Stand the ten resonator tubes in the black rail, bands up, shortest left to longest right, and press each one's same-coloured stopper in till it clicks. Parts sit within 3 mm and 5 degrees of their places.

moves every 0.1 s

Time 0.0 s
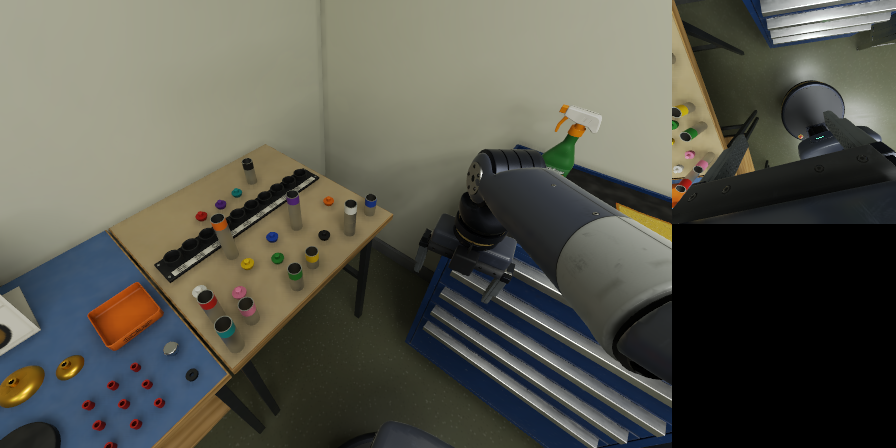C547 R549616323500600501586500448110e547528244 E531547

R501500499
B501500502
B505500508
R500499500 B510500516
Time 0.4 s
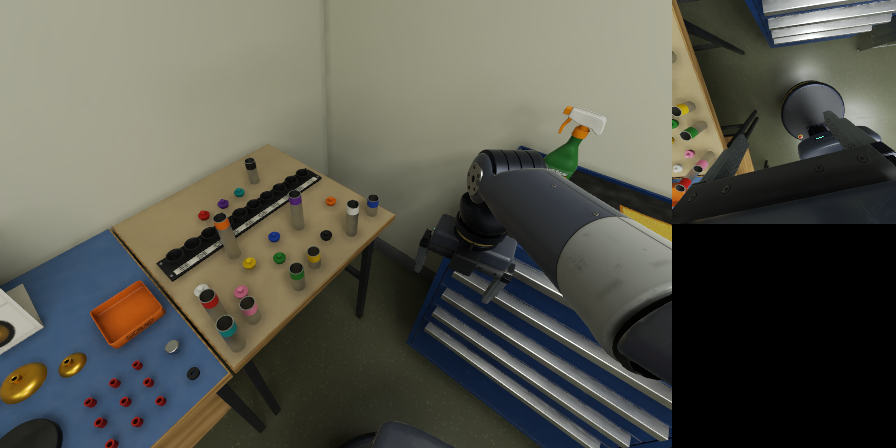C547 R549616323500600501585500448110e547528243 E531547

B515501525
B520502533
B524502541
B528502547
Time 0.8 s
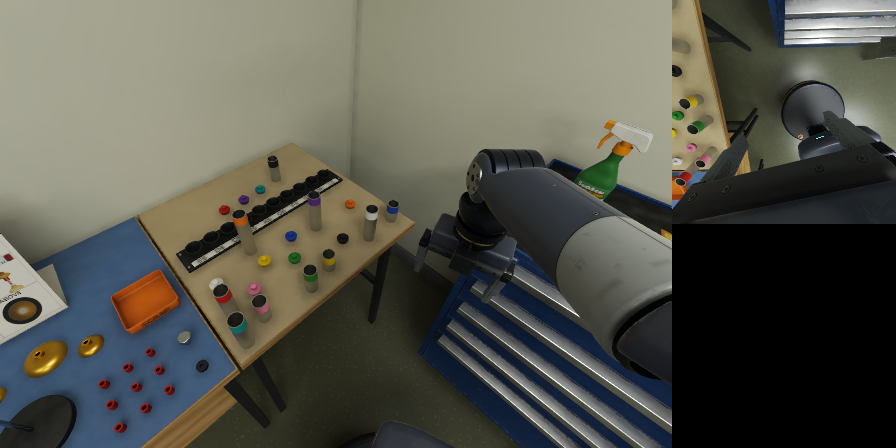C547 R549616323500600501586500448110e546528242 E531547

B532502554
B536503560
R501500500 B539504566
B542504571
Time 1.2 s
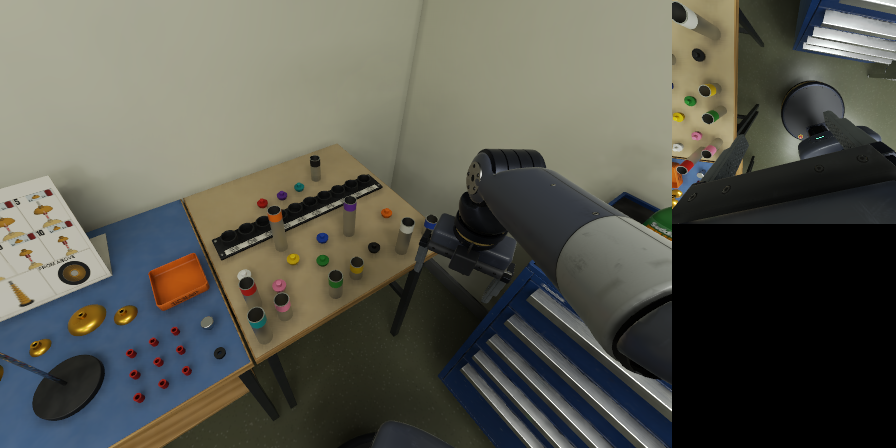C547 R549616323500600501586500448110e546528241 E531547

B544504575
B546505578
B547505579
B548505581
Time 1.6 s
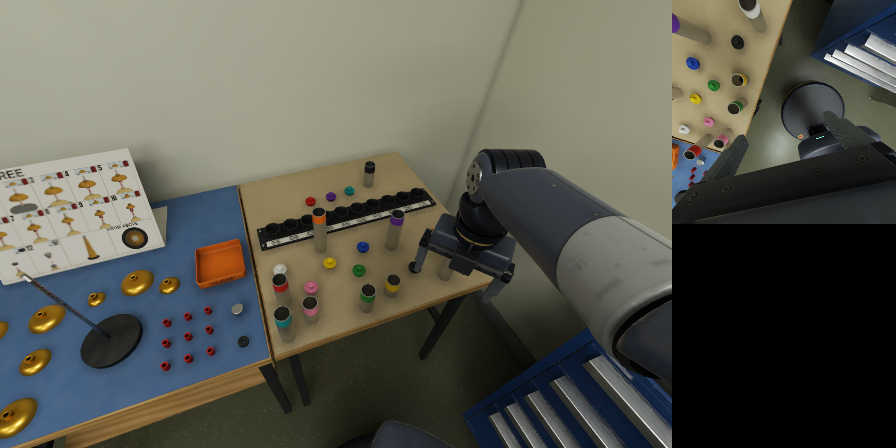C547 R549616323500600501586500448110e546528241 E531547

B548505582
B549505583
B548505581
B547505580
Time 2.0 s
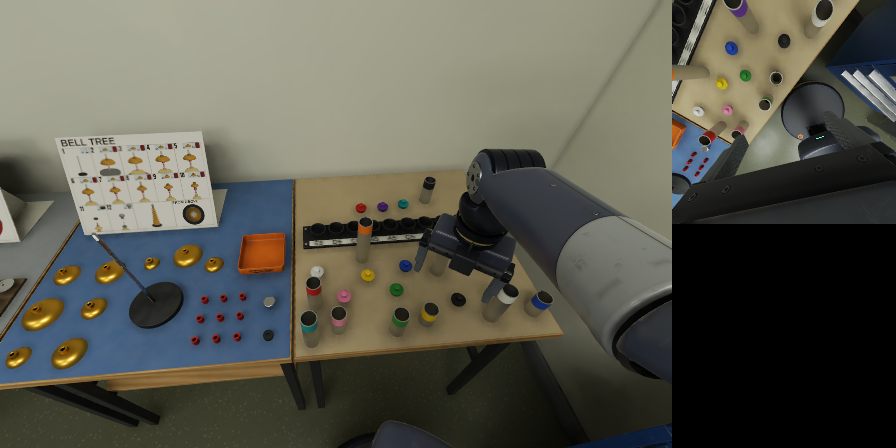C547 R549616323500600501586500448110e546528241 E531547

B545505576
B543504572
B541504569
B537504563
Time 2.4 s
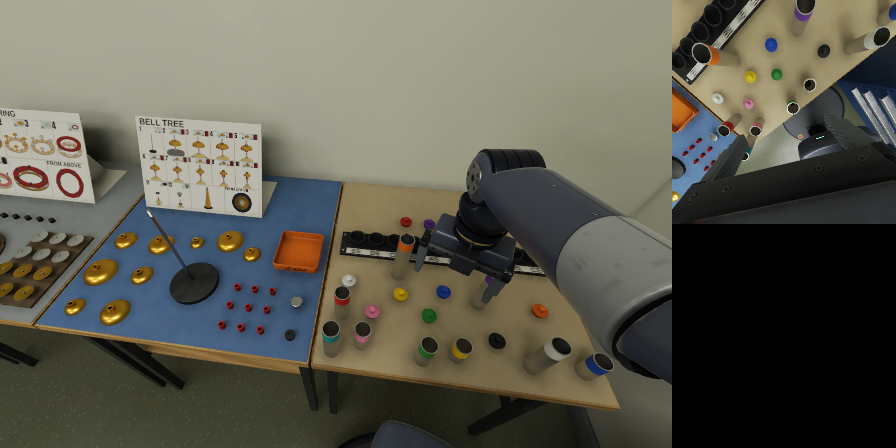C547 R549616323500600501586500448110e546528242 E531547

B534503559
B530502551
B527502545
B523502538
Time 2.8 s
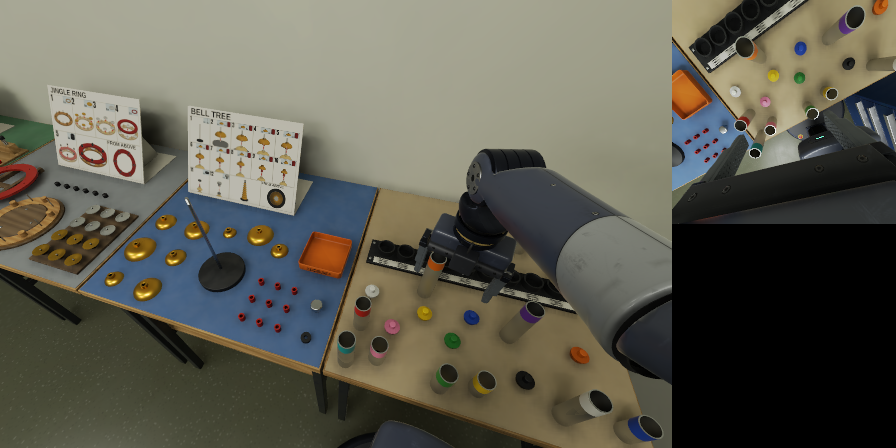C547 R549616323500600501586500448110e546528243 E531547

B518501530
B513500522
B507500513
B503500505
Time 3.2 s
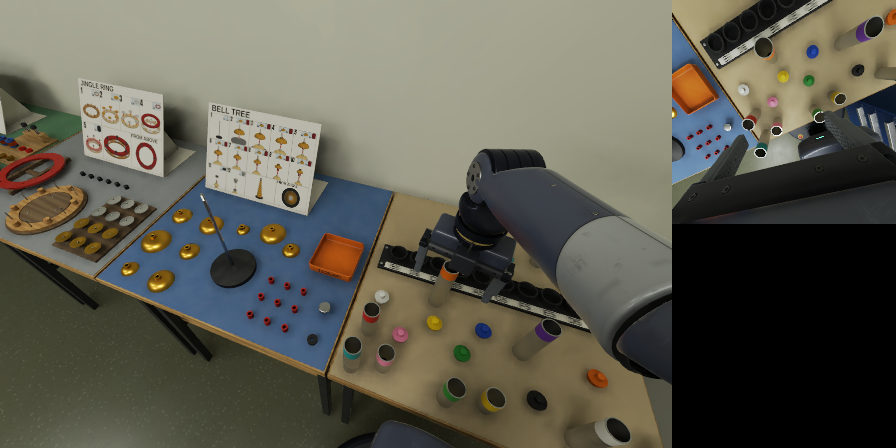C547 R549616323500600501586500448110e547528243 E531547

hold
hold
E498500
E482503
E453507
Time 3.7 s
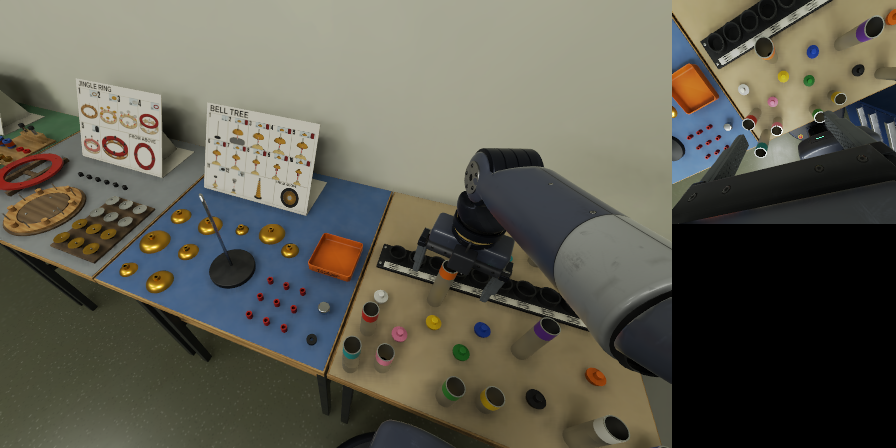C547 R547616324500600501586500450110e546528244 E530547

E418513
E390517
E377519
E381518
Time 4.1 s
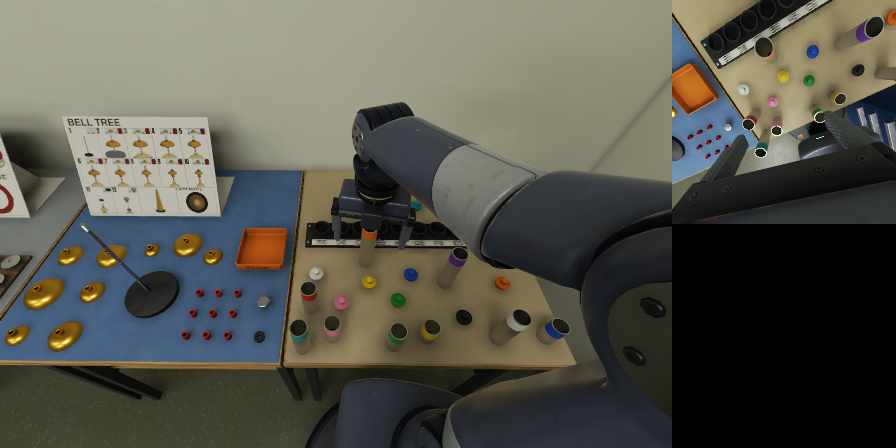C551 R506615336500600501599500488110e537527263 E507551

E402515
E436510
hold
hold
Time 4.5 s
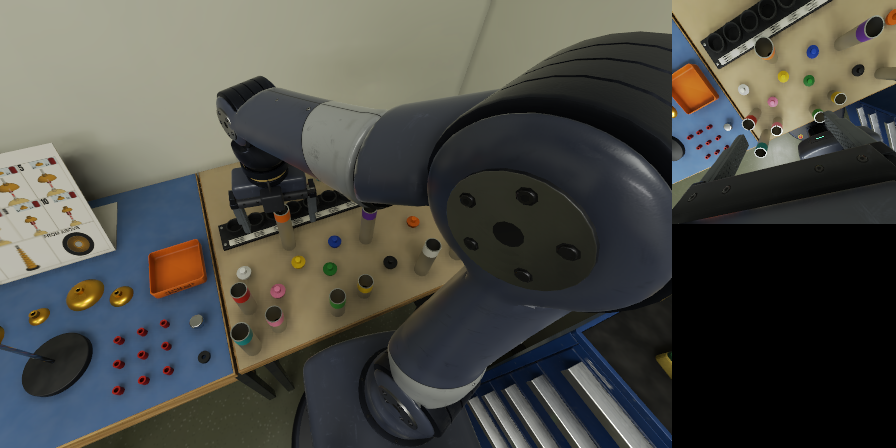C554 R470614334500600501597500522110e524526275 E487554

hold
hold
hold
hold
R500495503500501500500
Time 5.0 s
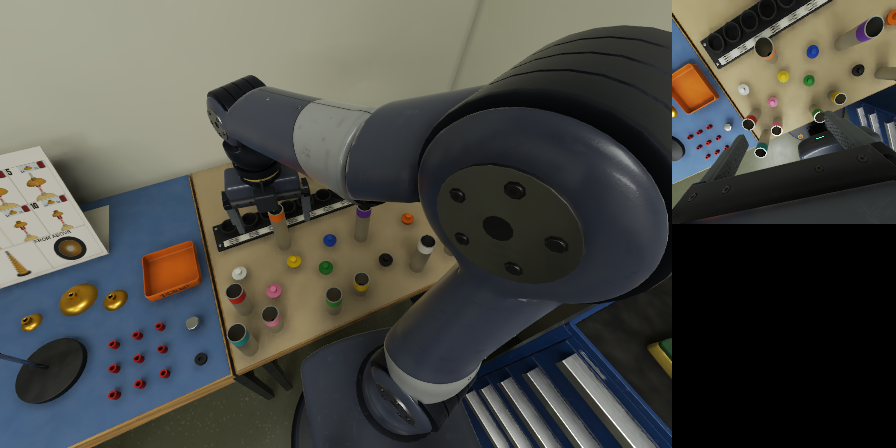C554 R469614333500600501597500524110e523526276 E486554

R499491507500503500491
R497494513500507500500
R496501519500510500483
R494511527500514500500
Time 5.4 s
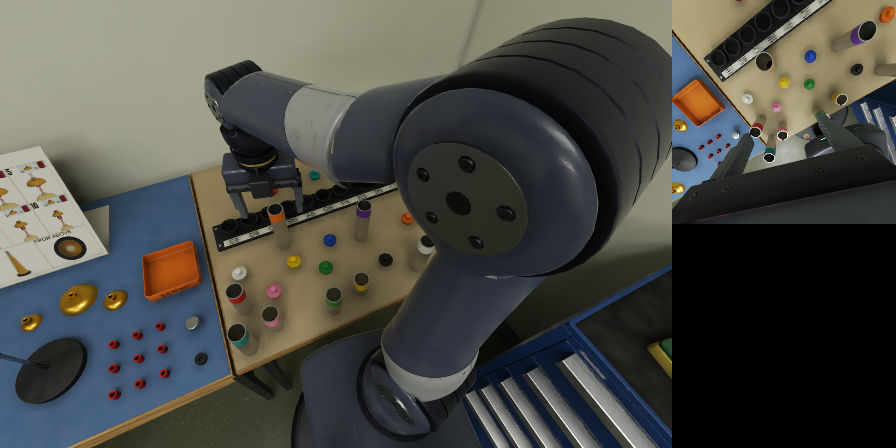C554 R467612340500600501599500512089e521526279 E486554

R493519533500516500484
R492525536500518500500
R492528535500518500486
R492532533500517500500
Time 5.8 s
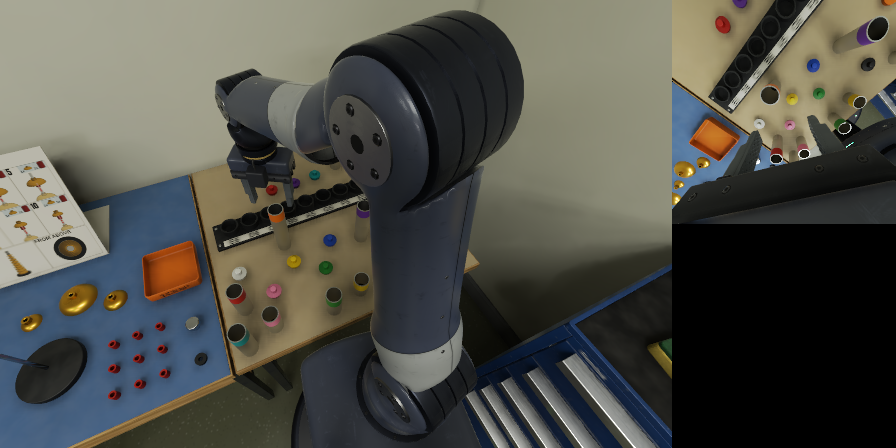C554 R463624356500600500599500485066e511530293 E486554

R493533529500515500497
R496526519501510500500
R498518510501505501500
R500509503
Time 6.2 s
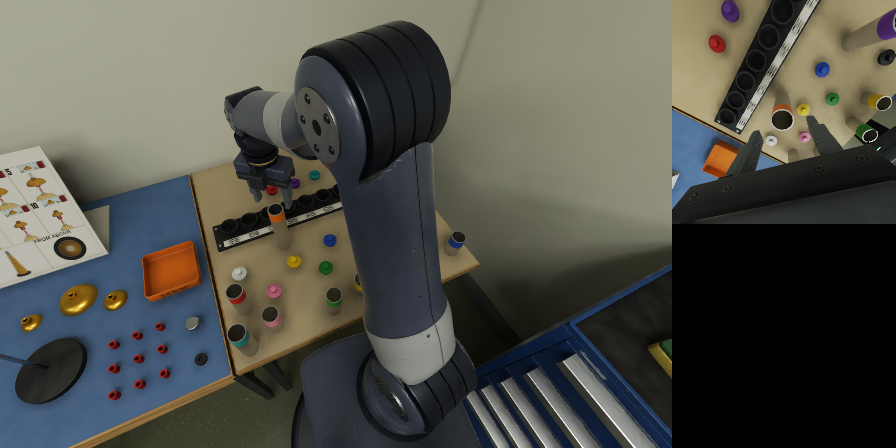C554 R461634363500600500596500472064e505535303 E486554

R501503500
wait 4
R501499499
hold
hold
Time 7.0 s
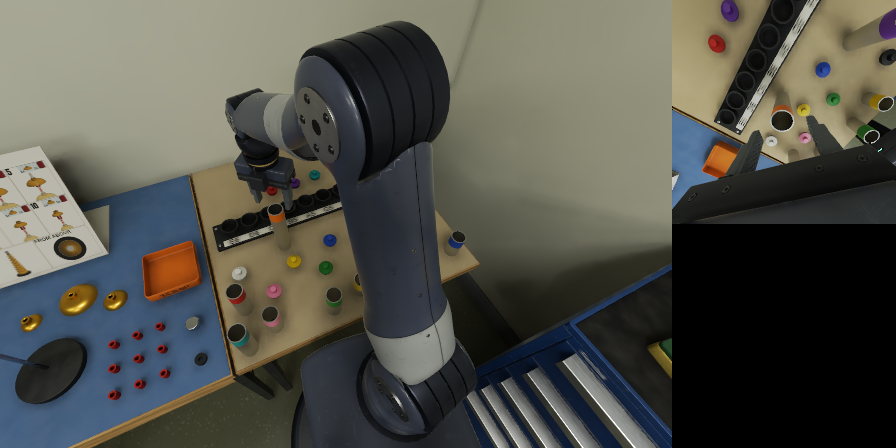C554 R461635363500600500596500473064e505535303 E486554

hold
R500507499
R498515500
R499521500
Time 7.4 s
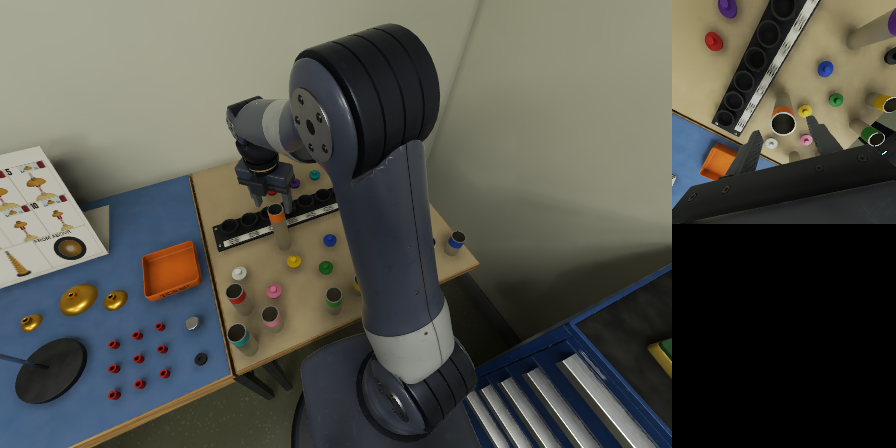C554 R461639363500600500596500473064e503536305 E486554

R500522499
R501520499
R501515499
R501508500
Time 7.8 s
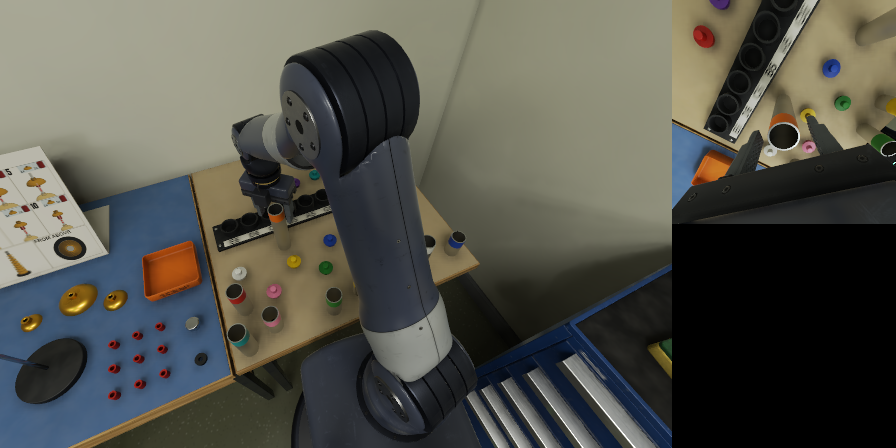C554 R461647363500600500596500473064e501538308 E486554

R501502500
hold
R501499499500500500460
R501499499500500500460
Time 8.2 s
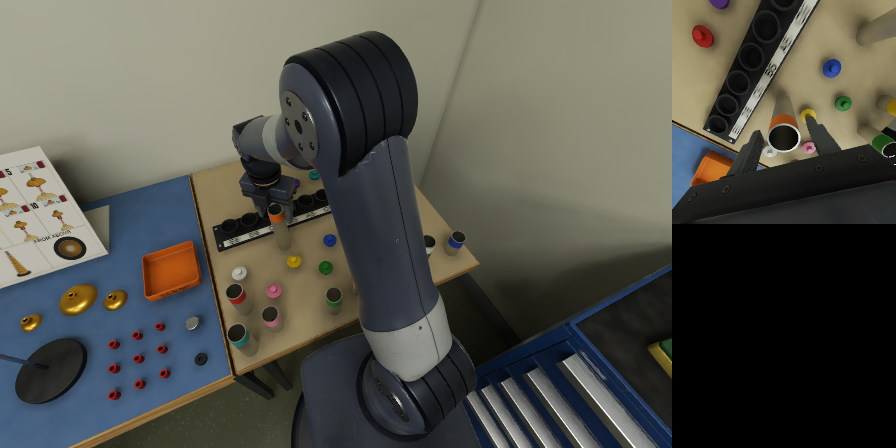C554 R460648363500600500596500473057e501539309 E486554

R501499500500500500460
R501499500500500500460
R501500500500500500460
R501500499500500500463
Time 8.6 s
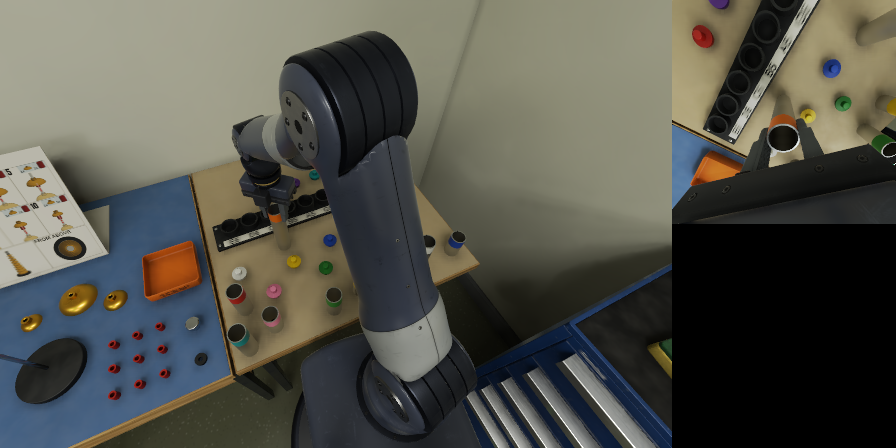C554 R461648363500600500596500473036e501539309 E486554

hold
hold
R503492502
R507483505500501500500
R517476513
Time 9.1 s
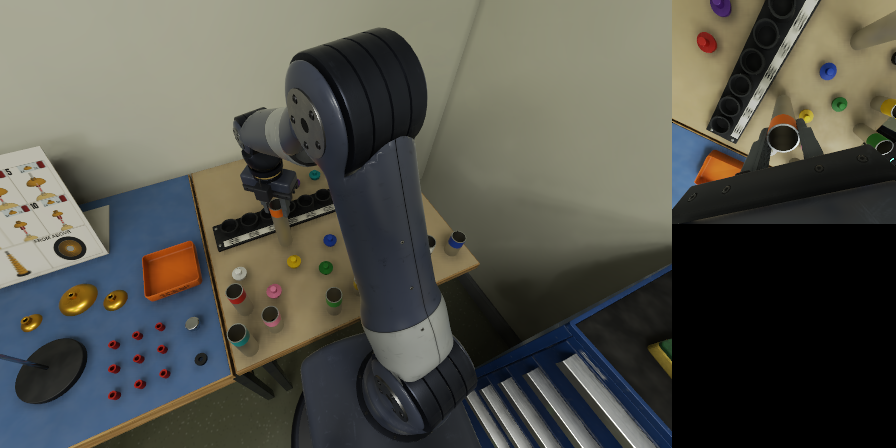C554 R463643365500600500596500472036e502538308 E486554

R527474521500502500500
R535476527500502500500
R539480531500502500500
R541485532500502500500
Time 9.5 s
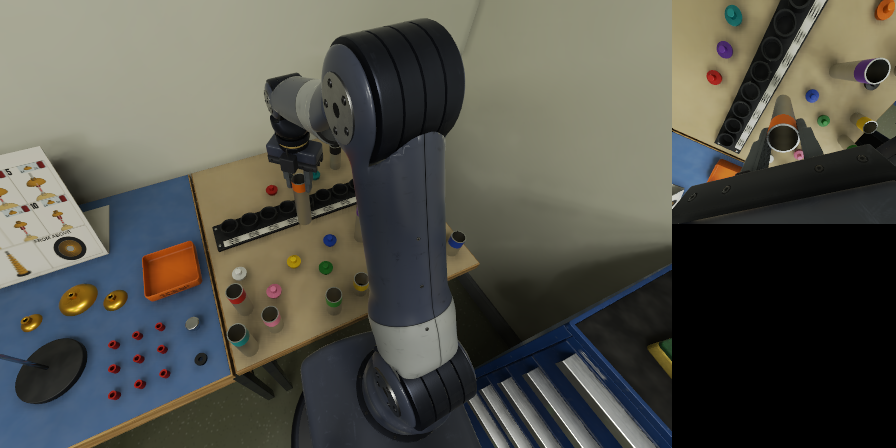C554 R478633377500600499595500469036e509536309 E486554

R541488532501503500500
R542489532501503500500
R541491532500502499500
R542492533500502499500
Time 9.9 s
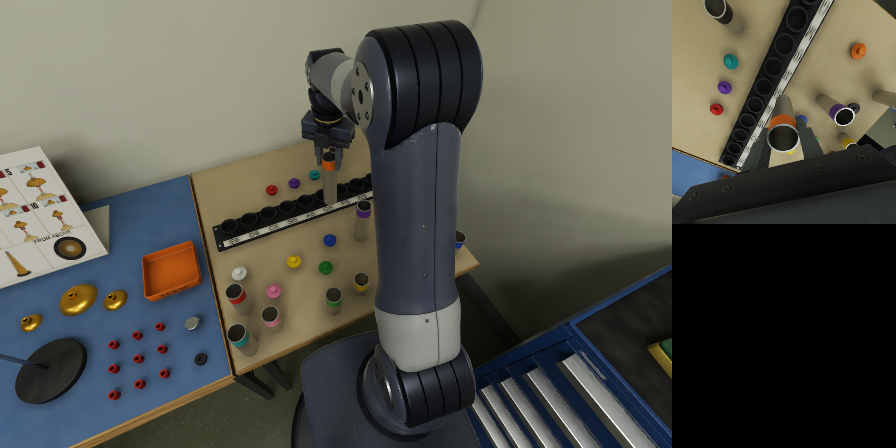C554 R496629391500600500594500466036e515538315 E486554

R542494533500503500500
R542495532501503500500
R541497532501503500500
R542498533
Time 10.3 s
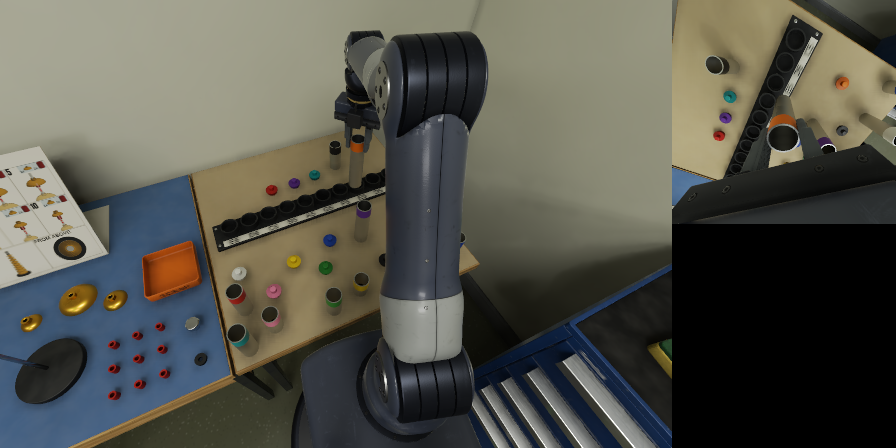C554 R514628406499600500592500461036e522544324 E486554

R542500533500502500500
R542502533500503500500
R541504532501503499500
R539508530501502499500
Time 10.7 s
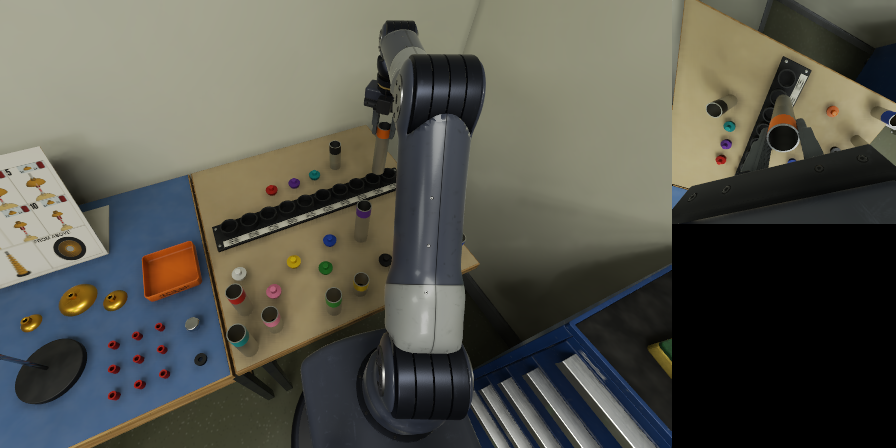C554 R532629420500600500591500458036e529554336 E486554

R534512526501502500500
R523513518
R513512509500501500500
R504507503
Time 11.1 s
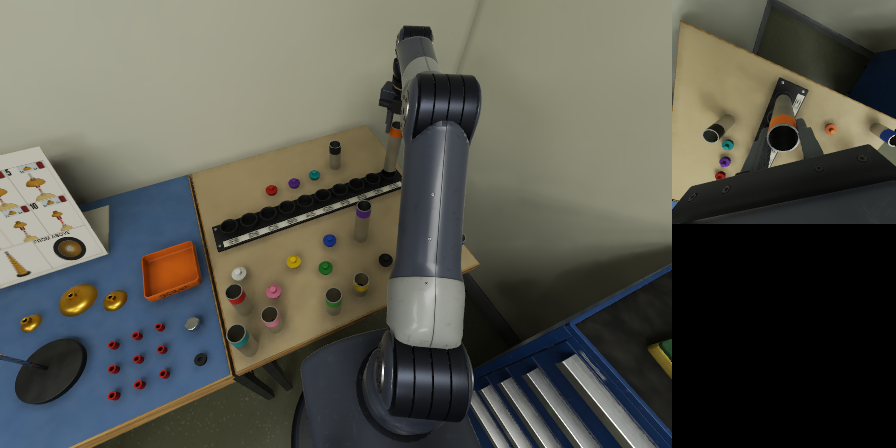C554 R541635427500600500590500456036e534564344 E486554

R501503500
hold
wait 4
R499498499
hold
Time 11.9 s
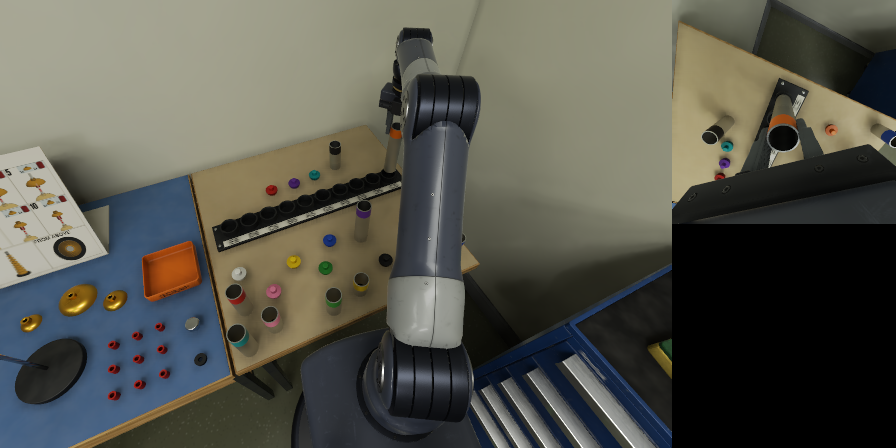C554 R540635427500600500590500456036e534564344 E486554

hold
hold
R500504498
R500510498
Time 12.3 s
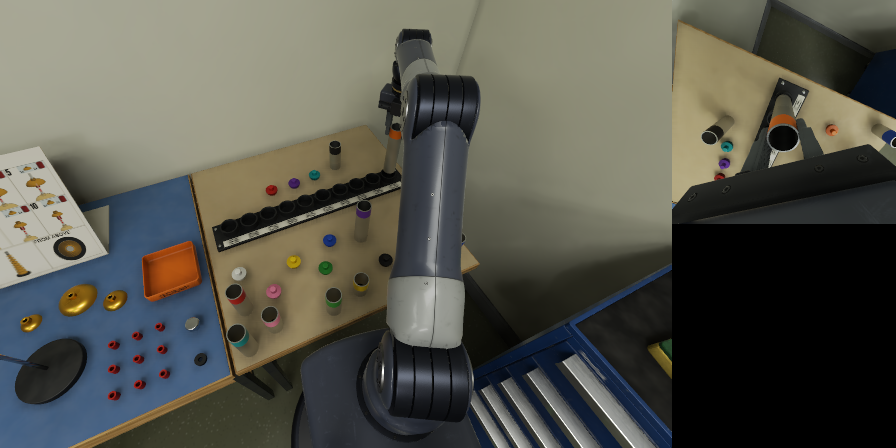C554 R540637427500600500590500456036e534564344 E486554

R500511498
R500510499
R500510499
R500511499
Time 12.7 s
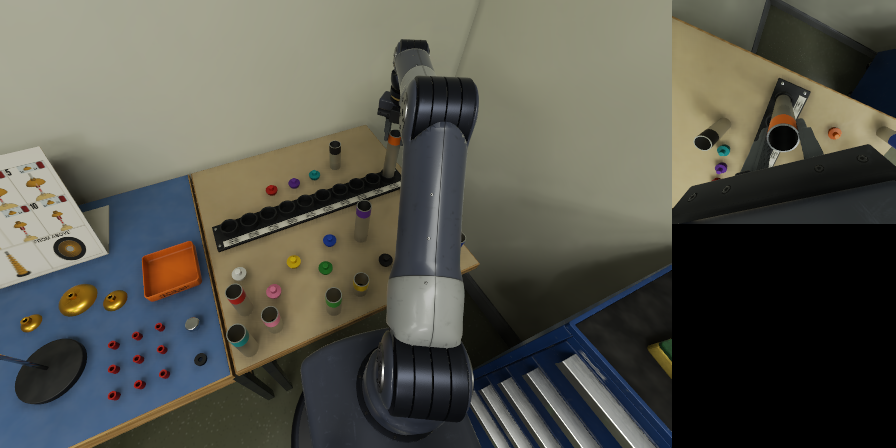C554 R540642427500600500590500456036e534565345 E486554

R500511499
R500511498
R500507499
hold
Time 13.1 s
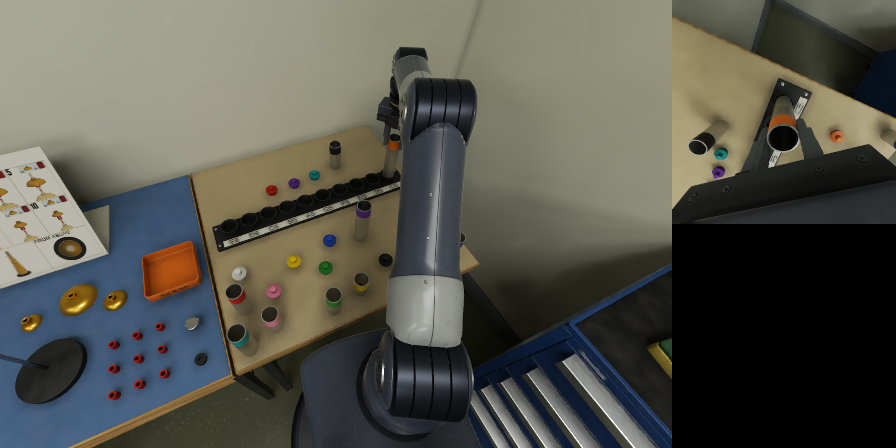C554 R540645427500600500590500456036e534566346 E486554

hold
hold
R500503499500500500517
hold
hold
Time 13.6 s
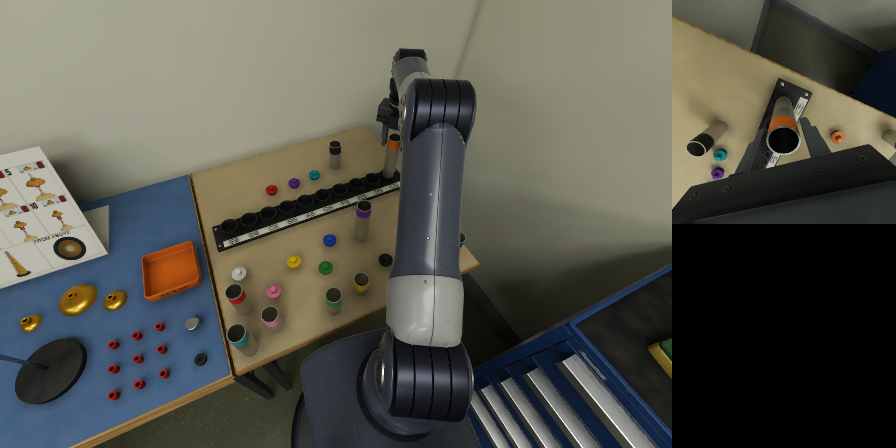C554 R540646427500600500590500456051e534566346 E486554

hold
hold
hold
R500494499
R500485498
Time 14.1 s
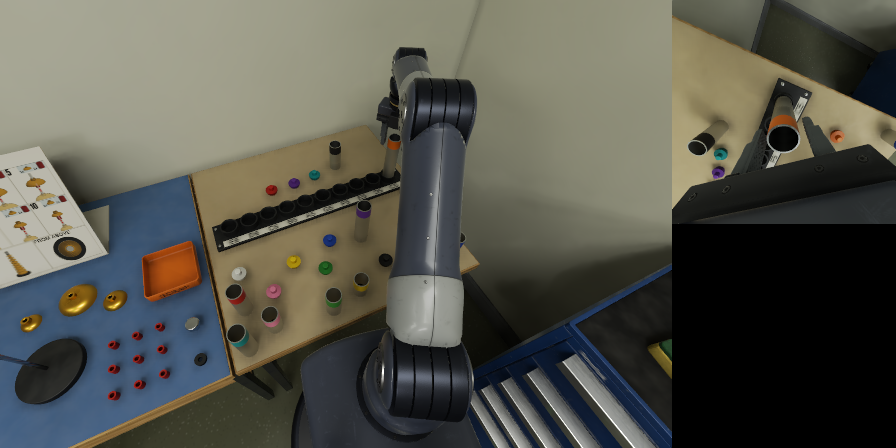C554 R540644427500600500590500456053e534566346 E486554

R498477493
R494472485
R488472473500500500503
R483476461
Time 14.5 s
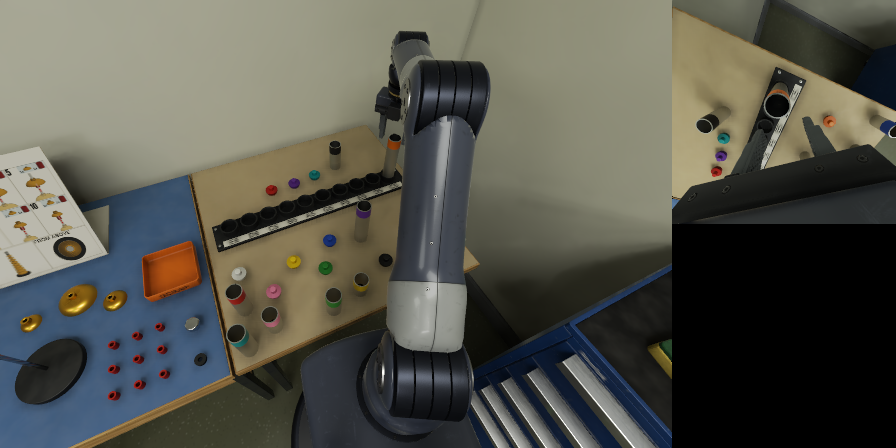C554 R536633419500600500590500456056e533557339 E486554

R481483454500500500504
R480489451
R479494450
R479498450
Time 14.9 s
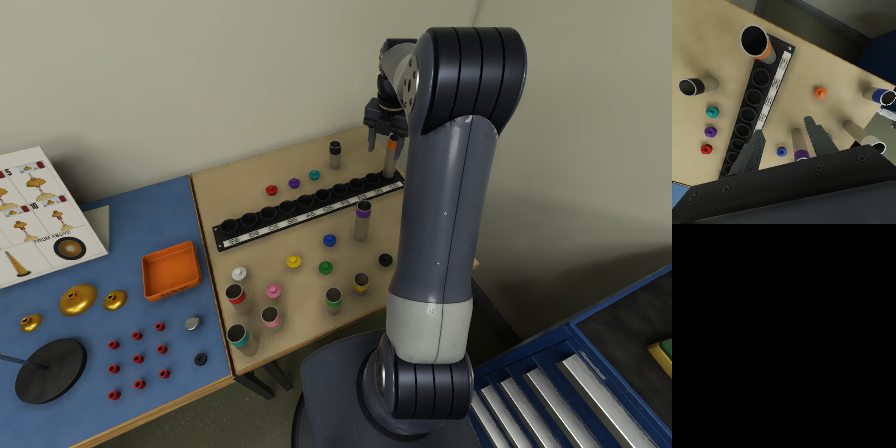C554 R526629395500600501590500456058e528538317 E486554

R479502450500500500504
R480506451
R481510453
R482514456
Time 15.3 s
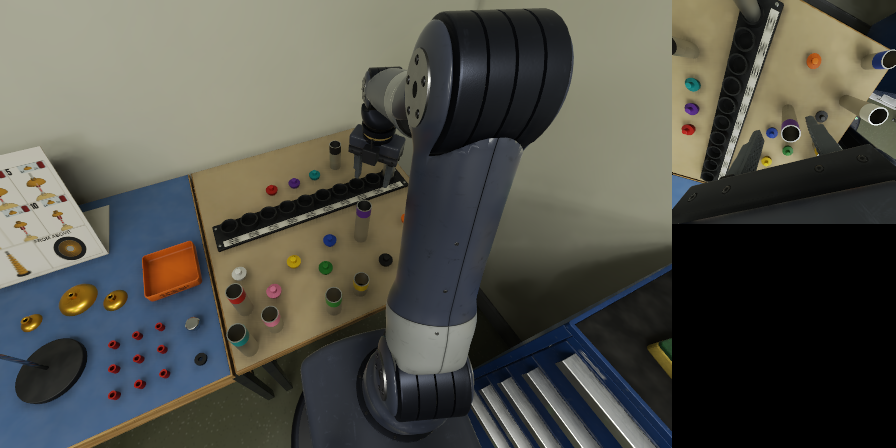C554 R519633377500600501590500456062e525533306 E486554

R486515466
R492515480
R496511491
R499506497
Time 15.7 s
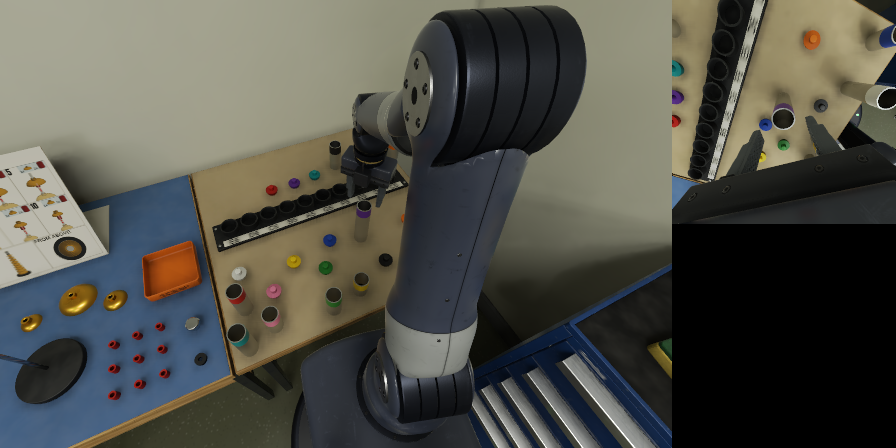C554 R515639369500600501590500456062e524531301 E486554

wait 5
R501500500
hold
hold
hold
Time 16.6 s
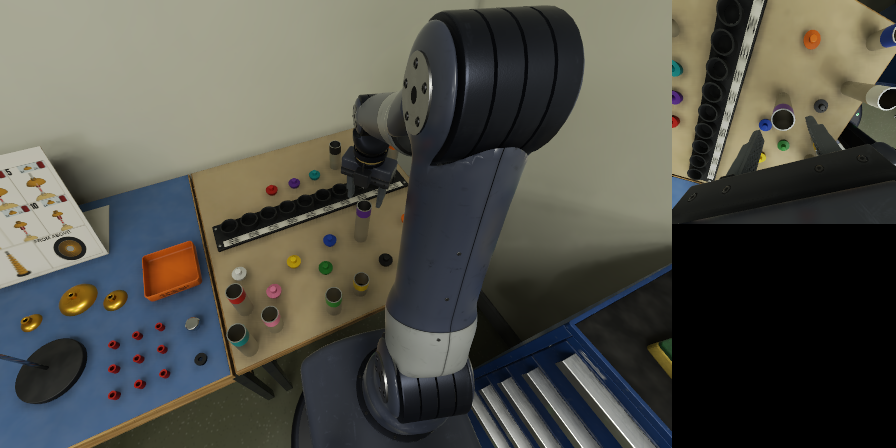C554 R515639370500600500590500456062e524531302 E486554

R502507500
R502516501
R502522500
R501523500
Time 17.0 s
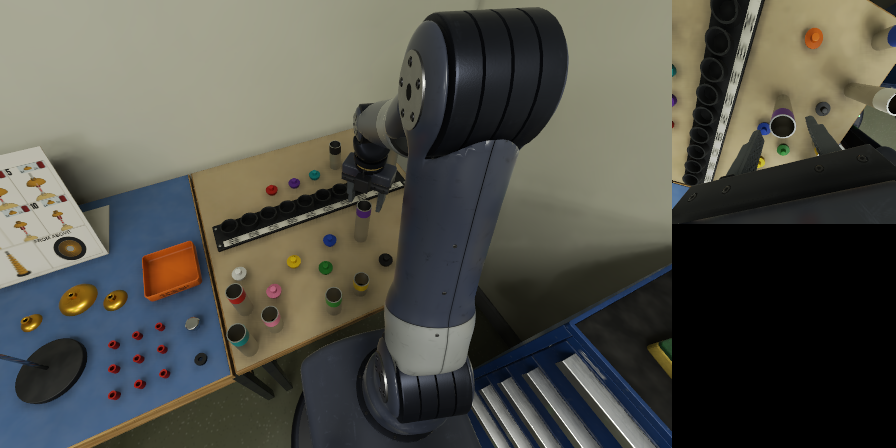C554 R516645370500600500590500456062e524533306 E486554

R501521499
R500516499
R500508499
R500502500500500500500
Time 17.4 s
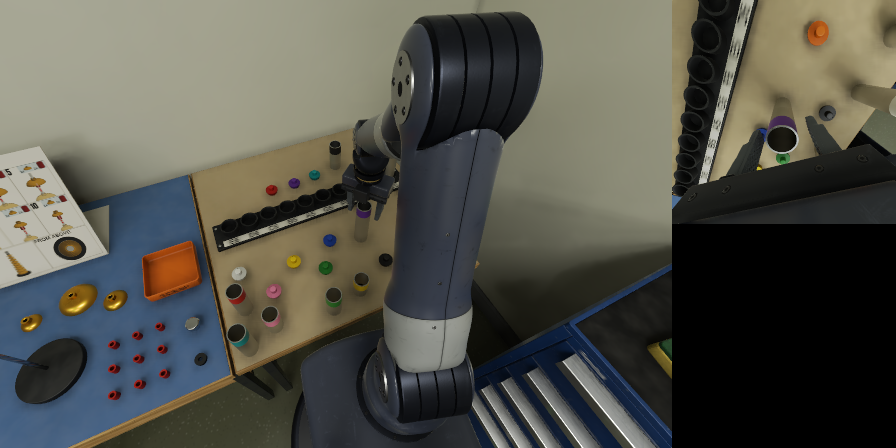C554 R516652370500600500590500456062e523535310 E486554

R501500499
R501500499500500500460
R501499500500500500460
R500499500500500500460
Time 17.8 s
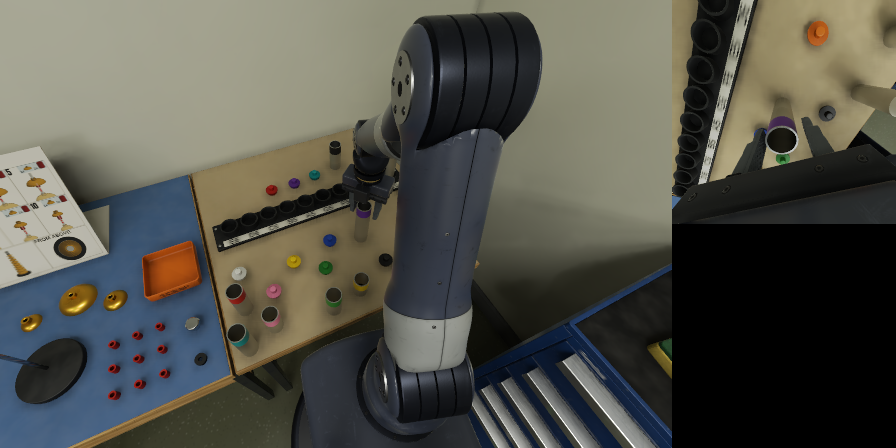C554 R516652370500600500590500456047e523535310 E486554

R500500499500500500460
R500500499500500500460
R501500499500500500490
R501500500500500500490
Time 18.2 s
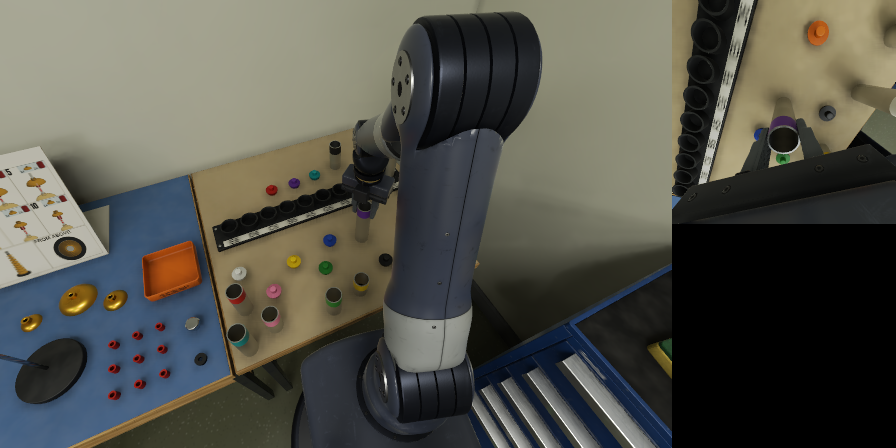C554 R516652370500600500590500456036e523535310 E486554

R501500500500500500490
hold
hold
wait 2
R501492502
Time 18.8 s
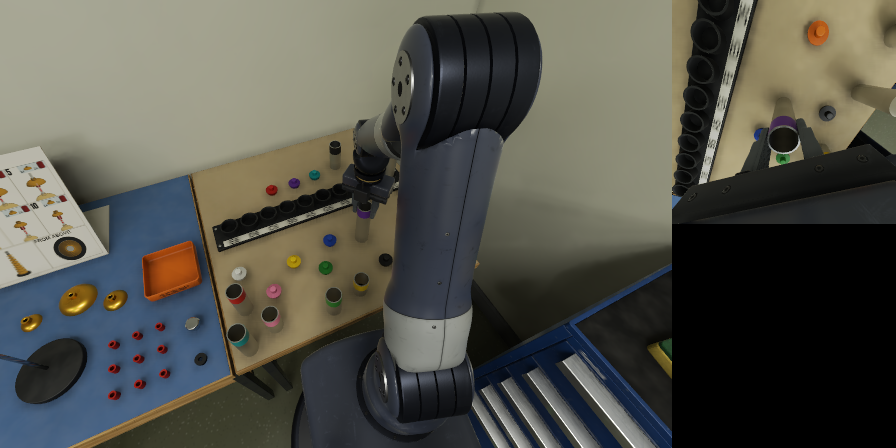C554 R516651370500600500590500456036e524535310 E486554

R502483507
R504477519
R507475530
R509477540
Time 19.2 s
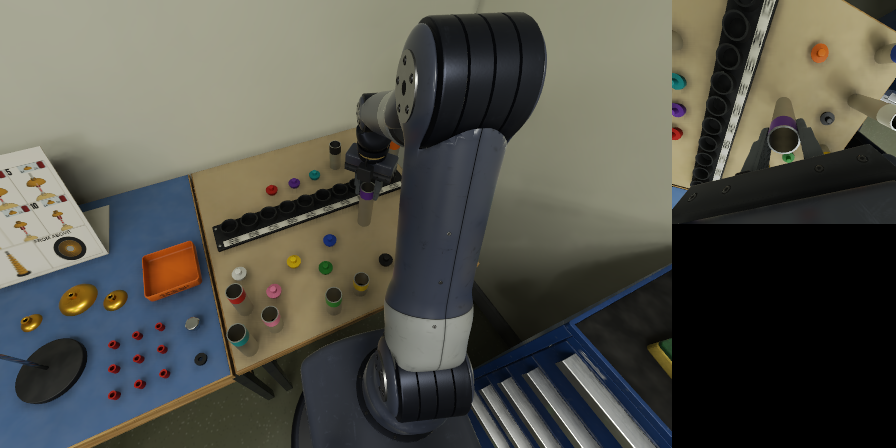C554 R518642380500600500590500456036e524535311 E486554

R510480545
R510485548
R510489549
R511492549
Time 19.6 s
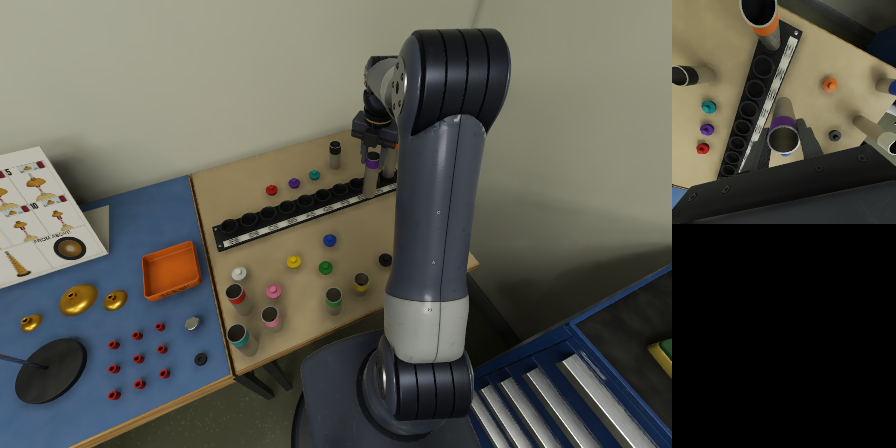C554 R522636401500600500590500456036e526542323 E486554

R511495549
R510501546
R509506539
R506509526
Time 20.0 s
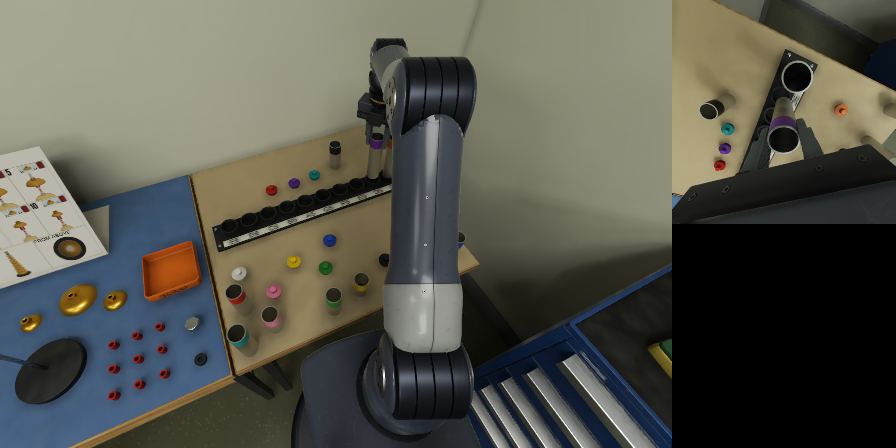C554 R526637420500600499590500456036e527555337 E486554

R503509513
R502506505
R501502501
hold
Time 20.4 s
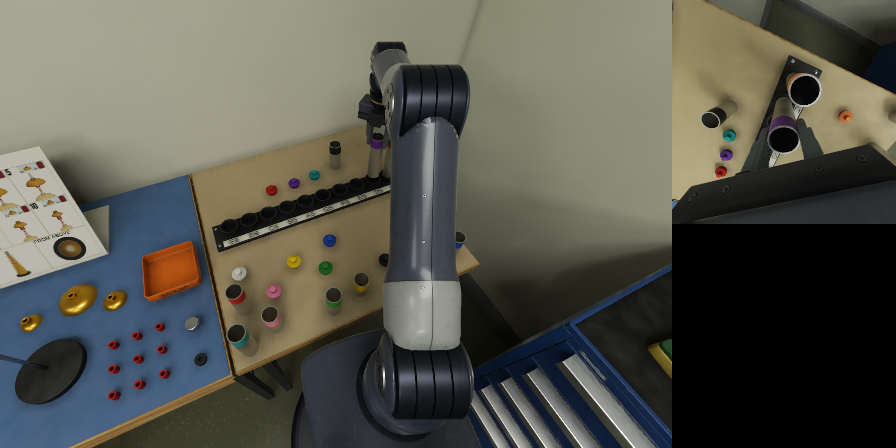C554 R527640422500600500590500456036e528559341 E486554

hold
hold
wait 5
R500504498
R501509498
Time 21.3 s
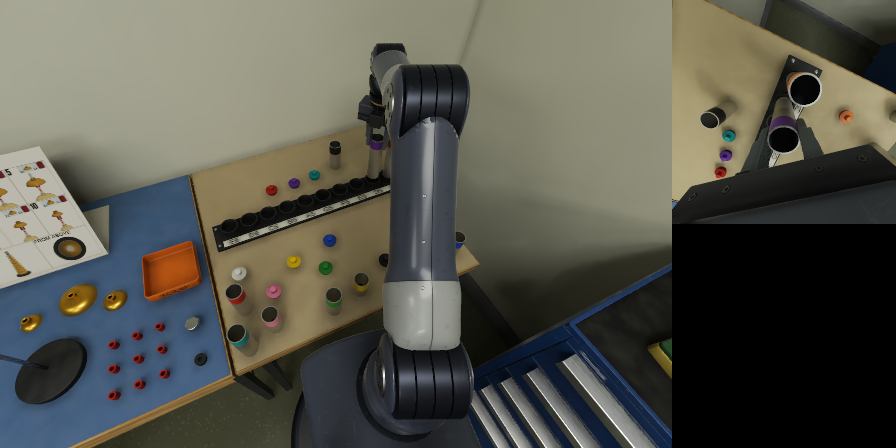C554 R527641422500600500590500456036e528559341 E486554

R501511498
R501510499
R500510499
R500511499
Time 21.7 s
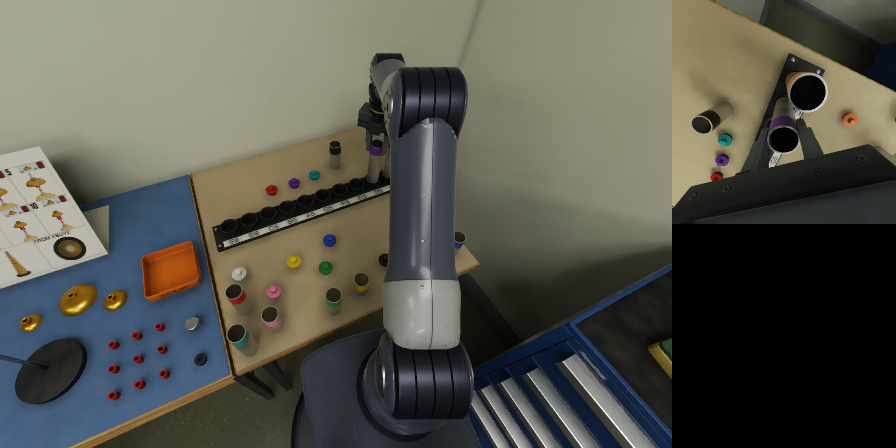C554 R527646422500600500590500456036e528560342 E486554

R500511499
R500511499
R500507499
hold
hold
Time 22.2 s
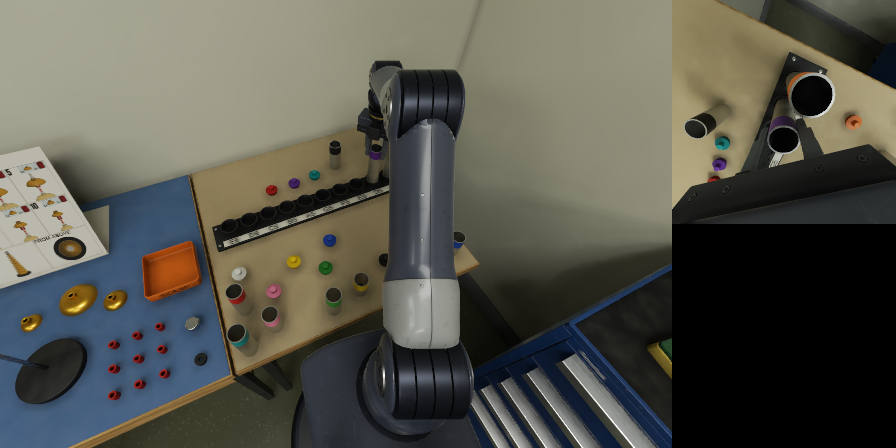C554 R527650422500600500590500456036e528562343 E486554

R500502499500500500518
hold
hold
hold
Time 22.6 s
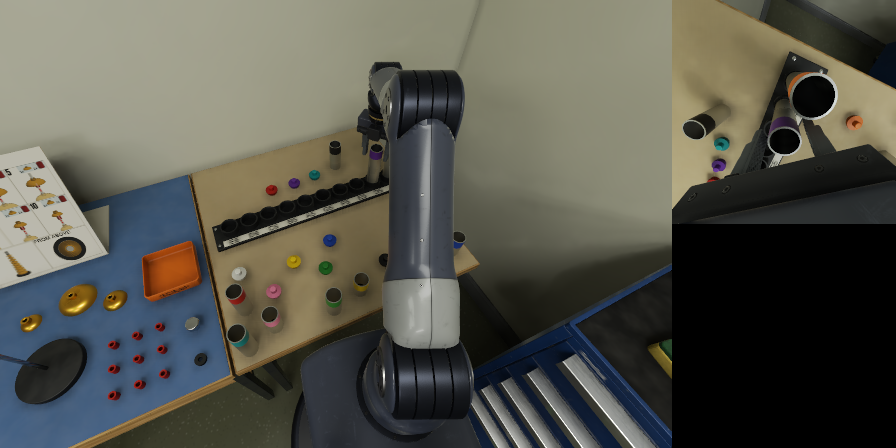C554 R527650422500600500590500456054e528562343 E486554

R501494499
R501486499
R502479496
R503475491
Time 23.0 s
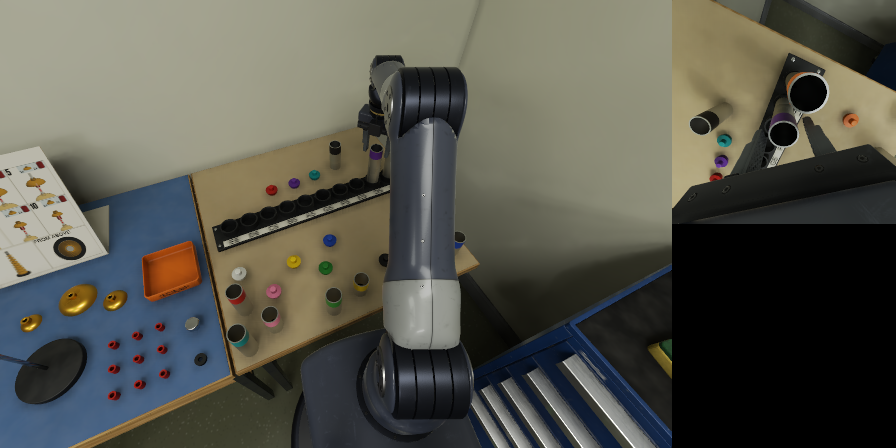C554 R527644421500600500590500456054e528558340 E486554

R506475481
R510477468
R514481458500500500503
R516486452
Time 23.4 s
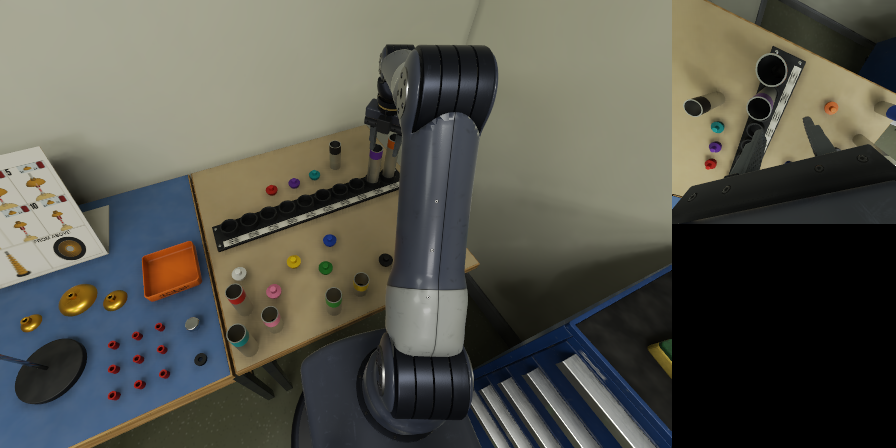C554 R531636409500600501590500456057e530548330 E486554

R516491450
R516494450
R516496450
R516498450
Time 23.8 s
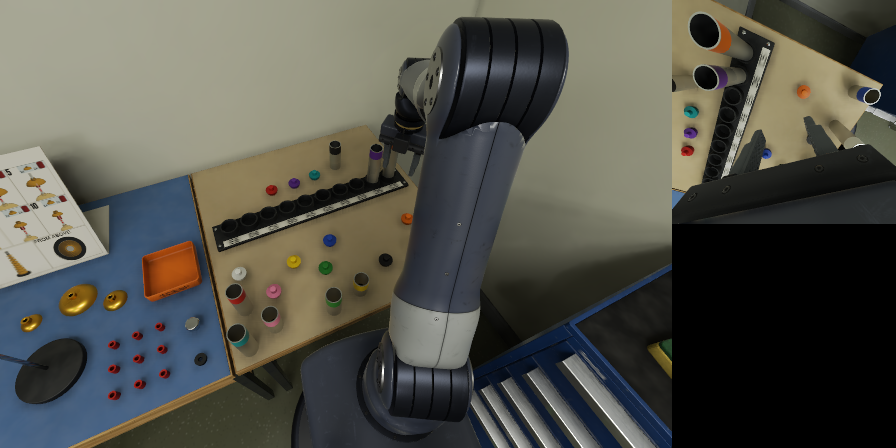C554 R538633387500600501590500456057e532536313 E486554

R516500450499500500504
R516502450
R516504450499500500504
R516506450
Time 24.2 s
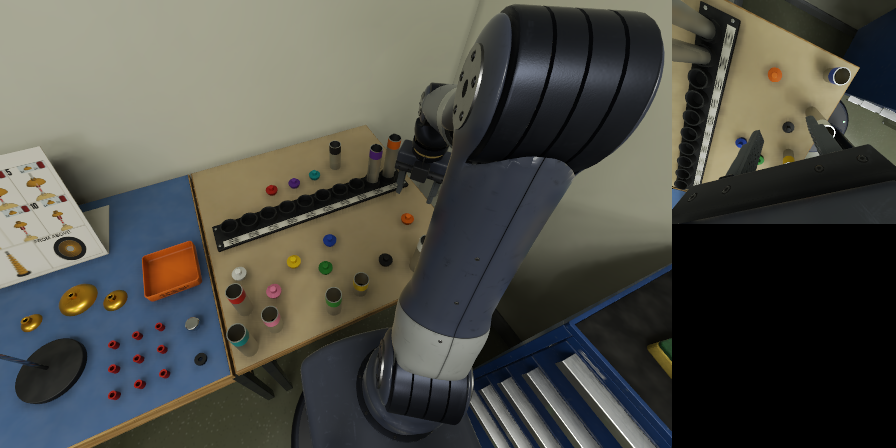C554 R545634366500600500590500456063e533529297 E486554

R515510453500500500500
R513514458
R510515468
R507515481
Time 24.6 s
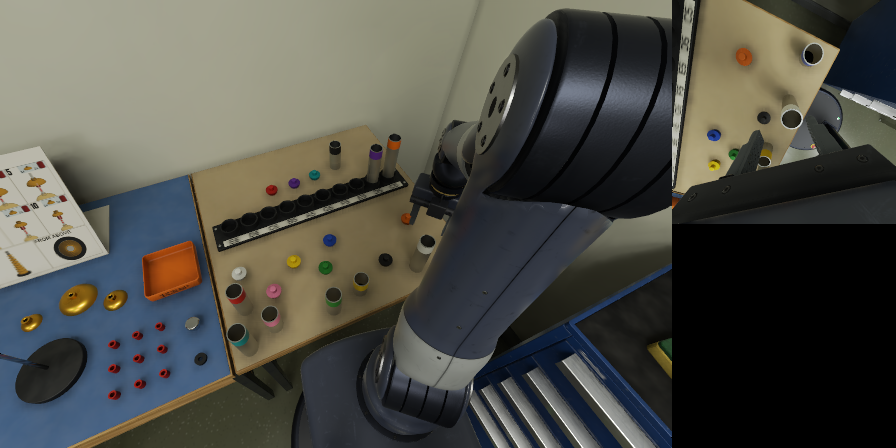C554 R551640348500600501590500456063e533527287 E486554

R503511491
R501506497
hold
hold
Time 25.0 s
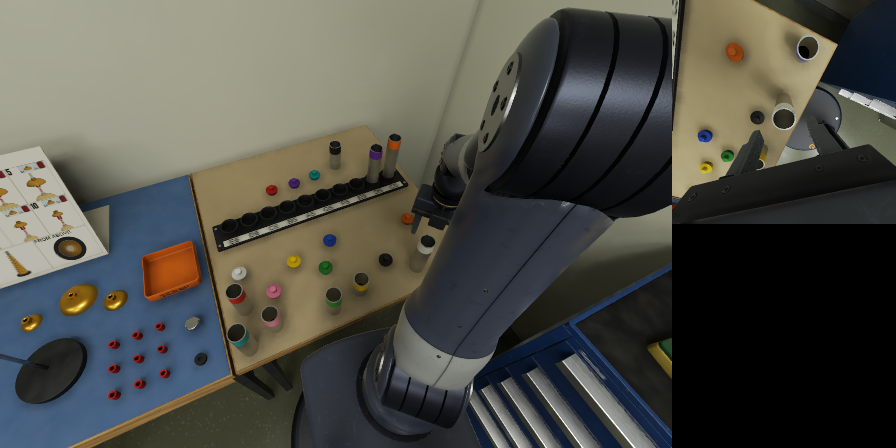C554 R552643346500600500590500456063e534527287 E486554

hold
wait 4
R501508500
R503516500
R503521500
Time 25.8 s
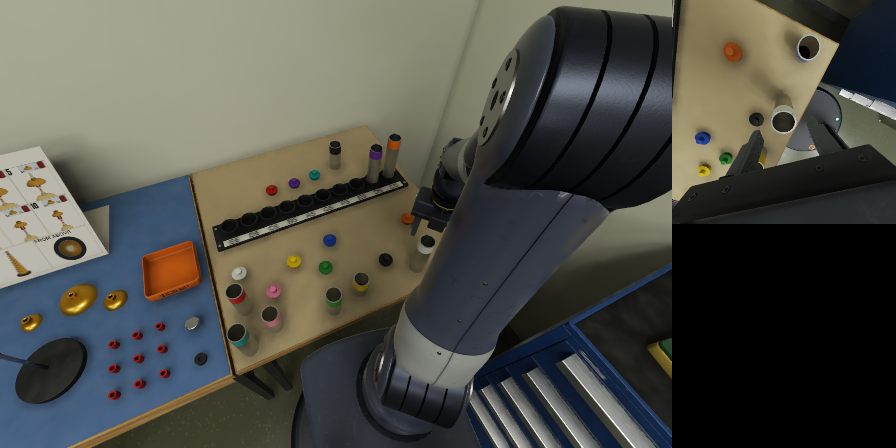C554 R552647346500600500590500456063e535528290 E486554

R501523500
R500520499
R500515499
R500508500
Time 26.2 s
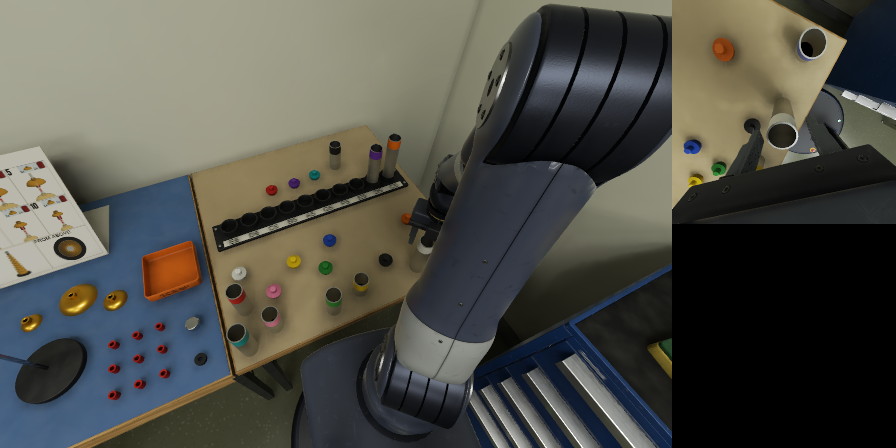C554 R552656346500600500590500456063e537530298 E486554

R500503500
hold
R500500500500500500460
R500500500500500500460
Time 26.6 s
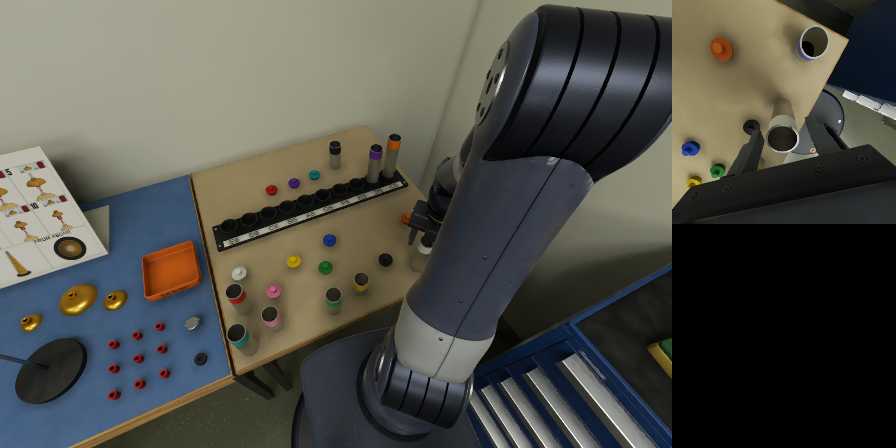C554 R552656346500600500590500456052e537530298 E486554

R500499500500500500460
R500499499500500500460
R500500499500500500460
R500500500500500500490
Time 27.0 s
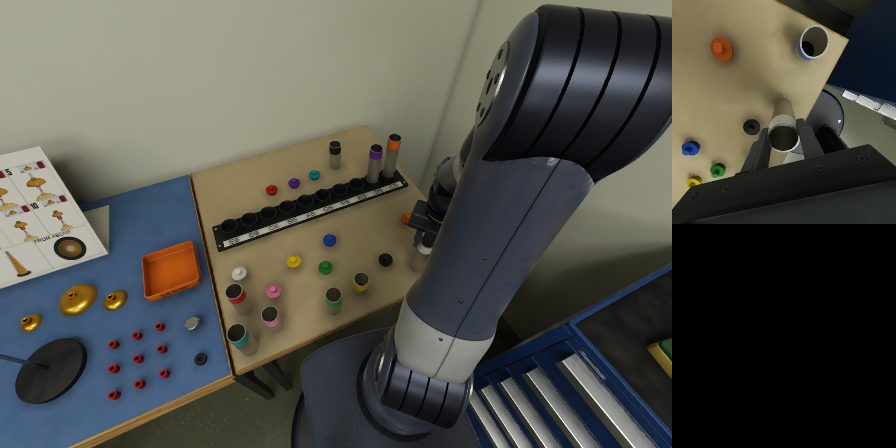C554 R552656346500600500590500456037e537530298 E486554

R500500500500500500490
R501500500500500500490
hold
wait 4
R498492502
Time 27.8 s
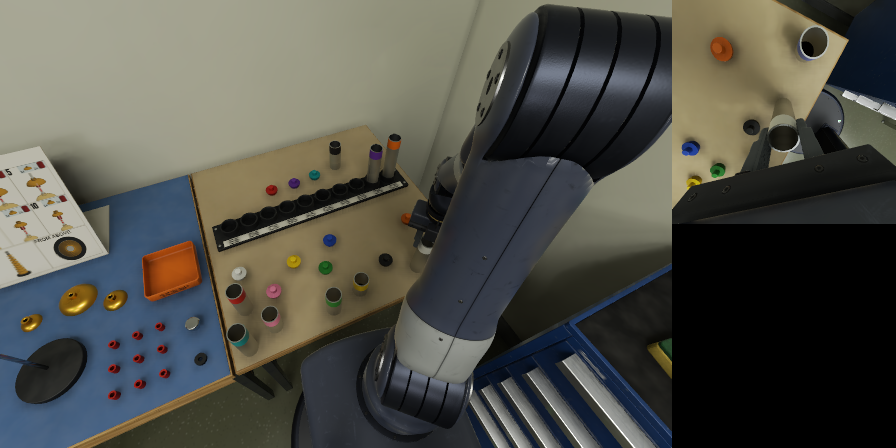C554 R553656346500600500590500456037e537530298 E486554

R496483507
R490477519
R484475530
R479477539
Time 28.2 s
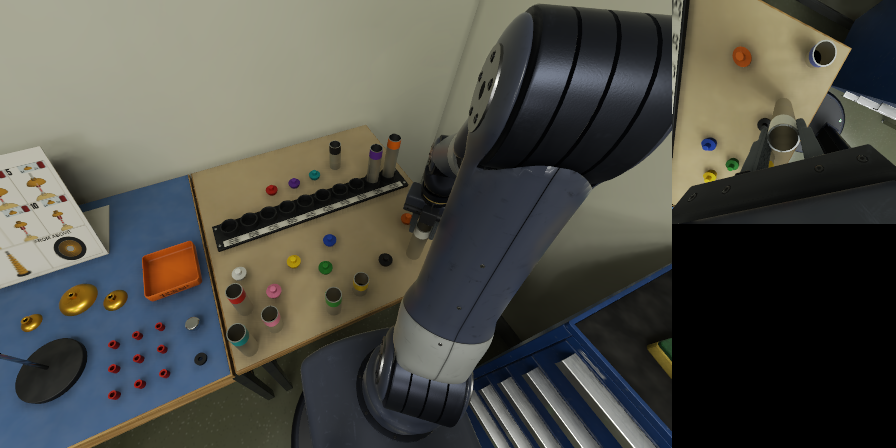C554 R548647354500600500590500456037e534529296 E486554

R477482543
R475486545
R475488546
R475490547
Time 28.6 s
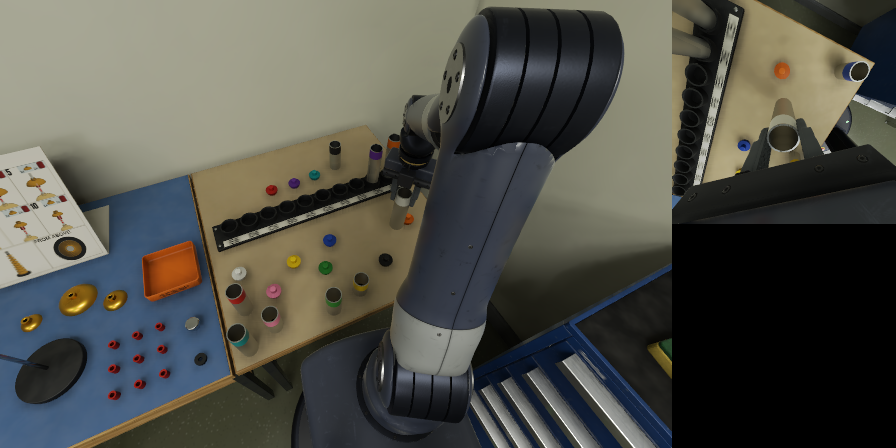C554 R537640373500600500590499456037e531532305 E486554

R475493546
R475495546
R475496546
R474499547
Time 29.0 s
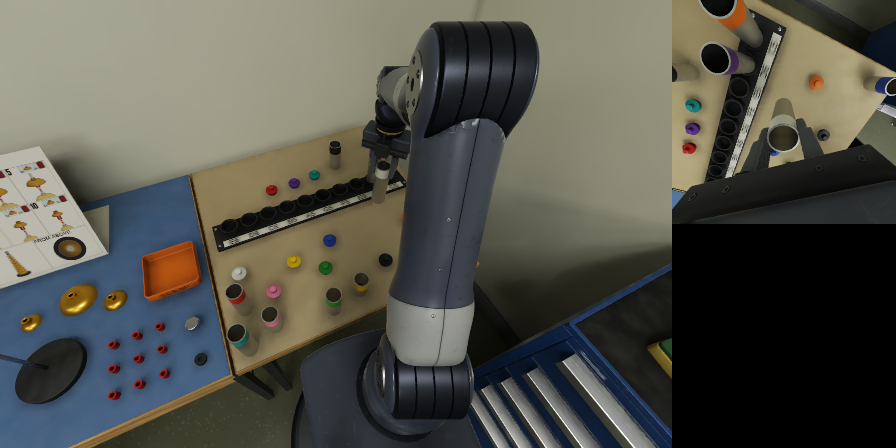C554 R525638396500600500590500456037e526543323 E486554

R475502546
R477506543
R479510538
R486512526
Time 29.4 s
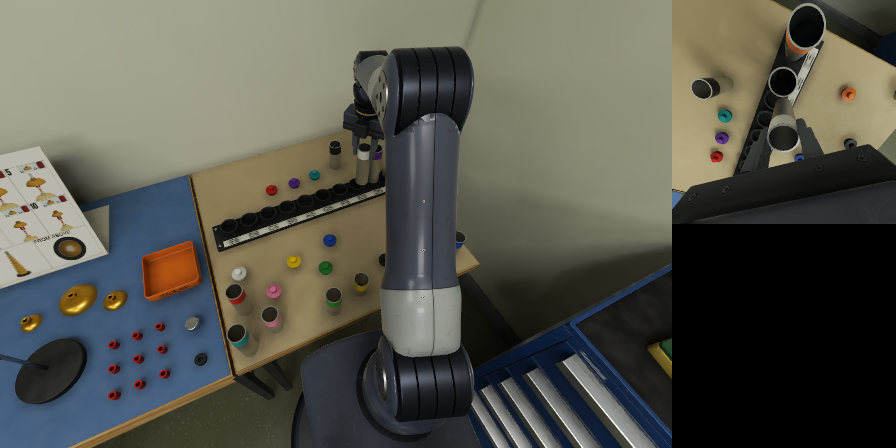C554 R516640412500600499590500456037e523552334 E486554

R493512513
R498507504
hold
hold
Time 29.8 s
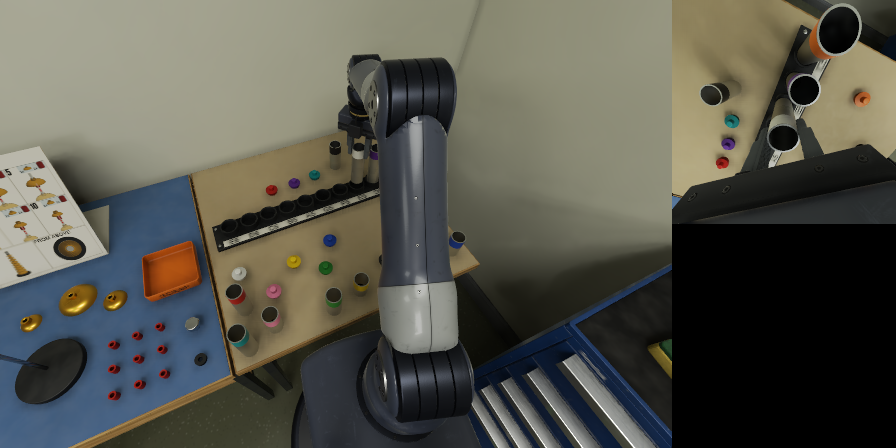C554 R514644416500600500590500456037e522556338 E486554

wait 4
R501499498
hold
hold
hold
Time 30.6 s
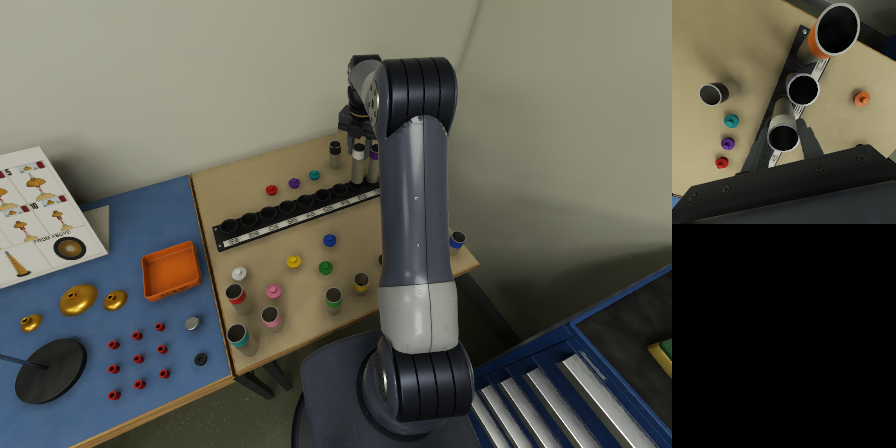C554 R514644416500600500590500456037e522555337 E486554

R500504498
R500509497
R500510497
R501509499
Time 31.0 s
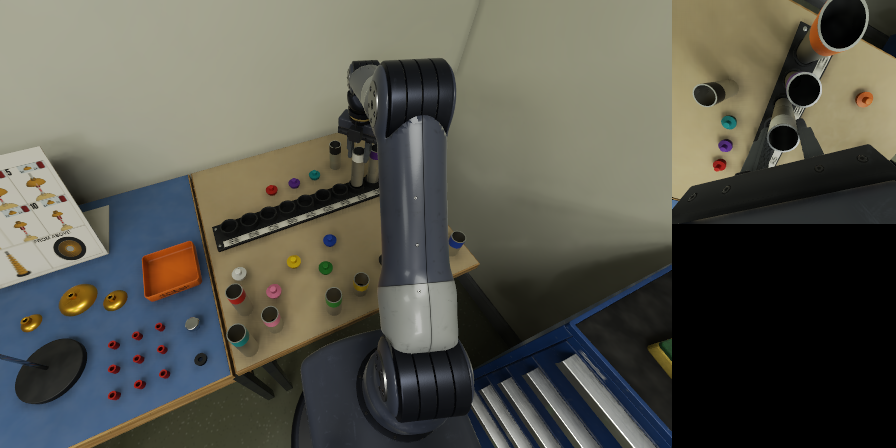C554 R514647415500600500590500456037e522556338 E486554

R501510499
R501511499
R500511499
R500510499
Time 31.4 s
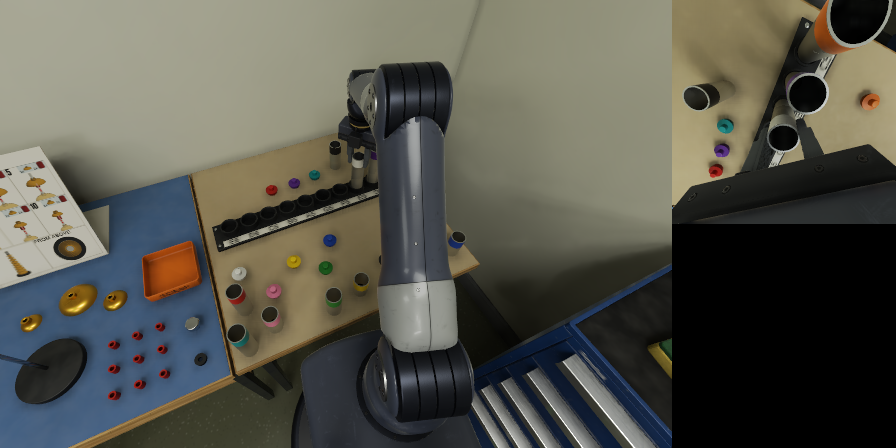C554 R514652416500600500590500456037e522558339 E486554

R500506498
hold
hold
R501503499500500500517
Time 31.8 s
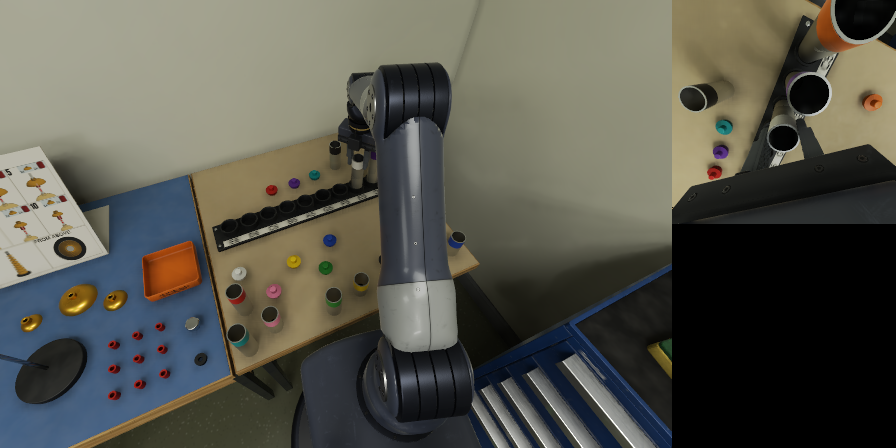C554 R514653416500600500590500456037e522558340 E486554

hold
hold
hold
R500497499
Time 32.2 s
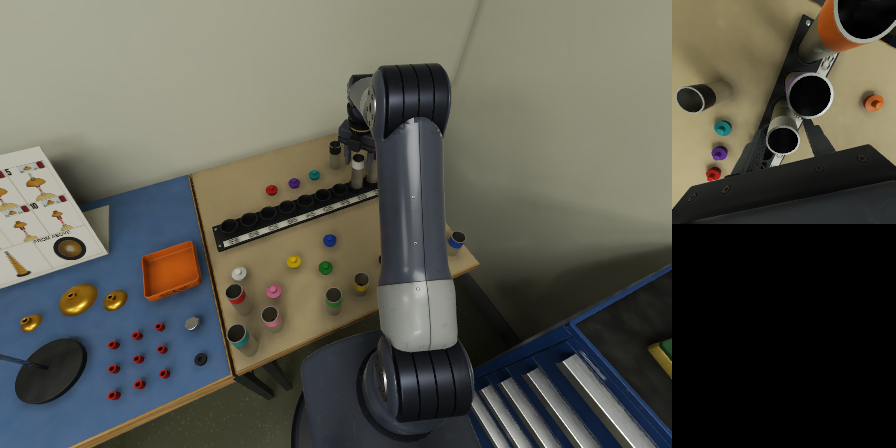C554 R514654415500600500590500456054e522558340 E486554

R500490499
R500481498
R498475494
R494473487
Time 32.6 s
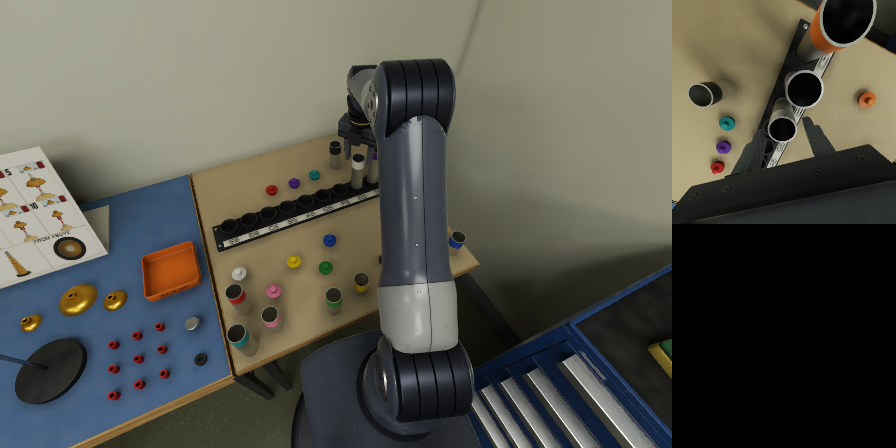C554 R513647414500600500590500456054e522555337 E486554

R487475475
R481477464500500500503
R478481457
R477485455
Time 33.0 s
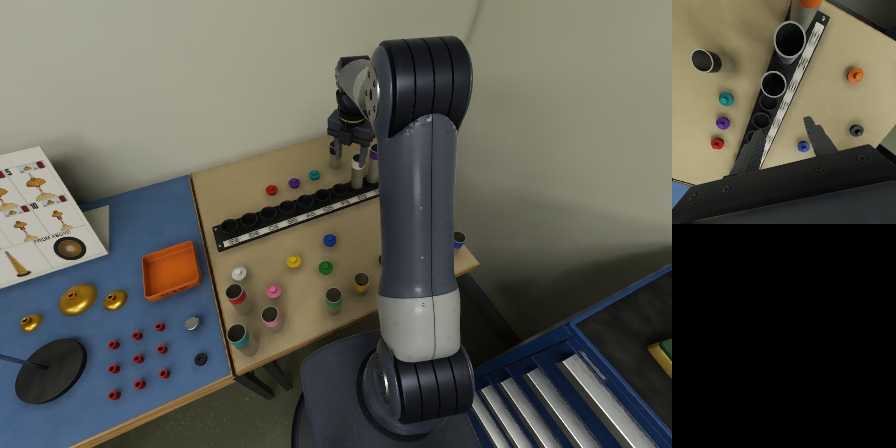C554 R506638401500600501590500456057e519544325 E486554

R476489454
R476490453
R476492453499500500500
R476494454
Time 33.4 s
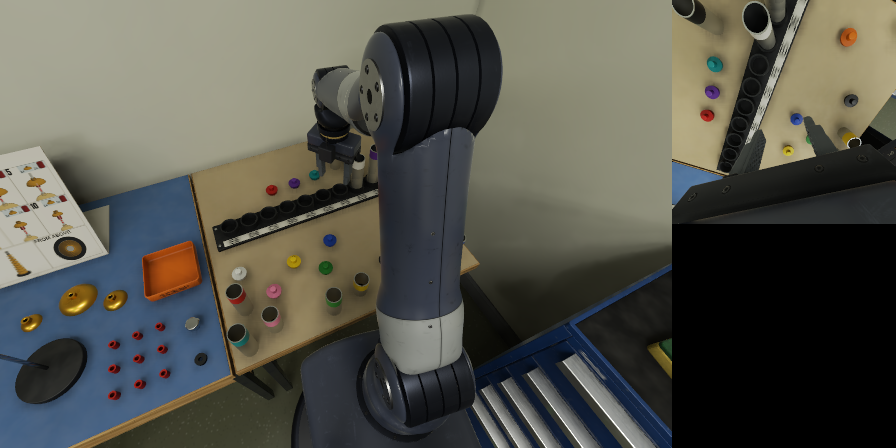C554 R495634381500600501590500456057e517535309 E486554

R476496453
R476496453500500500503
R476497454
R476498454
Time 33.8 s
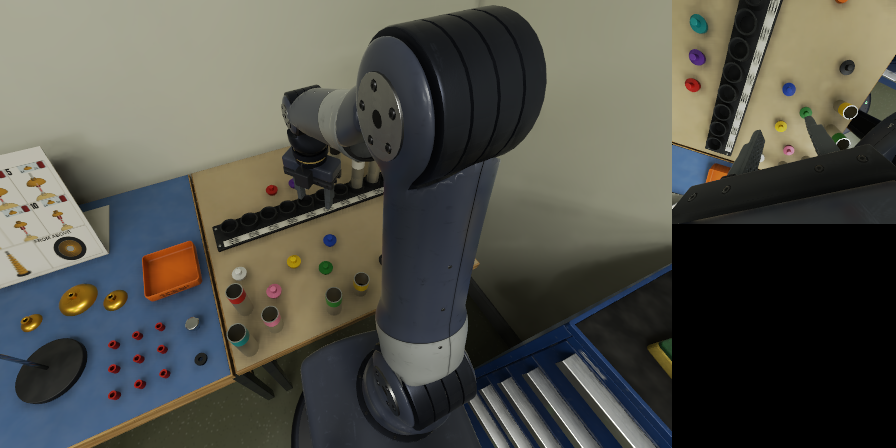C554 R484632360501600501590500456060e516530296 E486554

R476499453
R476500453
R476501454
R476501454
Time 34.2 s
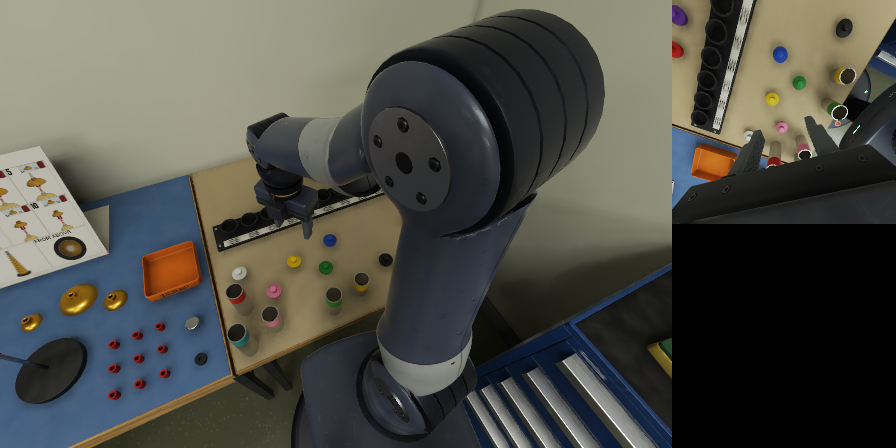C554 R474633340500600501590500456060e517527285 E486554

R476502454499500500503
R476504454
R476505455
R476506454
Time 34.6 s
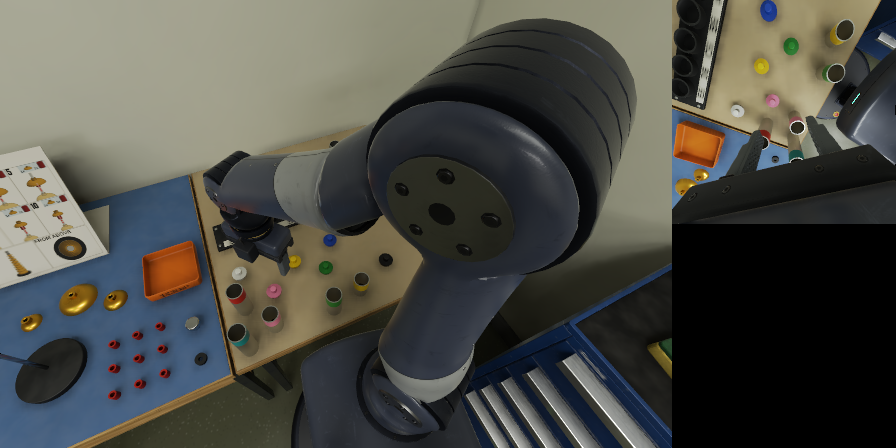C554 R461635317501600501590500456063e517526278 E486554

R476508455
R477511456
R478514459
R481516464
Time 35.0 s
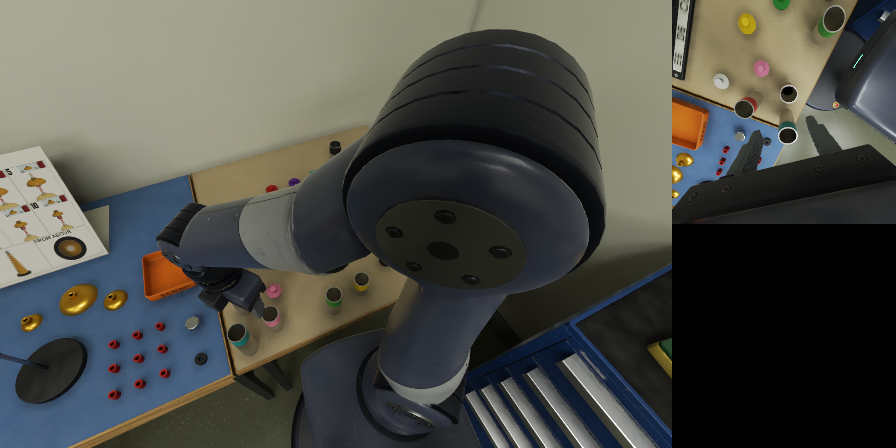C554 R453639301501600501590500456063e513527277 E486554

R487516476
R493514488
R497509495
hold
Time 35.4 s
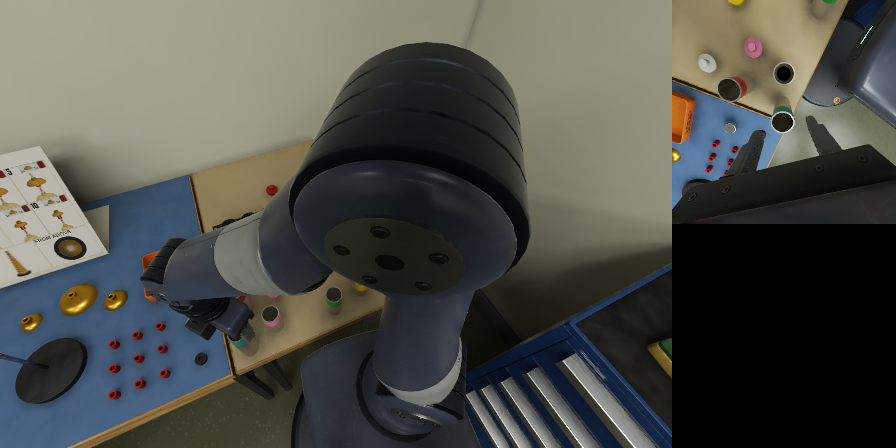C554 R449645293500600500590500456063e507528277 E486554

hold
R501500501
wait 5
R501500501
hold
hold
hold
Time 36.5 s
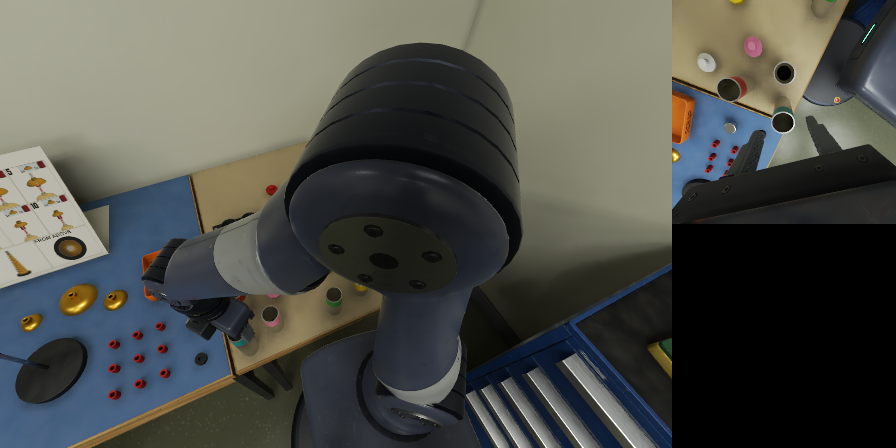C554 R449645294500600500590500456063e507528277 E486554

R501507499
R500515499
R500521499
R500523500
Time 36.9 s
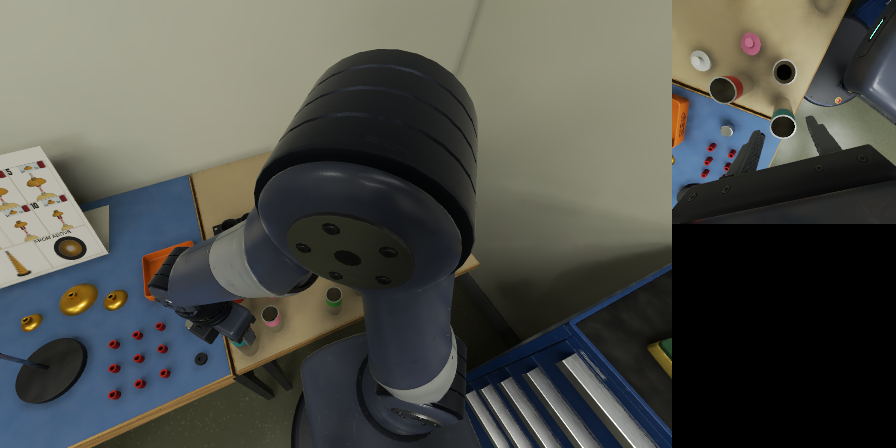C554 R448651293500600500590500456063e502529278 E486554

R501520500
R501515500
R501508500
hold
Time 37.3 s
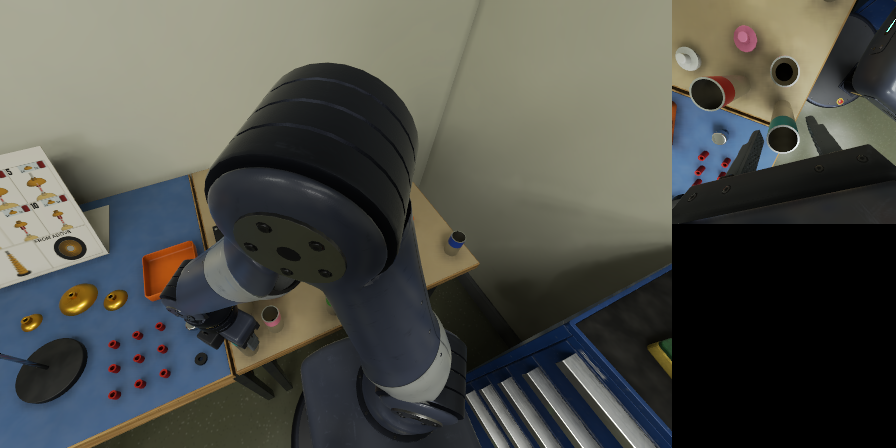C554 R448658293500600500590500456063e496532280 E486554

hold
R501499500500500500460
R501499500500500500460
R501499500500500500460
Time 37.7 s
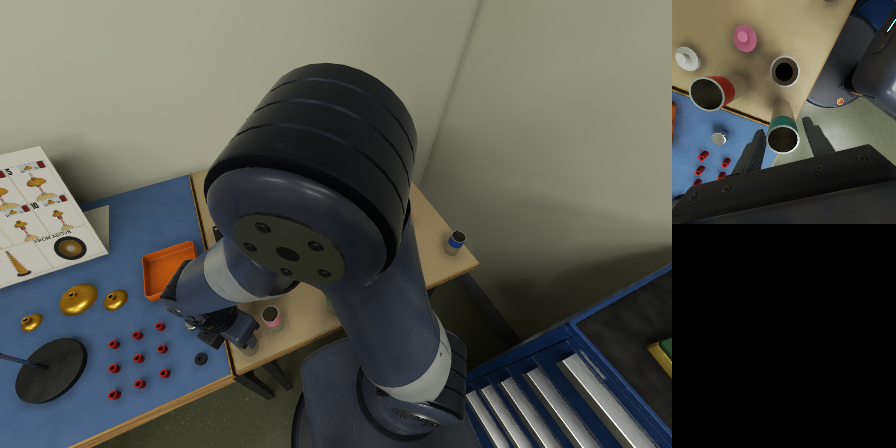C554 R448658293500600500590500456048e496532280 E486554

R501499500500500500460
R501500501500500500460
R501500501500500500463
hold
R501500500
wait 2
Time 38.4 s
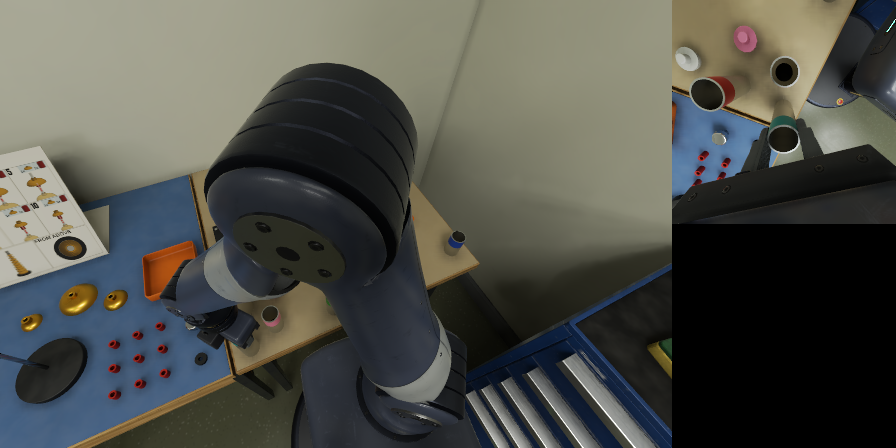C554 R448658293500600500590500456036e496532280 E486554

R501491500
R501480500
R501467501
R501458502
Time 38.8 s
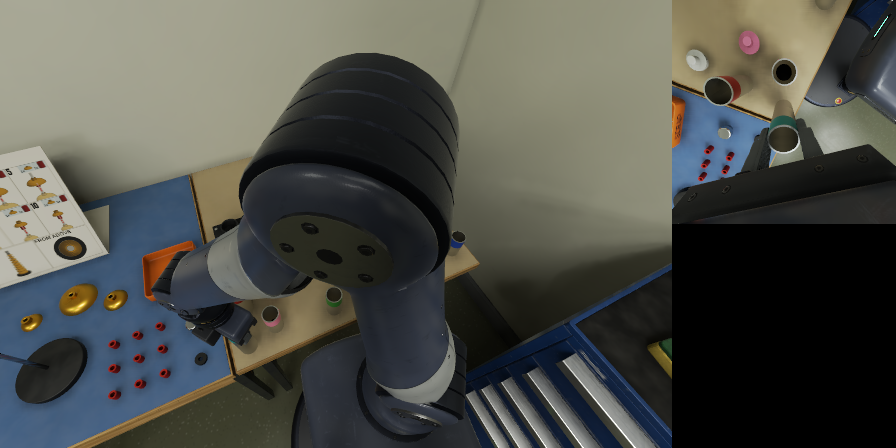C554 R448650293500600500590500456036e503529278 E486554

R504456509
R508459517
R513465528
R518472537
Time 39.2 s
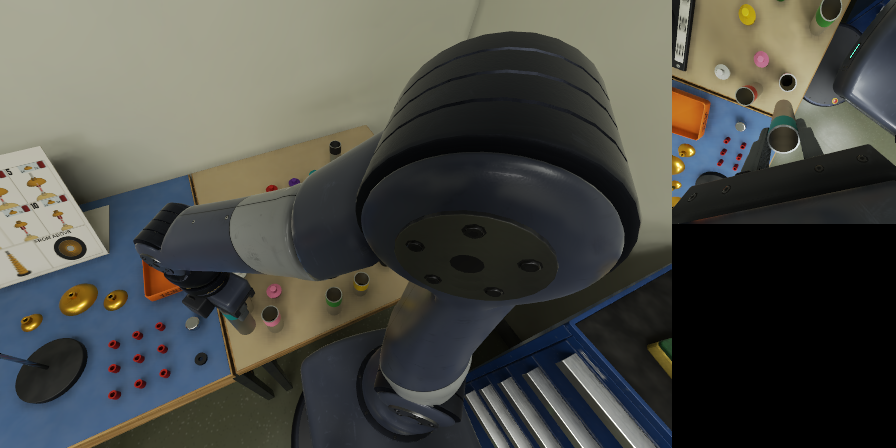C554 R452632301500600500590500456036e516526275 E486554

R520479544
R521485547
R522490548501500500500
R522493548
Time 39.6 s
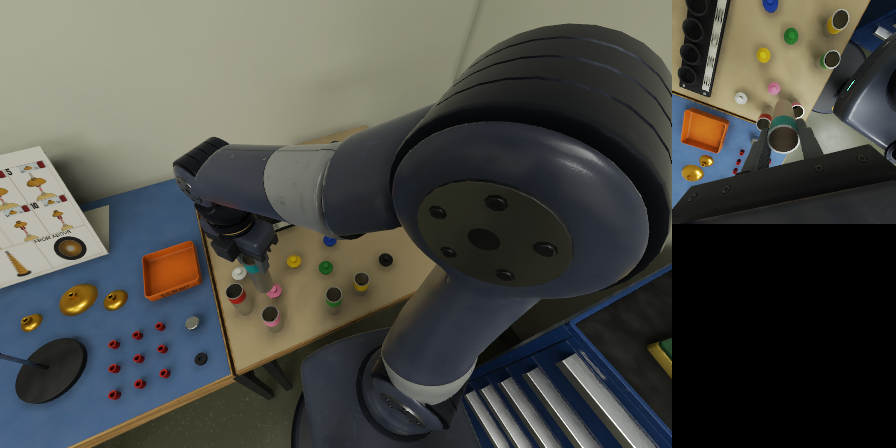C554 R460625320500600500590500456036e520526277 E486554

R523496549
R522499550500500500500
R522502549
R523503549
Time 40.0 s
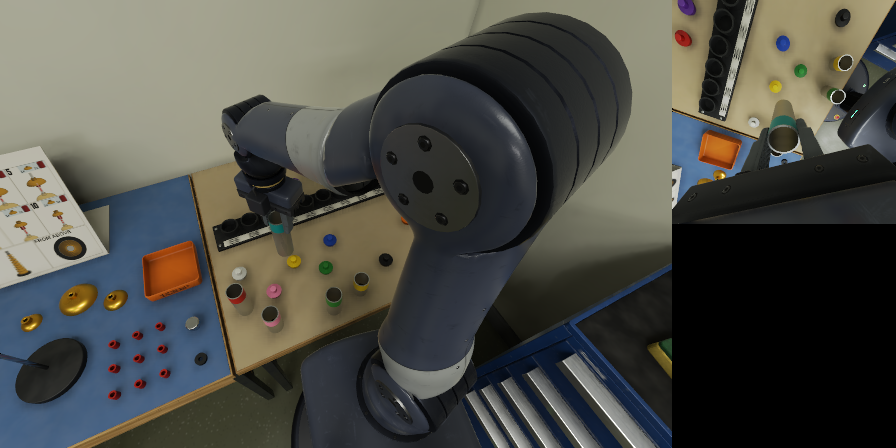C554 R470624342500600499590500456036e517527284 E486554

R523504548
R522506549
R522508549
R522509549
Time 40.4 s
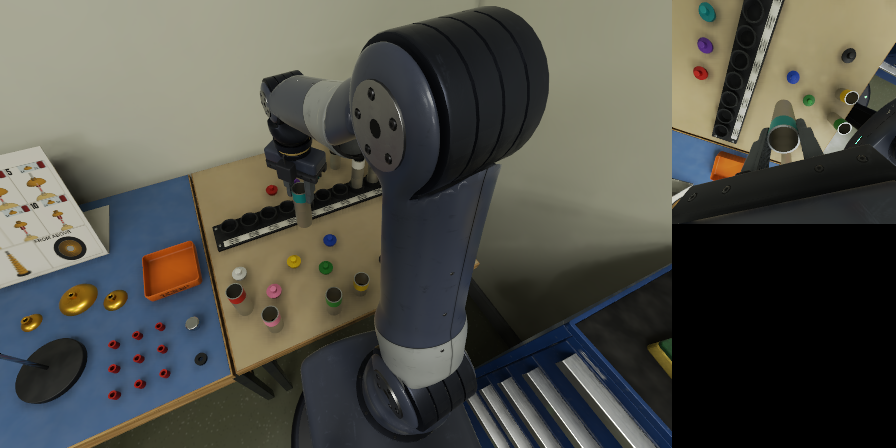C554 R479626363500600499590500456036e515530296 E486554

R522510547
R522511548
R522512547
R522514547
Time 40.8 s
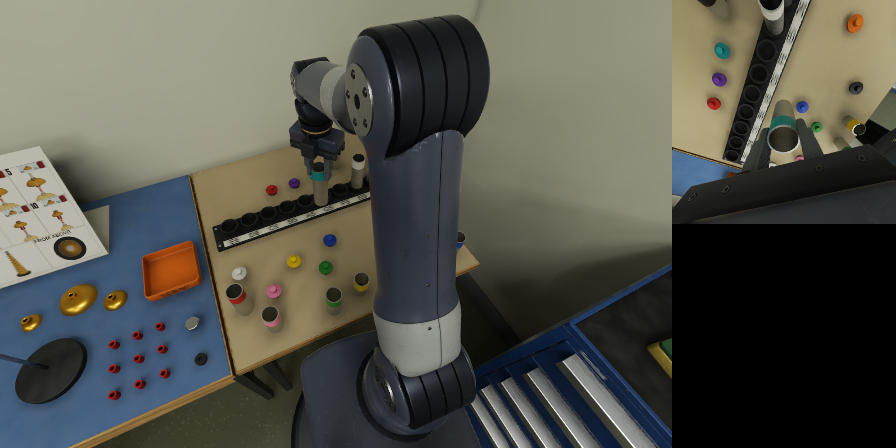C554 R490631386500600499590500456036e514539316 E486554

R521516546
R521518545
R519521541
R516523535
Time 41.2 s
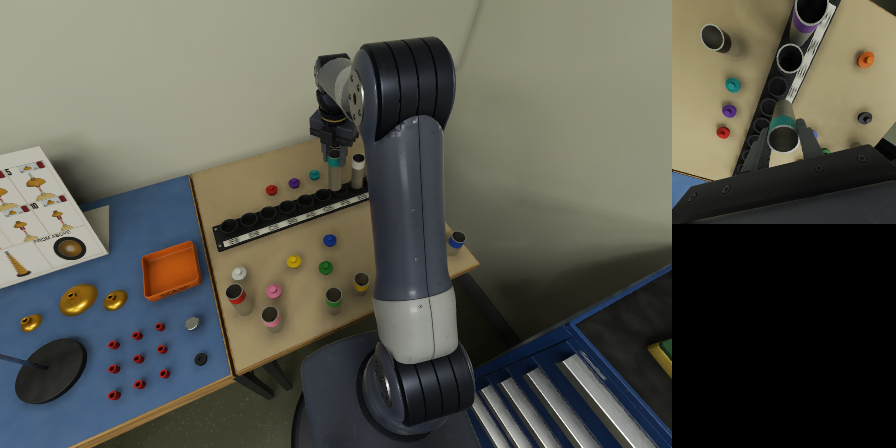C554 R498638403500600499590499456036e515547328 E486554

R511521524
R506516512
R502509504
hold
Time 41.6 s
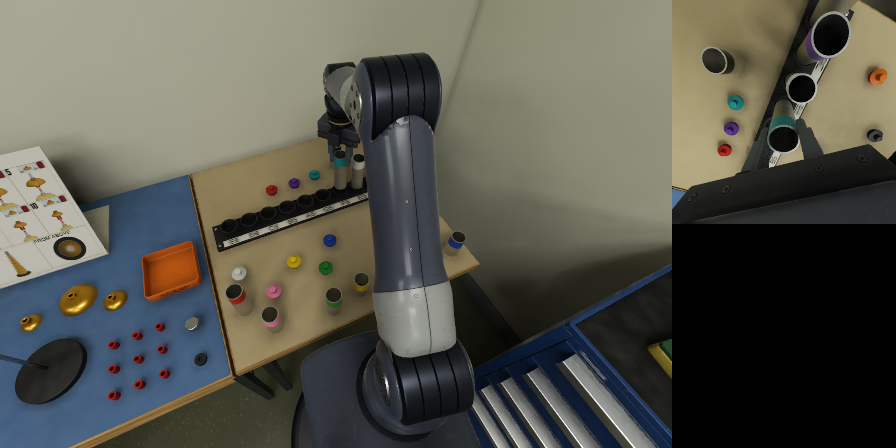C554 R501646410500600500590500456036e516553334 E486554

hold
hold
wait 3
R500499498
hold
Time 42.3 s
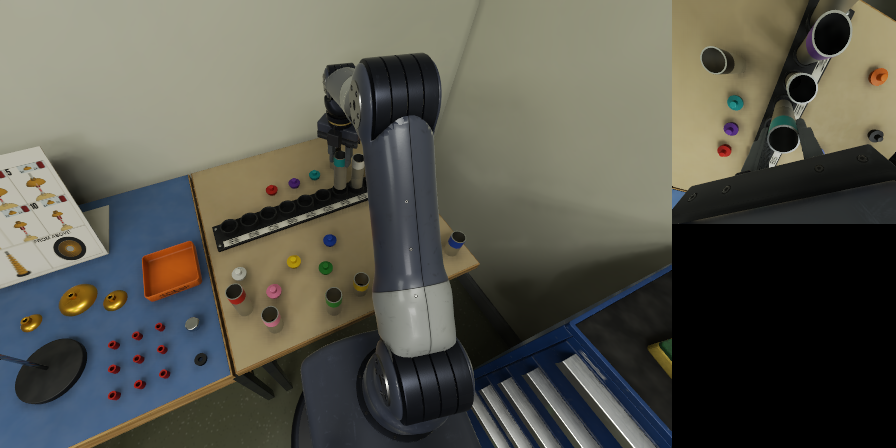C554 R500646410500600500590500456036e516553334 E486554

hold
hold
R501504499
R501509499
R501510499
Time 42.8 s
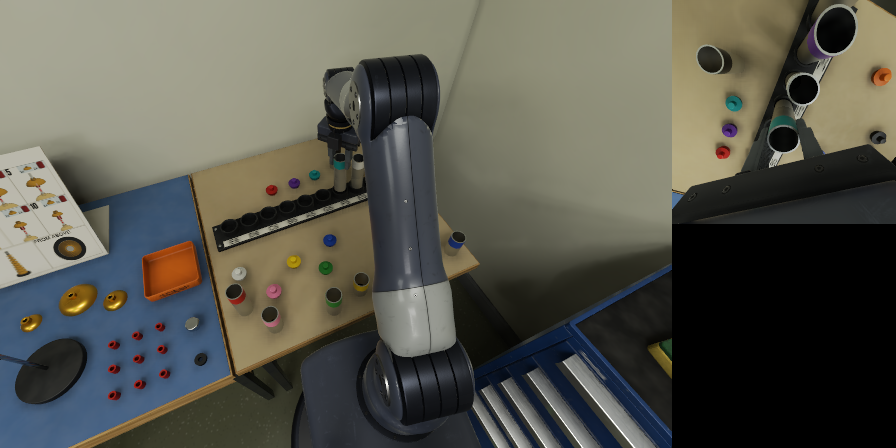C554 R501649410500600500590500456036e516554335 E486554

R501509499
R500510499
R500511499
R501511499
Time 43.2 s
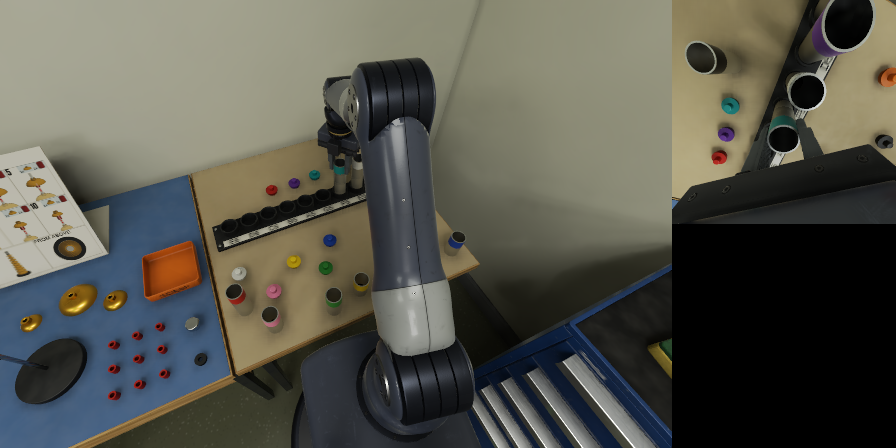C554 R500653410500600500590500456036e515556337 E486554

R501511499
R501507499
hold
hold
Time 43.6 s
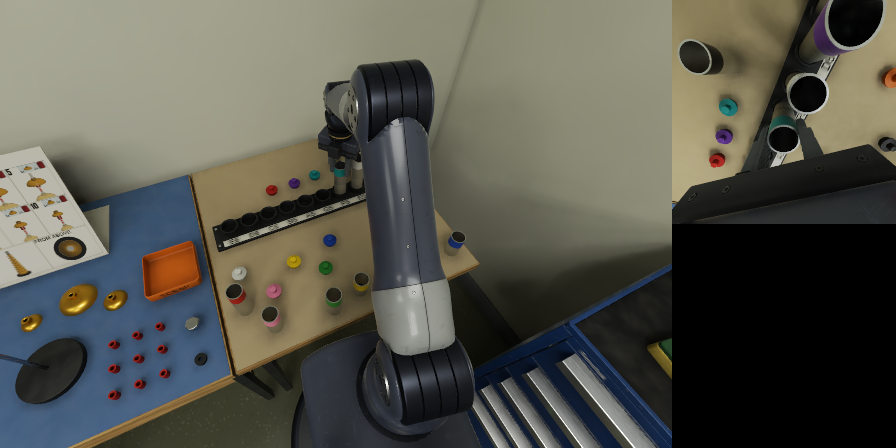C554 R501655410500600500590500456036e515556338 E486554

R500503499500500500518
hold
hold
hold
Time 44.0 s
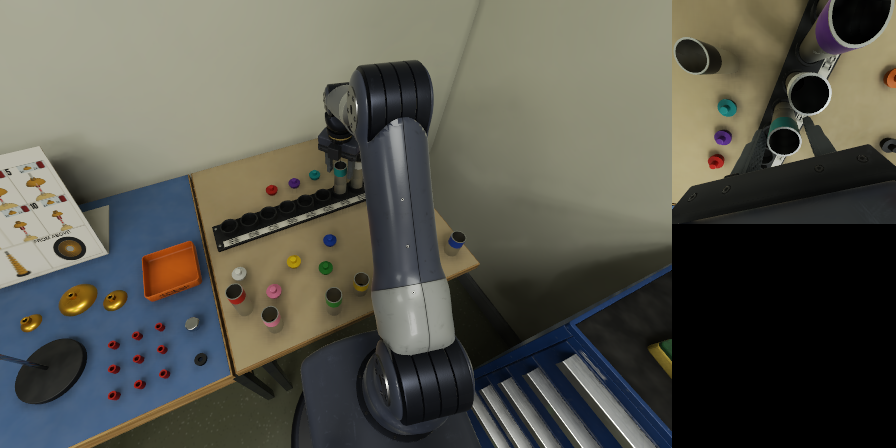C554 R500656410500600500590500456054e515557338 E486554

R501496499
R501489499
R500481498
R496475493
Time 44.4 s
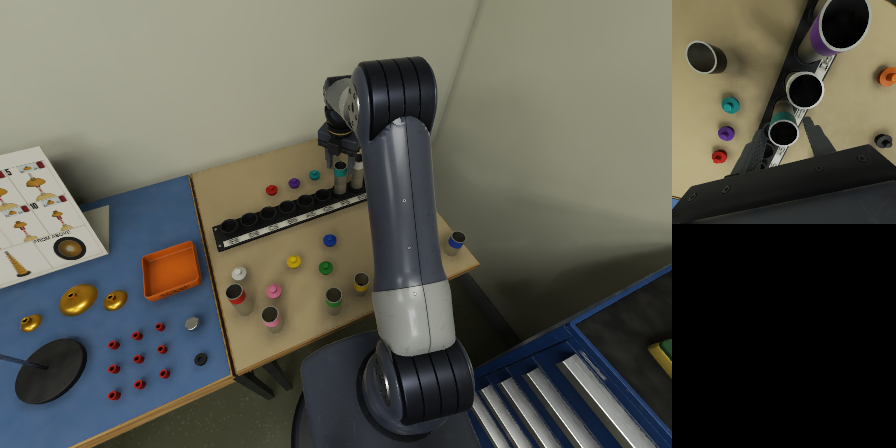C554 R500651409500600500590500456054e515555336 E486554

R491472486
R484474473
R478478462500500500503
R473483456
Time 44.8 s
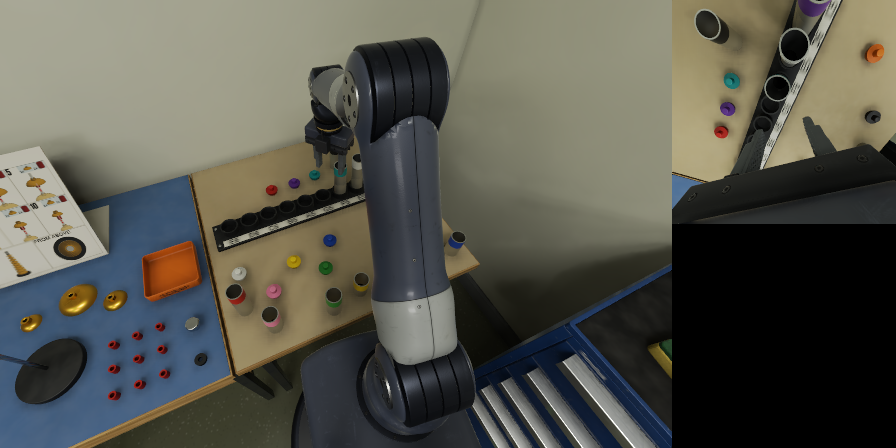C554 R491640394500600501590500456057e513543322 E486554

R472487454
R472491454
R472492454
R472495453
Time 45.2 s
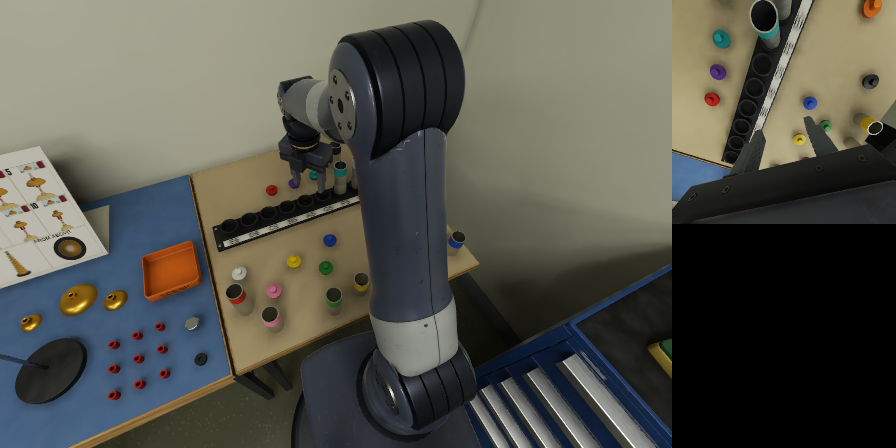C554 R479637377500600501590500456057e510537312 E486554

R472496453
R472498453499500500503
R472499453
R471501453
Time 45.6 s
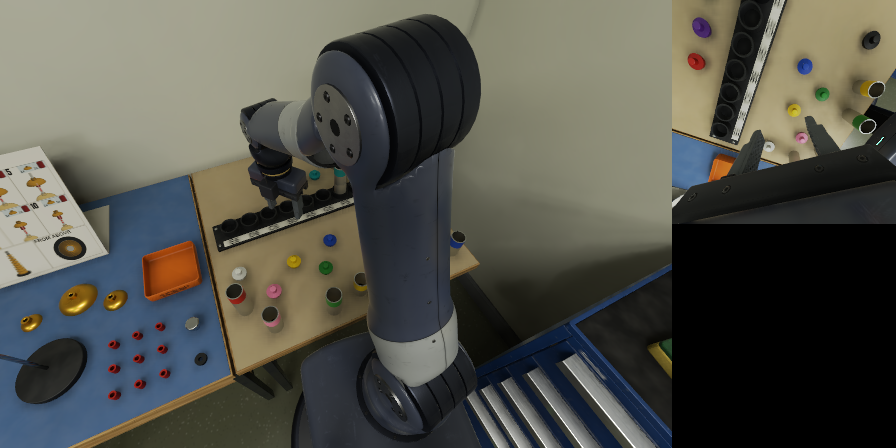C554 R467636356501600501590500456060e508533300 E486554

R472502454
R472503454
R472505453
R472507454500500501503
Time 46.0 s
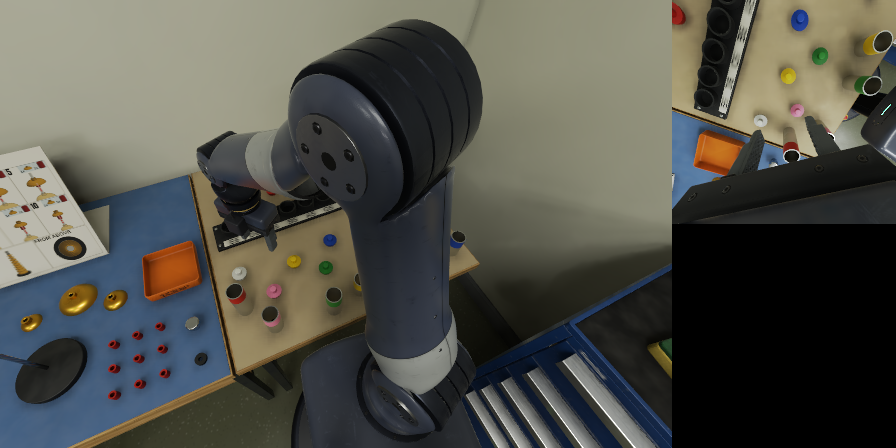C554 R454639336501600501590500456060e506531292 E486554

R472509455
R474513458
R478517463
R485517475
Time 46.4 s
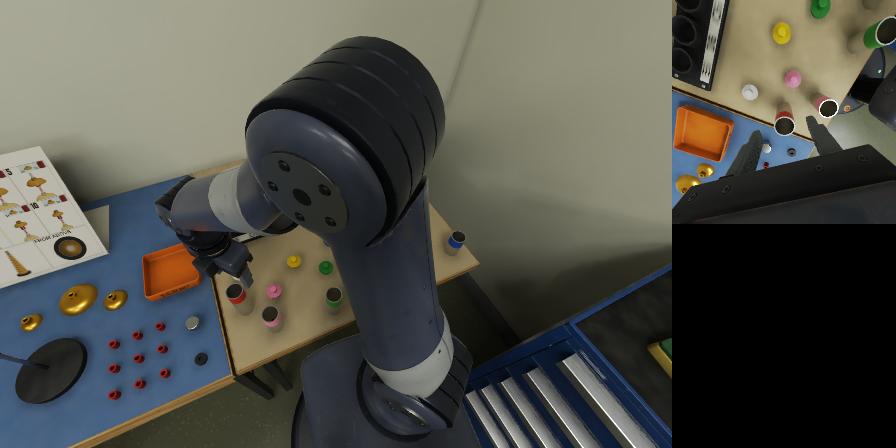C554 R443645319500600501590500456063e500531287 E486554

R493514487
R497509495
hold
hold
hold
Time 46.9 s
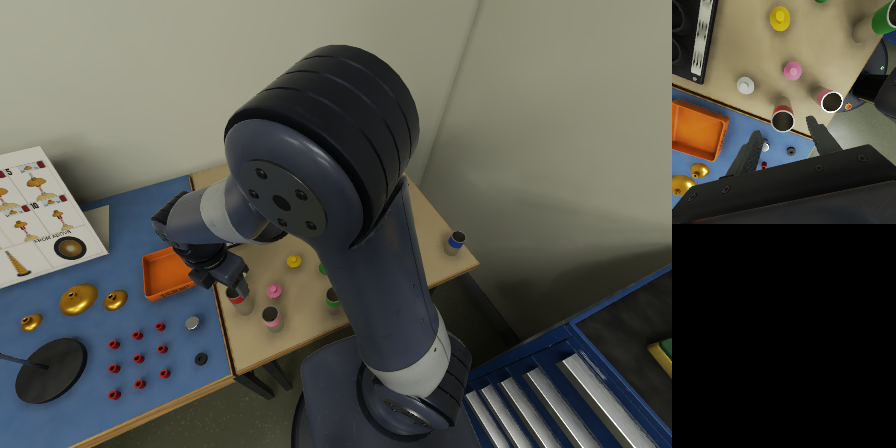C554 R442648317500600500590500456063e497533287 E486554

hold
hold
R502499501
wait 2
R501500500
hold
R501501500
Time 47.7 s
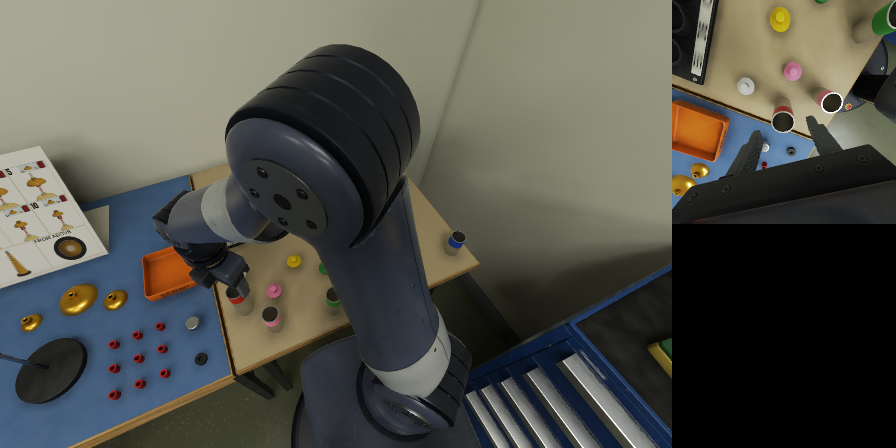C554 R442648317500600500590500456063e497533287 E486554

R501507499
R500515498
R500521499
R501523499
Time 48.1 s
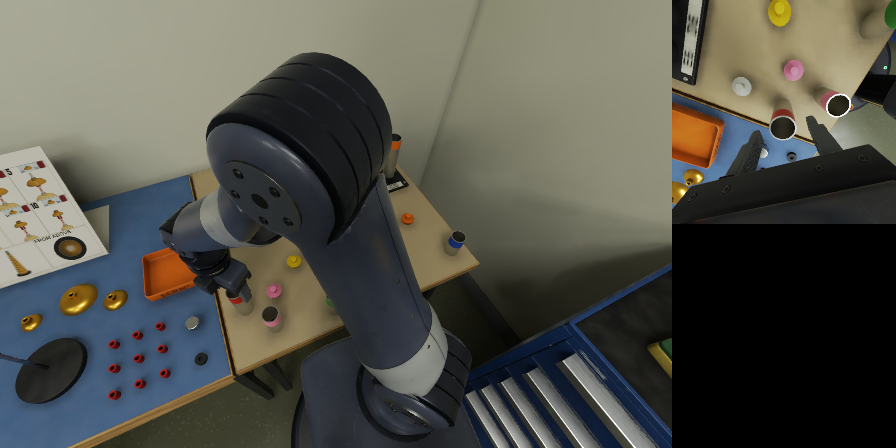C554 R442656316500600500590500456063e493535289 E486554

R501520500
R501515500
R501508500500500500500
hold
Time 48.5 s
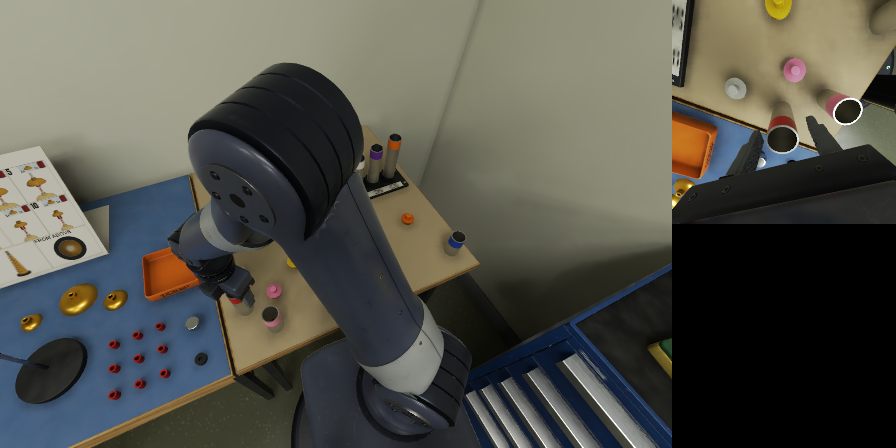C554 R442661316500600500590500456063e489537292 E486554

hold
R501499500500500500460
R501499500500500500460
R501499500500500500460
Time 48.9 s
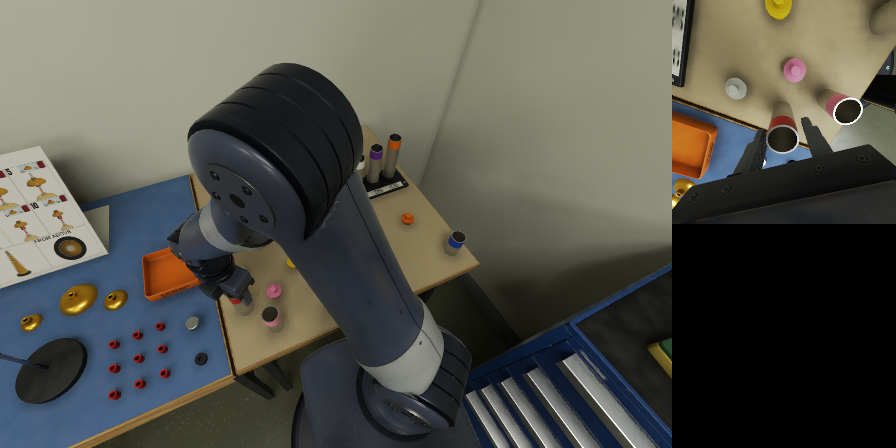C554 R442661316500600500590500456045e489537292 E486554

R501499500500500500460
R501500500500500500460
hold
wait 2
R502492502
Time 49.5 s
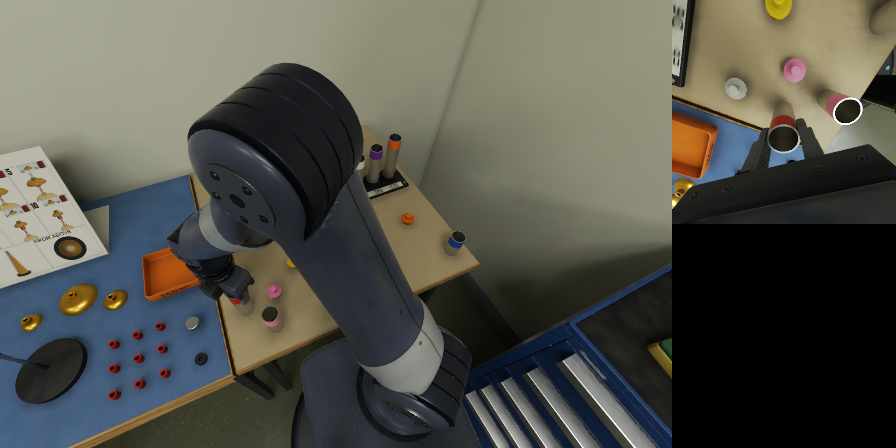C554 R442661316500600500590500456037e489537291 E486554

R504482505
R509474515
R514471526
R519474536
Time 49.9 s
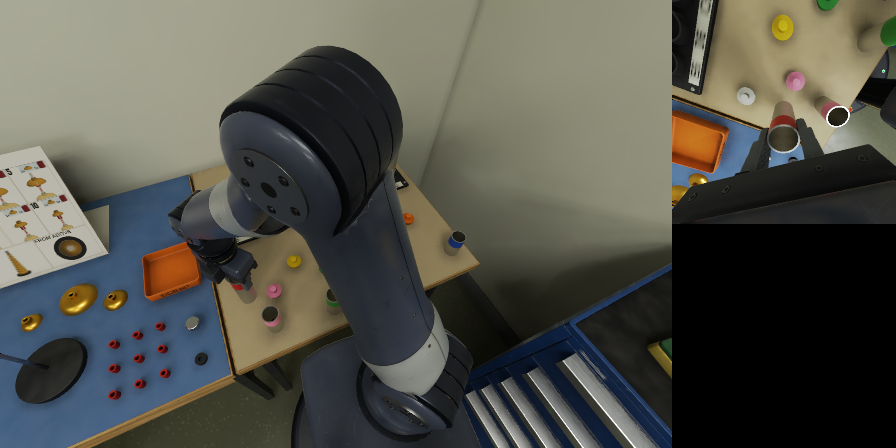C554 R445651323500600500590500456037e496534291 E486554

R522479541
R524483544500500500500
R524486544
R524489545
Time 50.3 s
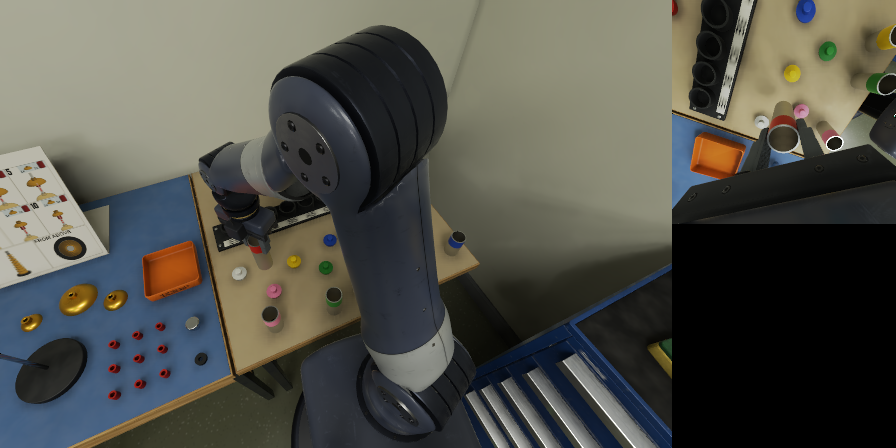C554 R455643342500600499590500456037e502533296 E486554

R524492546
R525493547
R525495546
R525497546
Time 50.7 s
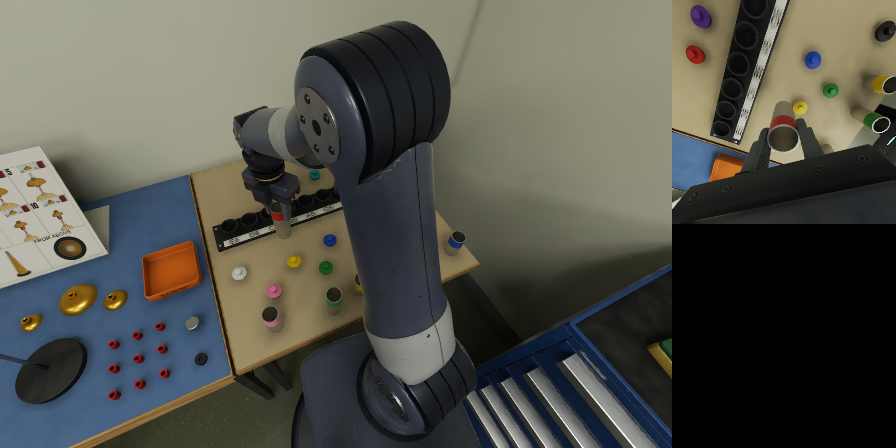C554 R465641362500600500590500456037e505535304 E486554

R525498546
R525500546
R525502546
R525504546
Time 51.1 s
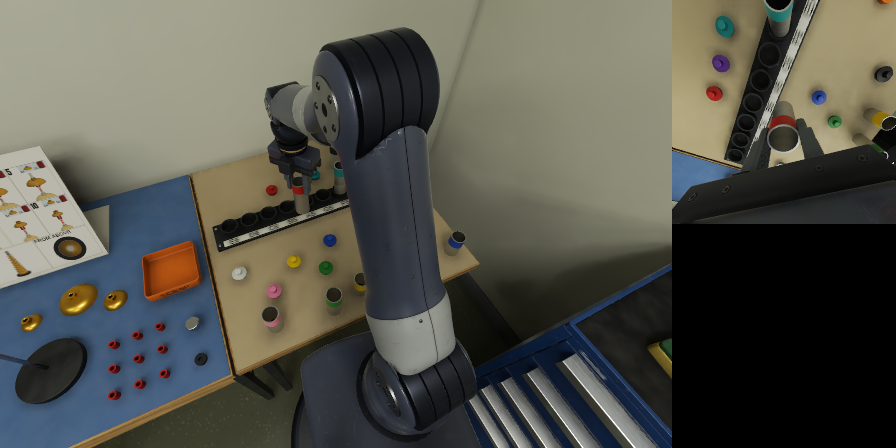C554 R476641382500600499590499456037e507541316 E486554

R524506546
R522510542
R520513536501500501500
R514514524
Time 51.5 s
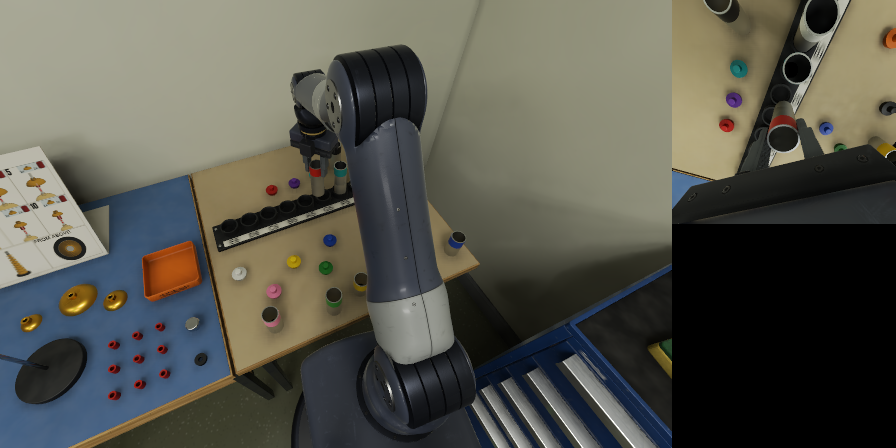C554 R485645401500600500590500456037e509550329 E486554

R507513512
R502507504
R501502500
hold
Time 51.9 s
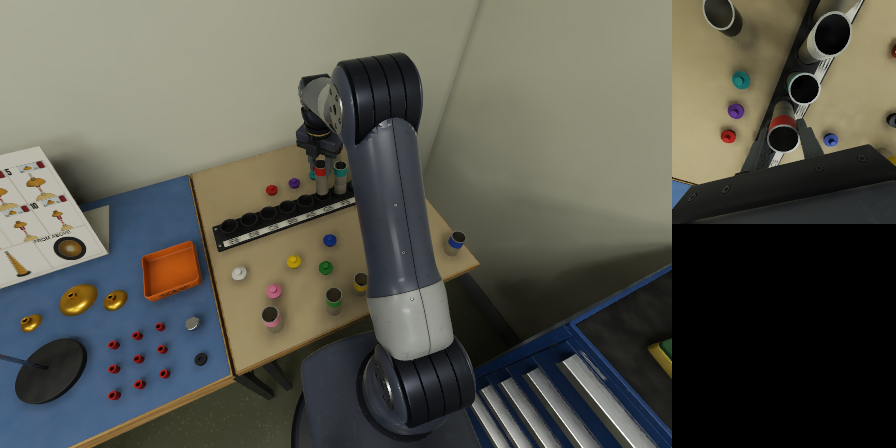C554 R487649404500600500590500456037e510552332 E486554

R501499499
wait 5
R500499498
hold
hold
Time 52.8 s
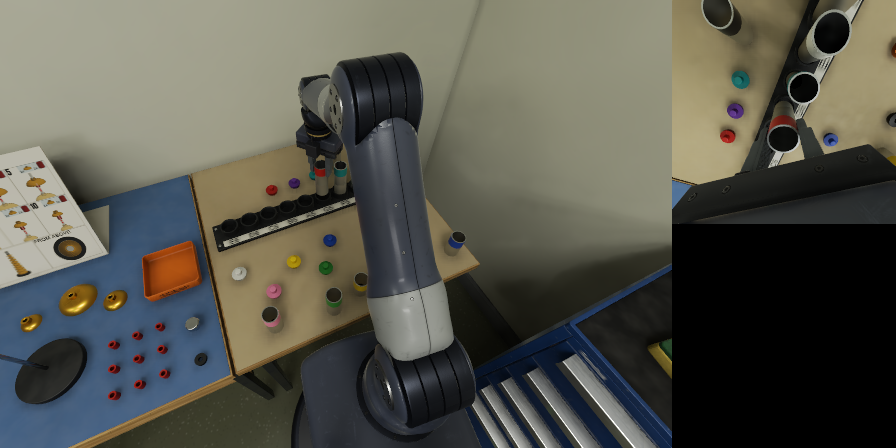C554 R487649404500600500590500456037e510552332 E486554

hold
R501503499
R502508499
R502510499
R501509499
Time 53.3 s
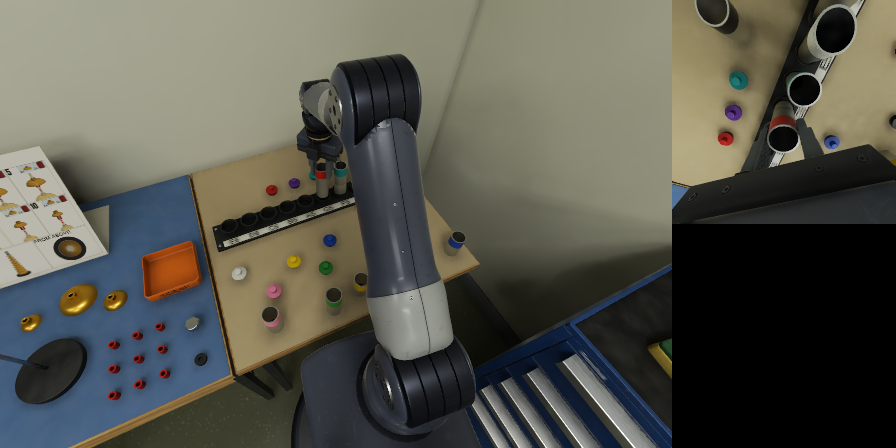C554 R487652404500600500590500456037e509553333 E486554

R501510499
R501511499
R501512499
R500511499
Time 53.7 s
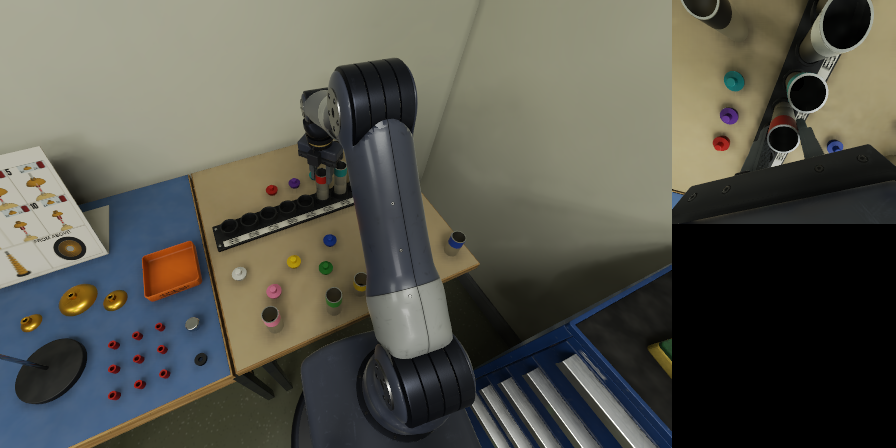C554 R487657404500600500590500456037e509555335 E486554

R500506499
hold
hold
R501502499499500500517
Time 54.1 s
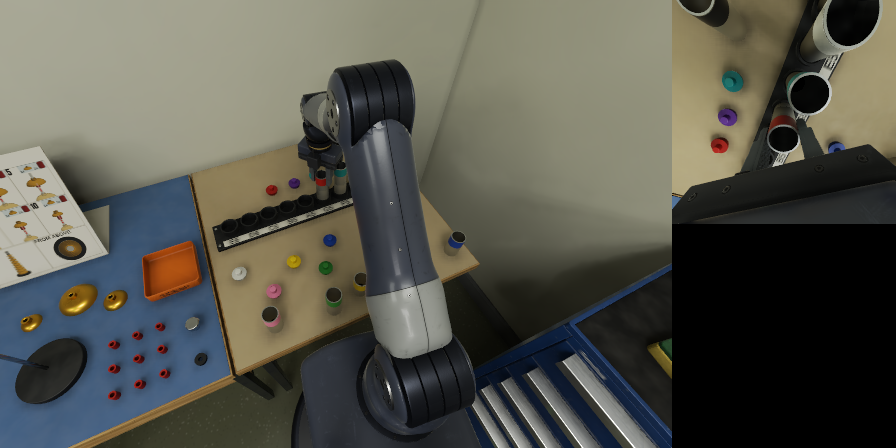C554 R487658404500600501590500456037e509556335 E486554

hold
R501500500500500500500
R500498500
R500494499
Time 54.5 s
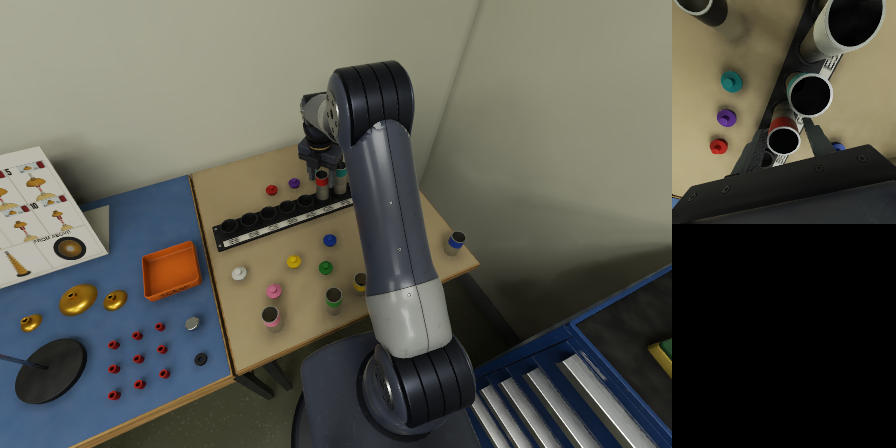C554 R487659404500600500590500456054e509556335 E486554

R500487499
R501478501
R502469505501499500500
R504467513501498500503
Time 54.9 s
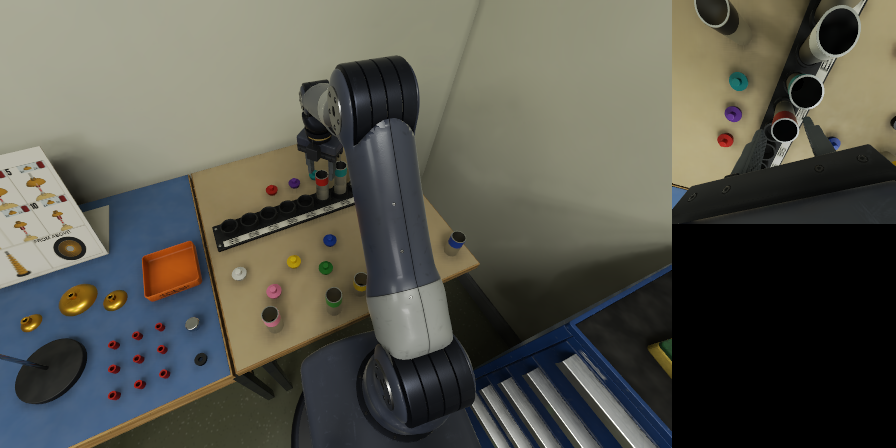C554 R487650405500600501590500457054e509553333 E486554

R507471523502497499500
R510480534503496498500
R512489542504495498500
R512498547505494499504
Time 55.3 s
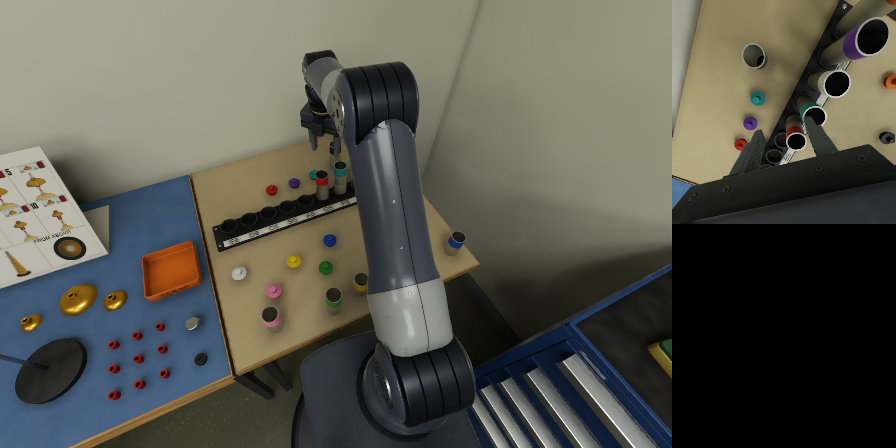C554 R491641419502600505592500462057e511559338 E486554

R512506549505494499500
R512512545505494498500
R511517540504495498500
R509518530504496499500
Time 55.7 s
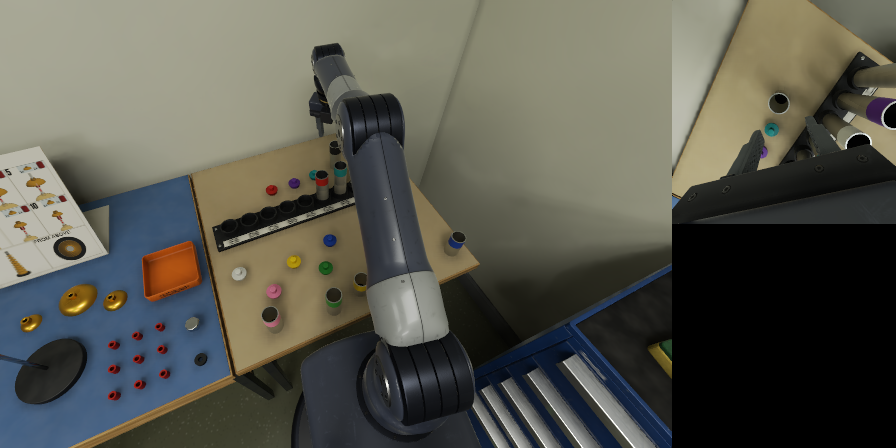C554 R496646439504599511595500470061e511577350 E486554

R505517517
R502511506502499500503
R501505502
hold
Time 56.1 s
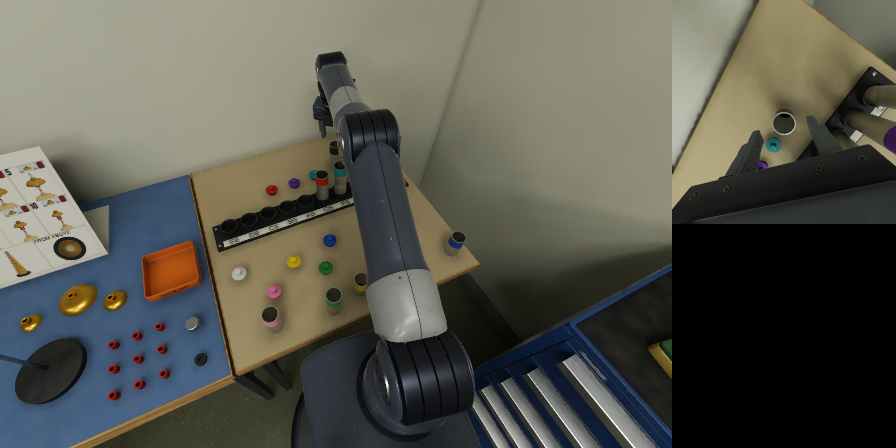C554 R497651444504599513596500472064e512584353 E486554

hold
R500499499
hold
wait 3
R501507499
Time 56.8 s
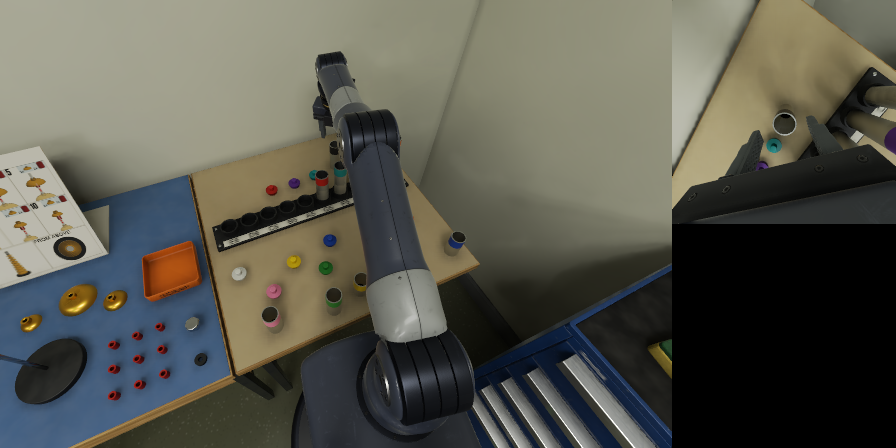C554 R497651444504599514596500472064e512584353 E486554

R501515498
R501521498
R501522499
R501520499
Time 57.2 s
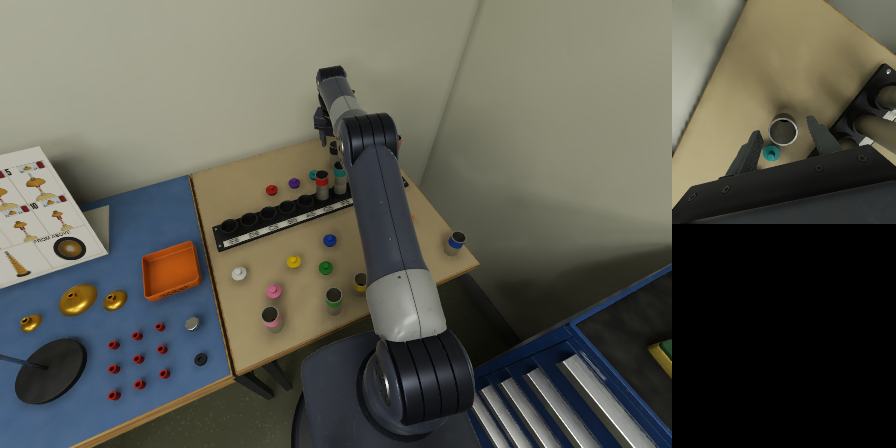C554 R497662444504599513596500472064e512587354 E486554

R501515499
R500507499
hold
R501500499
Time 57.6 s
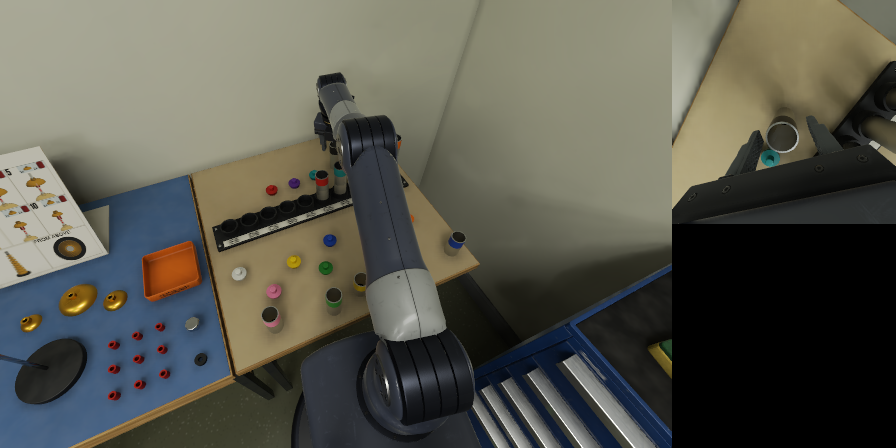C554 R497664444504599514596500472064e512588355 E486554

R501500499500500500460
R501499499500500500460
R500499499500500500460
R500499499500500500460
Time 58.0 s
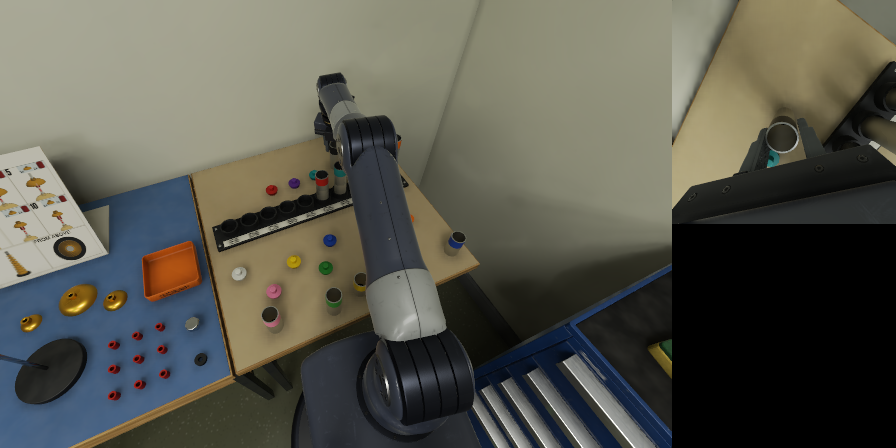C554 R497664444504599514596500472037e512588355 E486554

R500499499500500500460
hold
hold
R501499499
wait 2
R500491499
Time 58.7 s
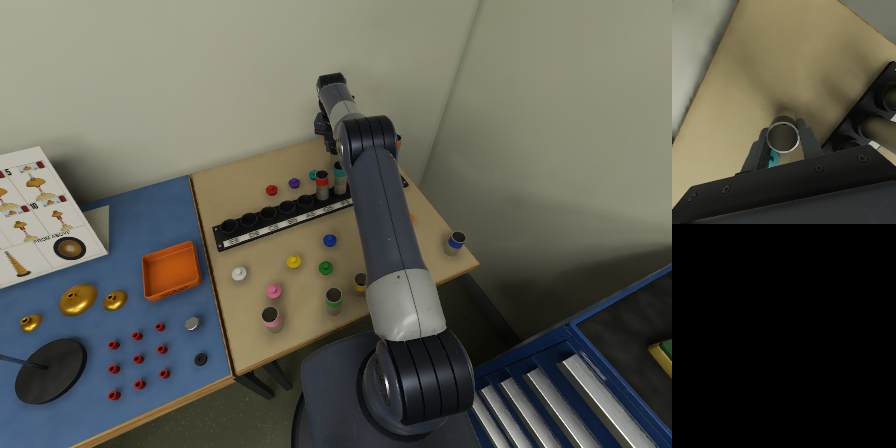C554 R497664443504599513596500472037e512588355 E486554

R500481498
R498471494
R495465489500501500500
R490461480500502500500
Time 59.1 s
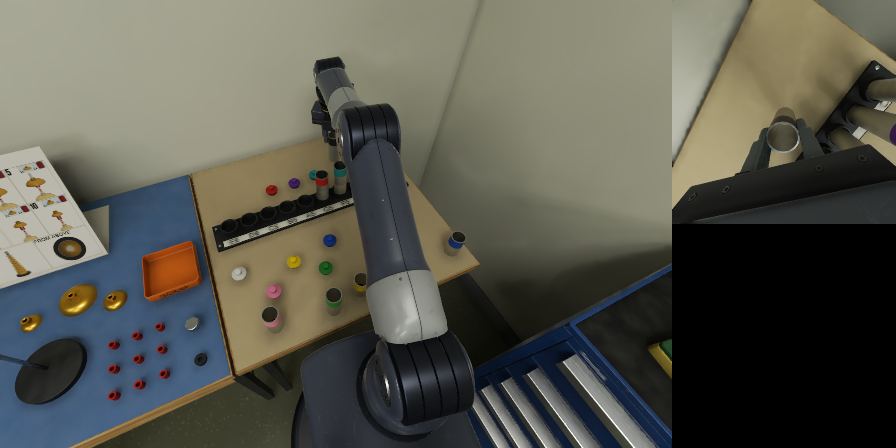C554 R495651440504599514596500471037e511580352 E486554

R486460472500503500500
R484462467500504500500
R483465464499504500500
R482469462499504500500
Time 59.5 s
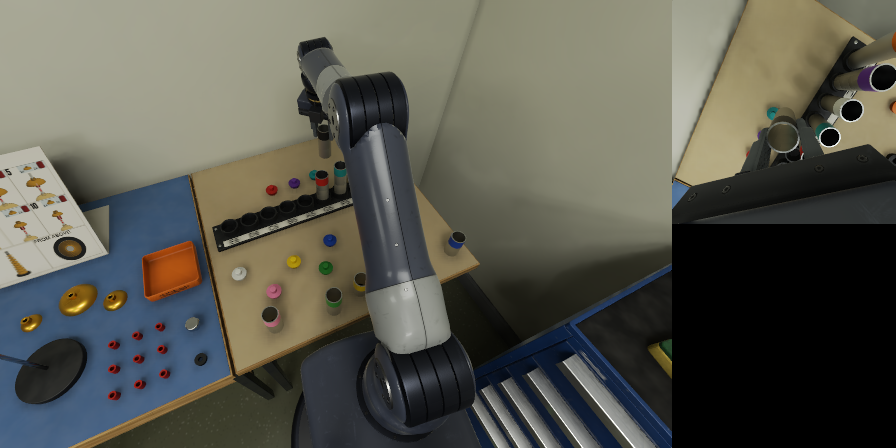C554 R488636426505599513594500466037e509562340 E486554

R480472460500504500500
R479478458500505500500
R479485458499505500500
R481496462499504500500
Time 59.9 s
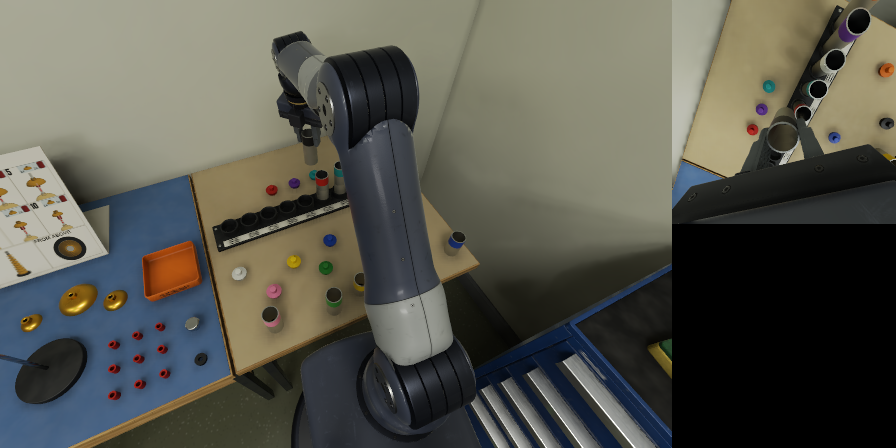C554 R479628409506599513591500460037e507548327 E486554

R484508467499503500500
R489522474500503500500
R493532483
R496539491500501500500
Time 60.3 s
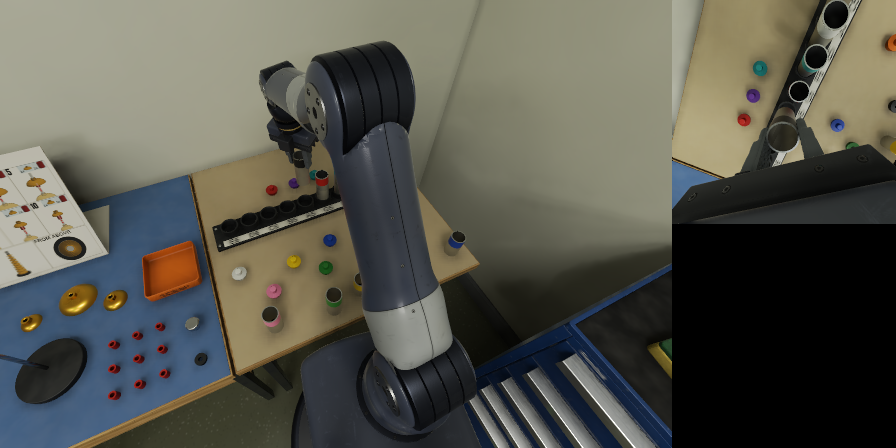C554 R474639399506599513590500456037e504546322 E486554

R499540496
R501531498
R501519499500500501500
R501509499
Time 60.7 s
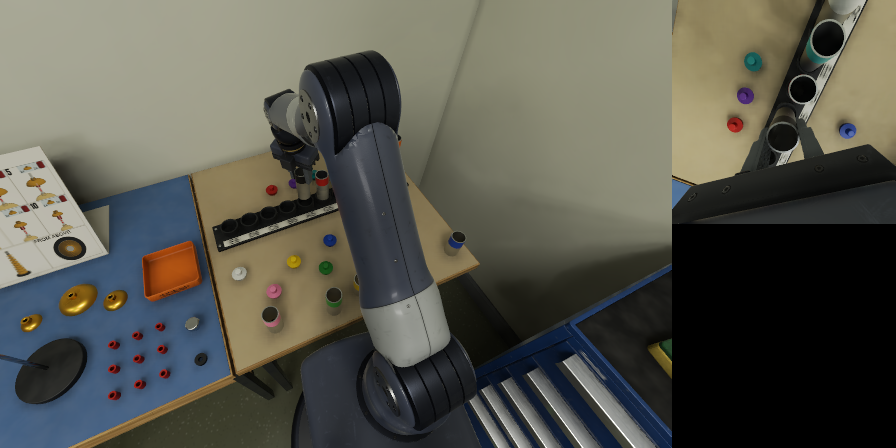C554 R474651399506599513590500456037e502550326 E486554

hold
hold
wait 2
R502505499
R503510498
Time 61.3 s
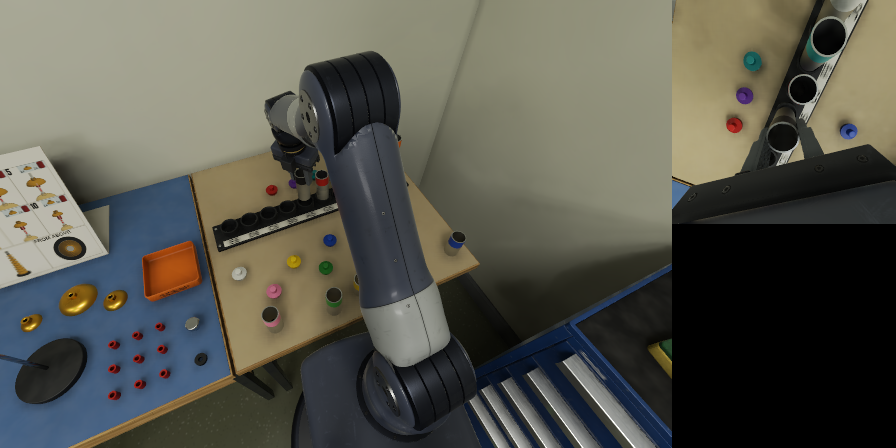C554 R474652399506599512590500456037e502550327 E486554

R502511499
R501509499
R501510499
R501511499
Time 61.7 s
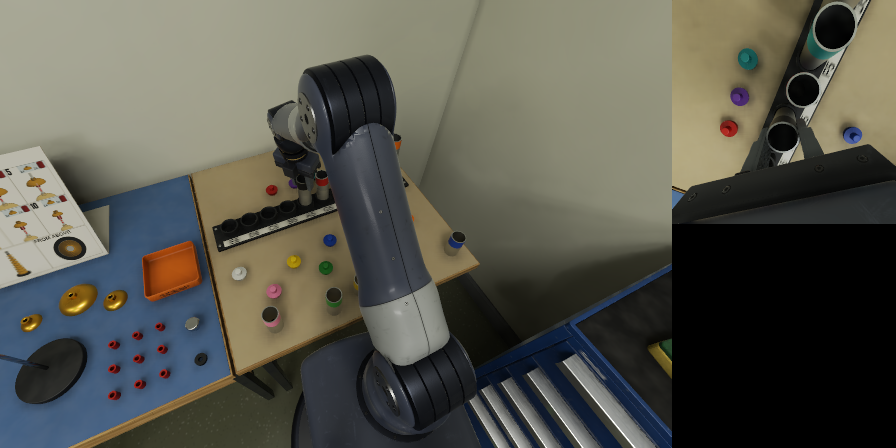C554 R474657398506599513590500456037e501552328 E486554

R501512499
R501512499
R501507499
hold
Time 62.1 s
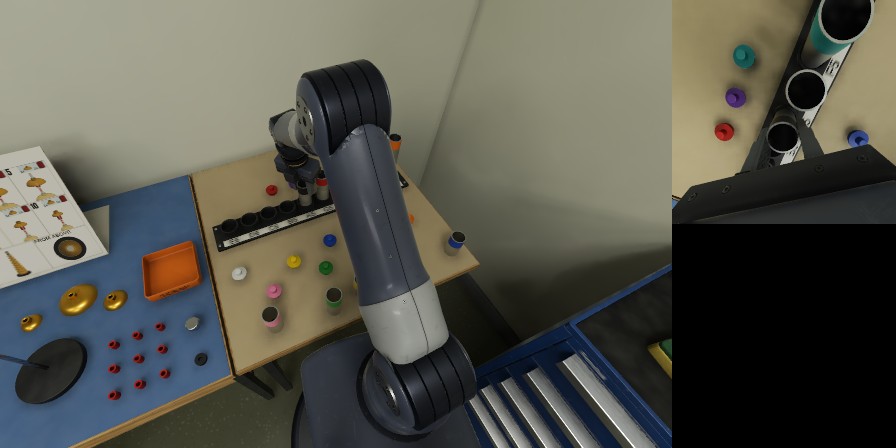C554 R474662398506599513590500456037e500554330 E486554

hold
R501502499500500500517
hold
hold
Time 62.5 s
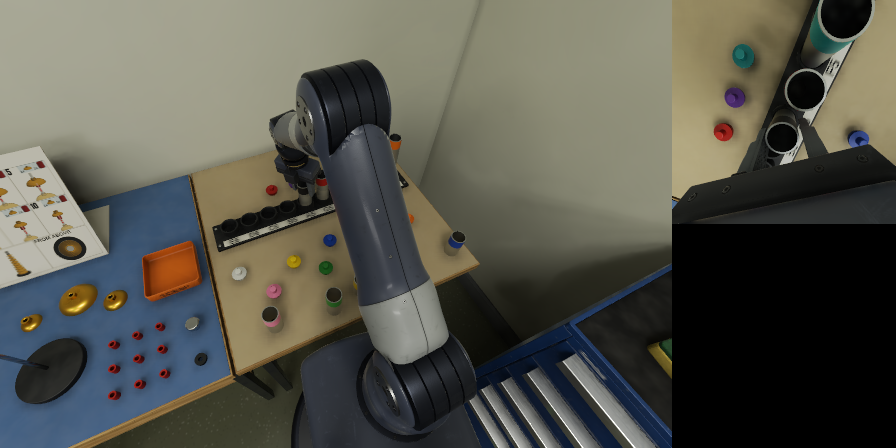C554 R474662398506599513590500456047e500554330 E486554

hold
R500497500
R500490500
R501481498
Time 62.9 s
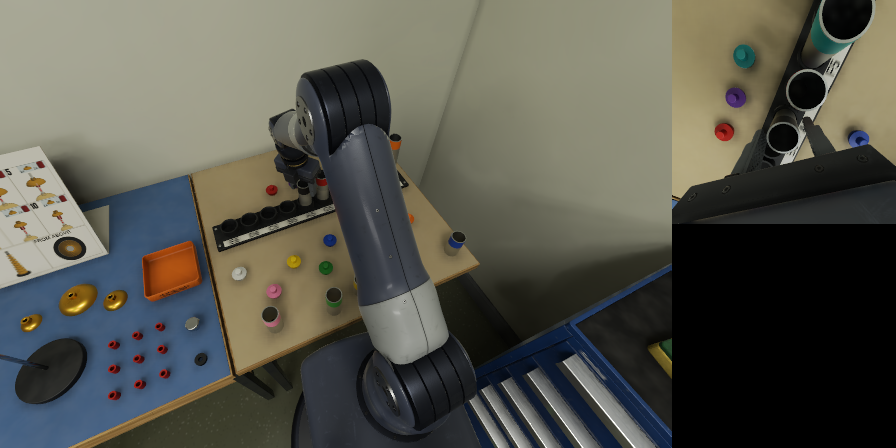C554 R474661398506599513590500456054e500553329 E486554

R503473493
R505468486499500500500
R508470472498500501500
R511475459498500501503
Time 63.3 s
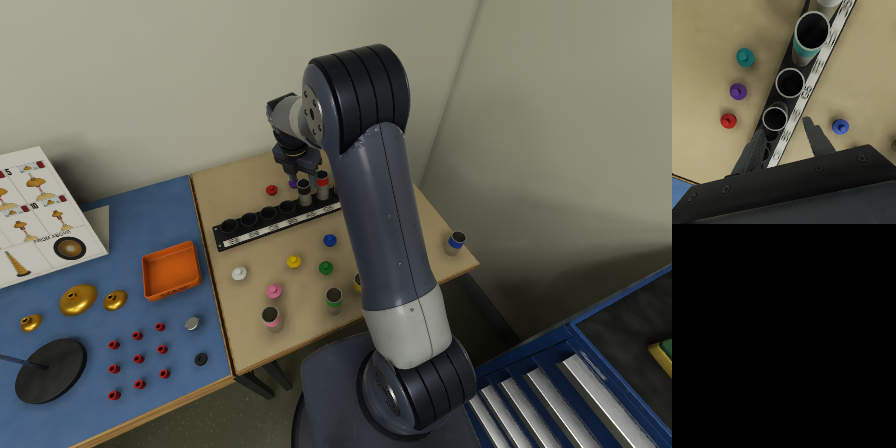C554 R476649392505599512590500456054e504545321 E486554

R514481451498500501500
R515486448497500501500
R514492447497500501500
R514495446497500501503
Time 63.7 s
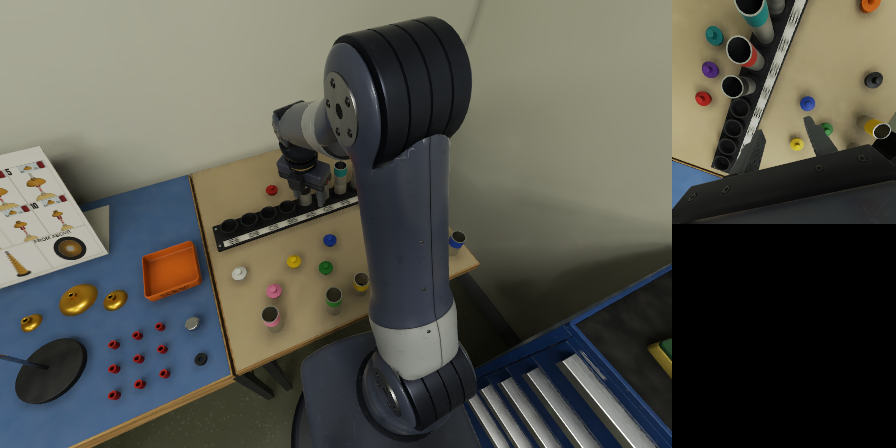C554 R482643370504600509590500456057e511534305 E486554

R515498446497500501500
R516500446497500501500
R515502447497500501500
R515505447497500501503
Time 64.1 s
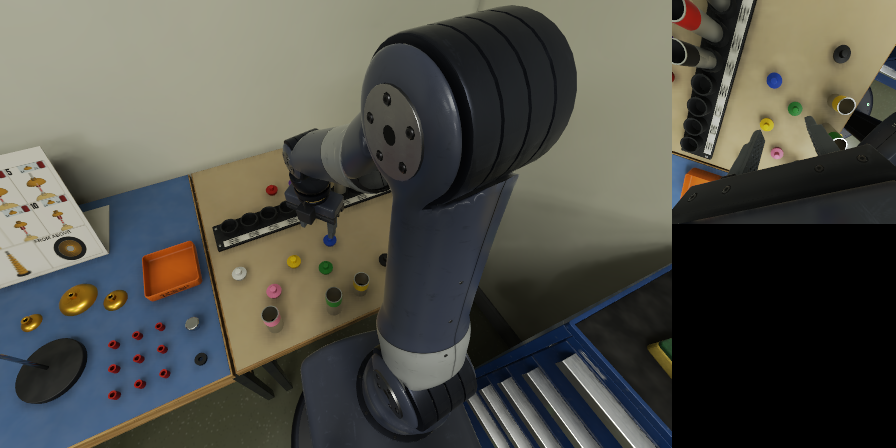C554 R489643344502600505590500456063e519527286 E486554

R515508448
R514510449497500501500
R513514452497500501500
R512517458498500501500
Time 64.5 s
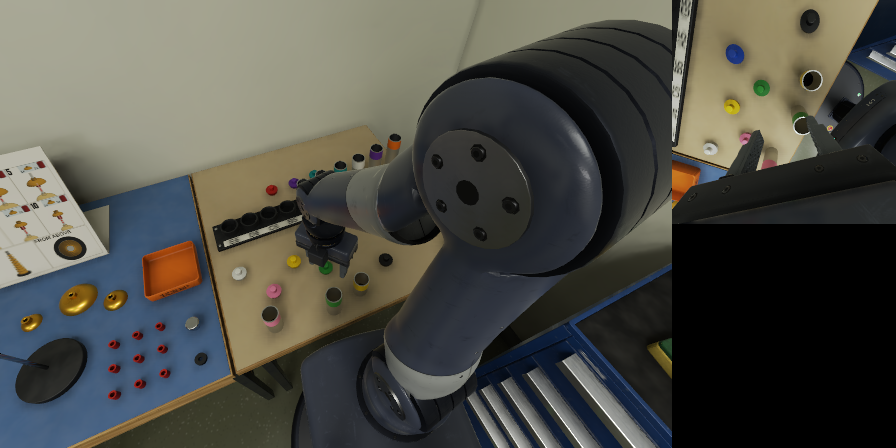C554 R494648325501600502590500456063e523526278 E486554

R508516472
R505514486498500500500
R502509495
hold
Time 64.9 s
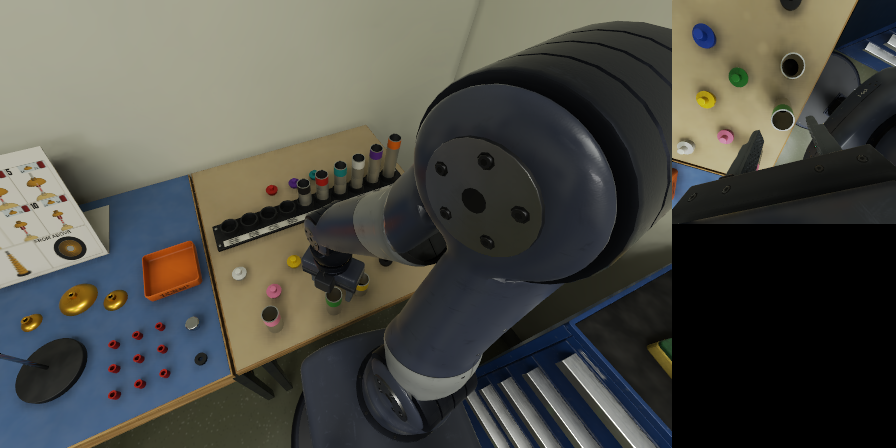C554 R496654317500600500590500456063e523526278 E486554

hold
R501500500
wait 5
R501500501
hold
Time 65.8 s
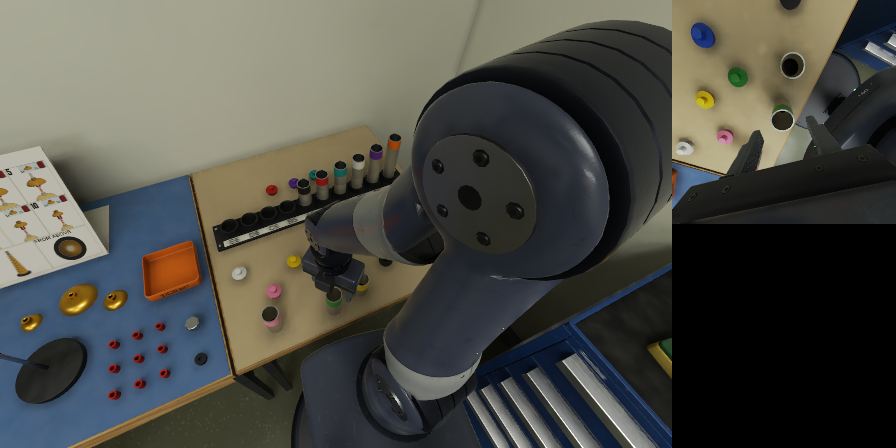C554 R496654317500600500590500456063e523526279 E486554

hold
R500500500
hold
R500504500
R501512500
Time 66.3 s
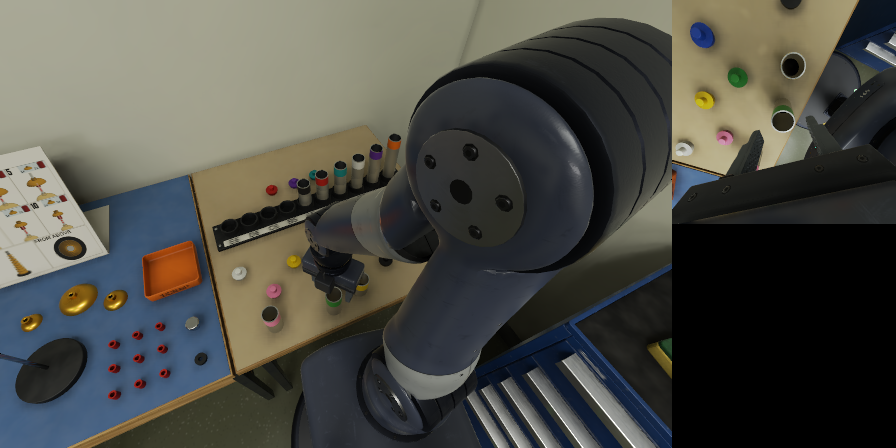C554 R496656317500600500590500456063e522526279 E486554

R501519500
R501522500
R501522500
R501519500
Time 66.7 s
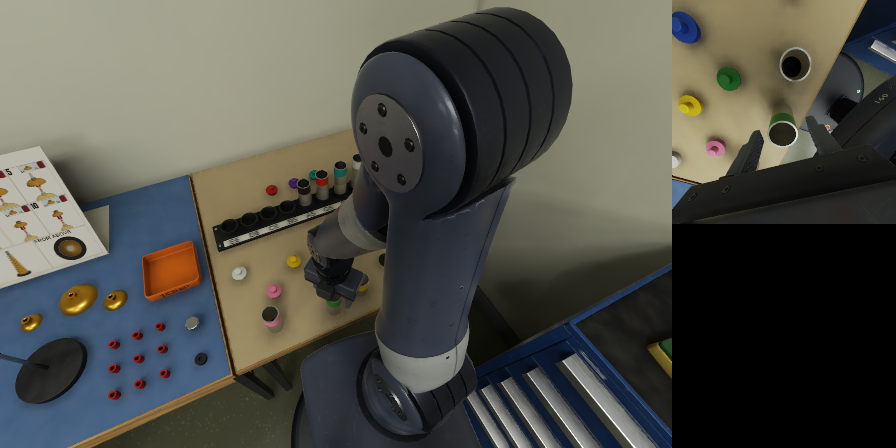C554 R496665317500600500590499456063e515528290 E486554

R500512500
R500505500
hold
hold
R501499500500500500460
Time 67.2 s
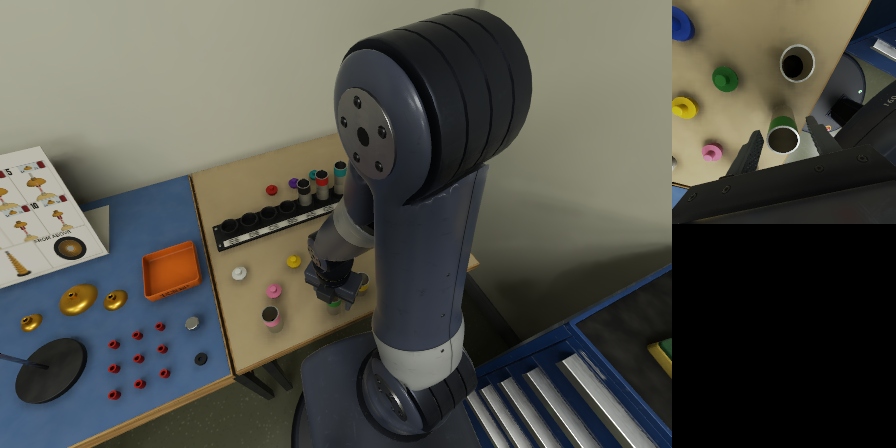C554 R496668318500600500590500456063e512530294 E486554

R501499500500500500460
R501500500501500500460
R501500500500500500460
R500500499500500500460
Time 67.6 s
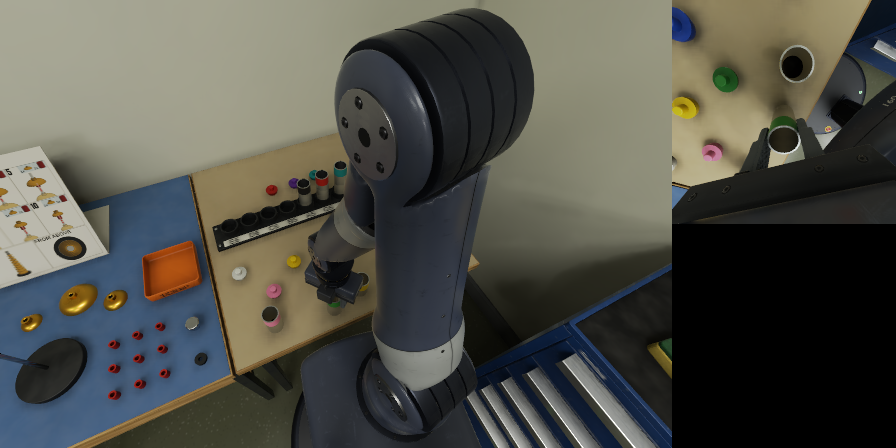C554 R496668318500600500590500456037e513530294 E486554

R500500500500501500490
R500500500500500501490
R501500500500500501490
R501500500500500500500
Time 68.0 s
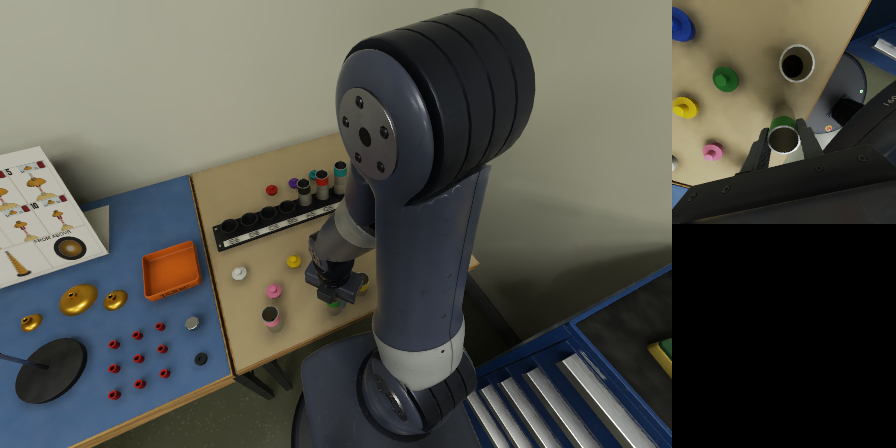C554 R496668317500600500590500456037e513530294 E486554

hold
hold
hold
hold
R499491503
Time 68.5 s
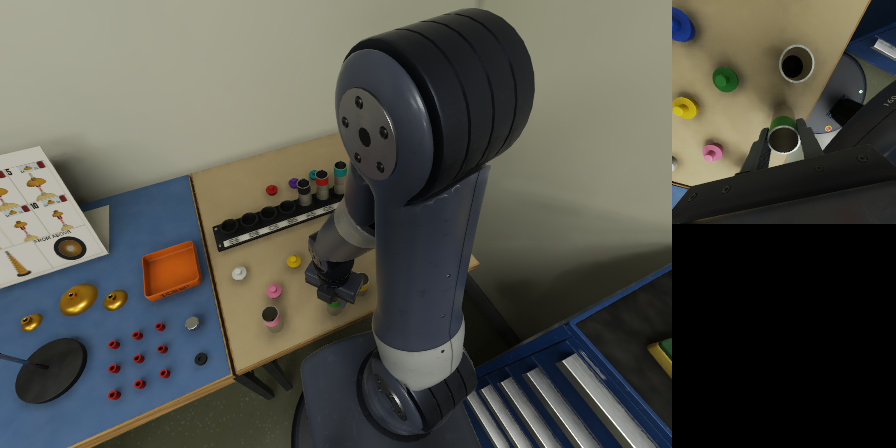C554 R496667317500600500590500456037e513530294 E486554

R496482508
R491476521
R485475533
R481478542
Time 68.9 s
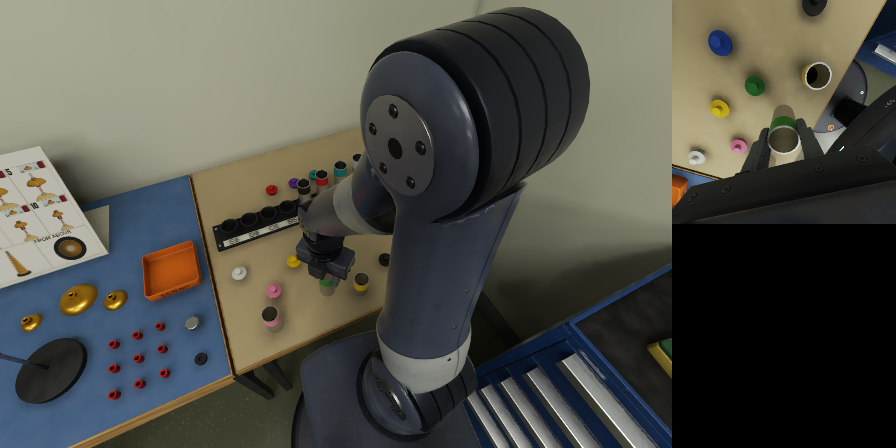C554 R491657328500600500590500456037e516528289 E486554

R479482546
R477486549
R477488548
R477490549
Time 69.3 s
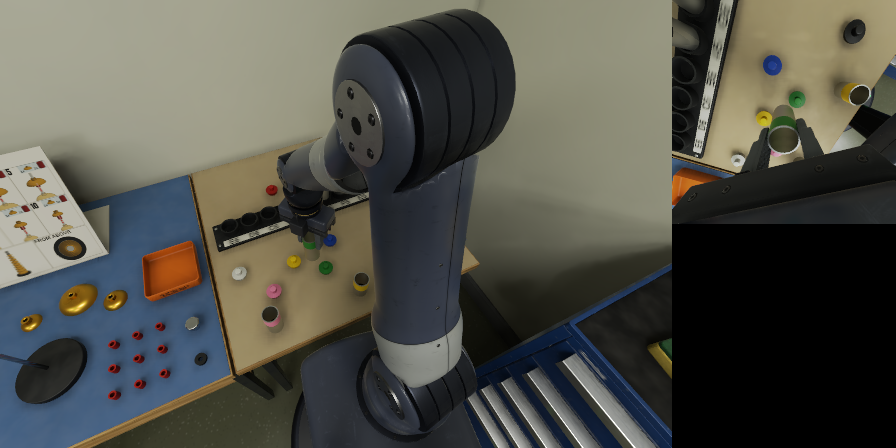C554 R481651349500600500590500456037e512531298 E486554

R477493550
R477495550
R477496550
R477499549
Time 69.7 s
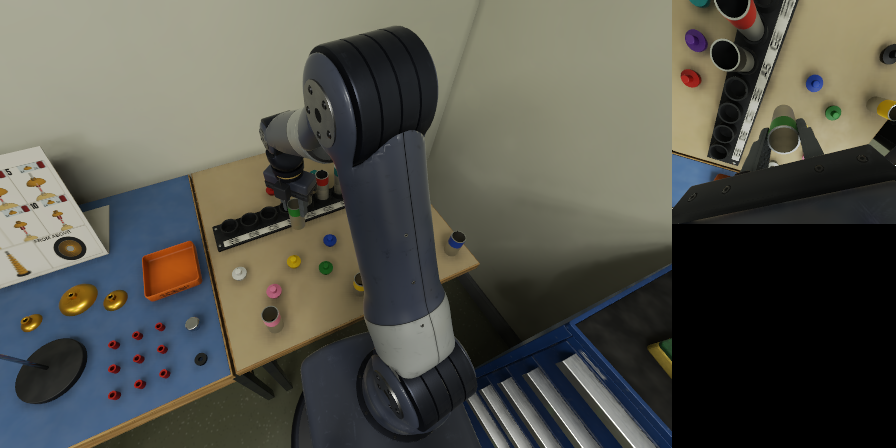C554 R471649371500600500590499456037e505538311 E486554

R478502548
R479506546
R481510542
R487513529
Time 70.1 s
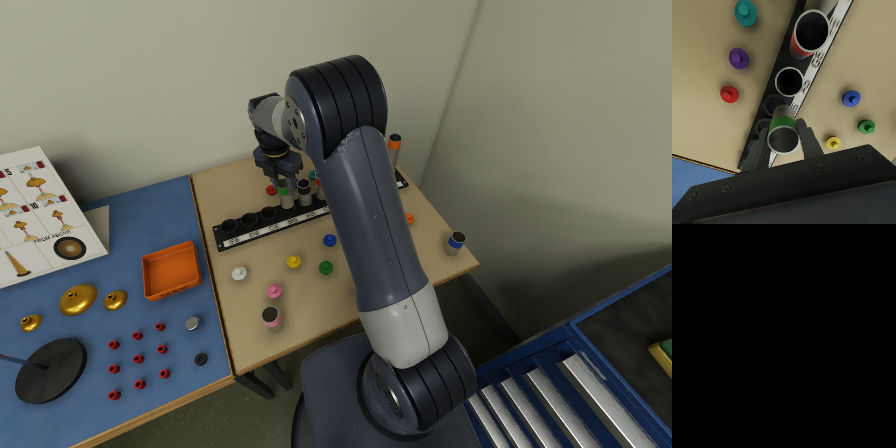C554 R462652390501600499590499456037e498550325 E486554

R494513515
R498507505
hold
hold
R501499499
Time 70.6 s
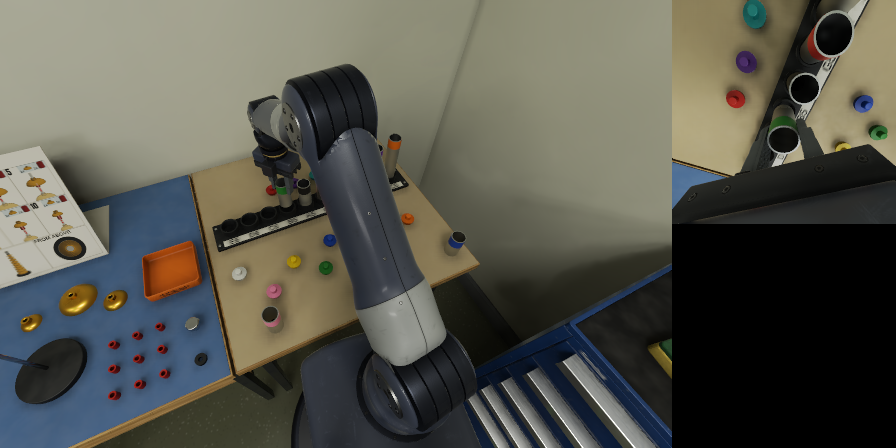C554 R461655393500600500590500456037e496554329 E486554

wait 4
R501499498
hold
R501498499
hold
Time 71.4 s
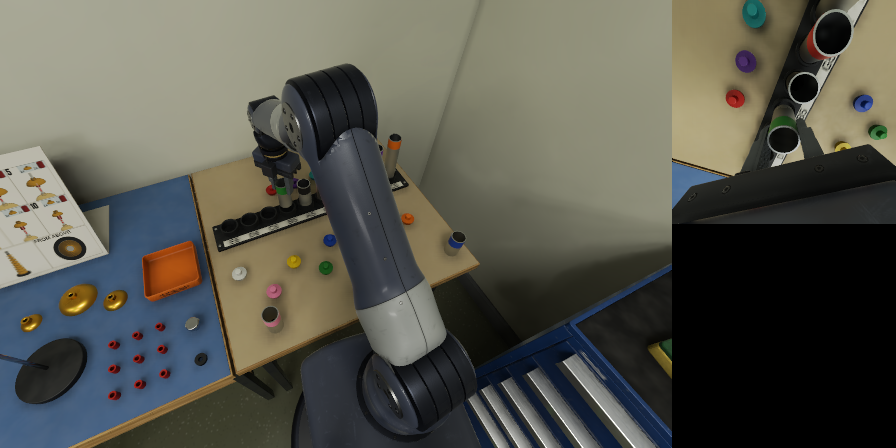C554 R461655392500600500590500456037e496554329 E486554

hold
R502504499
R502509500
R502511500
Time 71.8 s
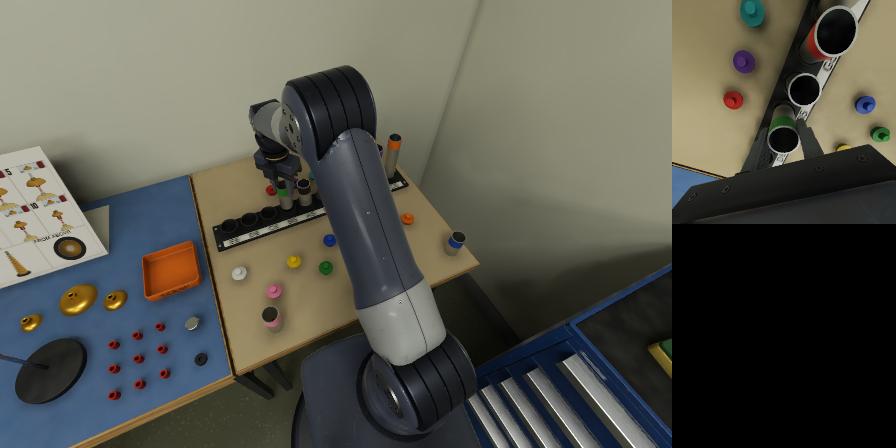C554 R461658393500600500590500456037e496556330 E486554

R501509500
R501510499
R501511499
R501511499
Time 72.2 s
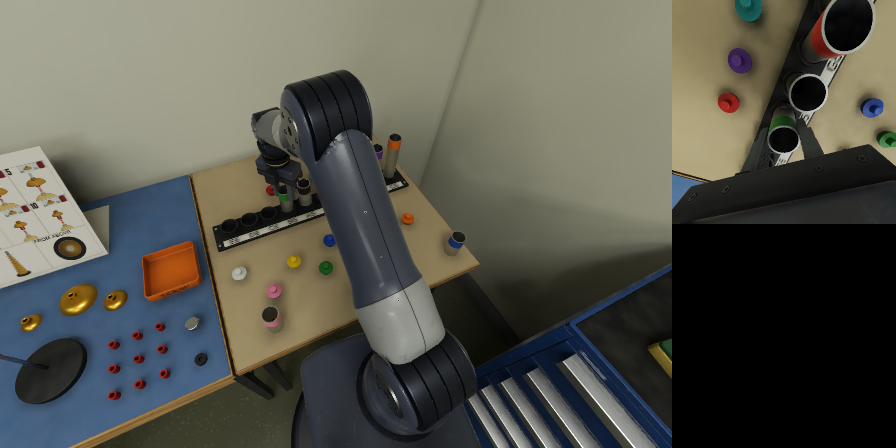C554 R461663393500600500590500456037e495557331 E486554

R501510499
R501506499
R501502500
hold
hold
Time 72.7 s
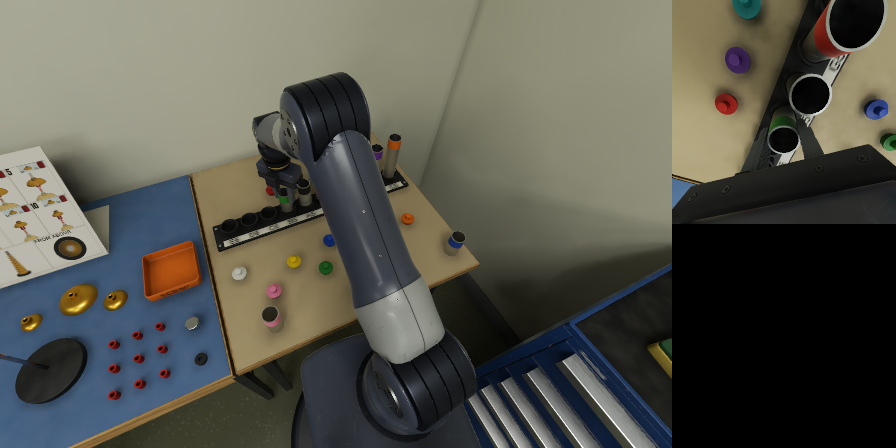C554 R461664393500600500590500456037e495558332 E486554

R501502499500500500517
hold
hold
hold
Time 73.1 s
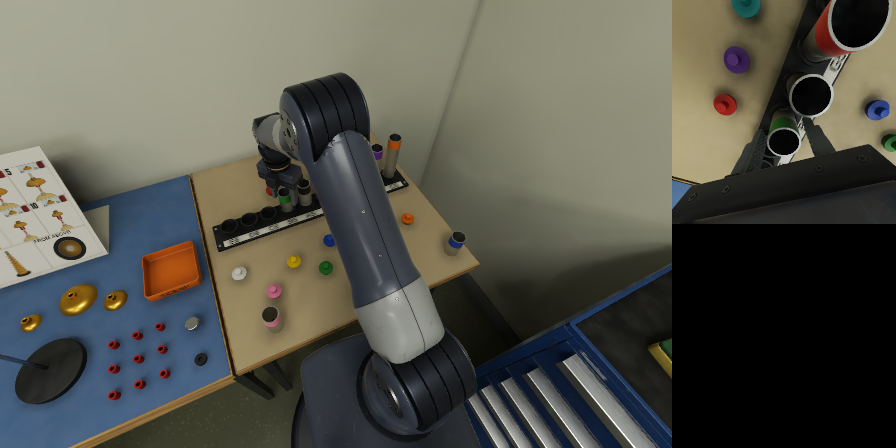C554 R461665392500600500590500456054e495559332 E486554

R501494499
R501486499
R501477493
R501471483
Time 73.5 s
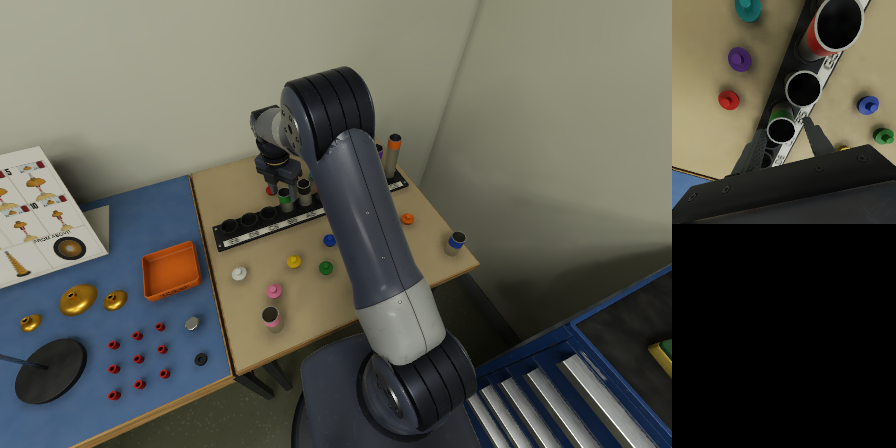C554 R461658390500600500590500456054e496556329 E486554

R501470470500500500503
R501474458
R501479451
R501484448
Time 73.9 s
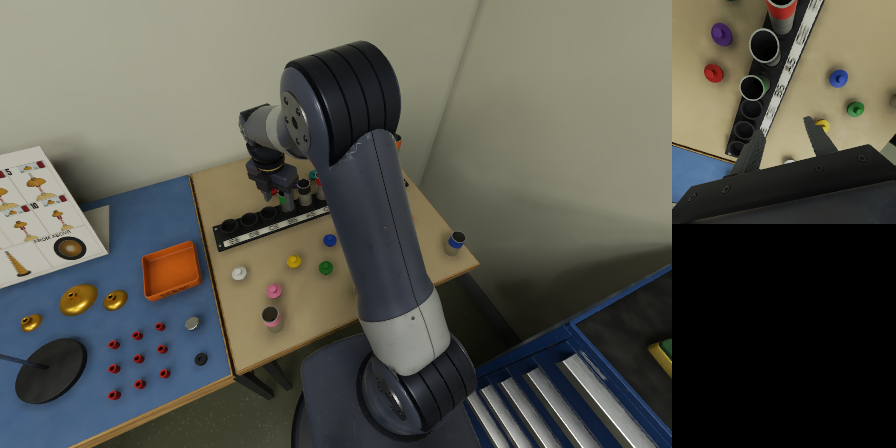C554 R461648369500600500590500456057e500541312 E486554

R501489447
R501492446
R502495446500500500503
R502497447
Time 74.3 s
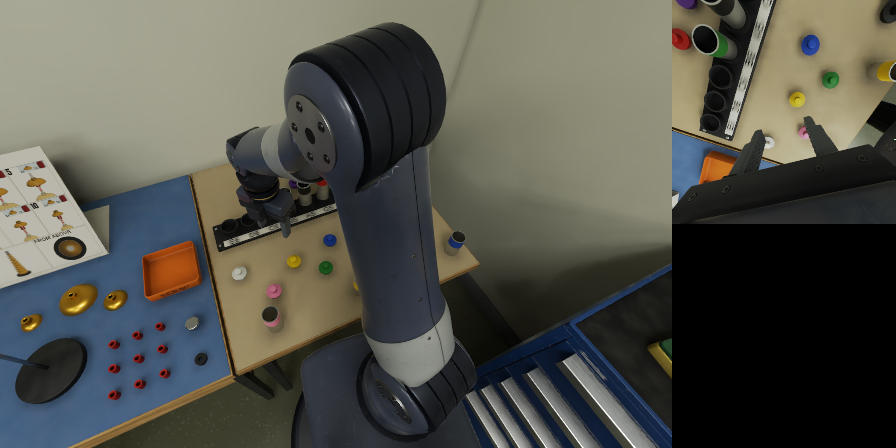C554 R461645349500600501590500456060e503534301 E486554

R501499446499500500504
R501501447
R502504447
R502507447
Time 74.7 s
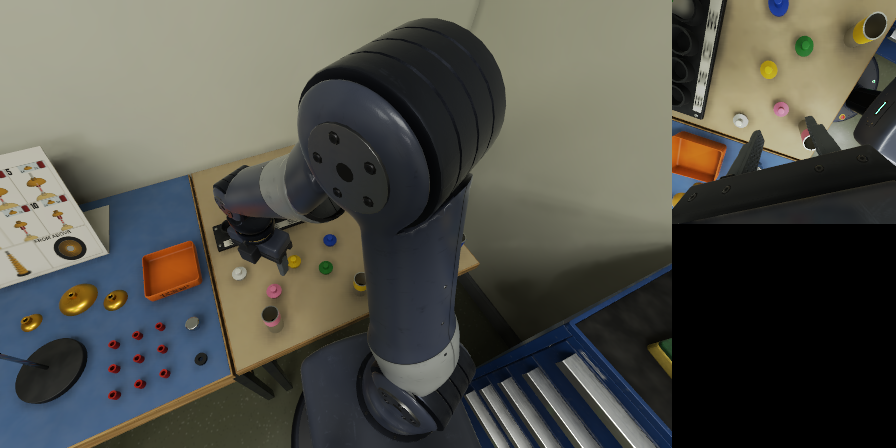C554 R462647323500600500590500456061e508529286 E486554

R501510450
R501513454
R501515464500500500503
R501515478
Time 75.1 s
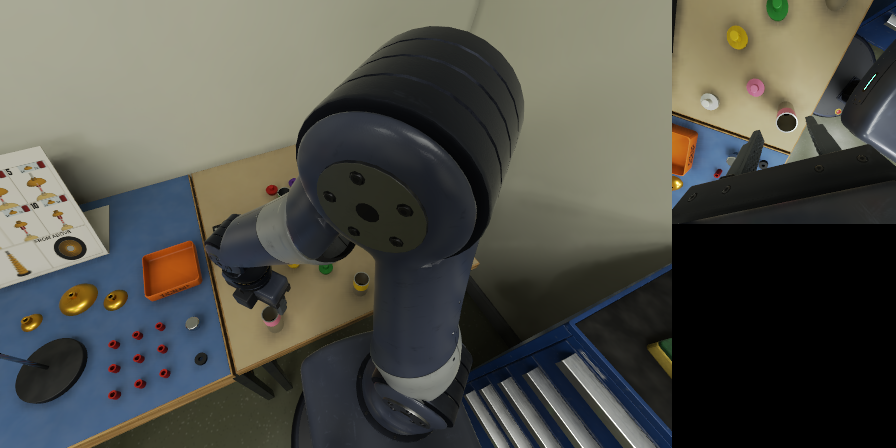C554 R462653308500600501590500456064e508528282 E486554

R501512490
R501506497
hold
hold
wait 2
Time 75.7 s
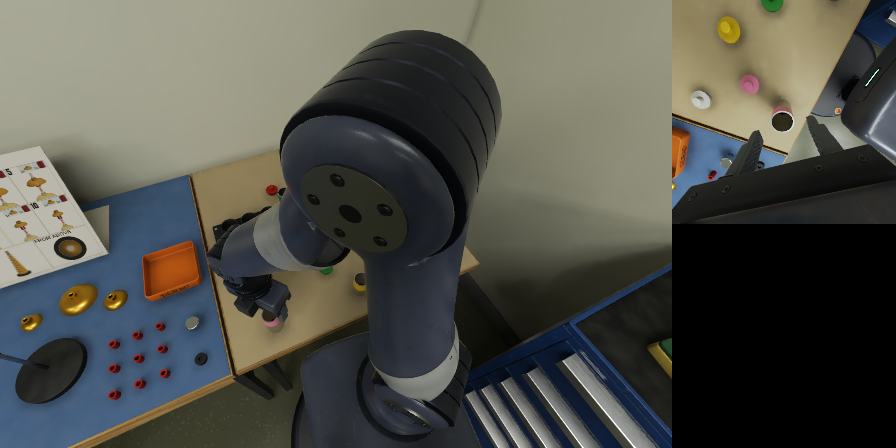C554 R462655306500600500590500456064e506529283 E486554

hold
R501500501
hold
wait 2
R500507499
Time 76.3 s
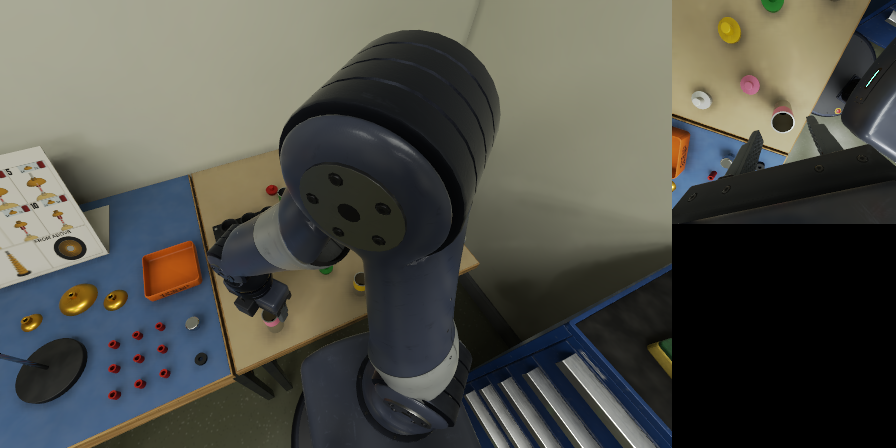C554 R462656307500600500590500456064e506529283 E486554

R499515499
R499521499
R500523499
R501520500
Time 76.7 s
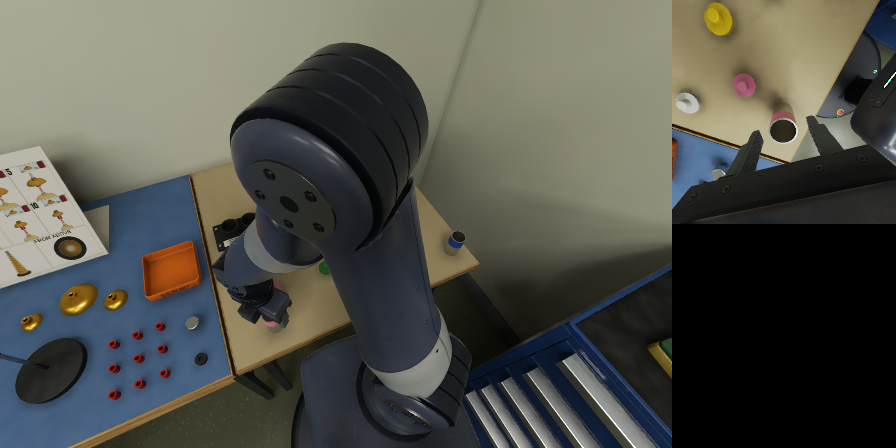C554 R461665306500600500590500456064e498532287 E486554

R501515500
R501508500
hold
hold
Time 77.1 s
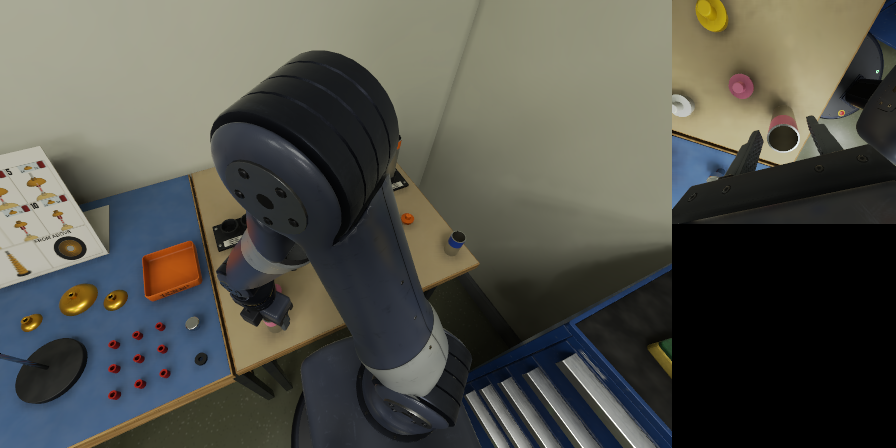C554 R461668306500600500590500456064e494534289 E486554

R501499500500500500460
R501499500500500500460
R501500500500500500460
R501500500500500500460
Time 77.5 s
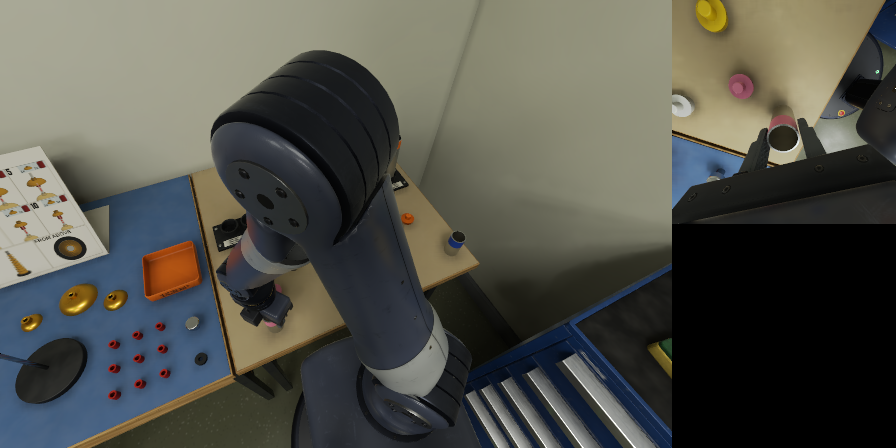C554 R461668306500600500590500456037e494534289 E486554

R501500500500500500460
hold
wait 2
R501490502
R500481507
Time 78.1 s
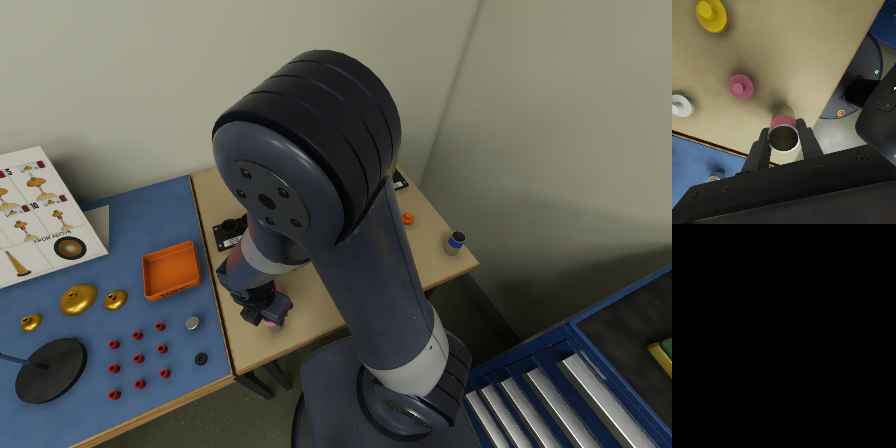C554 R461667307500600500590500456036e496533288 E486554

R497473519
R494470533
R493473543
R492479549500500500500
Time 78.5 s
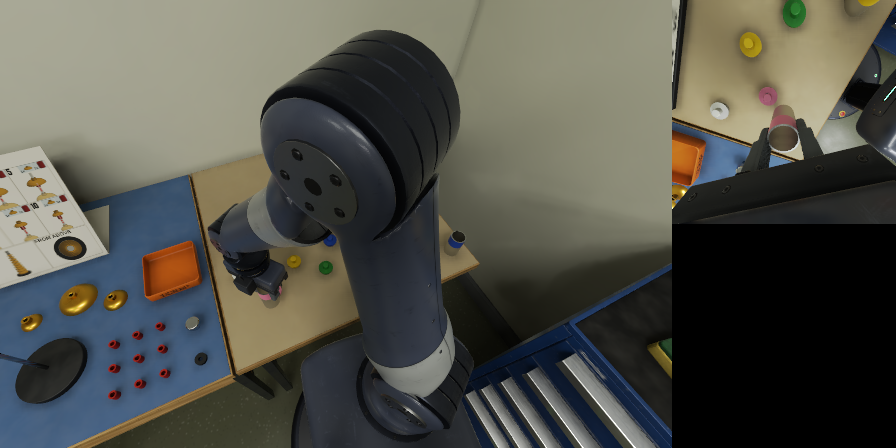C554 R459655320500600500590500456036e502531289 E486554

R492485551
R492488553
R491491554
R491494554
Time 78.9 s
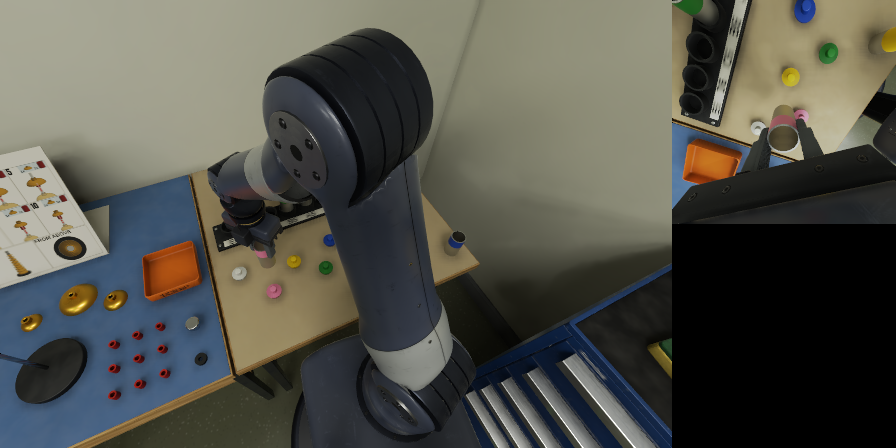C554 R454649345501600500590499456036e498536302 E486554

R492496554
R492498555500500501500
R491501554
R491504552
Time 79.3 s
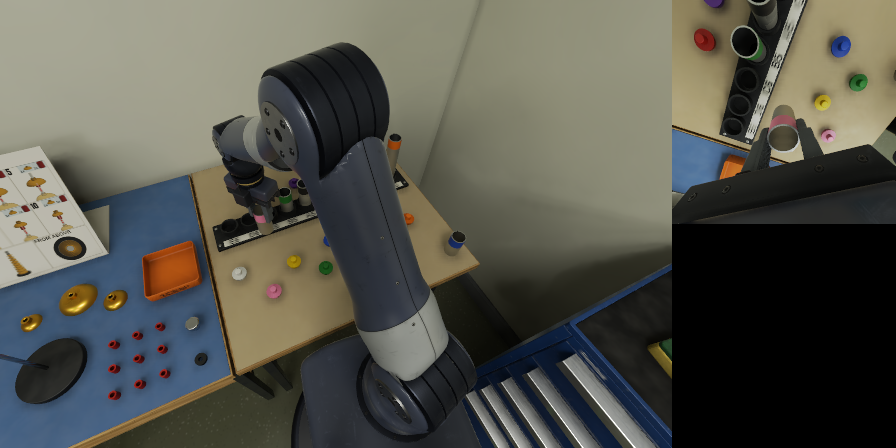C554 R451648366500600499590500456036e495543312 E486554

R492509550
R494513545
R496514531
R498513516
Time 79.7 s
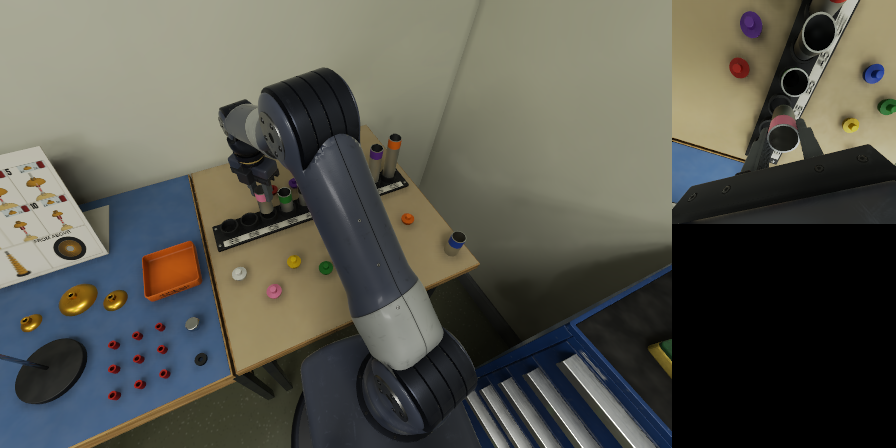C554 R448654385500600499590499456036e490554325 E486554

R499508505
R501502501
hold
R501499499
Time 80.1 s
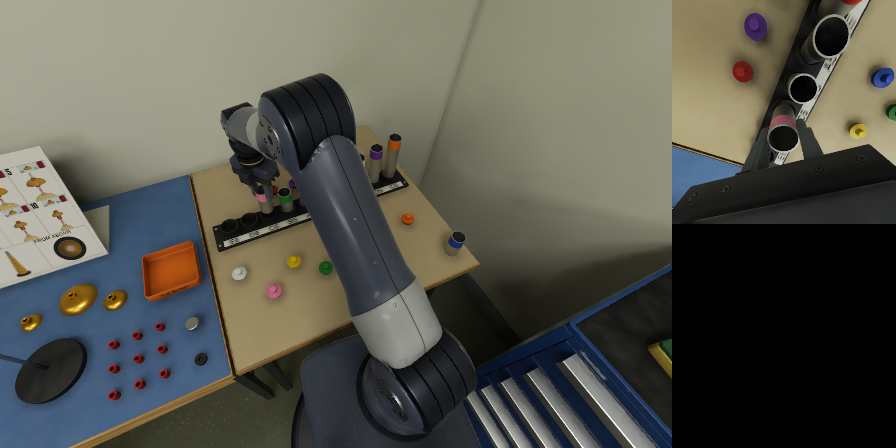C554 R447656387500600500590500456036e490556327 E486554

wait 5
R501499498
hold
hold
hold
R502503499
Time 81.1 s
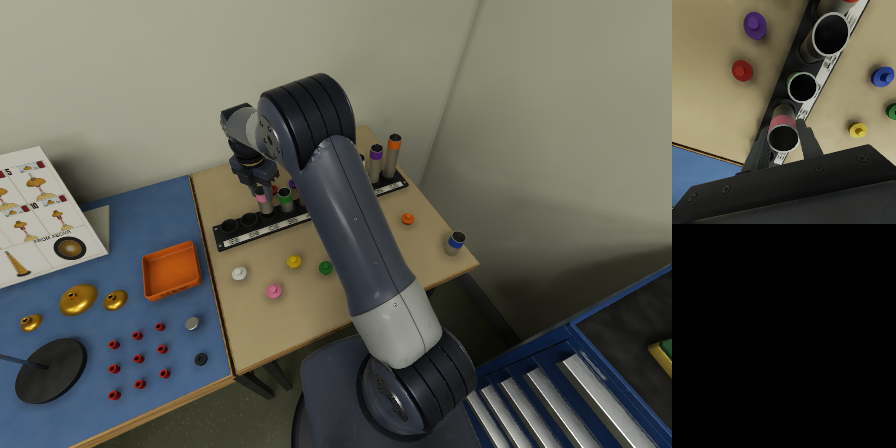C554 R447656386500600500590500456036e490556326 E486554

R502508498
R502510498
R501509499
R501509500
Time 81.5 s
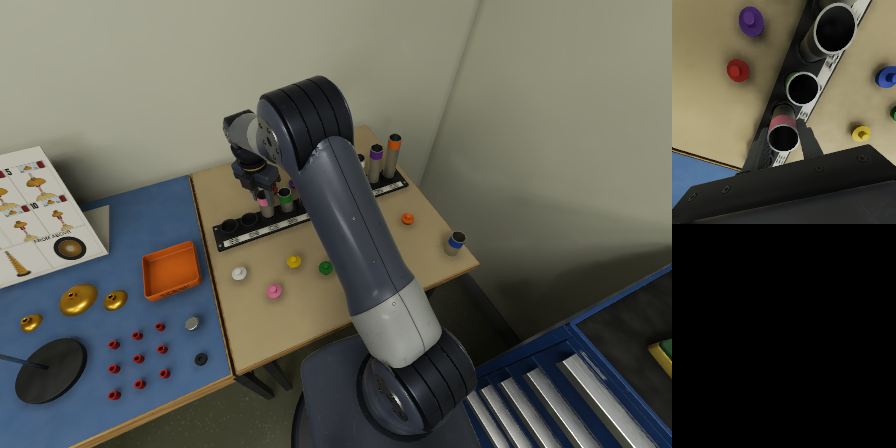C554 R448660386500600500590500456036e489558327 E486554

R501510499
R501511499
R501510499
R501506499
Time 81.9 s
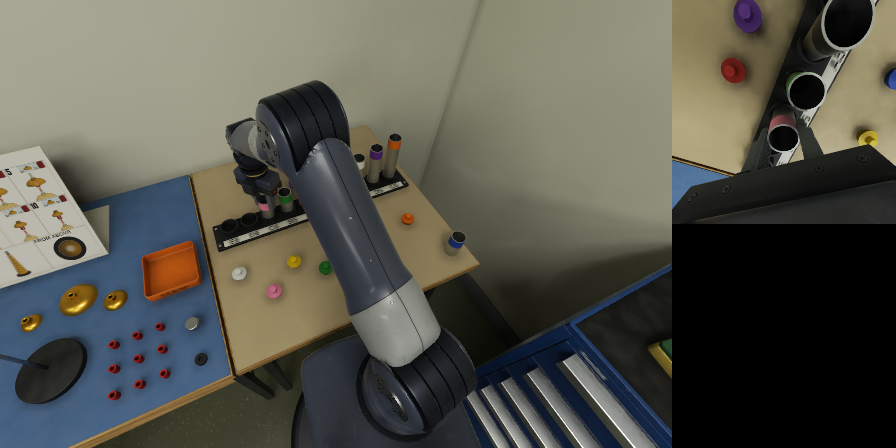C554 R447665386500600500590500456036e488560329 E486554

hold
hold
R501501499500500500518
hold
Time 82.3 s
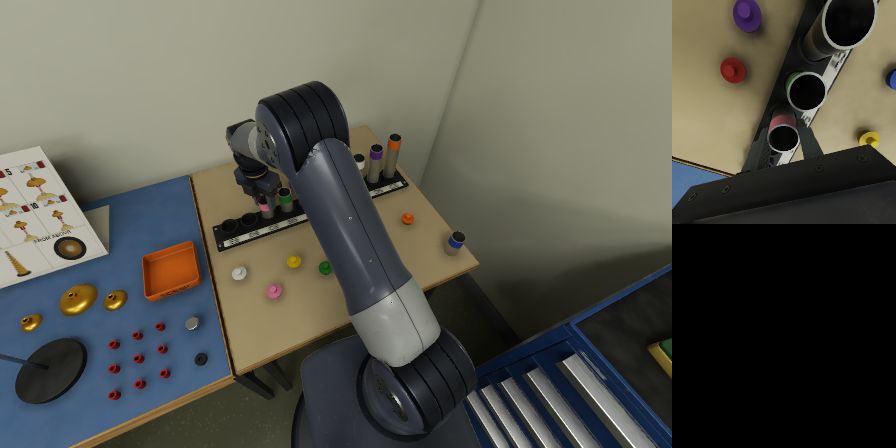C554 R447665386500600500590500456039e488560329 E486554

hold
hold
hold
hold
R501494500
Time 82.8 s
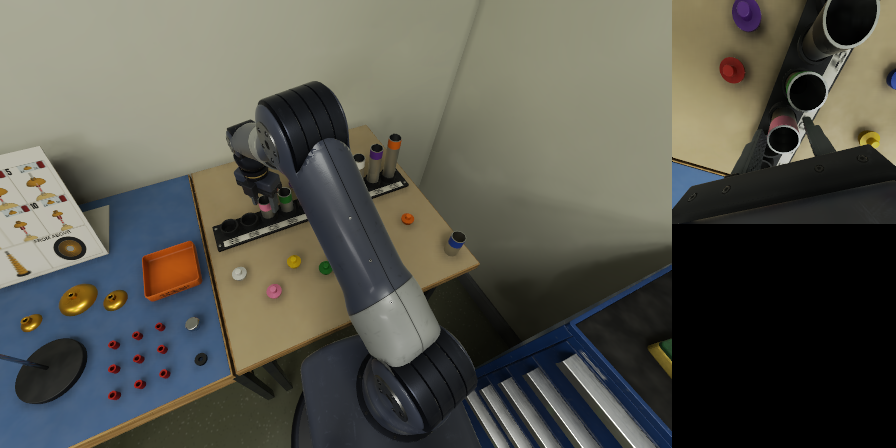C554 R447666386500600500590500456054e488560329 E486554

R501486500
R505477499
R512473497
R524473494
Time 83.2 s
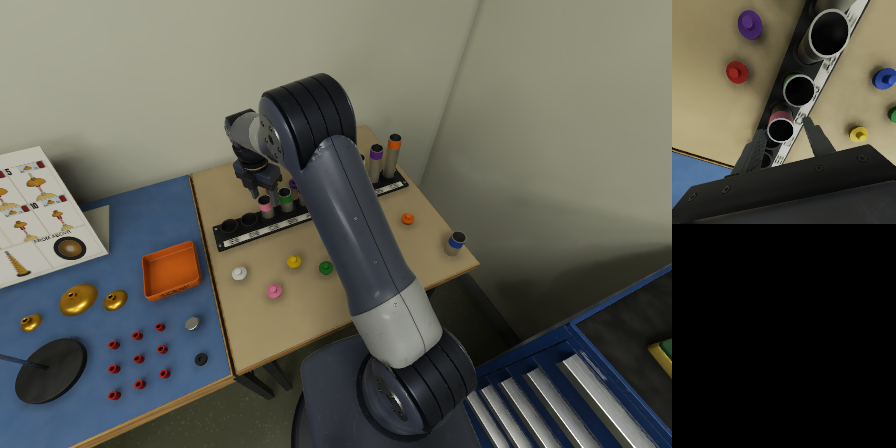C554 R450657386500600500590500456054e491555326 E486554

R538475492
R547478489
R552483488
R553488488500500500503
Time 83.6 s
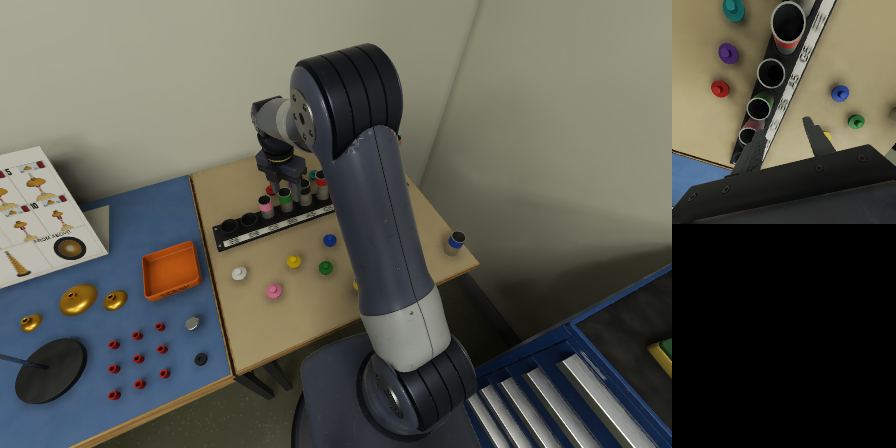C554 R471648381500600500590500456054e505542317 E486554

R554491488
R553493487
R554494488
R554495488
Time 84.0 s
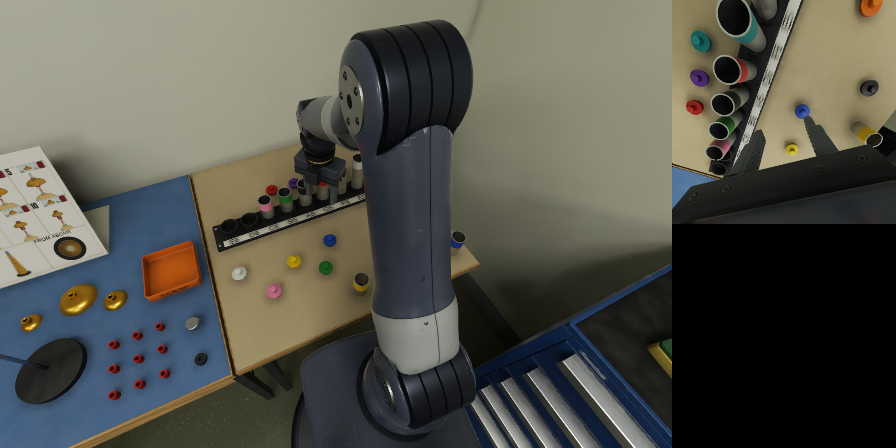C554 R491645377499600500590501456057e514537312 E486554

R554497488
R554498488
R554499488500500500503
R554500488
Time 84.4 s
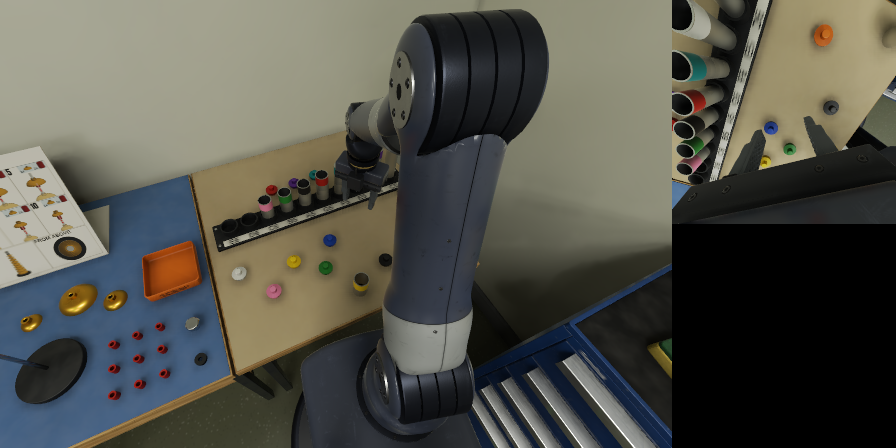C554 R515645372499600501590501456060e524533307 E486554

R554501487
R553502488
R553502489
R554504488
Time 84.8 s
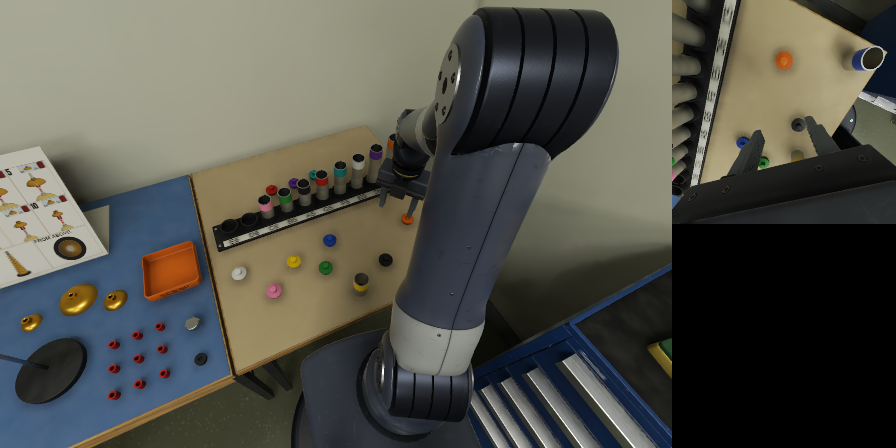C554 R541646366499600501590501456060e534532303 E486554

R554506488500500499503
R553508489
R553509489
R550512489
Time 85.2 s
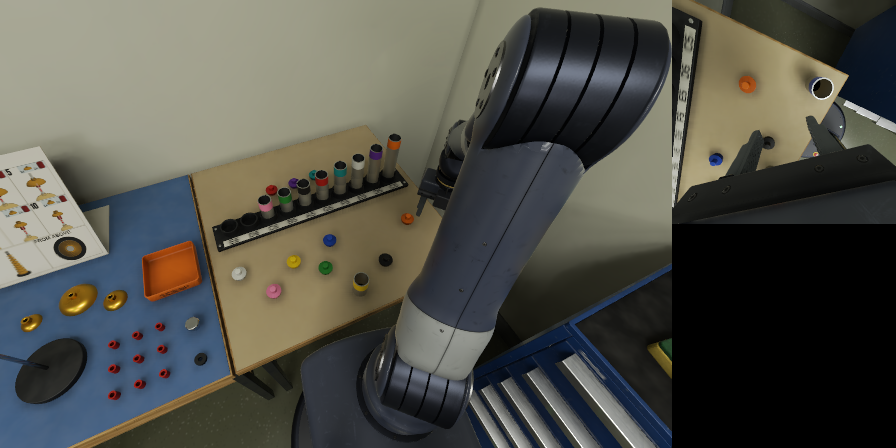C554 R564649361499600501590501456063e543533305 E486554

R547516490
R536517493
R521516496
R510512498
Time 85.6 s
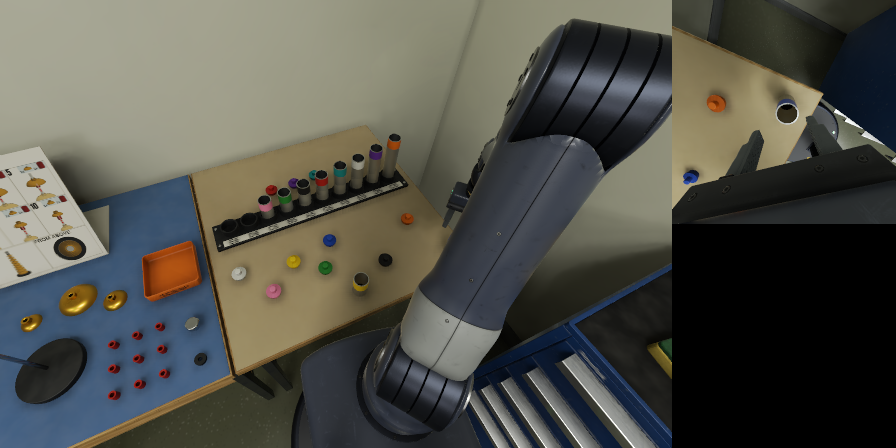C554 R577656359500600500590501456063e549536308 E486554

R504506499
hold
hold
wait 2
R499500500
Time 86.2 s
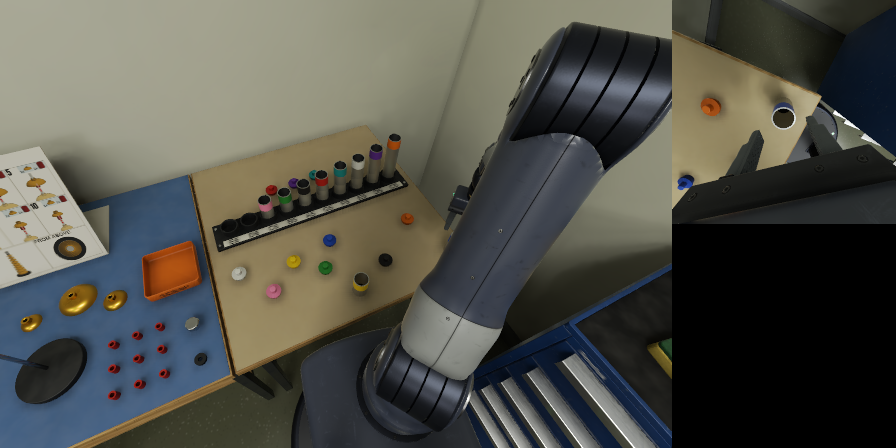C554 R578658358500600500590500456063e550537309 E486554

R499500501
hold
hold
hold
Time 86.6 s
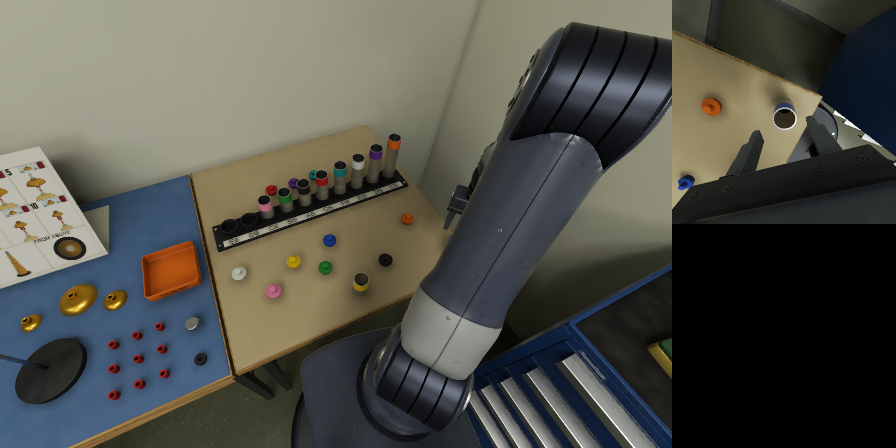C554 R577658359500600500590500456063e550537309 E486554

R501507500
R502516501
R502521500
R501522500
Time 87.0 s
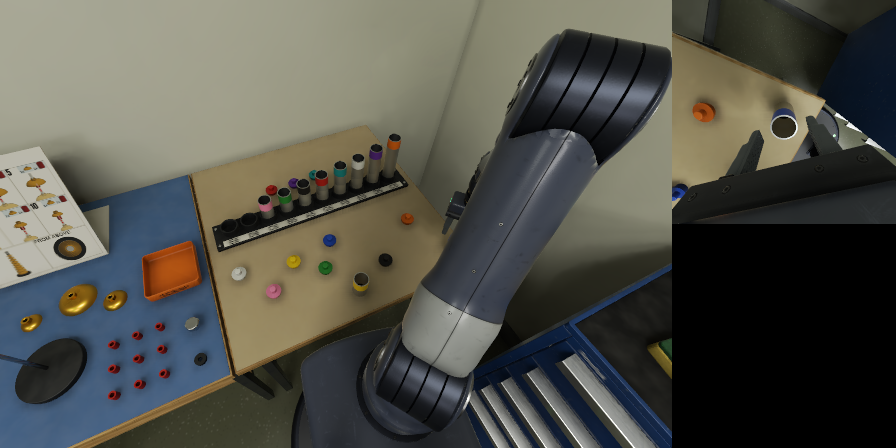C554 R578665359500600500590500456063e552539313 E486554

R500520500
R500516500
R500508499
hold
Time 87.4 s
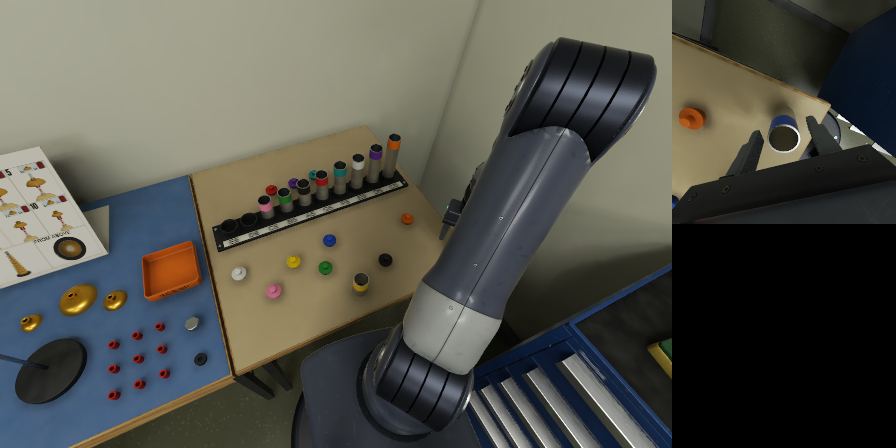C554 R578670359500600500590500456063e555543317 E486554

hold
R500500500500500500460
R500500500500500500460
R500499500500500500460
R499499499500500500460
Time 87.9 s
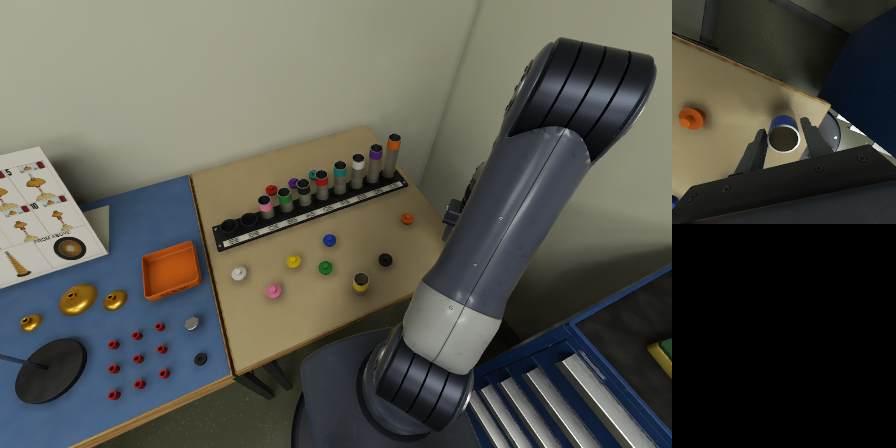C554 R578670359500600500590500456043e555543317 E486554

R499500499500500500460
R500500499500500500463
hold
R500500500
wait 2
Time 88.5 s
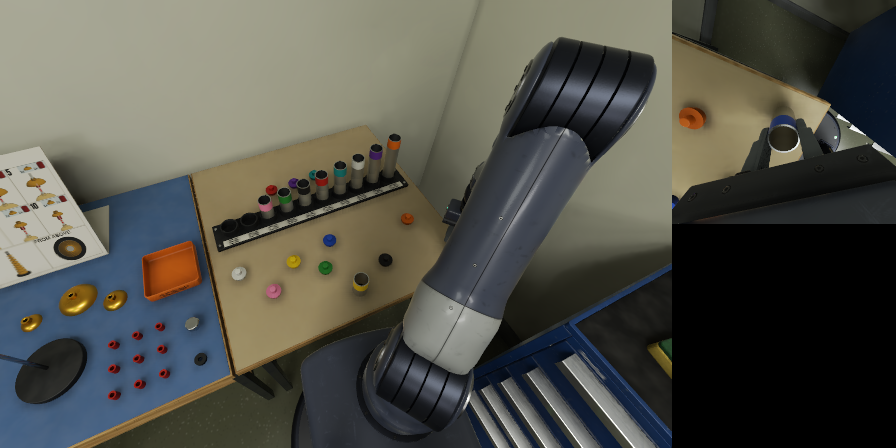C554 R578670359500600500590500456036e555543317 E486554

R497491500
R491482501
R479475503
R467472505
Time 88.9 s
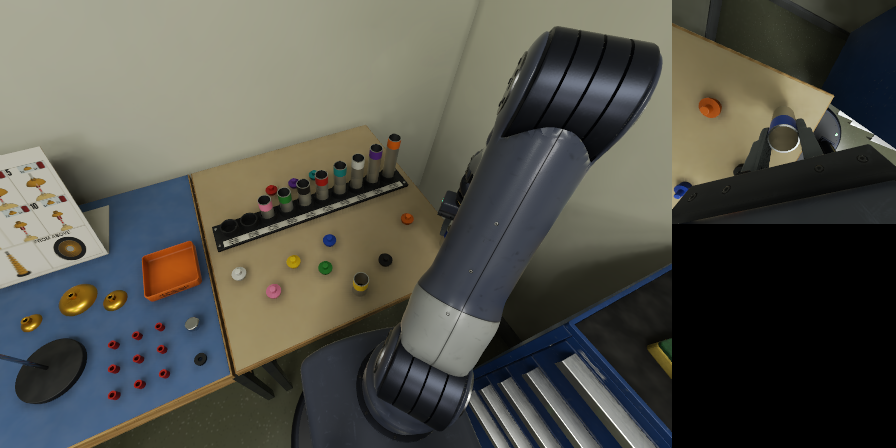C554 R572662360500600500590500456036e550539313 E486554

R457473506
R452476506
R450479507
R449482507
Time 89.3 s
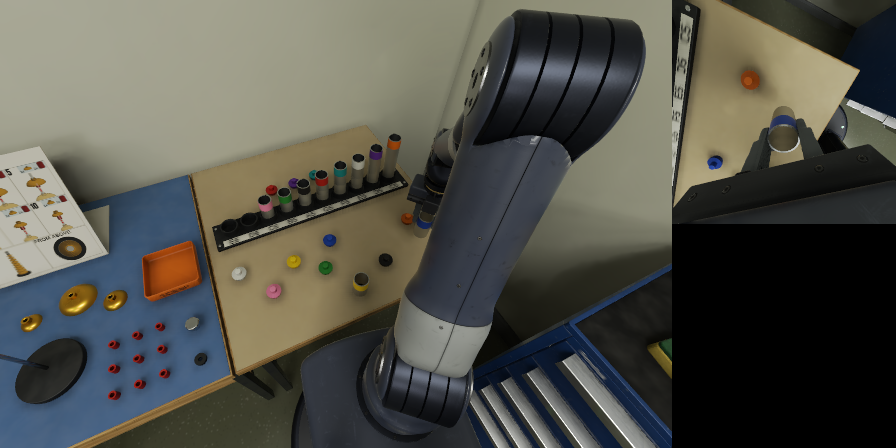C554 R551652363501600500590500456036e538533307 E486554

R448485507
R448486508
R448487508
R448488508
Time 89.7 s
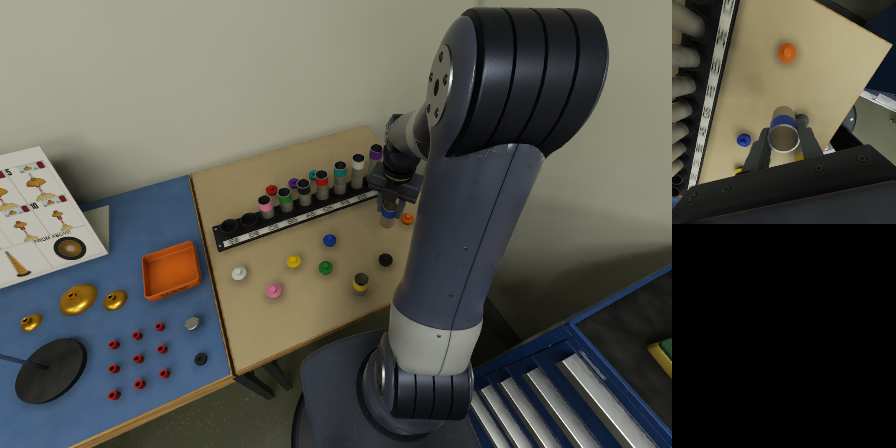C554 R528646366500600500590500456036e529532304 E486554

R447489508
R447490508
R447491509
R447492509
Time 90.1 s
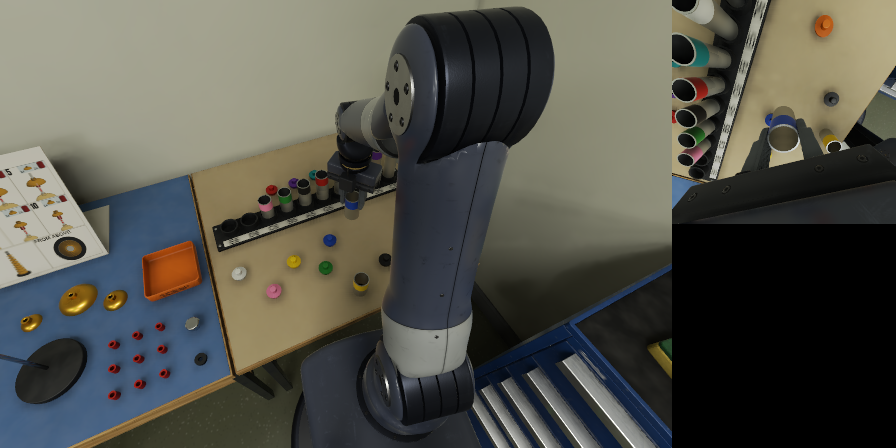C554 R505642370500600500590500456036e521532304 E486554

R446493509
R446494508500500500500
R447495508
R447496508
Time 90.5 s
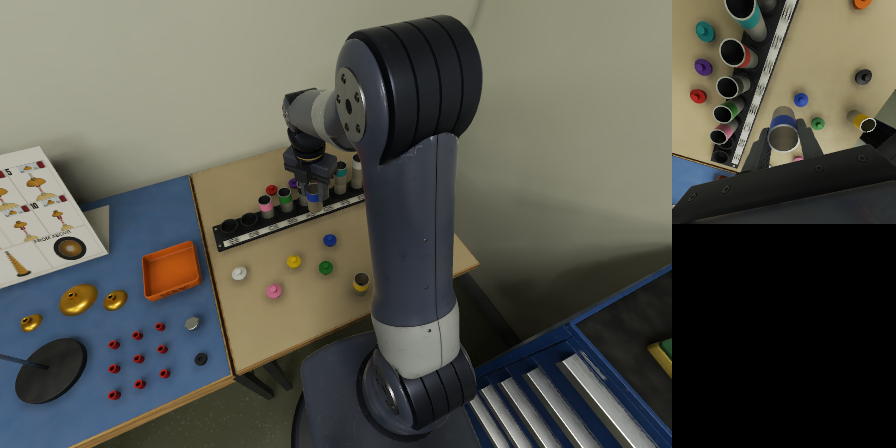C554 R481639373501600500590499456036e512535308 E486554

R447497509
R446498508
R447500508
R447502508
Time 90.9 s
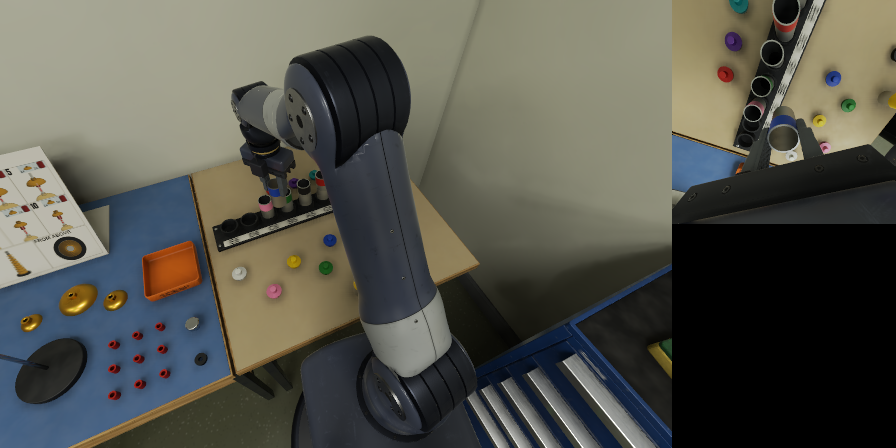C554 R457639377501600500590500456036e501541314 E486554

R447506508
R450509507
R459514506
R469520505
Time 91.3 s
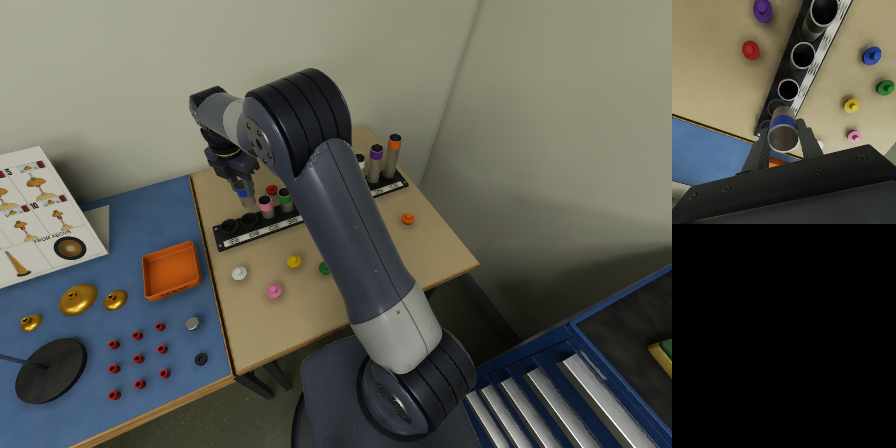C554 R435646380501600500590499456036e486554321 E486554

R483527502
R495530500
R501526499
R501519499
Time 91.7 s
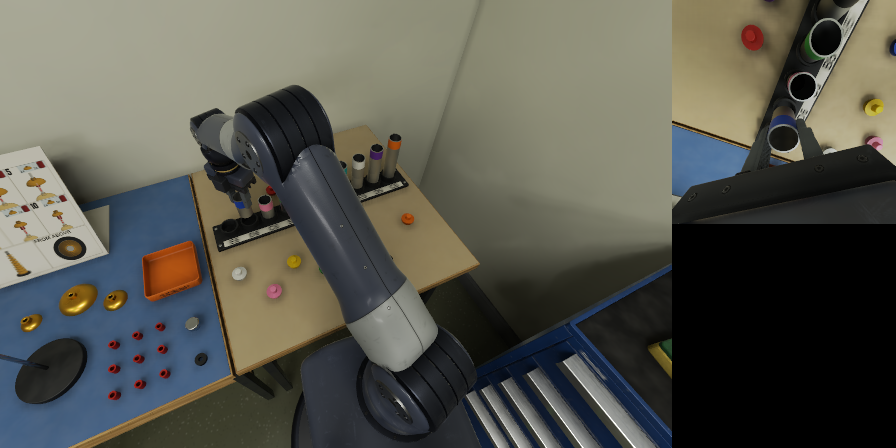C554 R434656380500600500590500456036e483558324 E486554

R501510499
hold
R502499499
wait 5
R502498499
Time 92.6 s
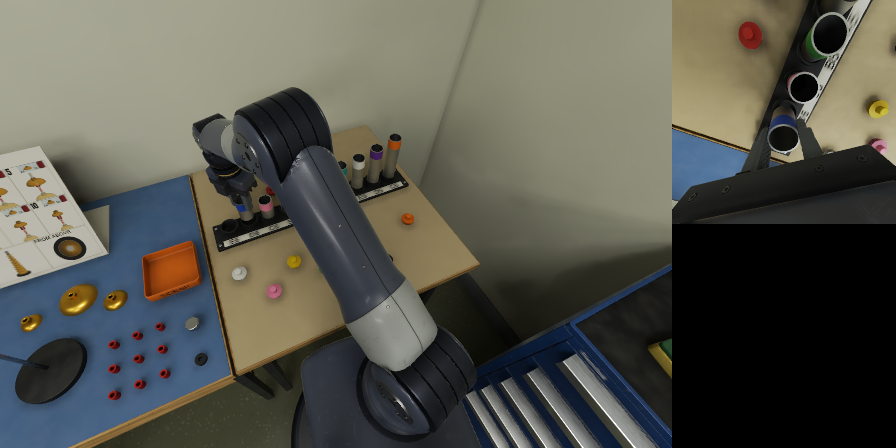C554 R434658380500600500590500456036e482559324 E486554

hold
hold
R502499499
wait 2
R501504500
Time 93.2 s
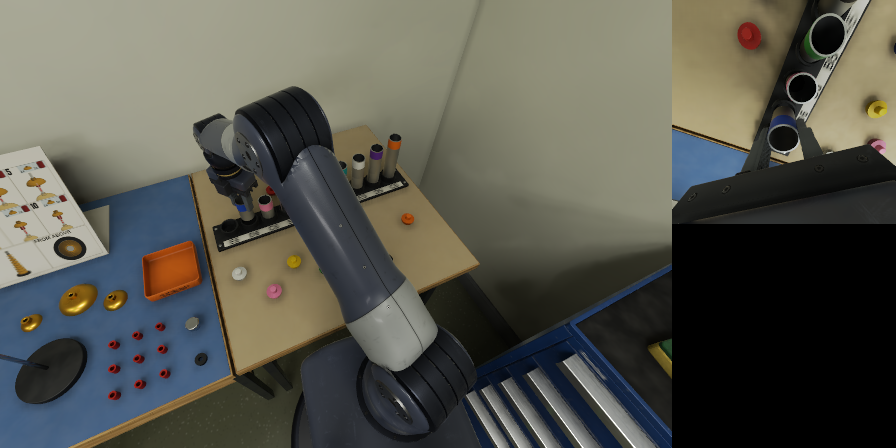C554 R434658380500600500590500456036e483559324 E486554

R501509500
R501510500
R501509499
R502510499
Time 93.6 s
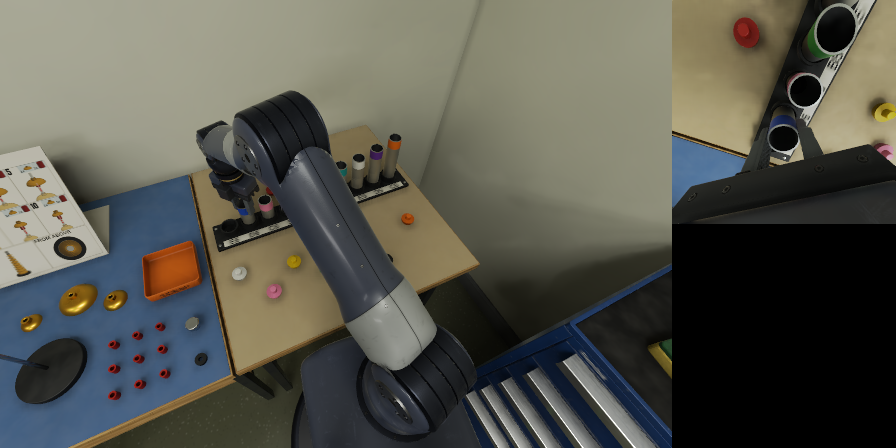C554 R434663380500600500590500456036e482561325 E486554

R502511499
R501511500
R501511499
R501506499
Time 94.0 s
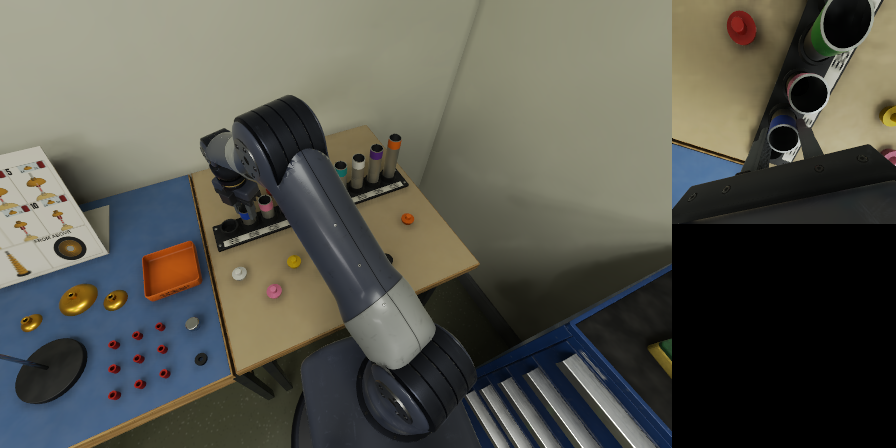C554 R434667380500600500590500456036e481563327 E486554

hold
hold
R501503499500500500518
hold
hold
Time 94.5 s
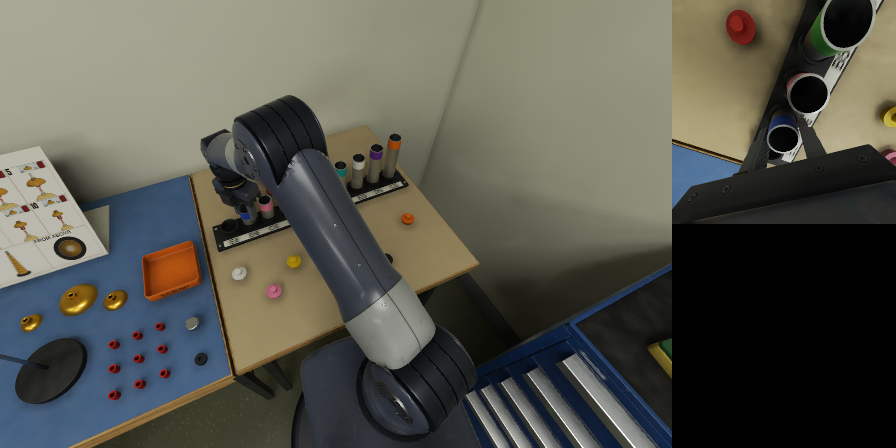C554 R434668380500600500590500456045e480563327 E486554

R501500500
hold
hold
R501494499
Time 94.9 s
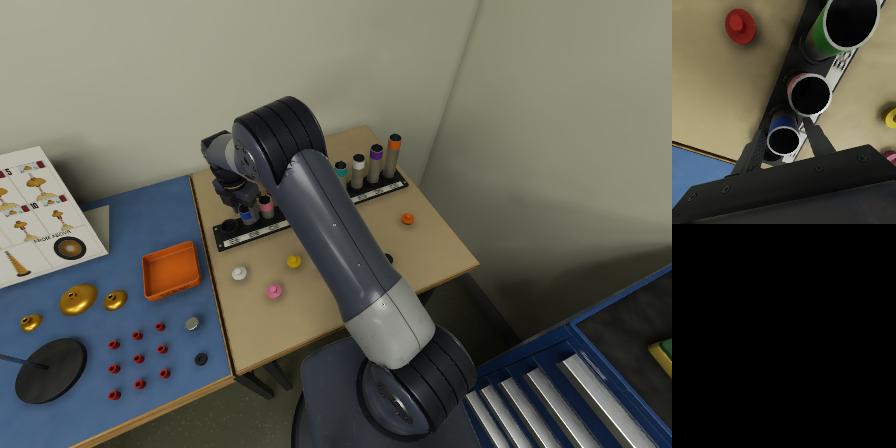C554 R434668380500600500590500456054e480564327 E486554

R501485499
R504477498
R509474495
R519474488
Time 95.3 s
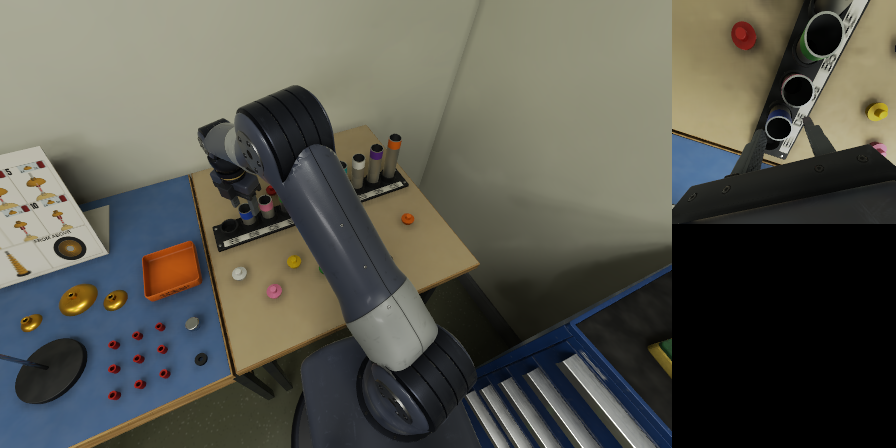C554 R437659379500600500590500456054e483559324 E486554

R530475480
R539479474500500500503
R544484472
R545489471499500500504
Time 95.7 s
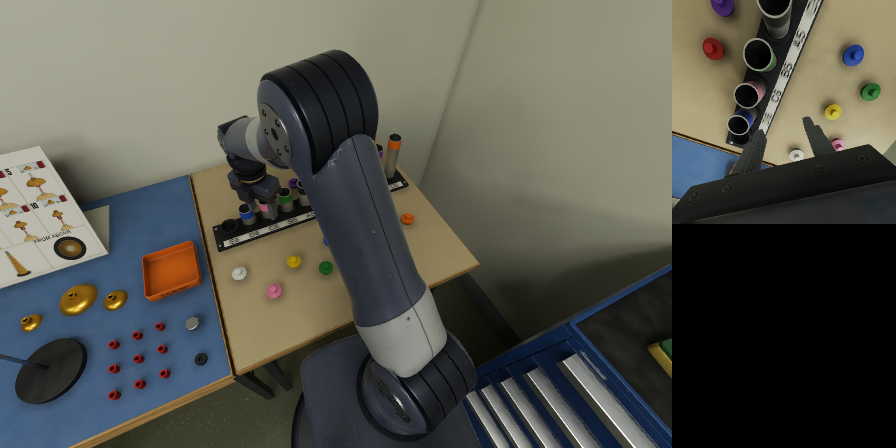C554 R456651366499600500590501456054e497542312 E486554

R545492471
R545494471500500499505
R545495470
R545497470
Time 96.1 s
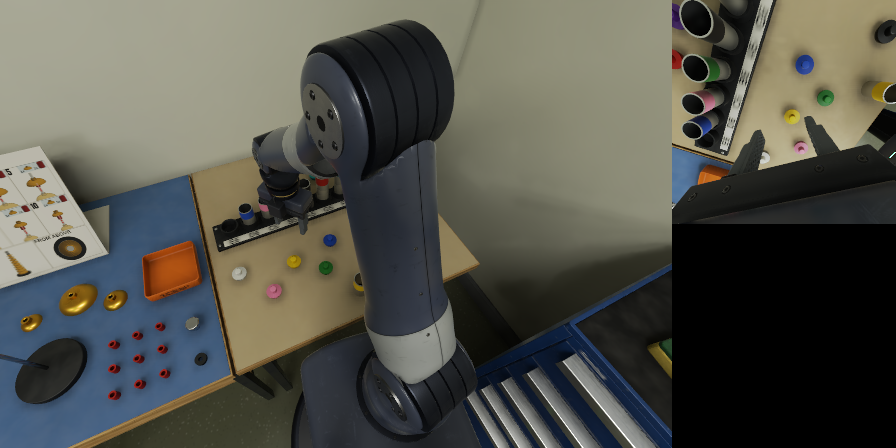C554 R473649355500600501590500456059e506535304 E486554

R545499471
R545501471
R545503470
R545505470500500500504
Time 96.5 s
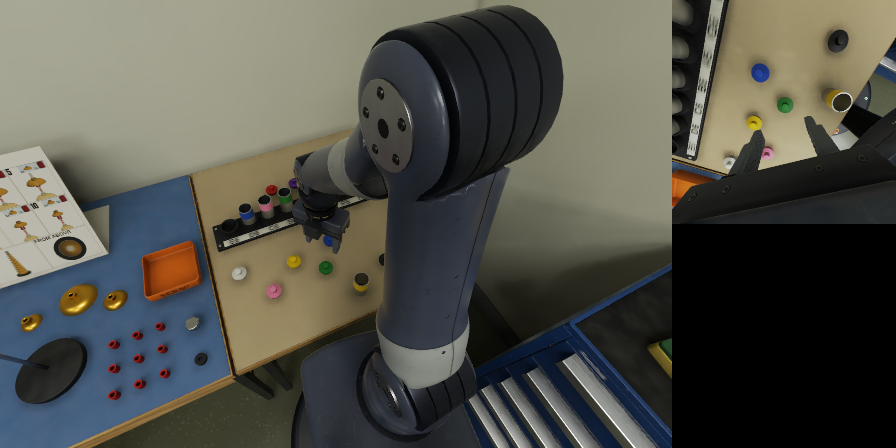C554 R492650343500600501590500456060e516529294 E486554

R544506471
R542509472
R538514475
R531516480
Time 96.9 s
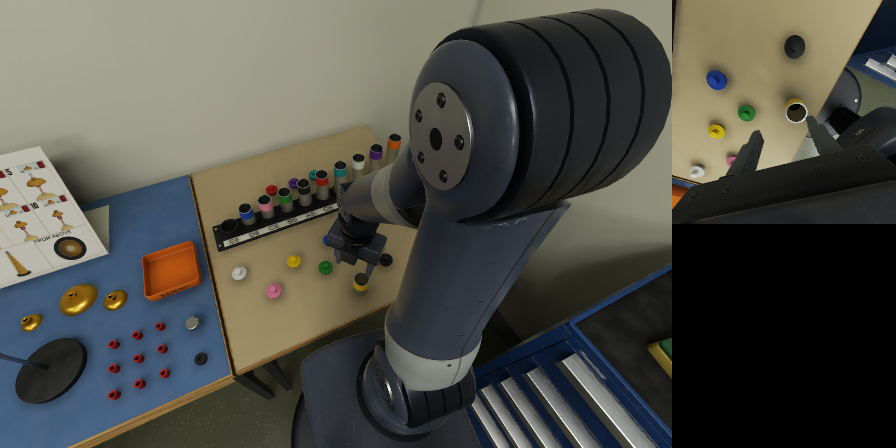C554 R510656331499600501590501456063e523527287 E486554

R518515489
R509511495
R503505498
R501501500
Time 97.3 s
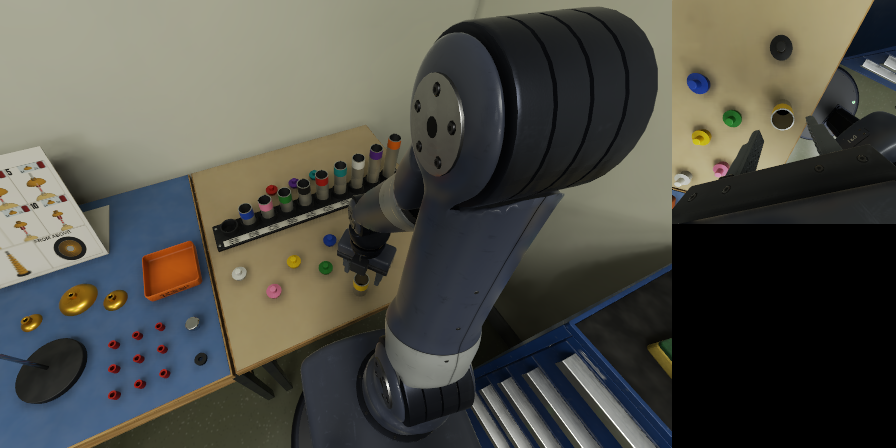C554 R513659329500600501590500456063e523527289 E486554

hold
hold
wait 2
R500501500
hold
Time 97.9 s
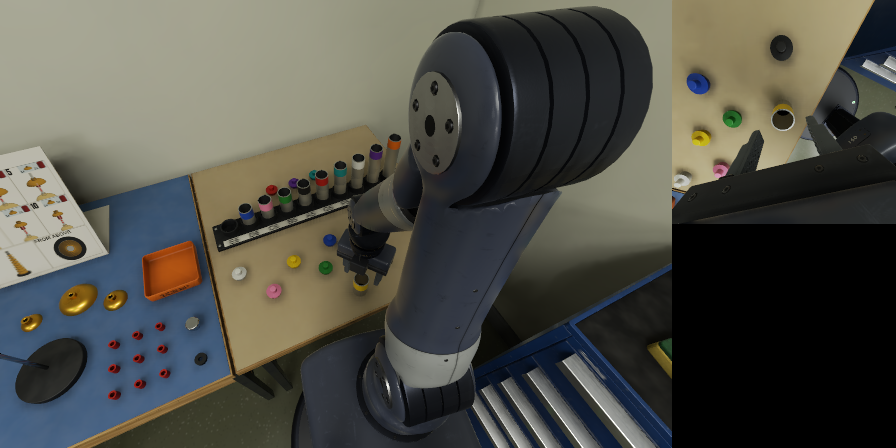C554 R513660329500600500590500456063e523527290 E486554

R500500500
hold
hold
R501508500
R501516500
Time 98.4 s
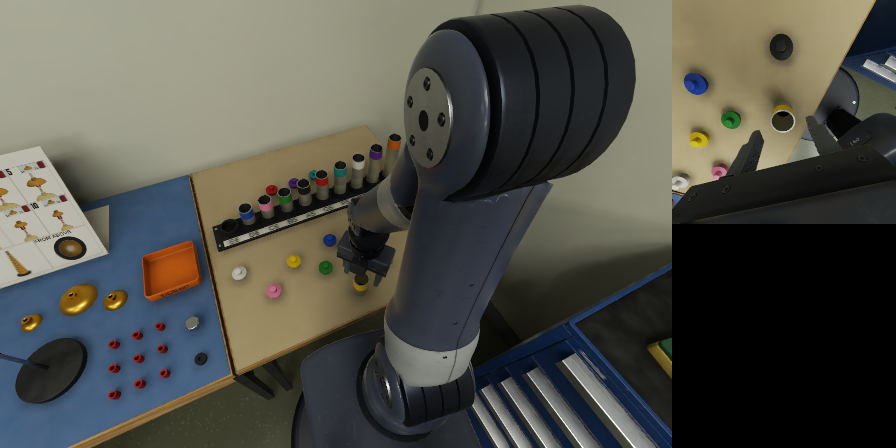C554 R513662330500600500590500456063e523528292 E486554

R501521501
R501523500
R501521499
R500516500
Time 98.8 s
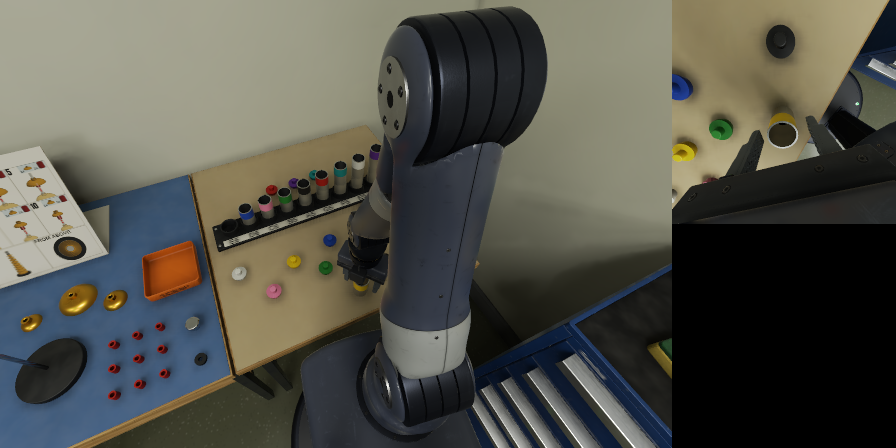C554 R513672330500600500590500456063e520532304 E486554

R500509500
hold
hold
R501499500500500500460
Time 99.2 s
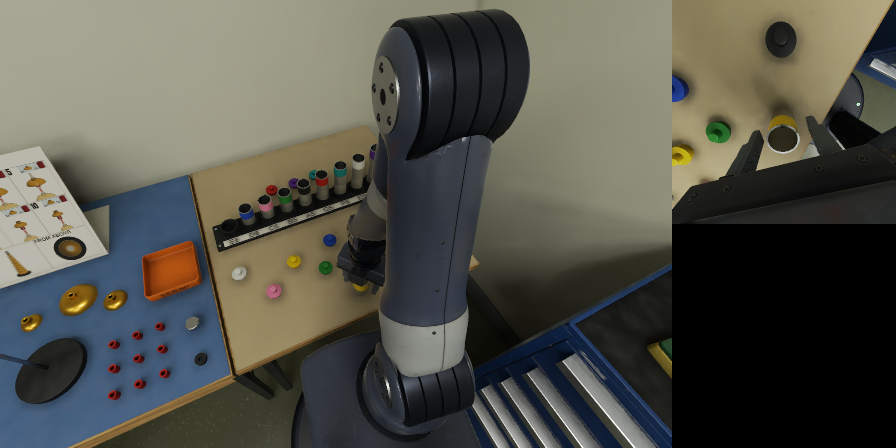C554 R513673330500600500590500456063e519533307 E486554

R501499500500500500460
R500500500500500500460
R500500499500500500460
R500500499500500500460
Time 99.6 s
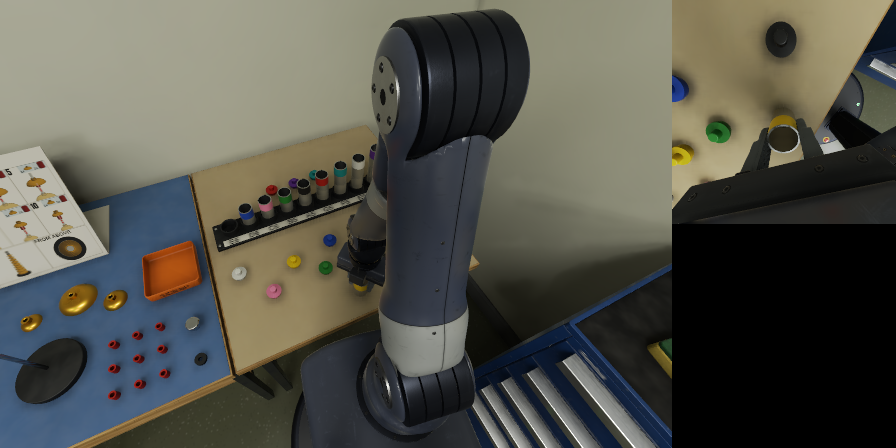C554 R513673330500600500590500456036e519533307 E486554

hold
hold
hold
R498491502
R493482504
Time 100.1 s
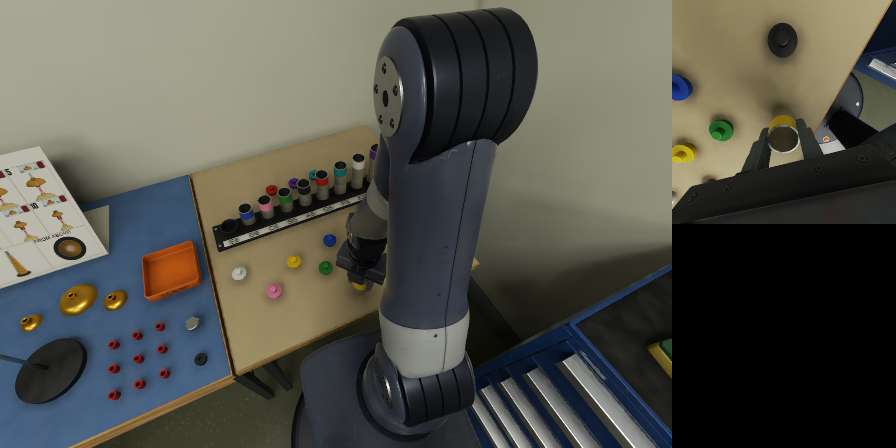C554 R512670330500600500590500456036e519533305 E486554

R483475509
R472472515
R463473519
R458475521
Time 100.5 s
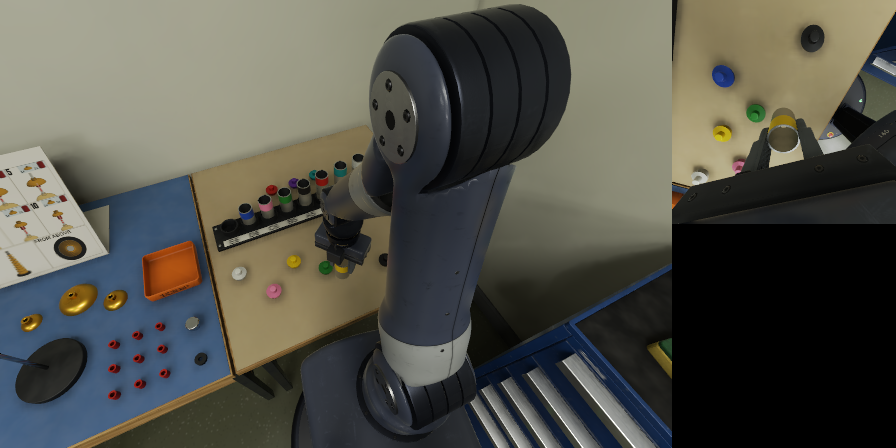C554 R499659337501600500590500456036e518529295 E486554

R456479522
R455482523
R454484523
R454485523
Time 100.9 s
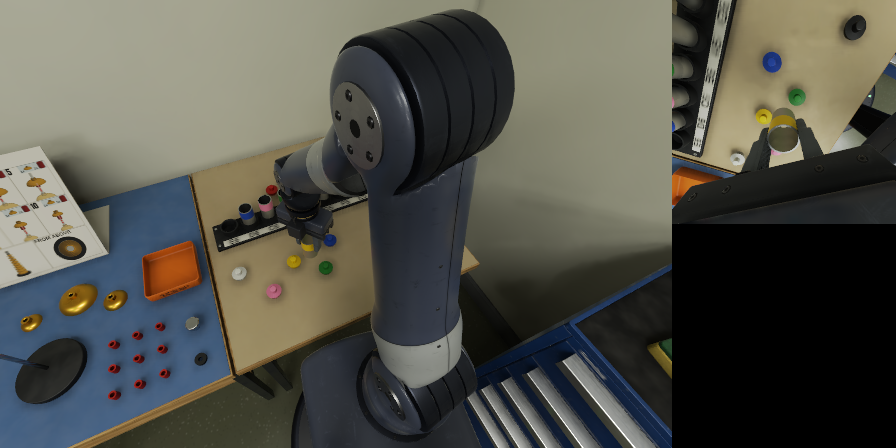C554 R479651346501600500590500456036e512531297 E486554

R453487523
R453489524
R453491524
R454493523
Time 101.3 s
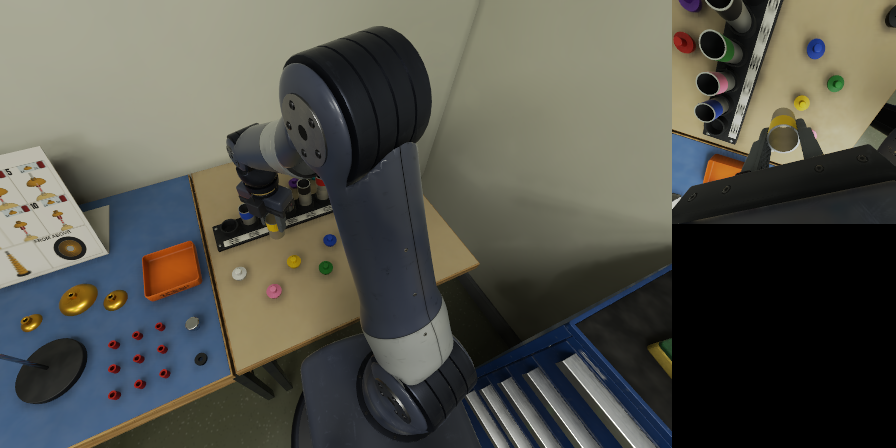C554 R458646357501600500590500456036e502536304 E486554

R453494523
R452496524
R452500524
R454504524
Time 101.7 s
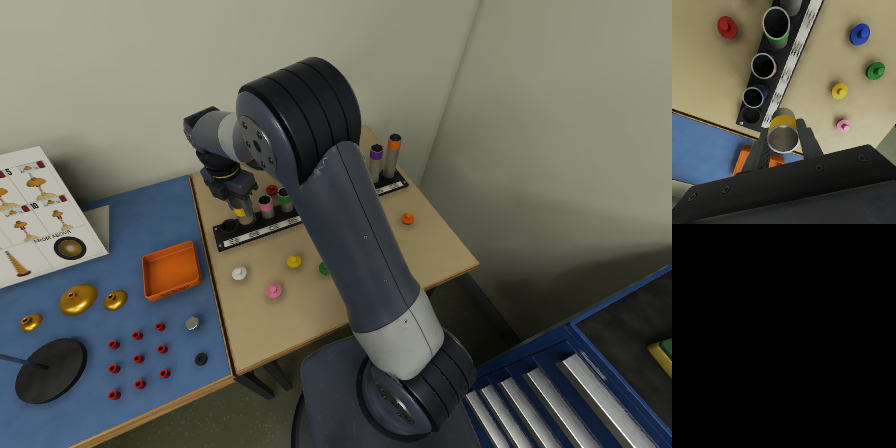C554 R434646368501600500590499456036e486549314 E486554

R456509522
R461516520
R472523513
R485526507
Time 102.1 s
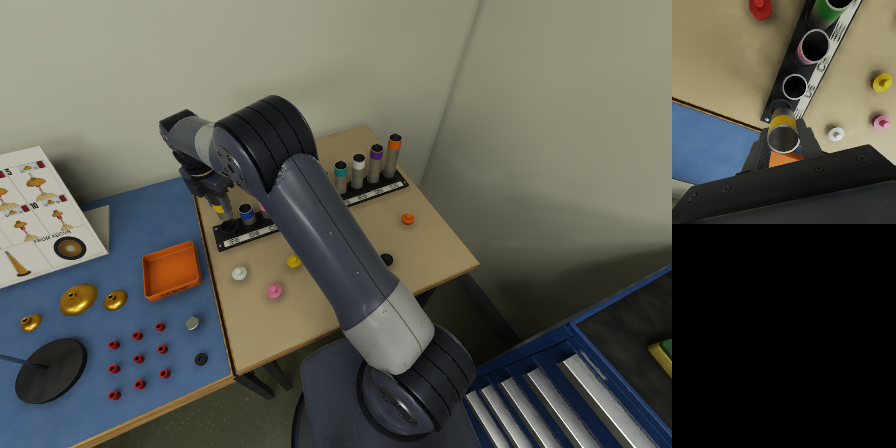C554 R421655374500600500590500456036e477562321 E486554

R495523503
R500518501
R502510499
R501503499
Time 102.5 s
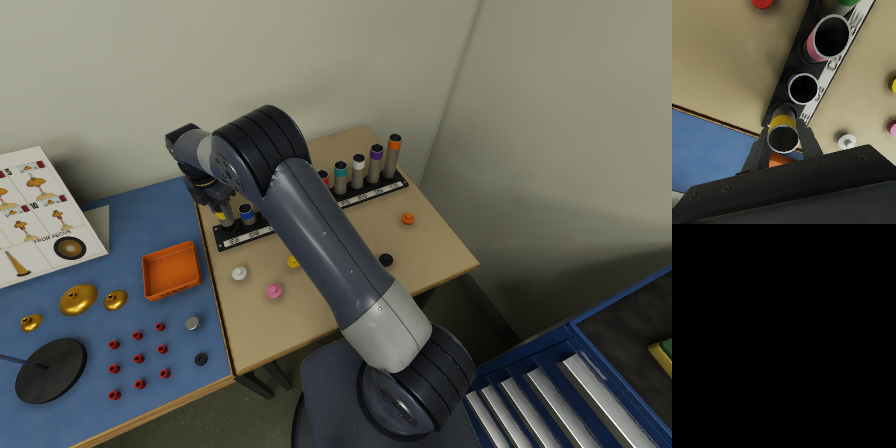C554 R421660375500600500590500456036e475564322 E486554

hold
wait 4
R502498499
R502498498
hold
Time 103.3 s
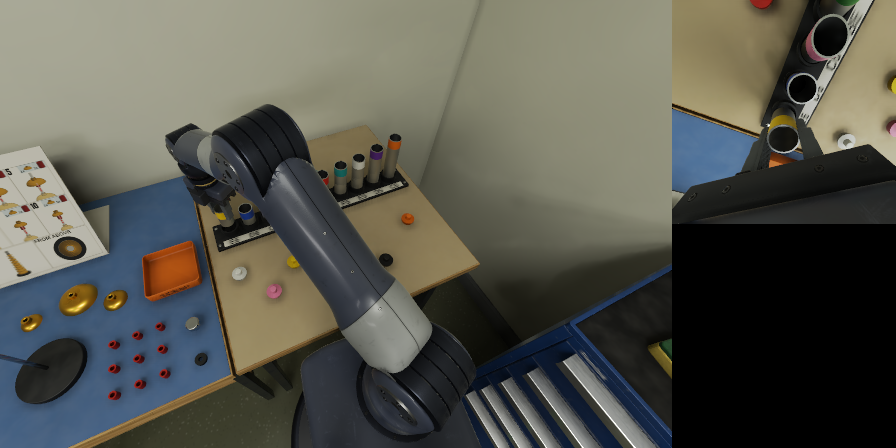C554 R421660374500600500590500456036e475564322 E486554

hold
hold
R502504499
R502509498
R501510499
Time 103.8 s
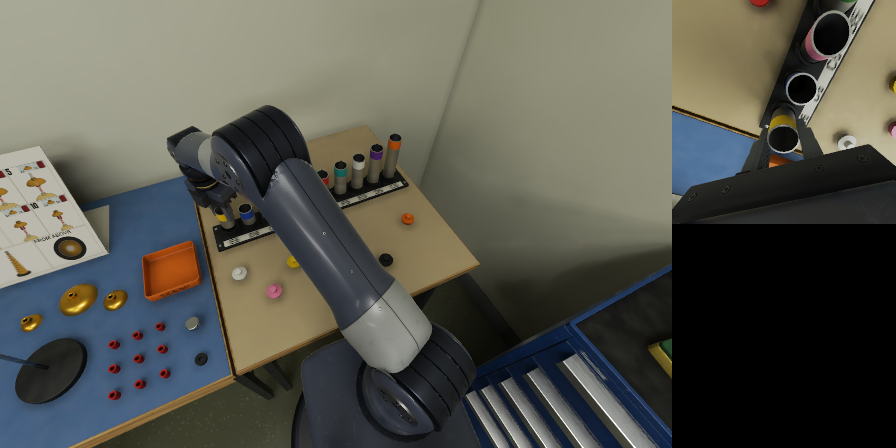C554 R421662374500600500590500456036e475564322 E486554

R501509499
R501510499
R501511499
R501512499
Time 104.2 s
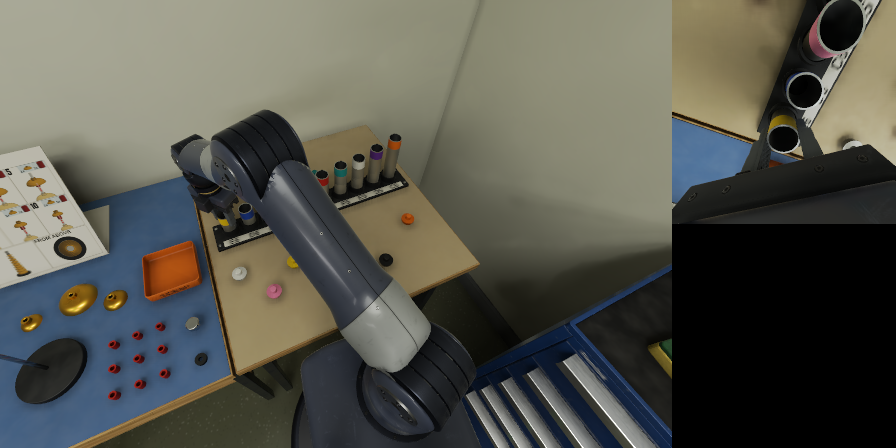C554 R421668374500600500590500456036e474567324 E486554

R501511499
hold
R501503499
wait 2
R501503499500500500518
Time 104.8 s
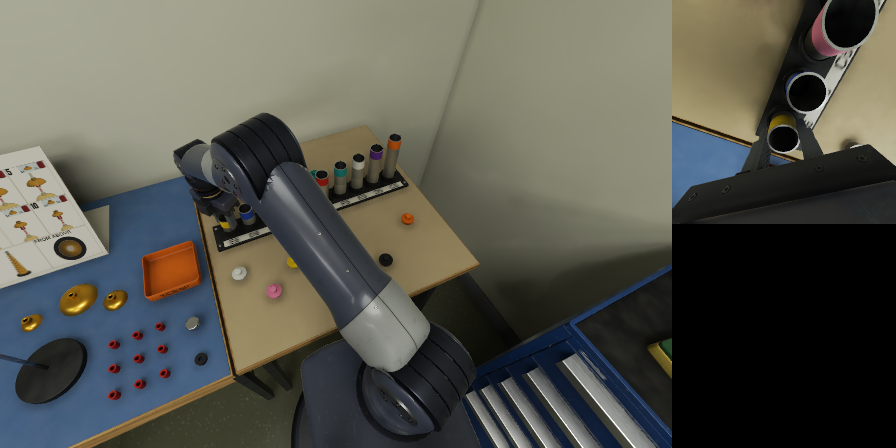C554 R421670374500600500590500456036e473568324 E486554

hold
hold
hold
R502498500
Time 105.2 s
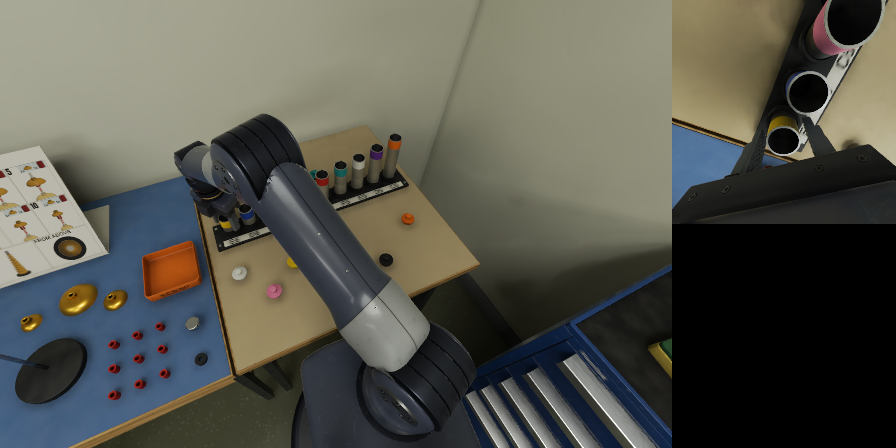C554 R421671374500600500590500456054e473568324 E486554

hold
R501494500
R501486499
R503478498
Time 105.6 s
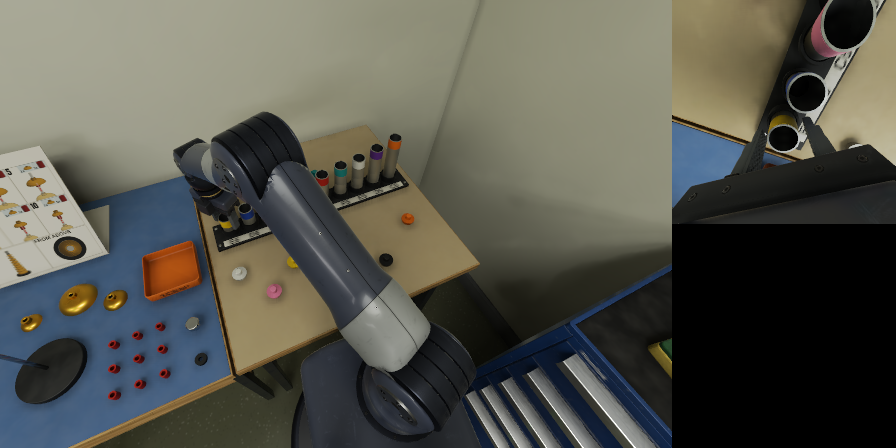C554 R421668374500600500590500456054e474567323 E486554

R507472496
R516472491500500500496
R528476485
R538484480500500500495
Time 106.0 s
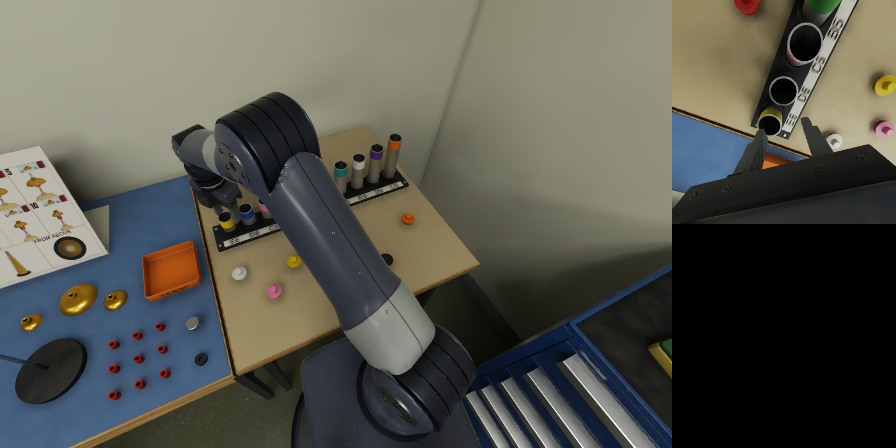C554 R430657369500600501590501456046e483553317 E486554

R544492476
R546499475499500500496
R546503475
R546507475500500499496
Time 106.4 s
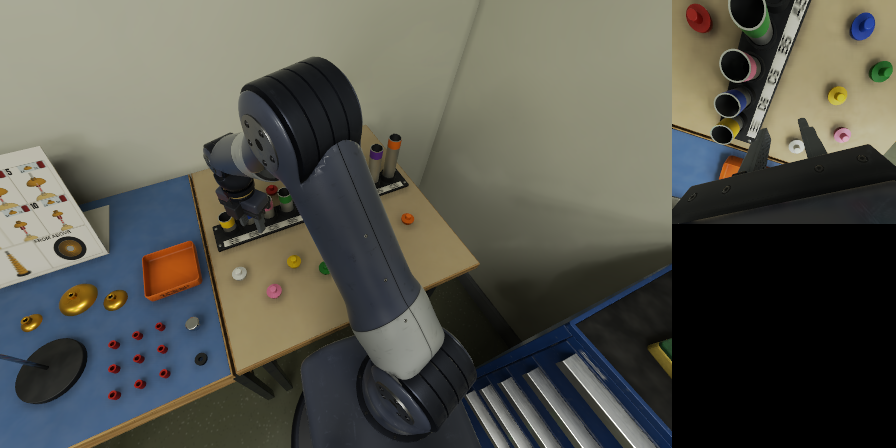C554 R447657360499600500590501456041e491544312 E486554

R544511475
R542515477500500500497
R538518479
R529519484
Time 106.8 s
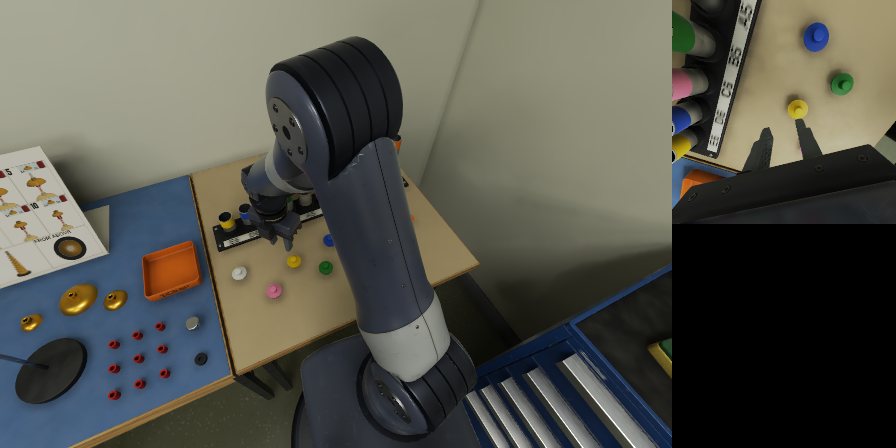C554 R466664350499600500590501456034e499539309 E486554

R518517490
R509512496
R503505498
R501501499
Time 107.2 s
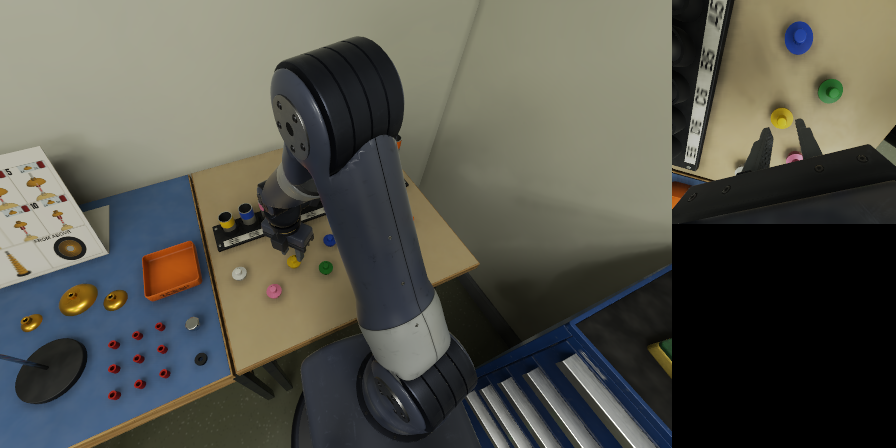C554 R470669348500600500590500456034e498540310 E486554

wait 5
R500500500
hold
hold
hold
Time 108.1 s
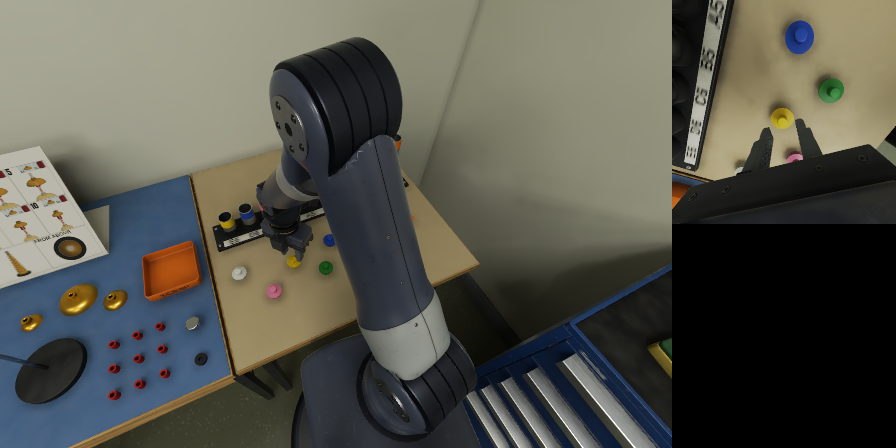C554 R469669348500600500590500456034e498541311 E486554

R500504500
R500510500
R500515500
R500516500
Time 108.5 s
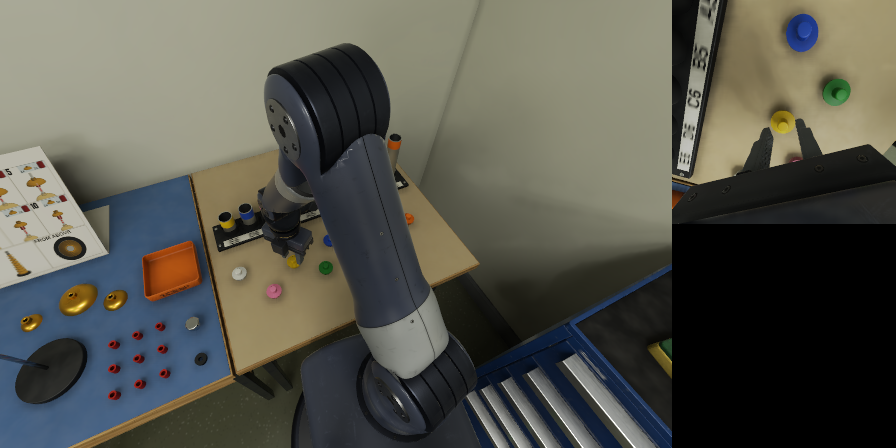C554 R469674348500600500590500456034e496543313 E486554

R500514500
R501510500
R501505500
hold
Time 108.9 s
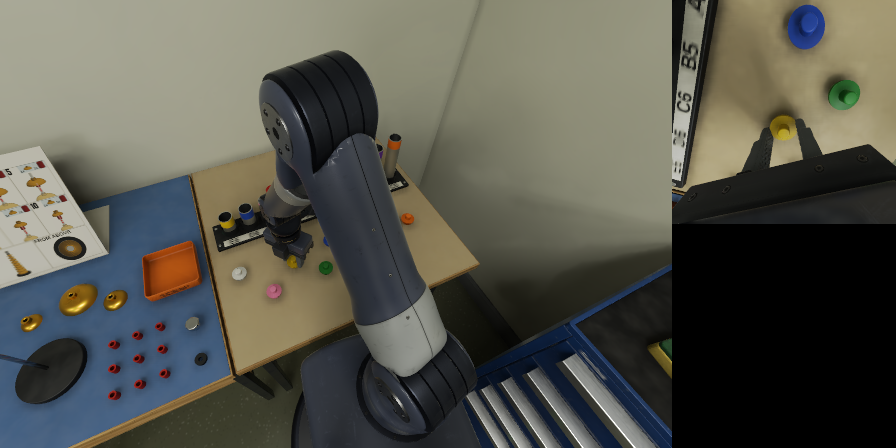C554 R469678348500600500590500456034e494545316 E486554

R501500499
R501500499500500500465
hold
hold
hold
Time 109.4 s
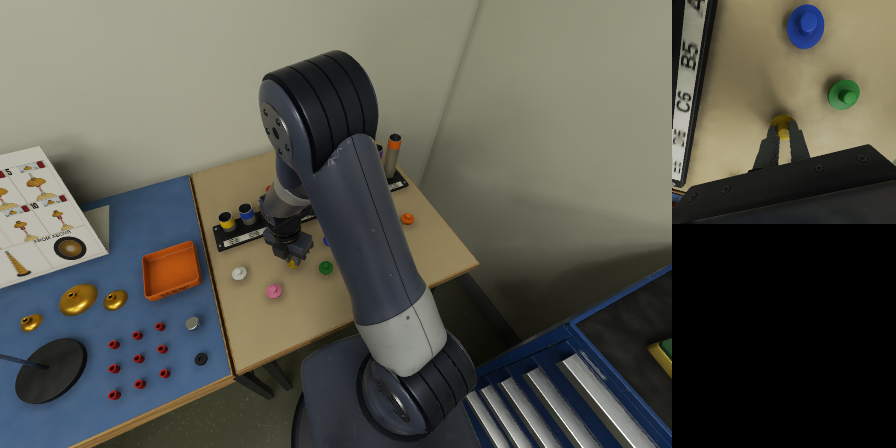C554 R469678348500600500590500456015e494545316 E486554

hold
hold
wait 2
R498491501
R493482504
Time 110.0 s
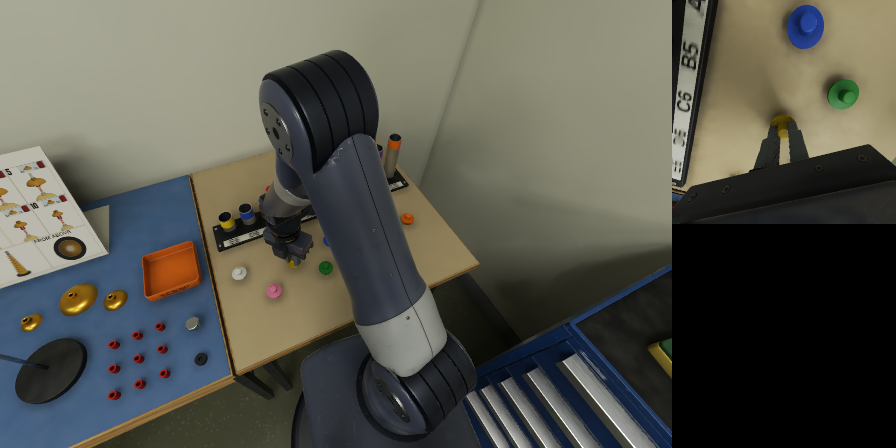C554 R469676348500600500590500456014e494545315 E486554

R483473510
R473469515
R465468519
R461471522
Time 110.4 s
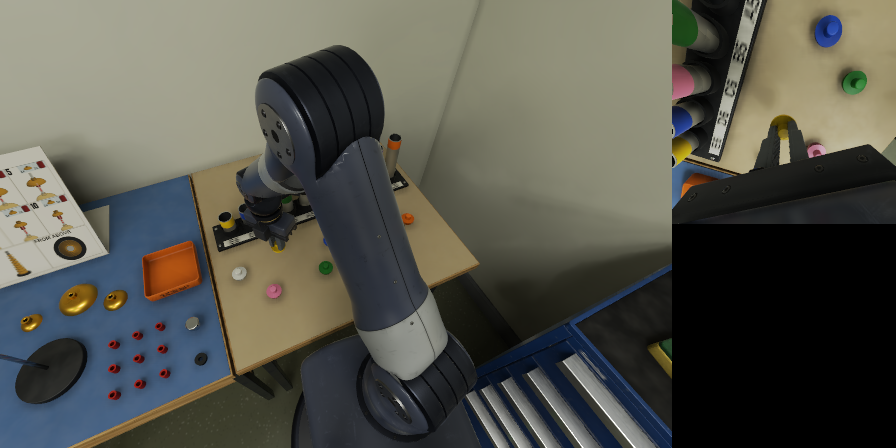C554 R457664354500600500590500456014e494543311 E486554

R458475524
R457478524
R455481525
R455484525
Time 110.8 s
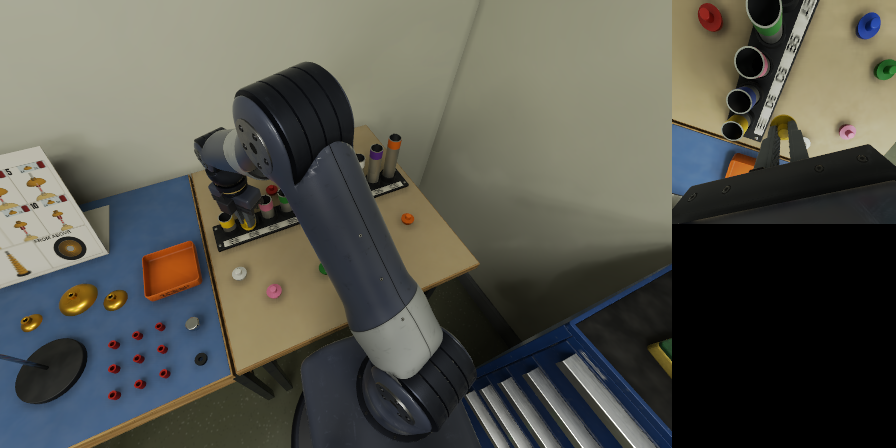C554 R436653366500600500590500456014e484551316 E486554

R458490523
R463496520
R475503514
R487507508
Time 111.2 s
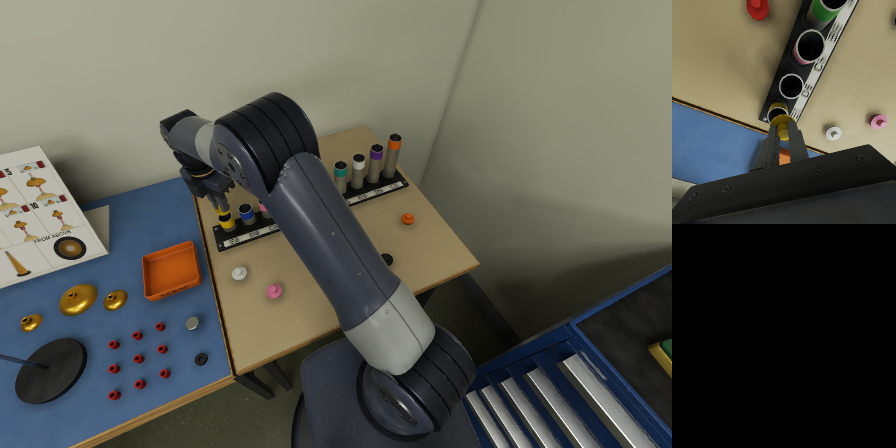C554 R423652373500600500590499456014e478559320 E486554

R495505503
R499502500
hold
hold
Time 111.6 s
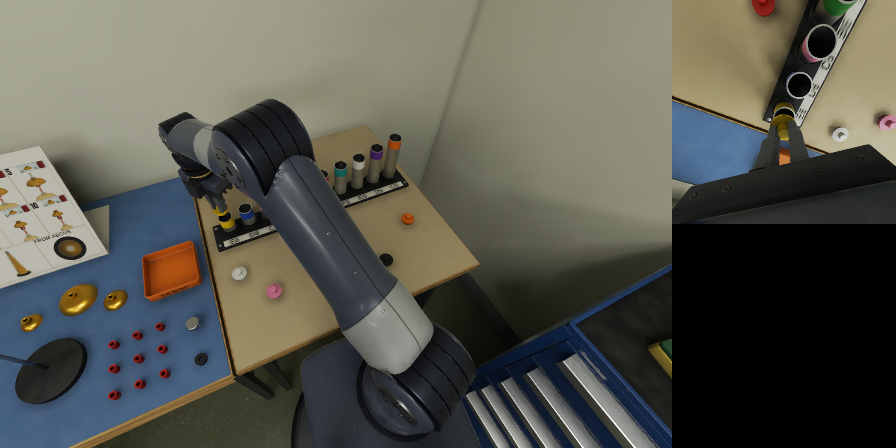C554 R421654374500600500590500456014e477561321 E486554

hold
hold
hold
R502498499
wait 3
R502505499
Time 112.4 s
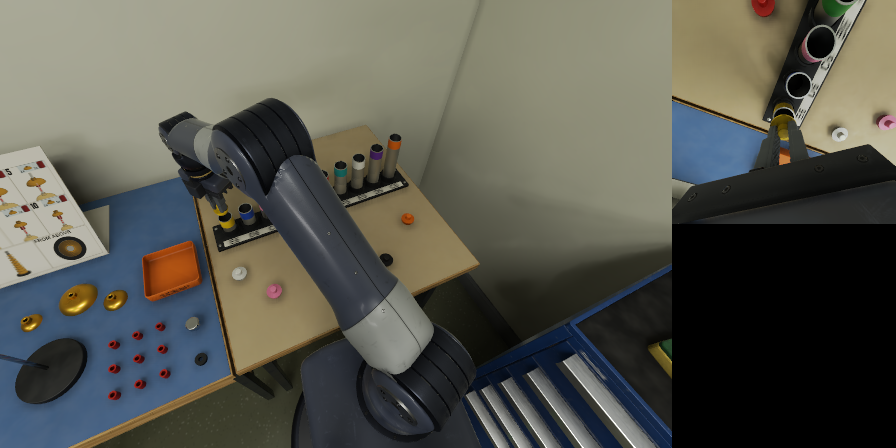C554 R421653374500600500590500456014e477561321 E486554

R502510500
R502512500
R502510499
R502509499
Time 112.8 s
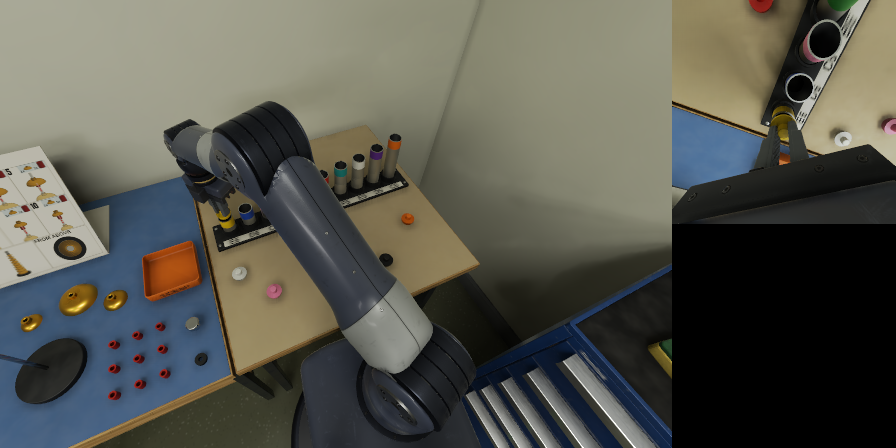C554 R422658374500600500590500456014e476562322 E486554

R501508499
R501508499
R501507500
hold
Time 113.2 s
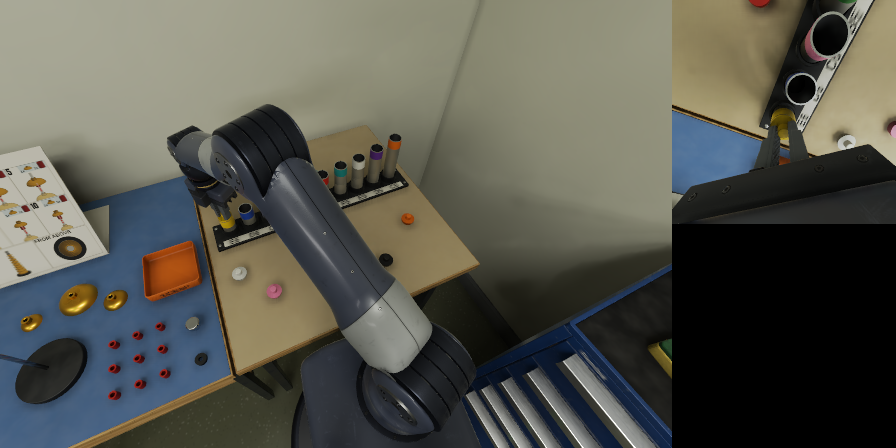C554 R421661374500600500590500456014e475564322 E486554

hold
R502507500
R502510500
R502514500
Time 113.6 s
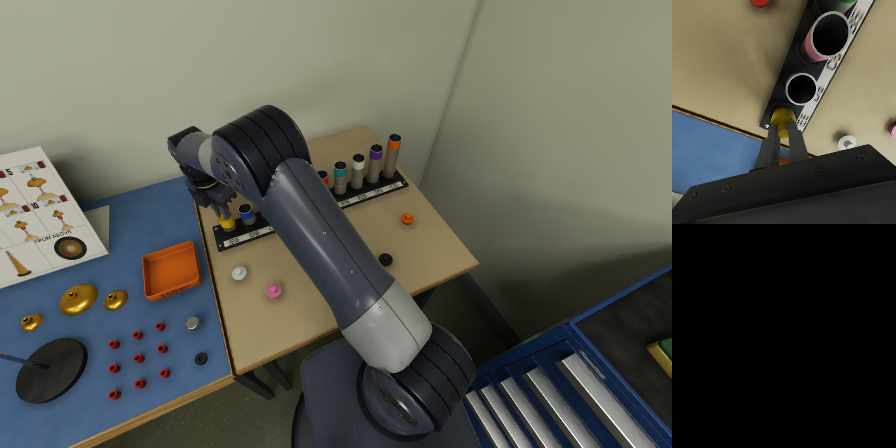C554 R421662375499600500590501456014e475564323 E486554

R502517499
R502517499
R502516500
R502510500
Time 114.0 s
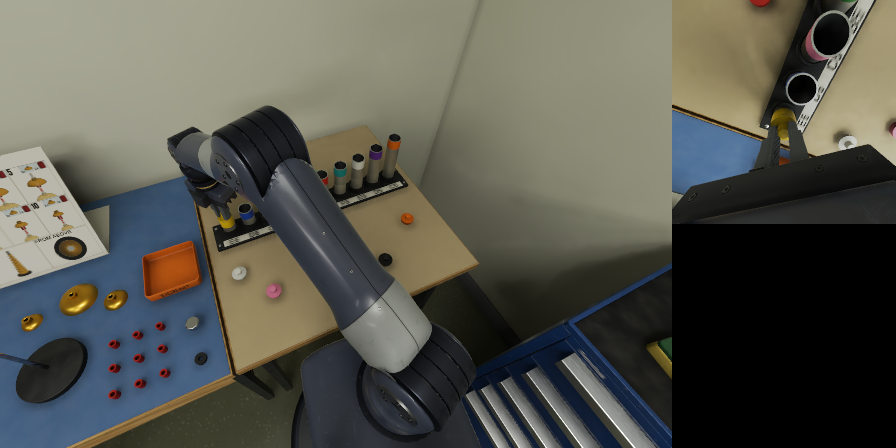C554 R421662375499600501590501456014e475564323 E486554

R502503500
R502497500
R503491501
R503490501
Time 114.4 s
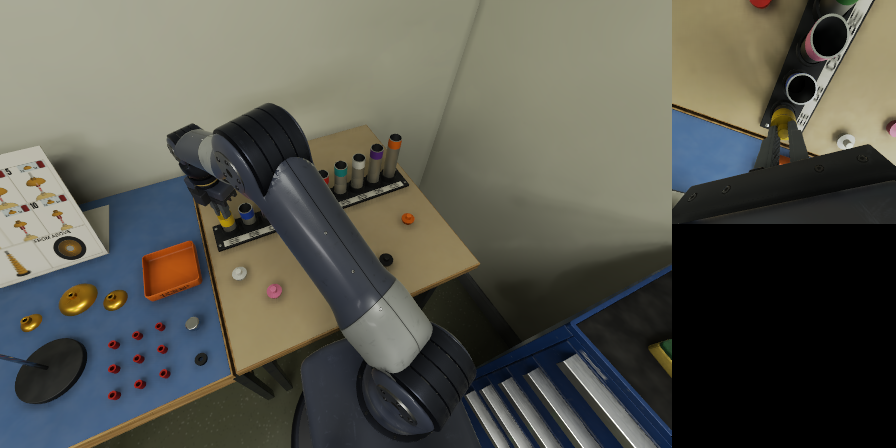C554 R421660374499600500590501456014e476563322 E486554

hold
R502497500
hold
hold
hold
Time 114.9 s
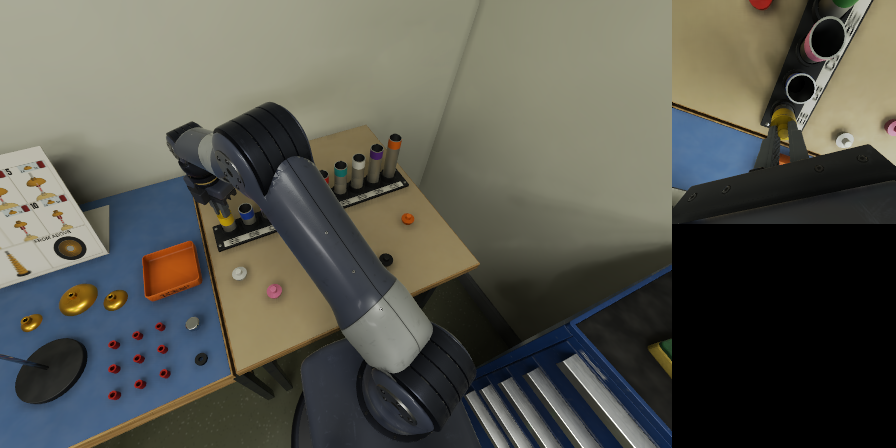C554 R421659374499600500590501456014e476563322 E486554

R502504500
R502509499500500499520
R502508499
hold
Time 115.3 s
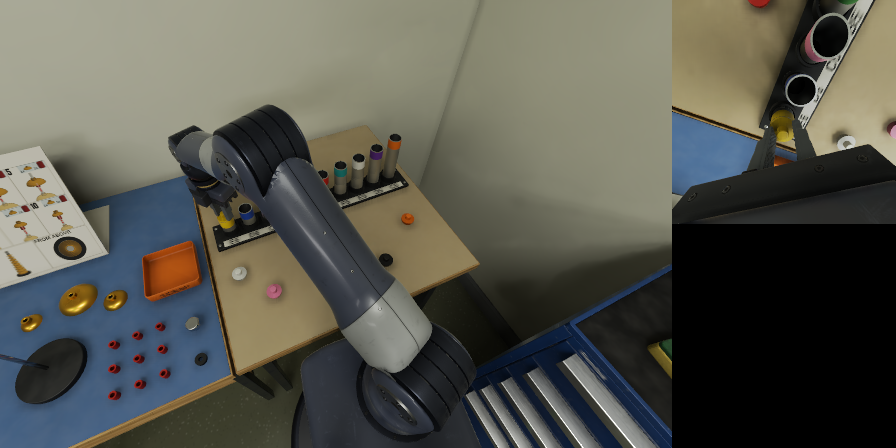C554 R422662375500600500590500456030e475564323 E486554

hold
R501500499
R503494498
R508487498
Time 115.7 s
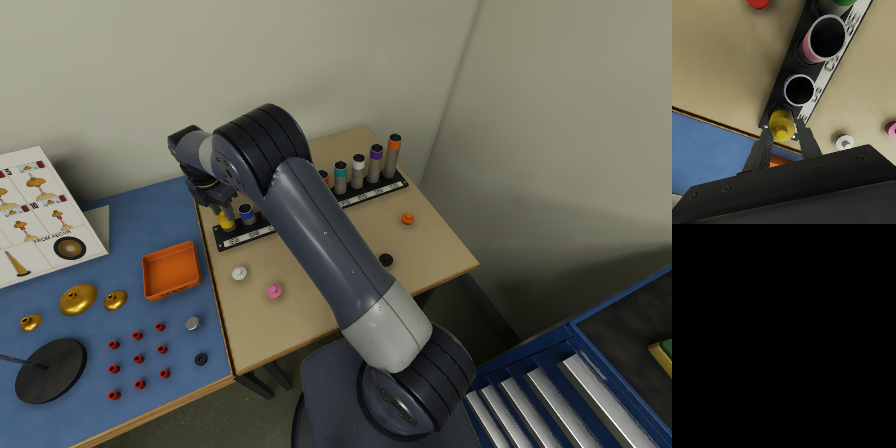C554 R422660374500600500590500456034e476563322 E486554

R520482497
R533482495
R543487494
R548492493
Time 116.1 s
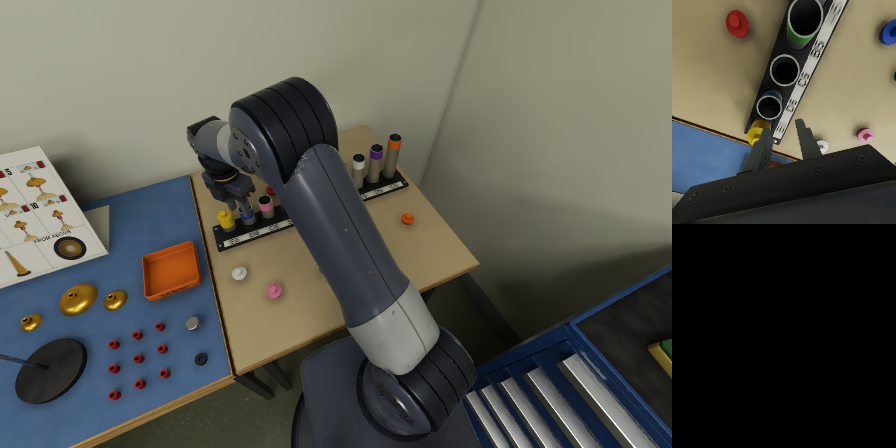C554 R437654372500600500590500456034e484554319 E486554

R550497493
R550500493
R550502493
R549504493
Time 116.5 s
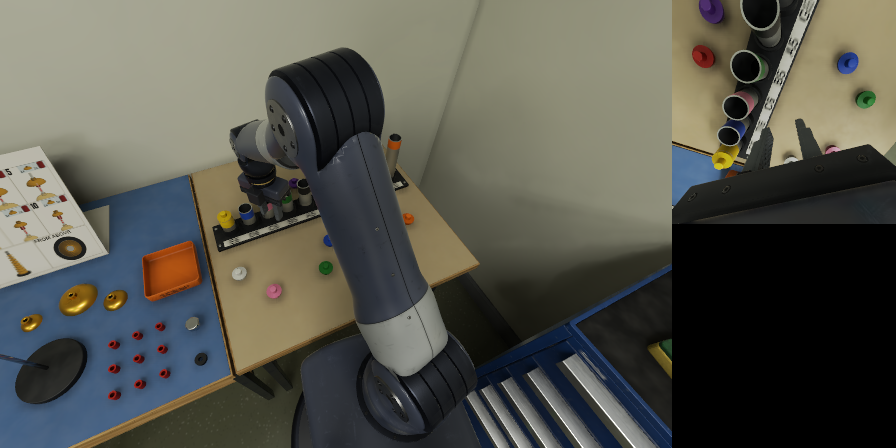C554 R458655370500600500590500456034e495545316 E486554

R550507493
R550509493
R548511493
R547514493
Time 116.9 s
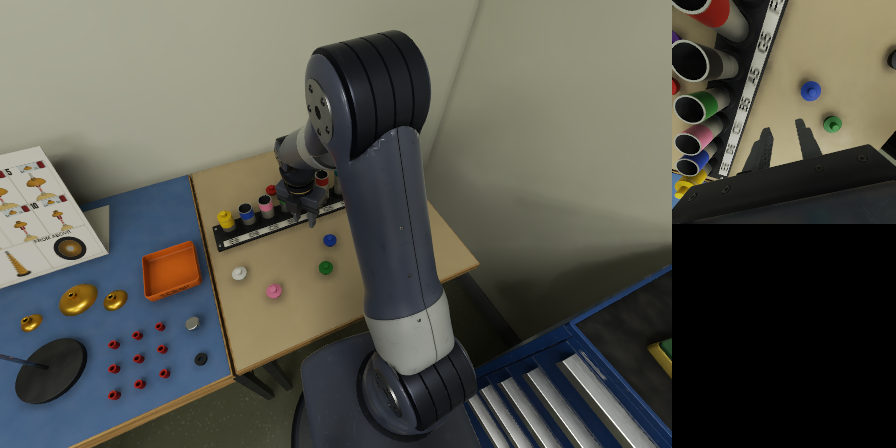C554 R480660367500600500590500456034e505541315 E486554

R543517493
R536518494
R524517496
R513514498
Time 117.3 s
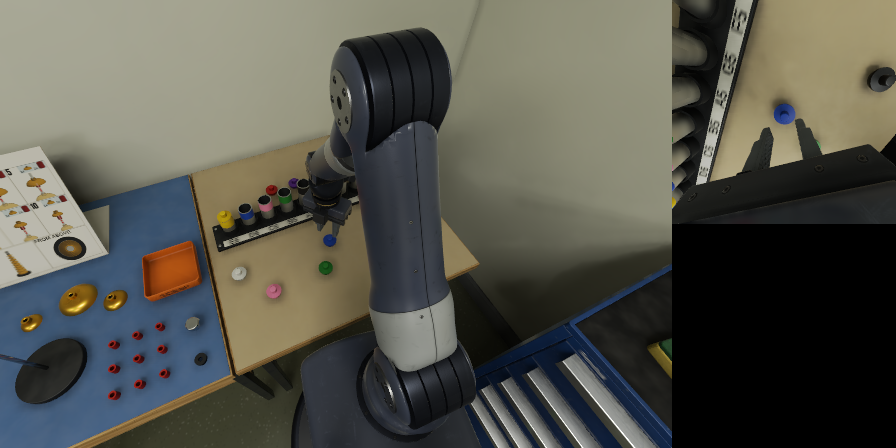C554 R493667365500600500590500456034e510541318 E486554

R505508499
hold
hold
hold
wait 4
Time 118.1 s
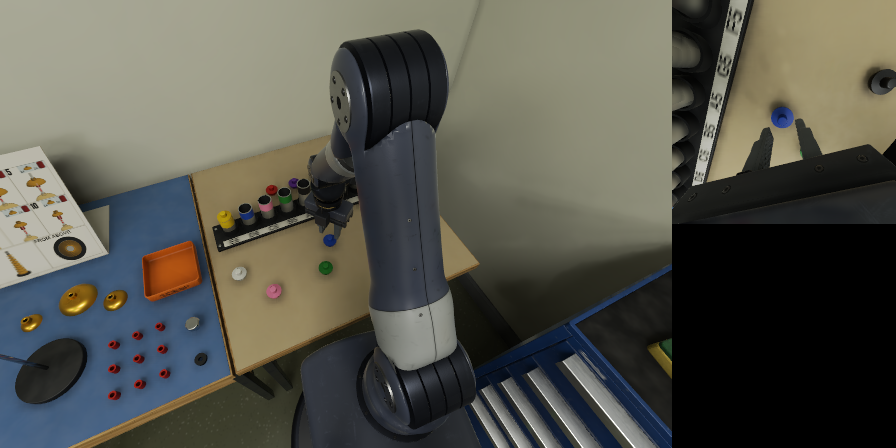C554 R493669365500600500590499456034e510542319 E486554

R501509500
R501518500
R501520500
R501517500
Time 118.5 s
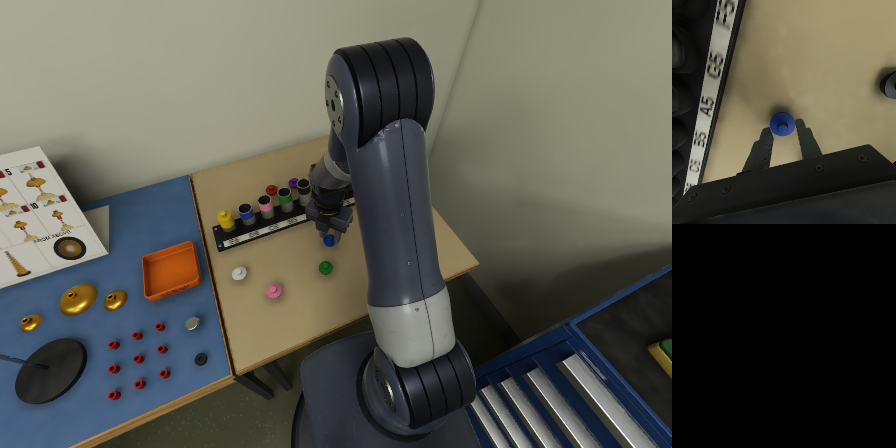C554 R493676365501600500590499456034e509545323 E486554

R500510500
R500503500
hold
R501499499500500501466
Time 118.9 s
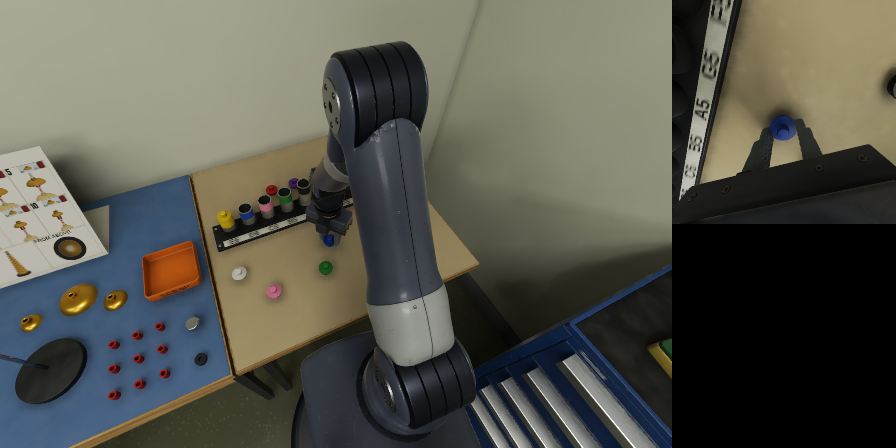C554 R493678366500600500590500456034e508547325 E486554

hold
hold
hold
hold
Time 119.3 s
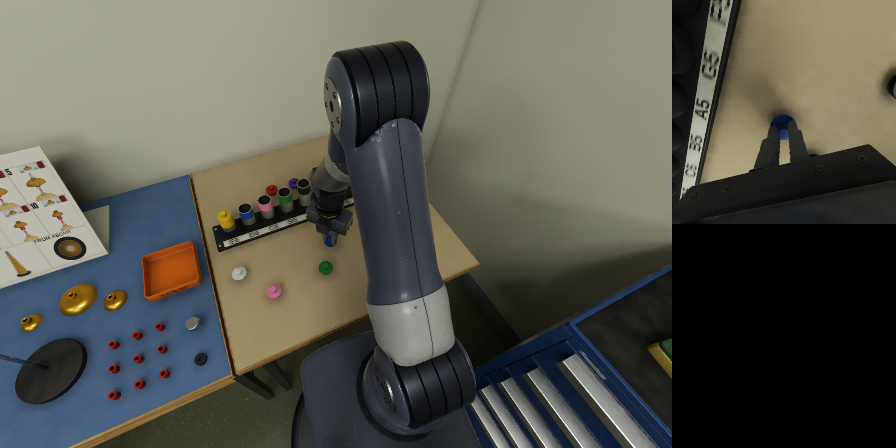C554 R493678366500600500590500456014e509547325 E486554

hold
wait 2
R499491500
R495482501
R486473503
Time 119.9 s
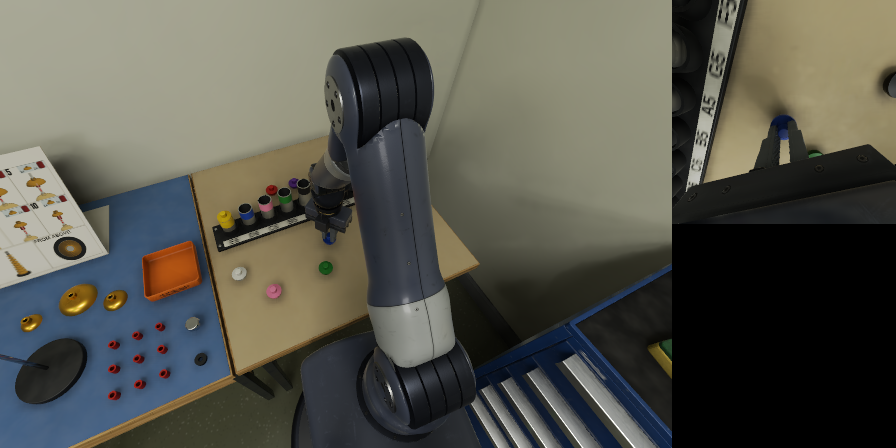C554 R492674366500600500590500456014e509545323 E486554

R476467506
R467467509
R461470510500500500500
R457474511
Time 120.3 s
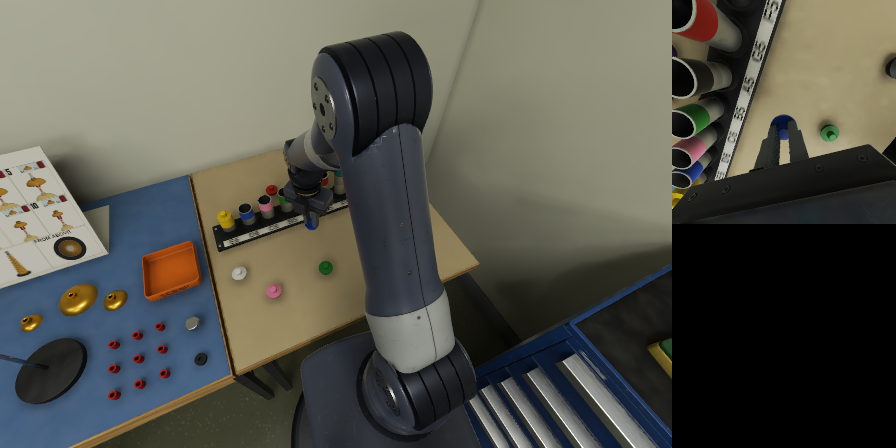C554 R479660369500600500590500456014e505541317 E486554

R455477512
R453480512
R452483512
R451486513
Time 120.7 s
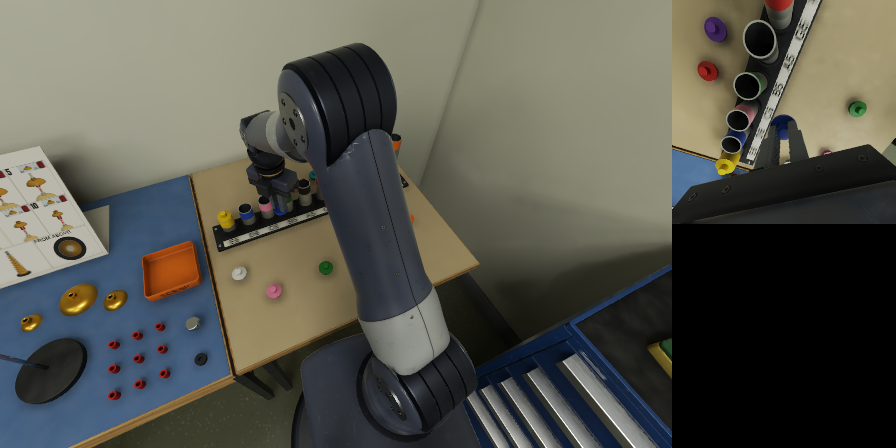C554 R458651375500600500590500456014e497545317 E486554

R452490513
R456496511
R461501510
R474506507
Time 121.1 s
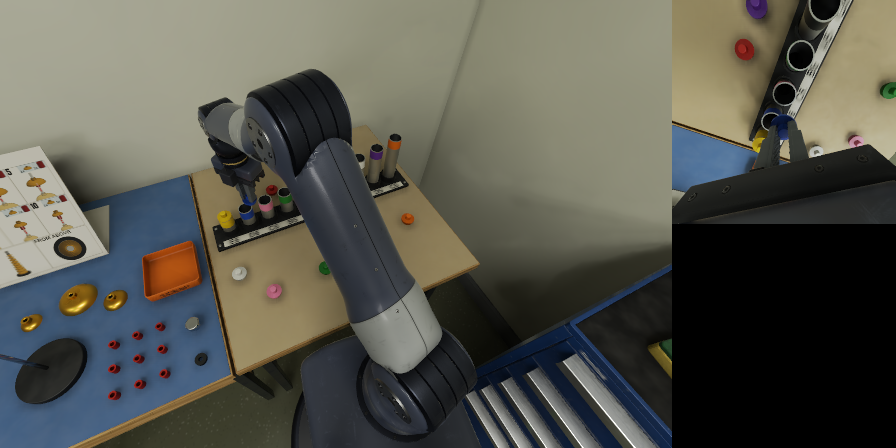C554 R437649380500600500590500456014e485555322 E486554

R486508503
R496506501
hold
hold
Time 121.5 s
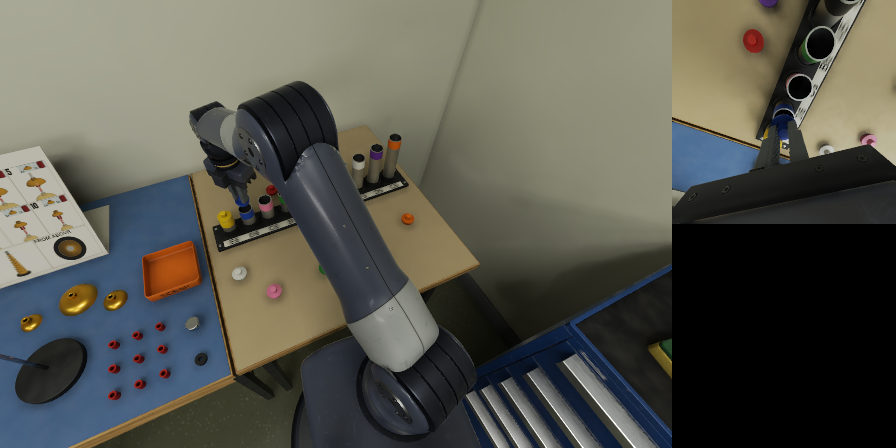C554 R435652381500600500590500456014e484557323 E486554

hold
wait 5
R501505499
R501512498
R501514498
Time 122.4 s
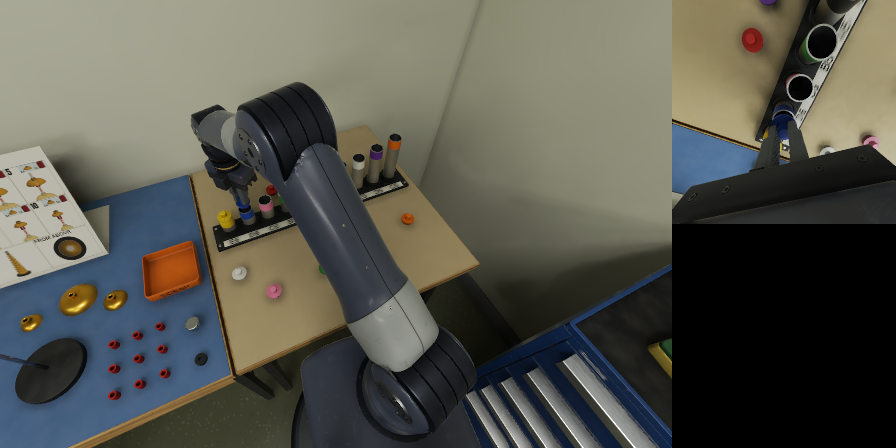C554 R435655380500600500590500456014e483558324 E486554

R501512499
R501510499
R501509499
R501505499
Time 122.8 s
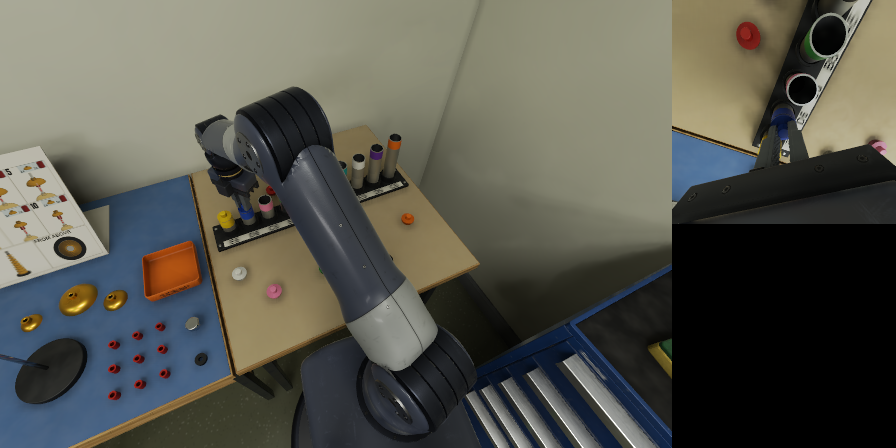C554 R434659380500600500590500456014e483559325 E486554

hold
hold
R501506500
R501510500
R502514500
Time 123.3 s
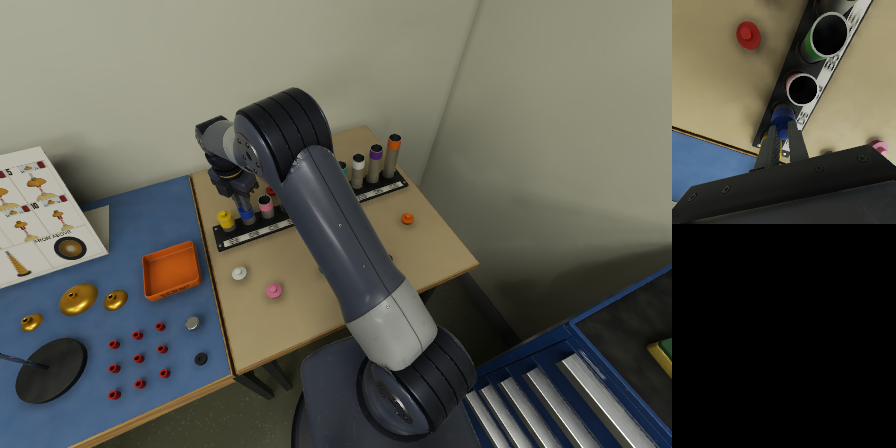C554 R434660381499600500590501456014e482560325 E486554

R502517499
R502517499
R502515499
R501510499
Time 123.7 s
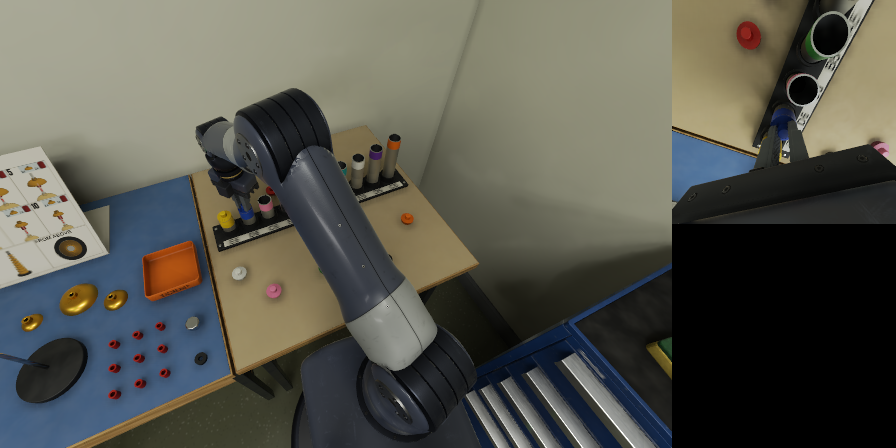C554 R434660381499600501590501456014e482560325 E486554

R501503499
R502496500
R502491501
R502490501
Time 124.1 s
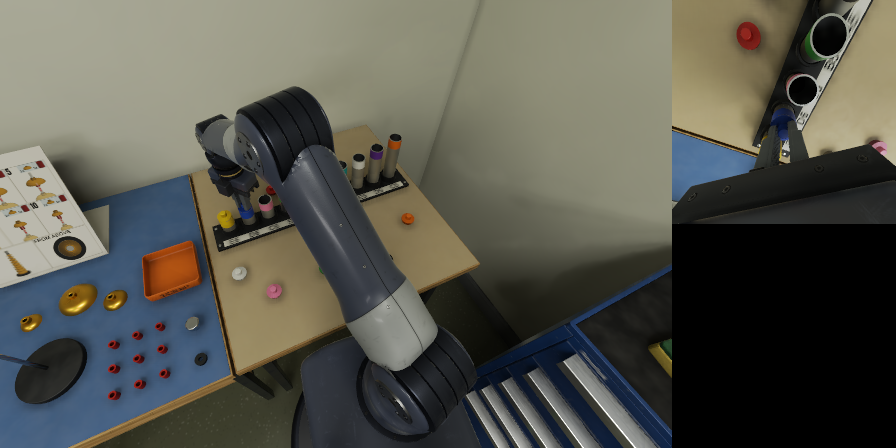C554 R435658381499600499590500456014e483559324 E486554

R502493500
hold
hold
hold
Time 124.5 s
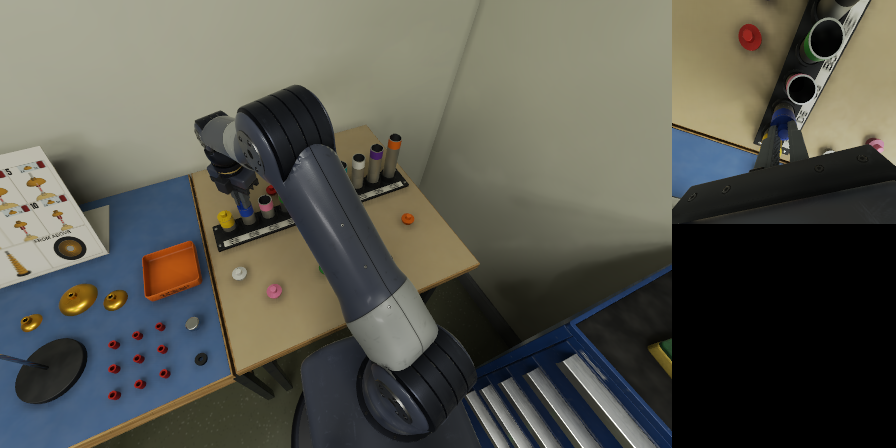C554 R435657381499600499590500456014e483559324 E486554

R501505499
R501510499501500499520
R501508499
hold
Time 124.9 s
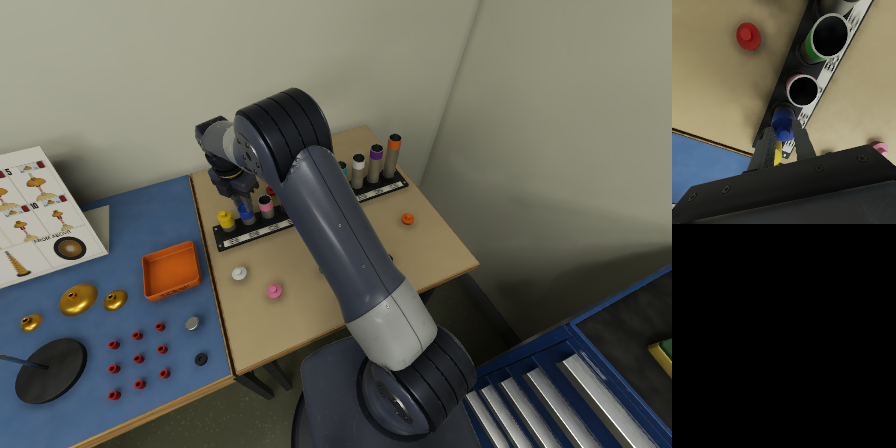C554 R435660381500600500590500456030e482560325 E486554

hold
R501499498
R502493495
R505485490
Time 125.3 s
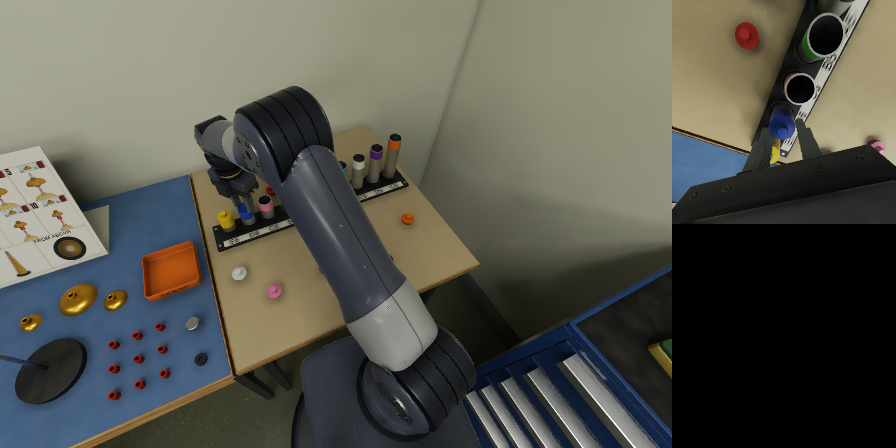C554 R435658379500600500590500456034e483559324 E486554

R511483477
R517486464
R521492455
R523499451
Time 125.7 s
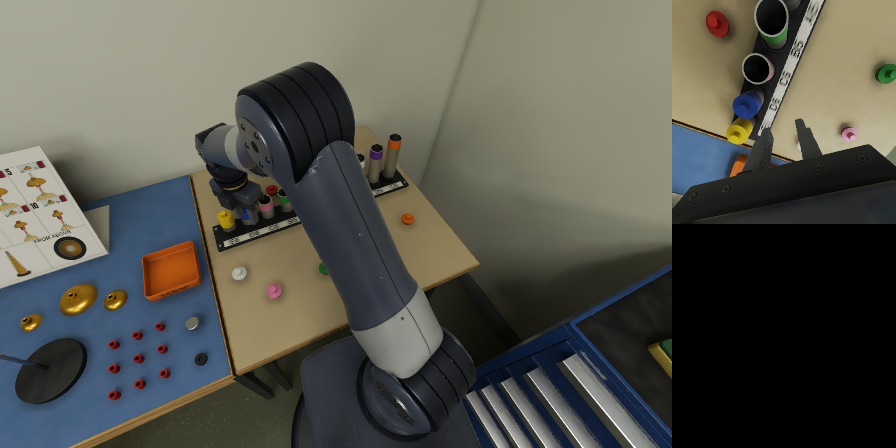C554 R443654361500600501590500456034e490545311 E486554

R524505450
R524508449
R523511451
R523515452
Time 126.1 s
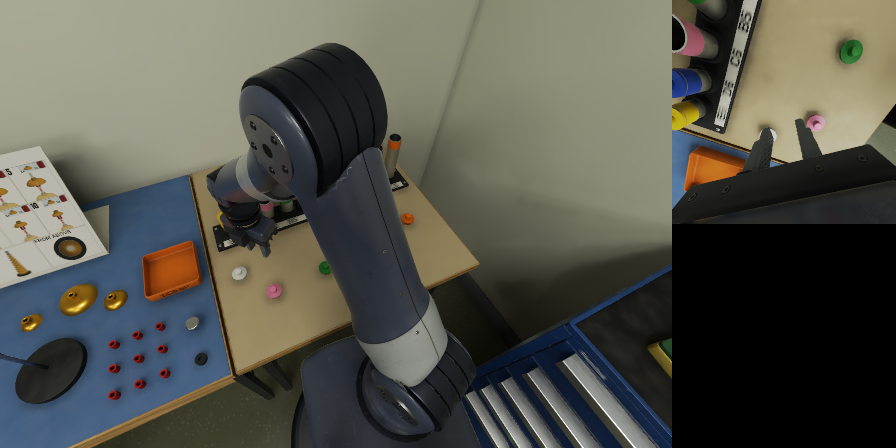C554 R452658342500600501590500456034e494539303 E486554

R521519456
R519521461
R513520473
R507516486
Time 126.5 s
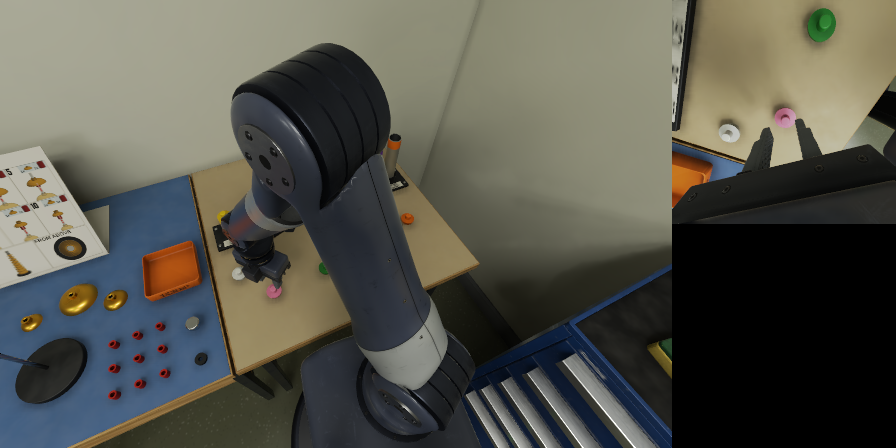C554 R458667328500600501590500456034e494537299 E486554

R503509495
hold
R501500500
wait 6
R501500500
hold
hold
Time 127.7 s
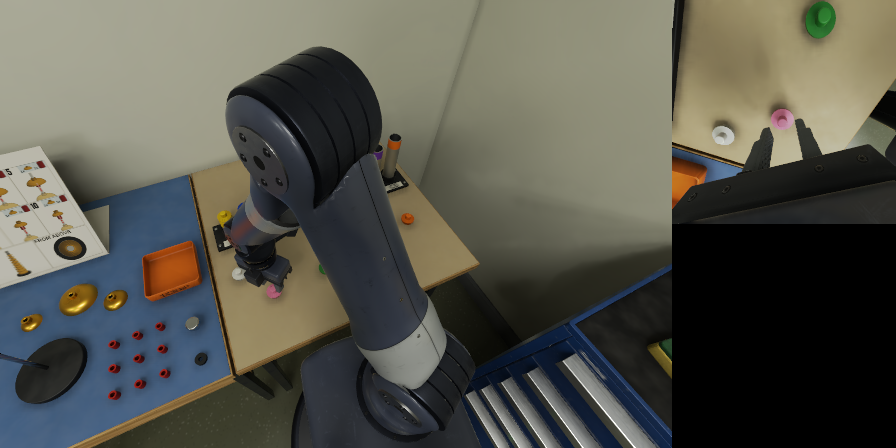C554 R459669327500600500590500456034e492538300 E486554

hold
R500508499
R499517499
R499520499
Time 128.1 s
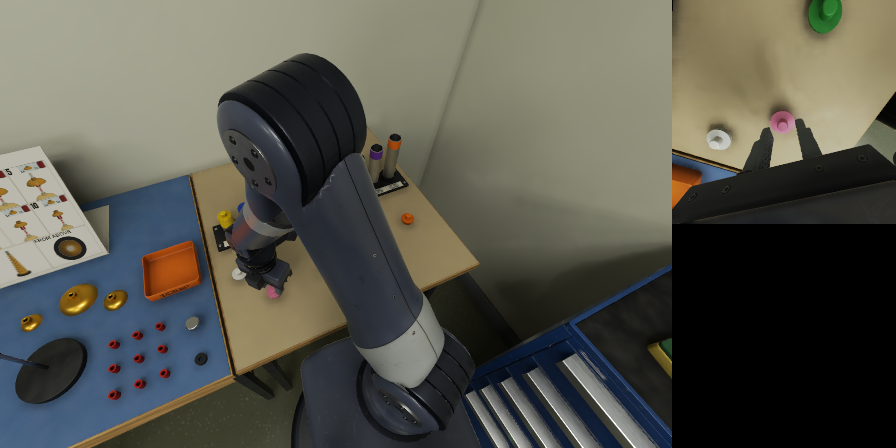C554 R458674327500600500590500456034e490540302 E486554

R501517499
R501509500
R501502500
hold
R501500500500500500466
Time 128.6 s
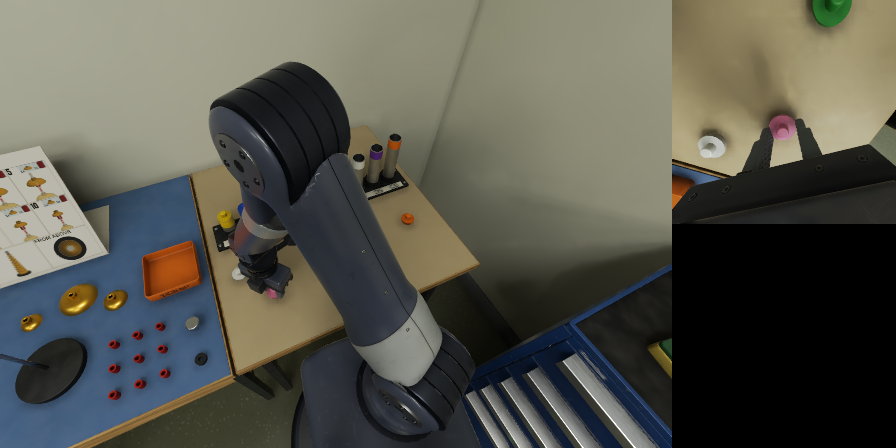C554 R458678327500600500590500456034e487543304 E486554

R501500500
hold
hold
hold
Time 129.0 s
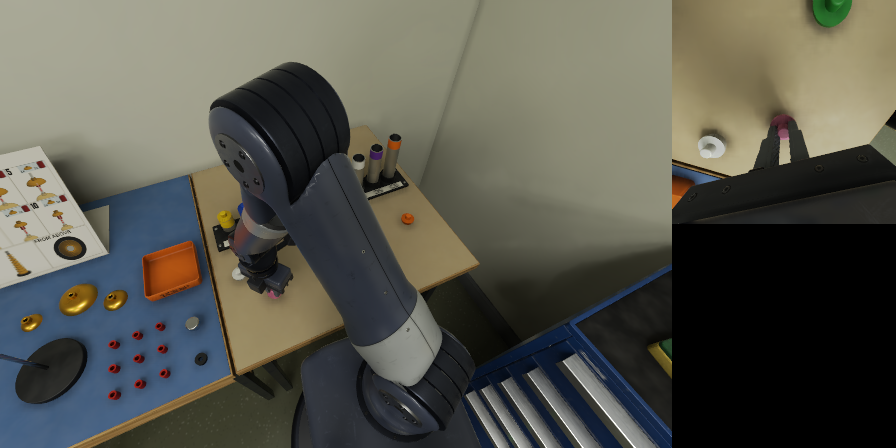C554 R458678327500600500590500456014e486543304 E486554

hold
hold
hold
R500491502
R499482507
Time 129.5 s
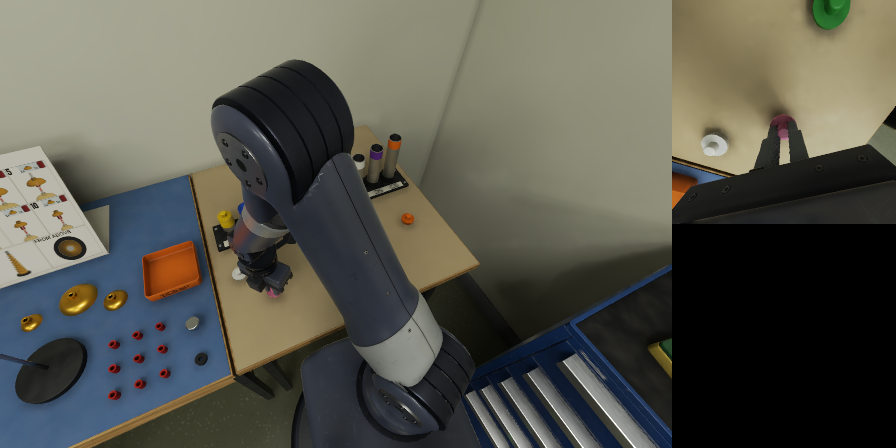C554 R458674328500600500590500456014e489541303 E486554

R498474517
R496470527
R494469536
R493471541
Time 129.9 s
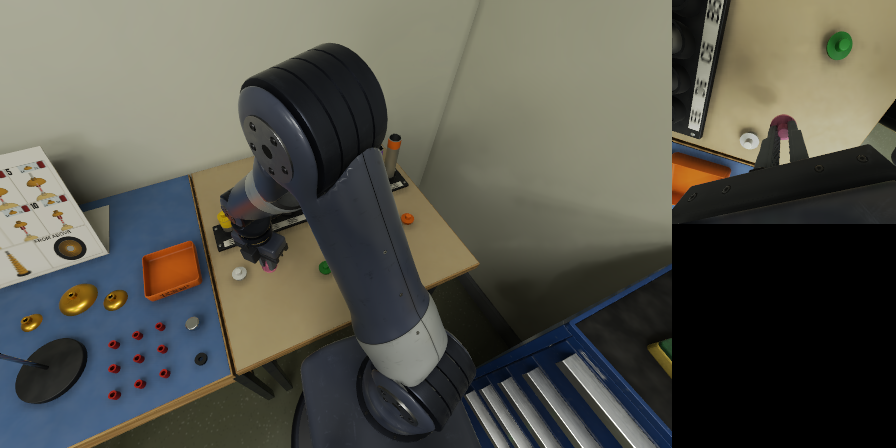C554 R456662340500600500590500456014e494539303 E486554

R492474544
R492476546
R492478547
R492480547
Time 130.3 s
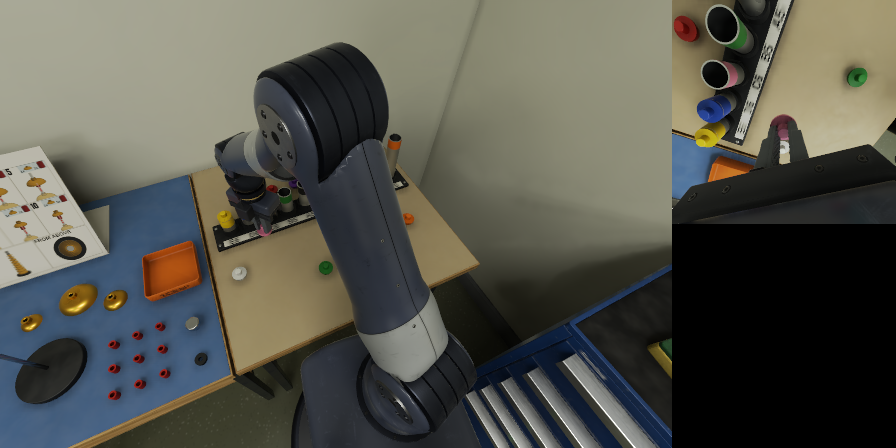C554 R452652360500600500590500456014e495541309 E486554

R492483548
R492486548
R492491545
R493496539
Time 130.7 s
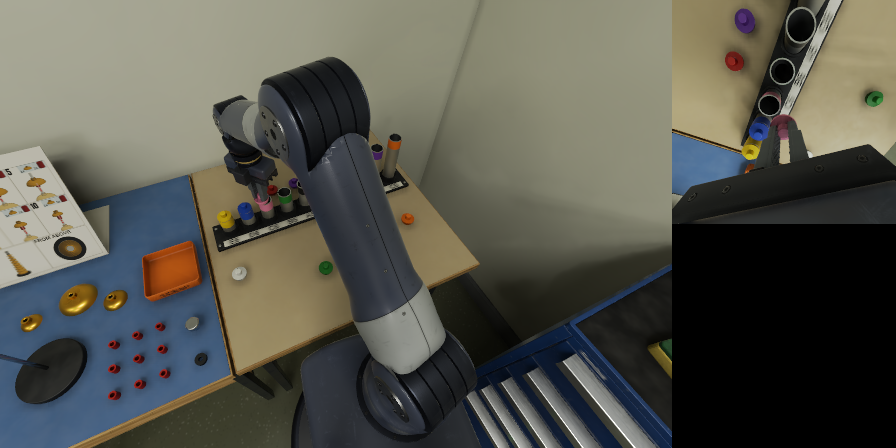C554 R448647382501600500590499456014e492551321 E486554

R496503526
R499507513
R500506505
hold
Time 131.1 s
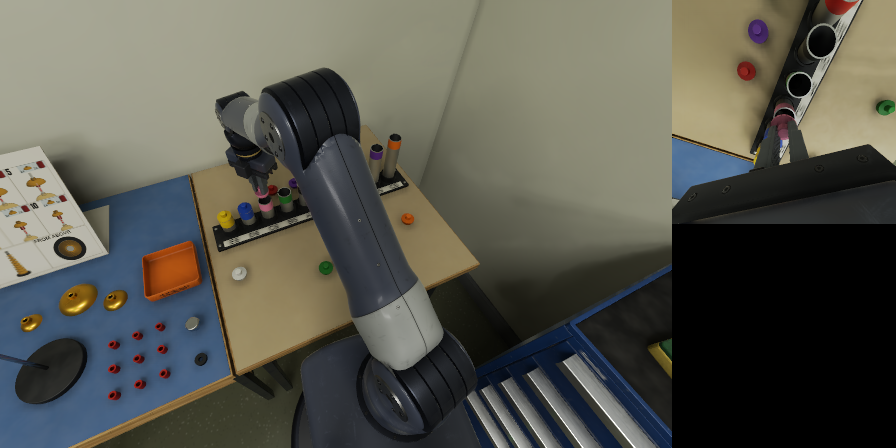C554 R447649386501600500590500456014e491554324 E486554

hold
hold
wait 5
R502505498
R502512498
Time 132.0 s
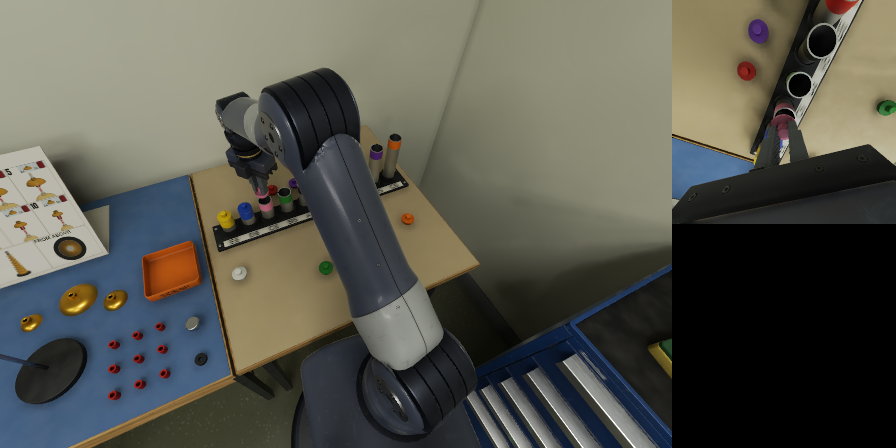C554 R447650386500600500590500456014e491554324 E486554

R502514499
R501512499
R501510499
R501509499
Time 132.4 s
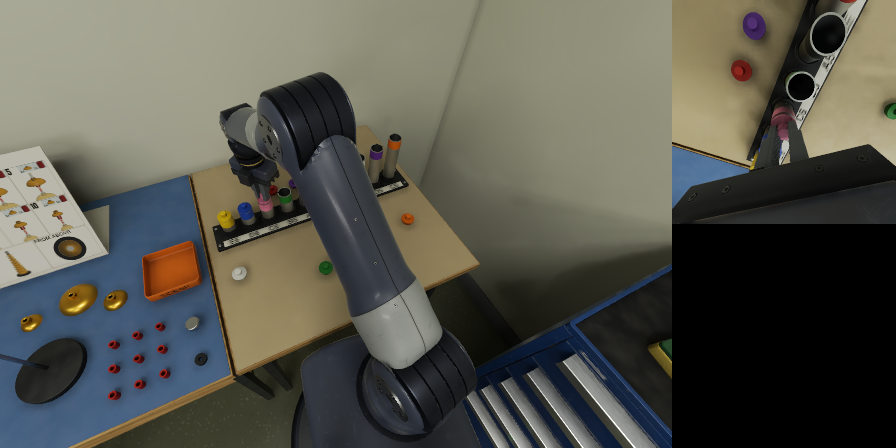C554 R447656386501600500590500456014e490556326 E486554

R501505499500500501500
hold
hold
hold
R501506499
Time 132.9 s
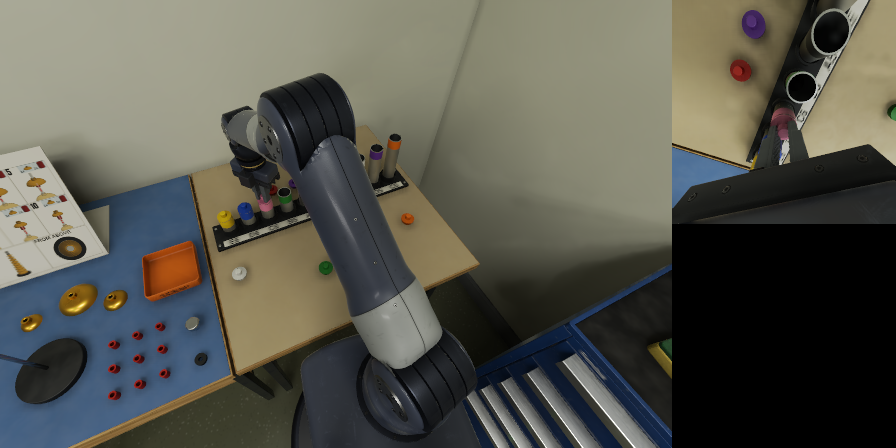C554 R447657386500600500590500456014e489556326 E486554

R501510499
R501514499
R501517499
R501517499
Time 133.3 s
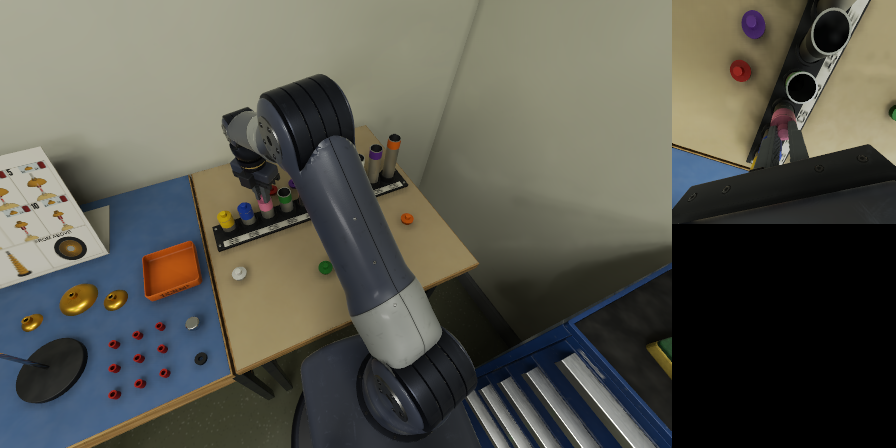C554 R447658387500600501590501456014e489557327 E486554

R501515499
R501510499
R501503499
R501496500
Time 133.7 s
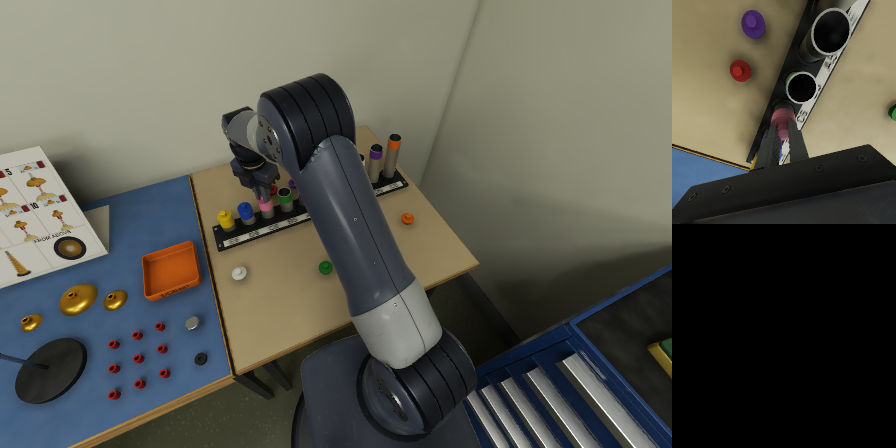C554 R447657386500600501590500456014e489556326 E486554

R501491500
R501490500
R502494500
hold
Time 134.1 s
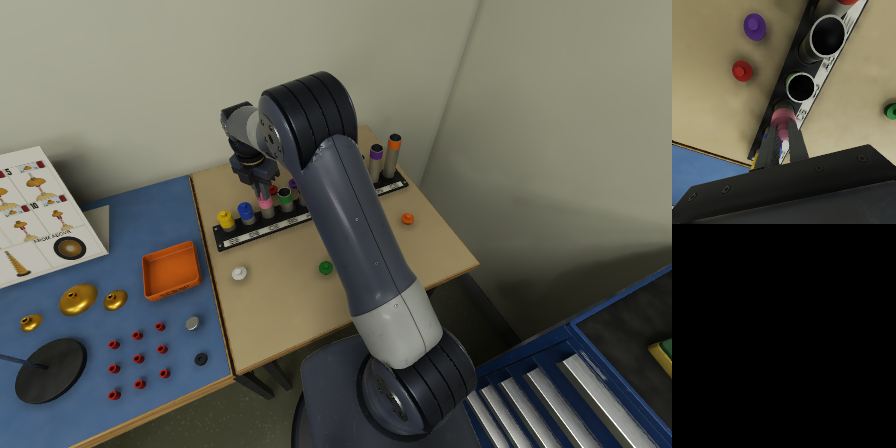C554 R448655386500600500590500456014e490555326 E486554

hold
hold
R500505499
R500510498500500500520
R501507498
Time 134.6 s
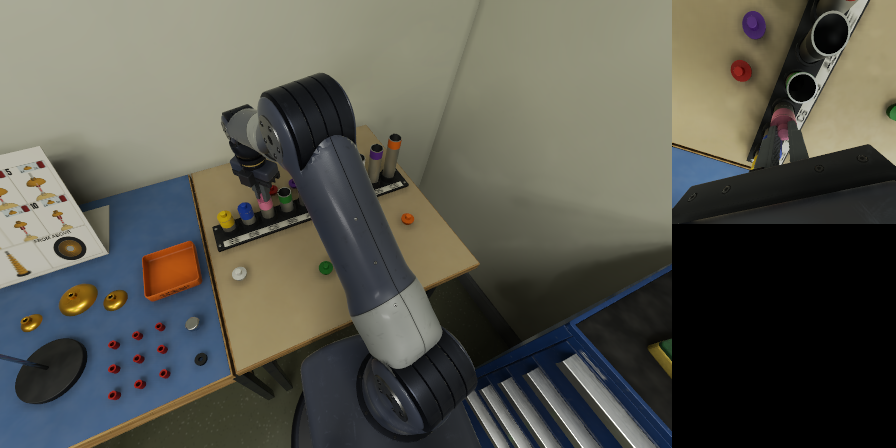C554 R447657386500600500590500456017e490556326 E486554

hold
hold
R501499499
R503494497
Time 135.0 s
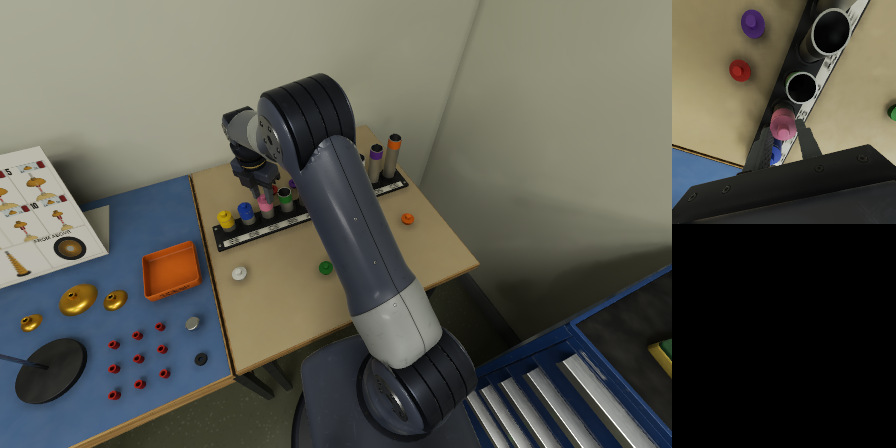C554 R448658386500600500590500456034e490556326 E486554

R506487494
R515484486
R523486477
R531492470
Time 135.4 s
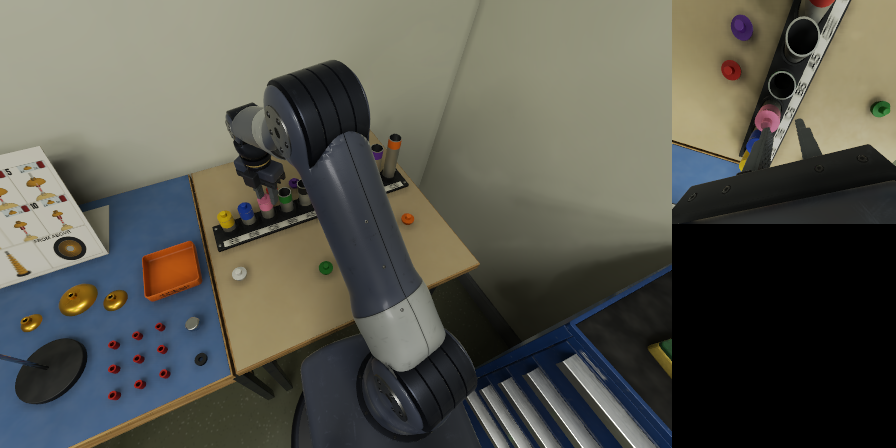C554 R455652379500600500590500456034e496546319 E486554

R535498467
R536503465
R535506464
R536509465
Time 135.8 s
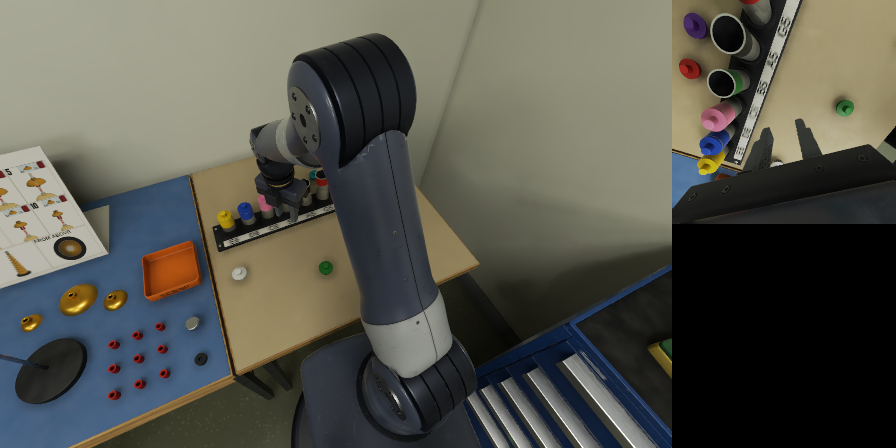C554 R470654364500600500590501456034e504538310 E486554

R535511466
R535514466
R533517467
R530520470
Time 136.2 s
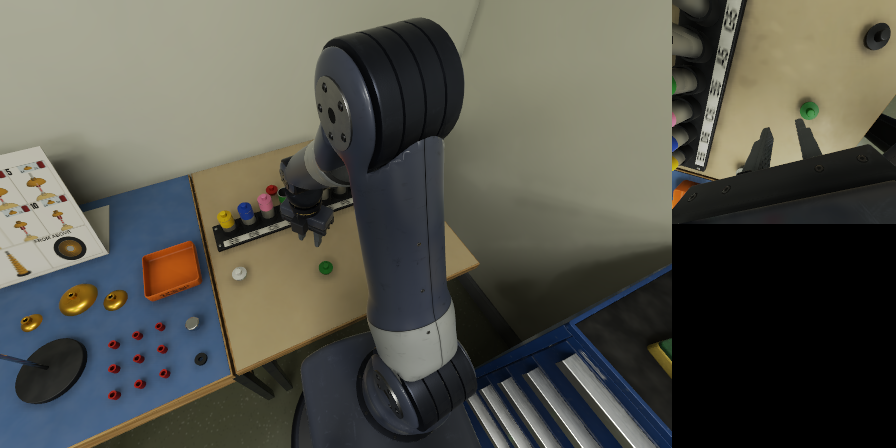C554 R483660351500600500590501456034e509535306 E486554

R526521475
R517518484
R509514491
R504508496
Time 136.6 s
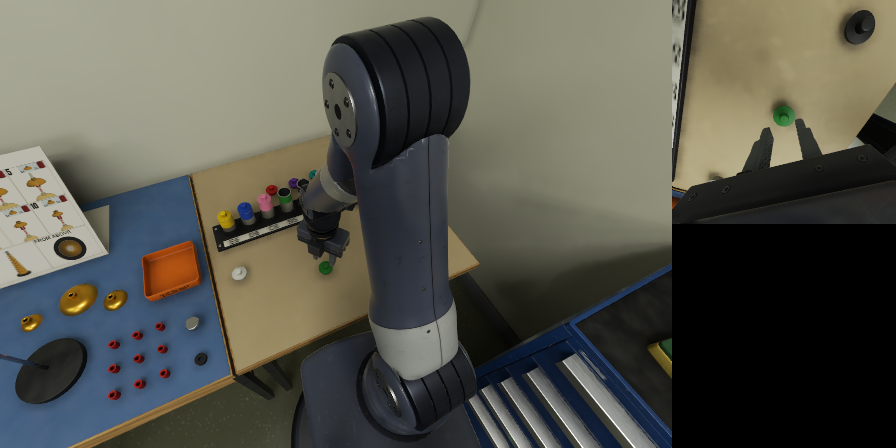C554 R491668344500600500590500456034e509536308 E486554

hold
hold
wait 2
R500500501
hold
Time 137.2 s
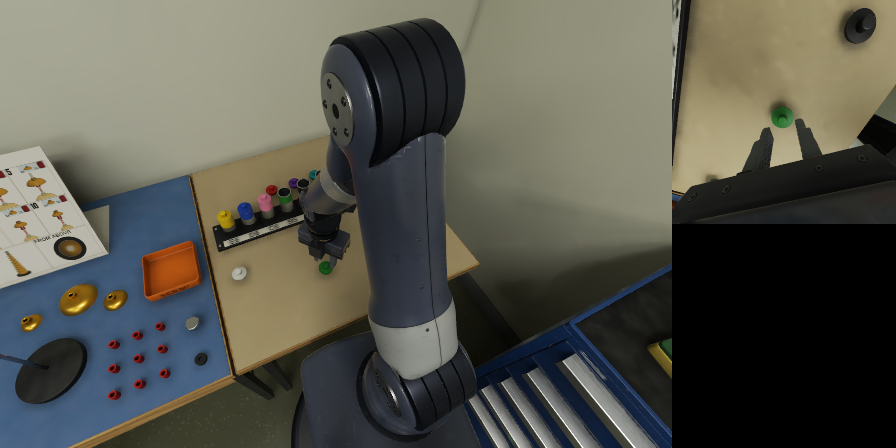C554 R491669344500600500590500456034e509536308 E486554

hold
hold
R500505500
R500510501
R500515501
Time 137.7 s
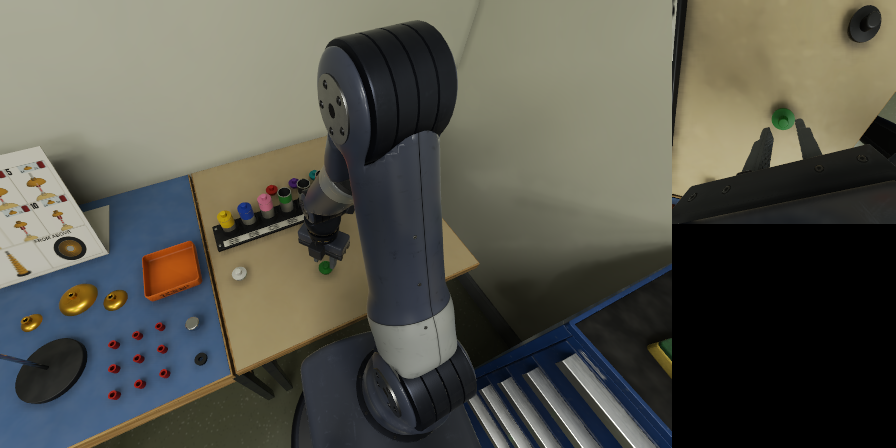C554 R491671344500600500590500456034e508537311 E486554

R501516500
R501514500
R501511500
hold
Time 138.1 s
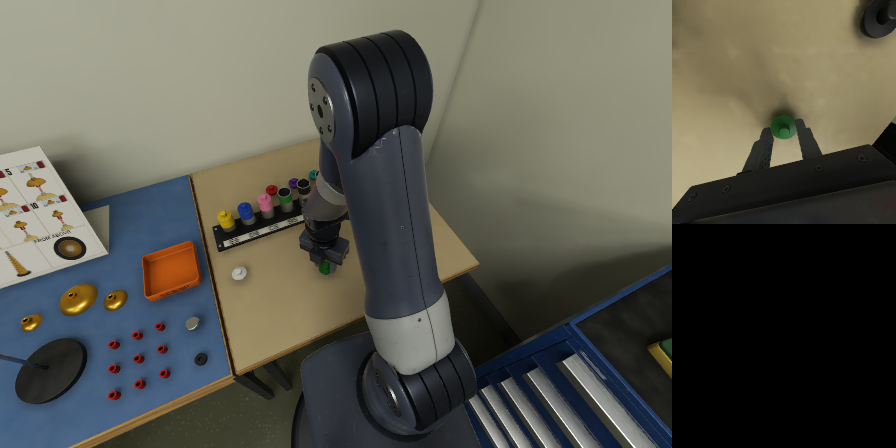C554 R491677344500600500590500456034e505541316 E486554

hold
hold
R500500499500500500466
hold
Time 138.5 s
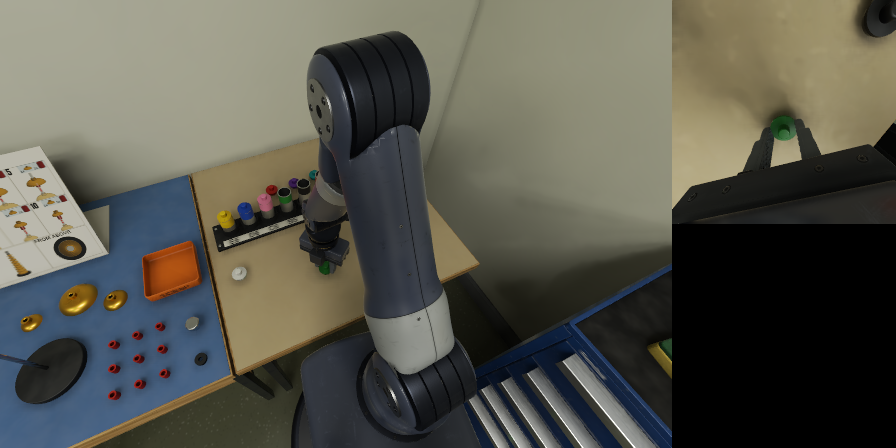C554 R491678344500600500590500456028e505541316 E486554

hold
hold
hold
hold
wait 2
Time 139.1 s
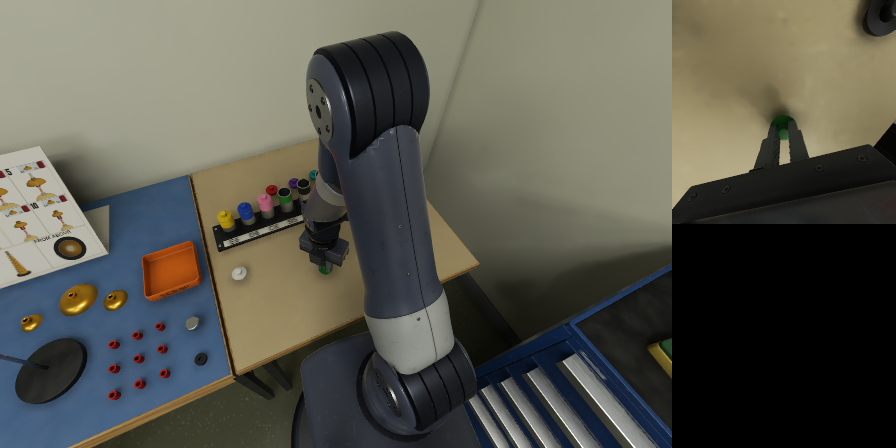C554 R490678344500600500590500456014e505541316 E486554

R500492502
R498483506
R492475514
R487470521
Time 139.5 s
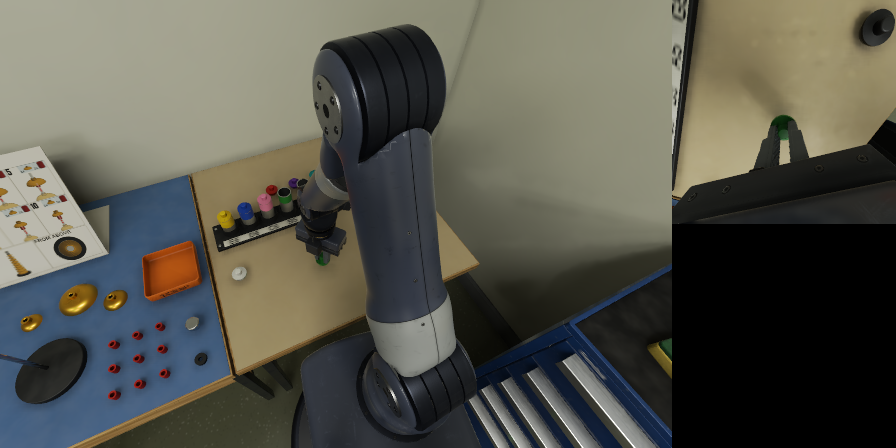C554 R488670348500600500590500456014e507538312 E486554

R482469528
R480470533
R478472536
R477475538
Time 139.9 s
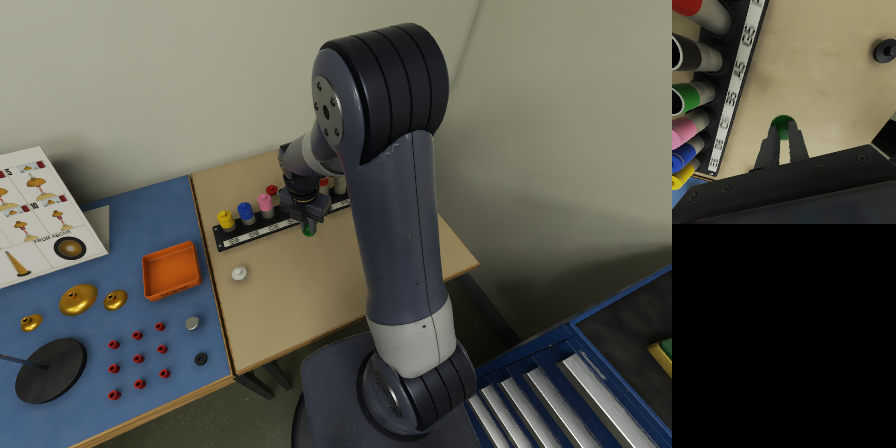C554 R477655365500600500590500456014e506538312 E486554

R477478538
R476479539
R476481540
R476484540
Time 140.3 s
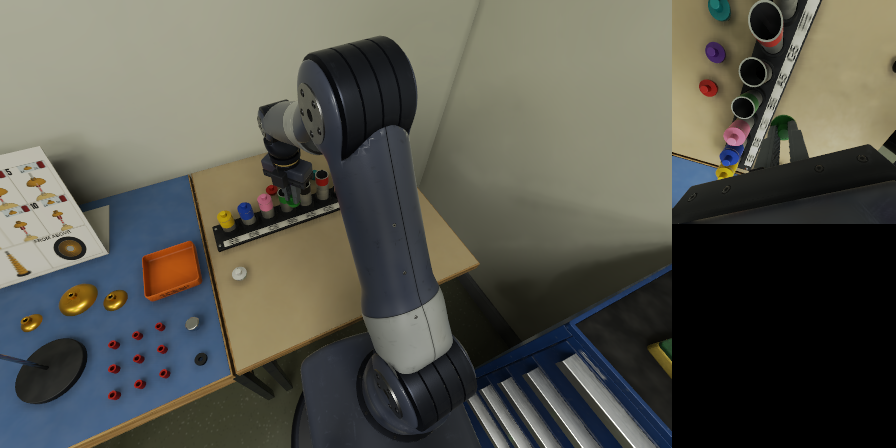C554 R467647382500600500590500456014e501545320 E486554

R478489537
R481496531
R488502521
R494506510
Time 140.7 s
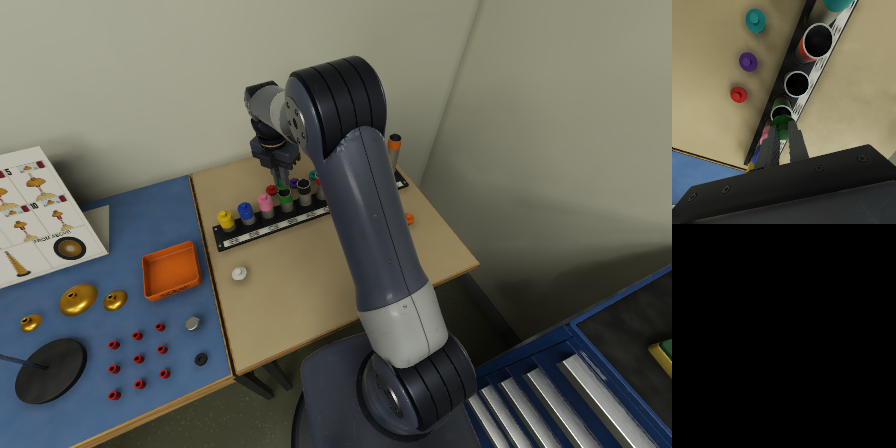C554 R461647392500600499590499456014e498551325 E486554

R499505503
R500502501
hold
hold
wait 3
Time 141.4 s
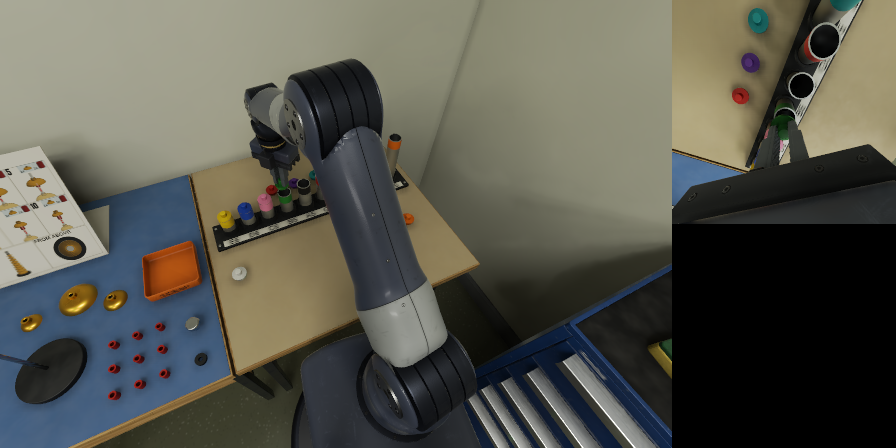C554 R460648393500600500590500456014e497552327 E486554

R502498498
hold
hold
hold
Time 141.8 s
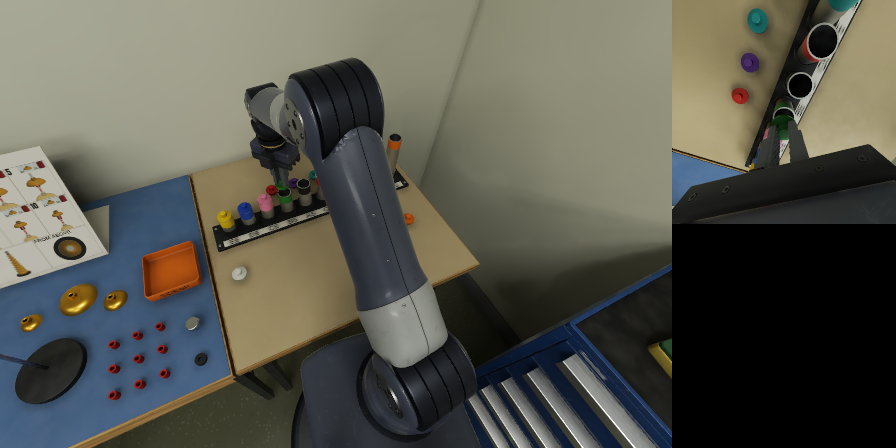C554 R461648392500600500590500456014e498552326 E486554

R502506499
R503512498
R503514498
R502512499
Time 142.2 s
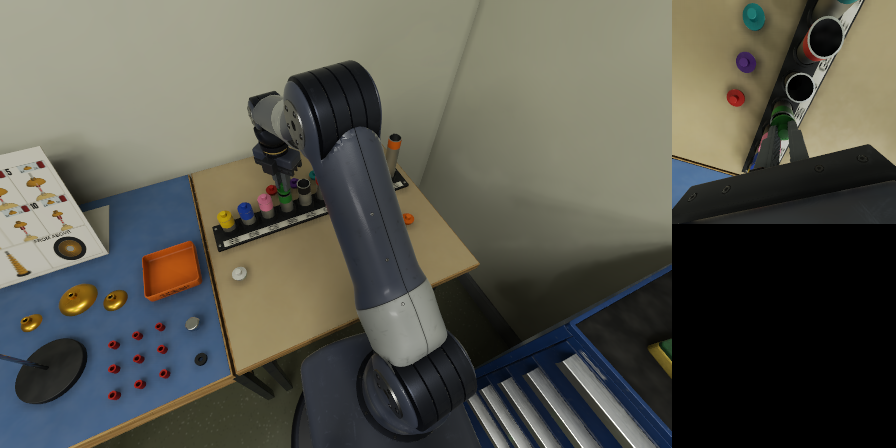C554 R461654392500600500590500456014e497553328 E486554

R501510499
R501509499
R501505499
R501501499
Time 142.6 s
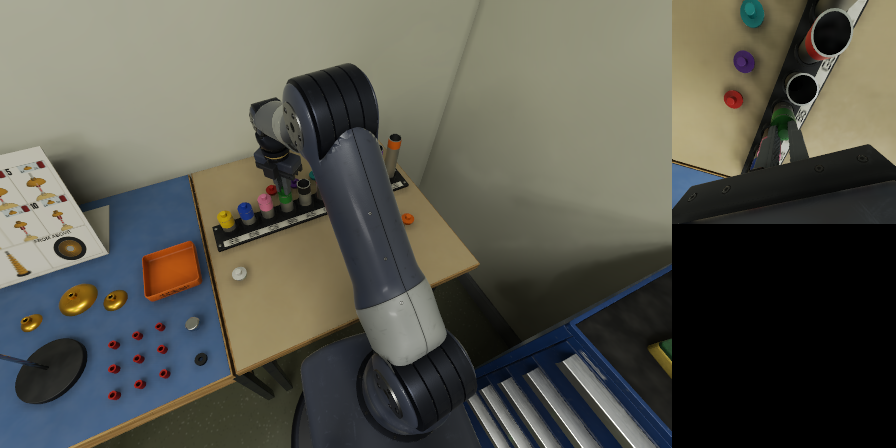C554 R461656392500600500590500456014e497554329 E486554

hold
hold
R501505499
R501510499
R502513498
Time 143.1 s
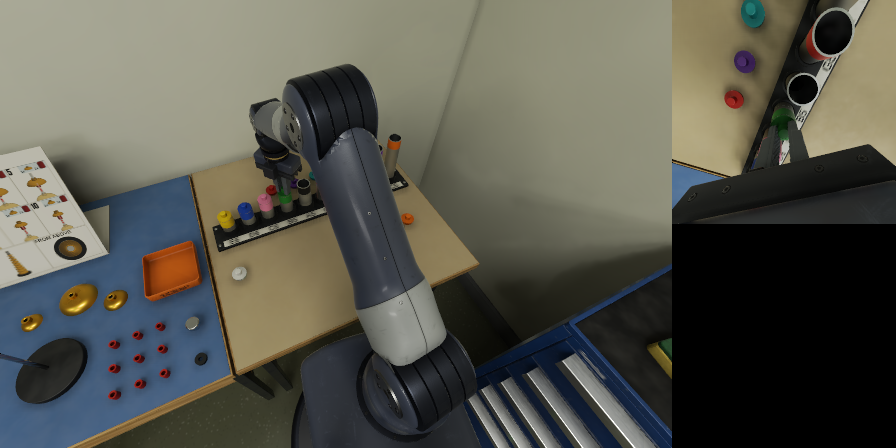C554 R461656393499600501590501456014e496555329 E486554

R502516498
R502517498
R502516498
R502510498
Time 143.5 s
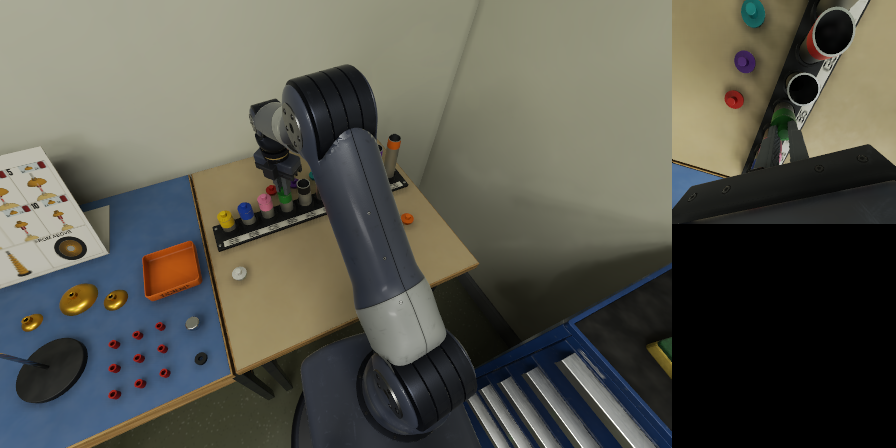C554 R461656393500600501590501456014e496555330 E486554

R502503498
R502496499
R503491499
R502490500
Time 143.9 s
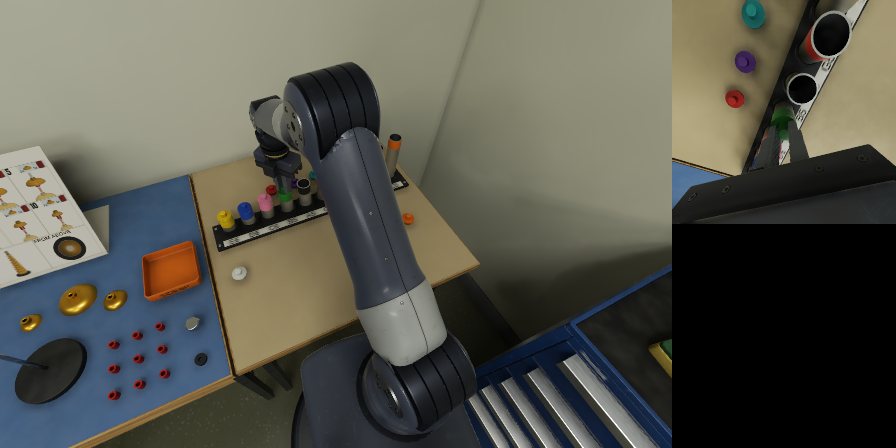C554 R461654392499600500590501456014e497554328 E486554

R502494500
hold
hold
hold
R502504498
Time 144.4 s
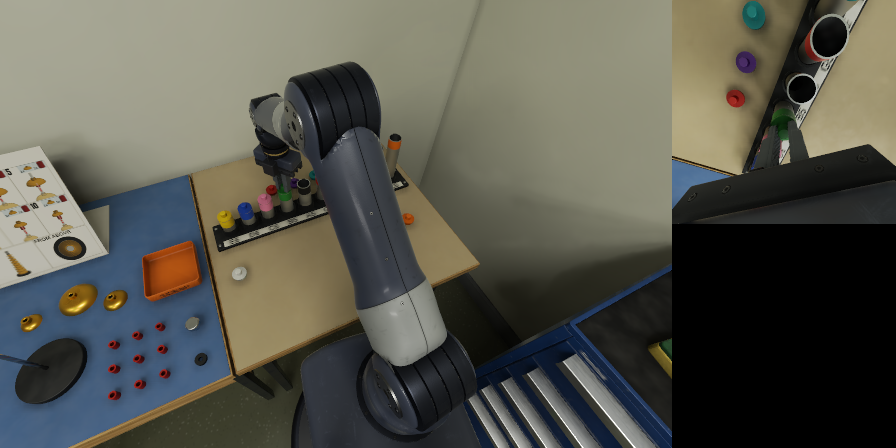C554 R461654392499600500590501456014e497554328 E486554

R501509498501500499520
R501508498
hold
hold
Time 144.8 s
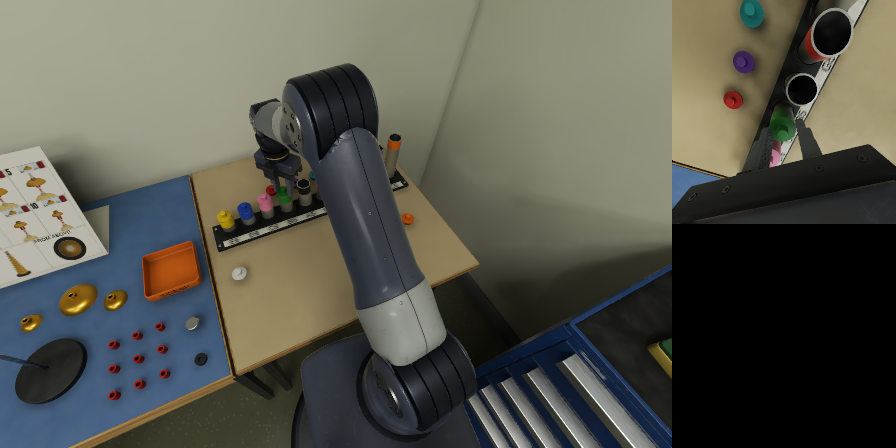C554 R461656392500600501590500456034e496554329 E486554

R501499498
R504493497
R509485494
R522482487
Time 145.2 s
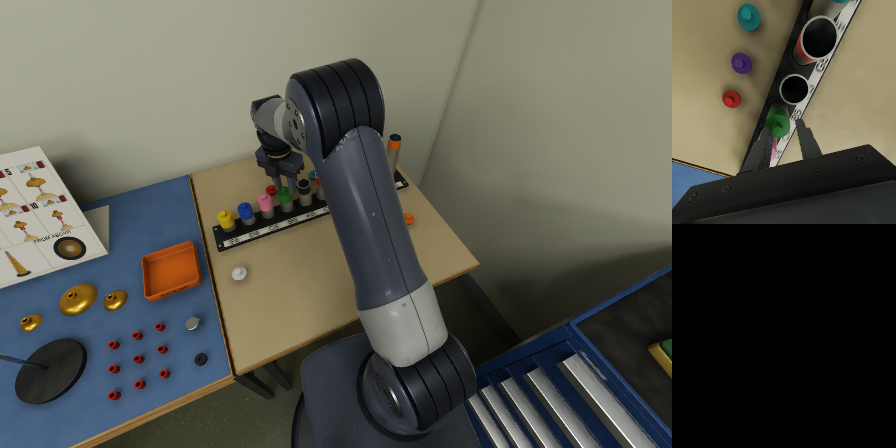C554 R464652390500600501590500456034e498552327 E486554

R534484479
R542490474
R546496471
R547501470499500500500
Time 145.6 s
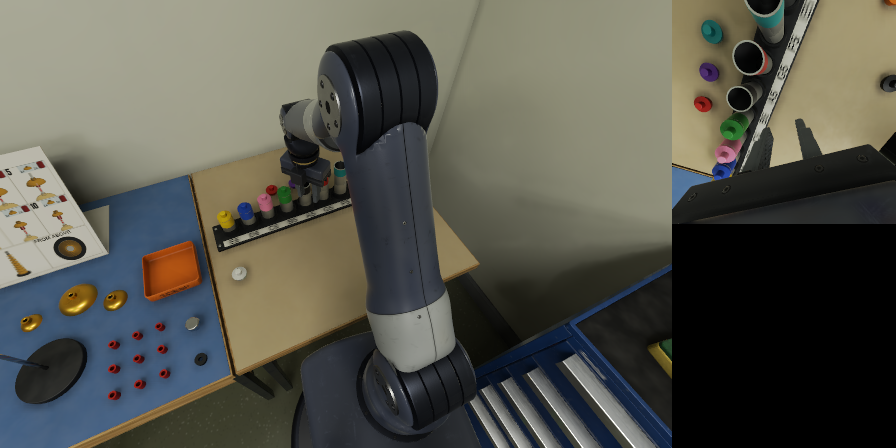C554 R482650379500600501590500456034e508542318 E486554

R547504470
R547506471
R547508471
R547511471
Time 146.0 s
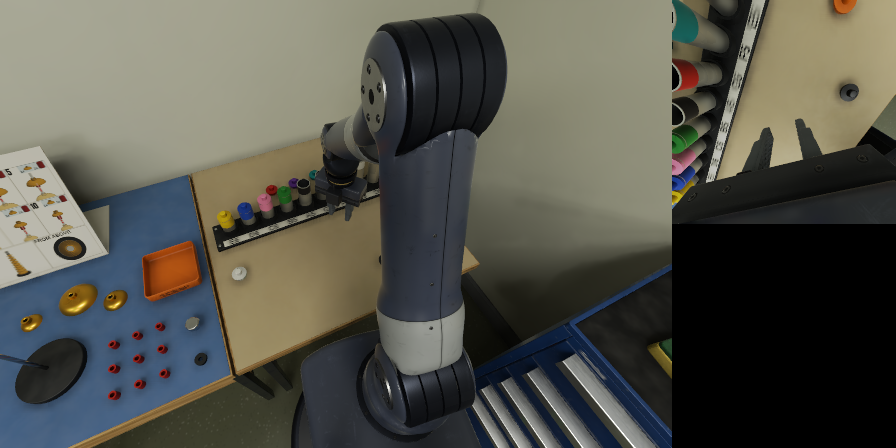C554 R503653367500600500590500456034e517535310 E486554

R545512472
R545515472
R544517472
R541520474
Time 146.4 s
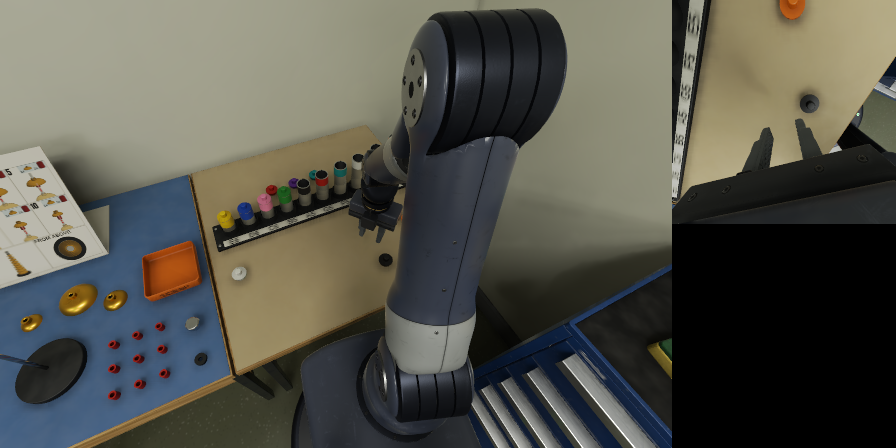C554 R522660355500600500590500456034e525533307 E486554

R536522478
R524521485
R512516492
R505509497
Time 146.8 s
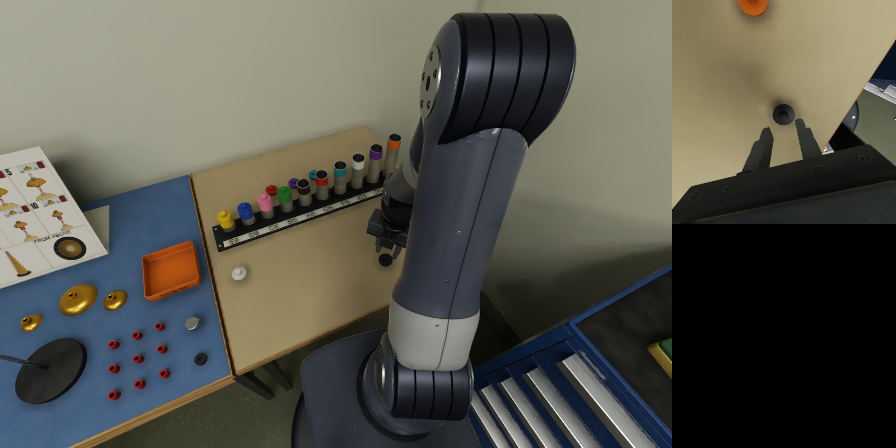C554 R531669349500600500590500456034e530535311 E486554

R502503499
hold
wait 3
R500500500
R500500501
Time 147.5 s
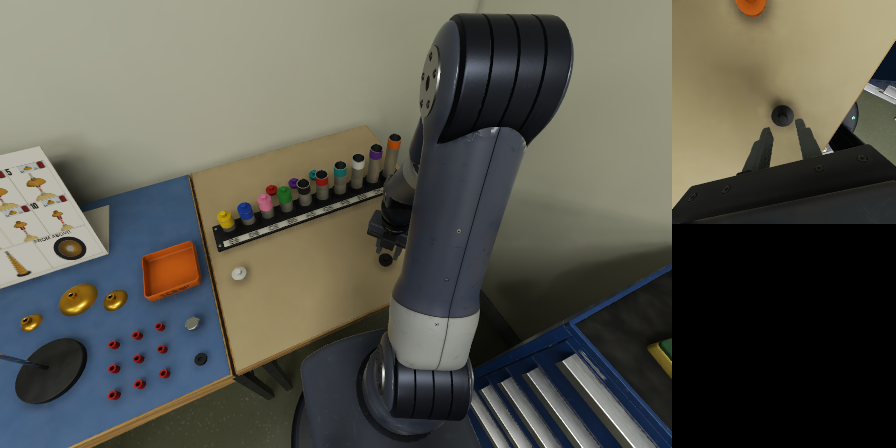C554 R531669349500600500590500456034e530535311 E486554

hold
R500500500
hold
hold
R501508500
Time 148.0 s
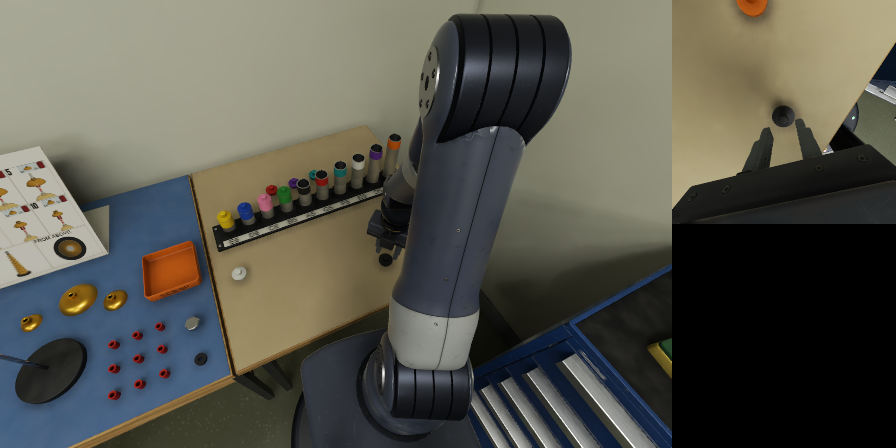C554 R531669350500600500590500456034e530535312 E486554

R502517501
R502520501
R501517500
R500510500
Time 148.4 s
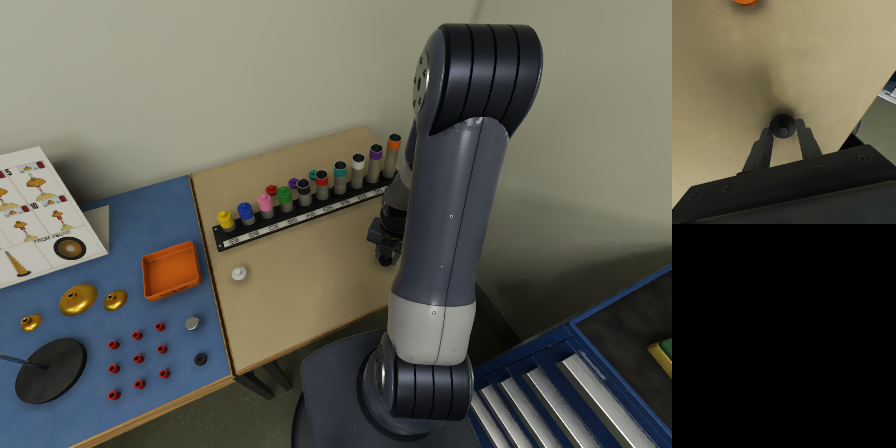C554 R532677350500600500590500456034e530540319 E486554

hold
hold
R500499499500500500466
hold
R501500500
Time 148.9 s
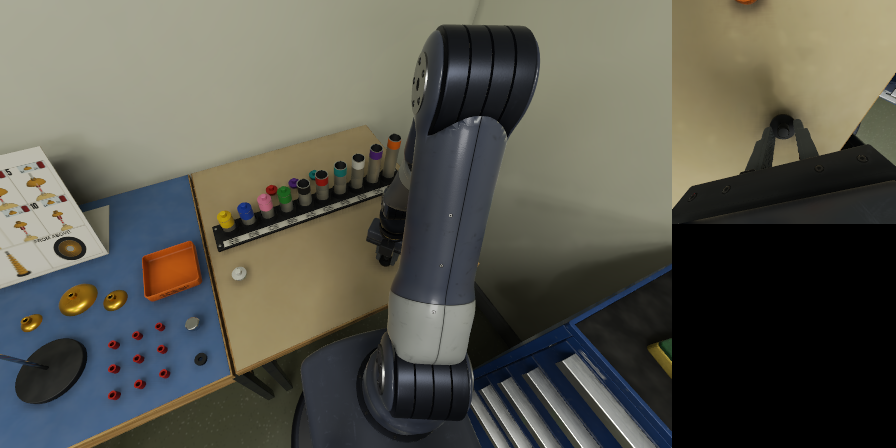C554 R531678350500600500590500456024e530540320 E486554

R501500500
hold
hold
hold
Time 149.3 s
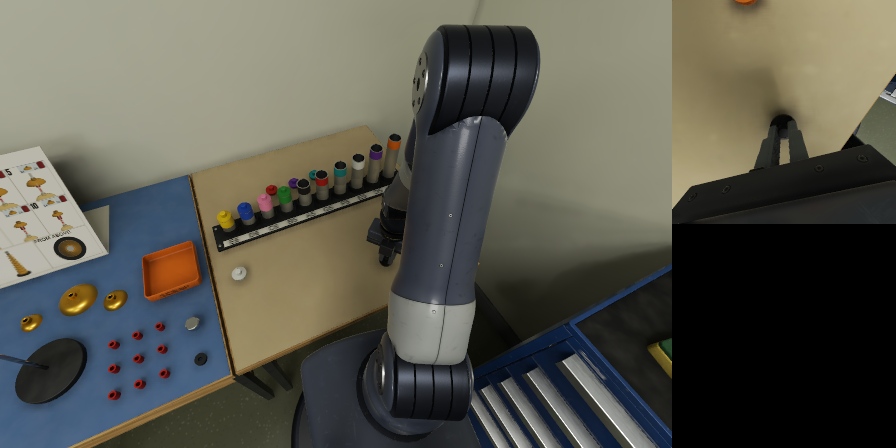C554 R532678350500600500590500456014e530540320 E486554

hold
R498491502
R494482505
R486473511
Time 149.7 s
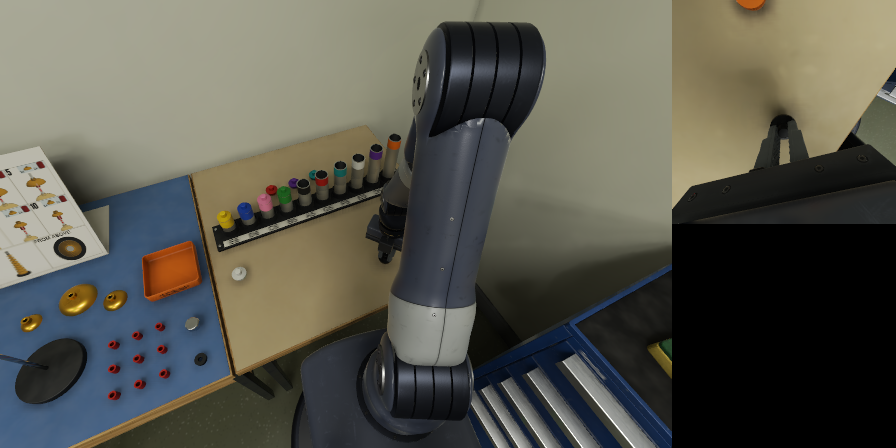C554 R530674351500600500590500456014e529538317 E486554

R478469519
R471468525
R467470528
R465473530
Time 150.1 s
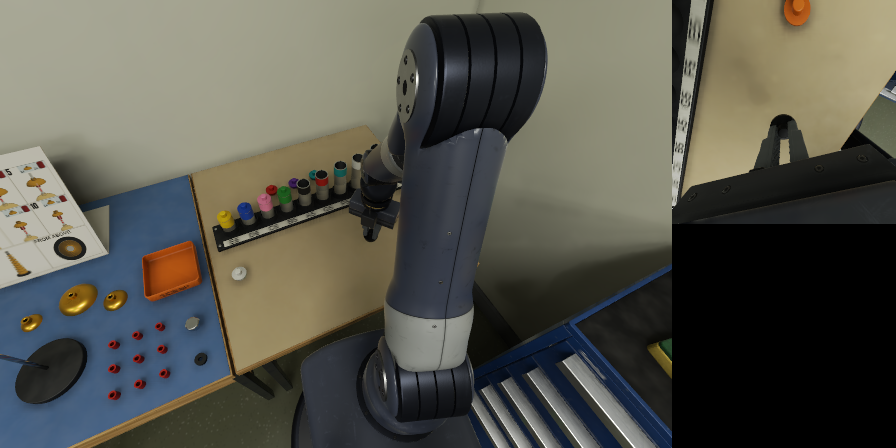C554 R518660361501600500590499456014e524535311 E486554

R464476530
R463478531
R463479532
R462480533
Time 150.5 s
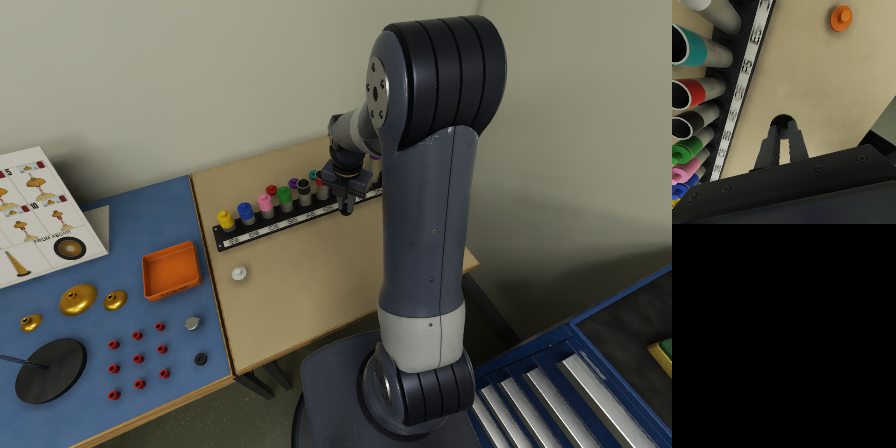C554 R502650375501600500590499456014e518537313 E486554

R461482532
R461485532
R461488533
R463492531
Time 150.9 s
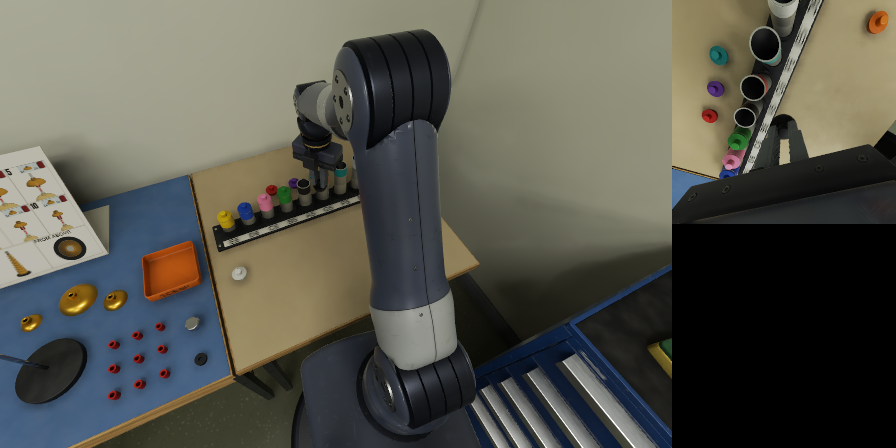C554 R485643389501600499590499456014e510543321 E486554

R468498527
R479504518
R489508510
R496505503
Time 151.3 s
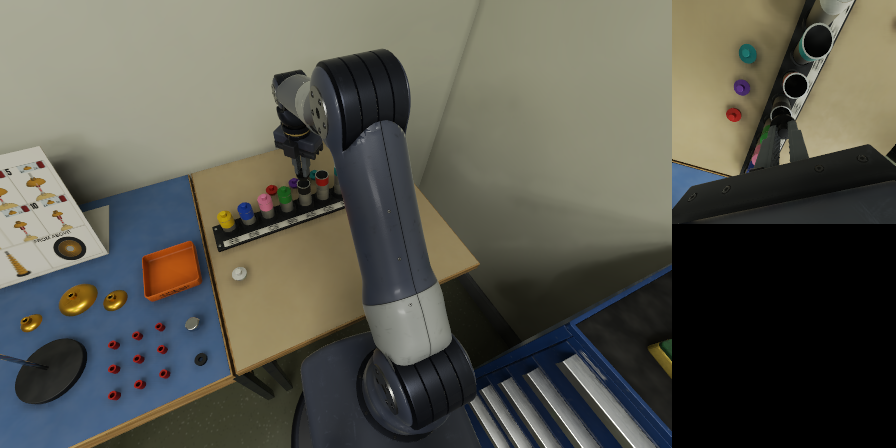C554 R474644398500600499590499456014e504550328 E486554

R500502500
R501499499
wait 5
R502499499
hold
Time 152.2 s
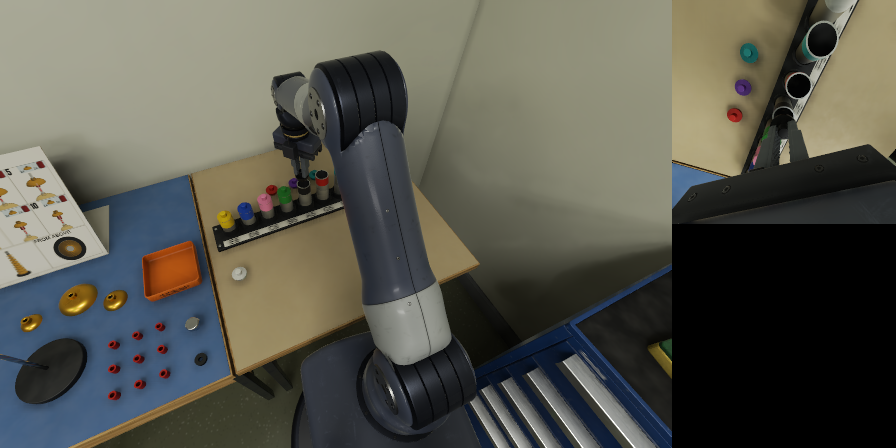C554 R474645398500600500590500456014e504550328 E486554

R501499499
hold
hold
R501504500
R501509500
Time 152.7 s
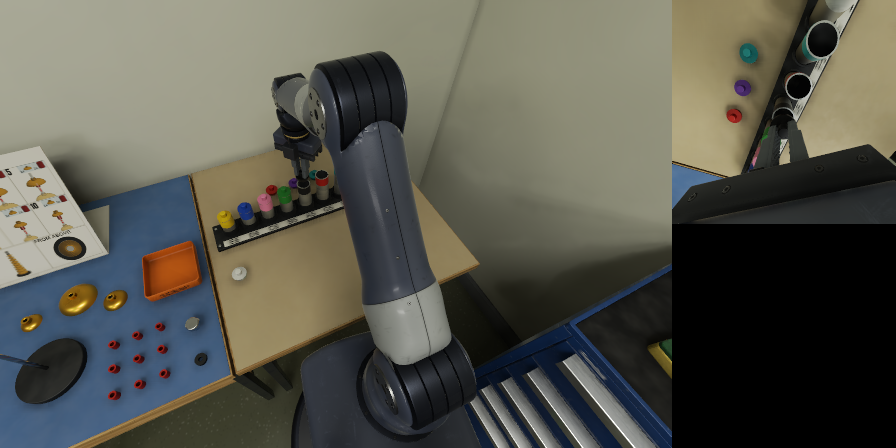C554 R474646398500600500590500456014e504551328 E486554

R501511500
R501510499
R501509499
R501508499
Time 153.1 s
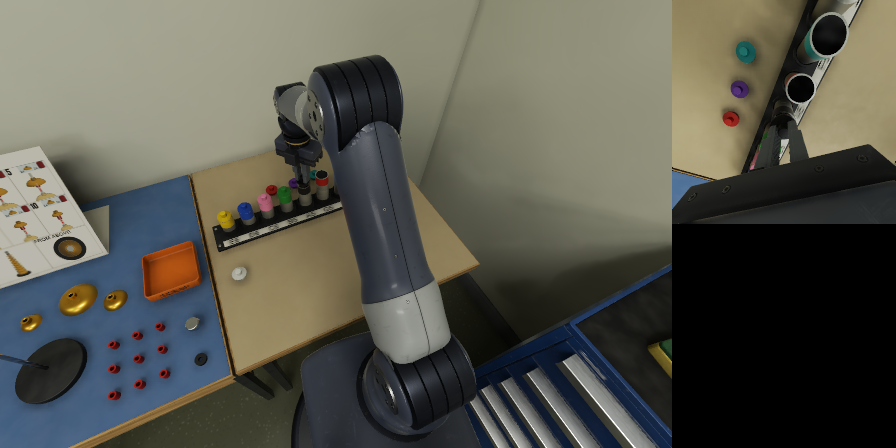C554 R474651398500600500590500456014e503552330 E486554

R501507499
R501506499
R501504499
hold
hold
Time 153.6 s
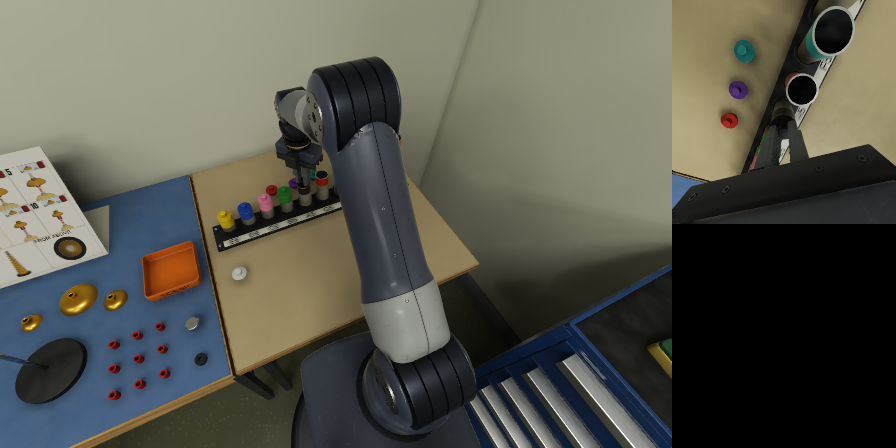C554 R474653398500600500590500456014e503553331 E486554

R501506499
R501510499
R501514499
R501517499
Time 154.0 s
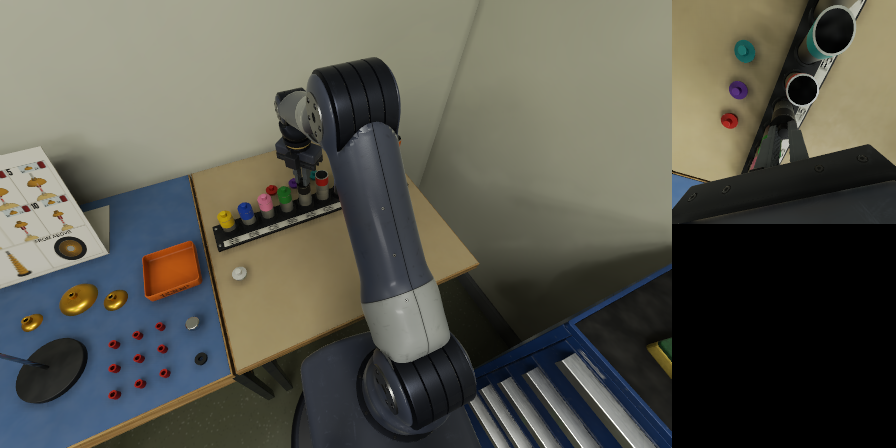C554 R474654399500600501590500456014e503553331 E486554

R501517499
R501515499
R501509499
R501502499
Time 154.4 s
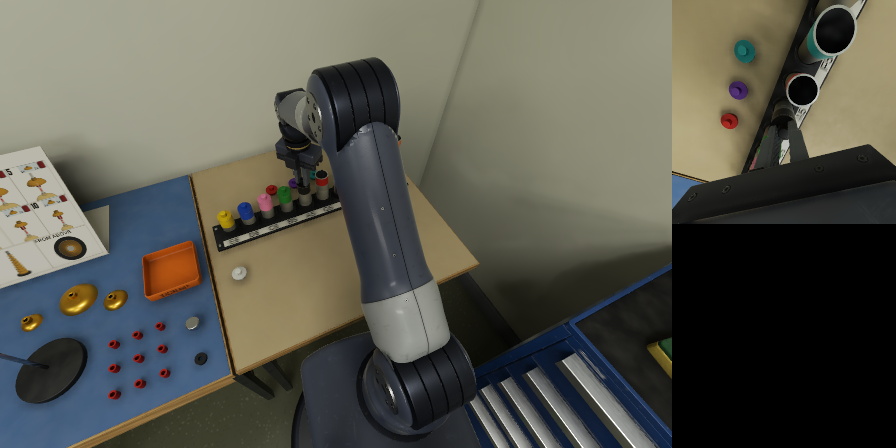C554 R474654398500600500590500456014e503553331 E486554

R502496500
R502490500
R502489500
hold
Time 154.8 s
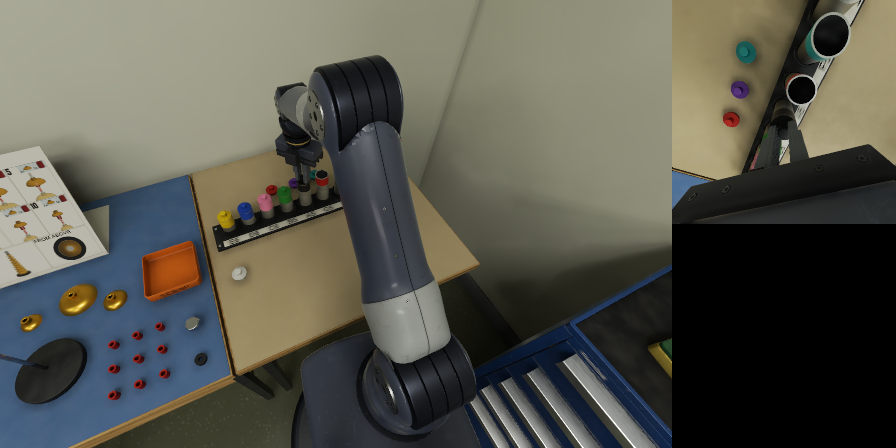C554 R474651398500600500590500456014e504552330 E486554

hold
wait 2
R501504499
R501509498501500499520
R501508498
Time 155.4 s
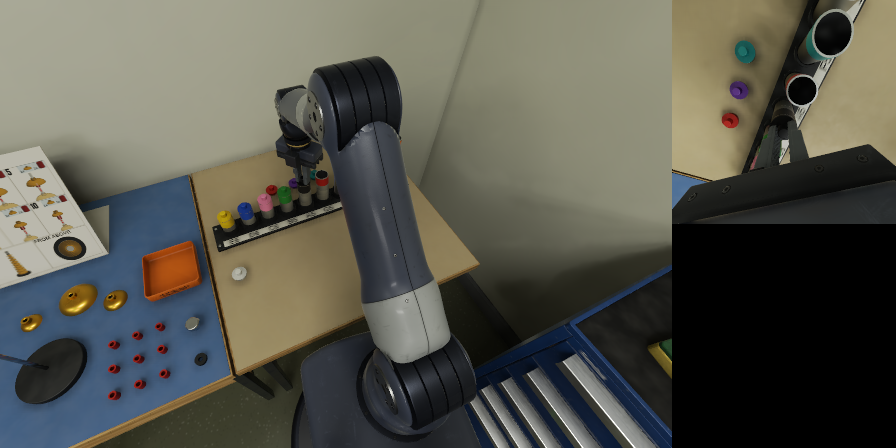C554 R474653398500600500590500456017e503553330 E486554

R501502499500500500500
hold
R500499499
R498492500
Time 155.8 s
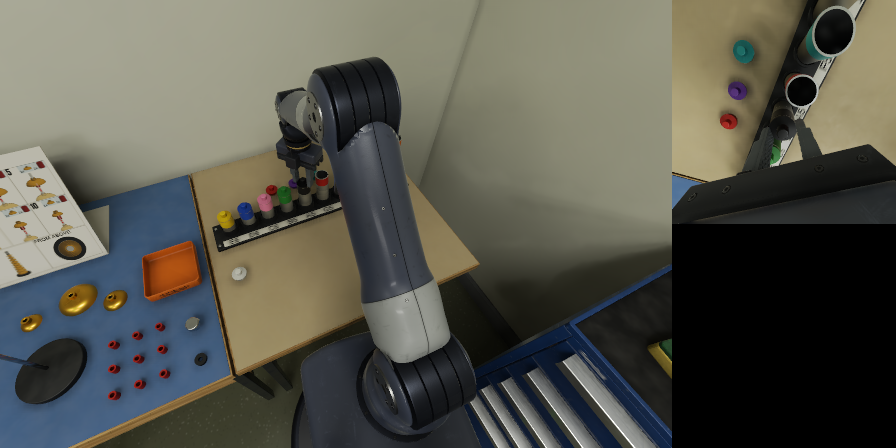C554 R474654398500600500590500456034e503553331 E486554

R496485502500499500500
R489484506500498500500
R481489510500497500500
R471501515500495500500
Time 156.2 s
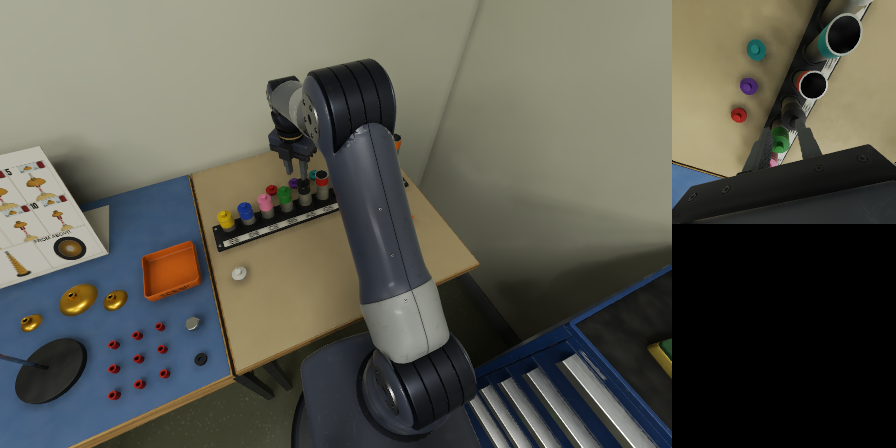C554 R469648401500600500591500458034e501554331 E486554

R464512519500493500500
R462522520500493500500
R465527519501494501500
R471532516501494501500
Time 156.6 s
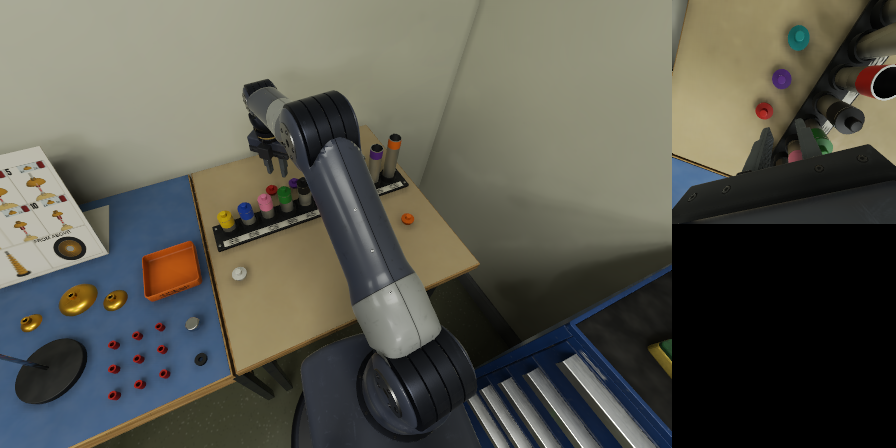C554 R453656409500600500595500468034e492570339 E486554

R478532512500495500500
R487527507
R494519503501499501500
R499509501
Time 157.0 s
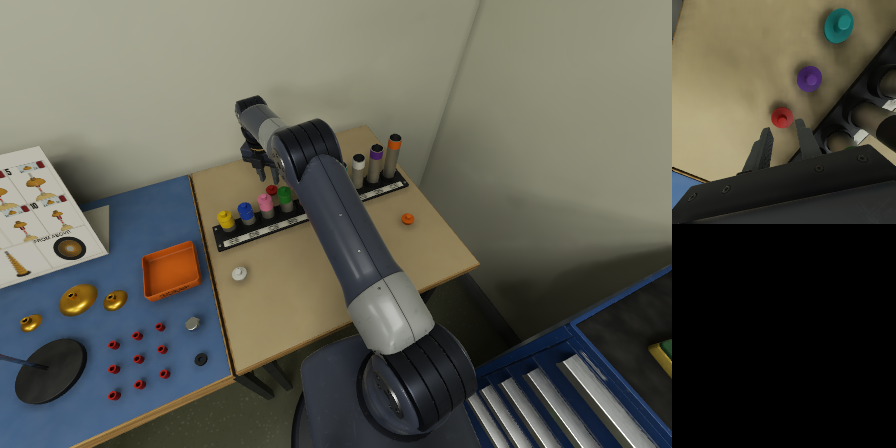C554 R446668413500600500596500472034e487583344 E486554

hold
hold
hold
R500504499
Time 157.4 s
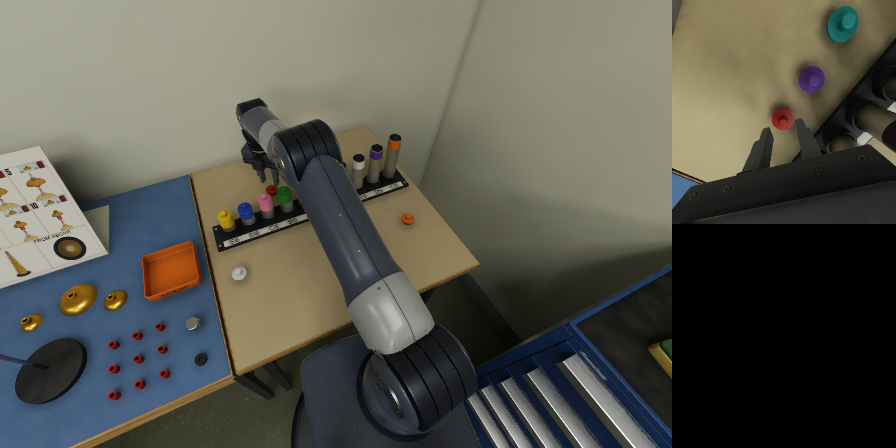C554 R446669413500600500596500472034e487583344 E486554

R500510499
R501515499
R501517499
R501515499
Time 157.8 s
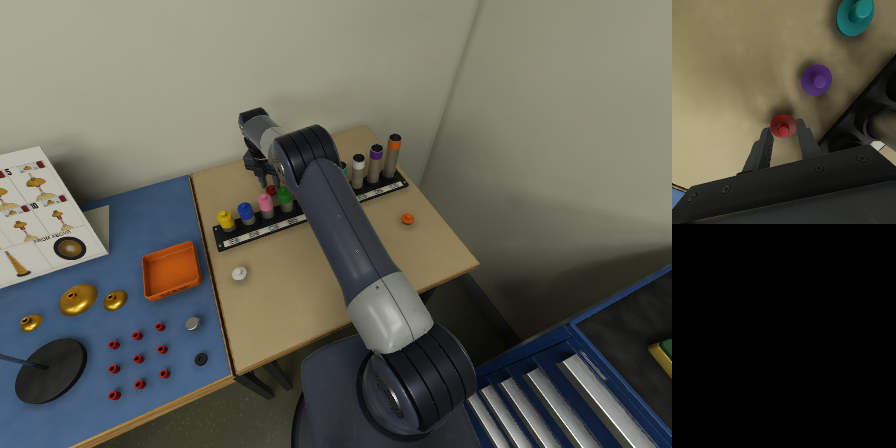C554 R446676413500600500596500472034e486586345 E486554

R501511499
R501505499
R501504499
R501504499500500500466
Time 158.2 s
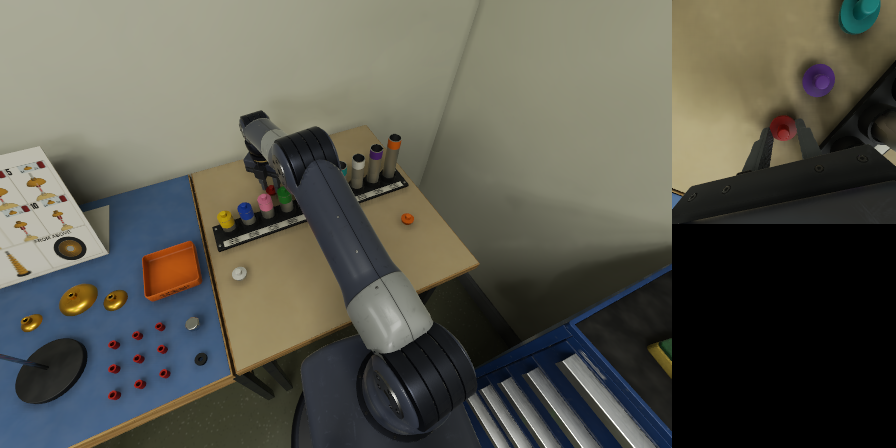C554 R446677413500600500596500472034e486588345 E486554

hold
hold
hold
hold
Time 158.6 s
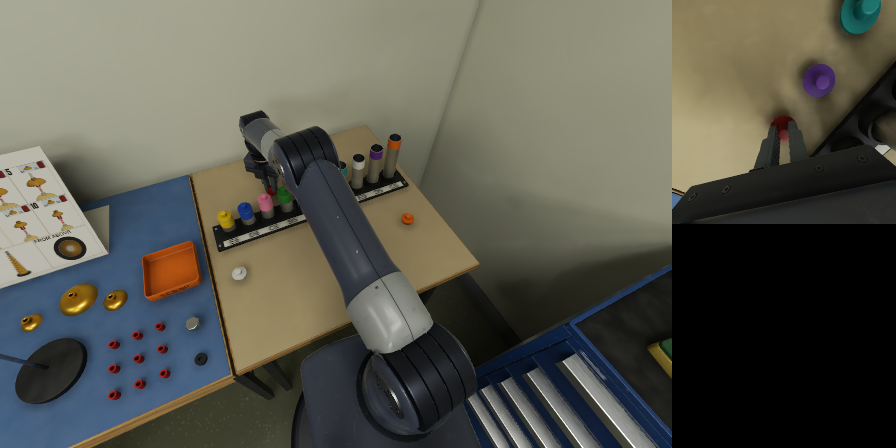C554 R446677413500600501596501472014e486587345 E486554

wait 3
R502495499
R503484498
R506466498
R512454497
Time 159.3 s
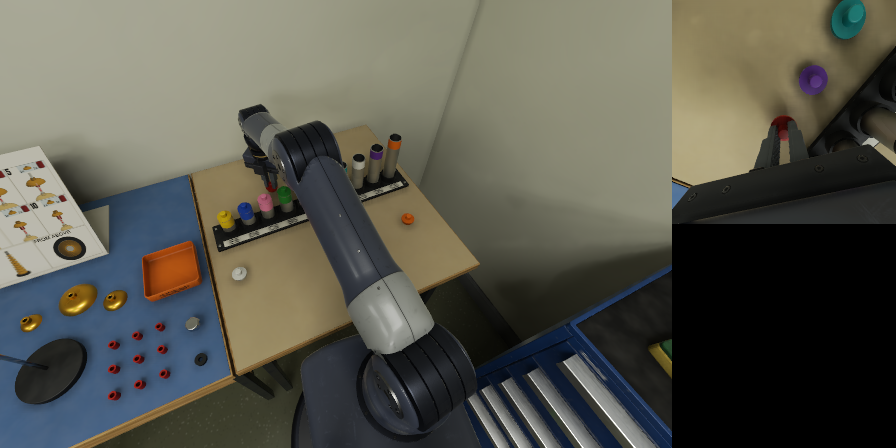C554 R447670413500600501596500472014e487582344 E486554

R521450495
R529454493
R536458492
R541463490
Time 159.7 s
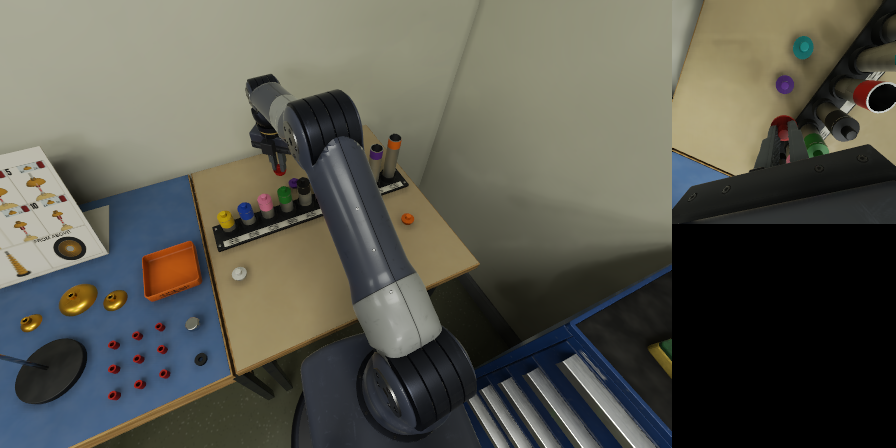C554 R459651410500600501596501472014e495566338 E486554

R546469489
R549475489
R547484489
R543492490
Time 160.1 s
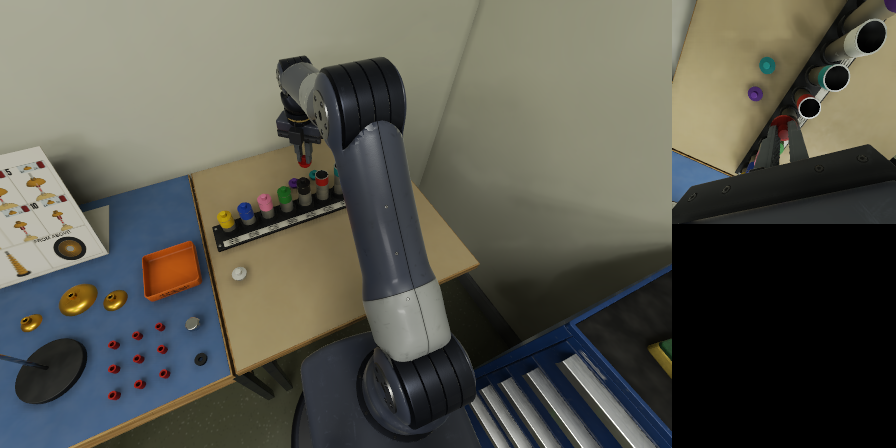C554 R478640406499600501596501472014e506553331 E486554

R530501492
R516507495
R507506498
hold
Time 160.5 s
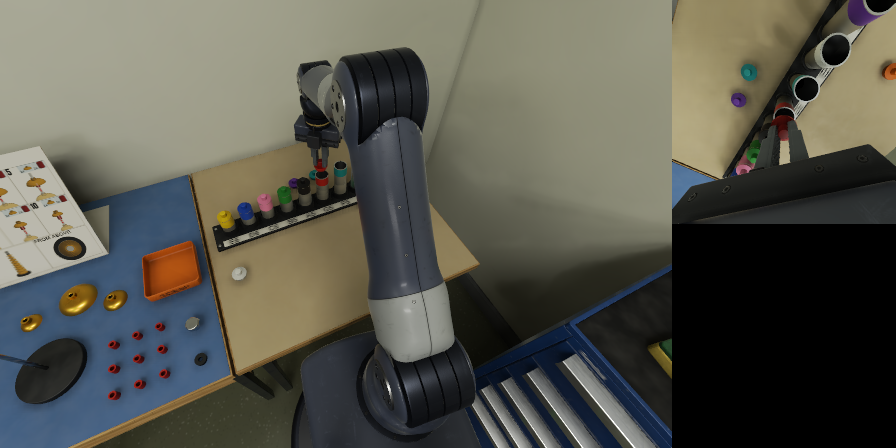C554 R487642404500600500596500472014e510550330 E486554

R501500499
hold
hold
hold
R501504499
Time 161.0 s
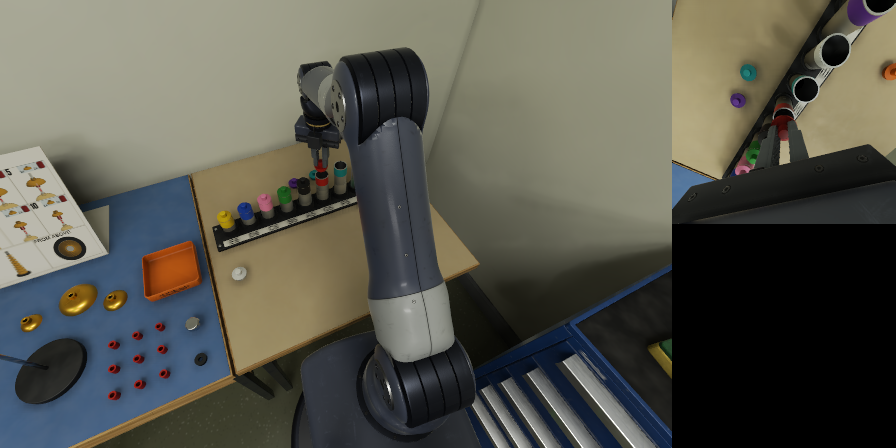C554 R487642404500600500596500472014e510550330 E486554

R501510500
R501512500
R501510499
R501509498
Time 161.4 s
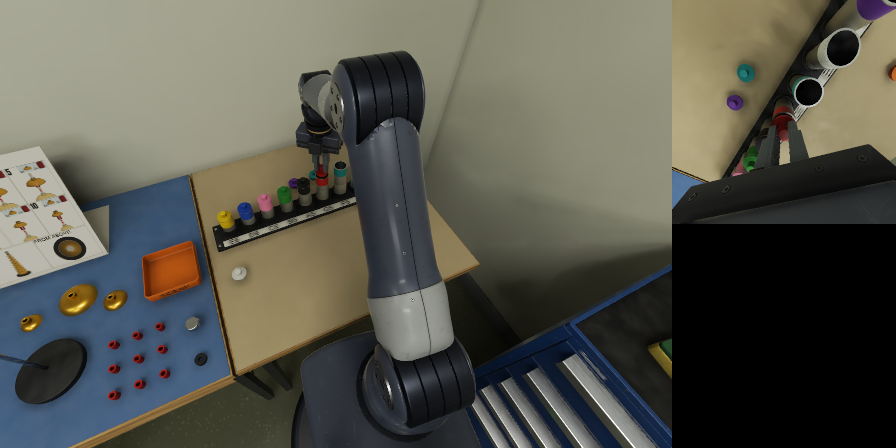C554 R487647404500600500596500472014e510552331 E486554

R500509499
R500508499
R501506499
R501503499
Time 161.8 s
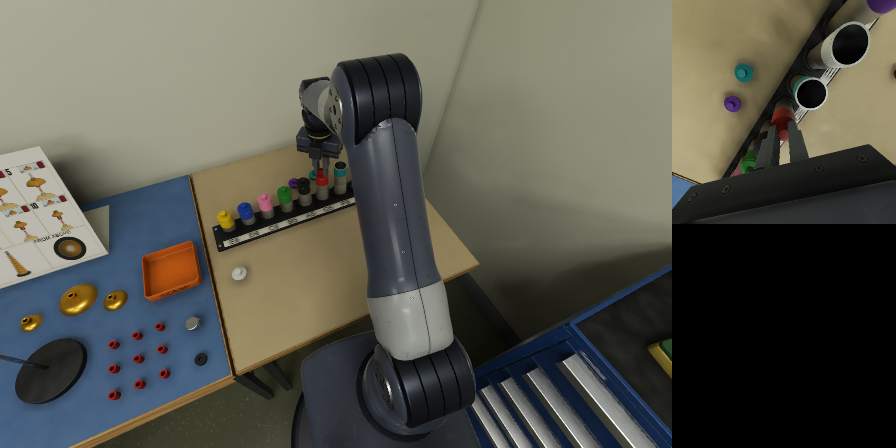C554 R487650404500600501596500472014e509553333 E486554

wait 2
R501506499
R501510499
R501514499
R501517499
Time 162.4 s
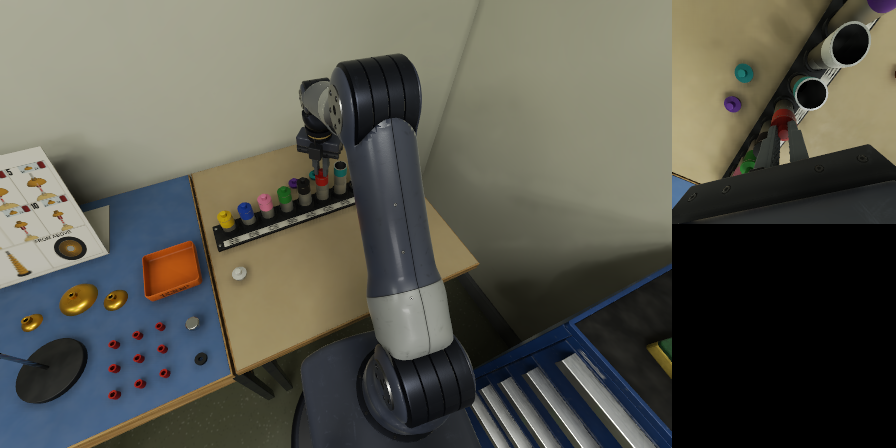C554 R487651405500600501596500472014e509553333 E486554

R501517499
hold
R501511499
R501504499
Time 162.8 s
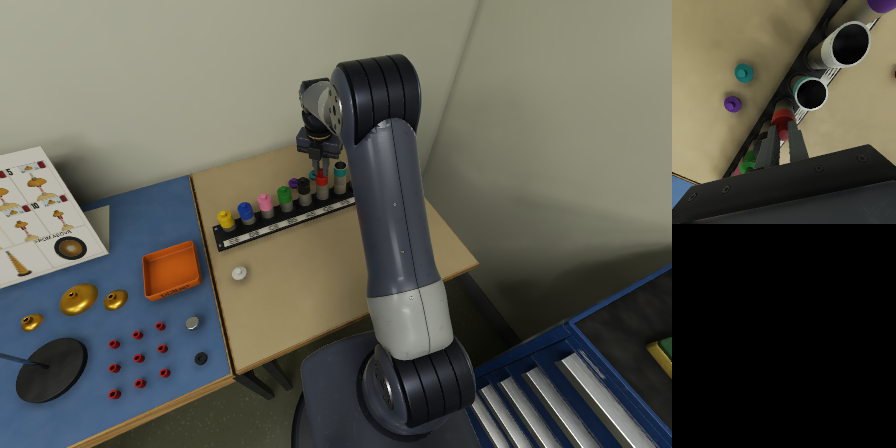C554 R487651405500600501596500472014e509553333 E486554

R501497500499500500500
R501492501
R501491500
R501494499
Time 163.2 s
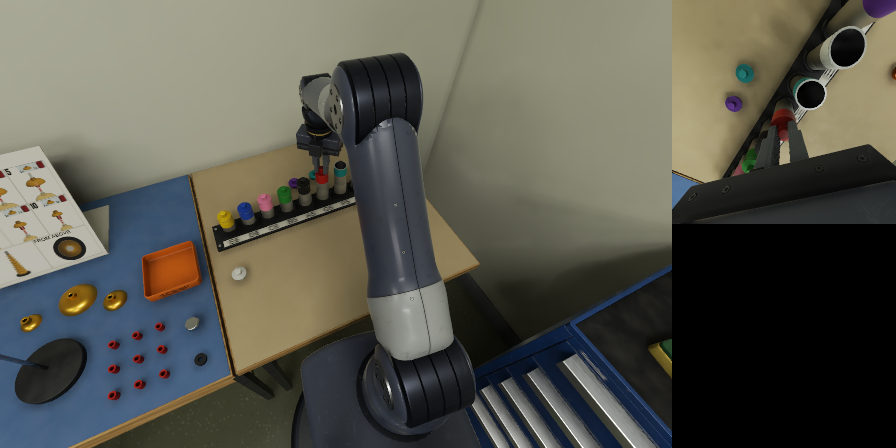C554 R487648404500600500596500472014e510552332 E486554

hold
hold
hold
R500505499
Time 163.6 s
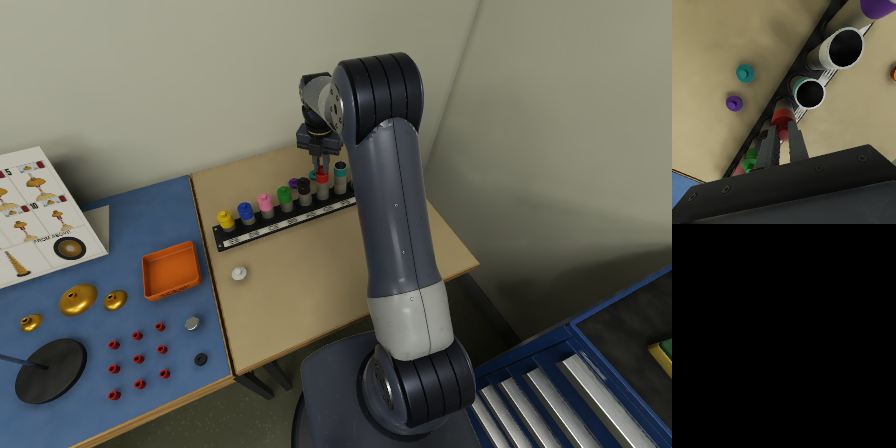C554 R487648404500600500596500472014e510552332 E486554

R500509498500500500520
R500507498
hold
hold
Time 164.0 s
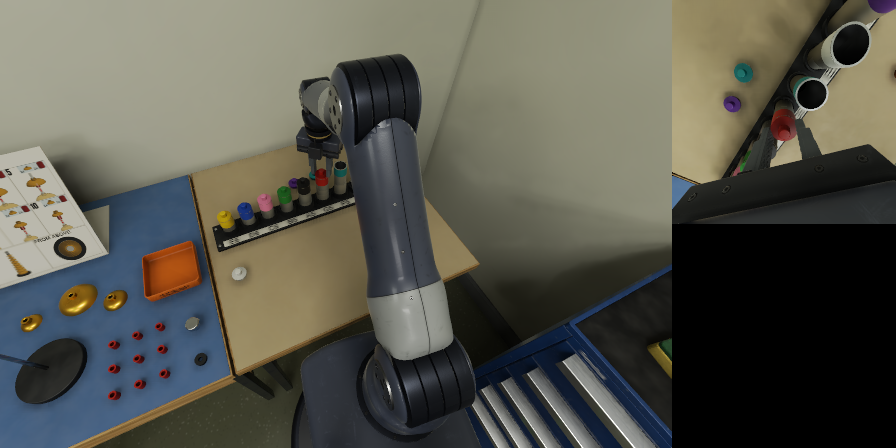C554 R487651404500600500596500472034e509553333 E486554

R501501499
hold
R501500499
R500494501
R499488504
R497487510
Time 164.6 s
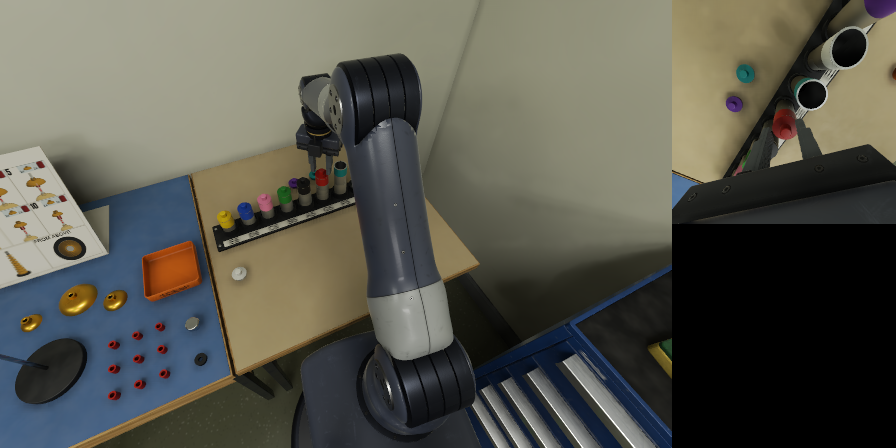C554 R487647406500600500596500472034e509553333 E486554

R496492517
R493504527
R491516534
R490526535
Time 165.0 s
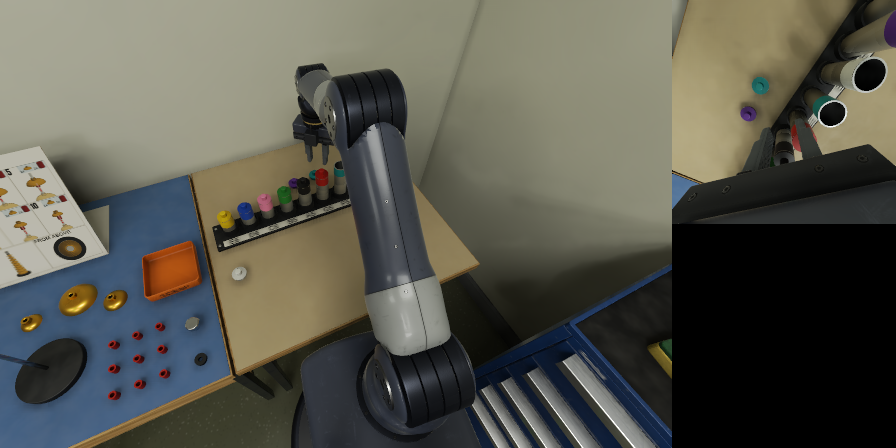C554 R484650416500600500596500472034e507563340 E486554

R491531534
R493534528
R495534520
R497527512
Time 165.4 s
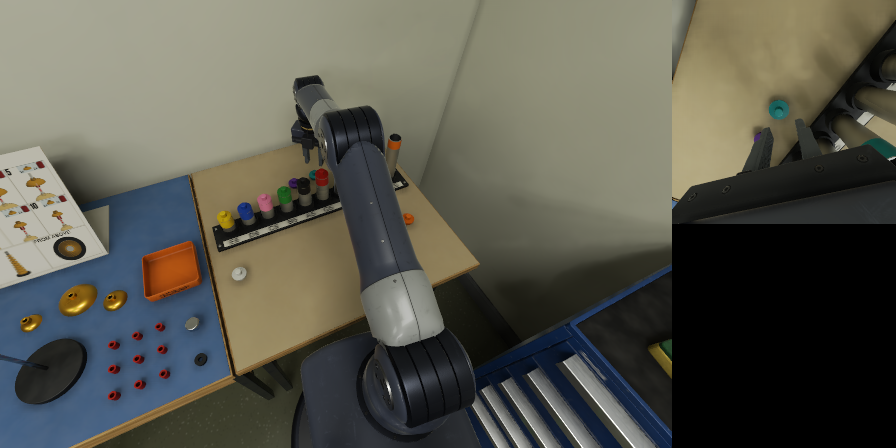C554 R480664428500600499596500472034e504583351 E486554

R499517505
R500508501
hold
hold
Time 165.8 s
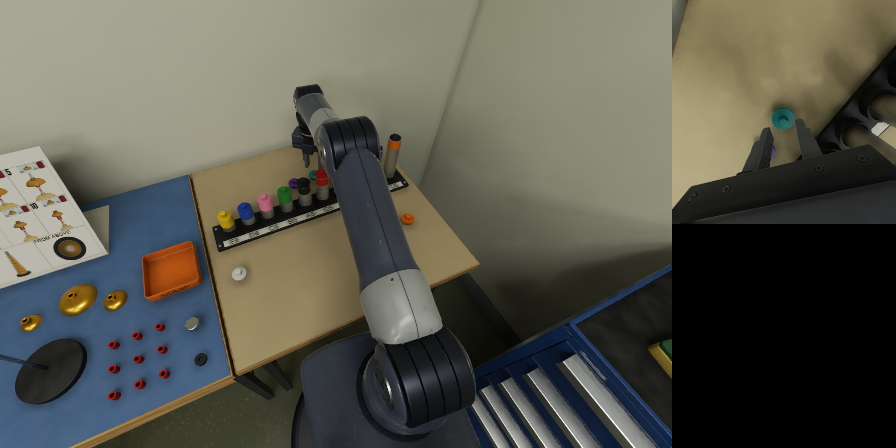C554 R480669430500600500596500472034e504587353 E486554

hold
R501505499
R501511499
R501515499
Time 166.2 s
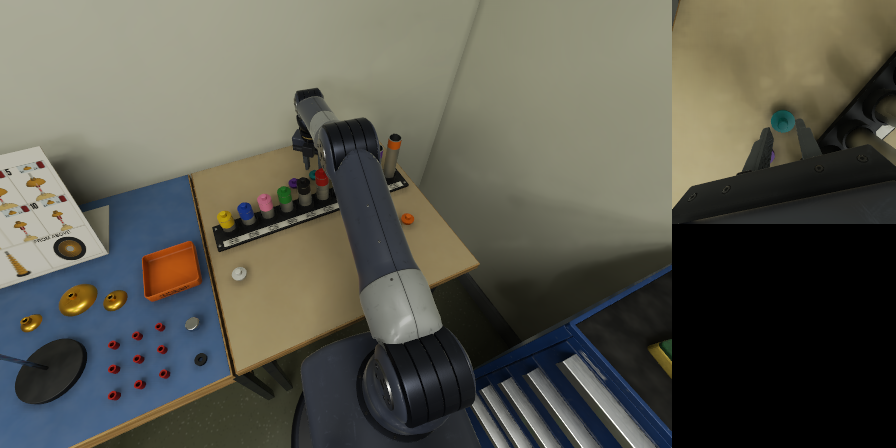C554 R480672430500600500596500472034e504588353 E486554

R501516499
R501515499
R501511500
R501506500
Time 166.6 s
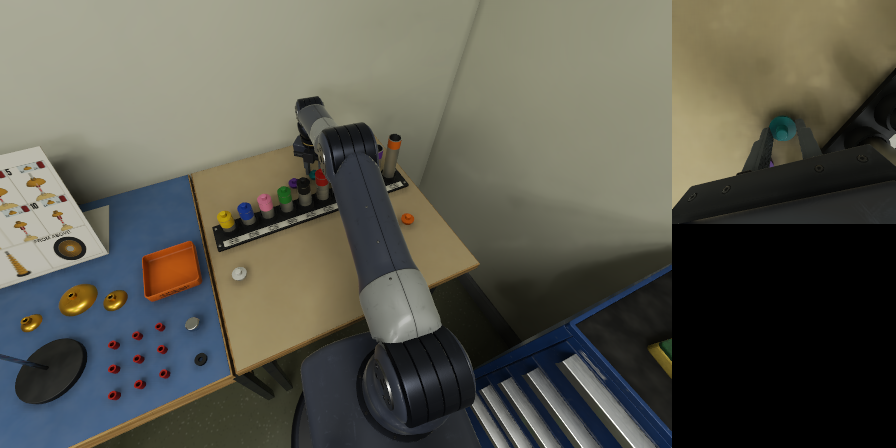C554 R480677430500600500596500472034e503591354 E486554

R501504499
R501504499500500500465
hold
hold
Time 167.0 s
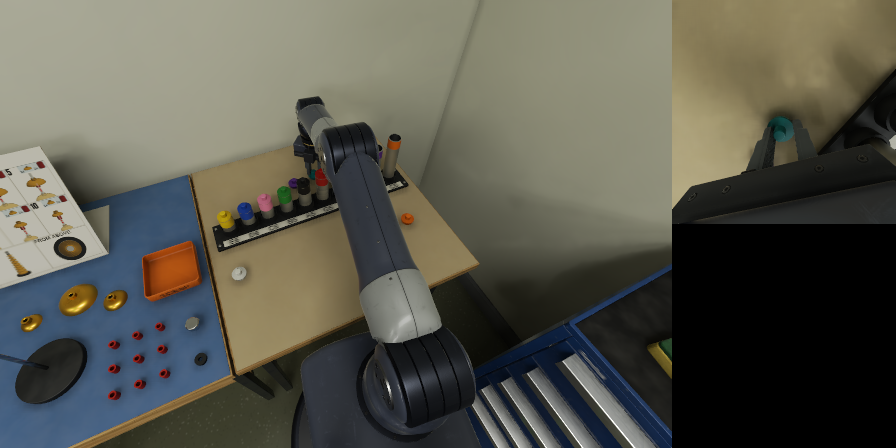C554 R480677431499600500596501472026e503591354 E486554

hold
hold
hold
hold
R500496498
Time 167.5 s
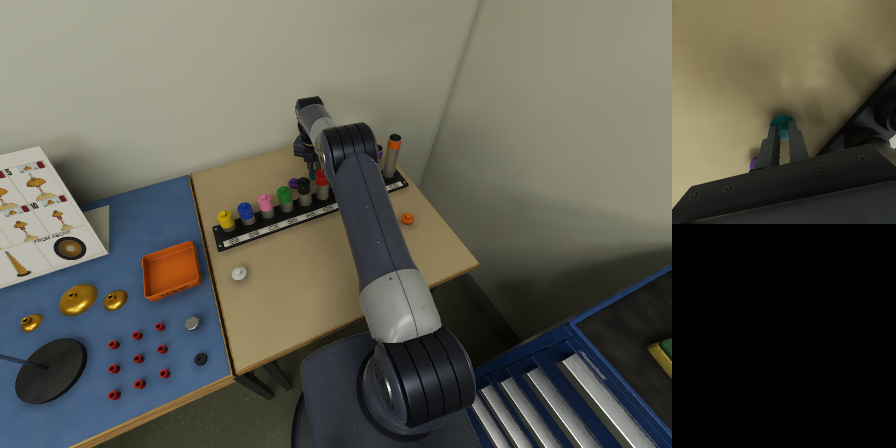C554 R480677431500600500596500472014e503591354 E486554

R501486498
R502470498
R504458496
R508452492
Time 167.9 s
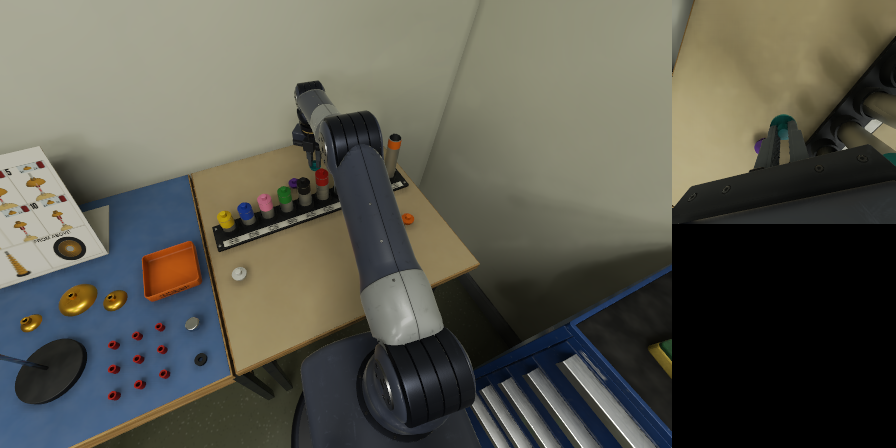C554 R481664429500600500596501472014e504584351 E486554

R511452489
R516454484
R520457480
R524462476
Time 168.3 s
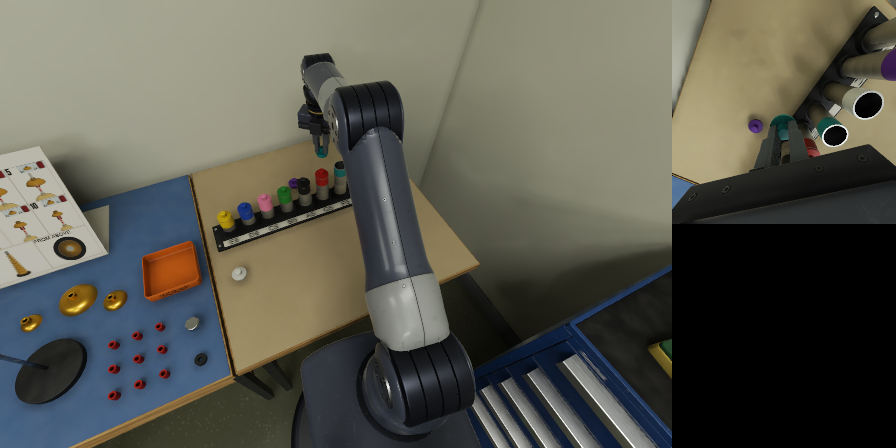C554 R488644422500600501596501472014e509567344 E486554

R527468473
R527480472
R525489474
R517500483
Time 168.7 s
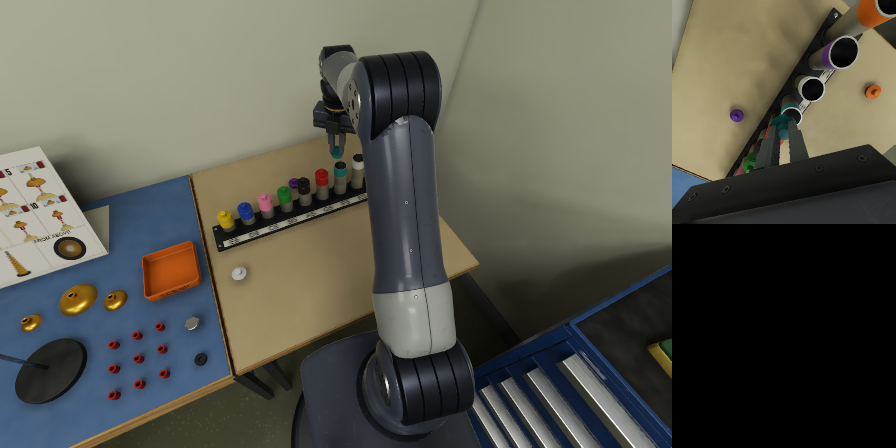C554 R499637411500600501596501472014e515552333 E486554

R509506491
R504506495
R502501498
hold
hold
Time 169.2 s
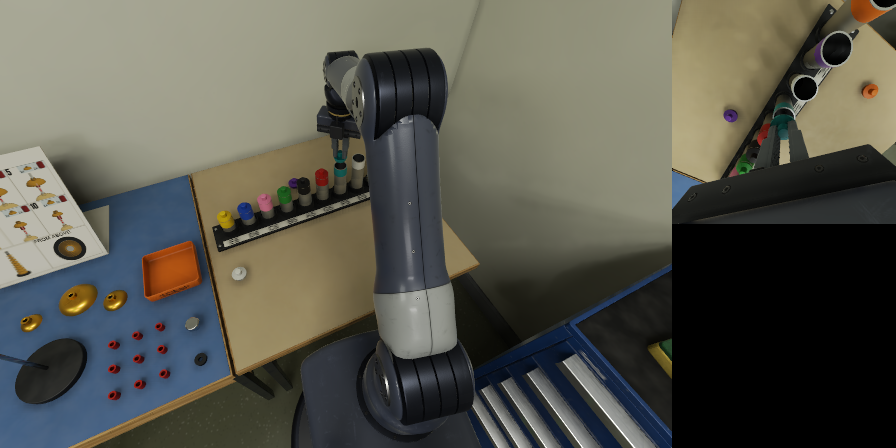C554 R501639410500600500596500472014e516551332 E486554

hold
R501506499
R502512499
R502513499
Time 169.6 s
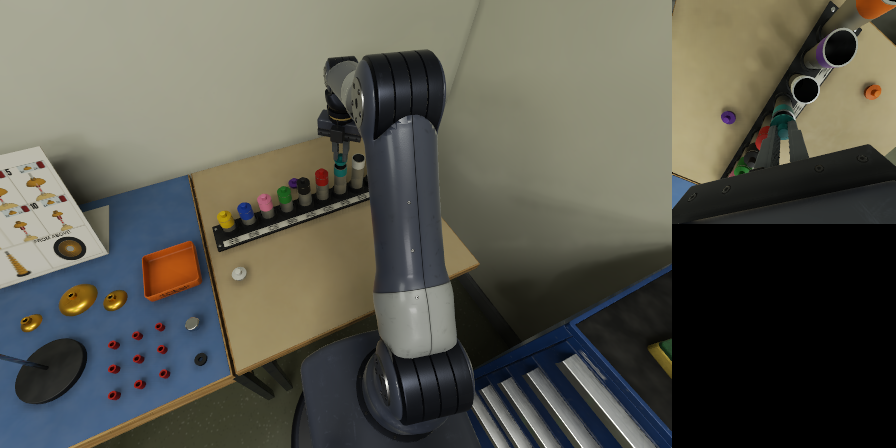C554 R501643410500600500596500472014e516552333 E486554

R501511499
R501511499
R501509499
R501505499
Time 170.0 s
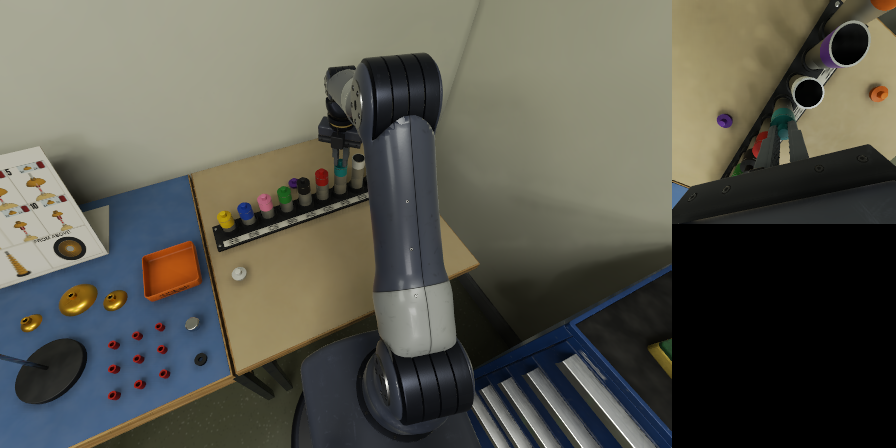C554 R501647410500600500596500472014e516553334 E486554

hold
hold
R501506499
R501510499
R501514499
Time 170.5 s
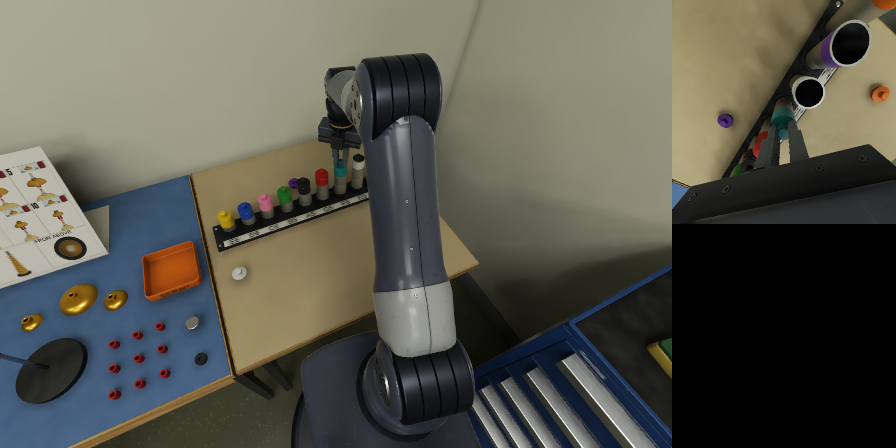C554 R501647410499600501596501472014e516553335 E486554

R501517499
R501517499
R501516499
R502510499
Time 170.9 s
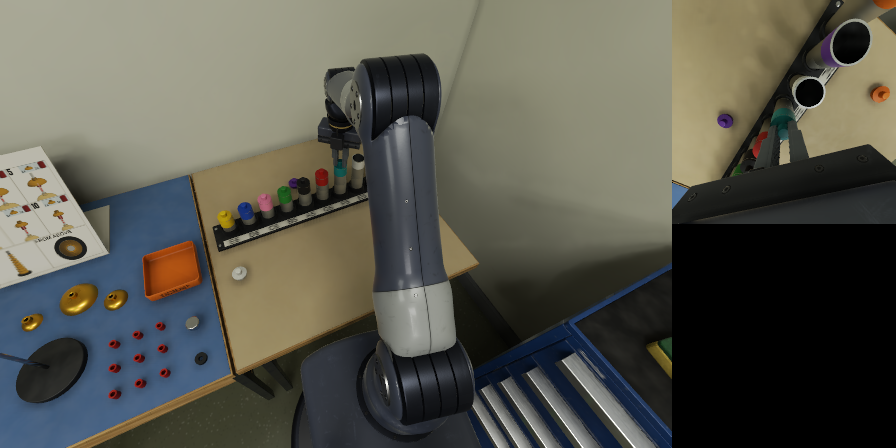C554 R501647410500600501596501472014e516554336 E486554

R502503499
R502497500
R501491500
R501490500
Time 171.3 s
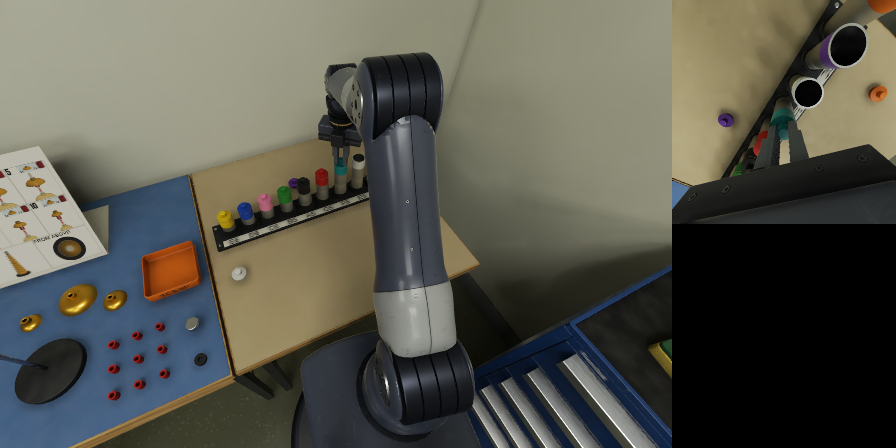C554 R501645410500600500596500472014e516553334 E486554

hold
hold
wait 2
R501504498
R501509498500500499520
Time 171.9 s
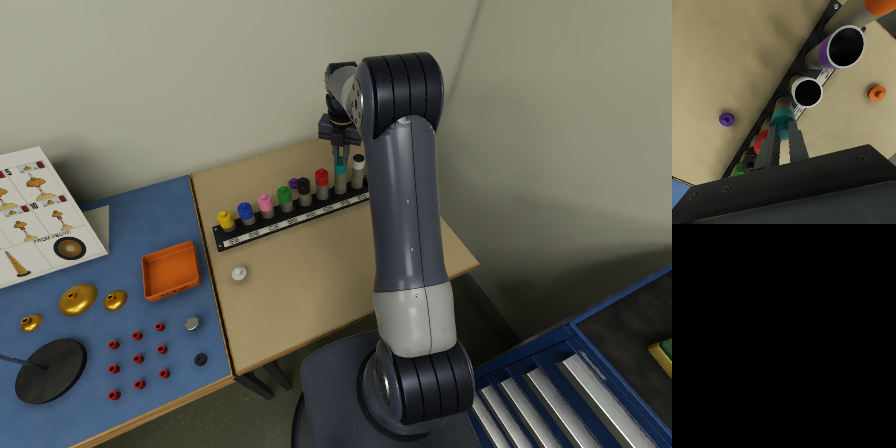C554 R501646410499600500596500472014e516553334 E486554

R500507498
hold
R501501499500500500500
R501501499
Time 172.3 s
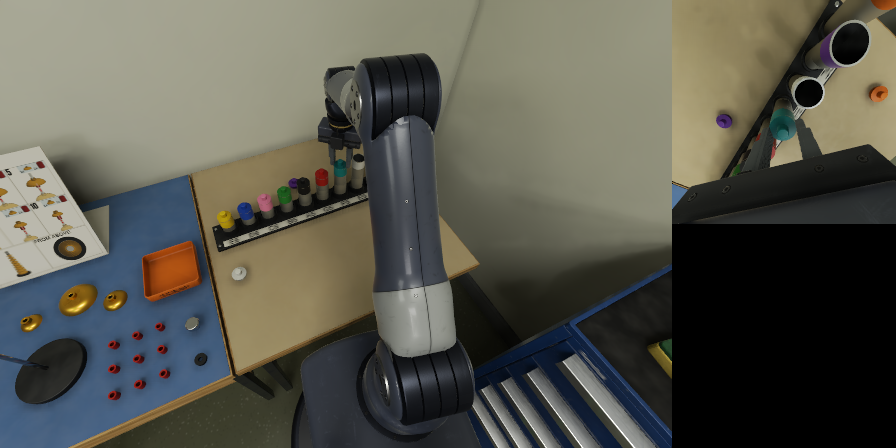C554 R501647410500600500596500472034e516553335 E486554

hold
R500500498
R498494497
R494487493
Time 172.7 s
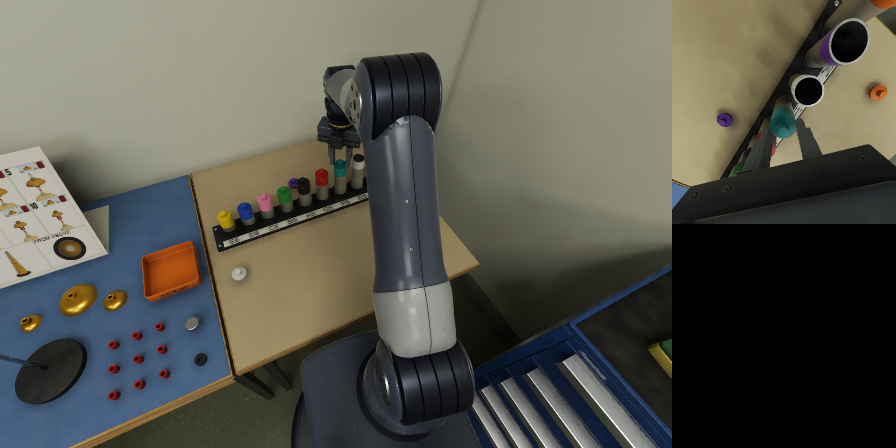C554 R500646409500600500596500472034e516553334 E486554

R486484484
R477486474
R470491467
R466497463
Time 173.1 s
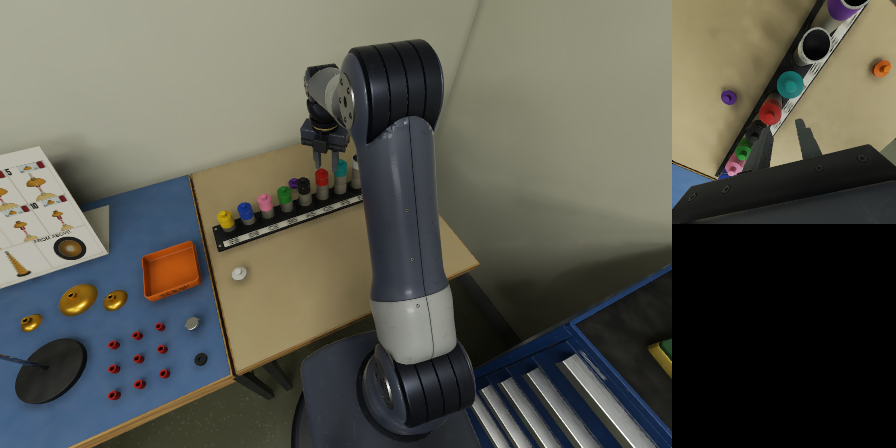C554 R487641395500600500596500472034e511545324 E486554

R465502462
R465505461
R466507462
R466509462
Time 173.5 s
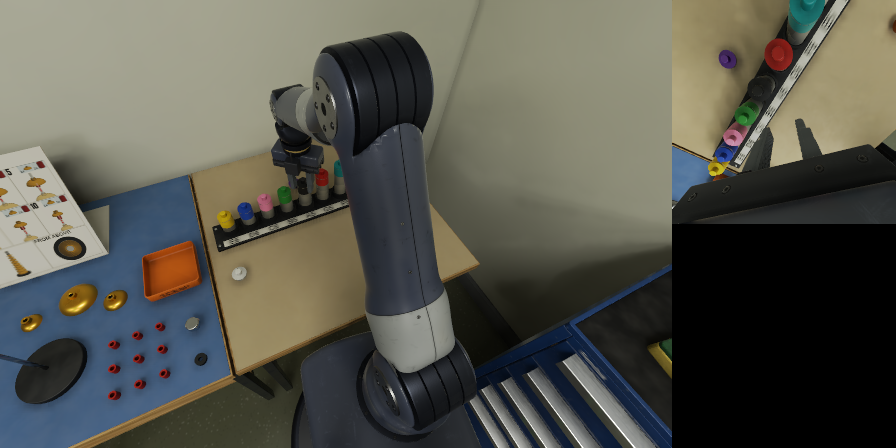C554 R474644381500600500596500472034e506542318 E486554

R466511462
R466511462
R467512463
R467514464
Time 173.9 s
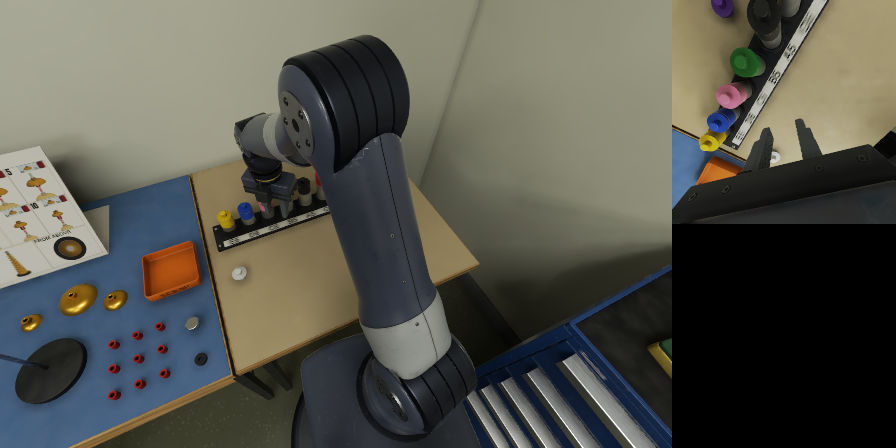C554 R459650365500600500596500472034e500540311 E486554

R467516464
R468517464500500500500
R468519464
R469521465
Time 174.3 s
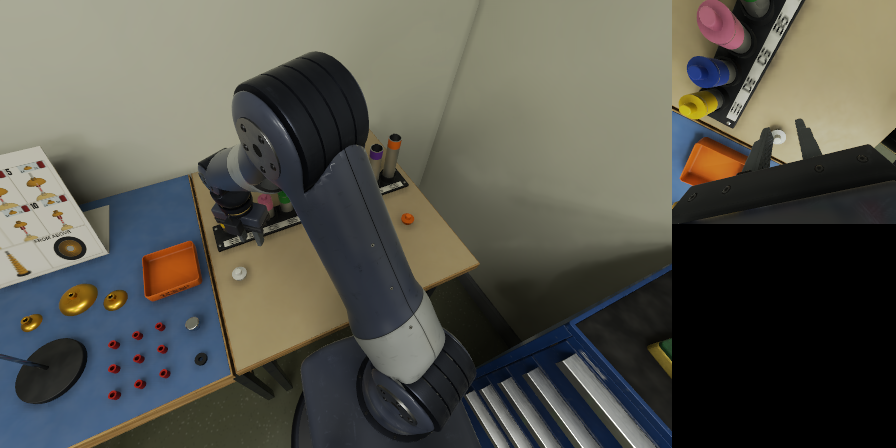C554 R444658349501600500596500472034e491542307 E486554

R473522470
R476523474
R484521482
R493516491
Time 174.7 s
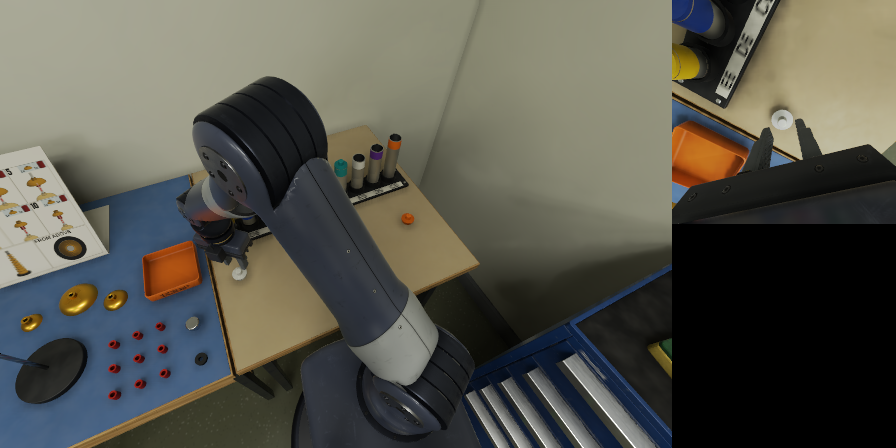C554 R435668340501600500596500472034e482547306 E486554

R498508496
hold
hold
R501500500
hold
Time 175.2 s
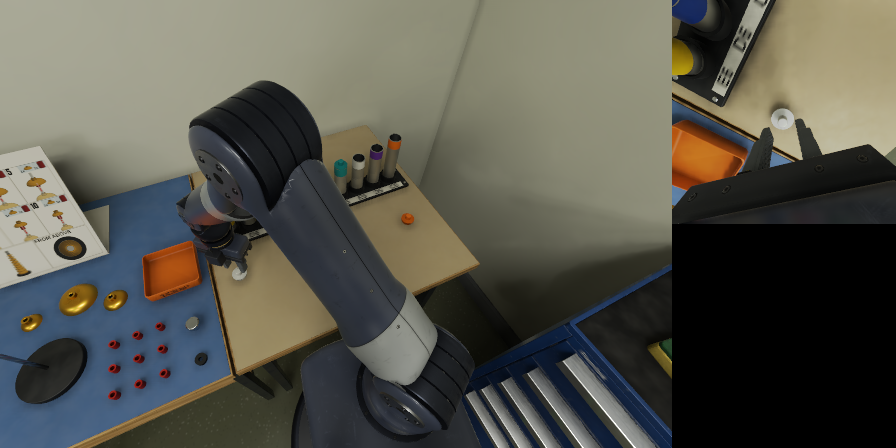C554 R434669339500600500596500472034e480548306 E486554

hold
R501508499
R500517499
R500520499
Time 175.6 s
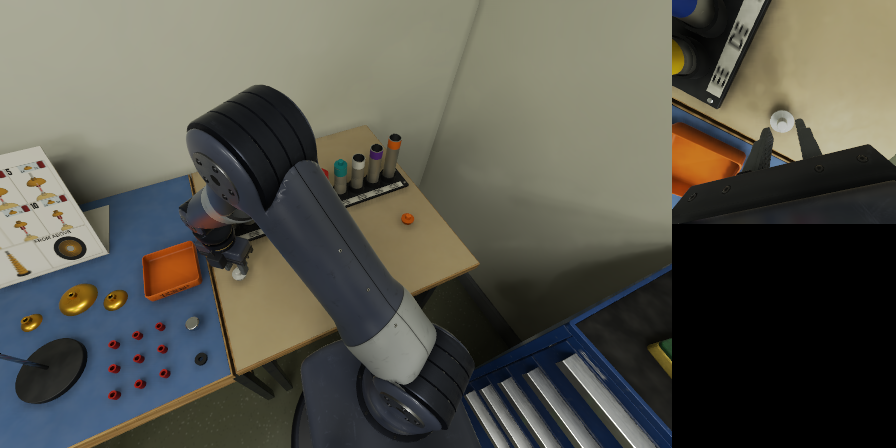C554 R434673339500600500596500472034e478550307 E486554

R500517499
R501510499
hold
R501500500500500500466
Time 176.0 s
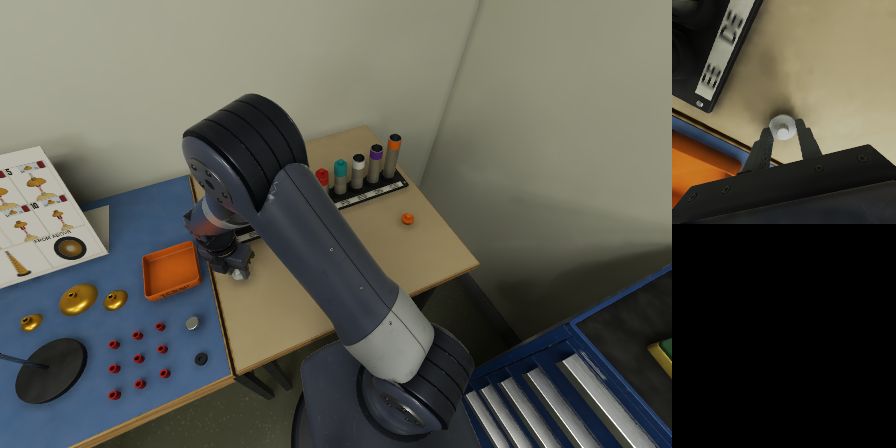C554 R434678339500600500596500472034e476552309 E486554

hold
hold
hold
hold
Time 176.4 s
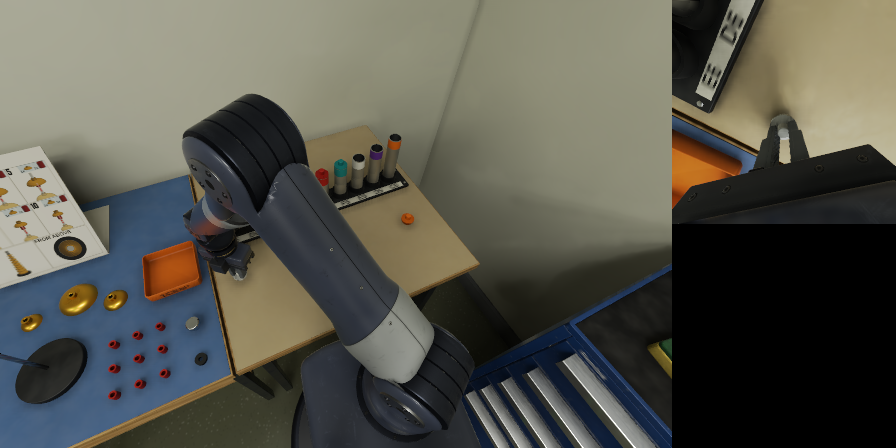C554 R434678339500600500596500472015e476553309 E486554

hold
hold
hold
R504492502
R507482505500501500500
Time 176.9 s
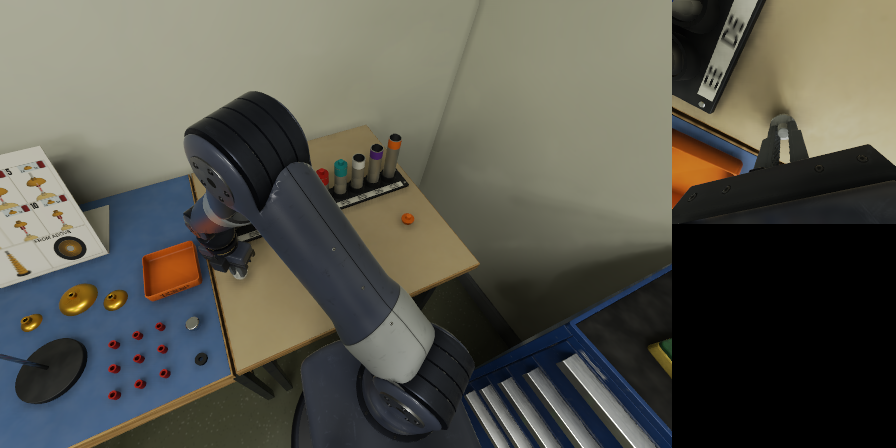C554 R435675340500600500596500472014e477552308 E486554

R515472513
R523468521500501500500
R529468527500502500500
R533470530500502500500
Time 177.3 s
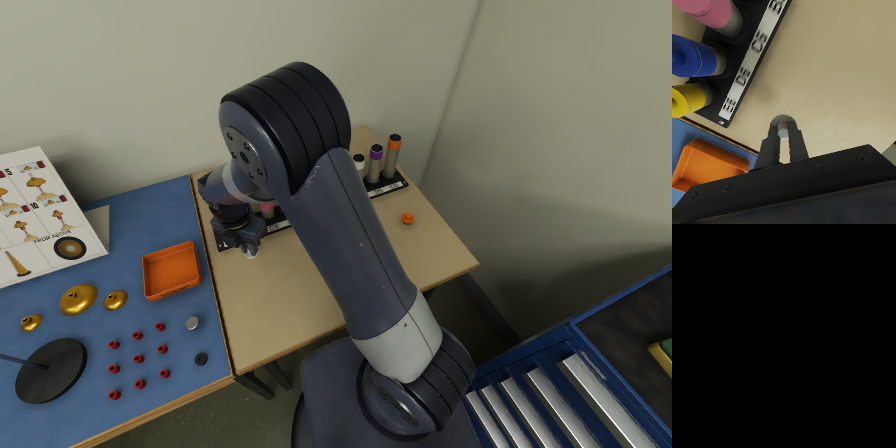C554 R447661351500600500595500470014e490543309 E486554

R535472532500502500500
R535475533500502500500
R536477534500502499500
R536478534500502499500
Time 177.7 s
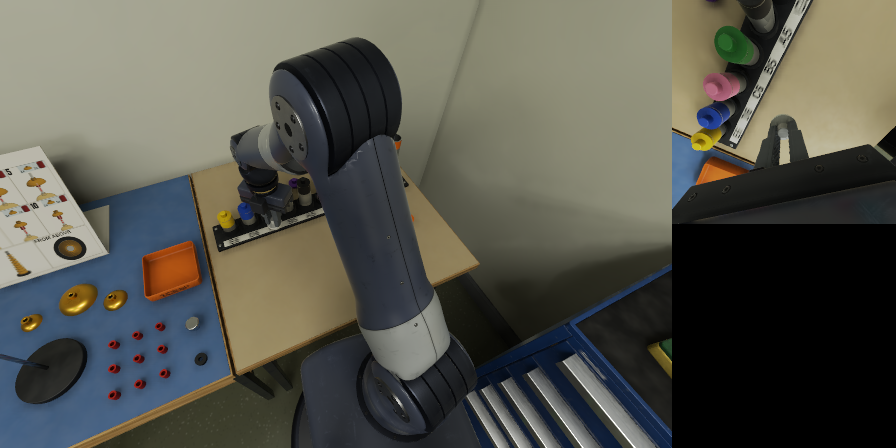C554 R460651364500600500594500467014e498541311 E486554

R537479535500502500500
R538480535501503500500
R538481535
R537482535500502500500
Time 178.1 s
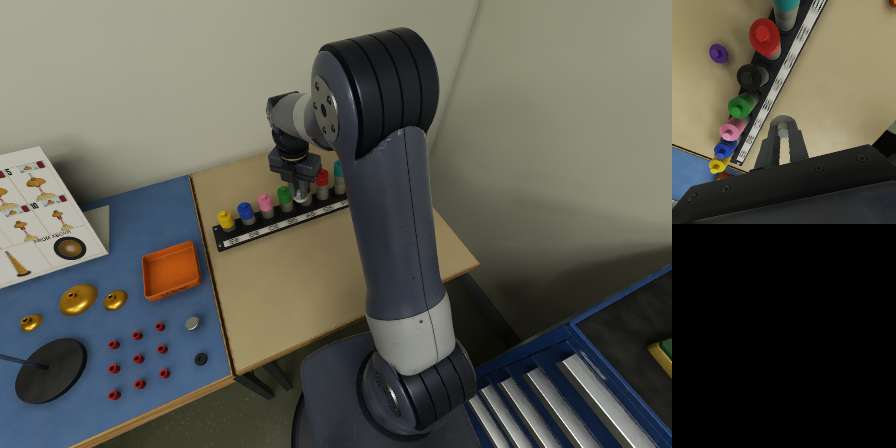C554 R476643380500600500593500464014e507540314 E486554

R538484536500503500500
R538485536
R538486536501502499500
R539487536500503499500
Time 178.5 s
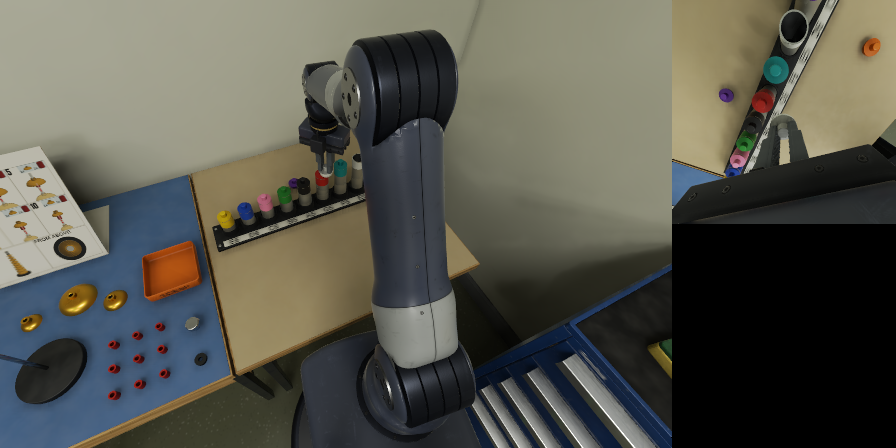C554 R493636396500600500592500460014e513542321 E486554

R539489536500503500500
R539492536
R537496534501502500500
R532501530
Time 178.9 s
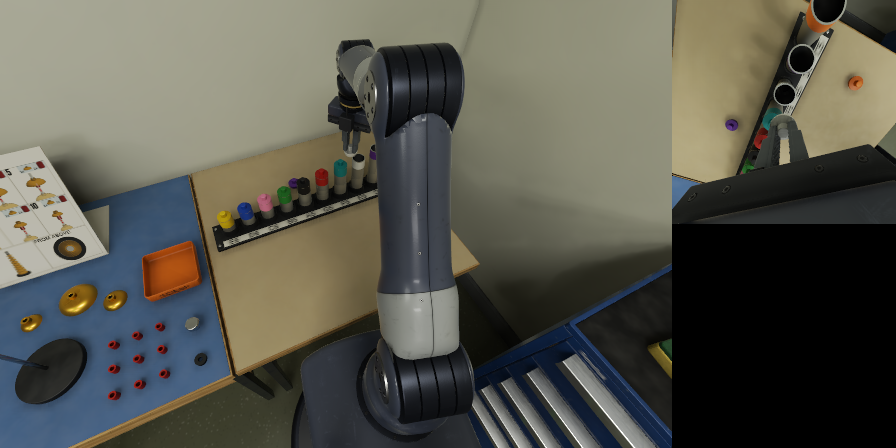C554 R511634412500600500590500457014e521551333 E486554

R522507520500502500500
R513510510
R505506503
hold
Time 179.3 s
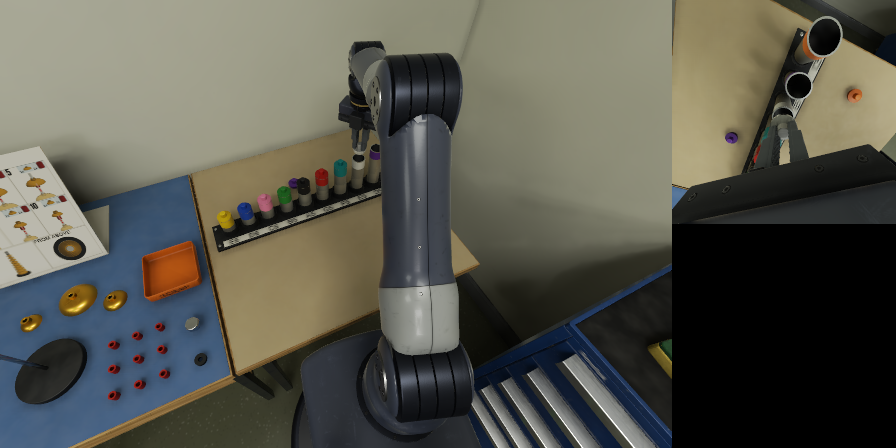C554 R514637415500600500590500456014e522553335 E486554

hold
R500500500
hold
hold
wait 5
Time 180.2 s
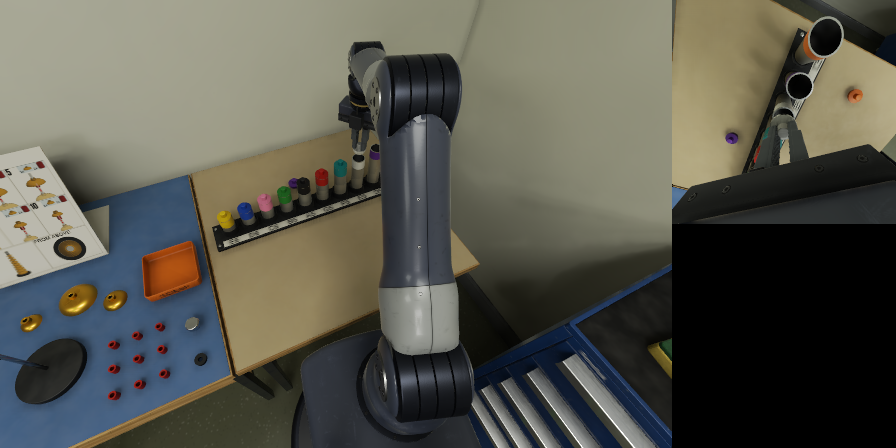C554 R514637416500600500590500456014e522554336 E486554

R500504498
R501509498
R501511499
R501510499
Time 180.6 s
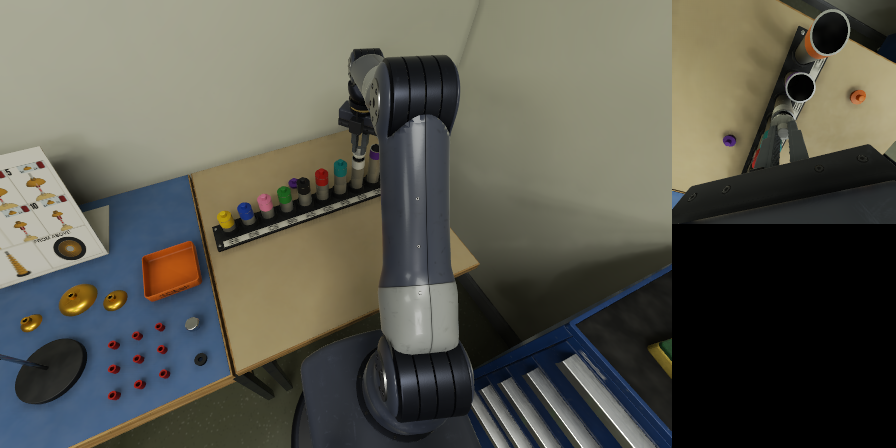C554 R514641416500600500590500456014e522554336 E486554

R500509499
R500508499
R501507499
R501506499
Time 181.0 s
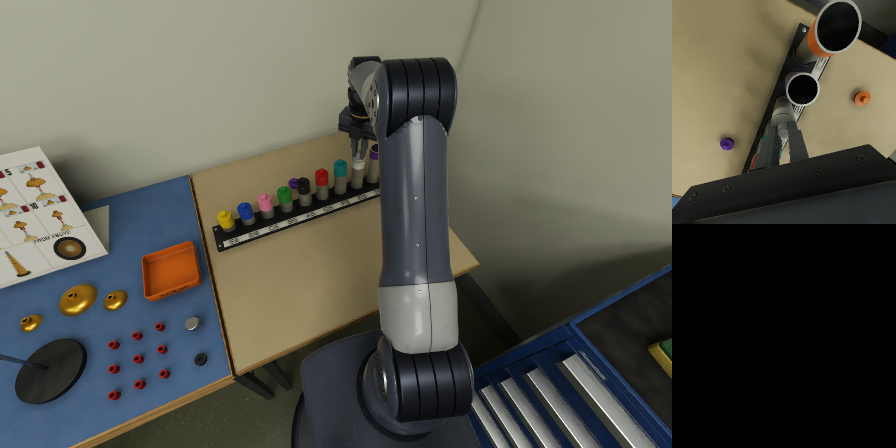C554 R514645416500600500590500456014e522556337 E486554

hold
R500501498
hold
hold
R501506499500500500500
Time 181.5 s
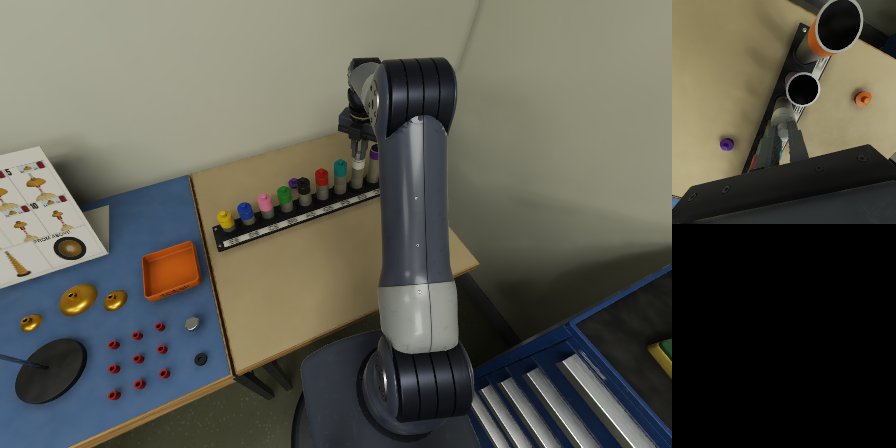C554 R514645416500600500590500456014e522556338 E486554

R501510499
R501514498
R501517498
R501517499
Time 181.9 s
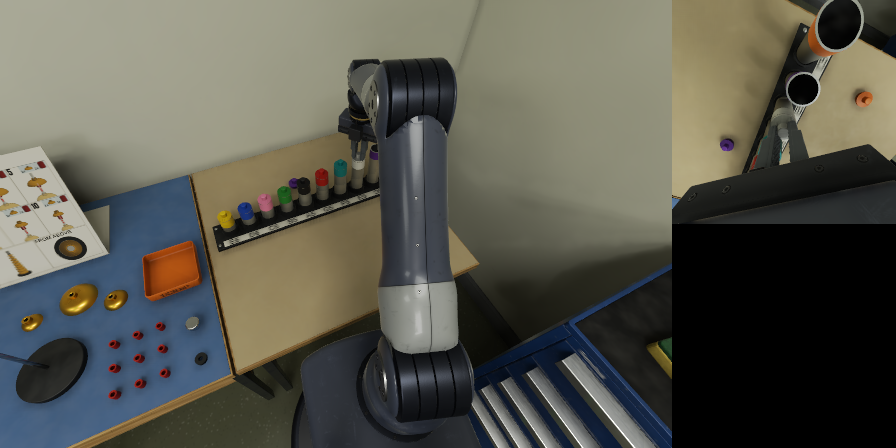C554 R514646416500600501590501456014e522556338 E486554

R501516499
R501510499
R501503499
R501497499
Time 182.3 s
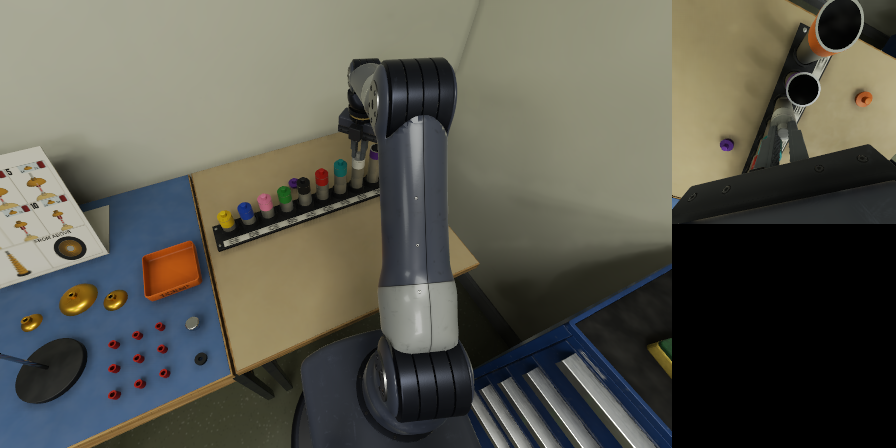C554 R514645416500600501590500456014e522556338 E486554

R501491500
R501490500
hold
hold
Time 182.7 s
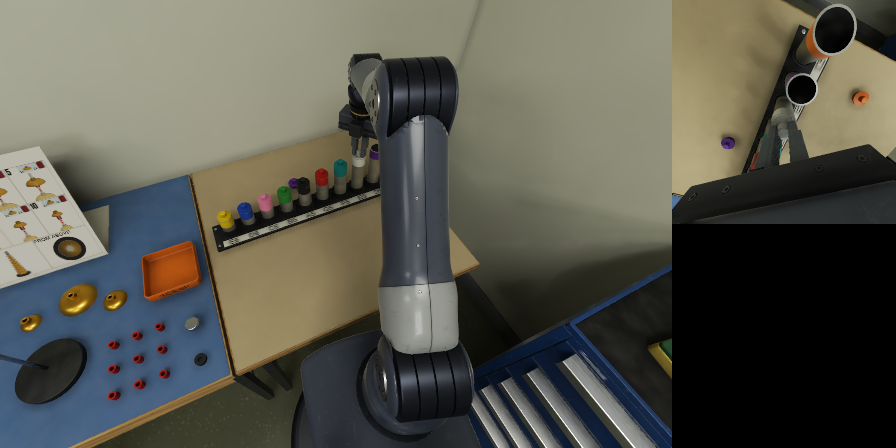C554 R514643416500600500590500456014e522555337 E486554

R501498500
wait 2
R500499499
hold
R500500498
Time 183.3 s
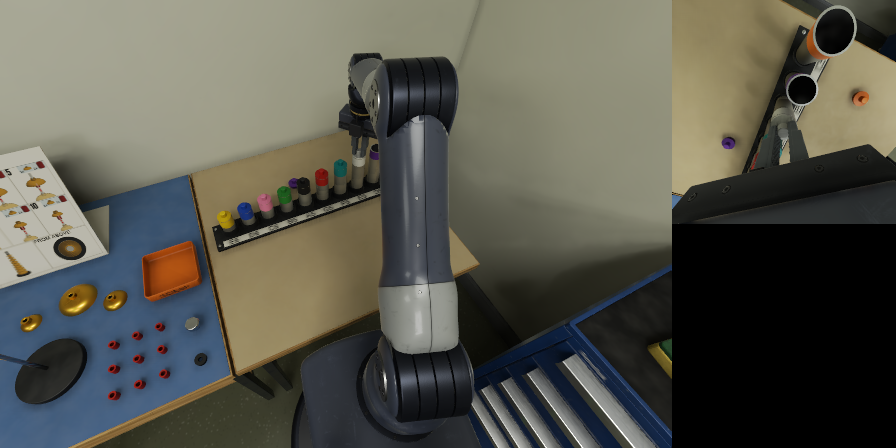C554 R514643416500600500590500456014e522555337 E486554

R500505498
R500509498500500500520
R500507498
hold
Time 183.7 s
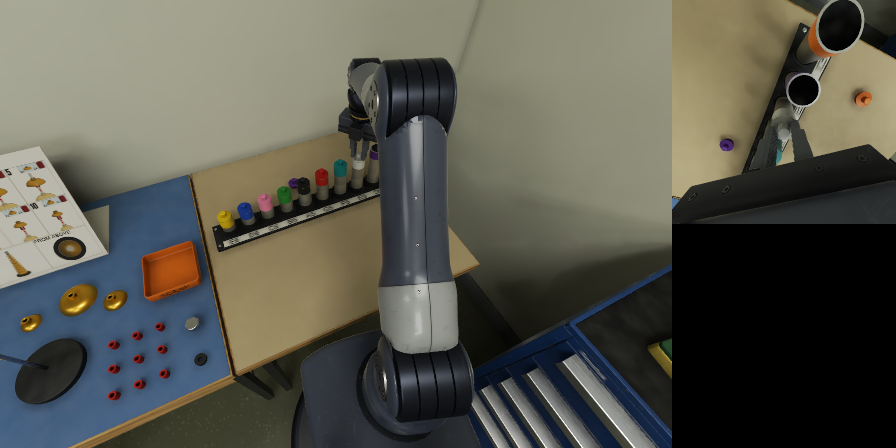C554 R514646416500600500590500456025e522556338 E486554

hold
R500500499
R498493499
R495485500
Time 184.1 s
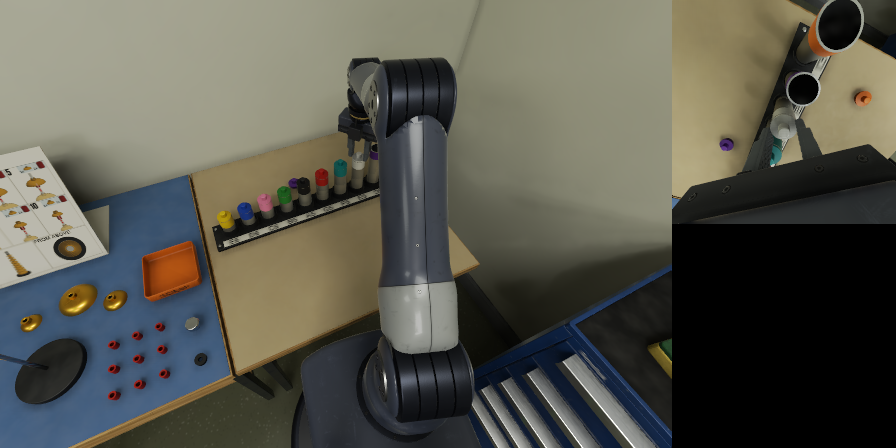C554 R513644415500600500590500456034e521555337 E486554

R485480501
R474481502
R462490503
R454499504
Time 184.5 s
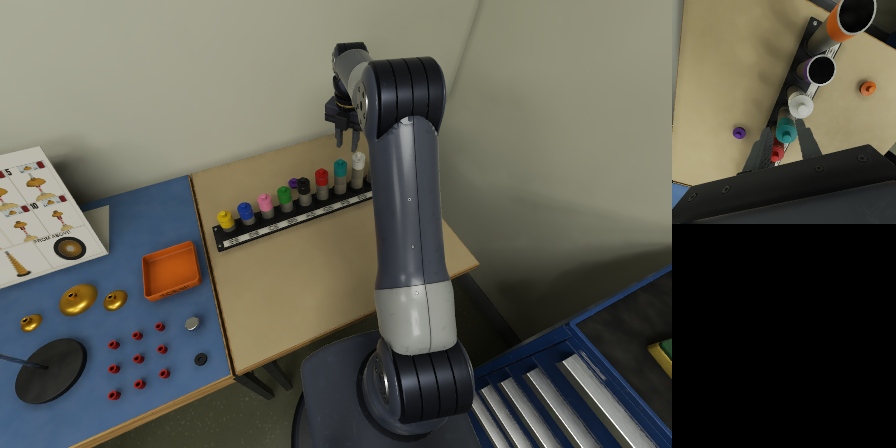C554 R503638417500600500590500456034e517556337 E486554

R450508505
R452514505
R455520504
R457525503
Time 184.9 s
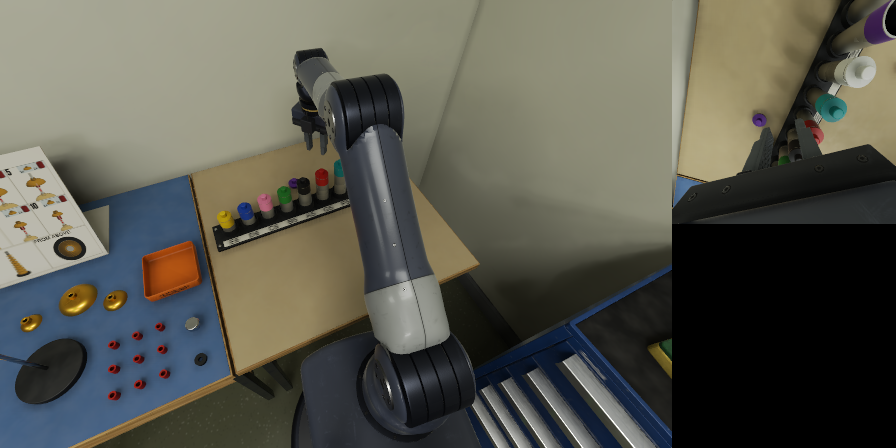C554 R481644419500600500590500456034e506564341 E486554

R461531503
R466536503
R474539503501500500500
R482538501
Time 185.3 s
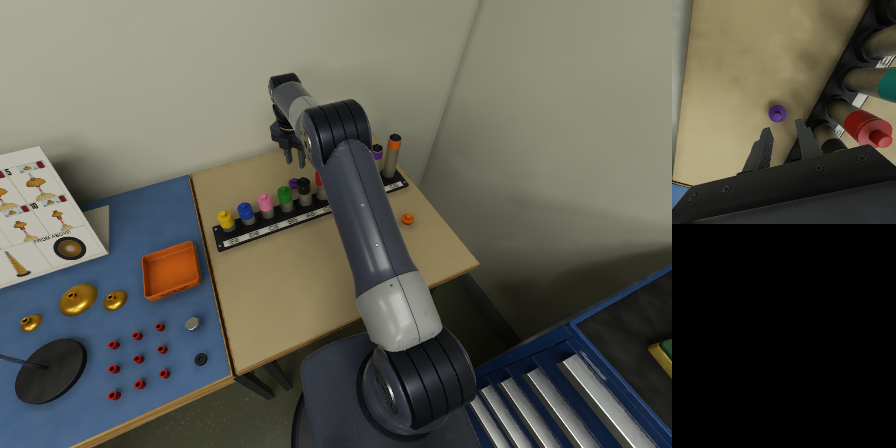C554 R466659421500600500590500456034e497577346 E486554

R491529500
R496520500
R500510500
hold
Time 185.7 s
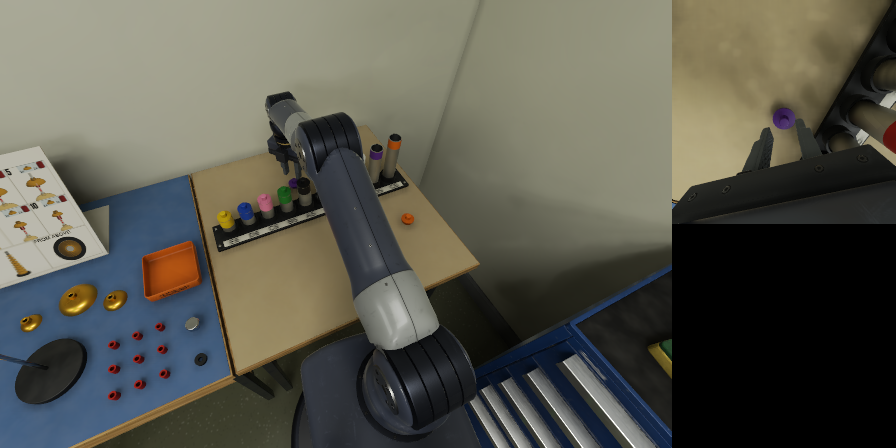C554 R463669421500600500590500456034e495582348 E486554

hold
R501499499
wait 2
R501508499
R502516498
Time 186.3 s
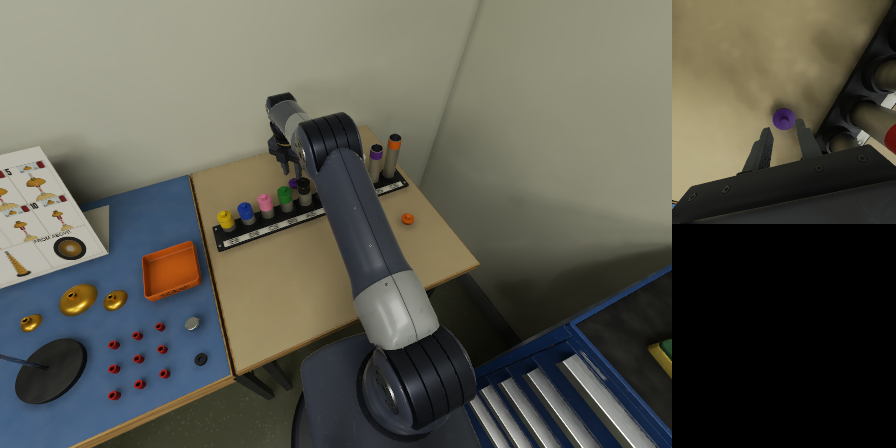C554 R463670421500600500590500456034e495583348 E486554

R502519498
R501516499
R500509500
hold
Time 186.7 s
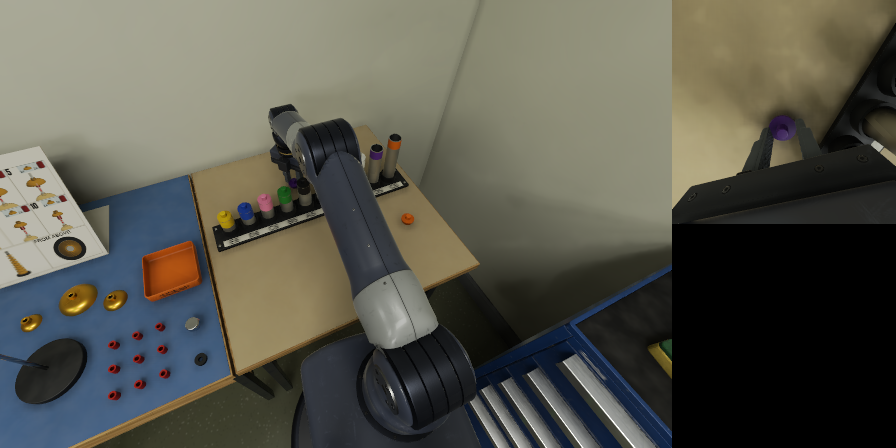C554 R463677421500600500590500456034e495586349 E486554

R501500499
R501500499500500500466
hold
hold
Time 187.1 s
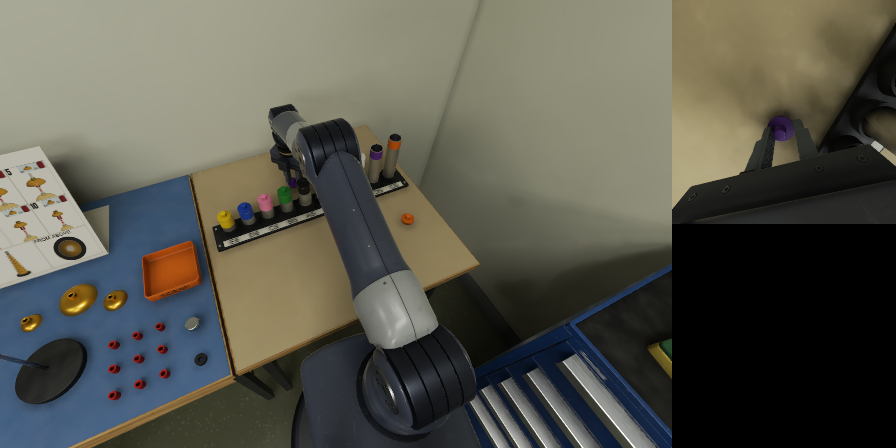C554 R463677421500600500590500456020e495586349 E486554

R501501499
hold
hold
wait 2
R502492499
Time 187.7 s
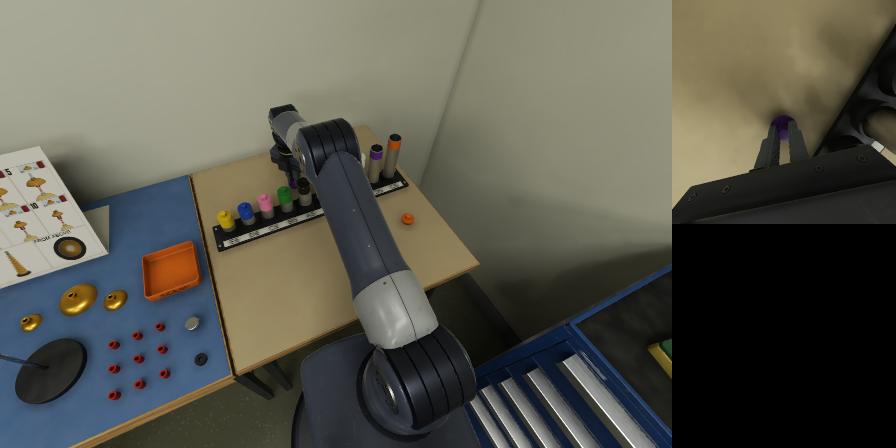C554 R463677421500600501590500456014e495586349 E486554

R504481499
R509466500
R516457500
R524455499
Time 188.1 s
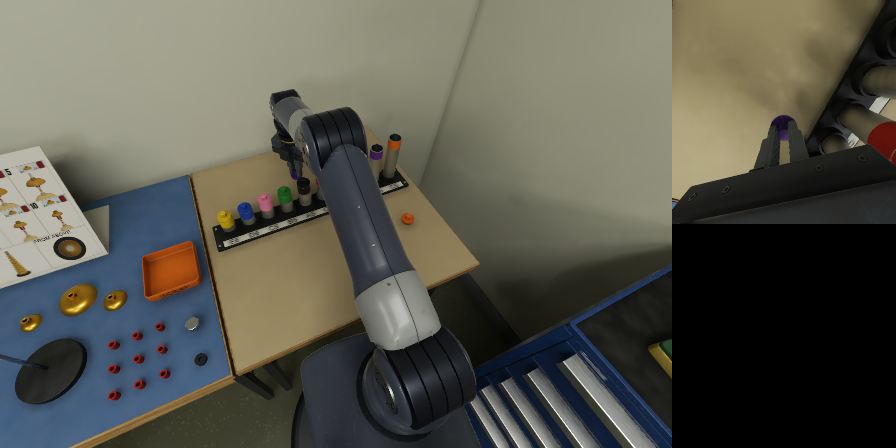C554 R469662421500600501590500456014e499575346 E486554

R530457500
R536460500
R540463500
R543467500
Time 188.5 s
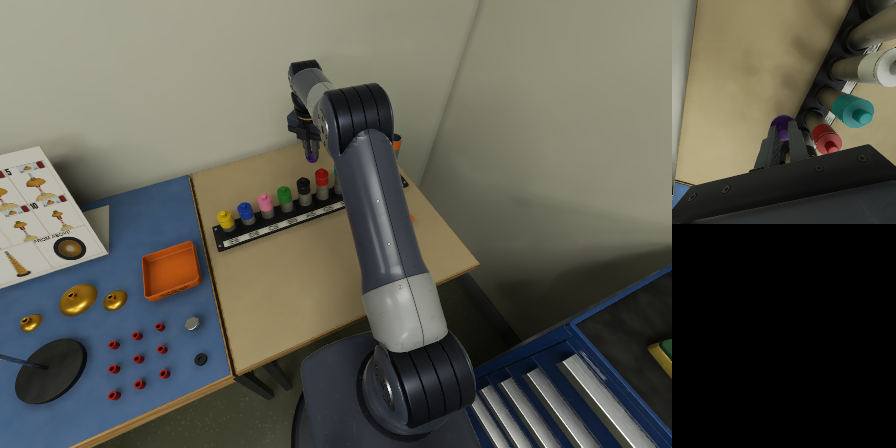C554 R482647421500600501590500456014e506566343 E486554

R545470500
R547473500
R548475500
R550479500
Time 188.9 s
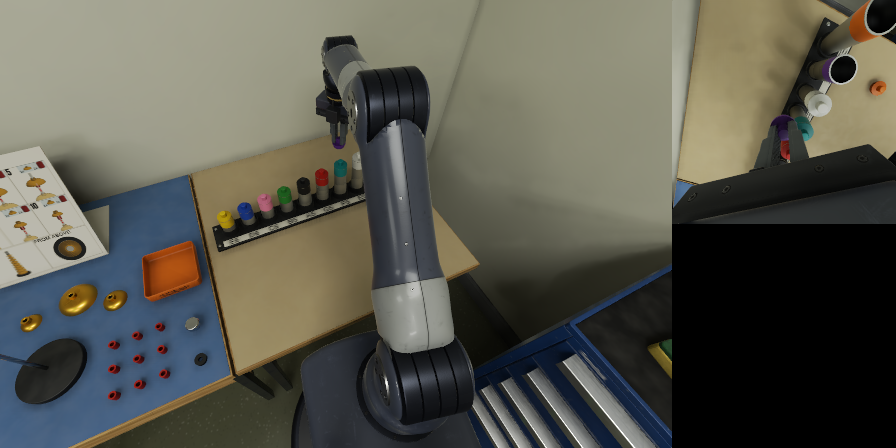C554 R505634421500600500590500456014e519558339 E486554

R551483499
R548489499
R542495500
R528503500
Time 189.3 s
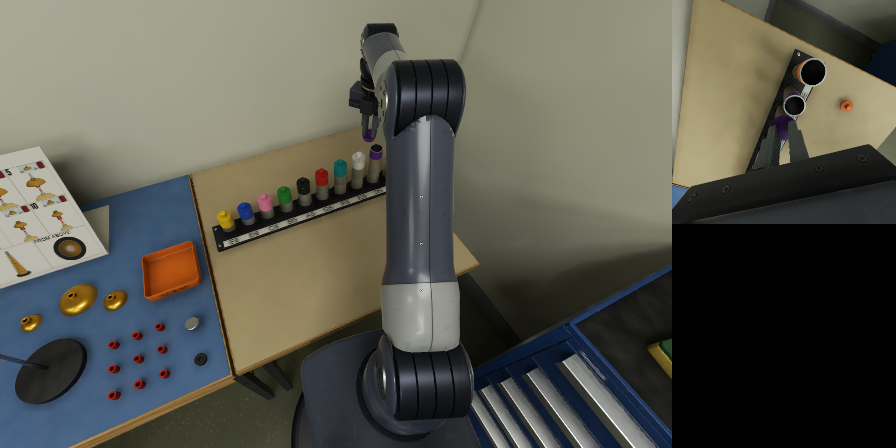C554 R523631421500600500590500456014e526556339 E486554

R515507499500500500500
R506506499
hold
hold
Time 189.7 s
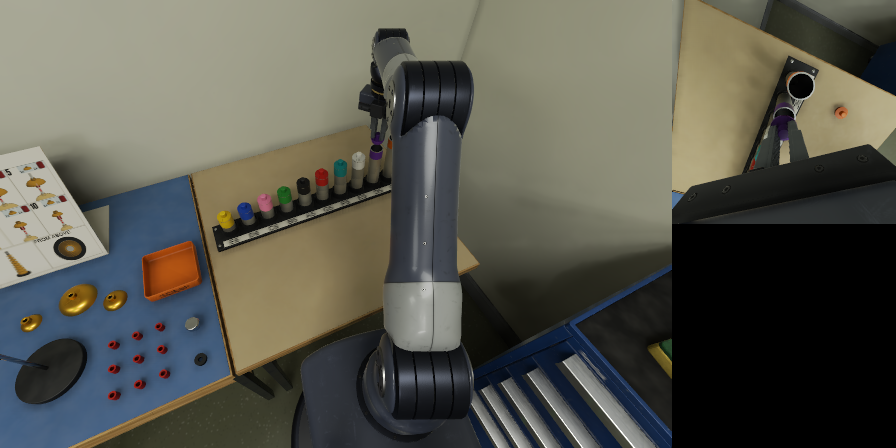C554 R527633422500600500590500456014e528557339 E486554

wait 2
R502504499
R503509499
R502511499
R501510500
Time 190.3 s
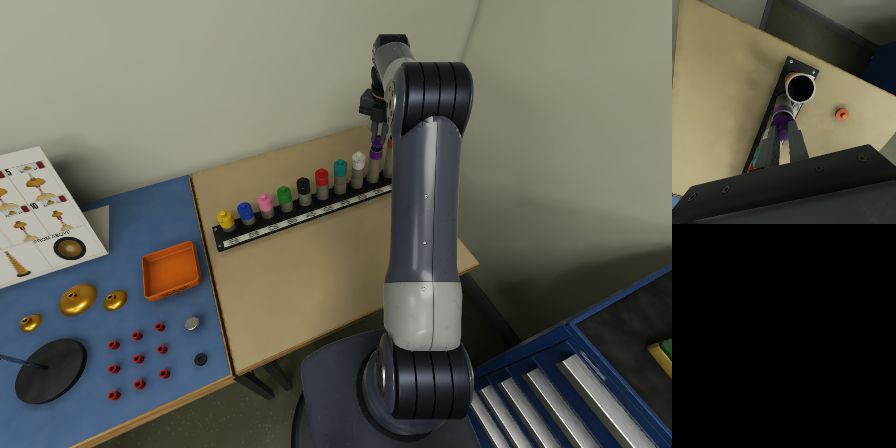C554 R527637422500600500590500456014e528558340 E486554

R501510499
R501509499
R500508499
R500507499
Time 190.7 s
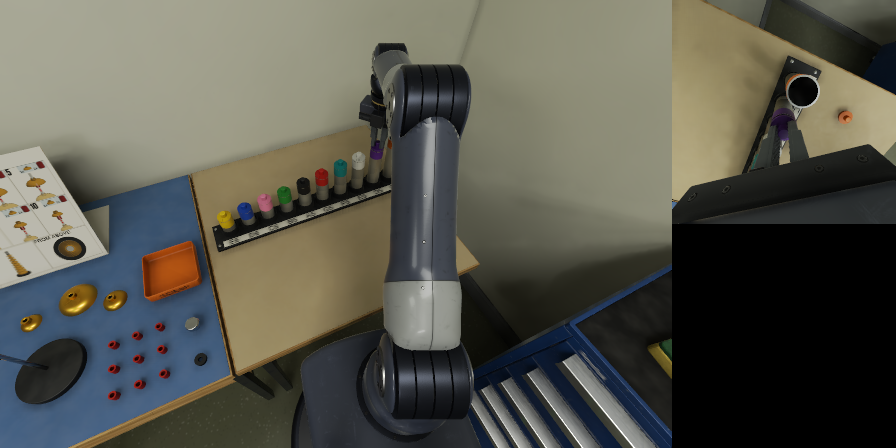C554 R527641422500600500590500456014e528559341 E486554

hold
hold
hold
R501506499
R501510499
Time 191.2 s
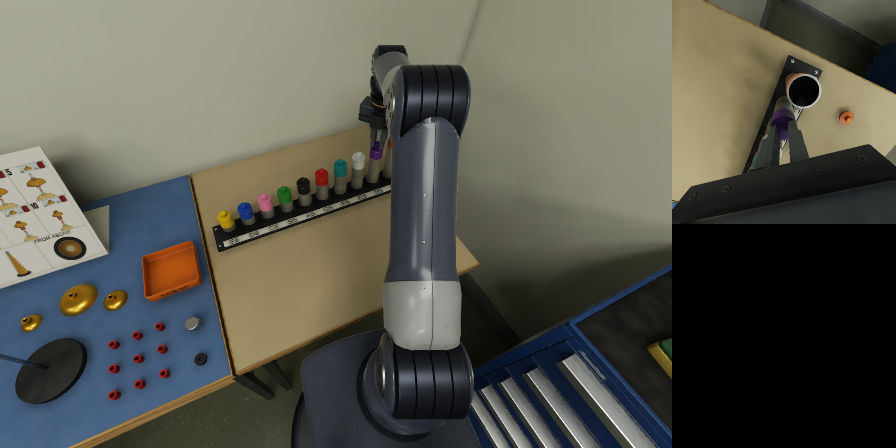C554 R527641422500600501590500456014e528559341 E486554

R501514499
R501517499
R501517499
R501516499
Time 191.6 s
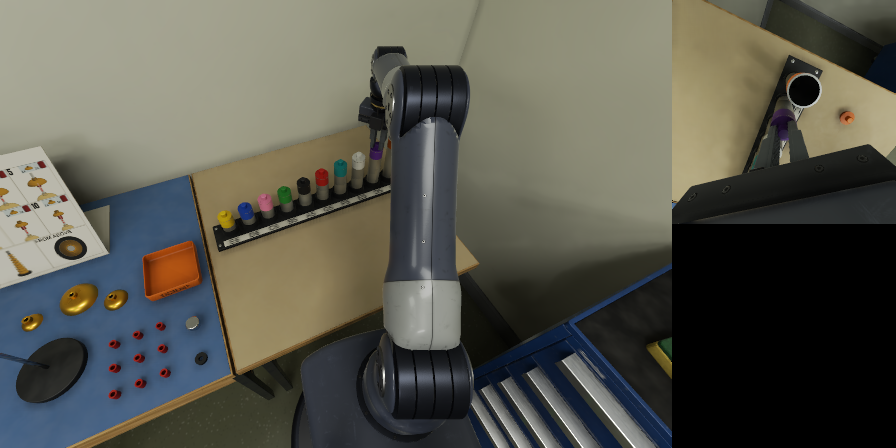C554 R527642423500600501590500456014e528559342 E486554

R501510499
R501503499
R502497500
R502491500
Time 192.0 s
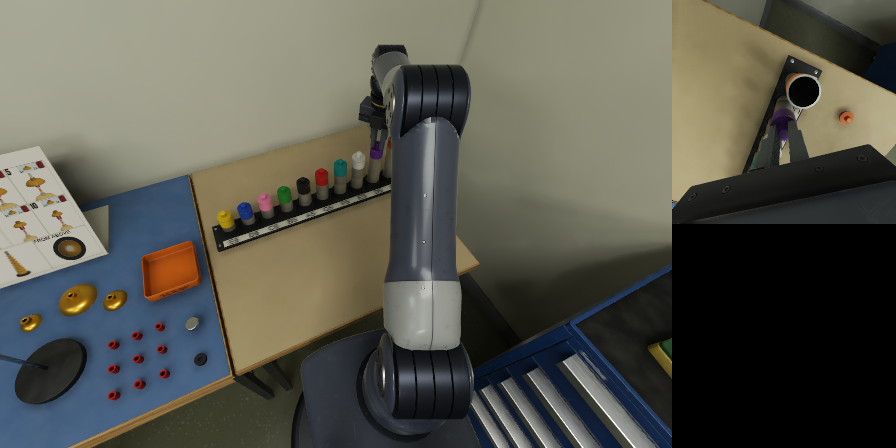C554 R527641422500600500590500456014e528559341 E486554

R501490500
hold
hold
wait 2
R500504499
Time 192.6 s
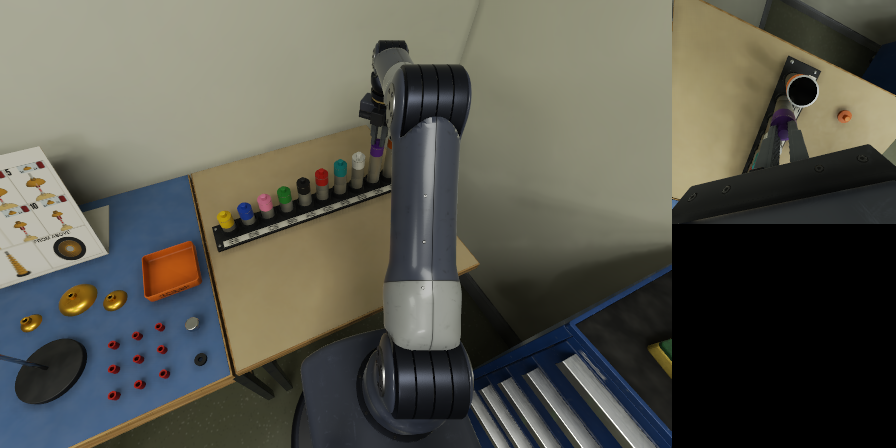C554 R527639422500600500590500456014e528559341 E486554

R500509498500500500520
R500507498
hold
hold
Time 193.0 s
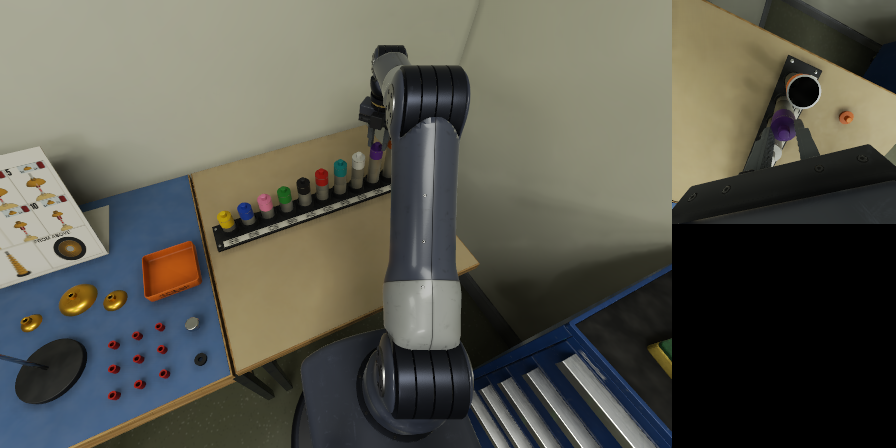C554 R527641422500600500590500456034e528559341 E486554

R500500498
R501493498
R502486496
R506482491
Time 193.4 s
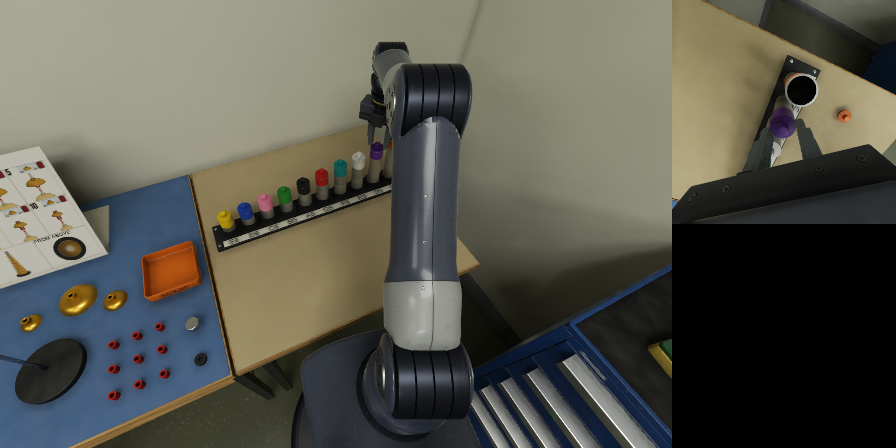C554 R528639421500600500590500456034e528558340 E486554

R510484484
R515493475
R519505468
R522515464
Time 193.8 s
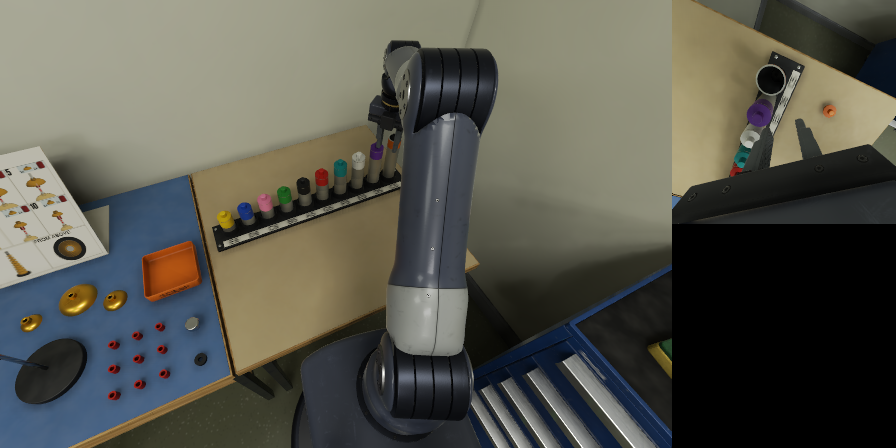C554 R535637410500600500590500456034e532548330 E486554

R523522463
R521527464
R520531465
R519534468
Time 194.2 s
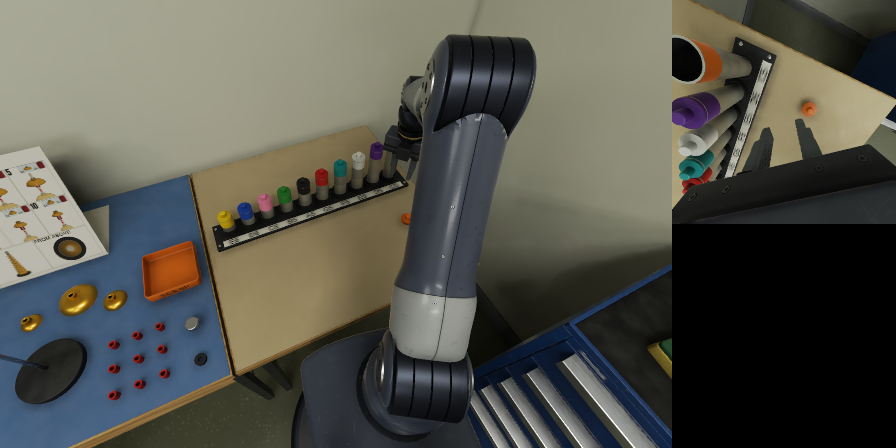C554 R543648396500600500590500456034e535545326 E486554

R518535470
R515535475
R512534480
R507526488
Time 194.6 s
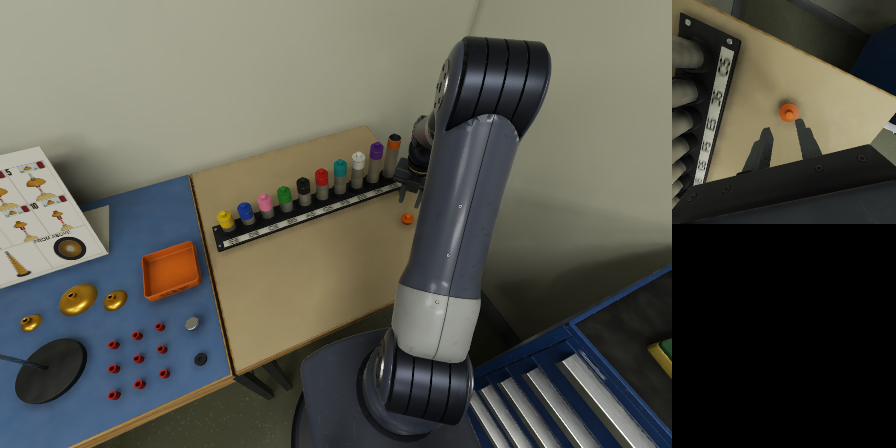C554 R550664386500600500590500456034e539546327 E486554

R503518494
R501509497
hold
hold
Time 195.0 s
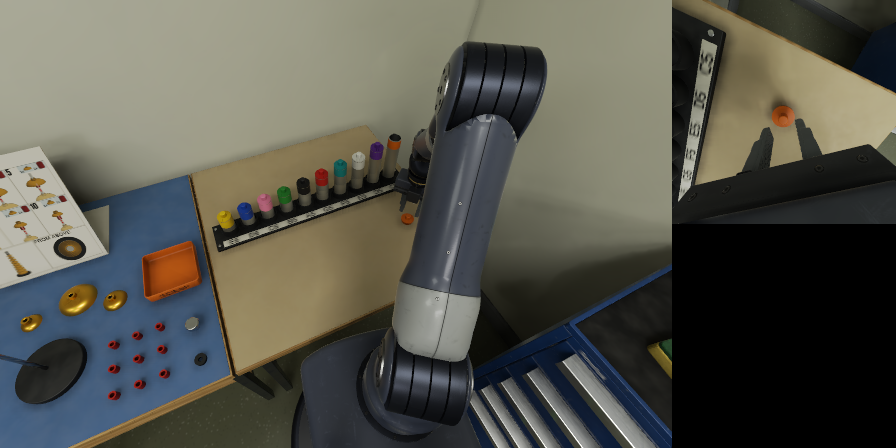C554 R551669384500600500590500456034e540548329 E486554

hold
hold
R500500500
hold
R500500500
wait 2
R501508500
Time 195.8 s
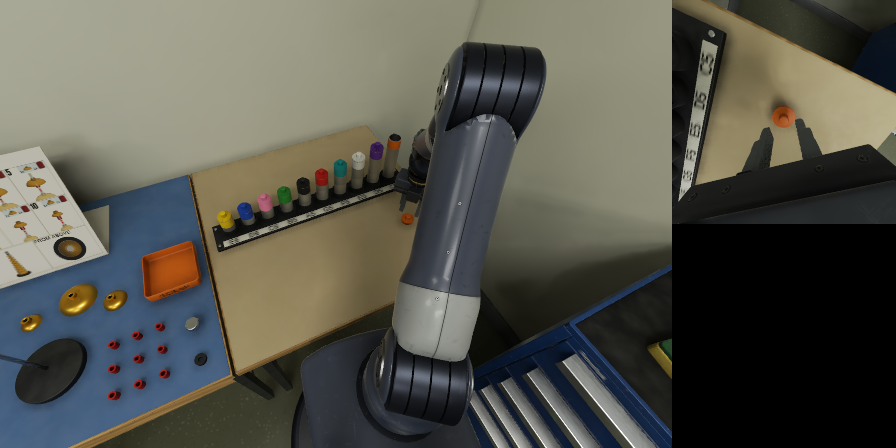C554 R551669385500600500590500456034e540548329 E486554

R502516501
R502519501
R501517500
R500510499
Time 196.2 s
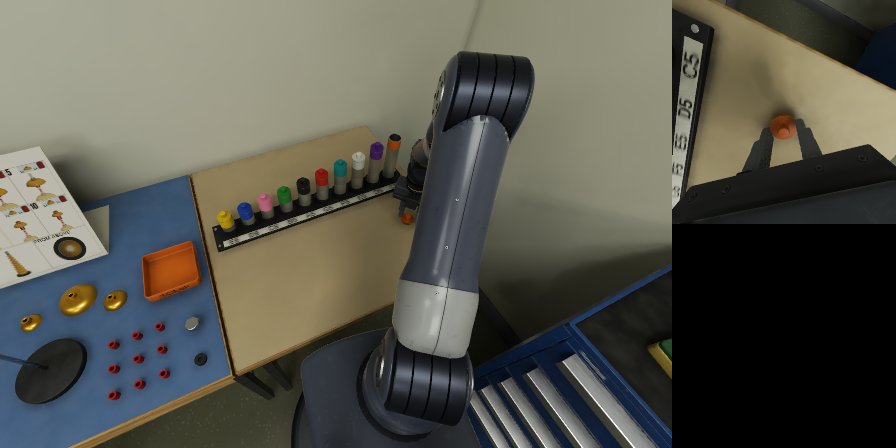C554 R551677385500600500590500456034e541552333 E486554

hold
hold
R500499499500500500466
hold
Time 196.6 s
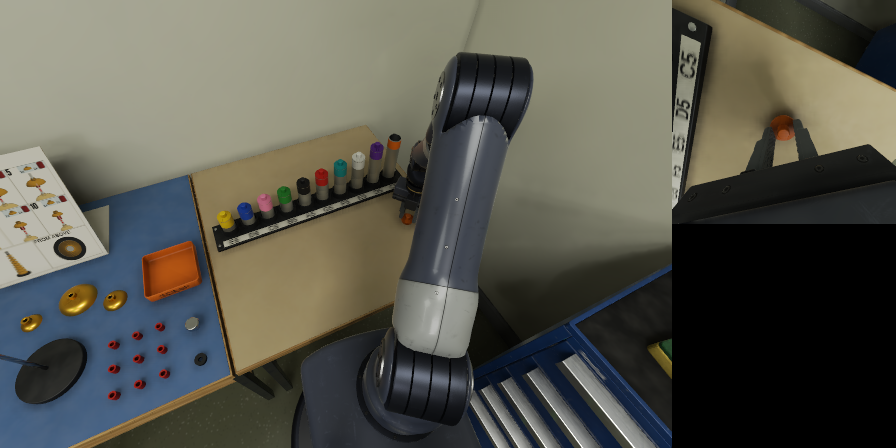C554 R551678385500600500590500456024e541553334 E486554

hold
hold
hold
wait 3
R500490500
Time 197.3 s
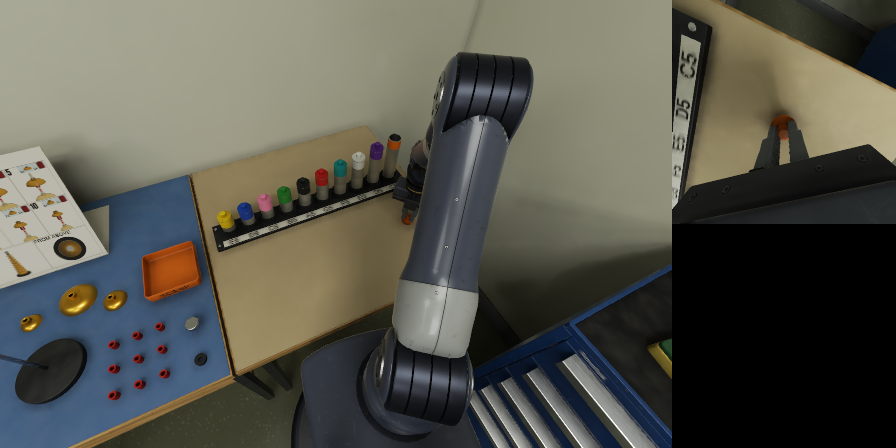C554 R551678385500600500590500456014e541553334 E486554

R499479501
R499467504
R498458508
R496452515
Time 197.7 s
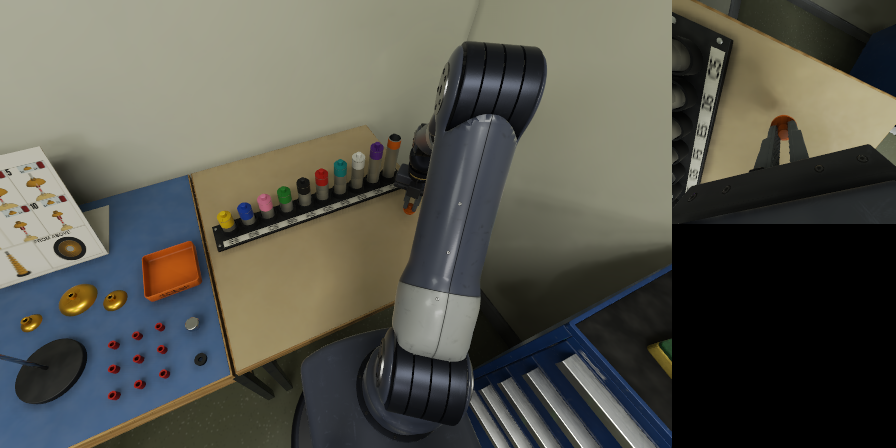C554 R551664387500600500590500456014e539547328 E486554

R495451521
R494454526
R493457530
R491461534
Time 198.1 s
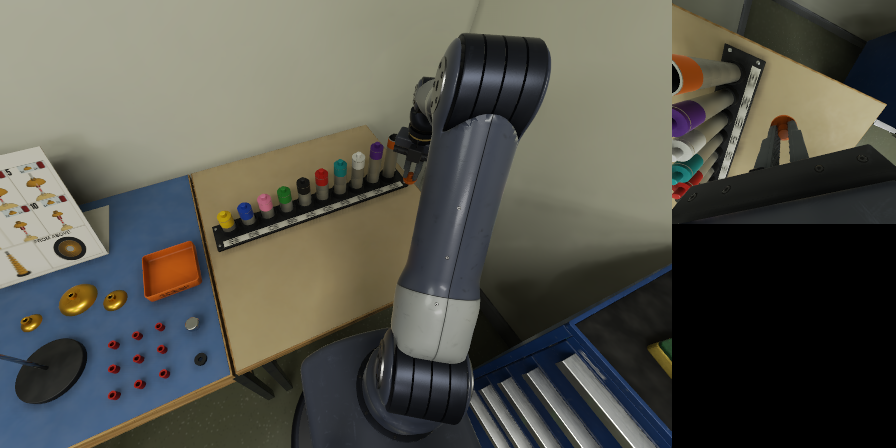C554 R548644398500600500590500456014e537544325 E486554

R491465538
R490468542
R489473543
R490481542
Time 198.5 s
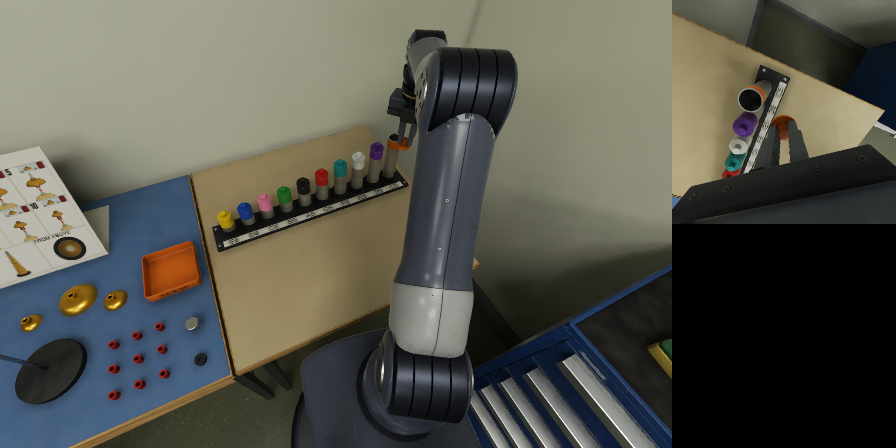C554 R543629416500600499590500456014e535552334 E486554

R491490538
R494500526
R496507513
R499505504
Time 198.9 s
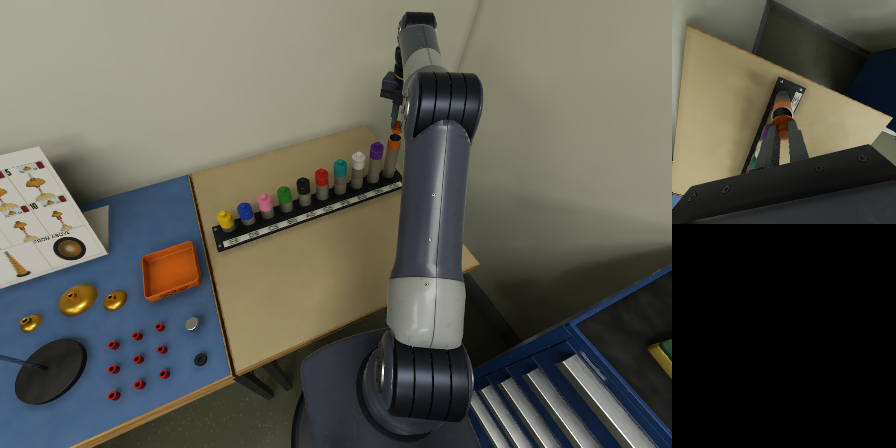C554 R540628427500600499590500456014e534563343 E486554

R500502501501500500500
hold
hold
hold
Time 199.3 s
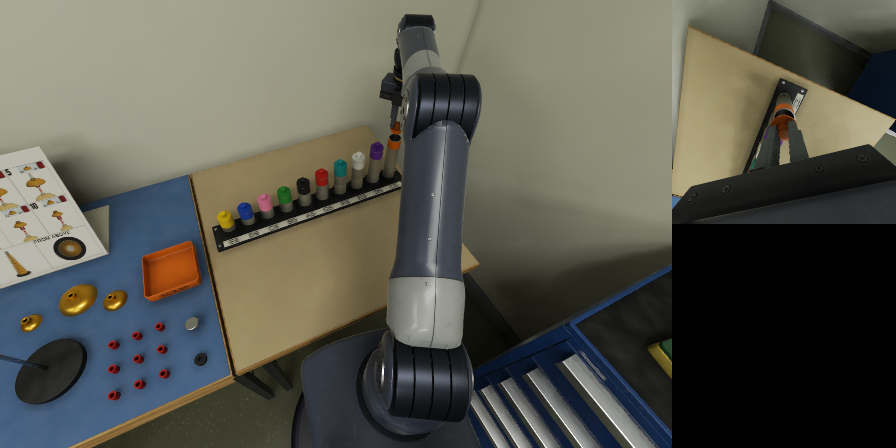C554 R540629428500600500590500456014e534563344 E486554

R500506500
R501512500
R501514499
R501512499
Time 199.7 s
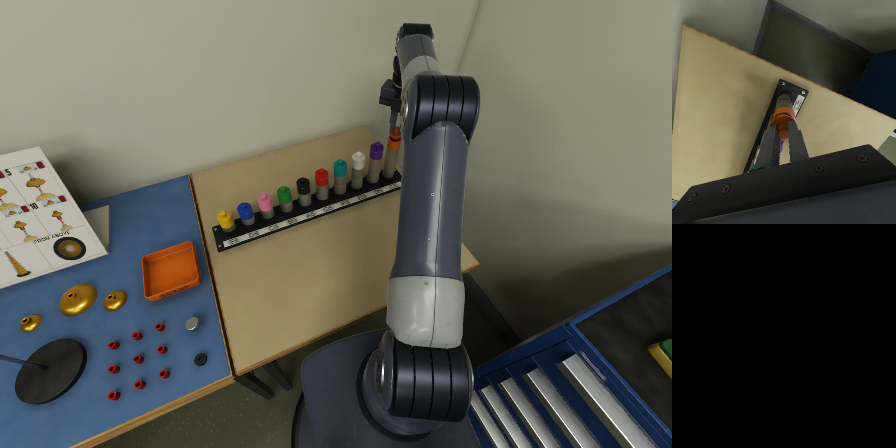C554 R540635428500600500590500456014e534564345 E486554

R500511499
R500509499
R500505499
hold
R500503499
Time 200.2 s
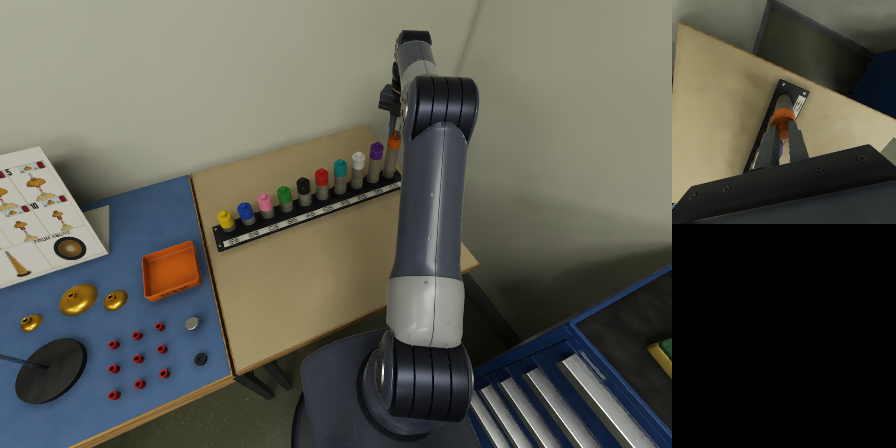C554 R540637428500600500590500456014e534565345 E486554

hold
R500504499
R501507499
R501510499
R500514499
R500517500
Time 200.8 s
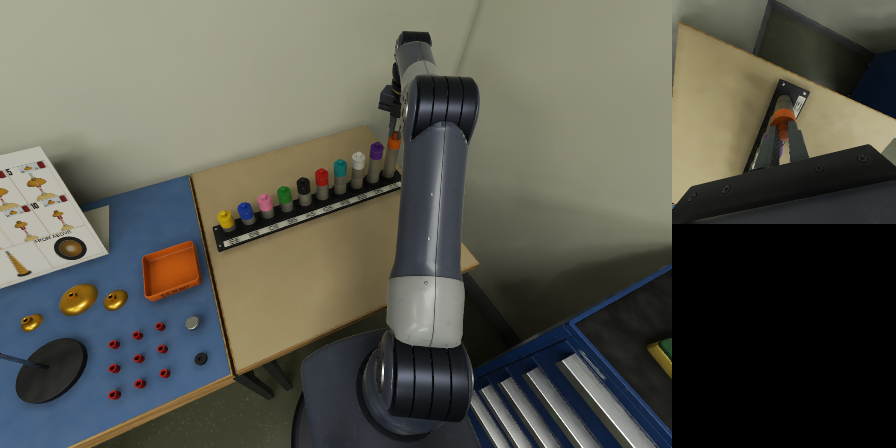C554 R540637428500600501590500456014e534565345 E486554

R500517500
R500516500
R500510500
R500503500
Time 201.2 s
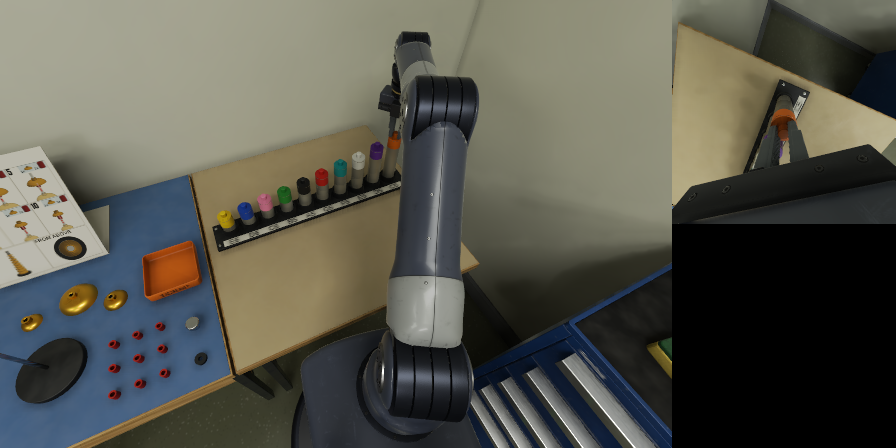C554 R540637428500600501590500456014e534565345 E486554

R501497500
R501491500
R501490500
R500494499
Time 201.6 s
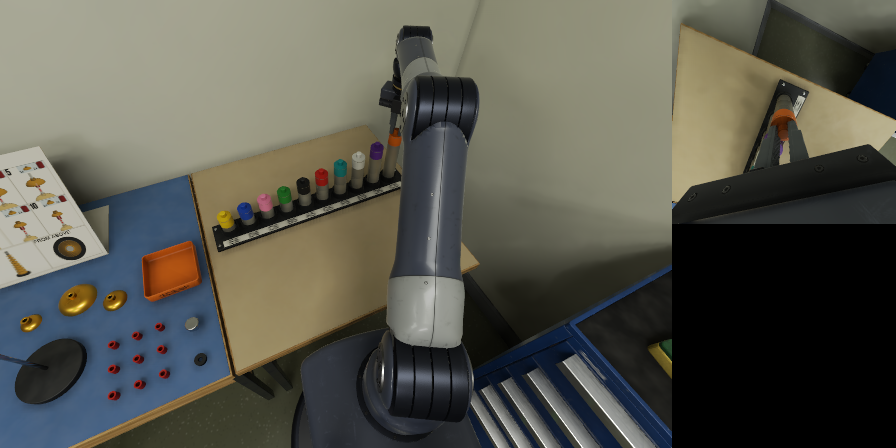C554 R541634428500600500590500456014e534565345 E486554

R500498499
hold
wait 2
R500504498
R500509498500500500520
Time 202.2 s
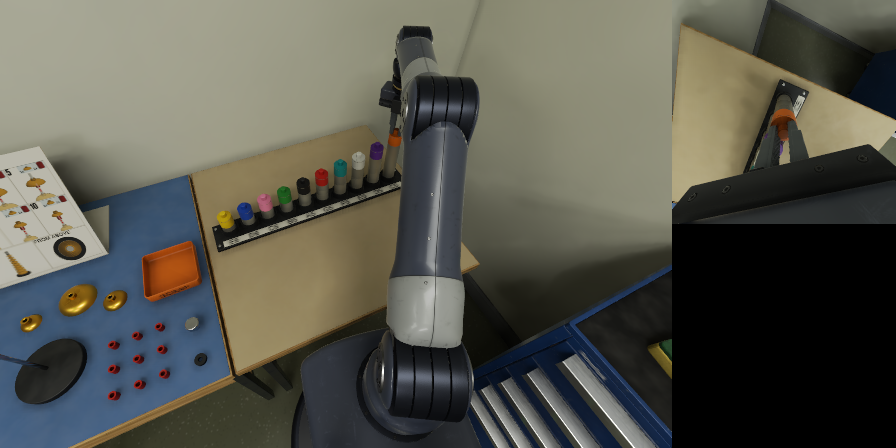C554 R541636428500600500590500456014e534565345 E486554

R500507498
hold
hold
hold
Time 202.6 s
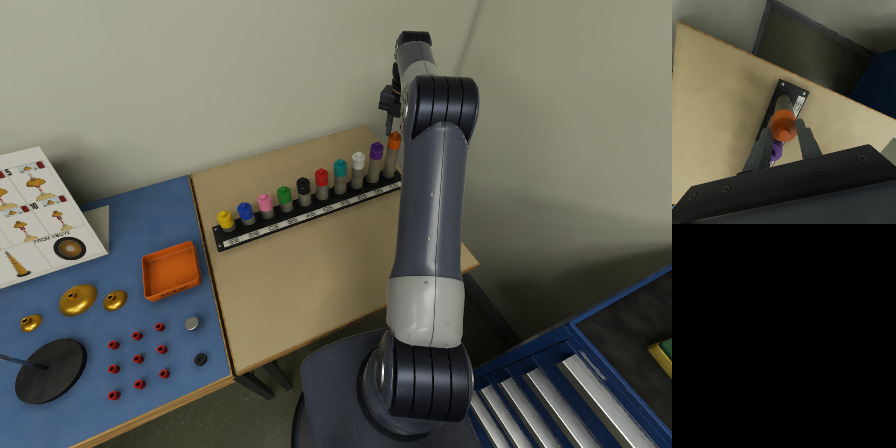C554 R540637428500600500590500456034e534565345 E486554

hold
R500499499
R500492497
R499483493500500500509
R499472484
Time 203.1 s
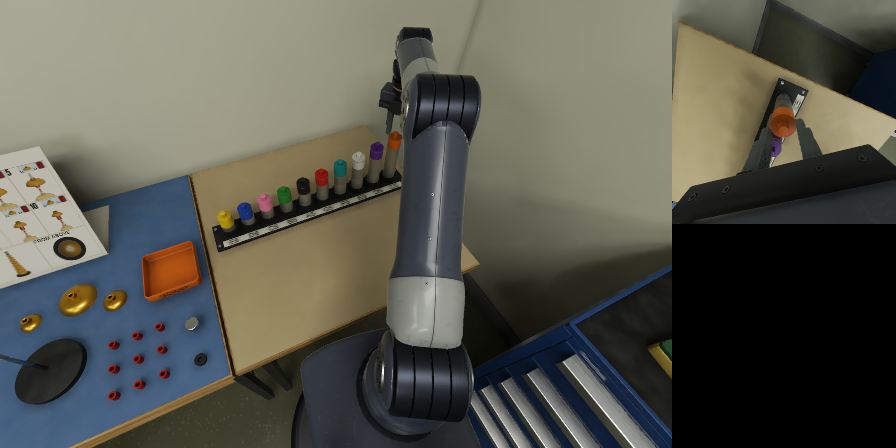C554 R540634427500600500590500456038e534563343 E486554

R498465475500500500516
R498462467
R497464462500500500515
R497466458
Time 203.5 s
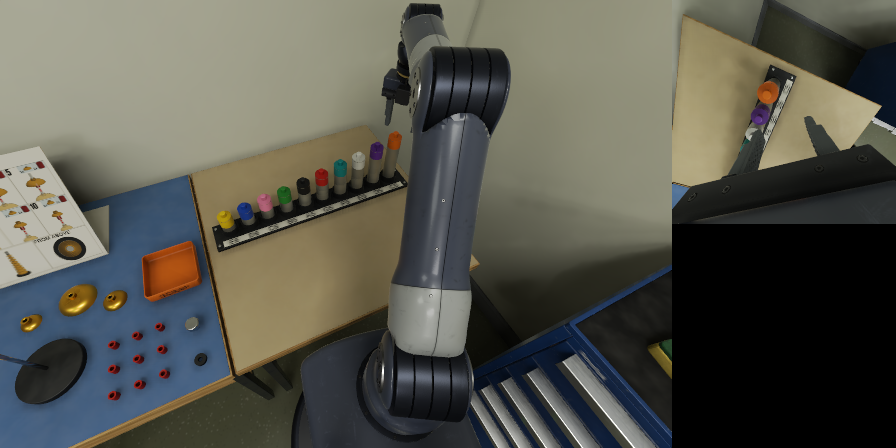C554 R539619414500600500590500456063e533548330 E486554

R497470458500500500514
R497477460
R497485464499500500504
R498495475
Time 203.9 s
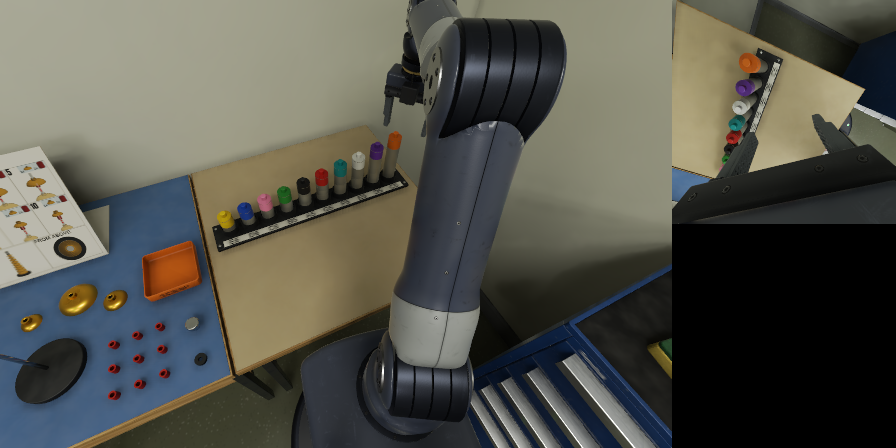C554 R538609397500600501590500456080e532537314 E486554

R499502486
R500504494
hold
hold
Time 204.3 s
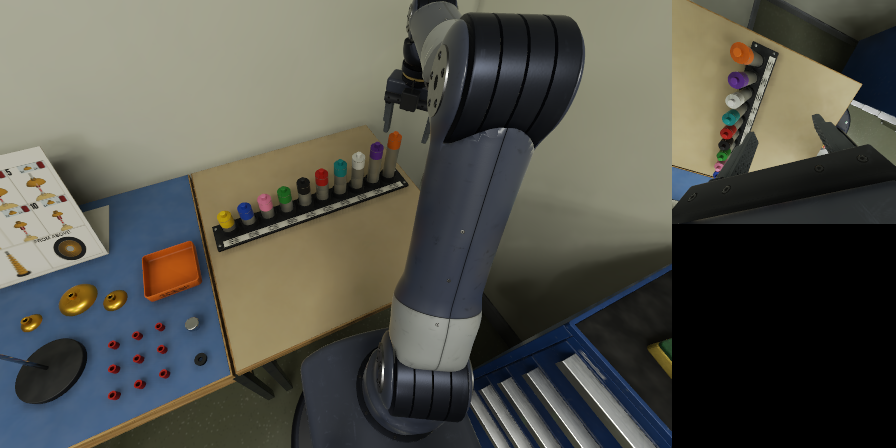C554 R538610393500600500590500456080e531535311 E486554

hold
hold
hold
hold
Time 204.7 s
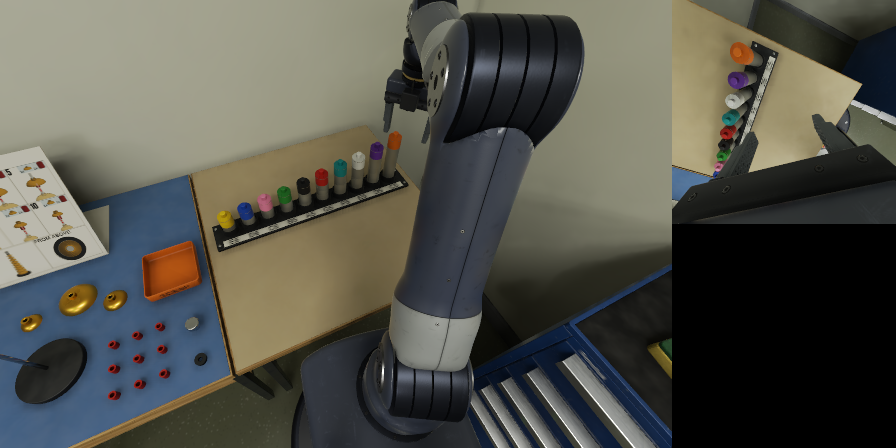C554 R538610393500600500590500456080e531535311 E486554

hold
hold
hold
hold
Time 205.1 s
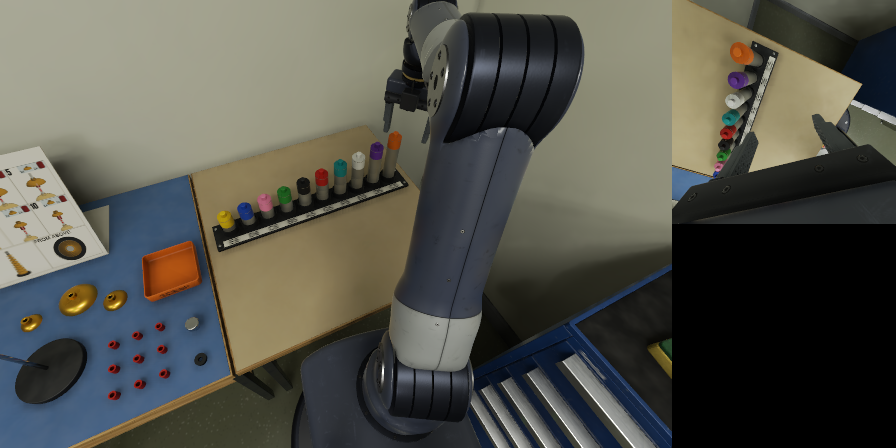C554 R538610393500600500590500456080e531535311 E486554

done
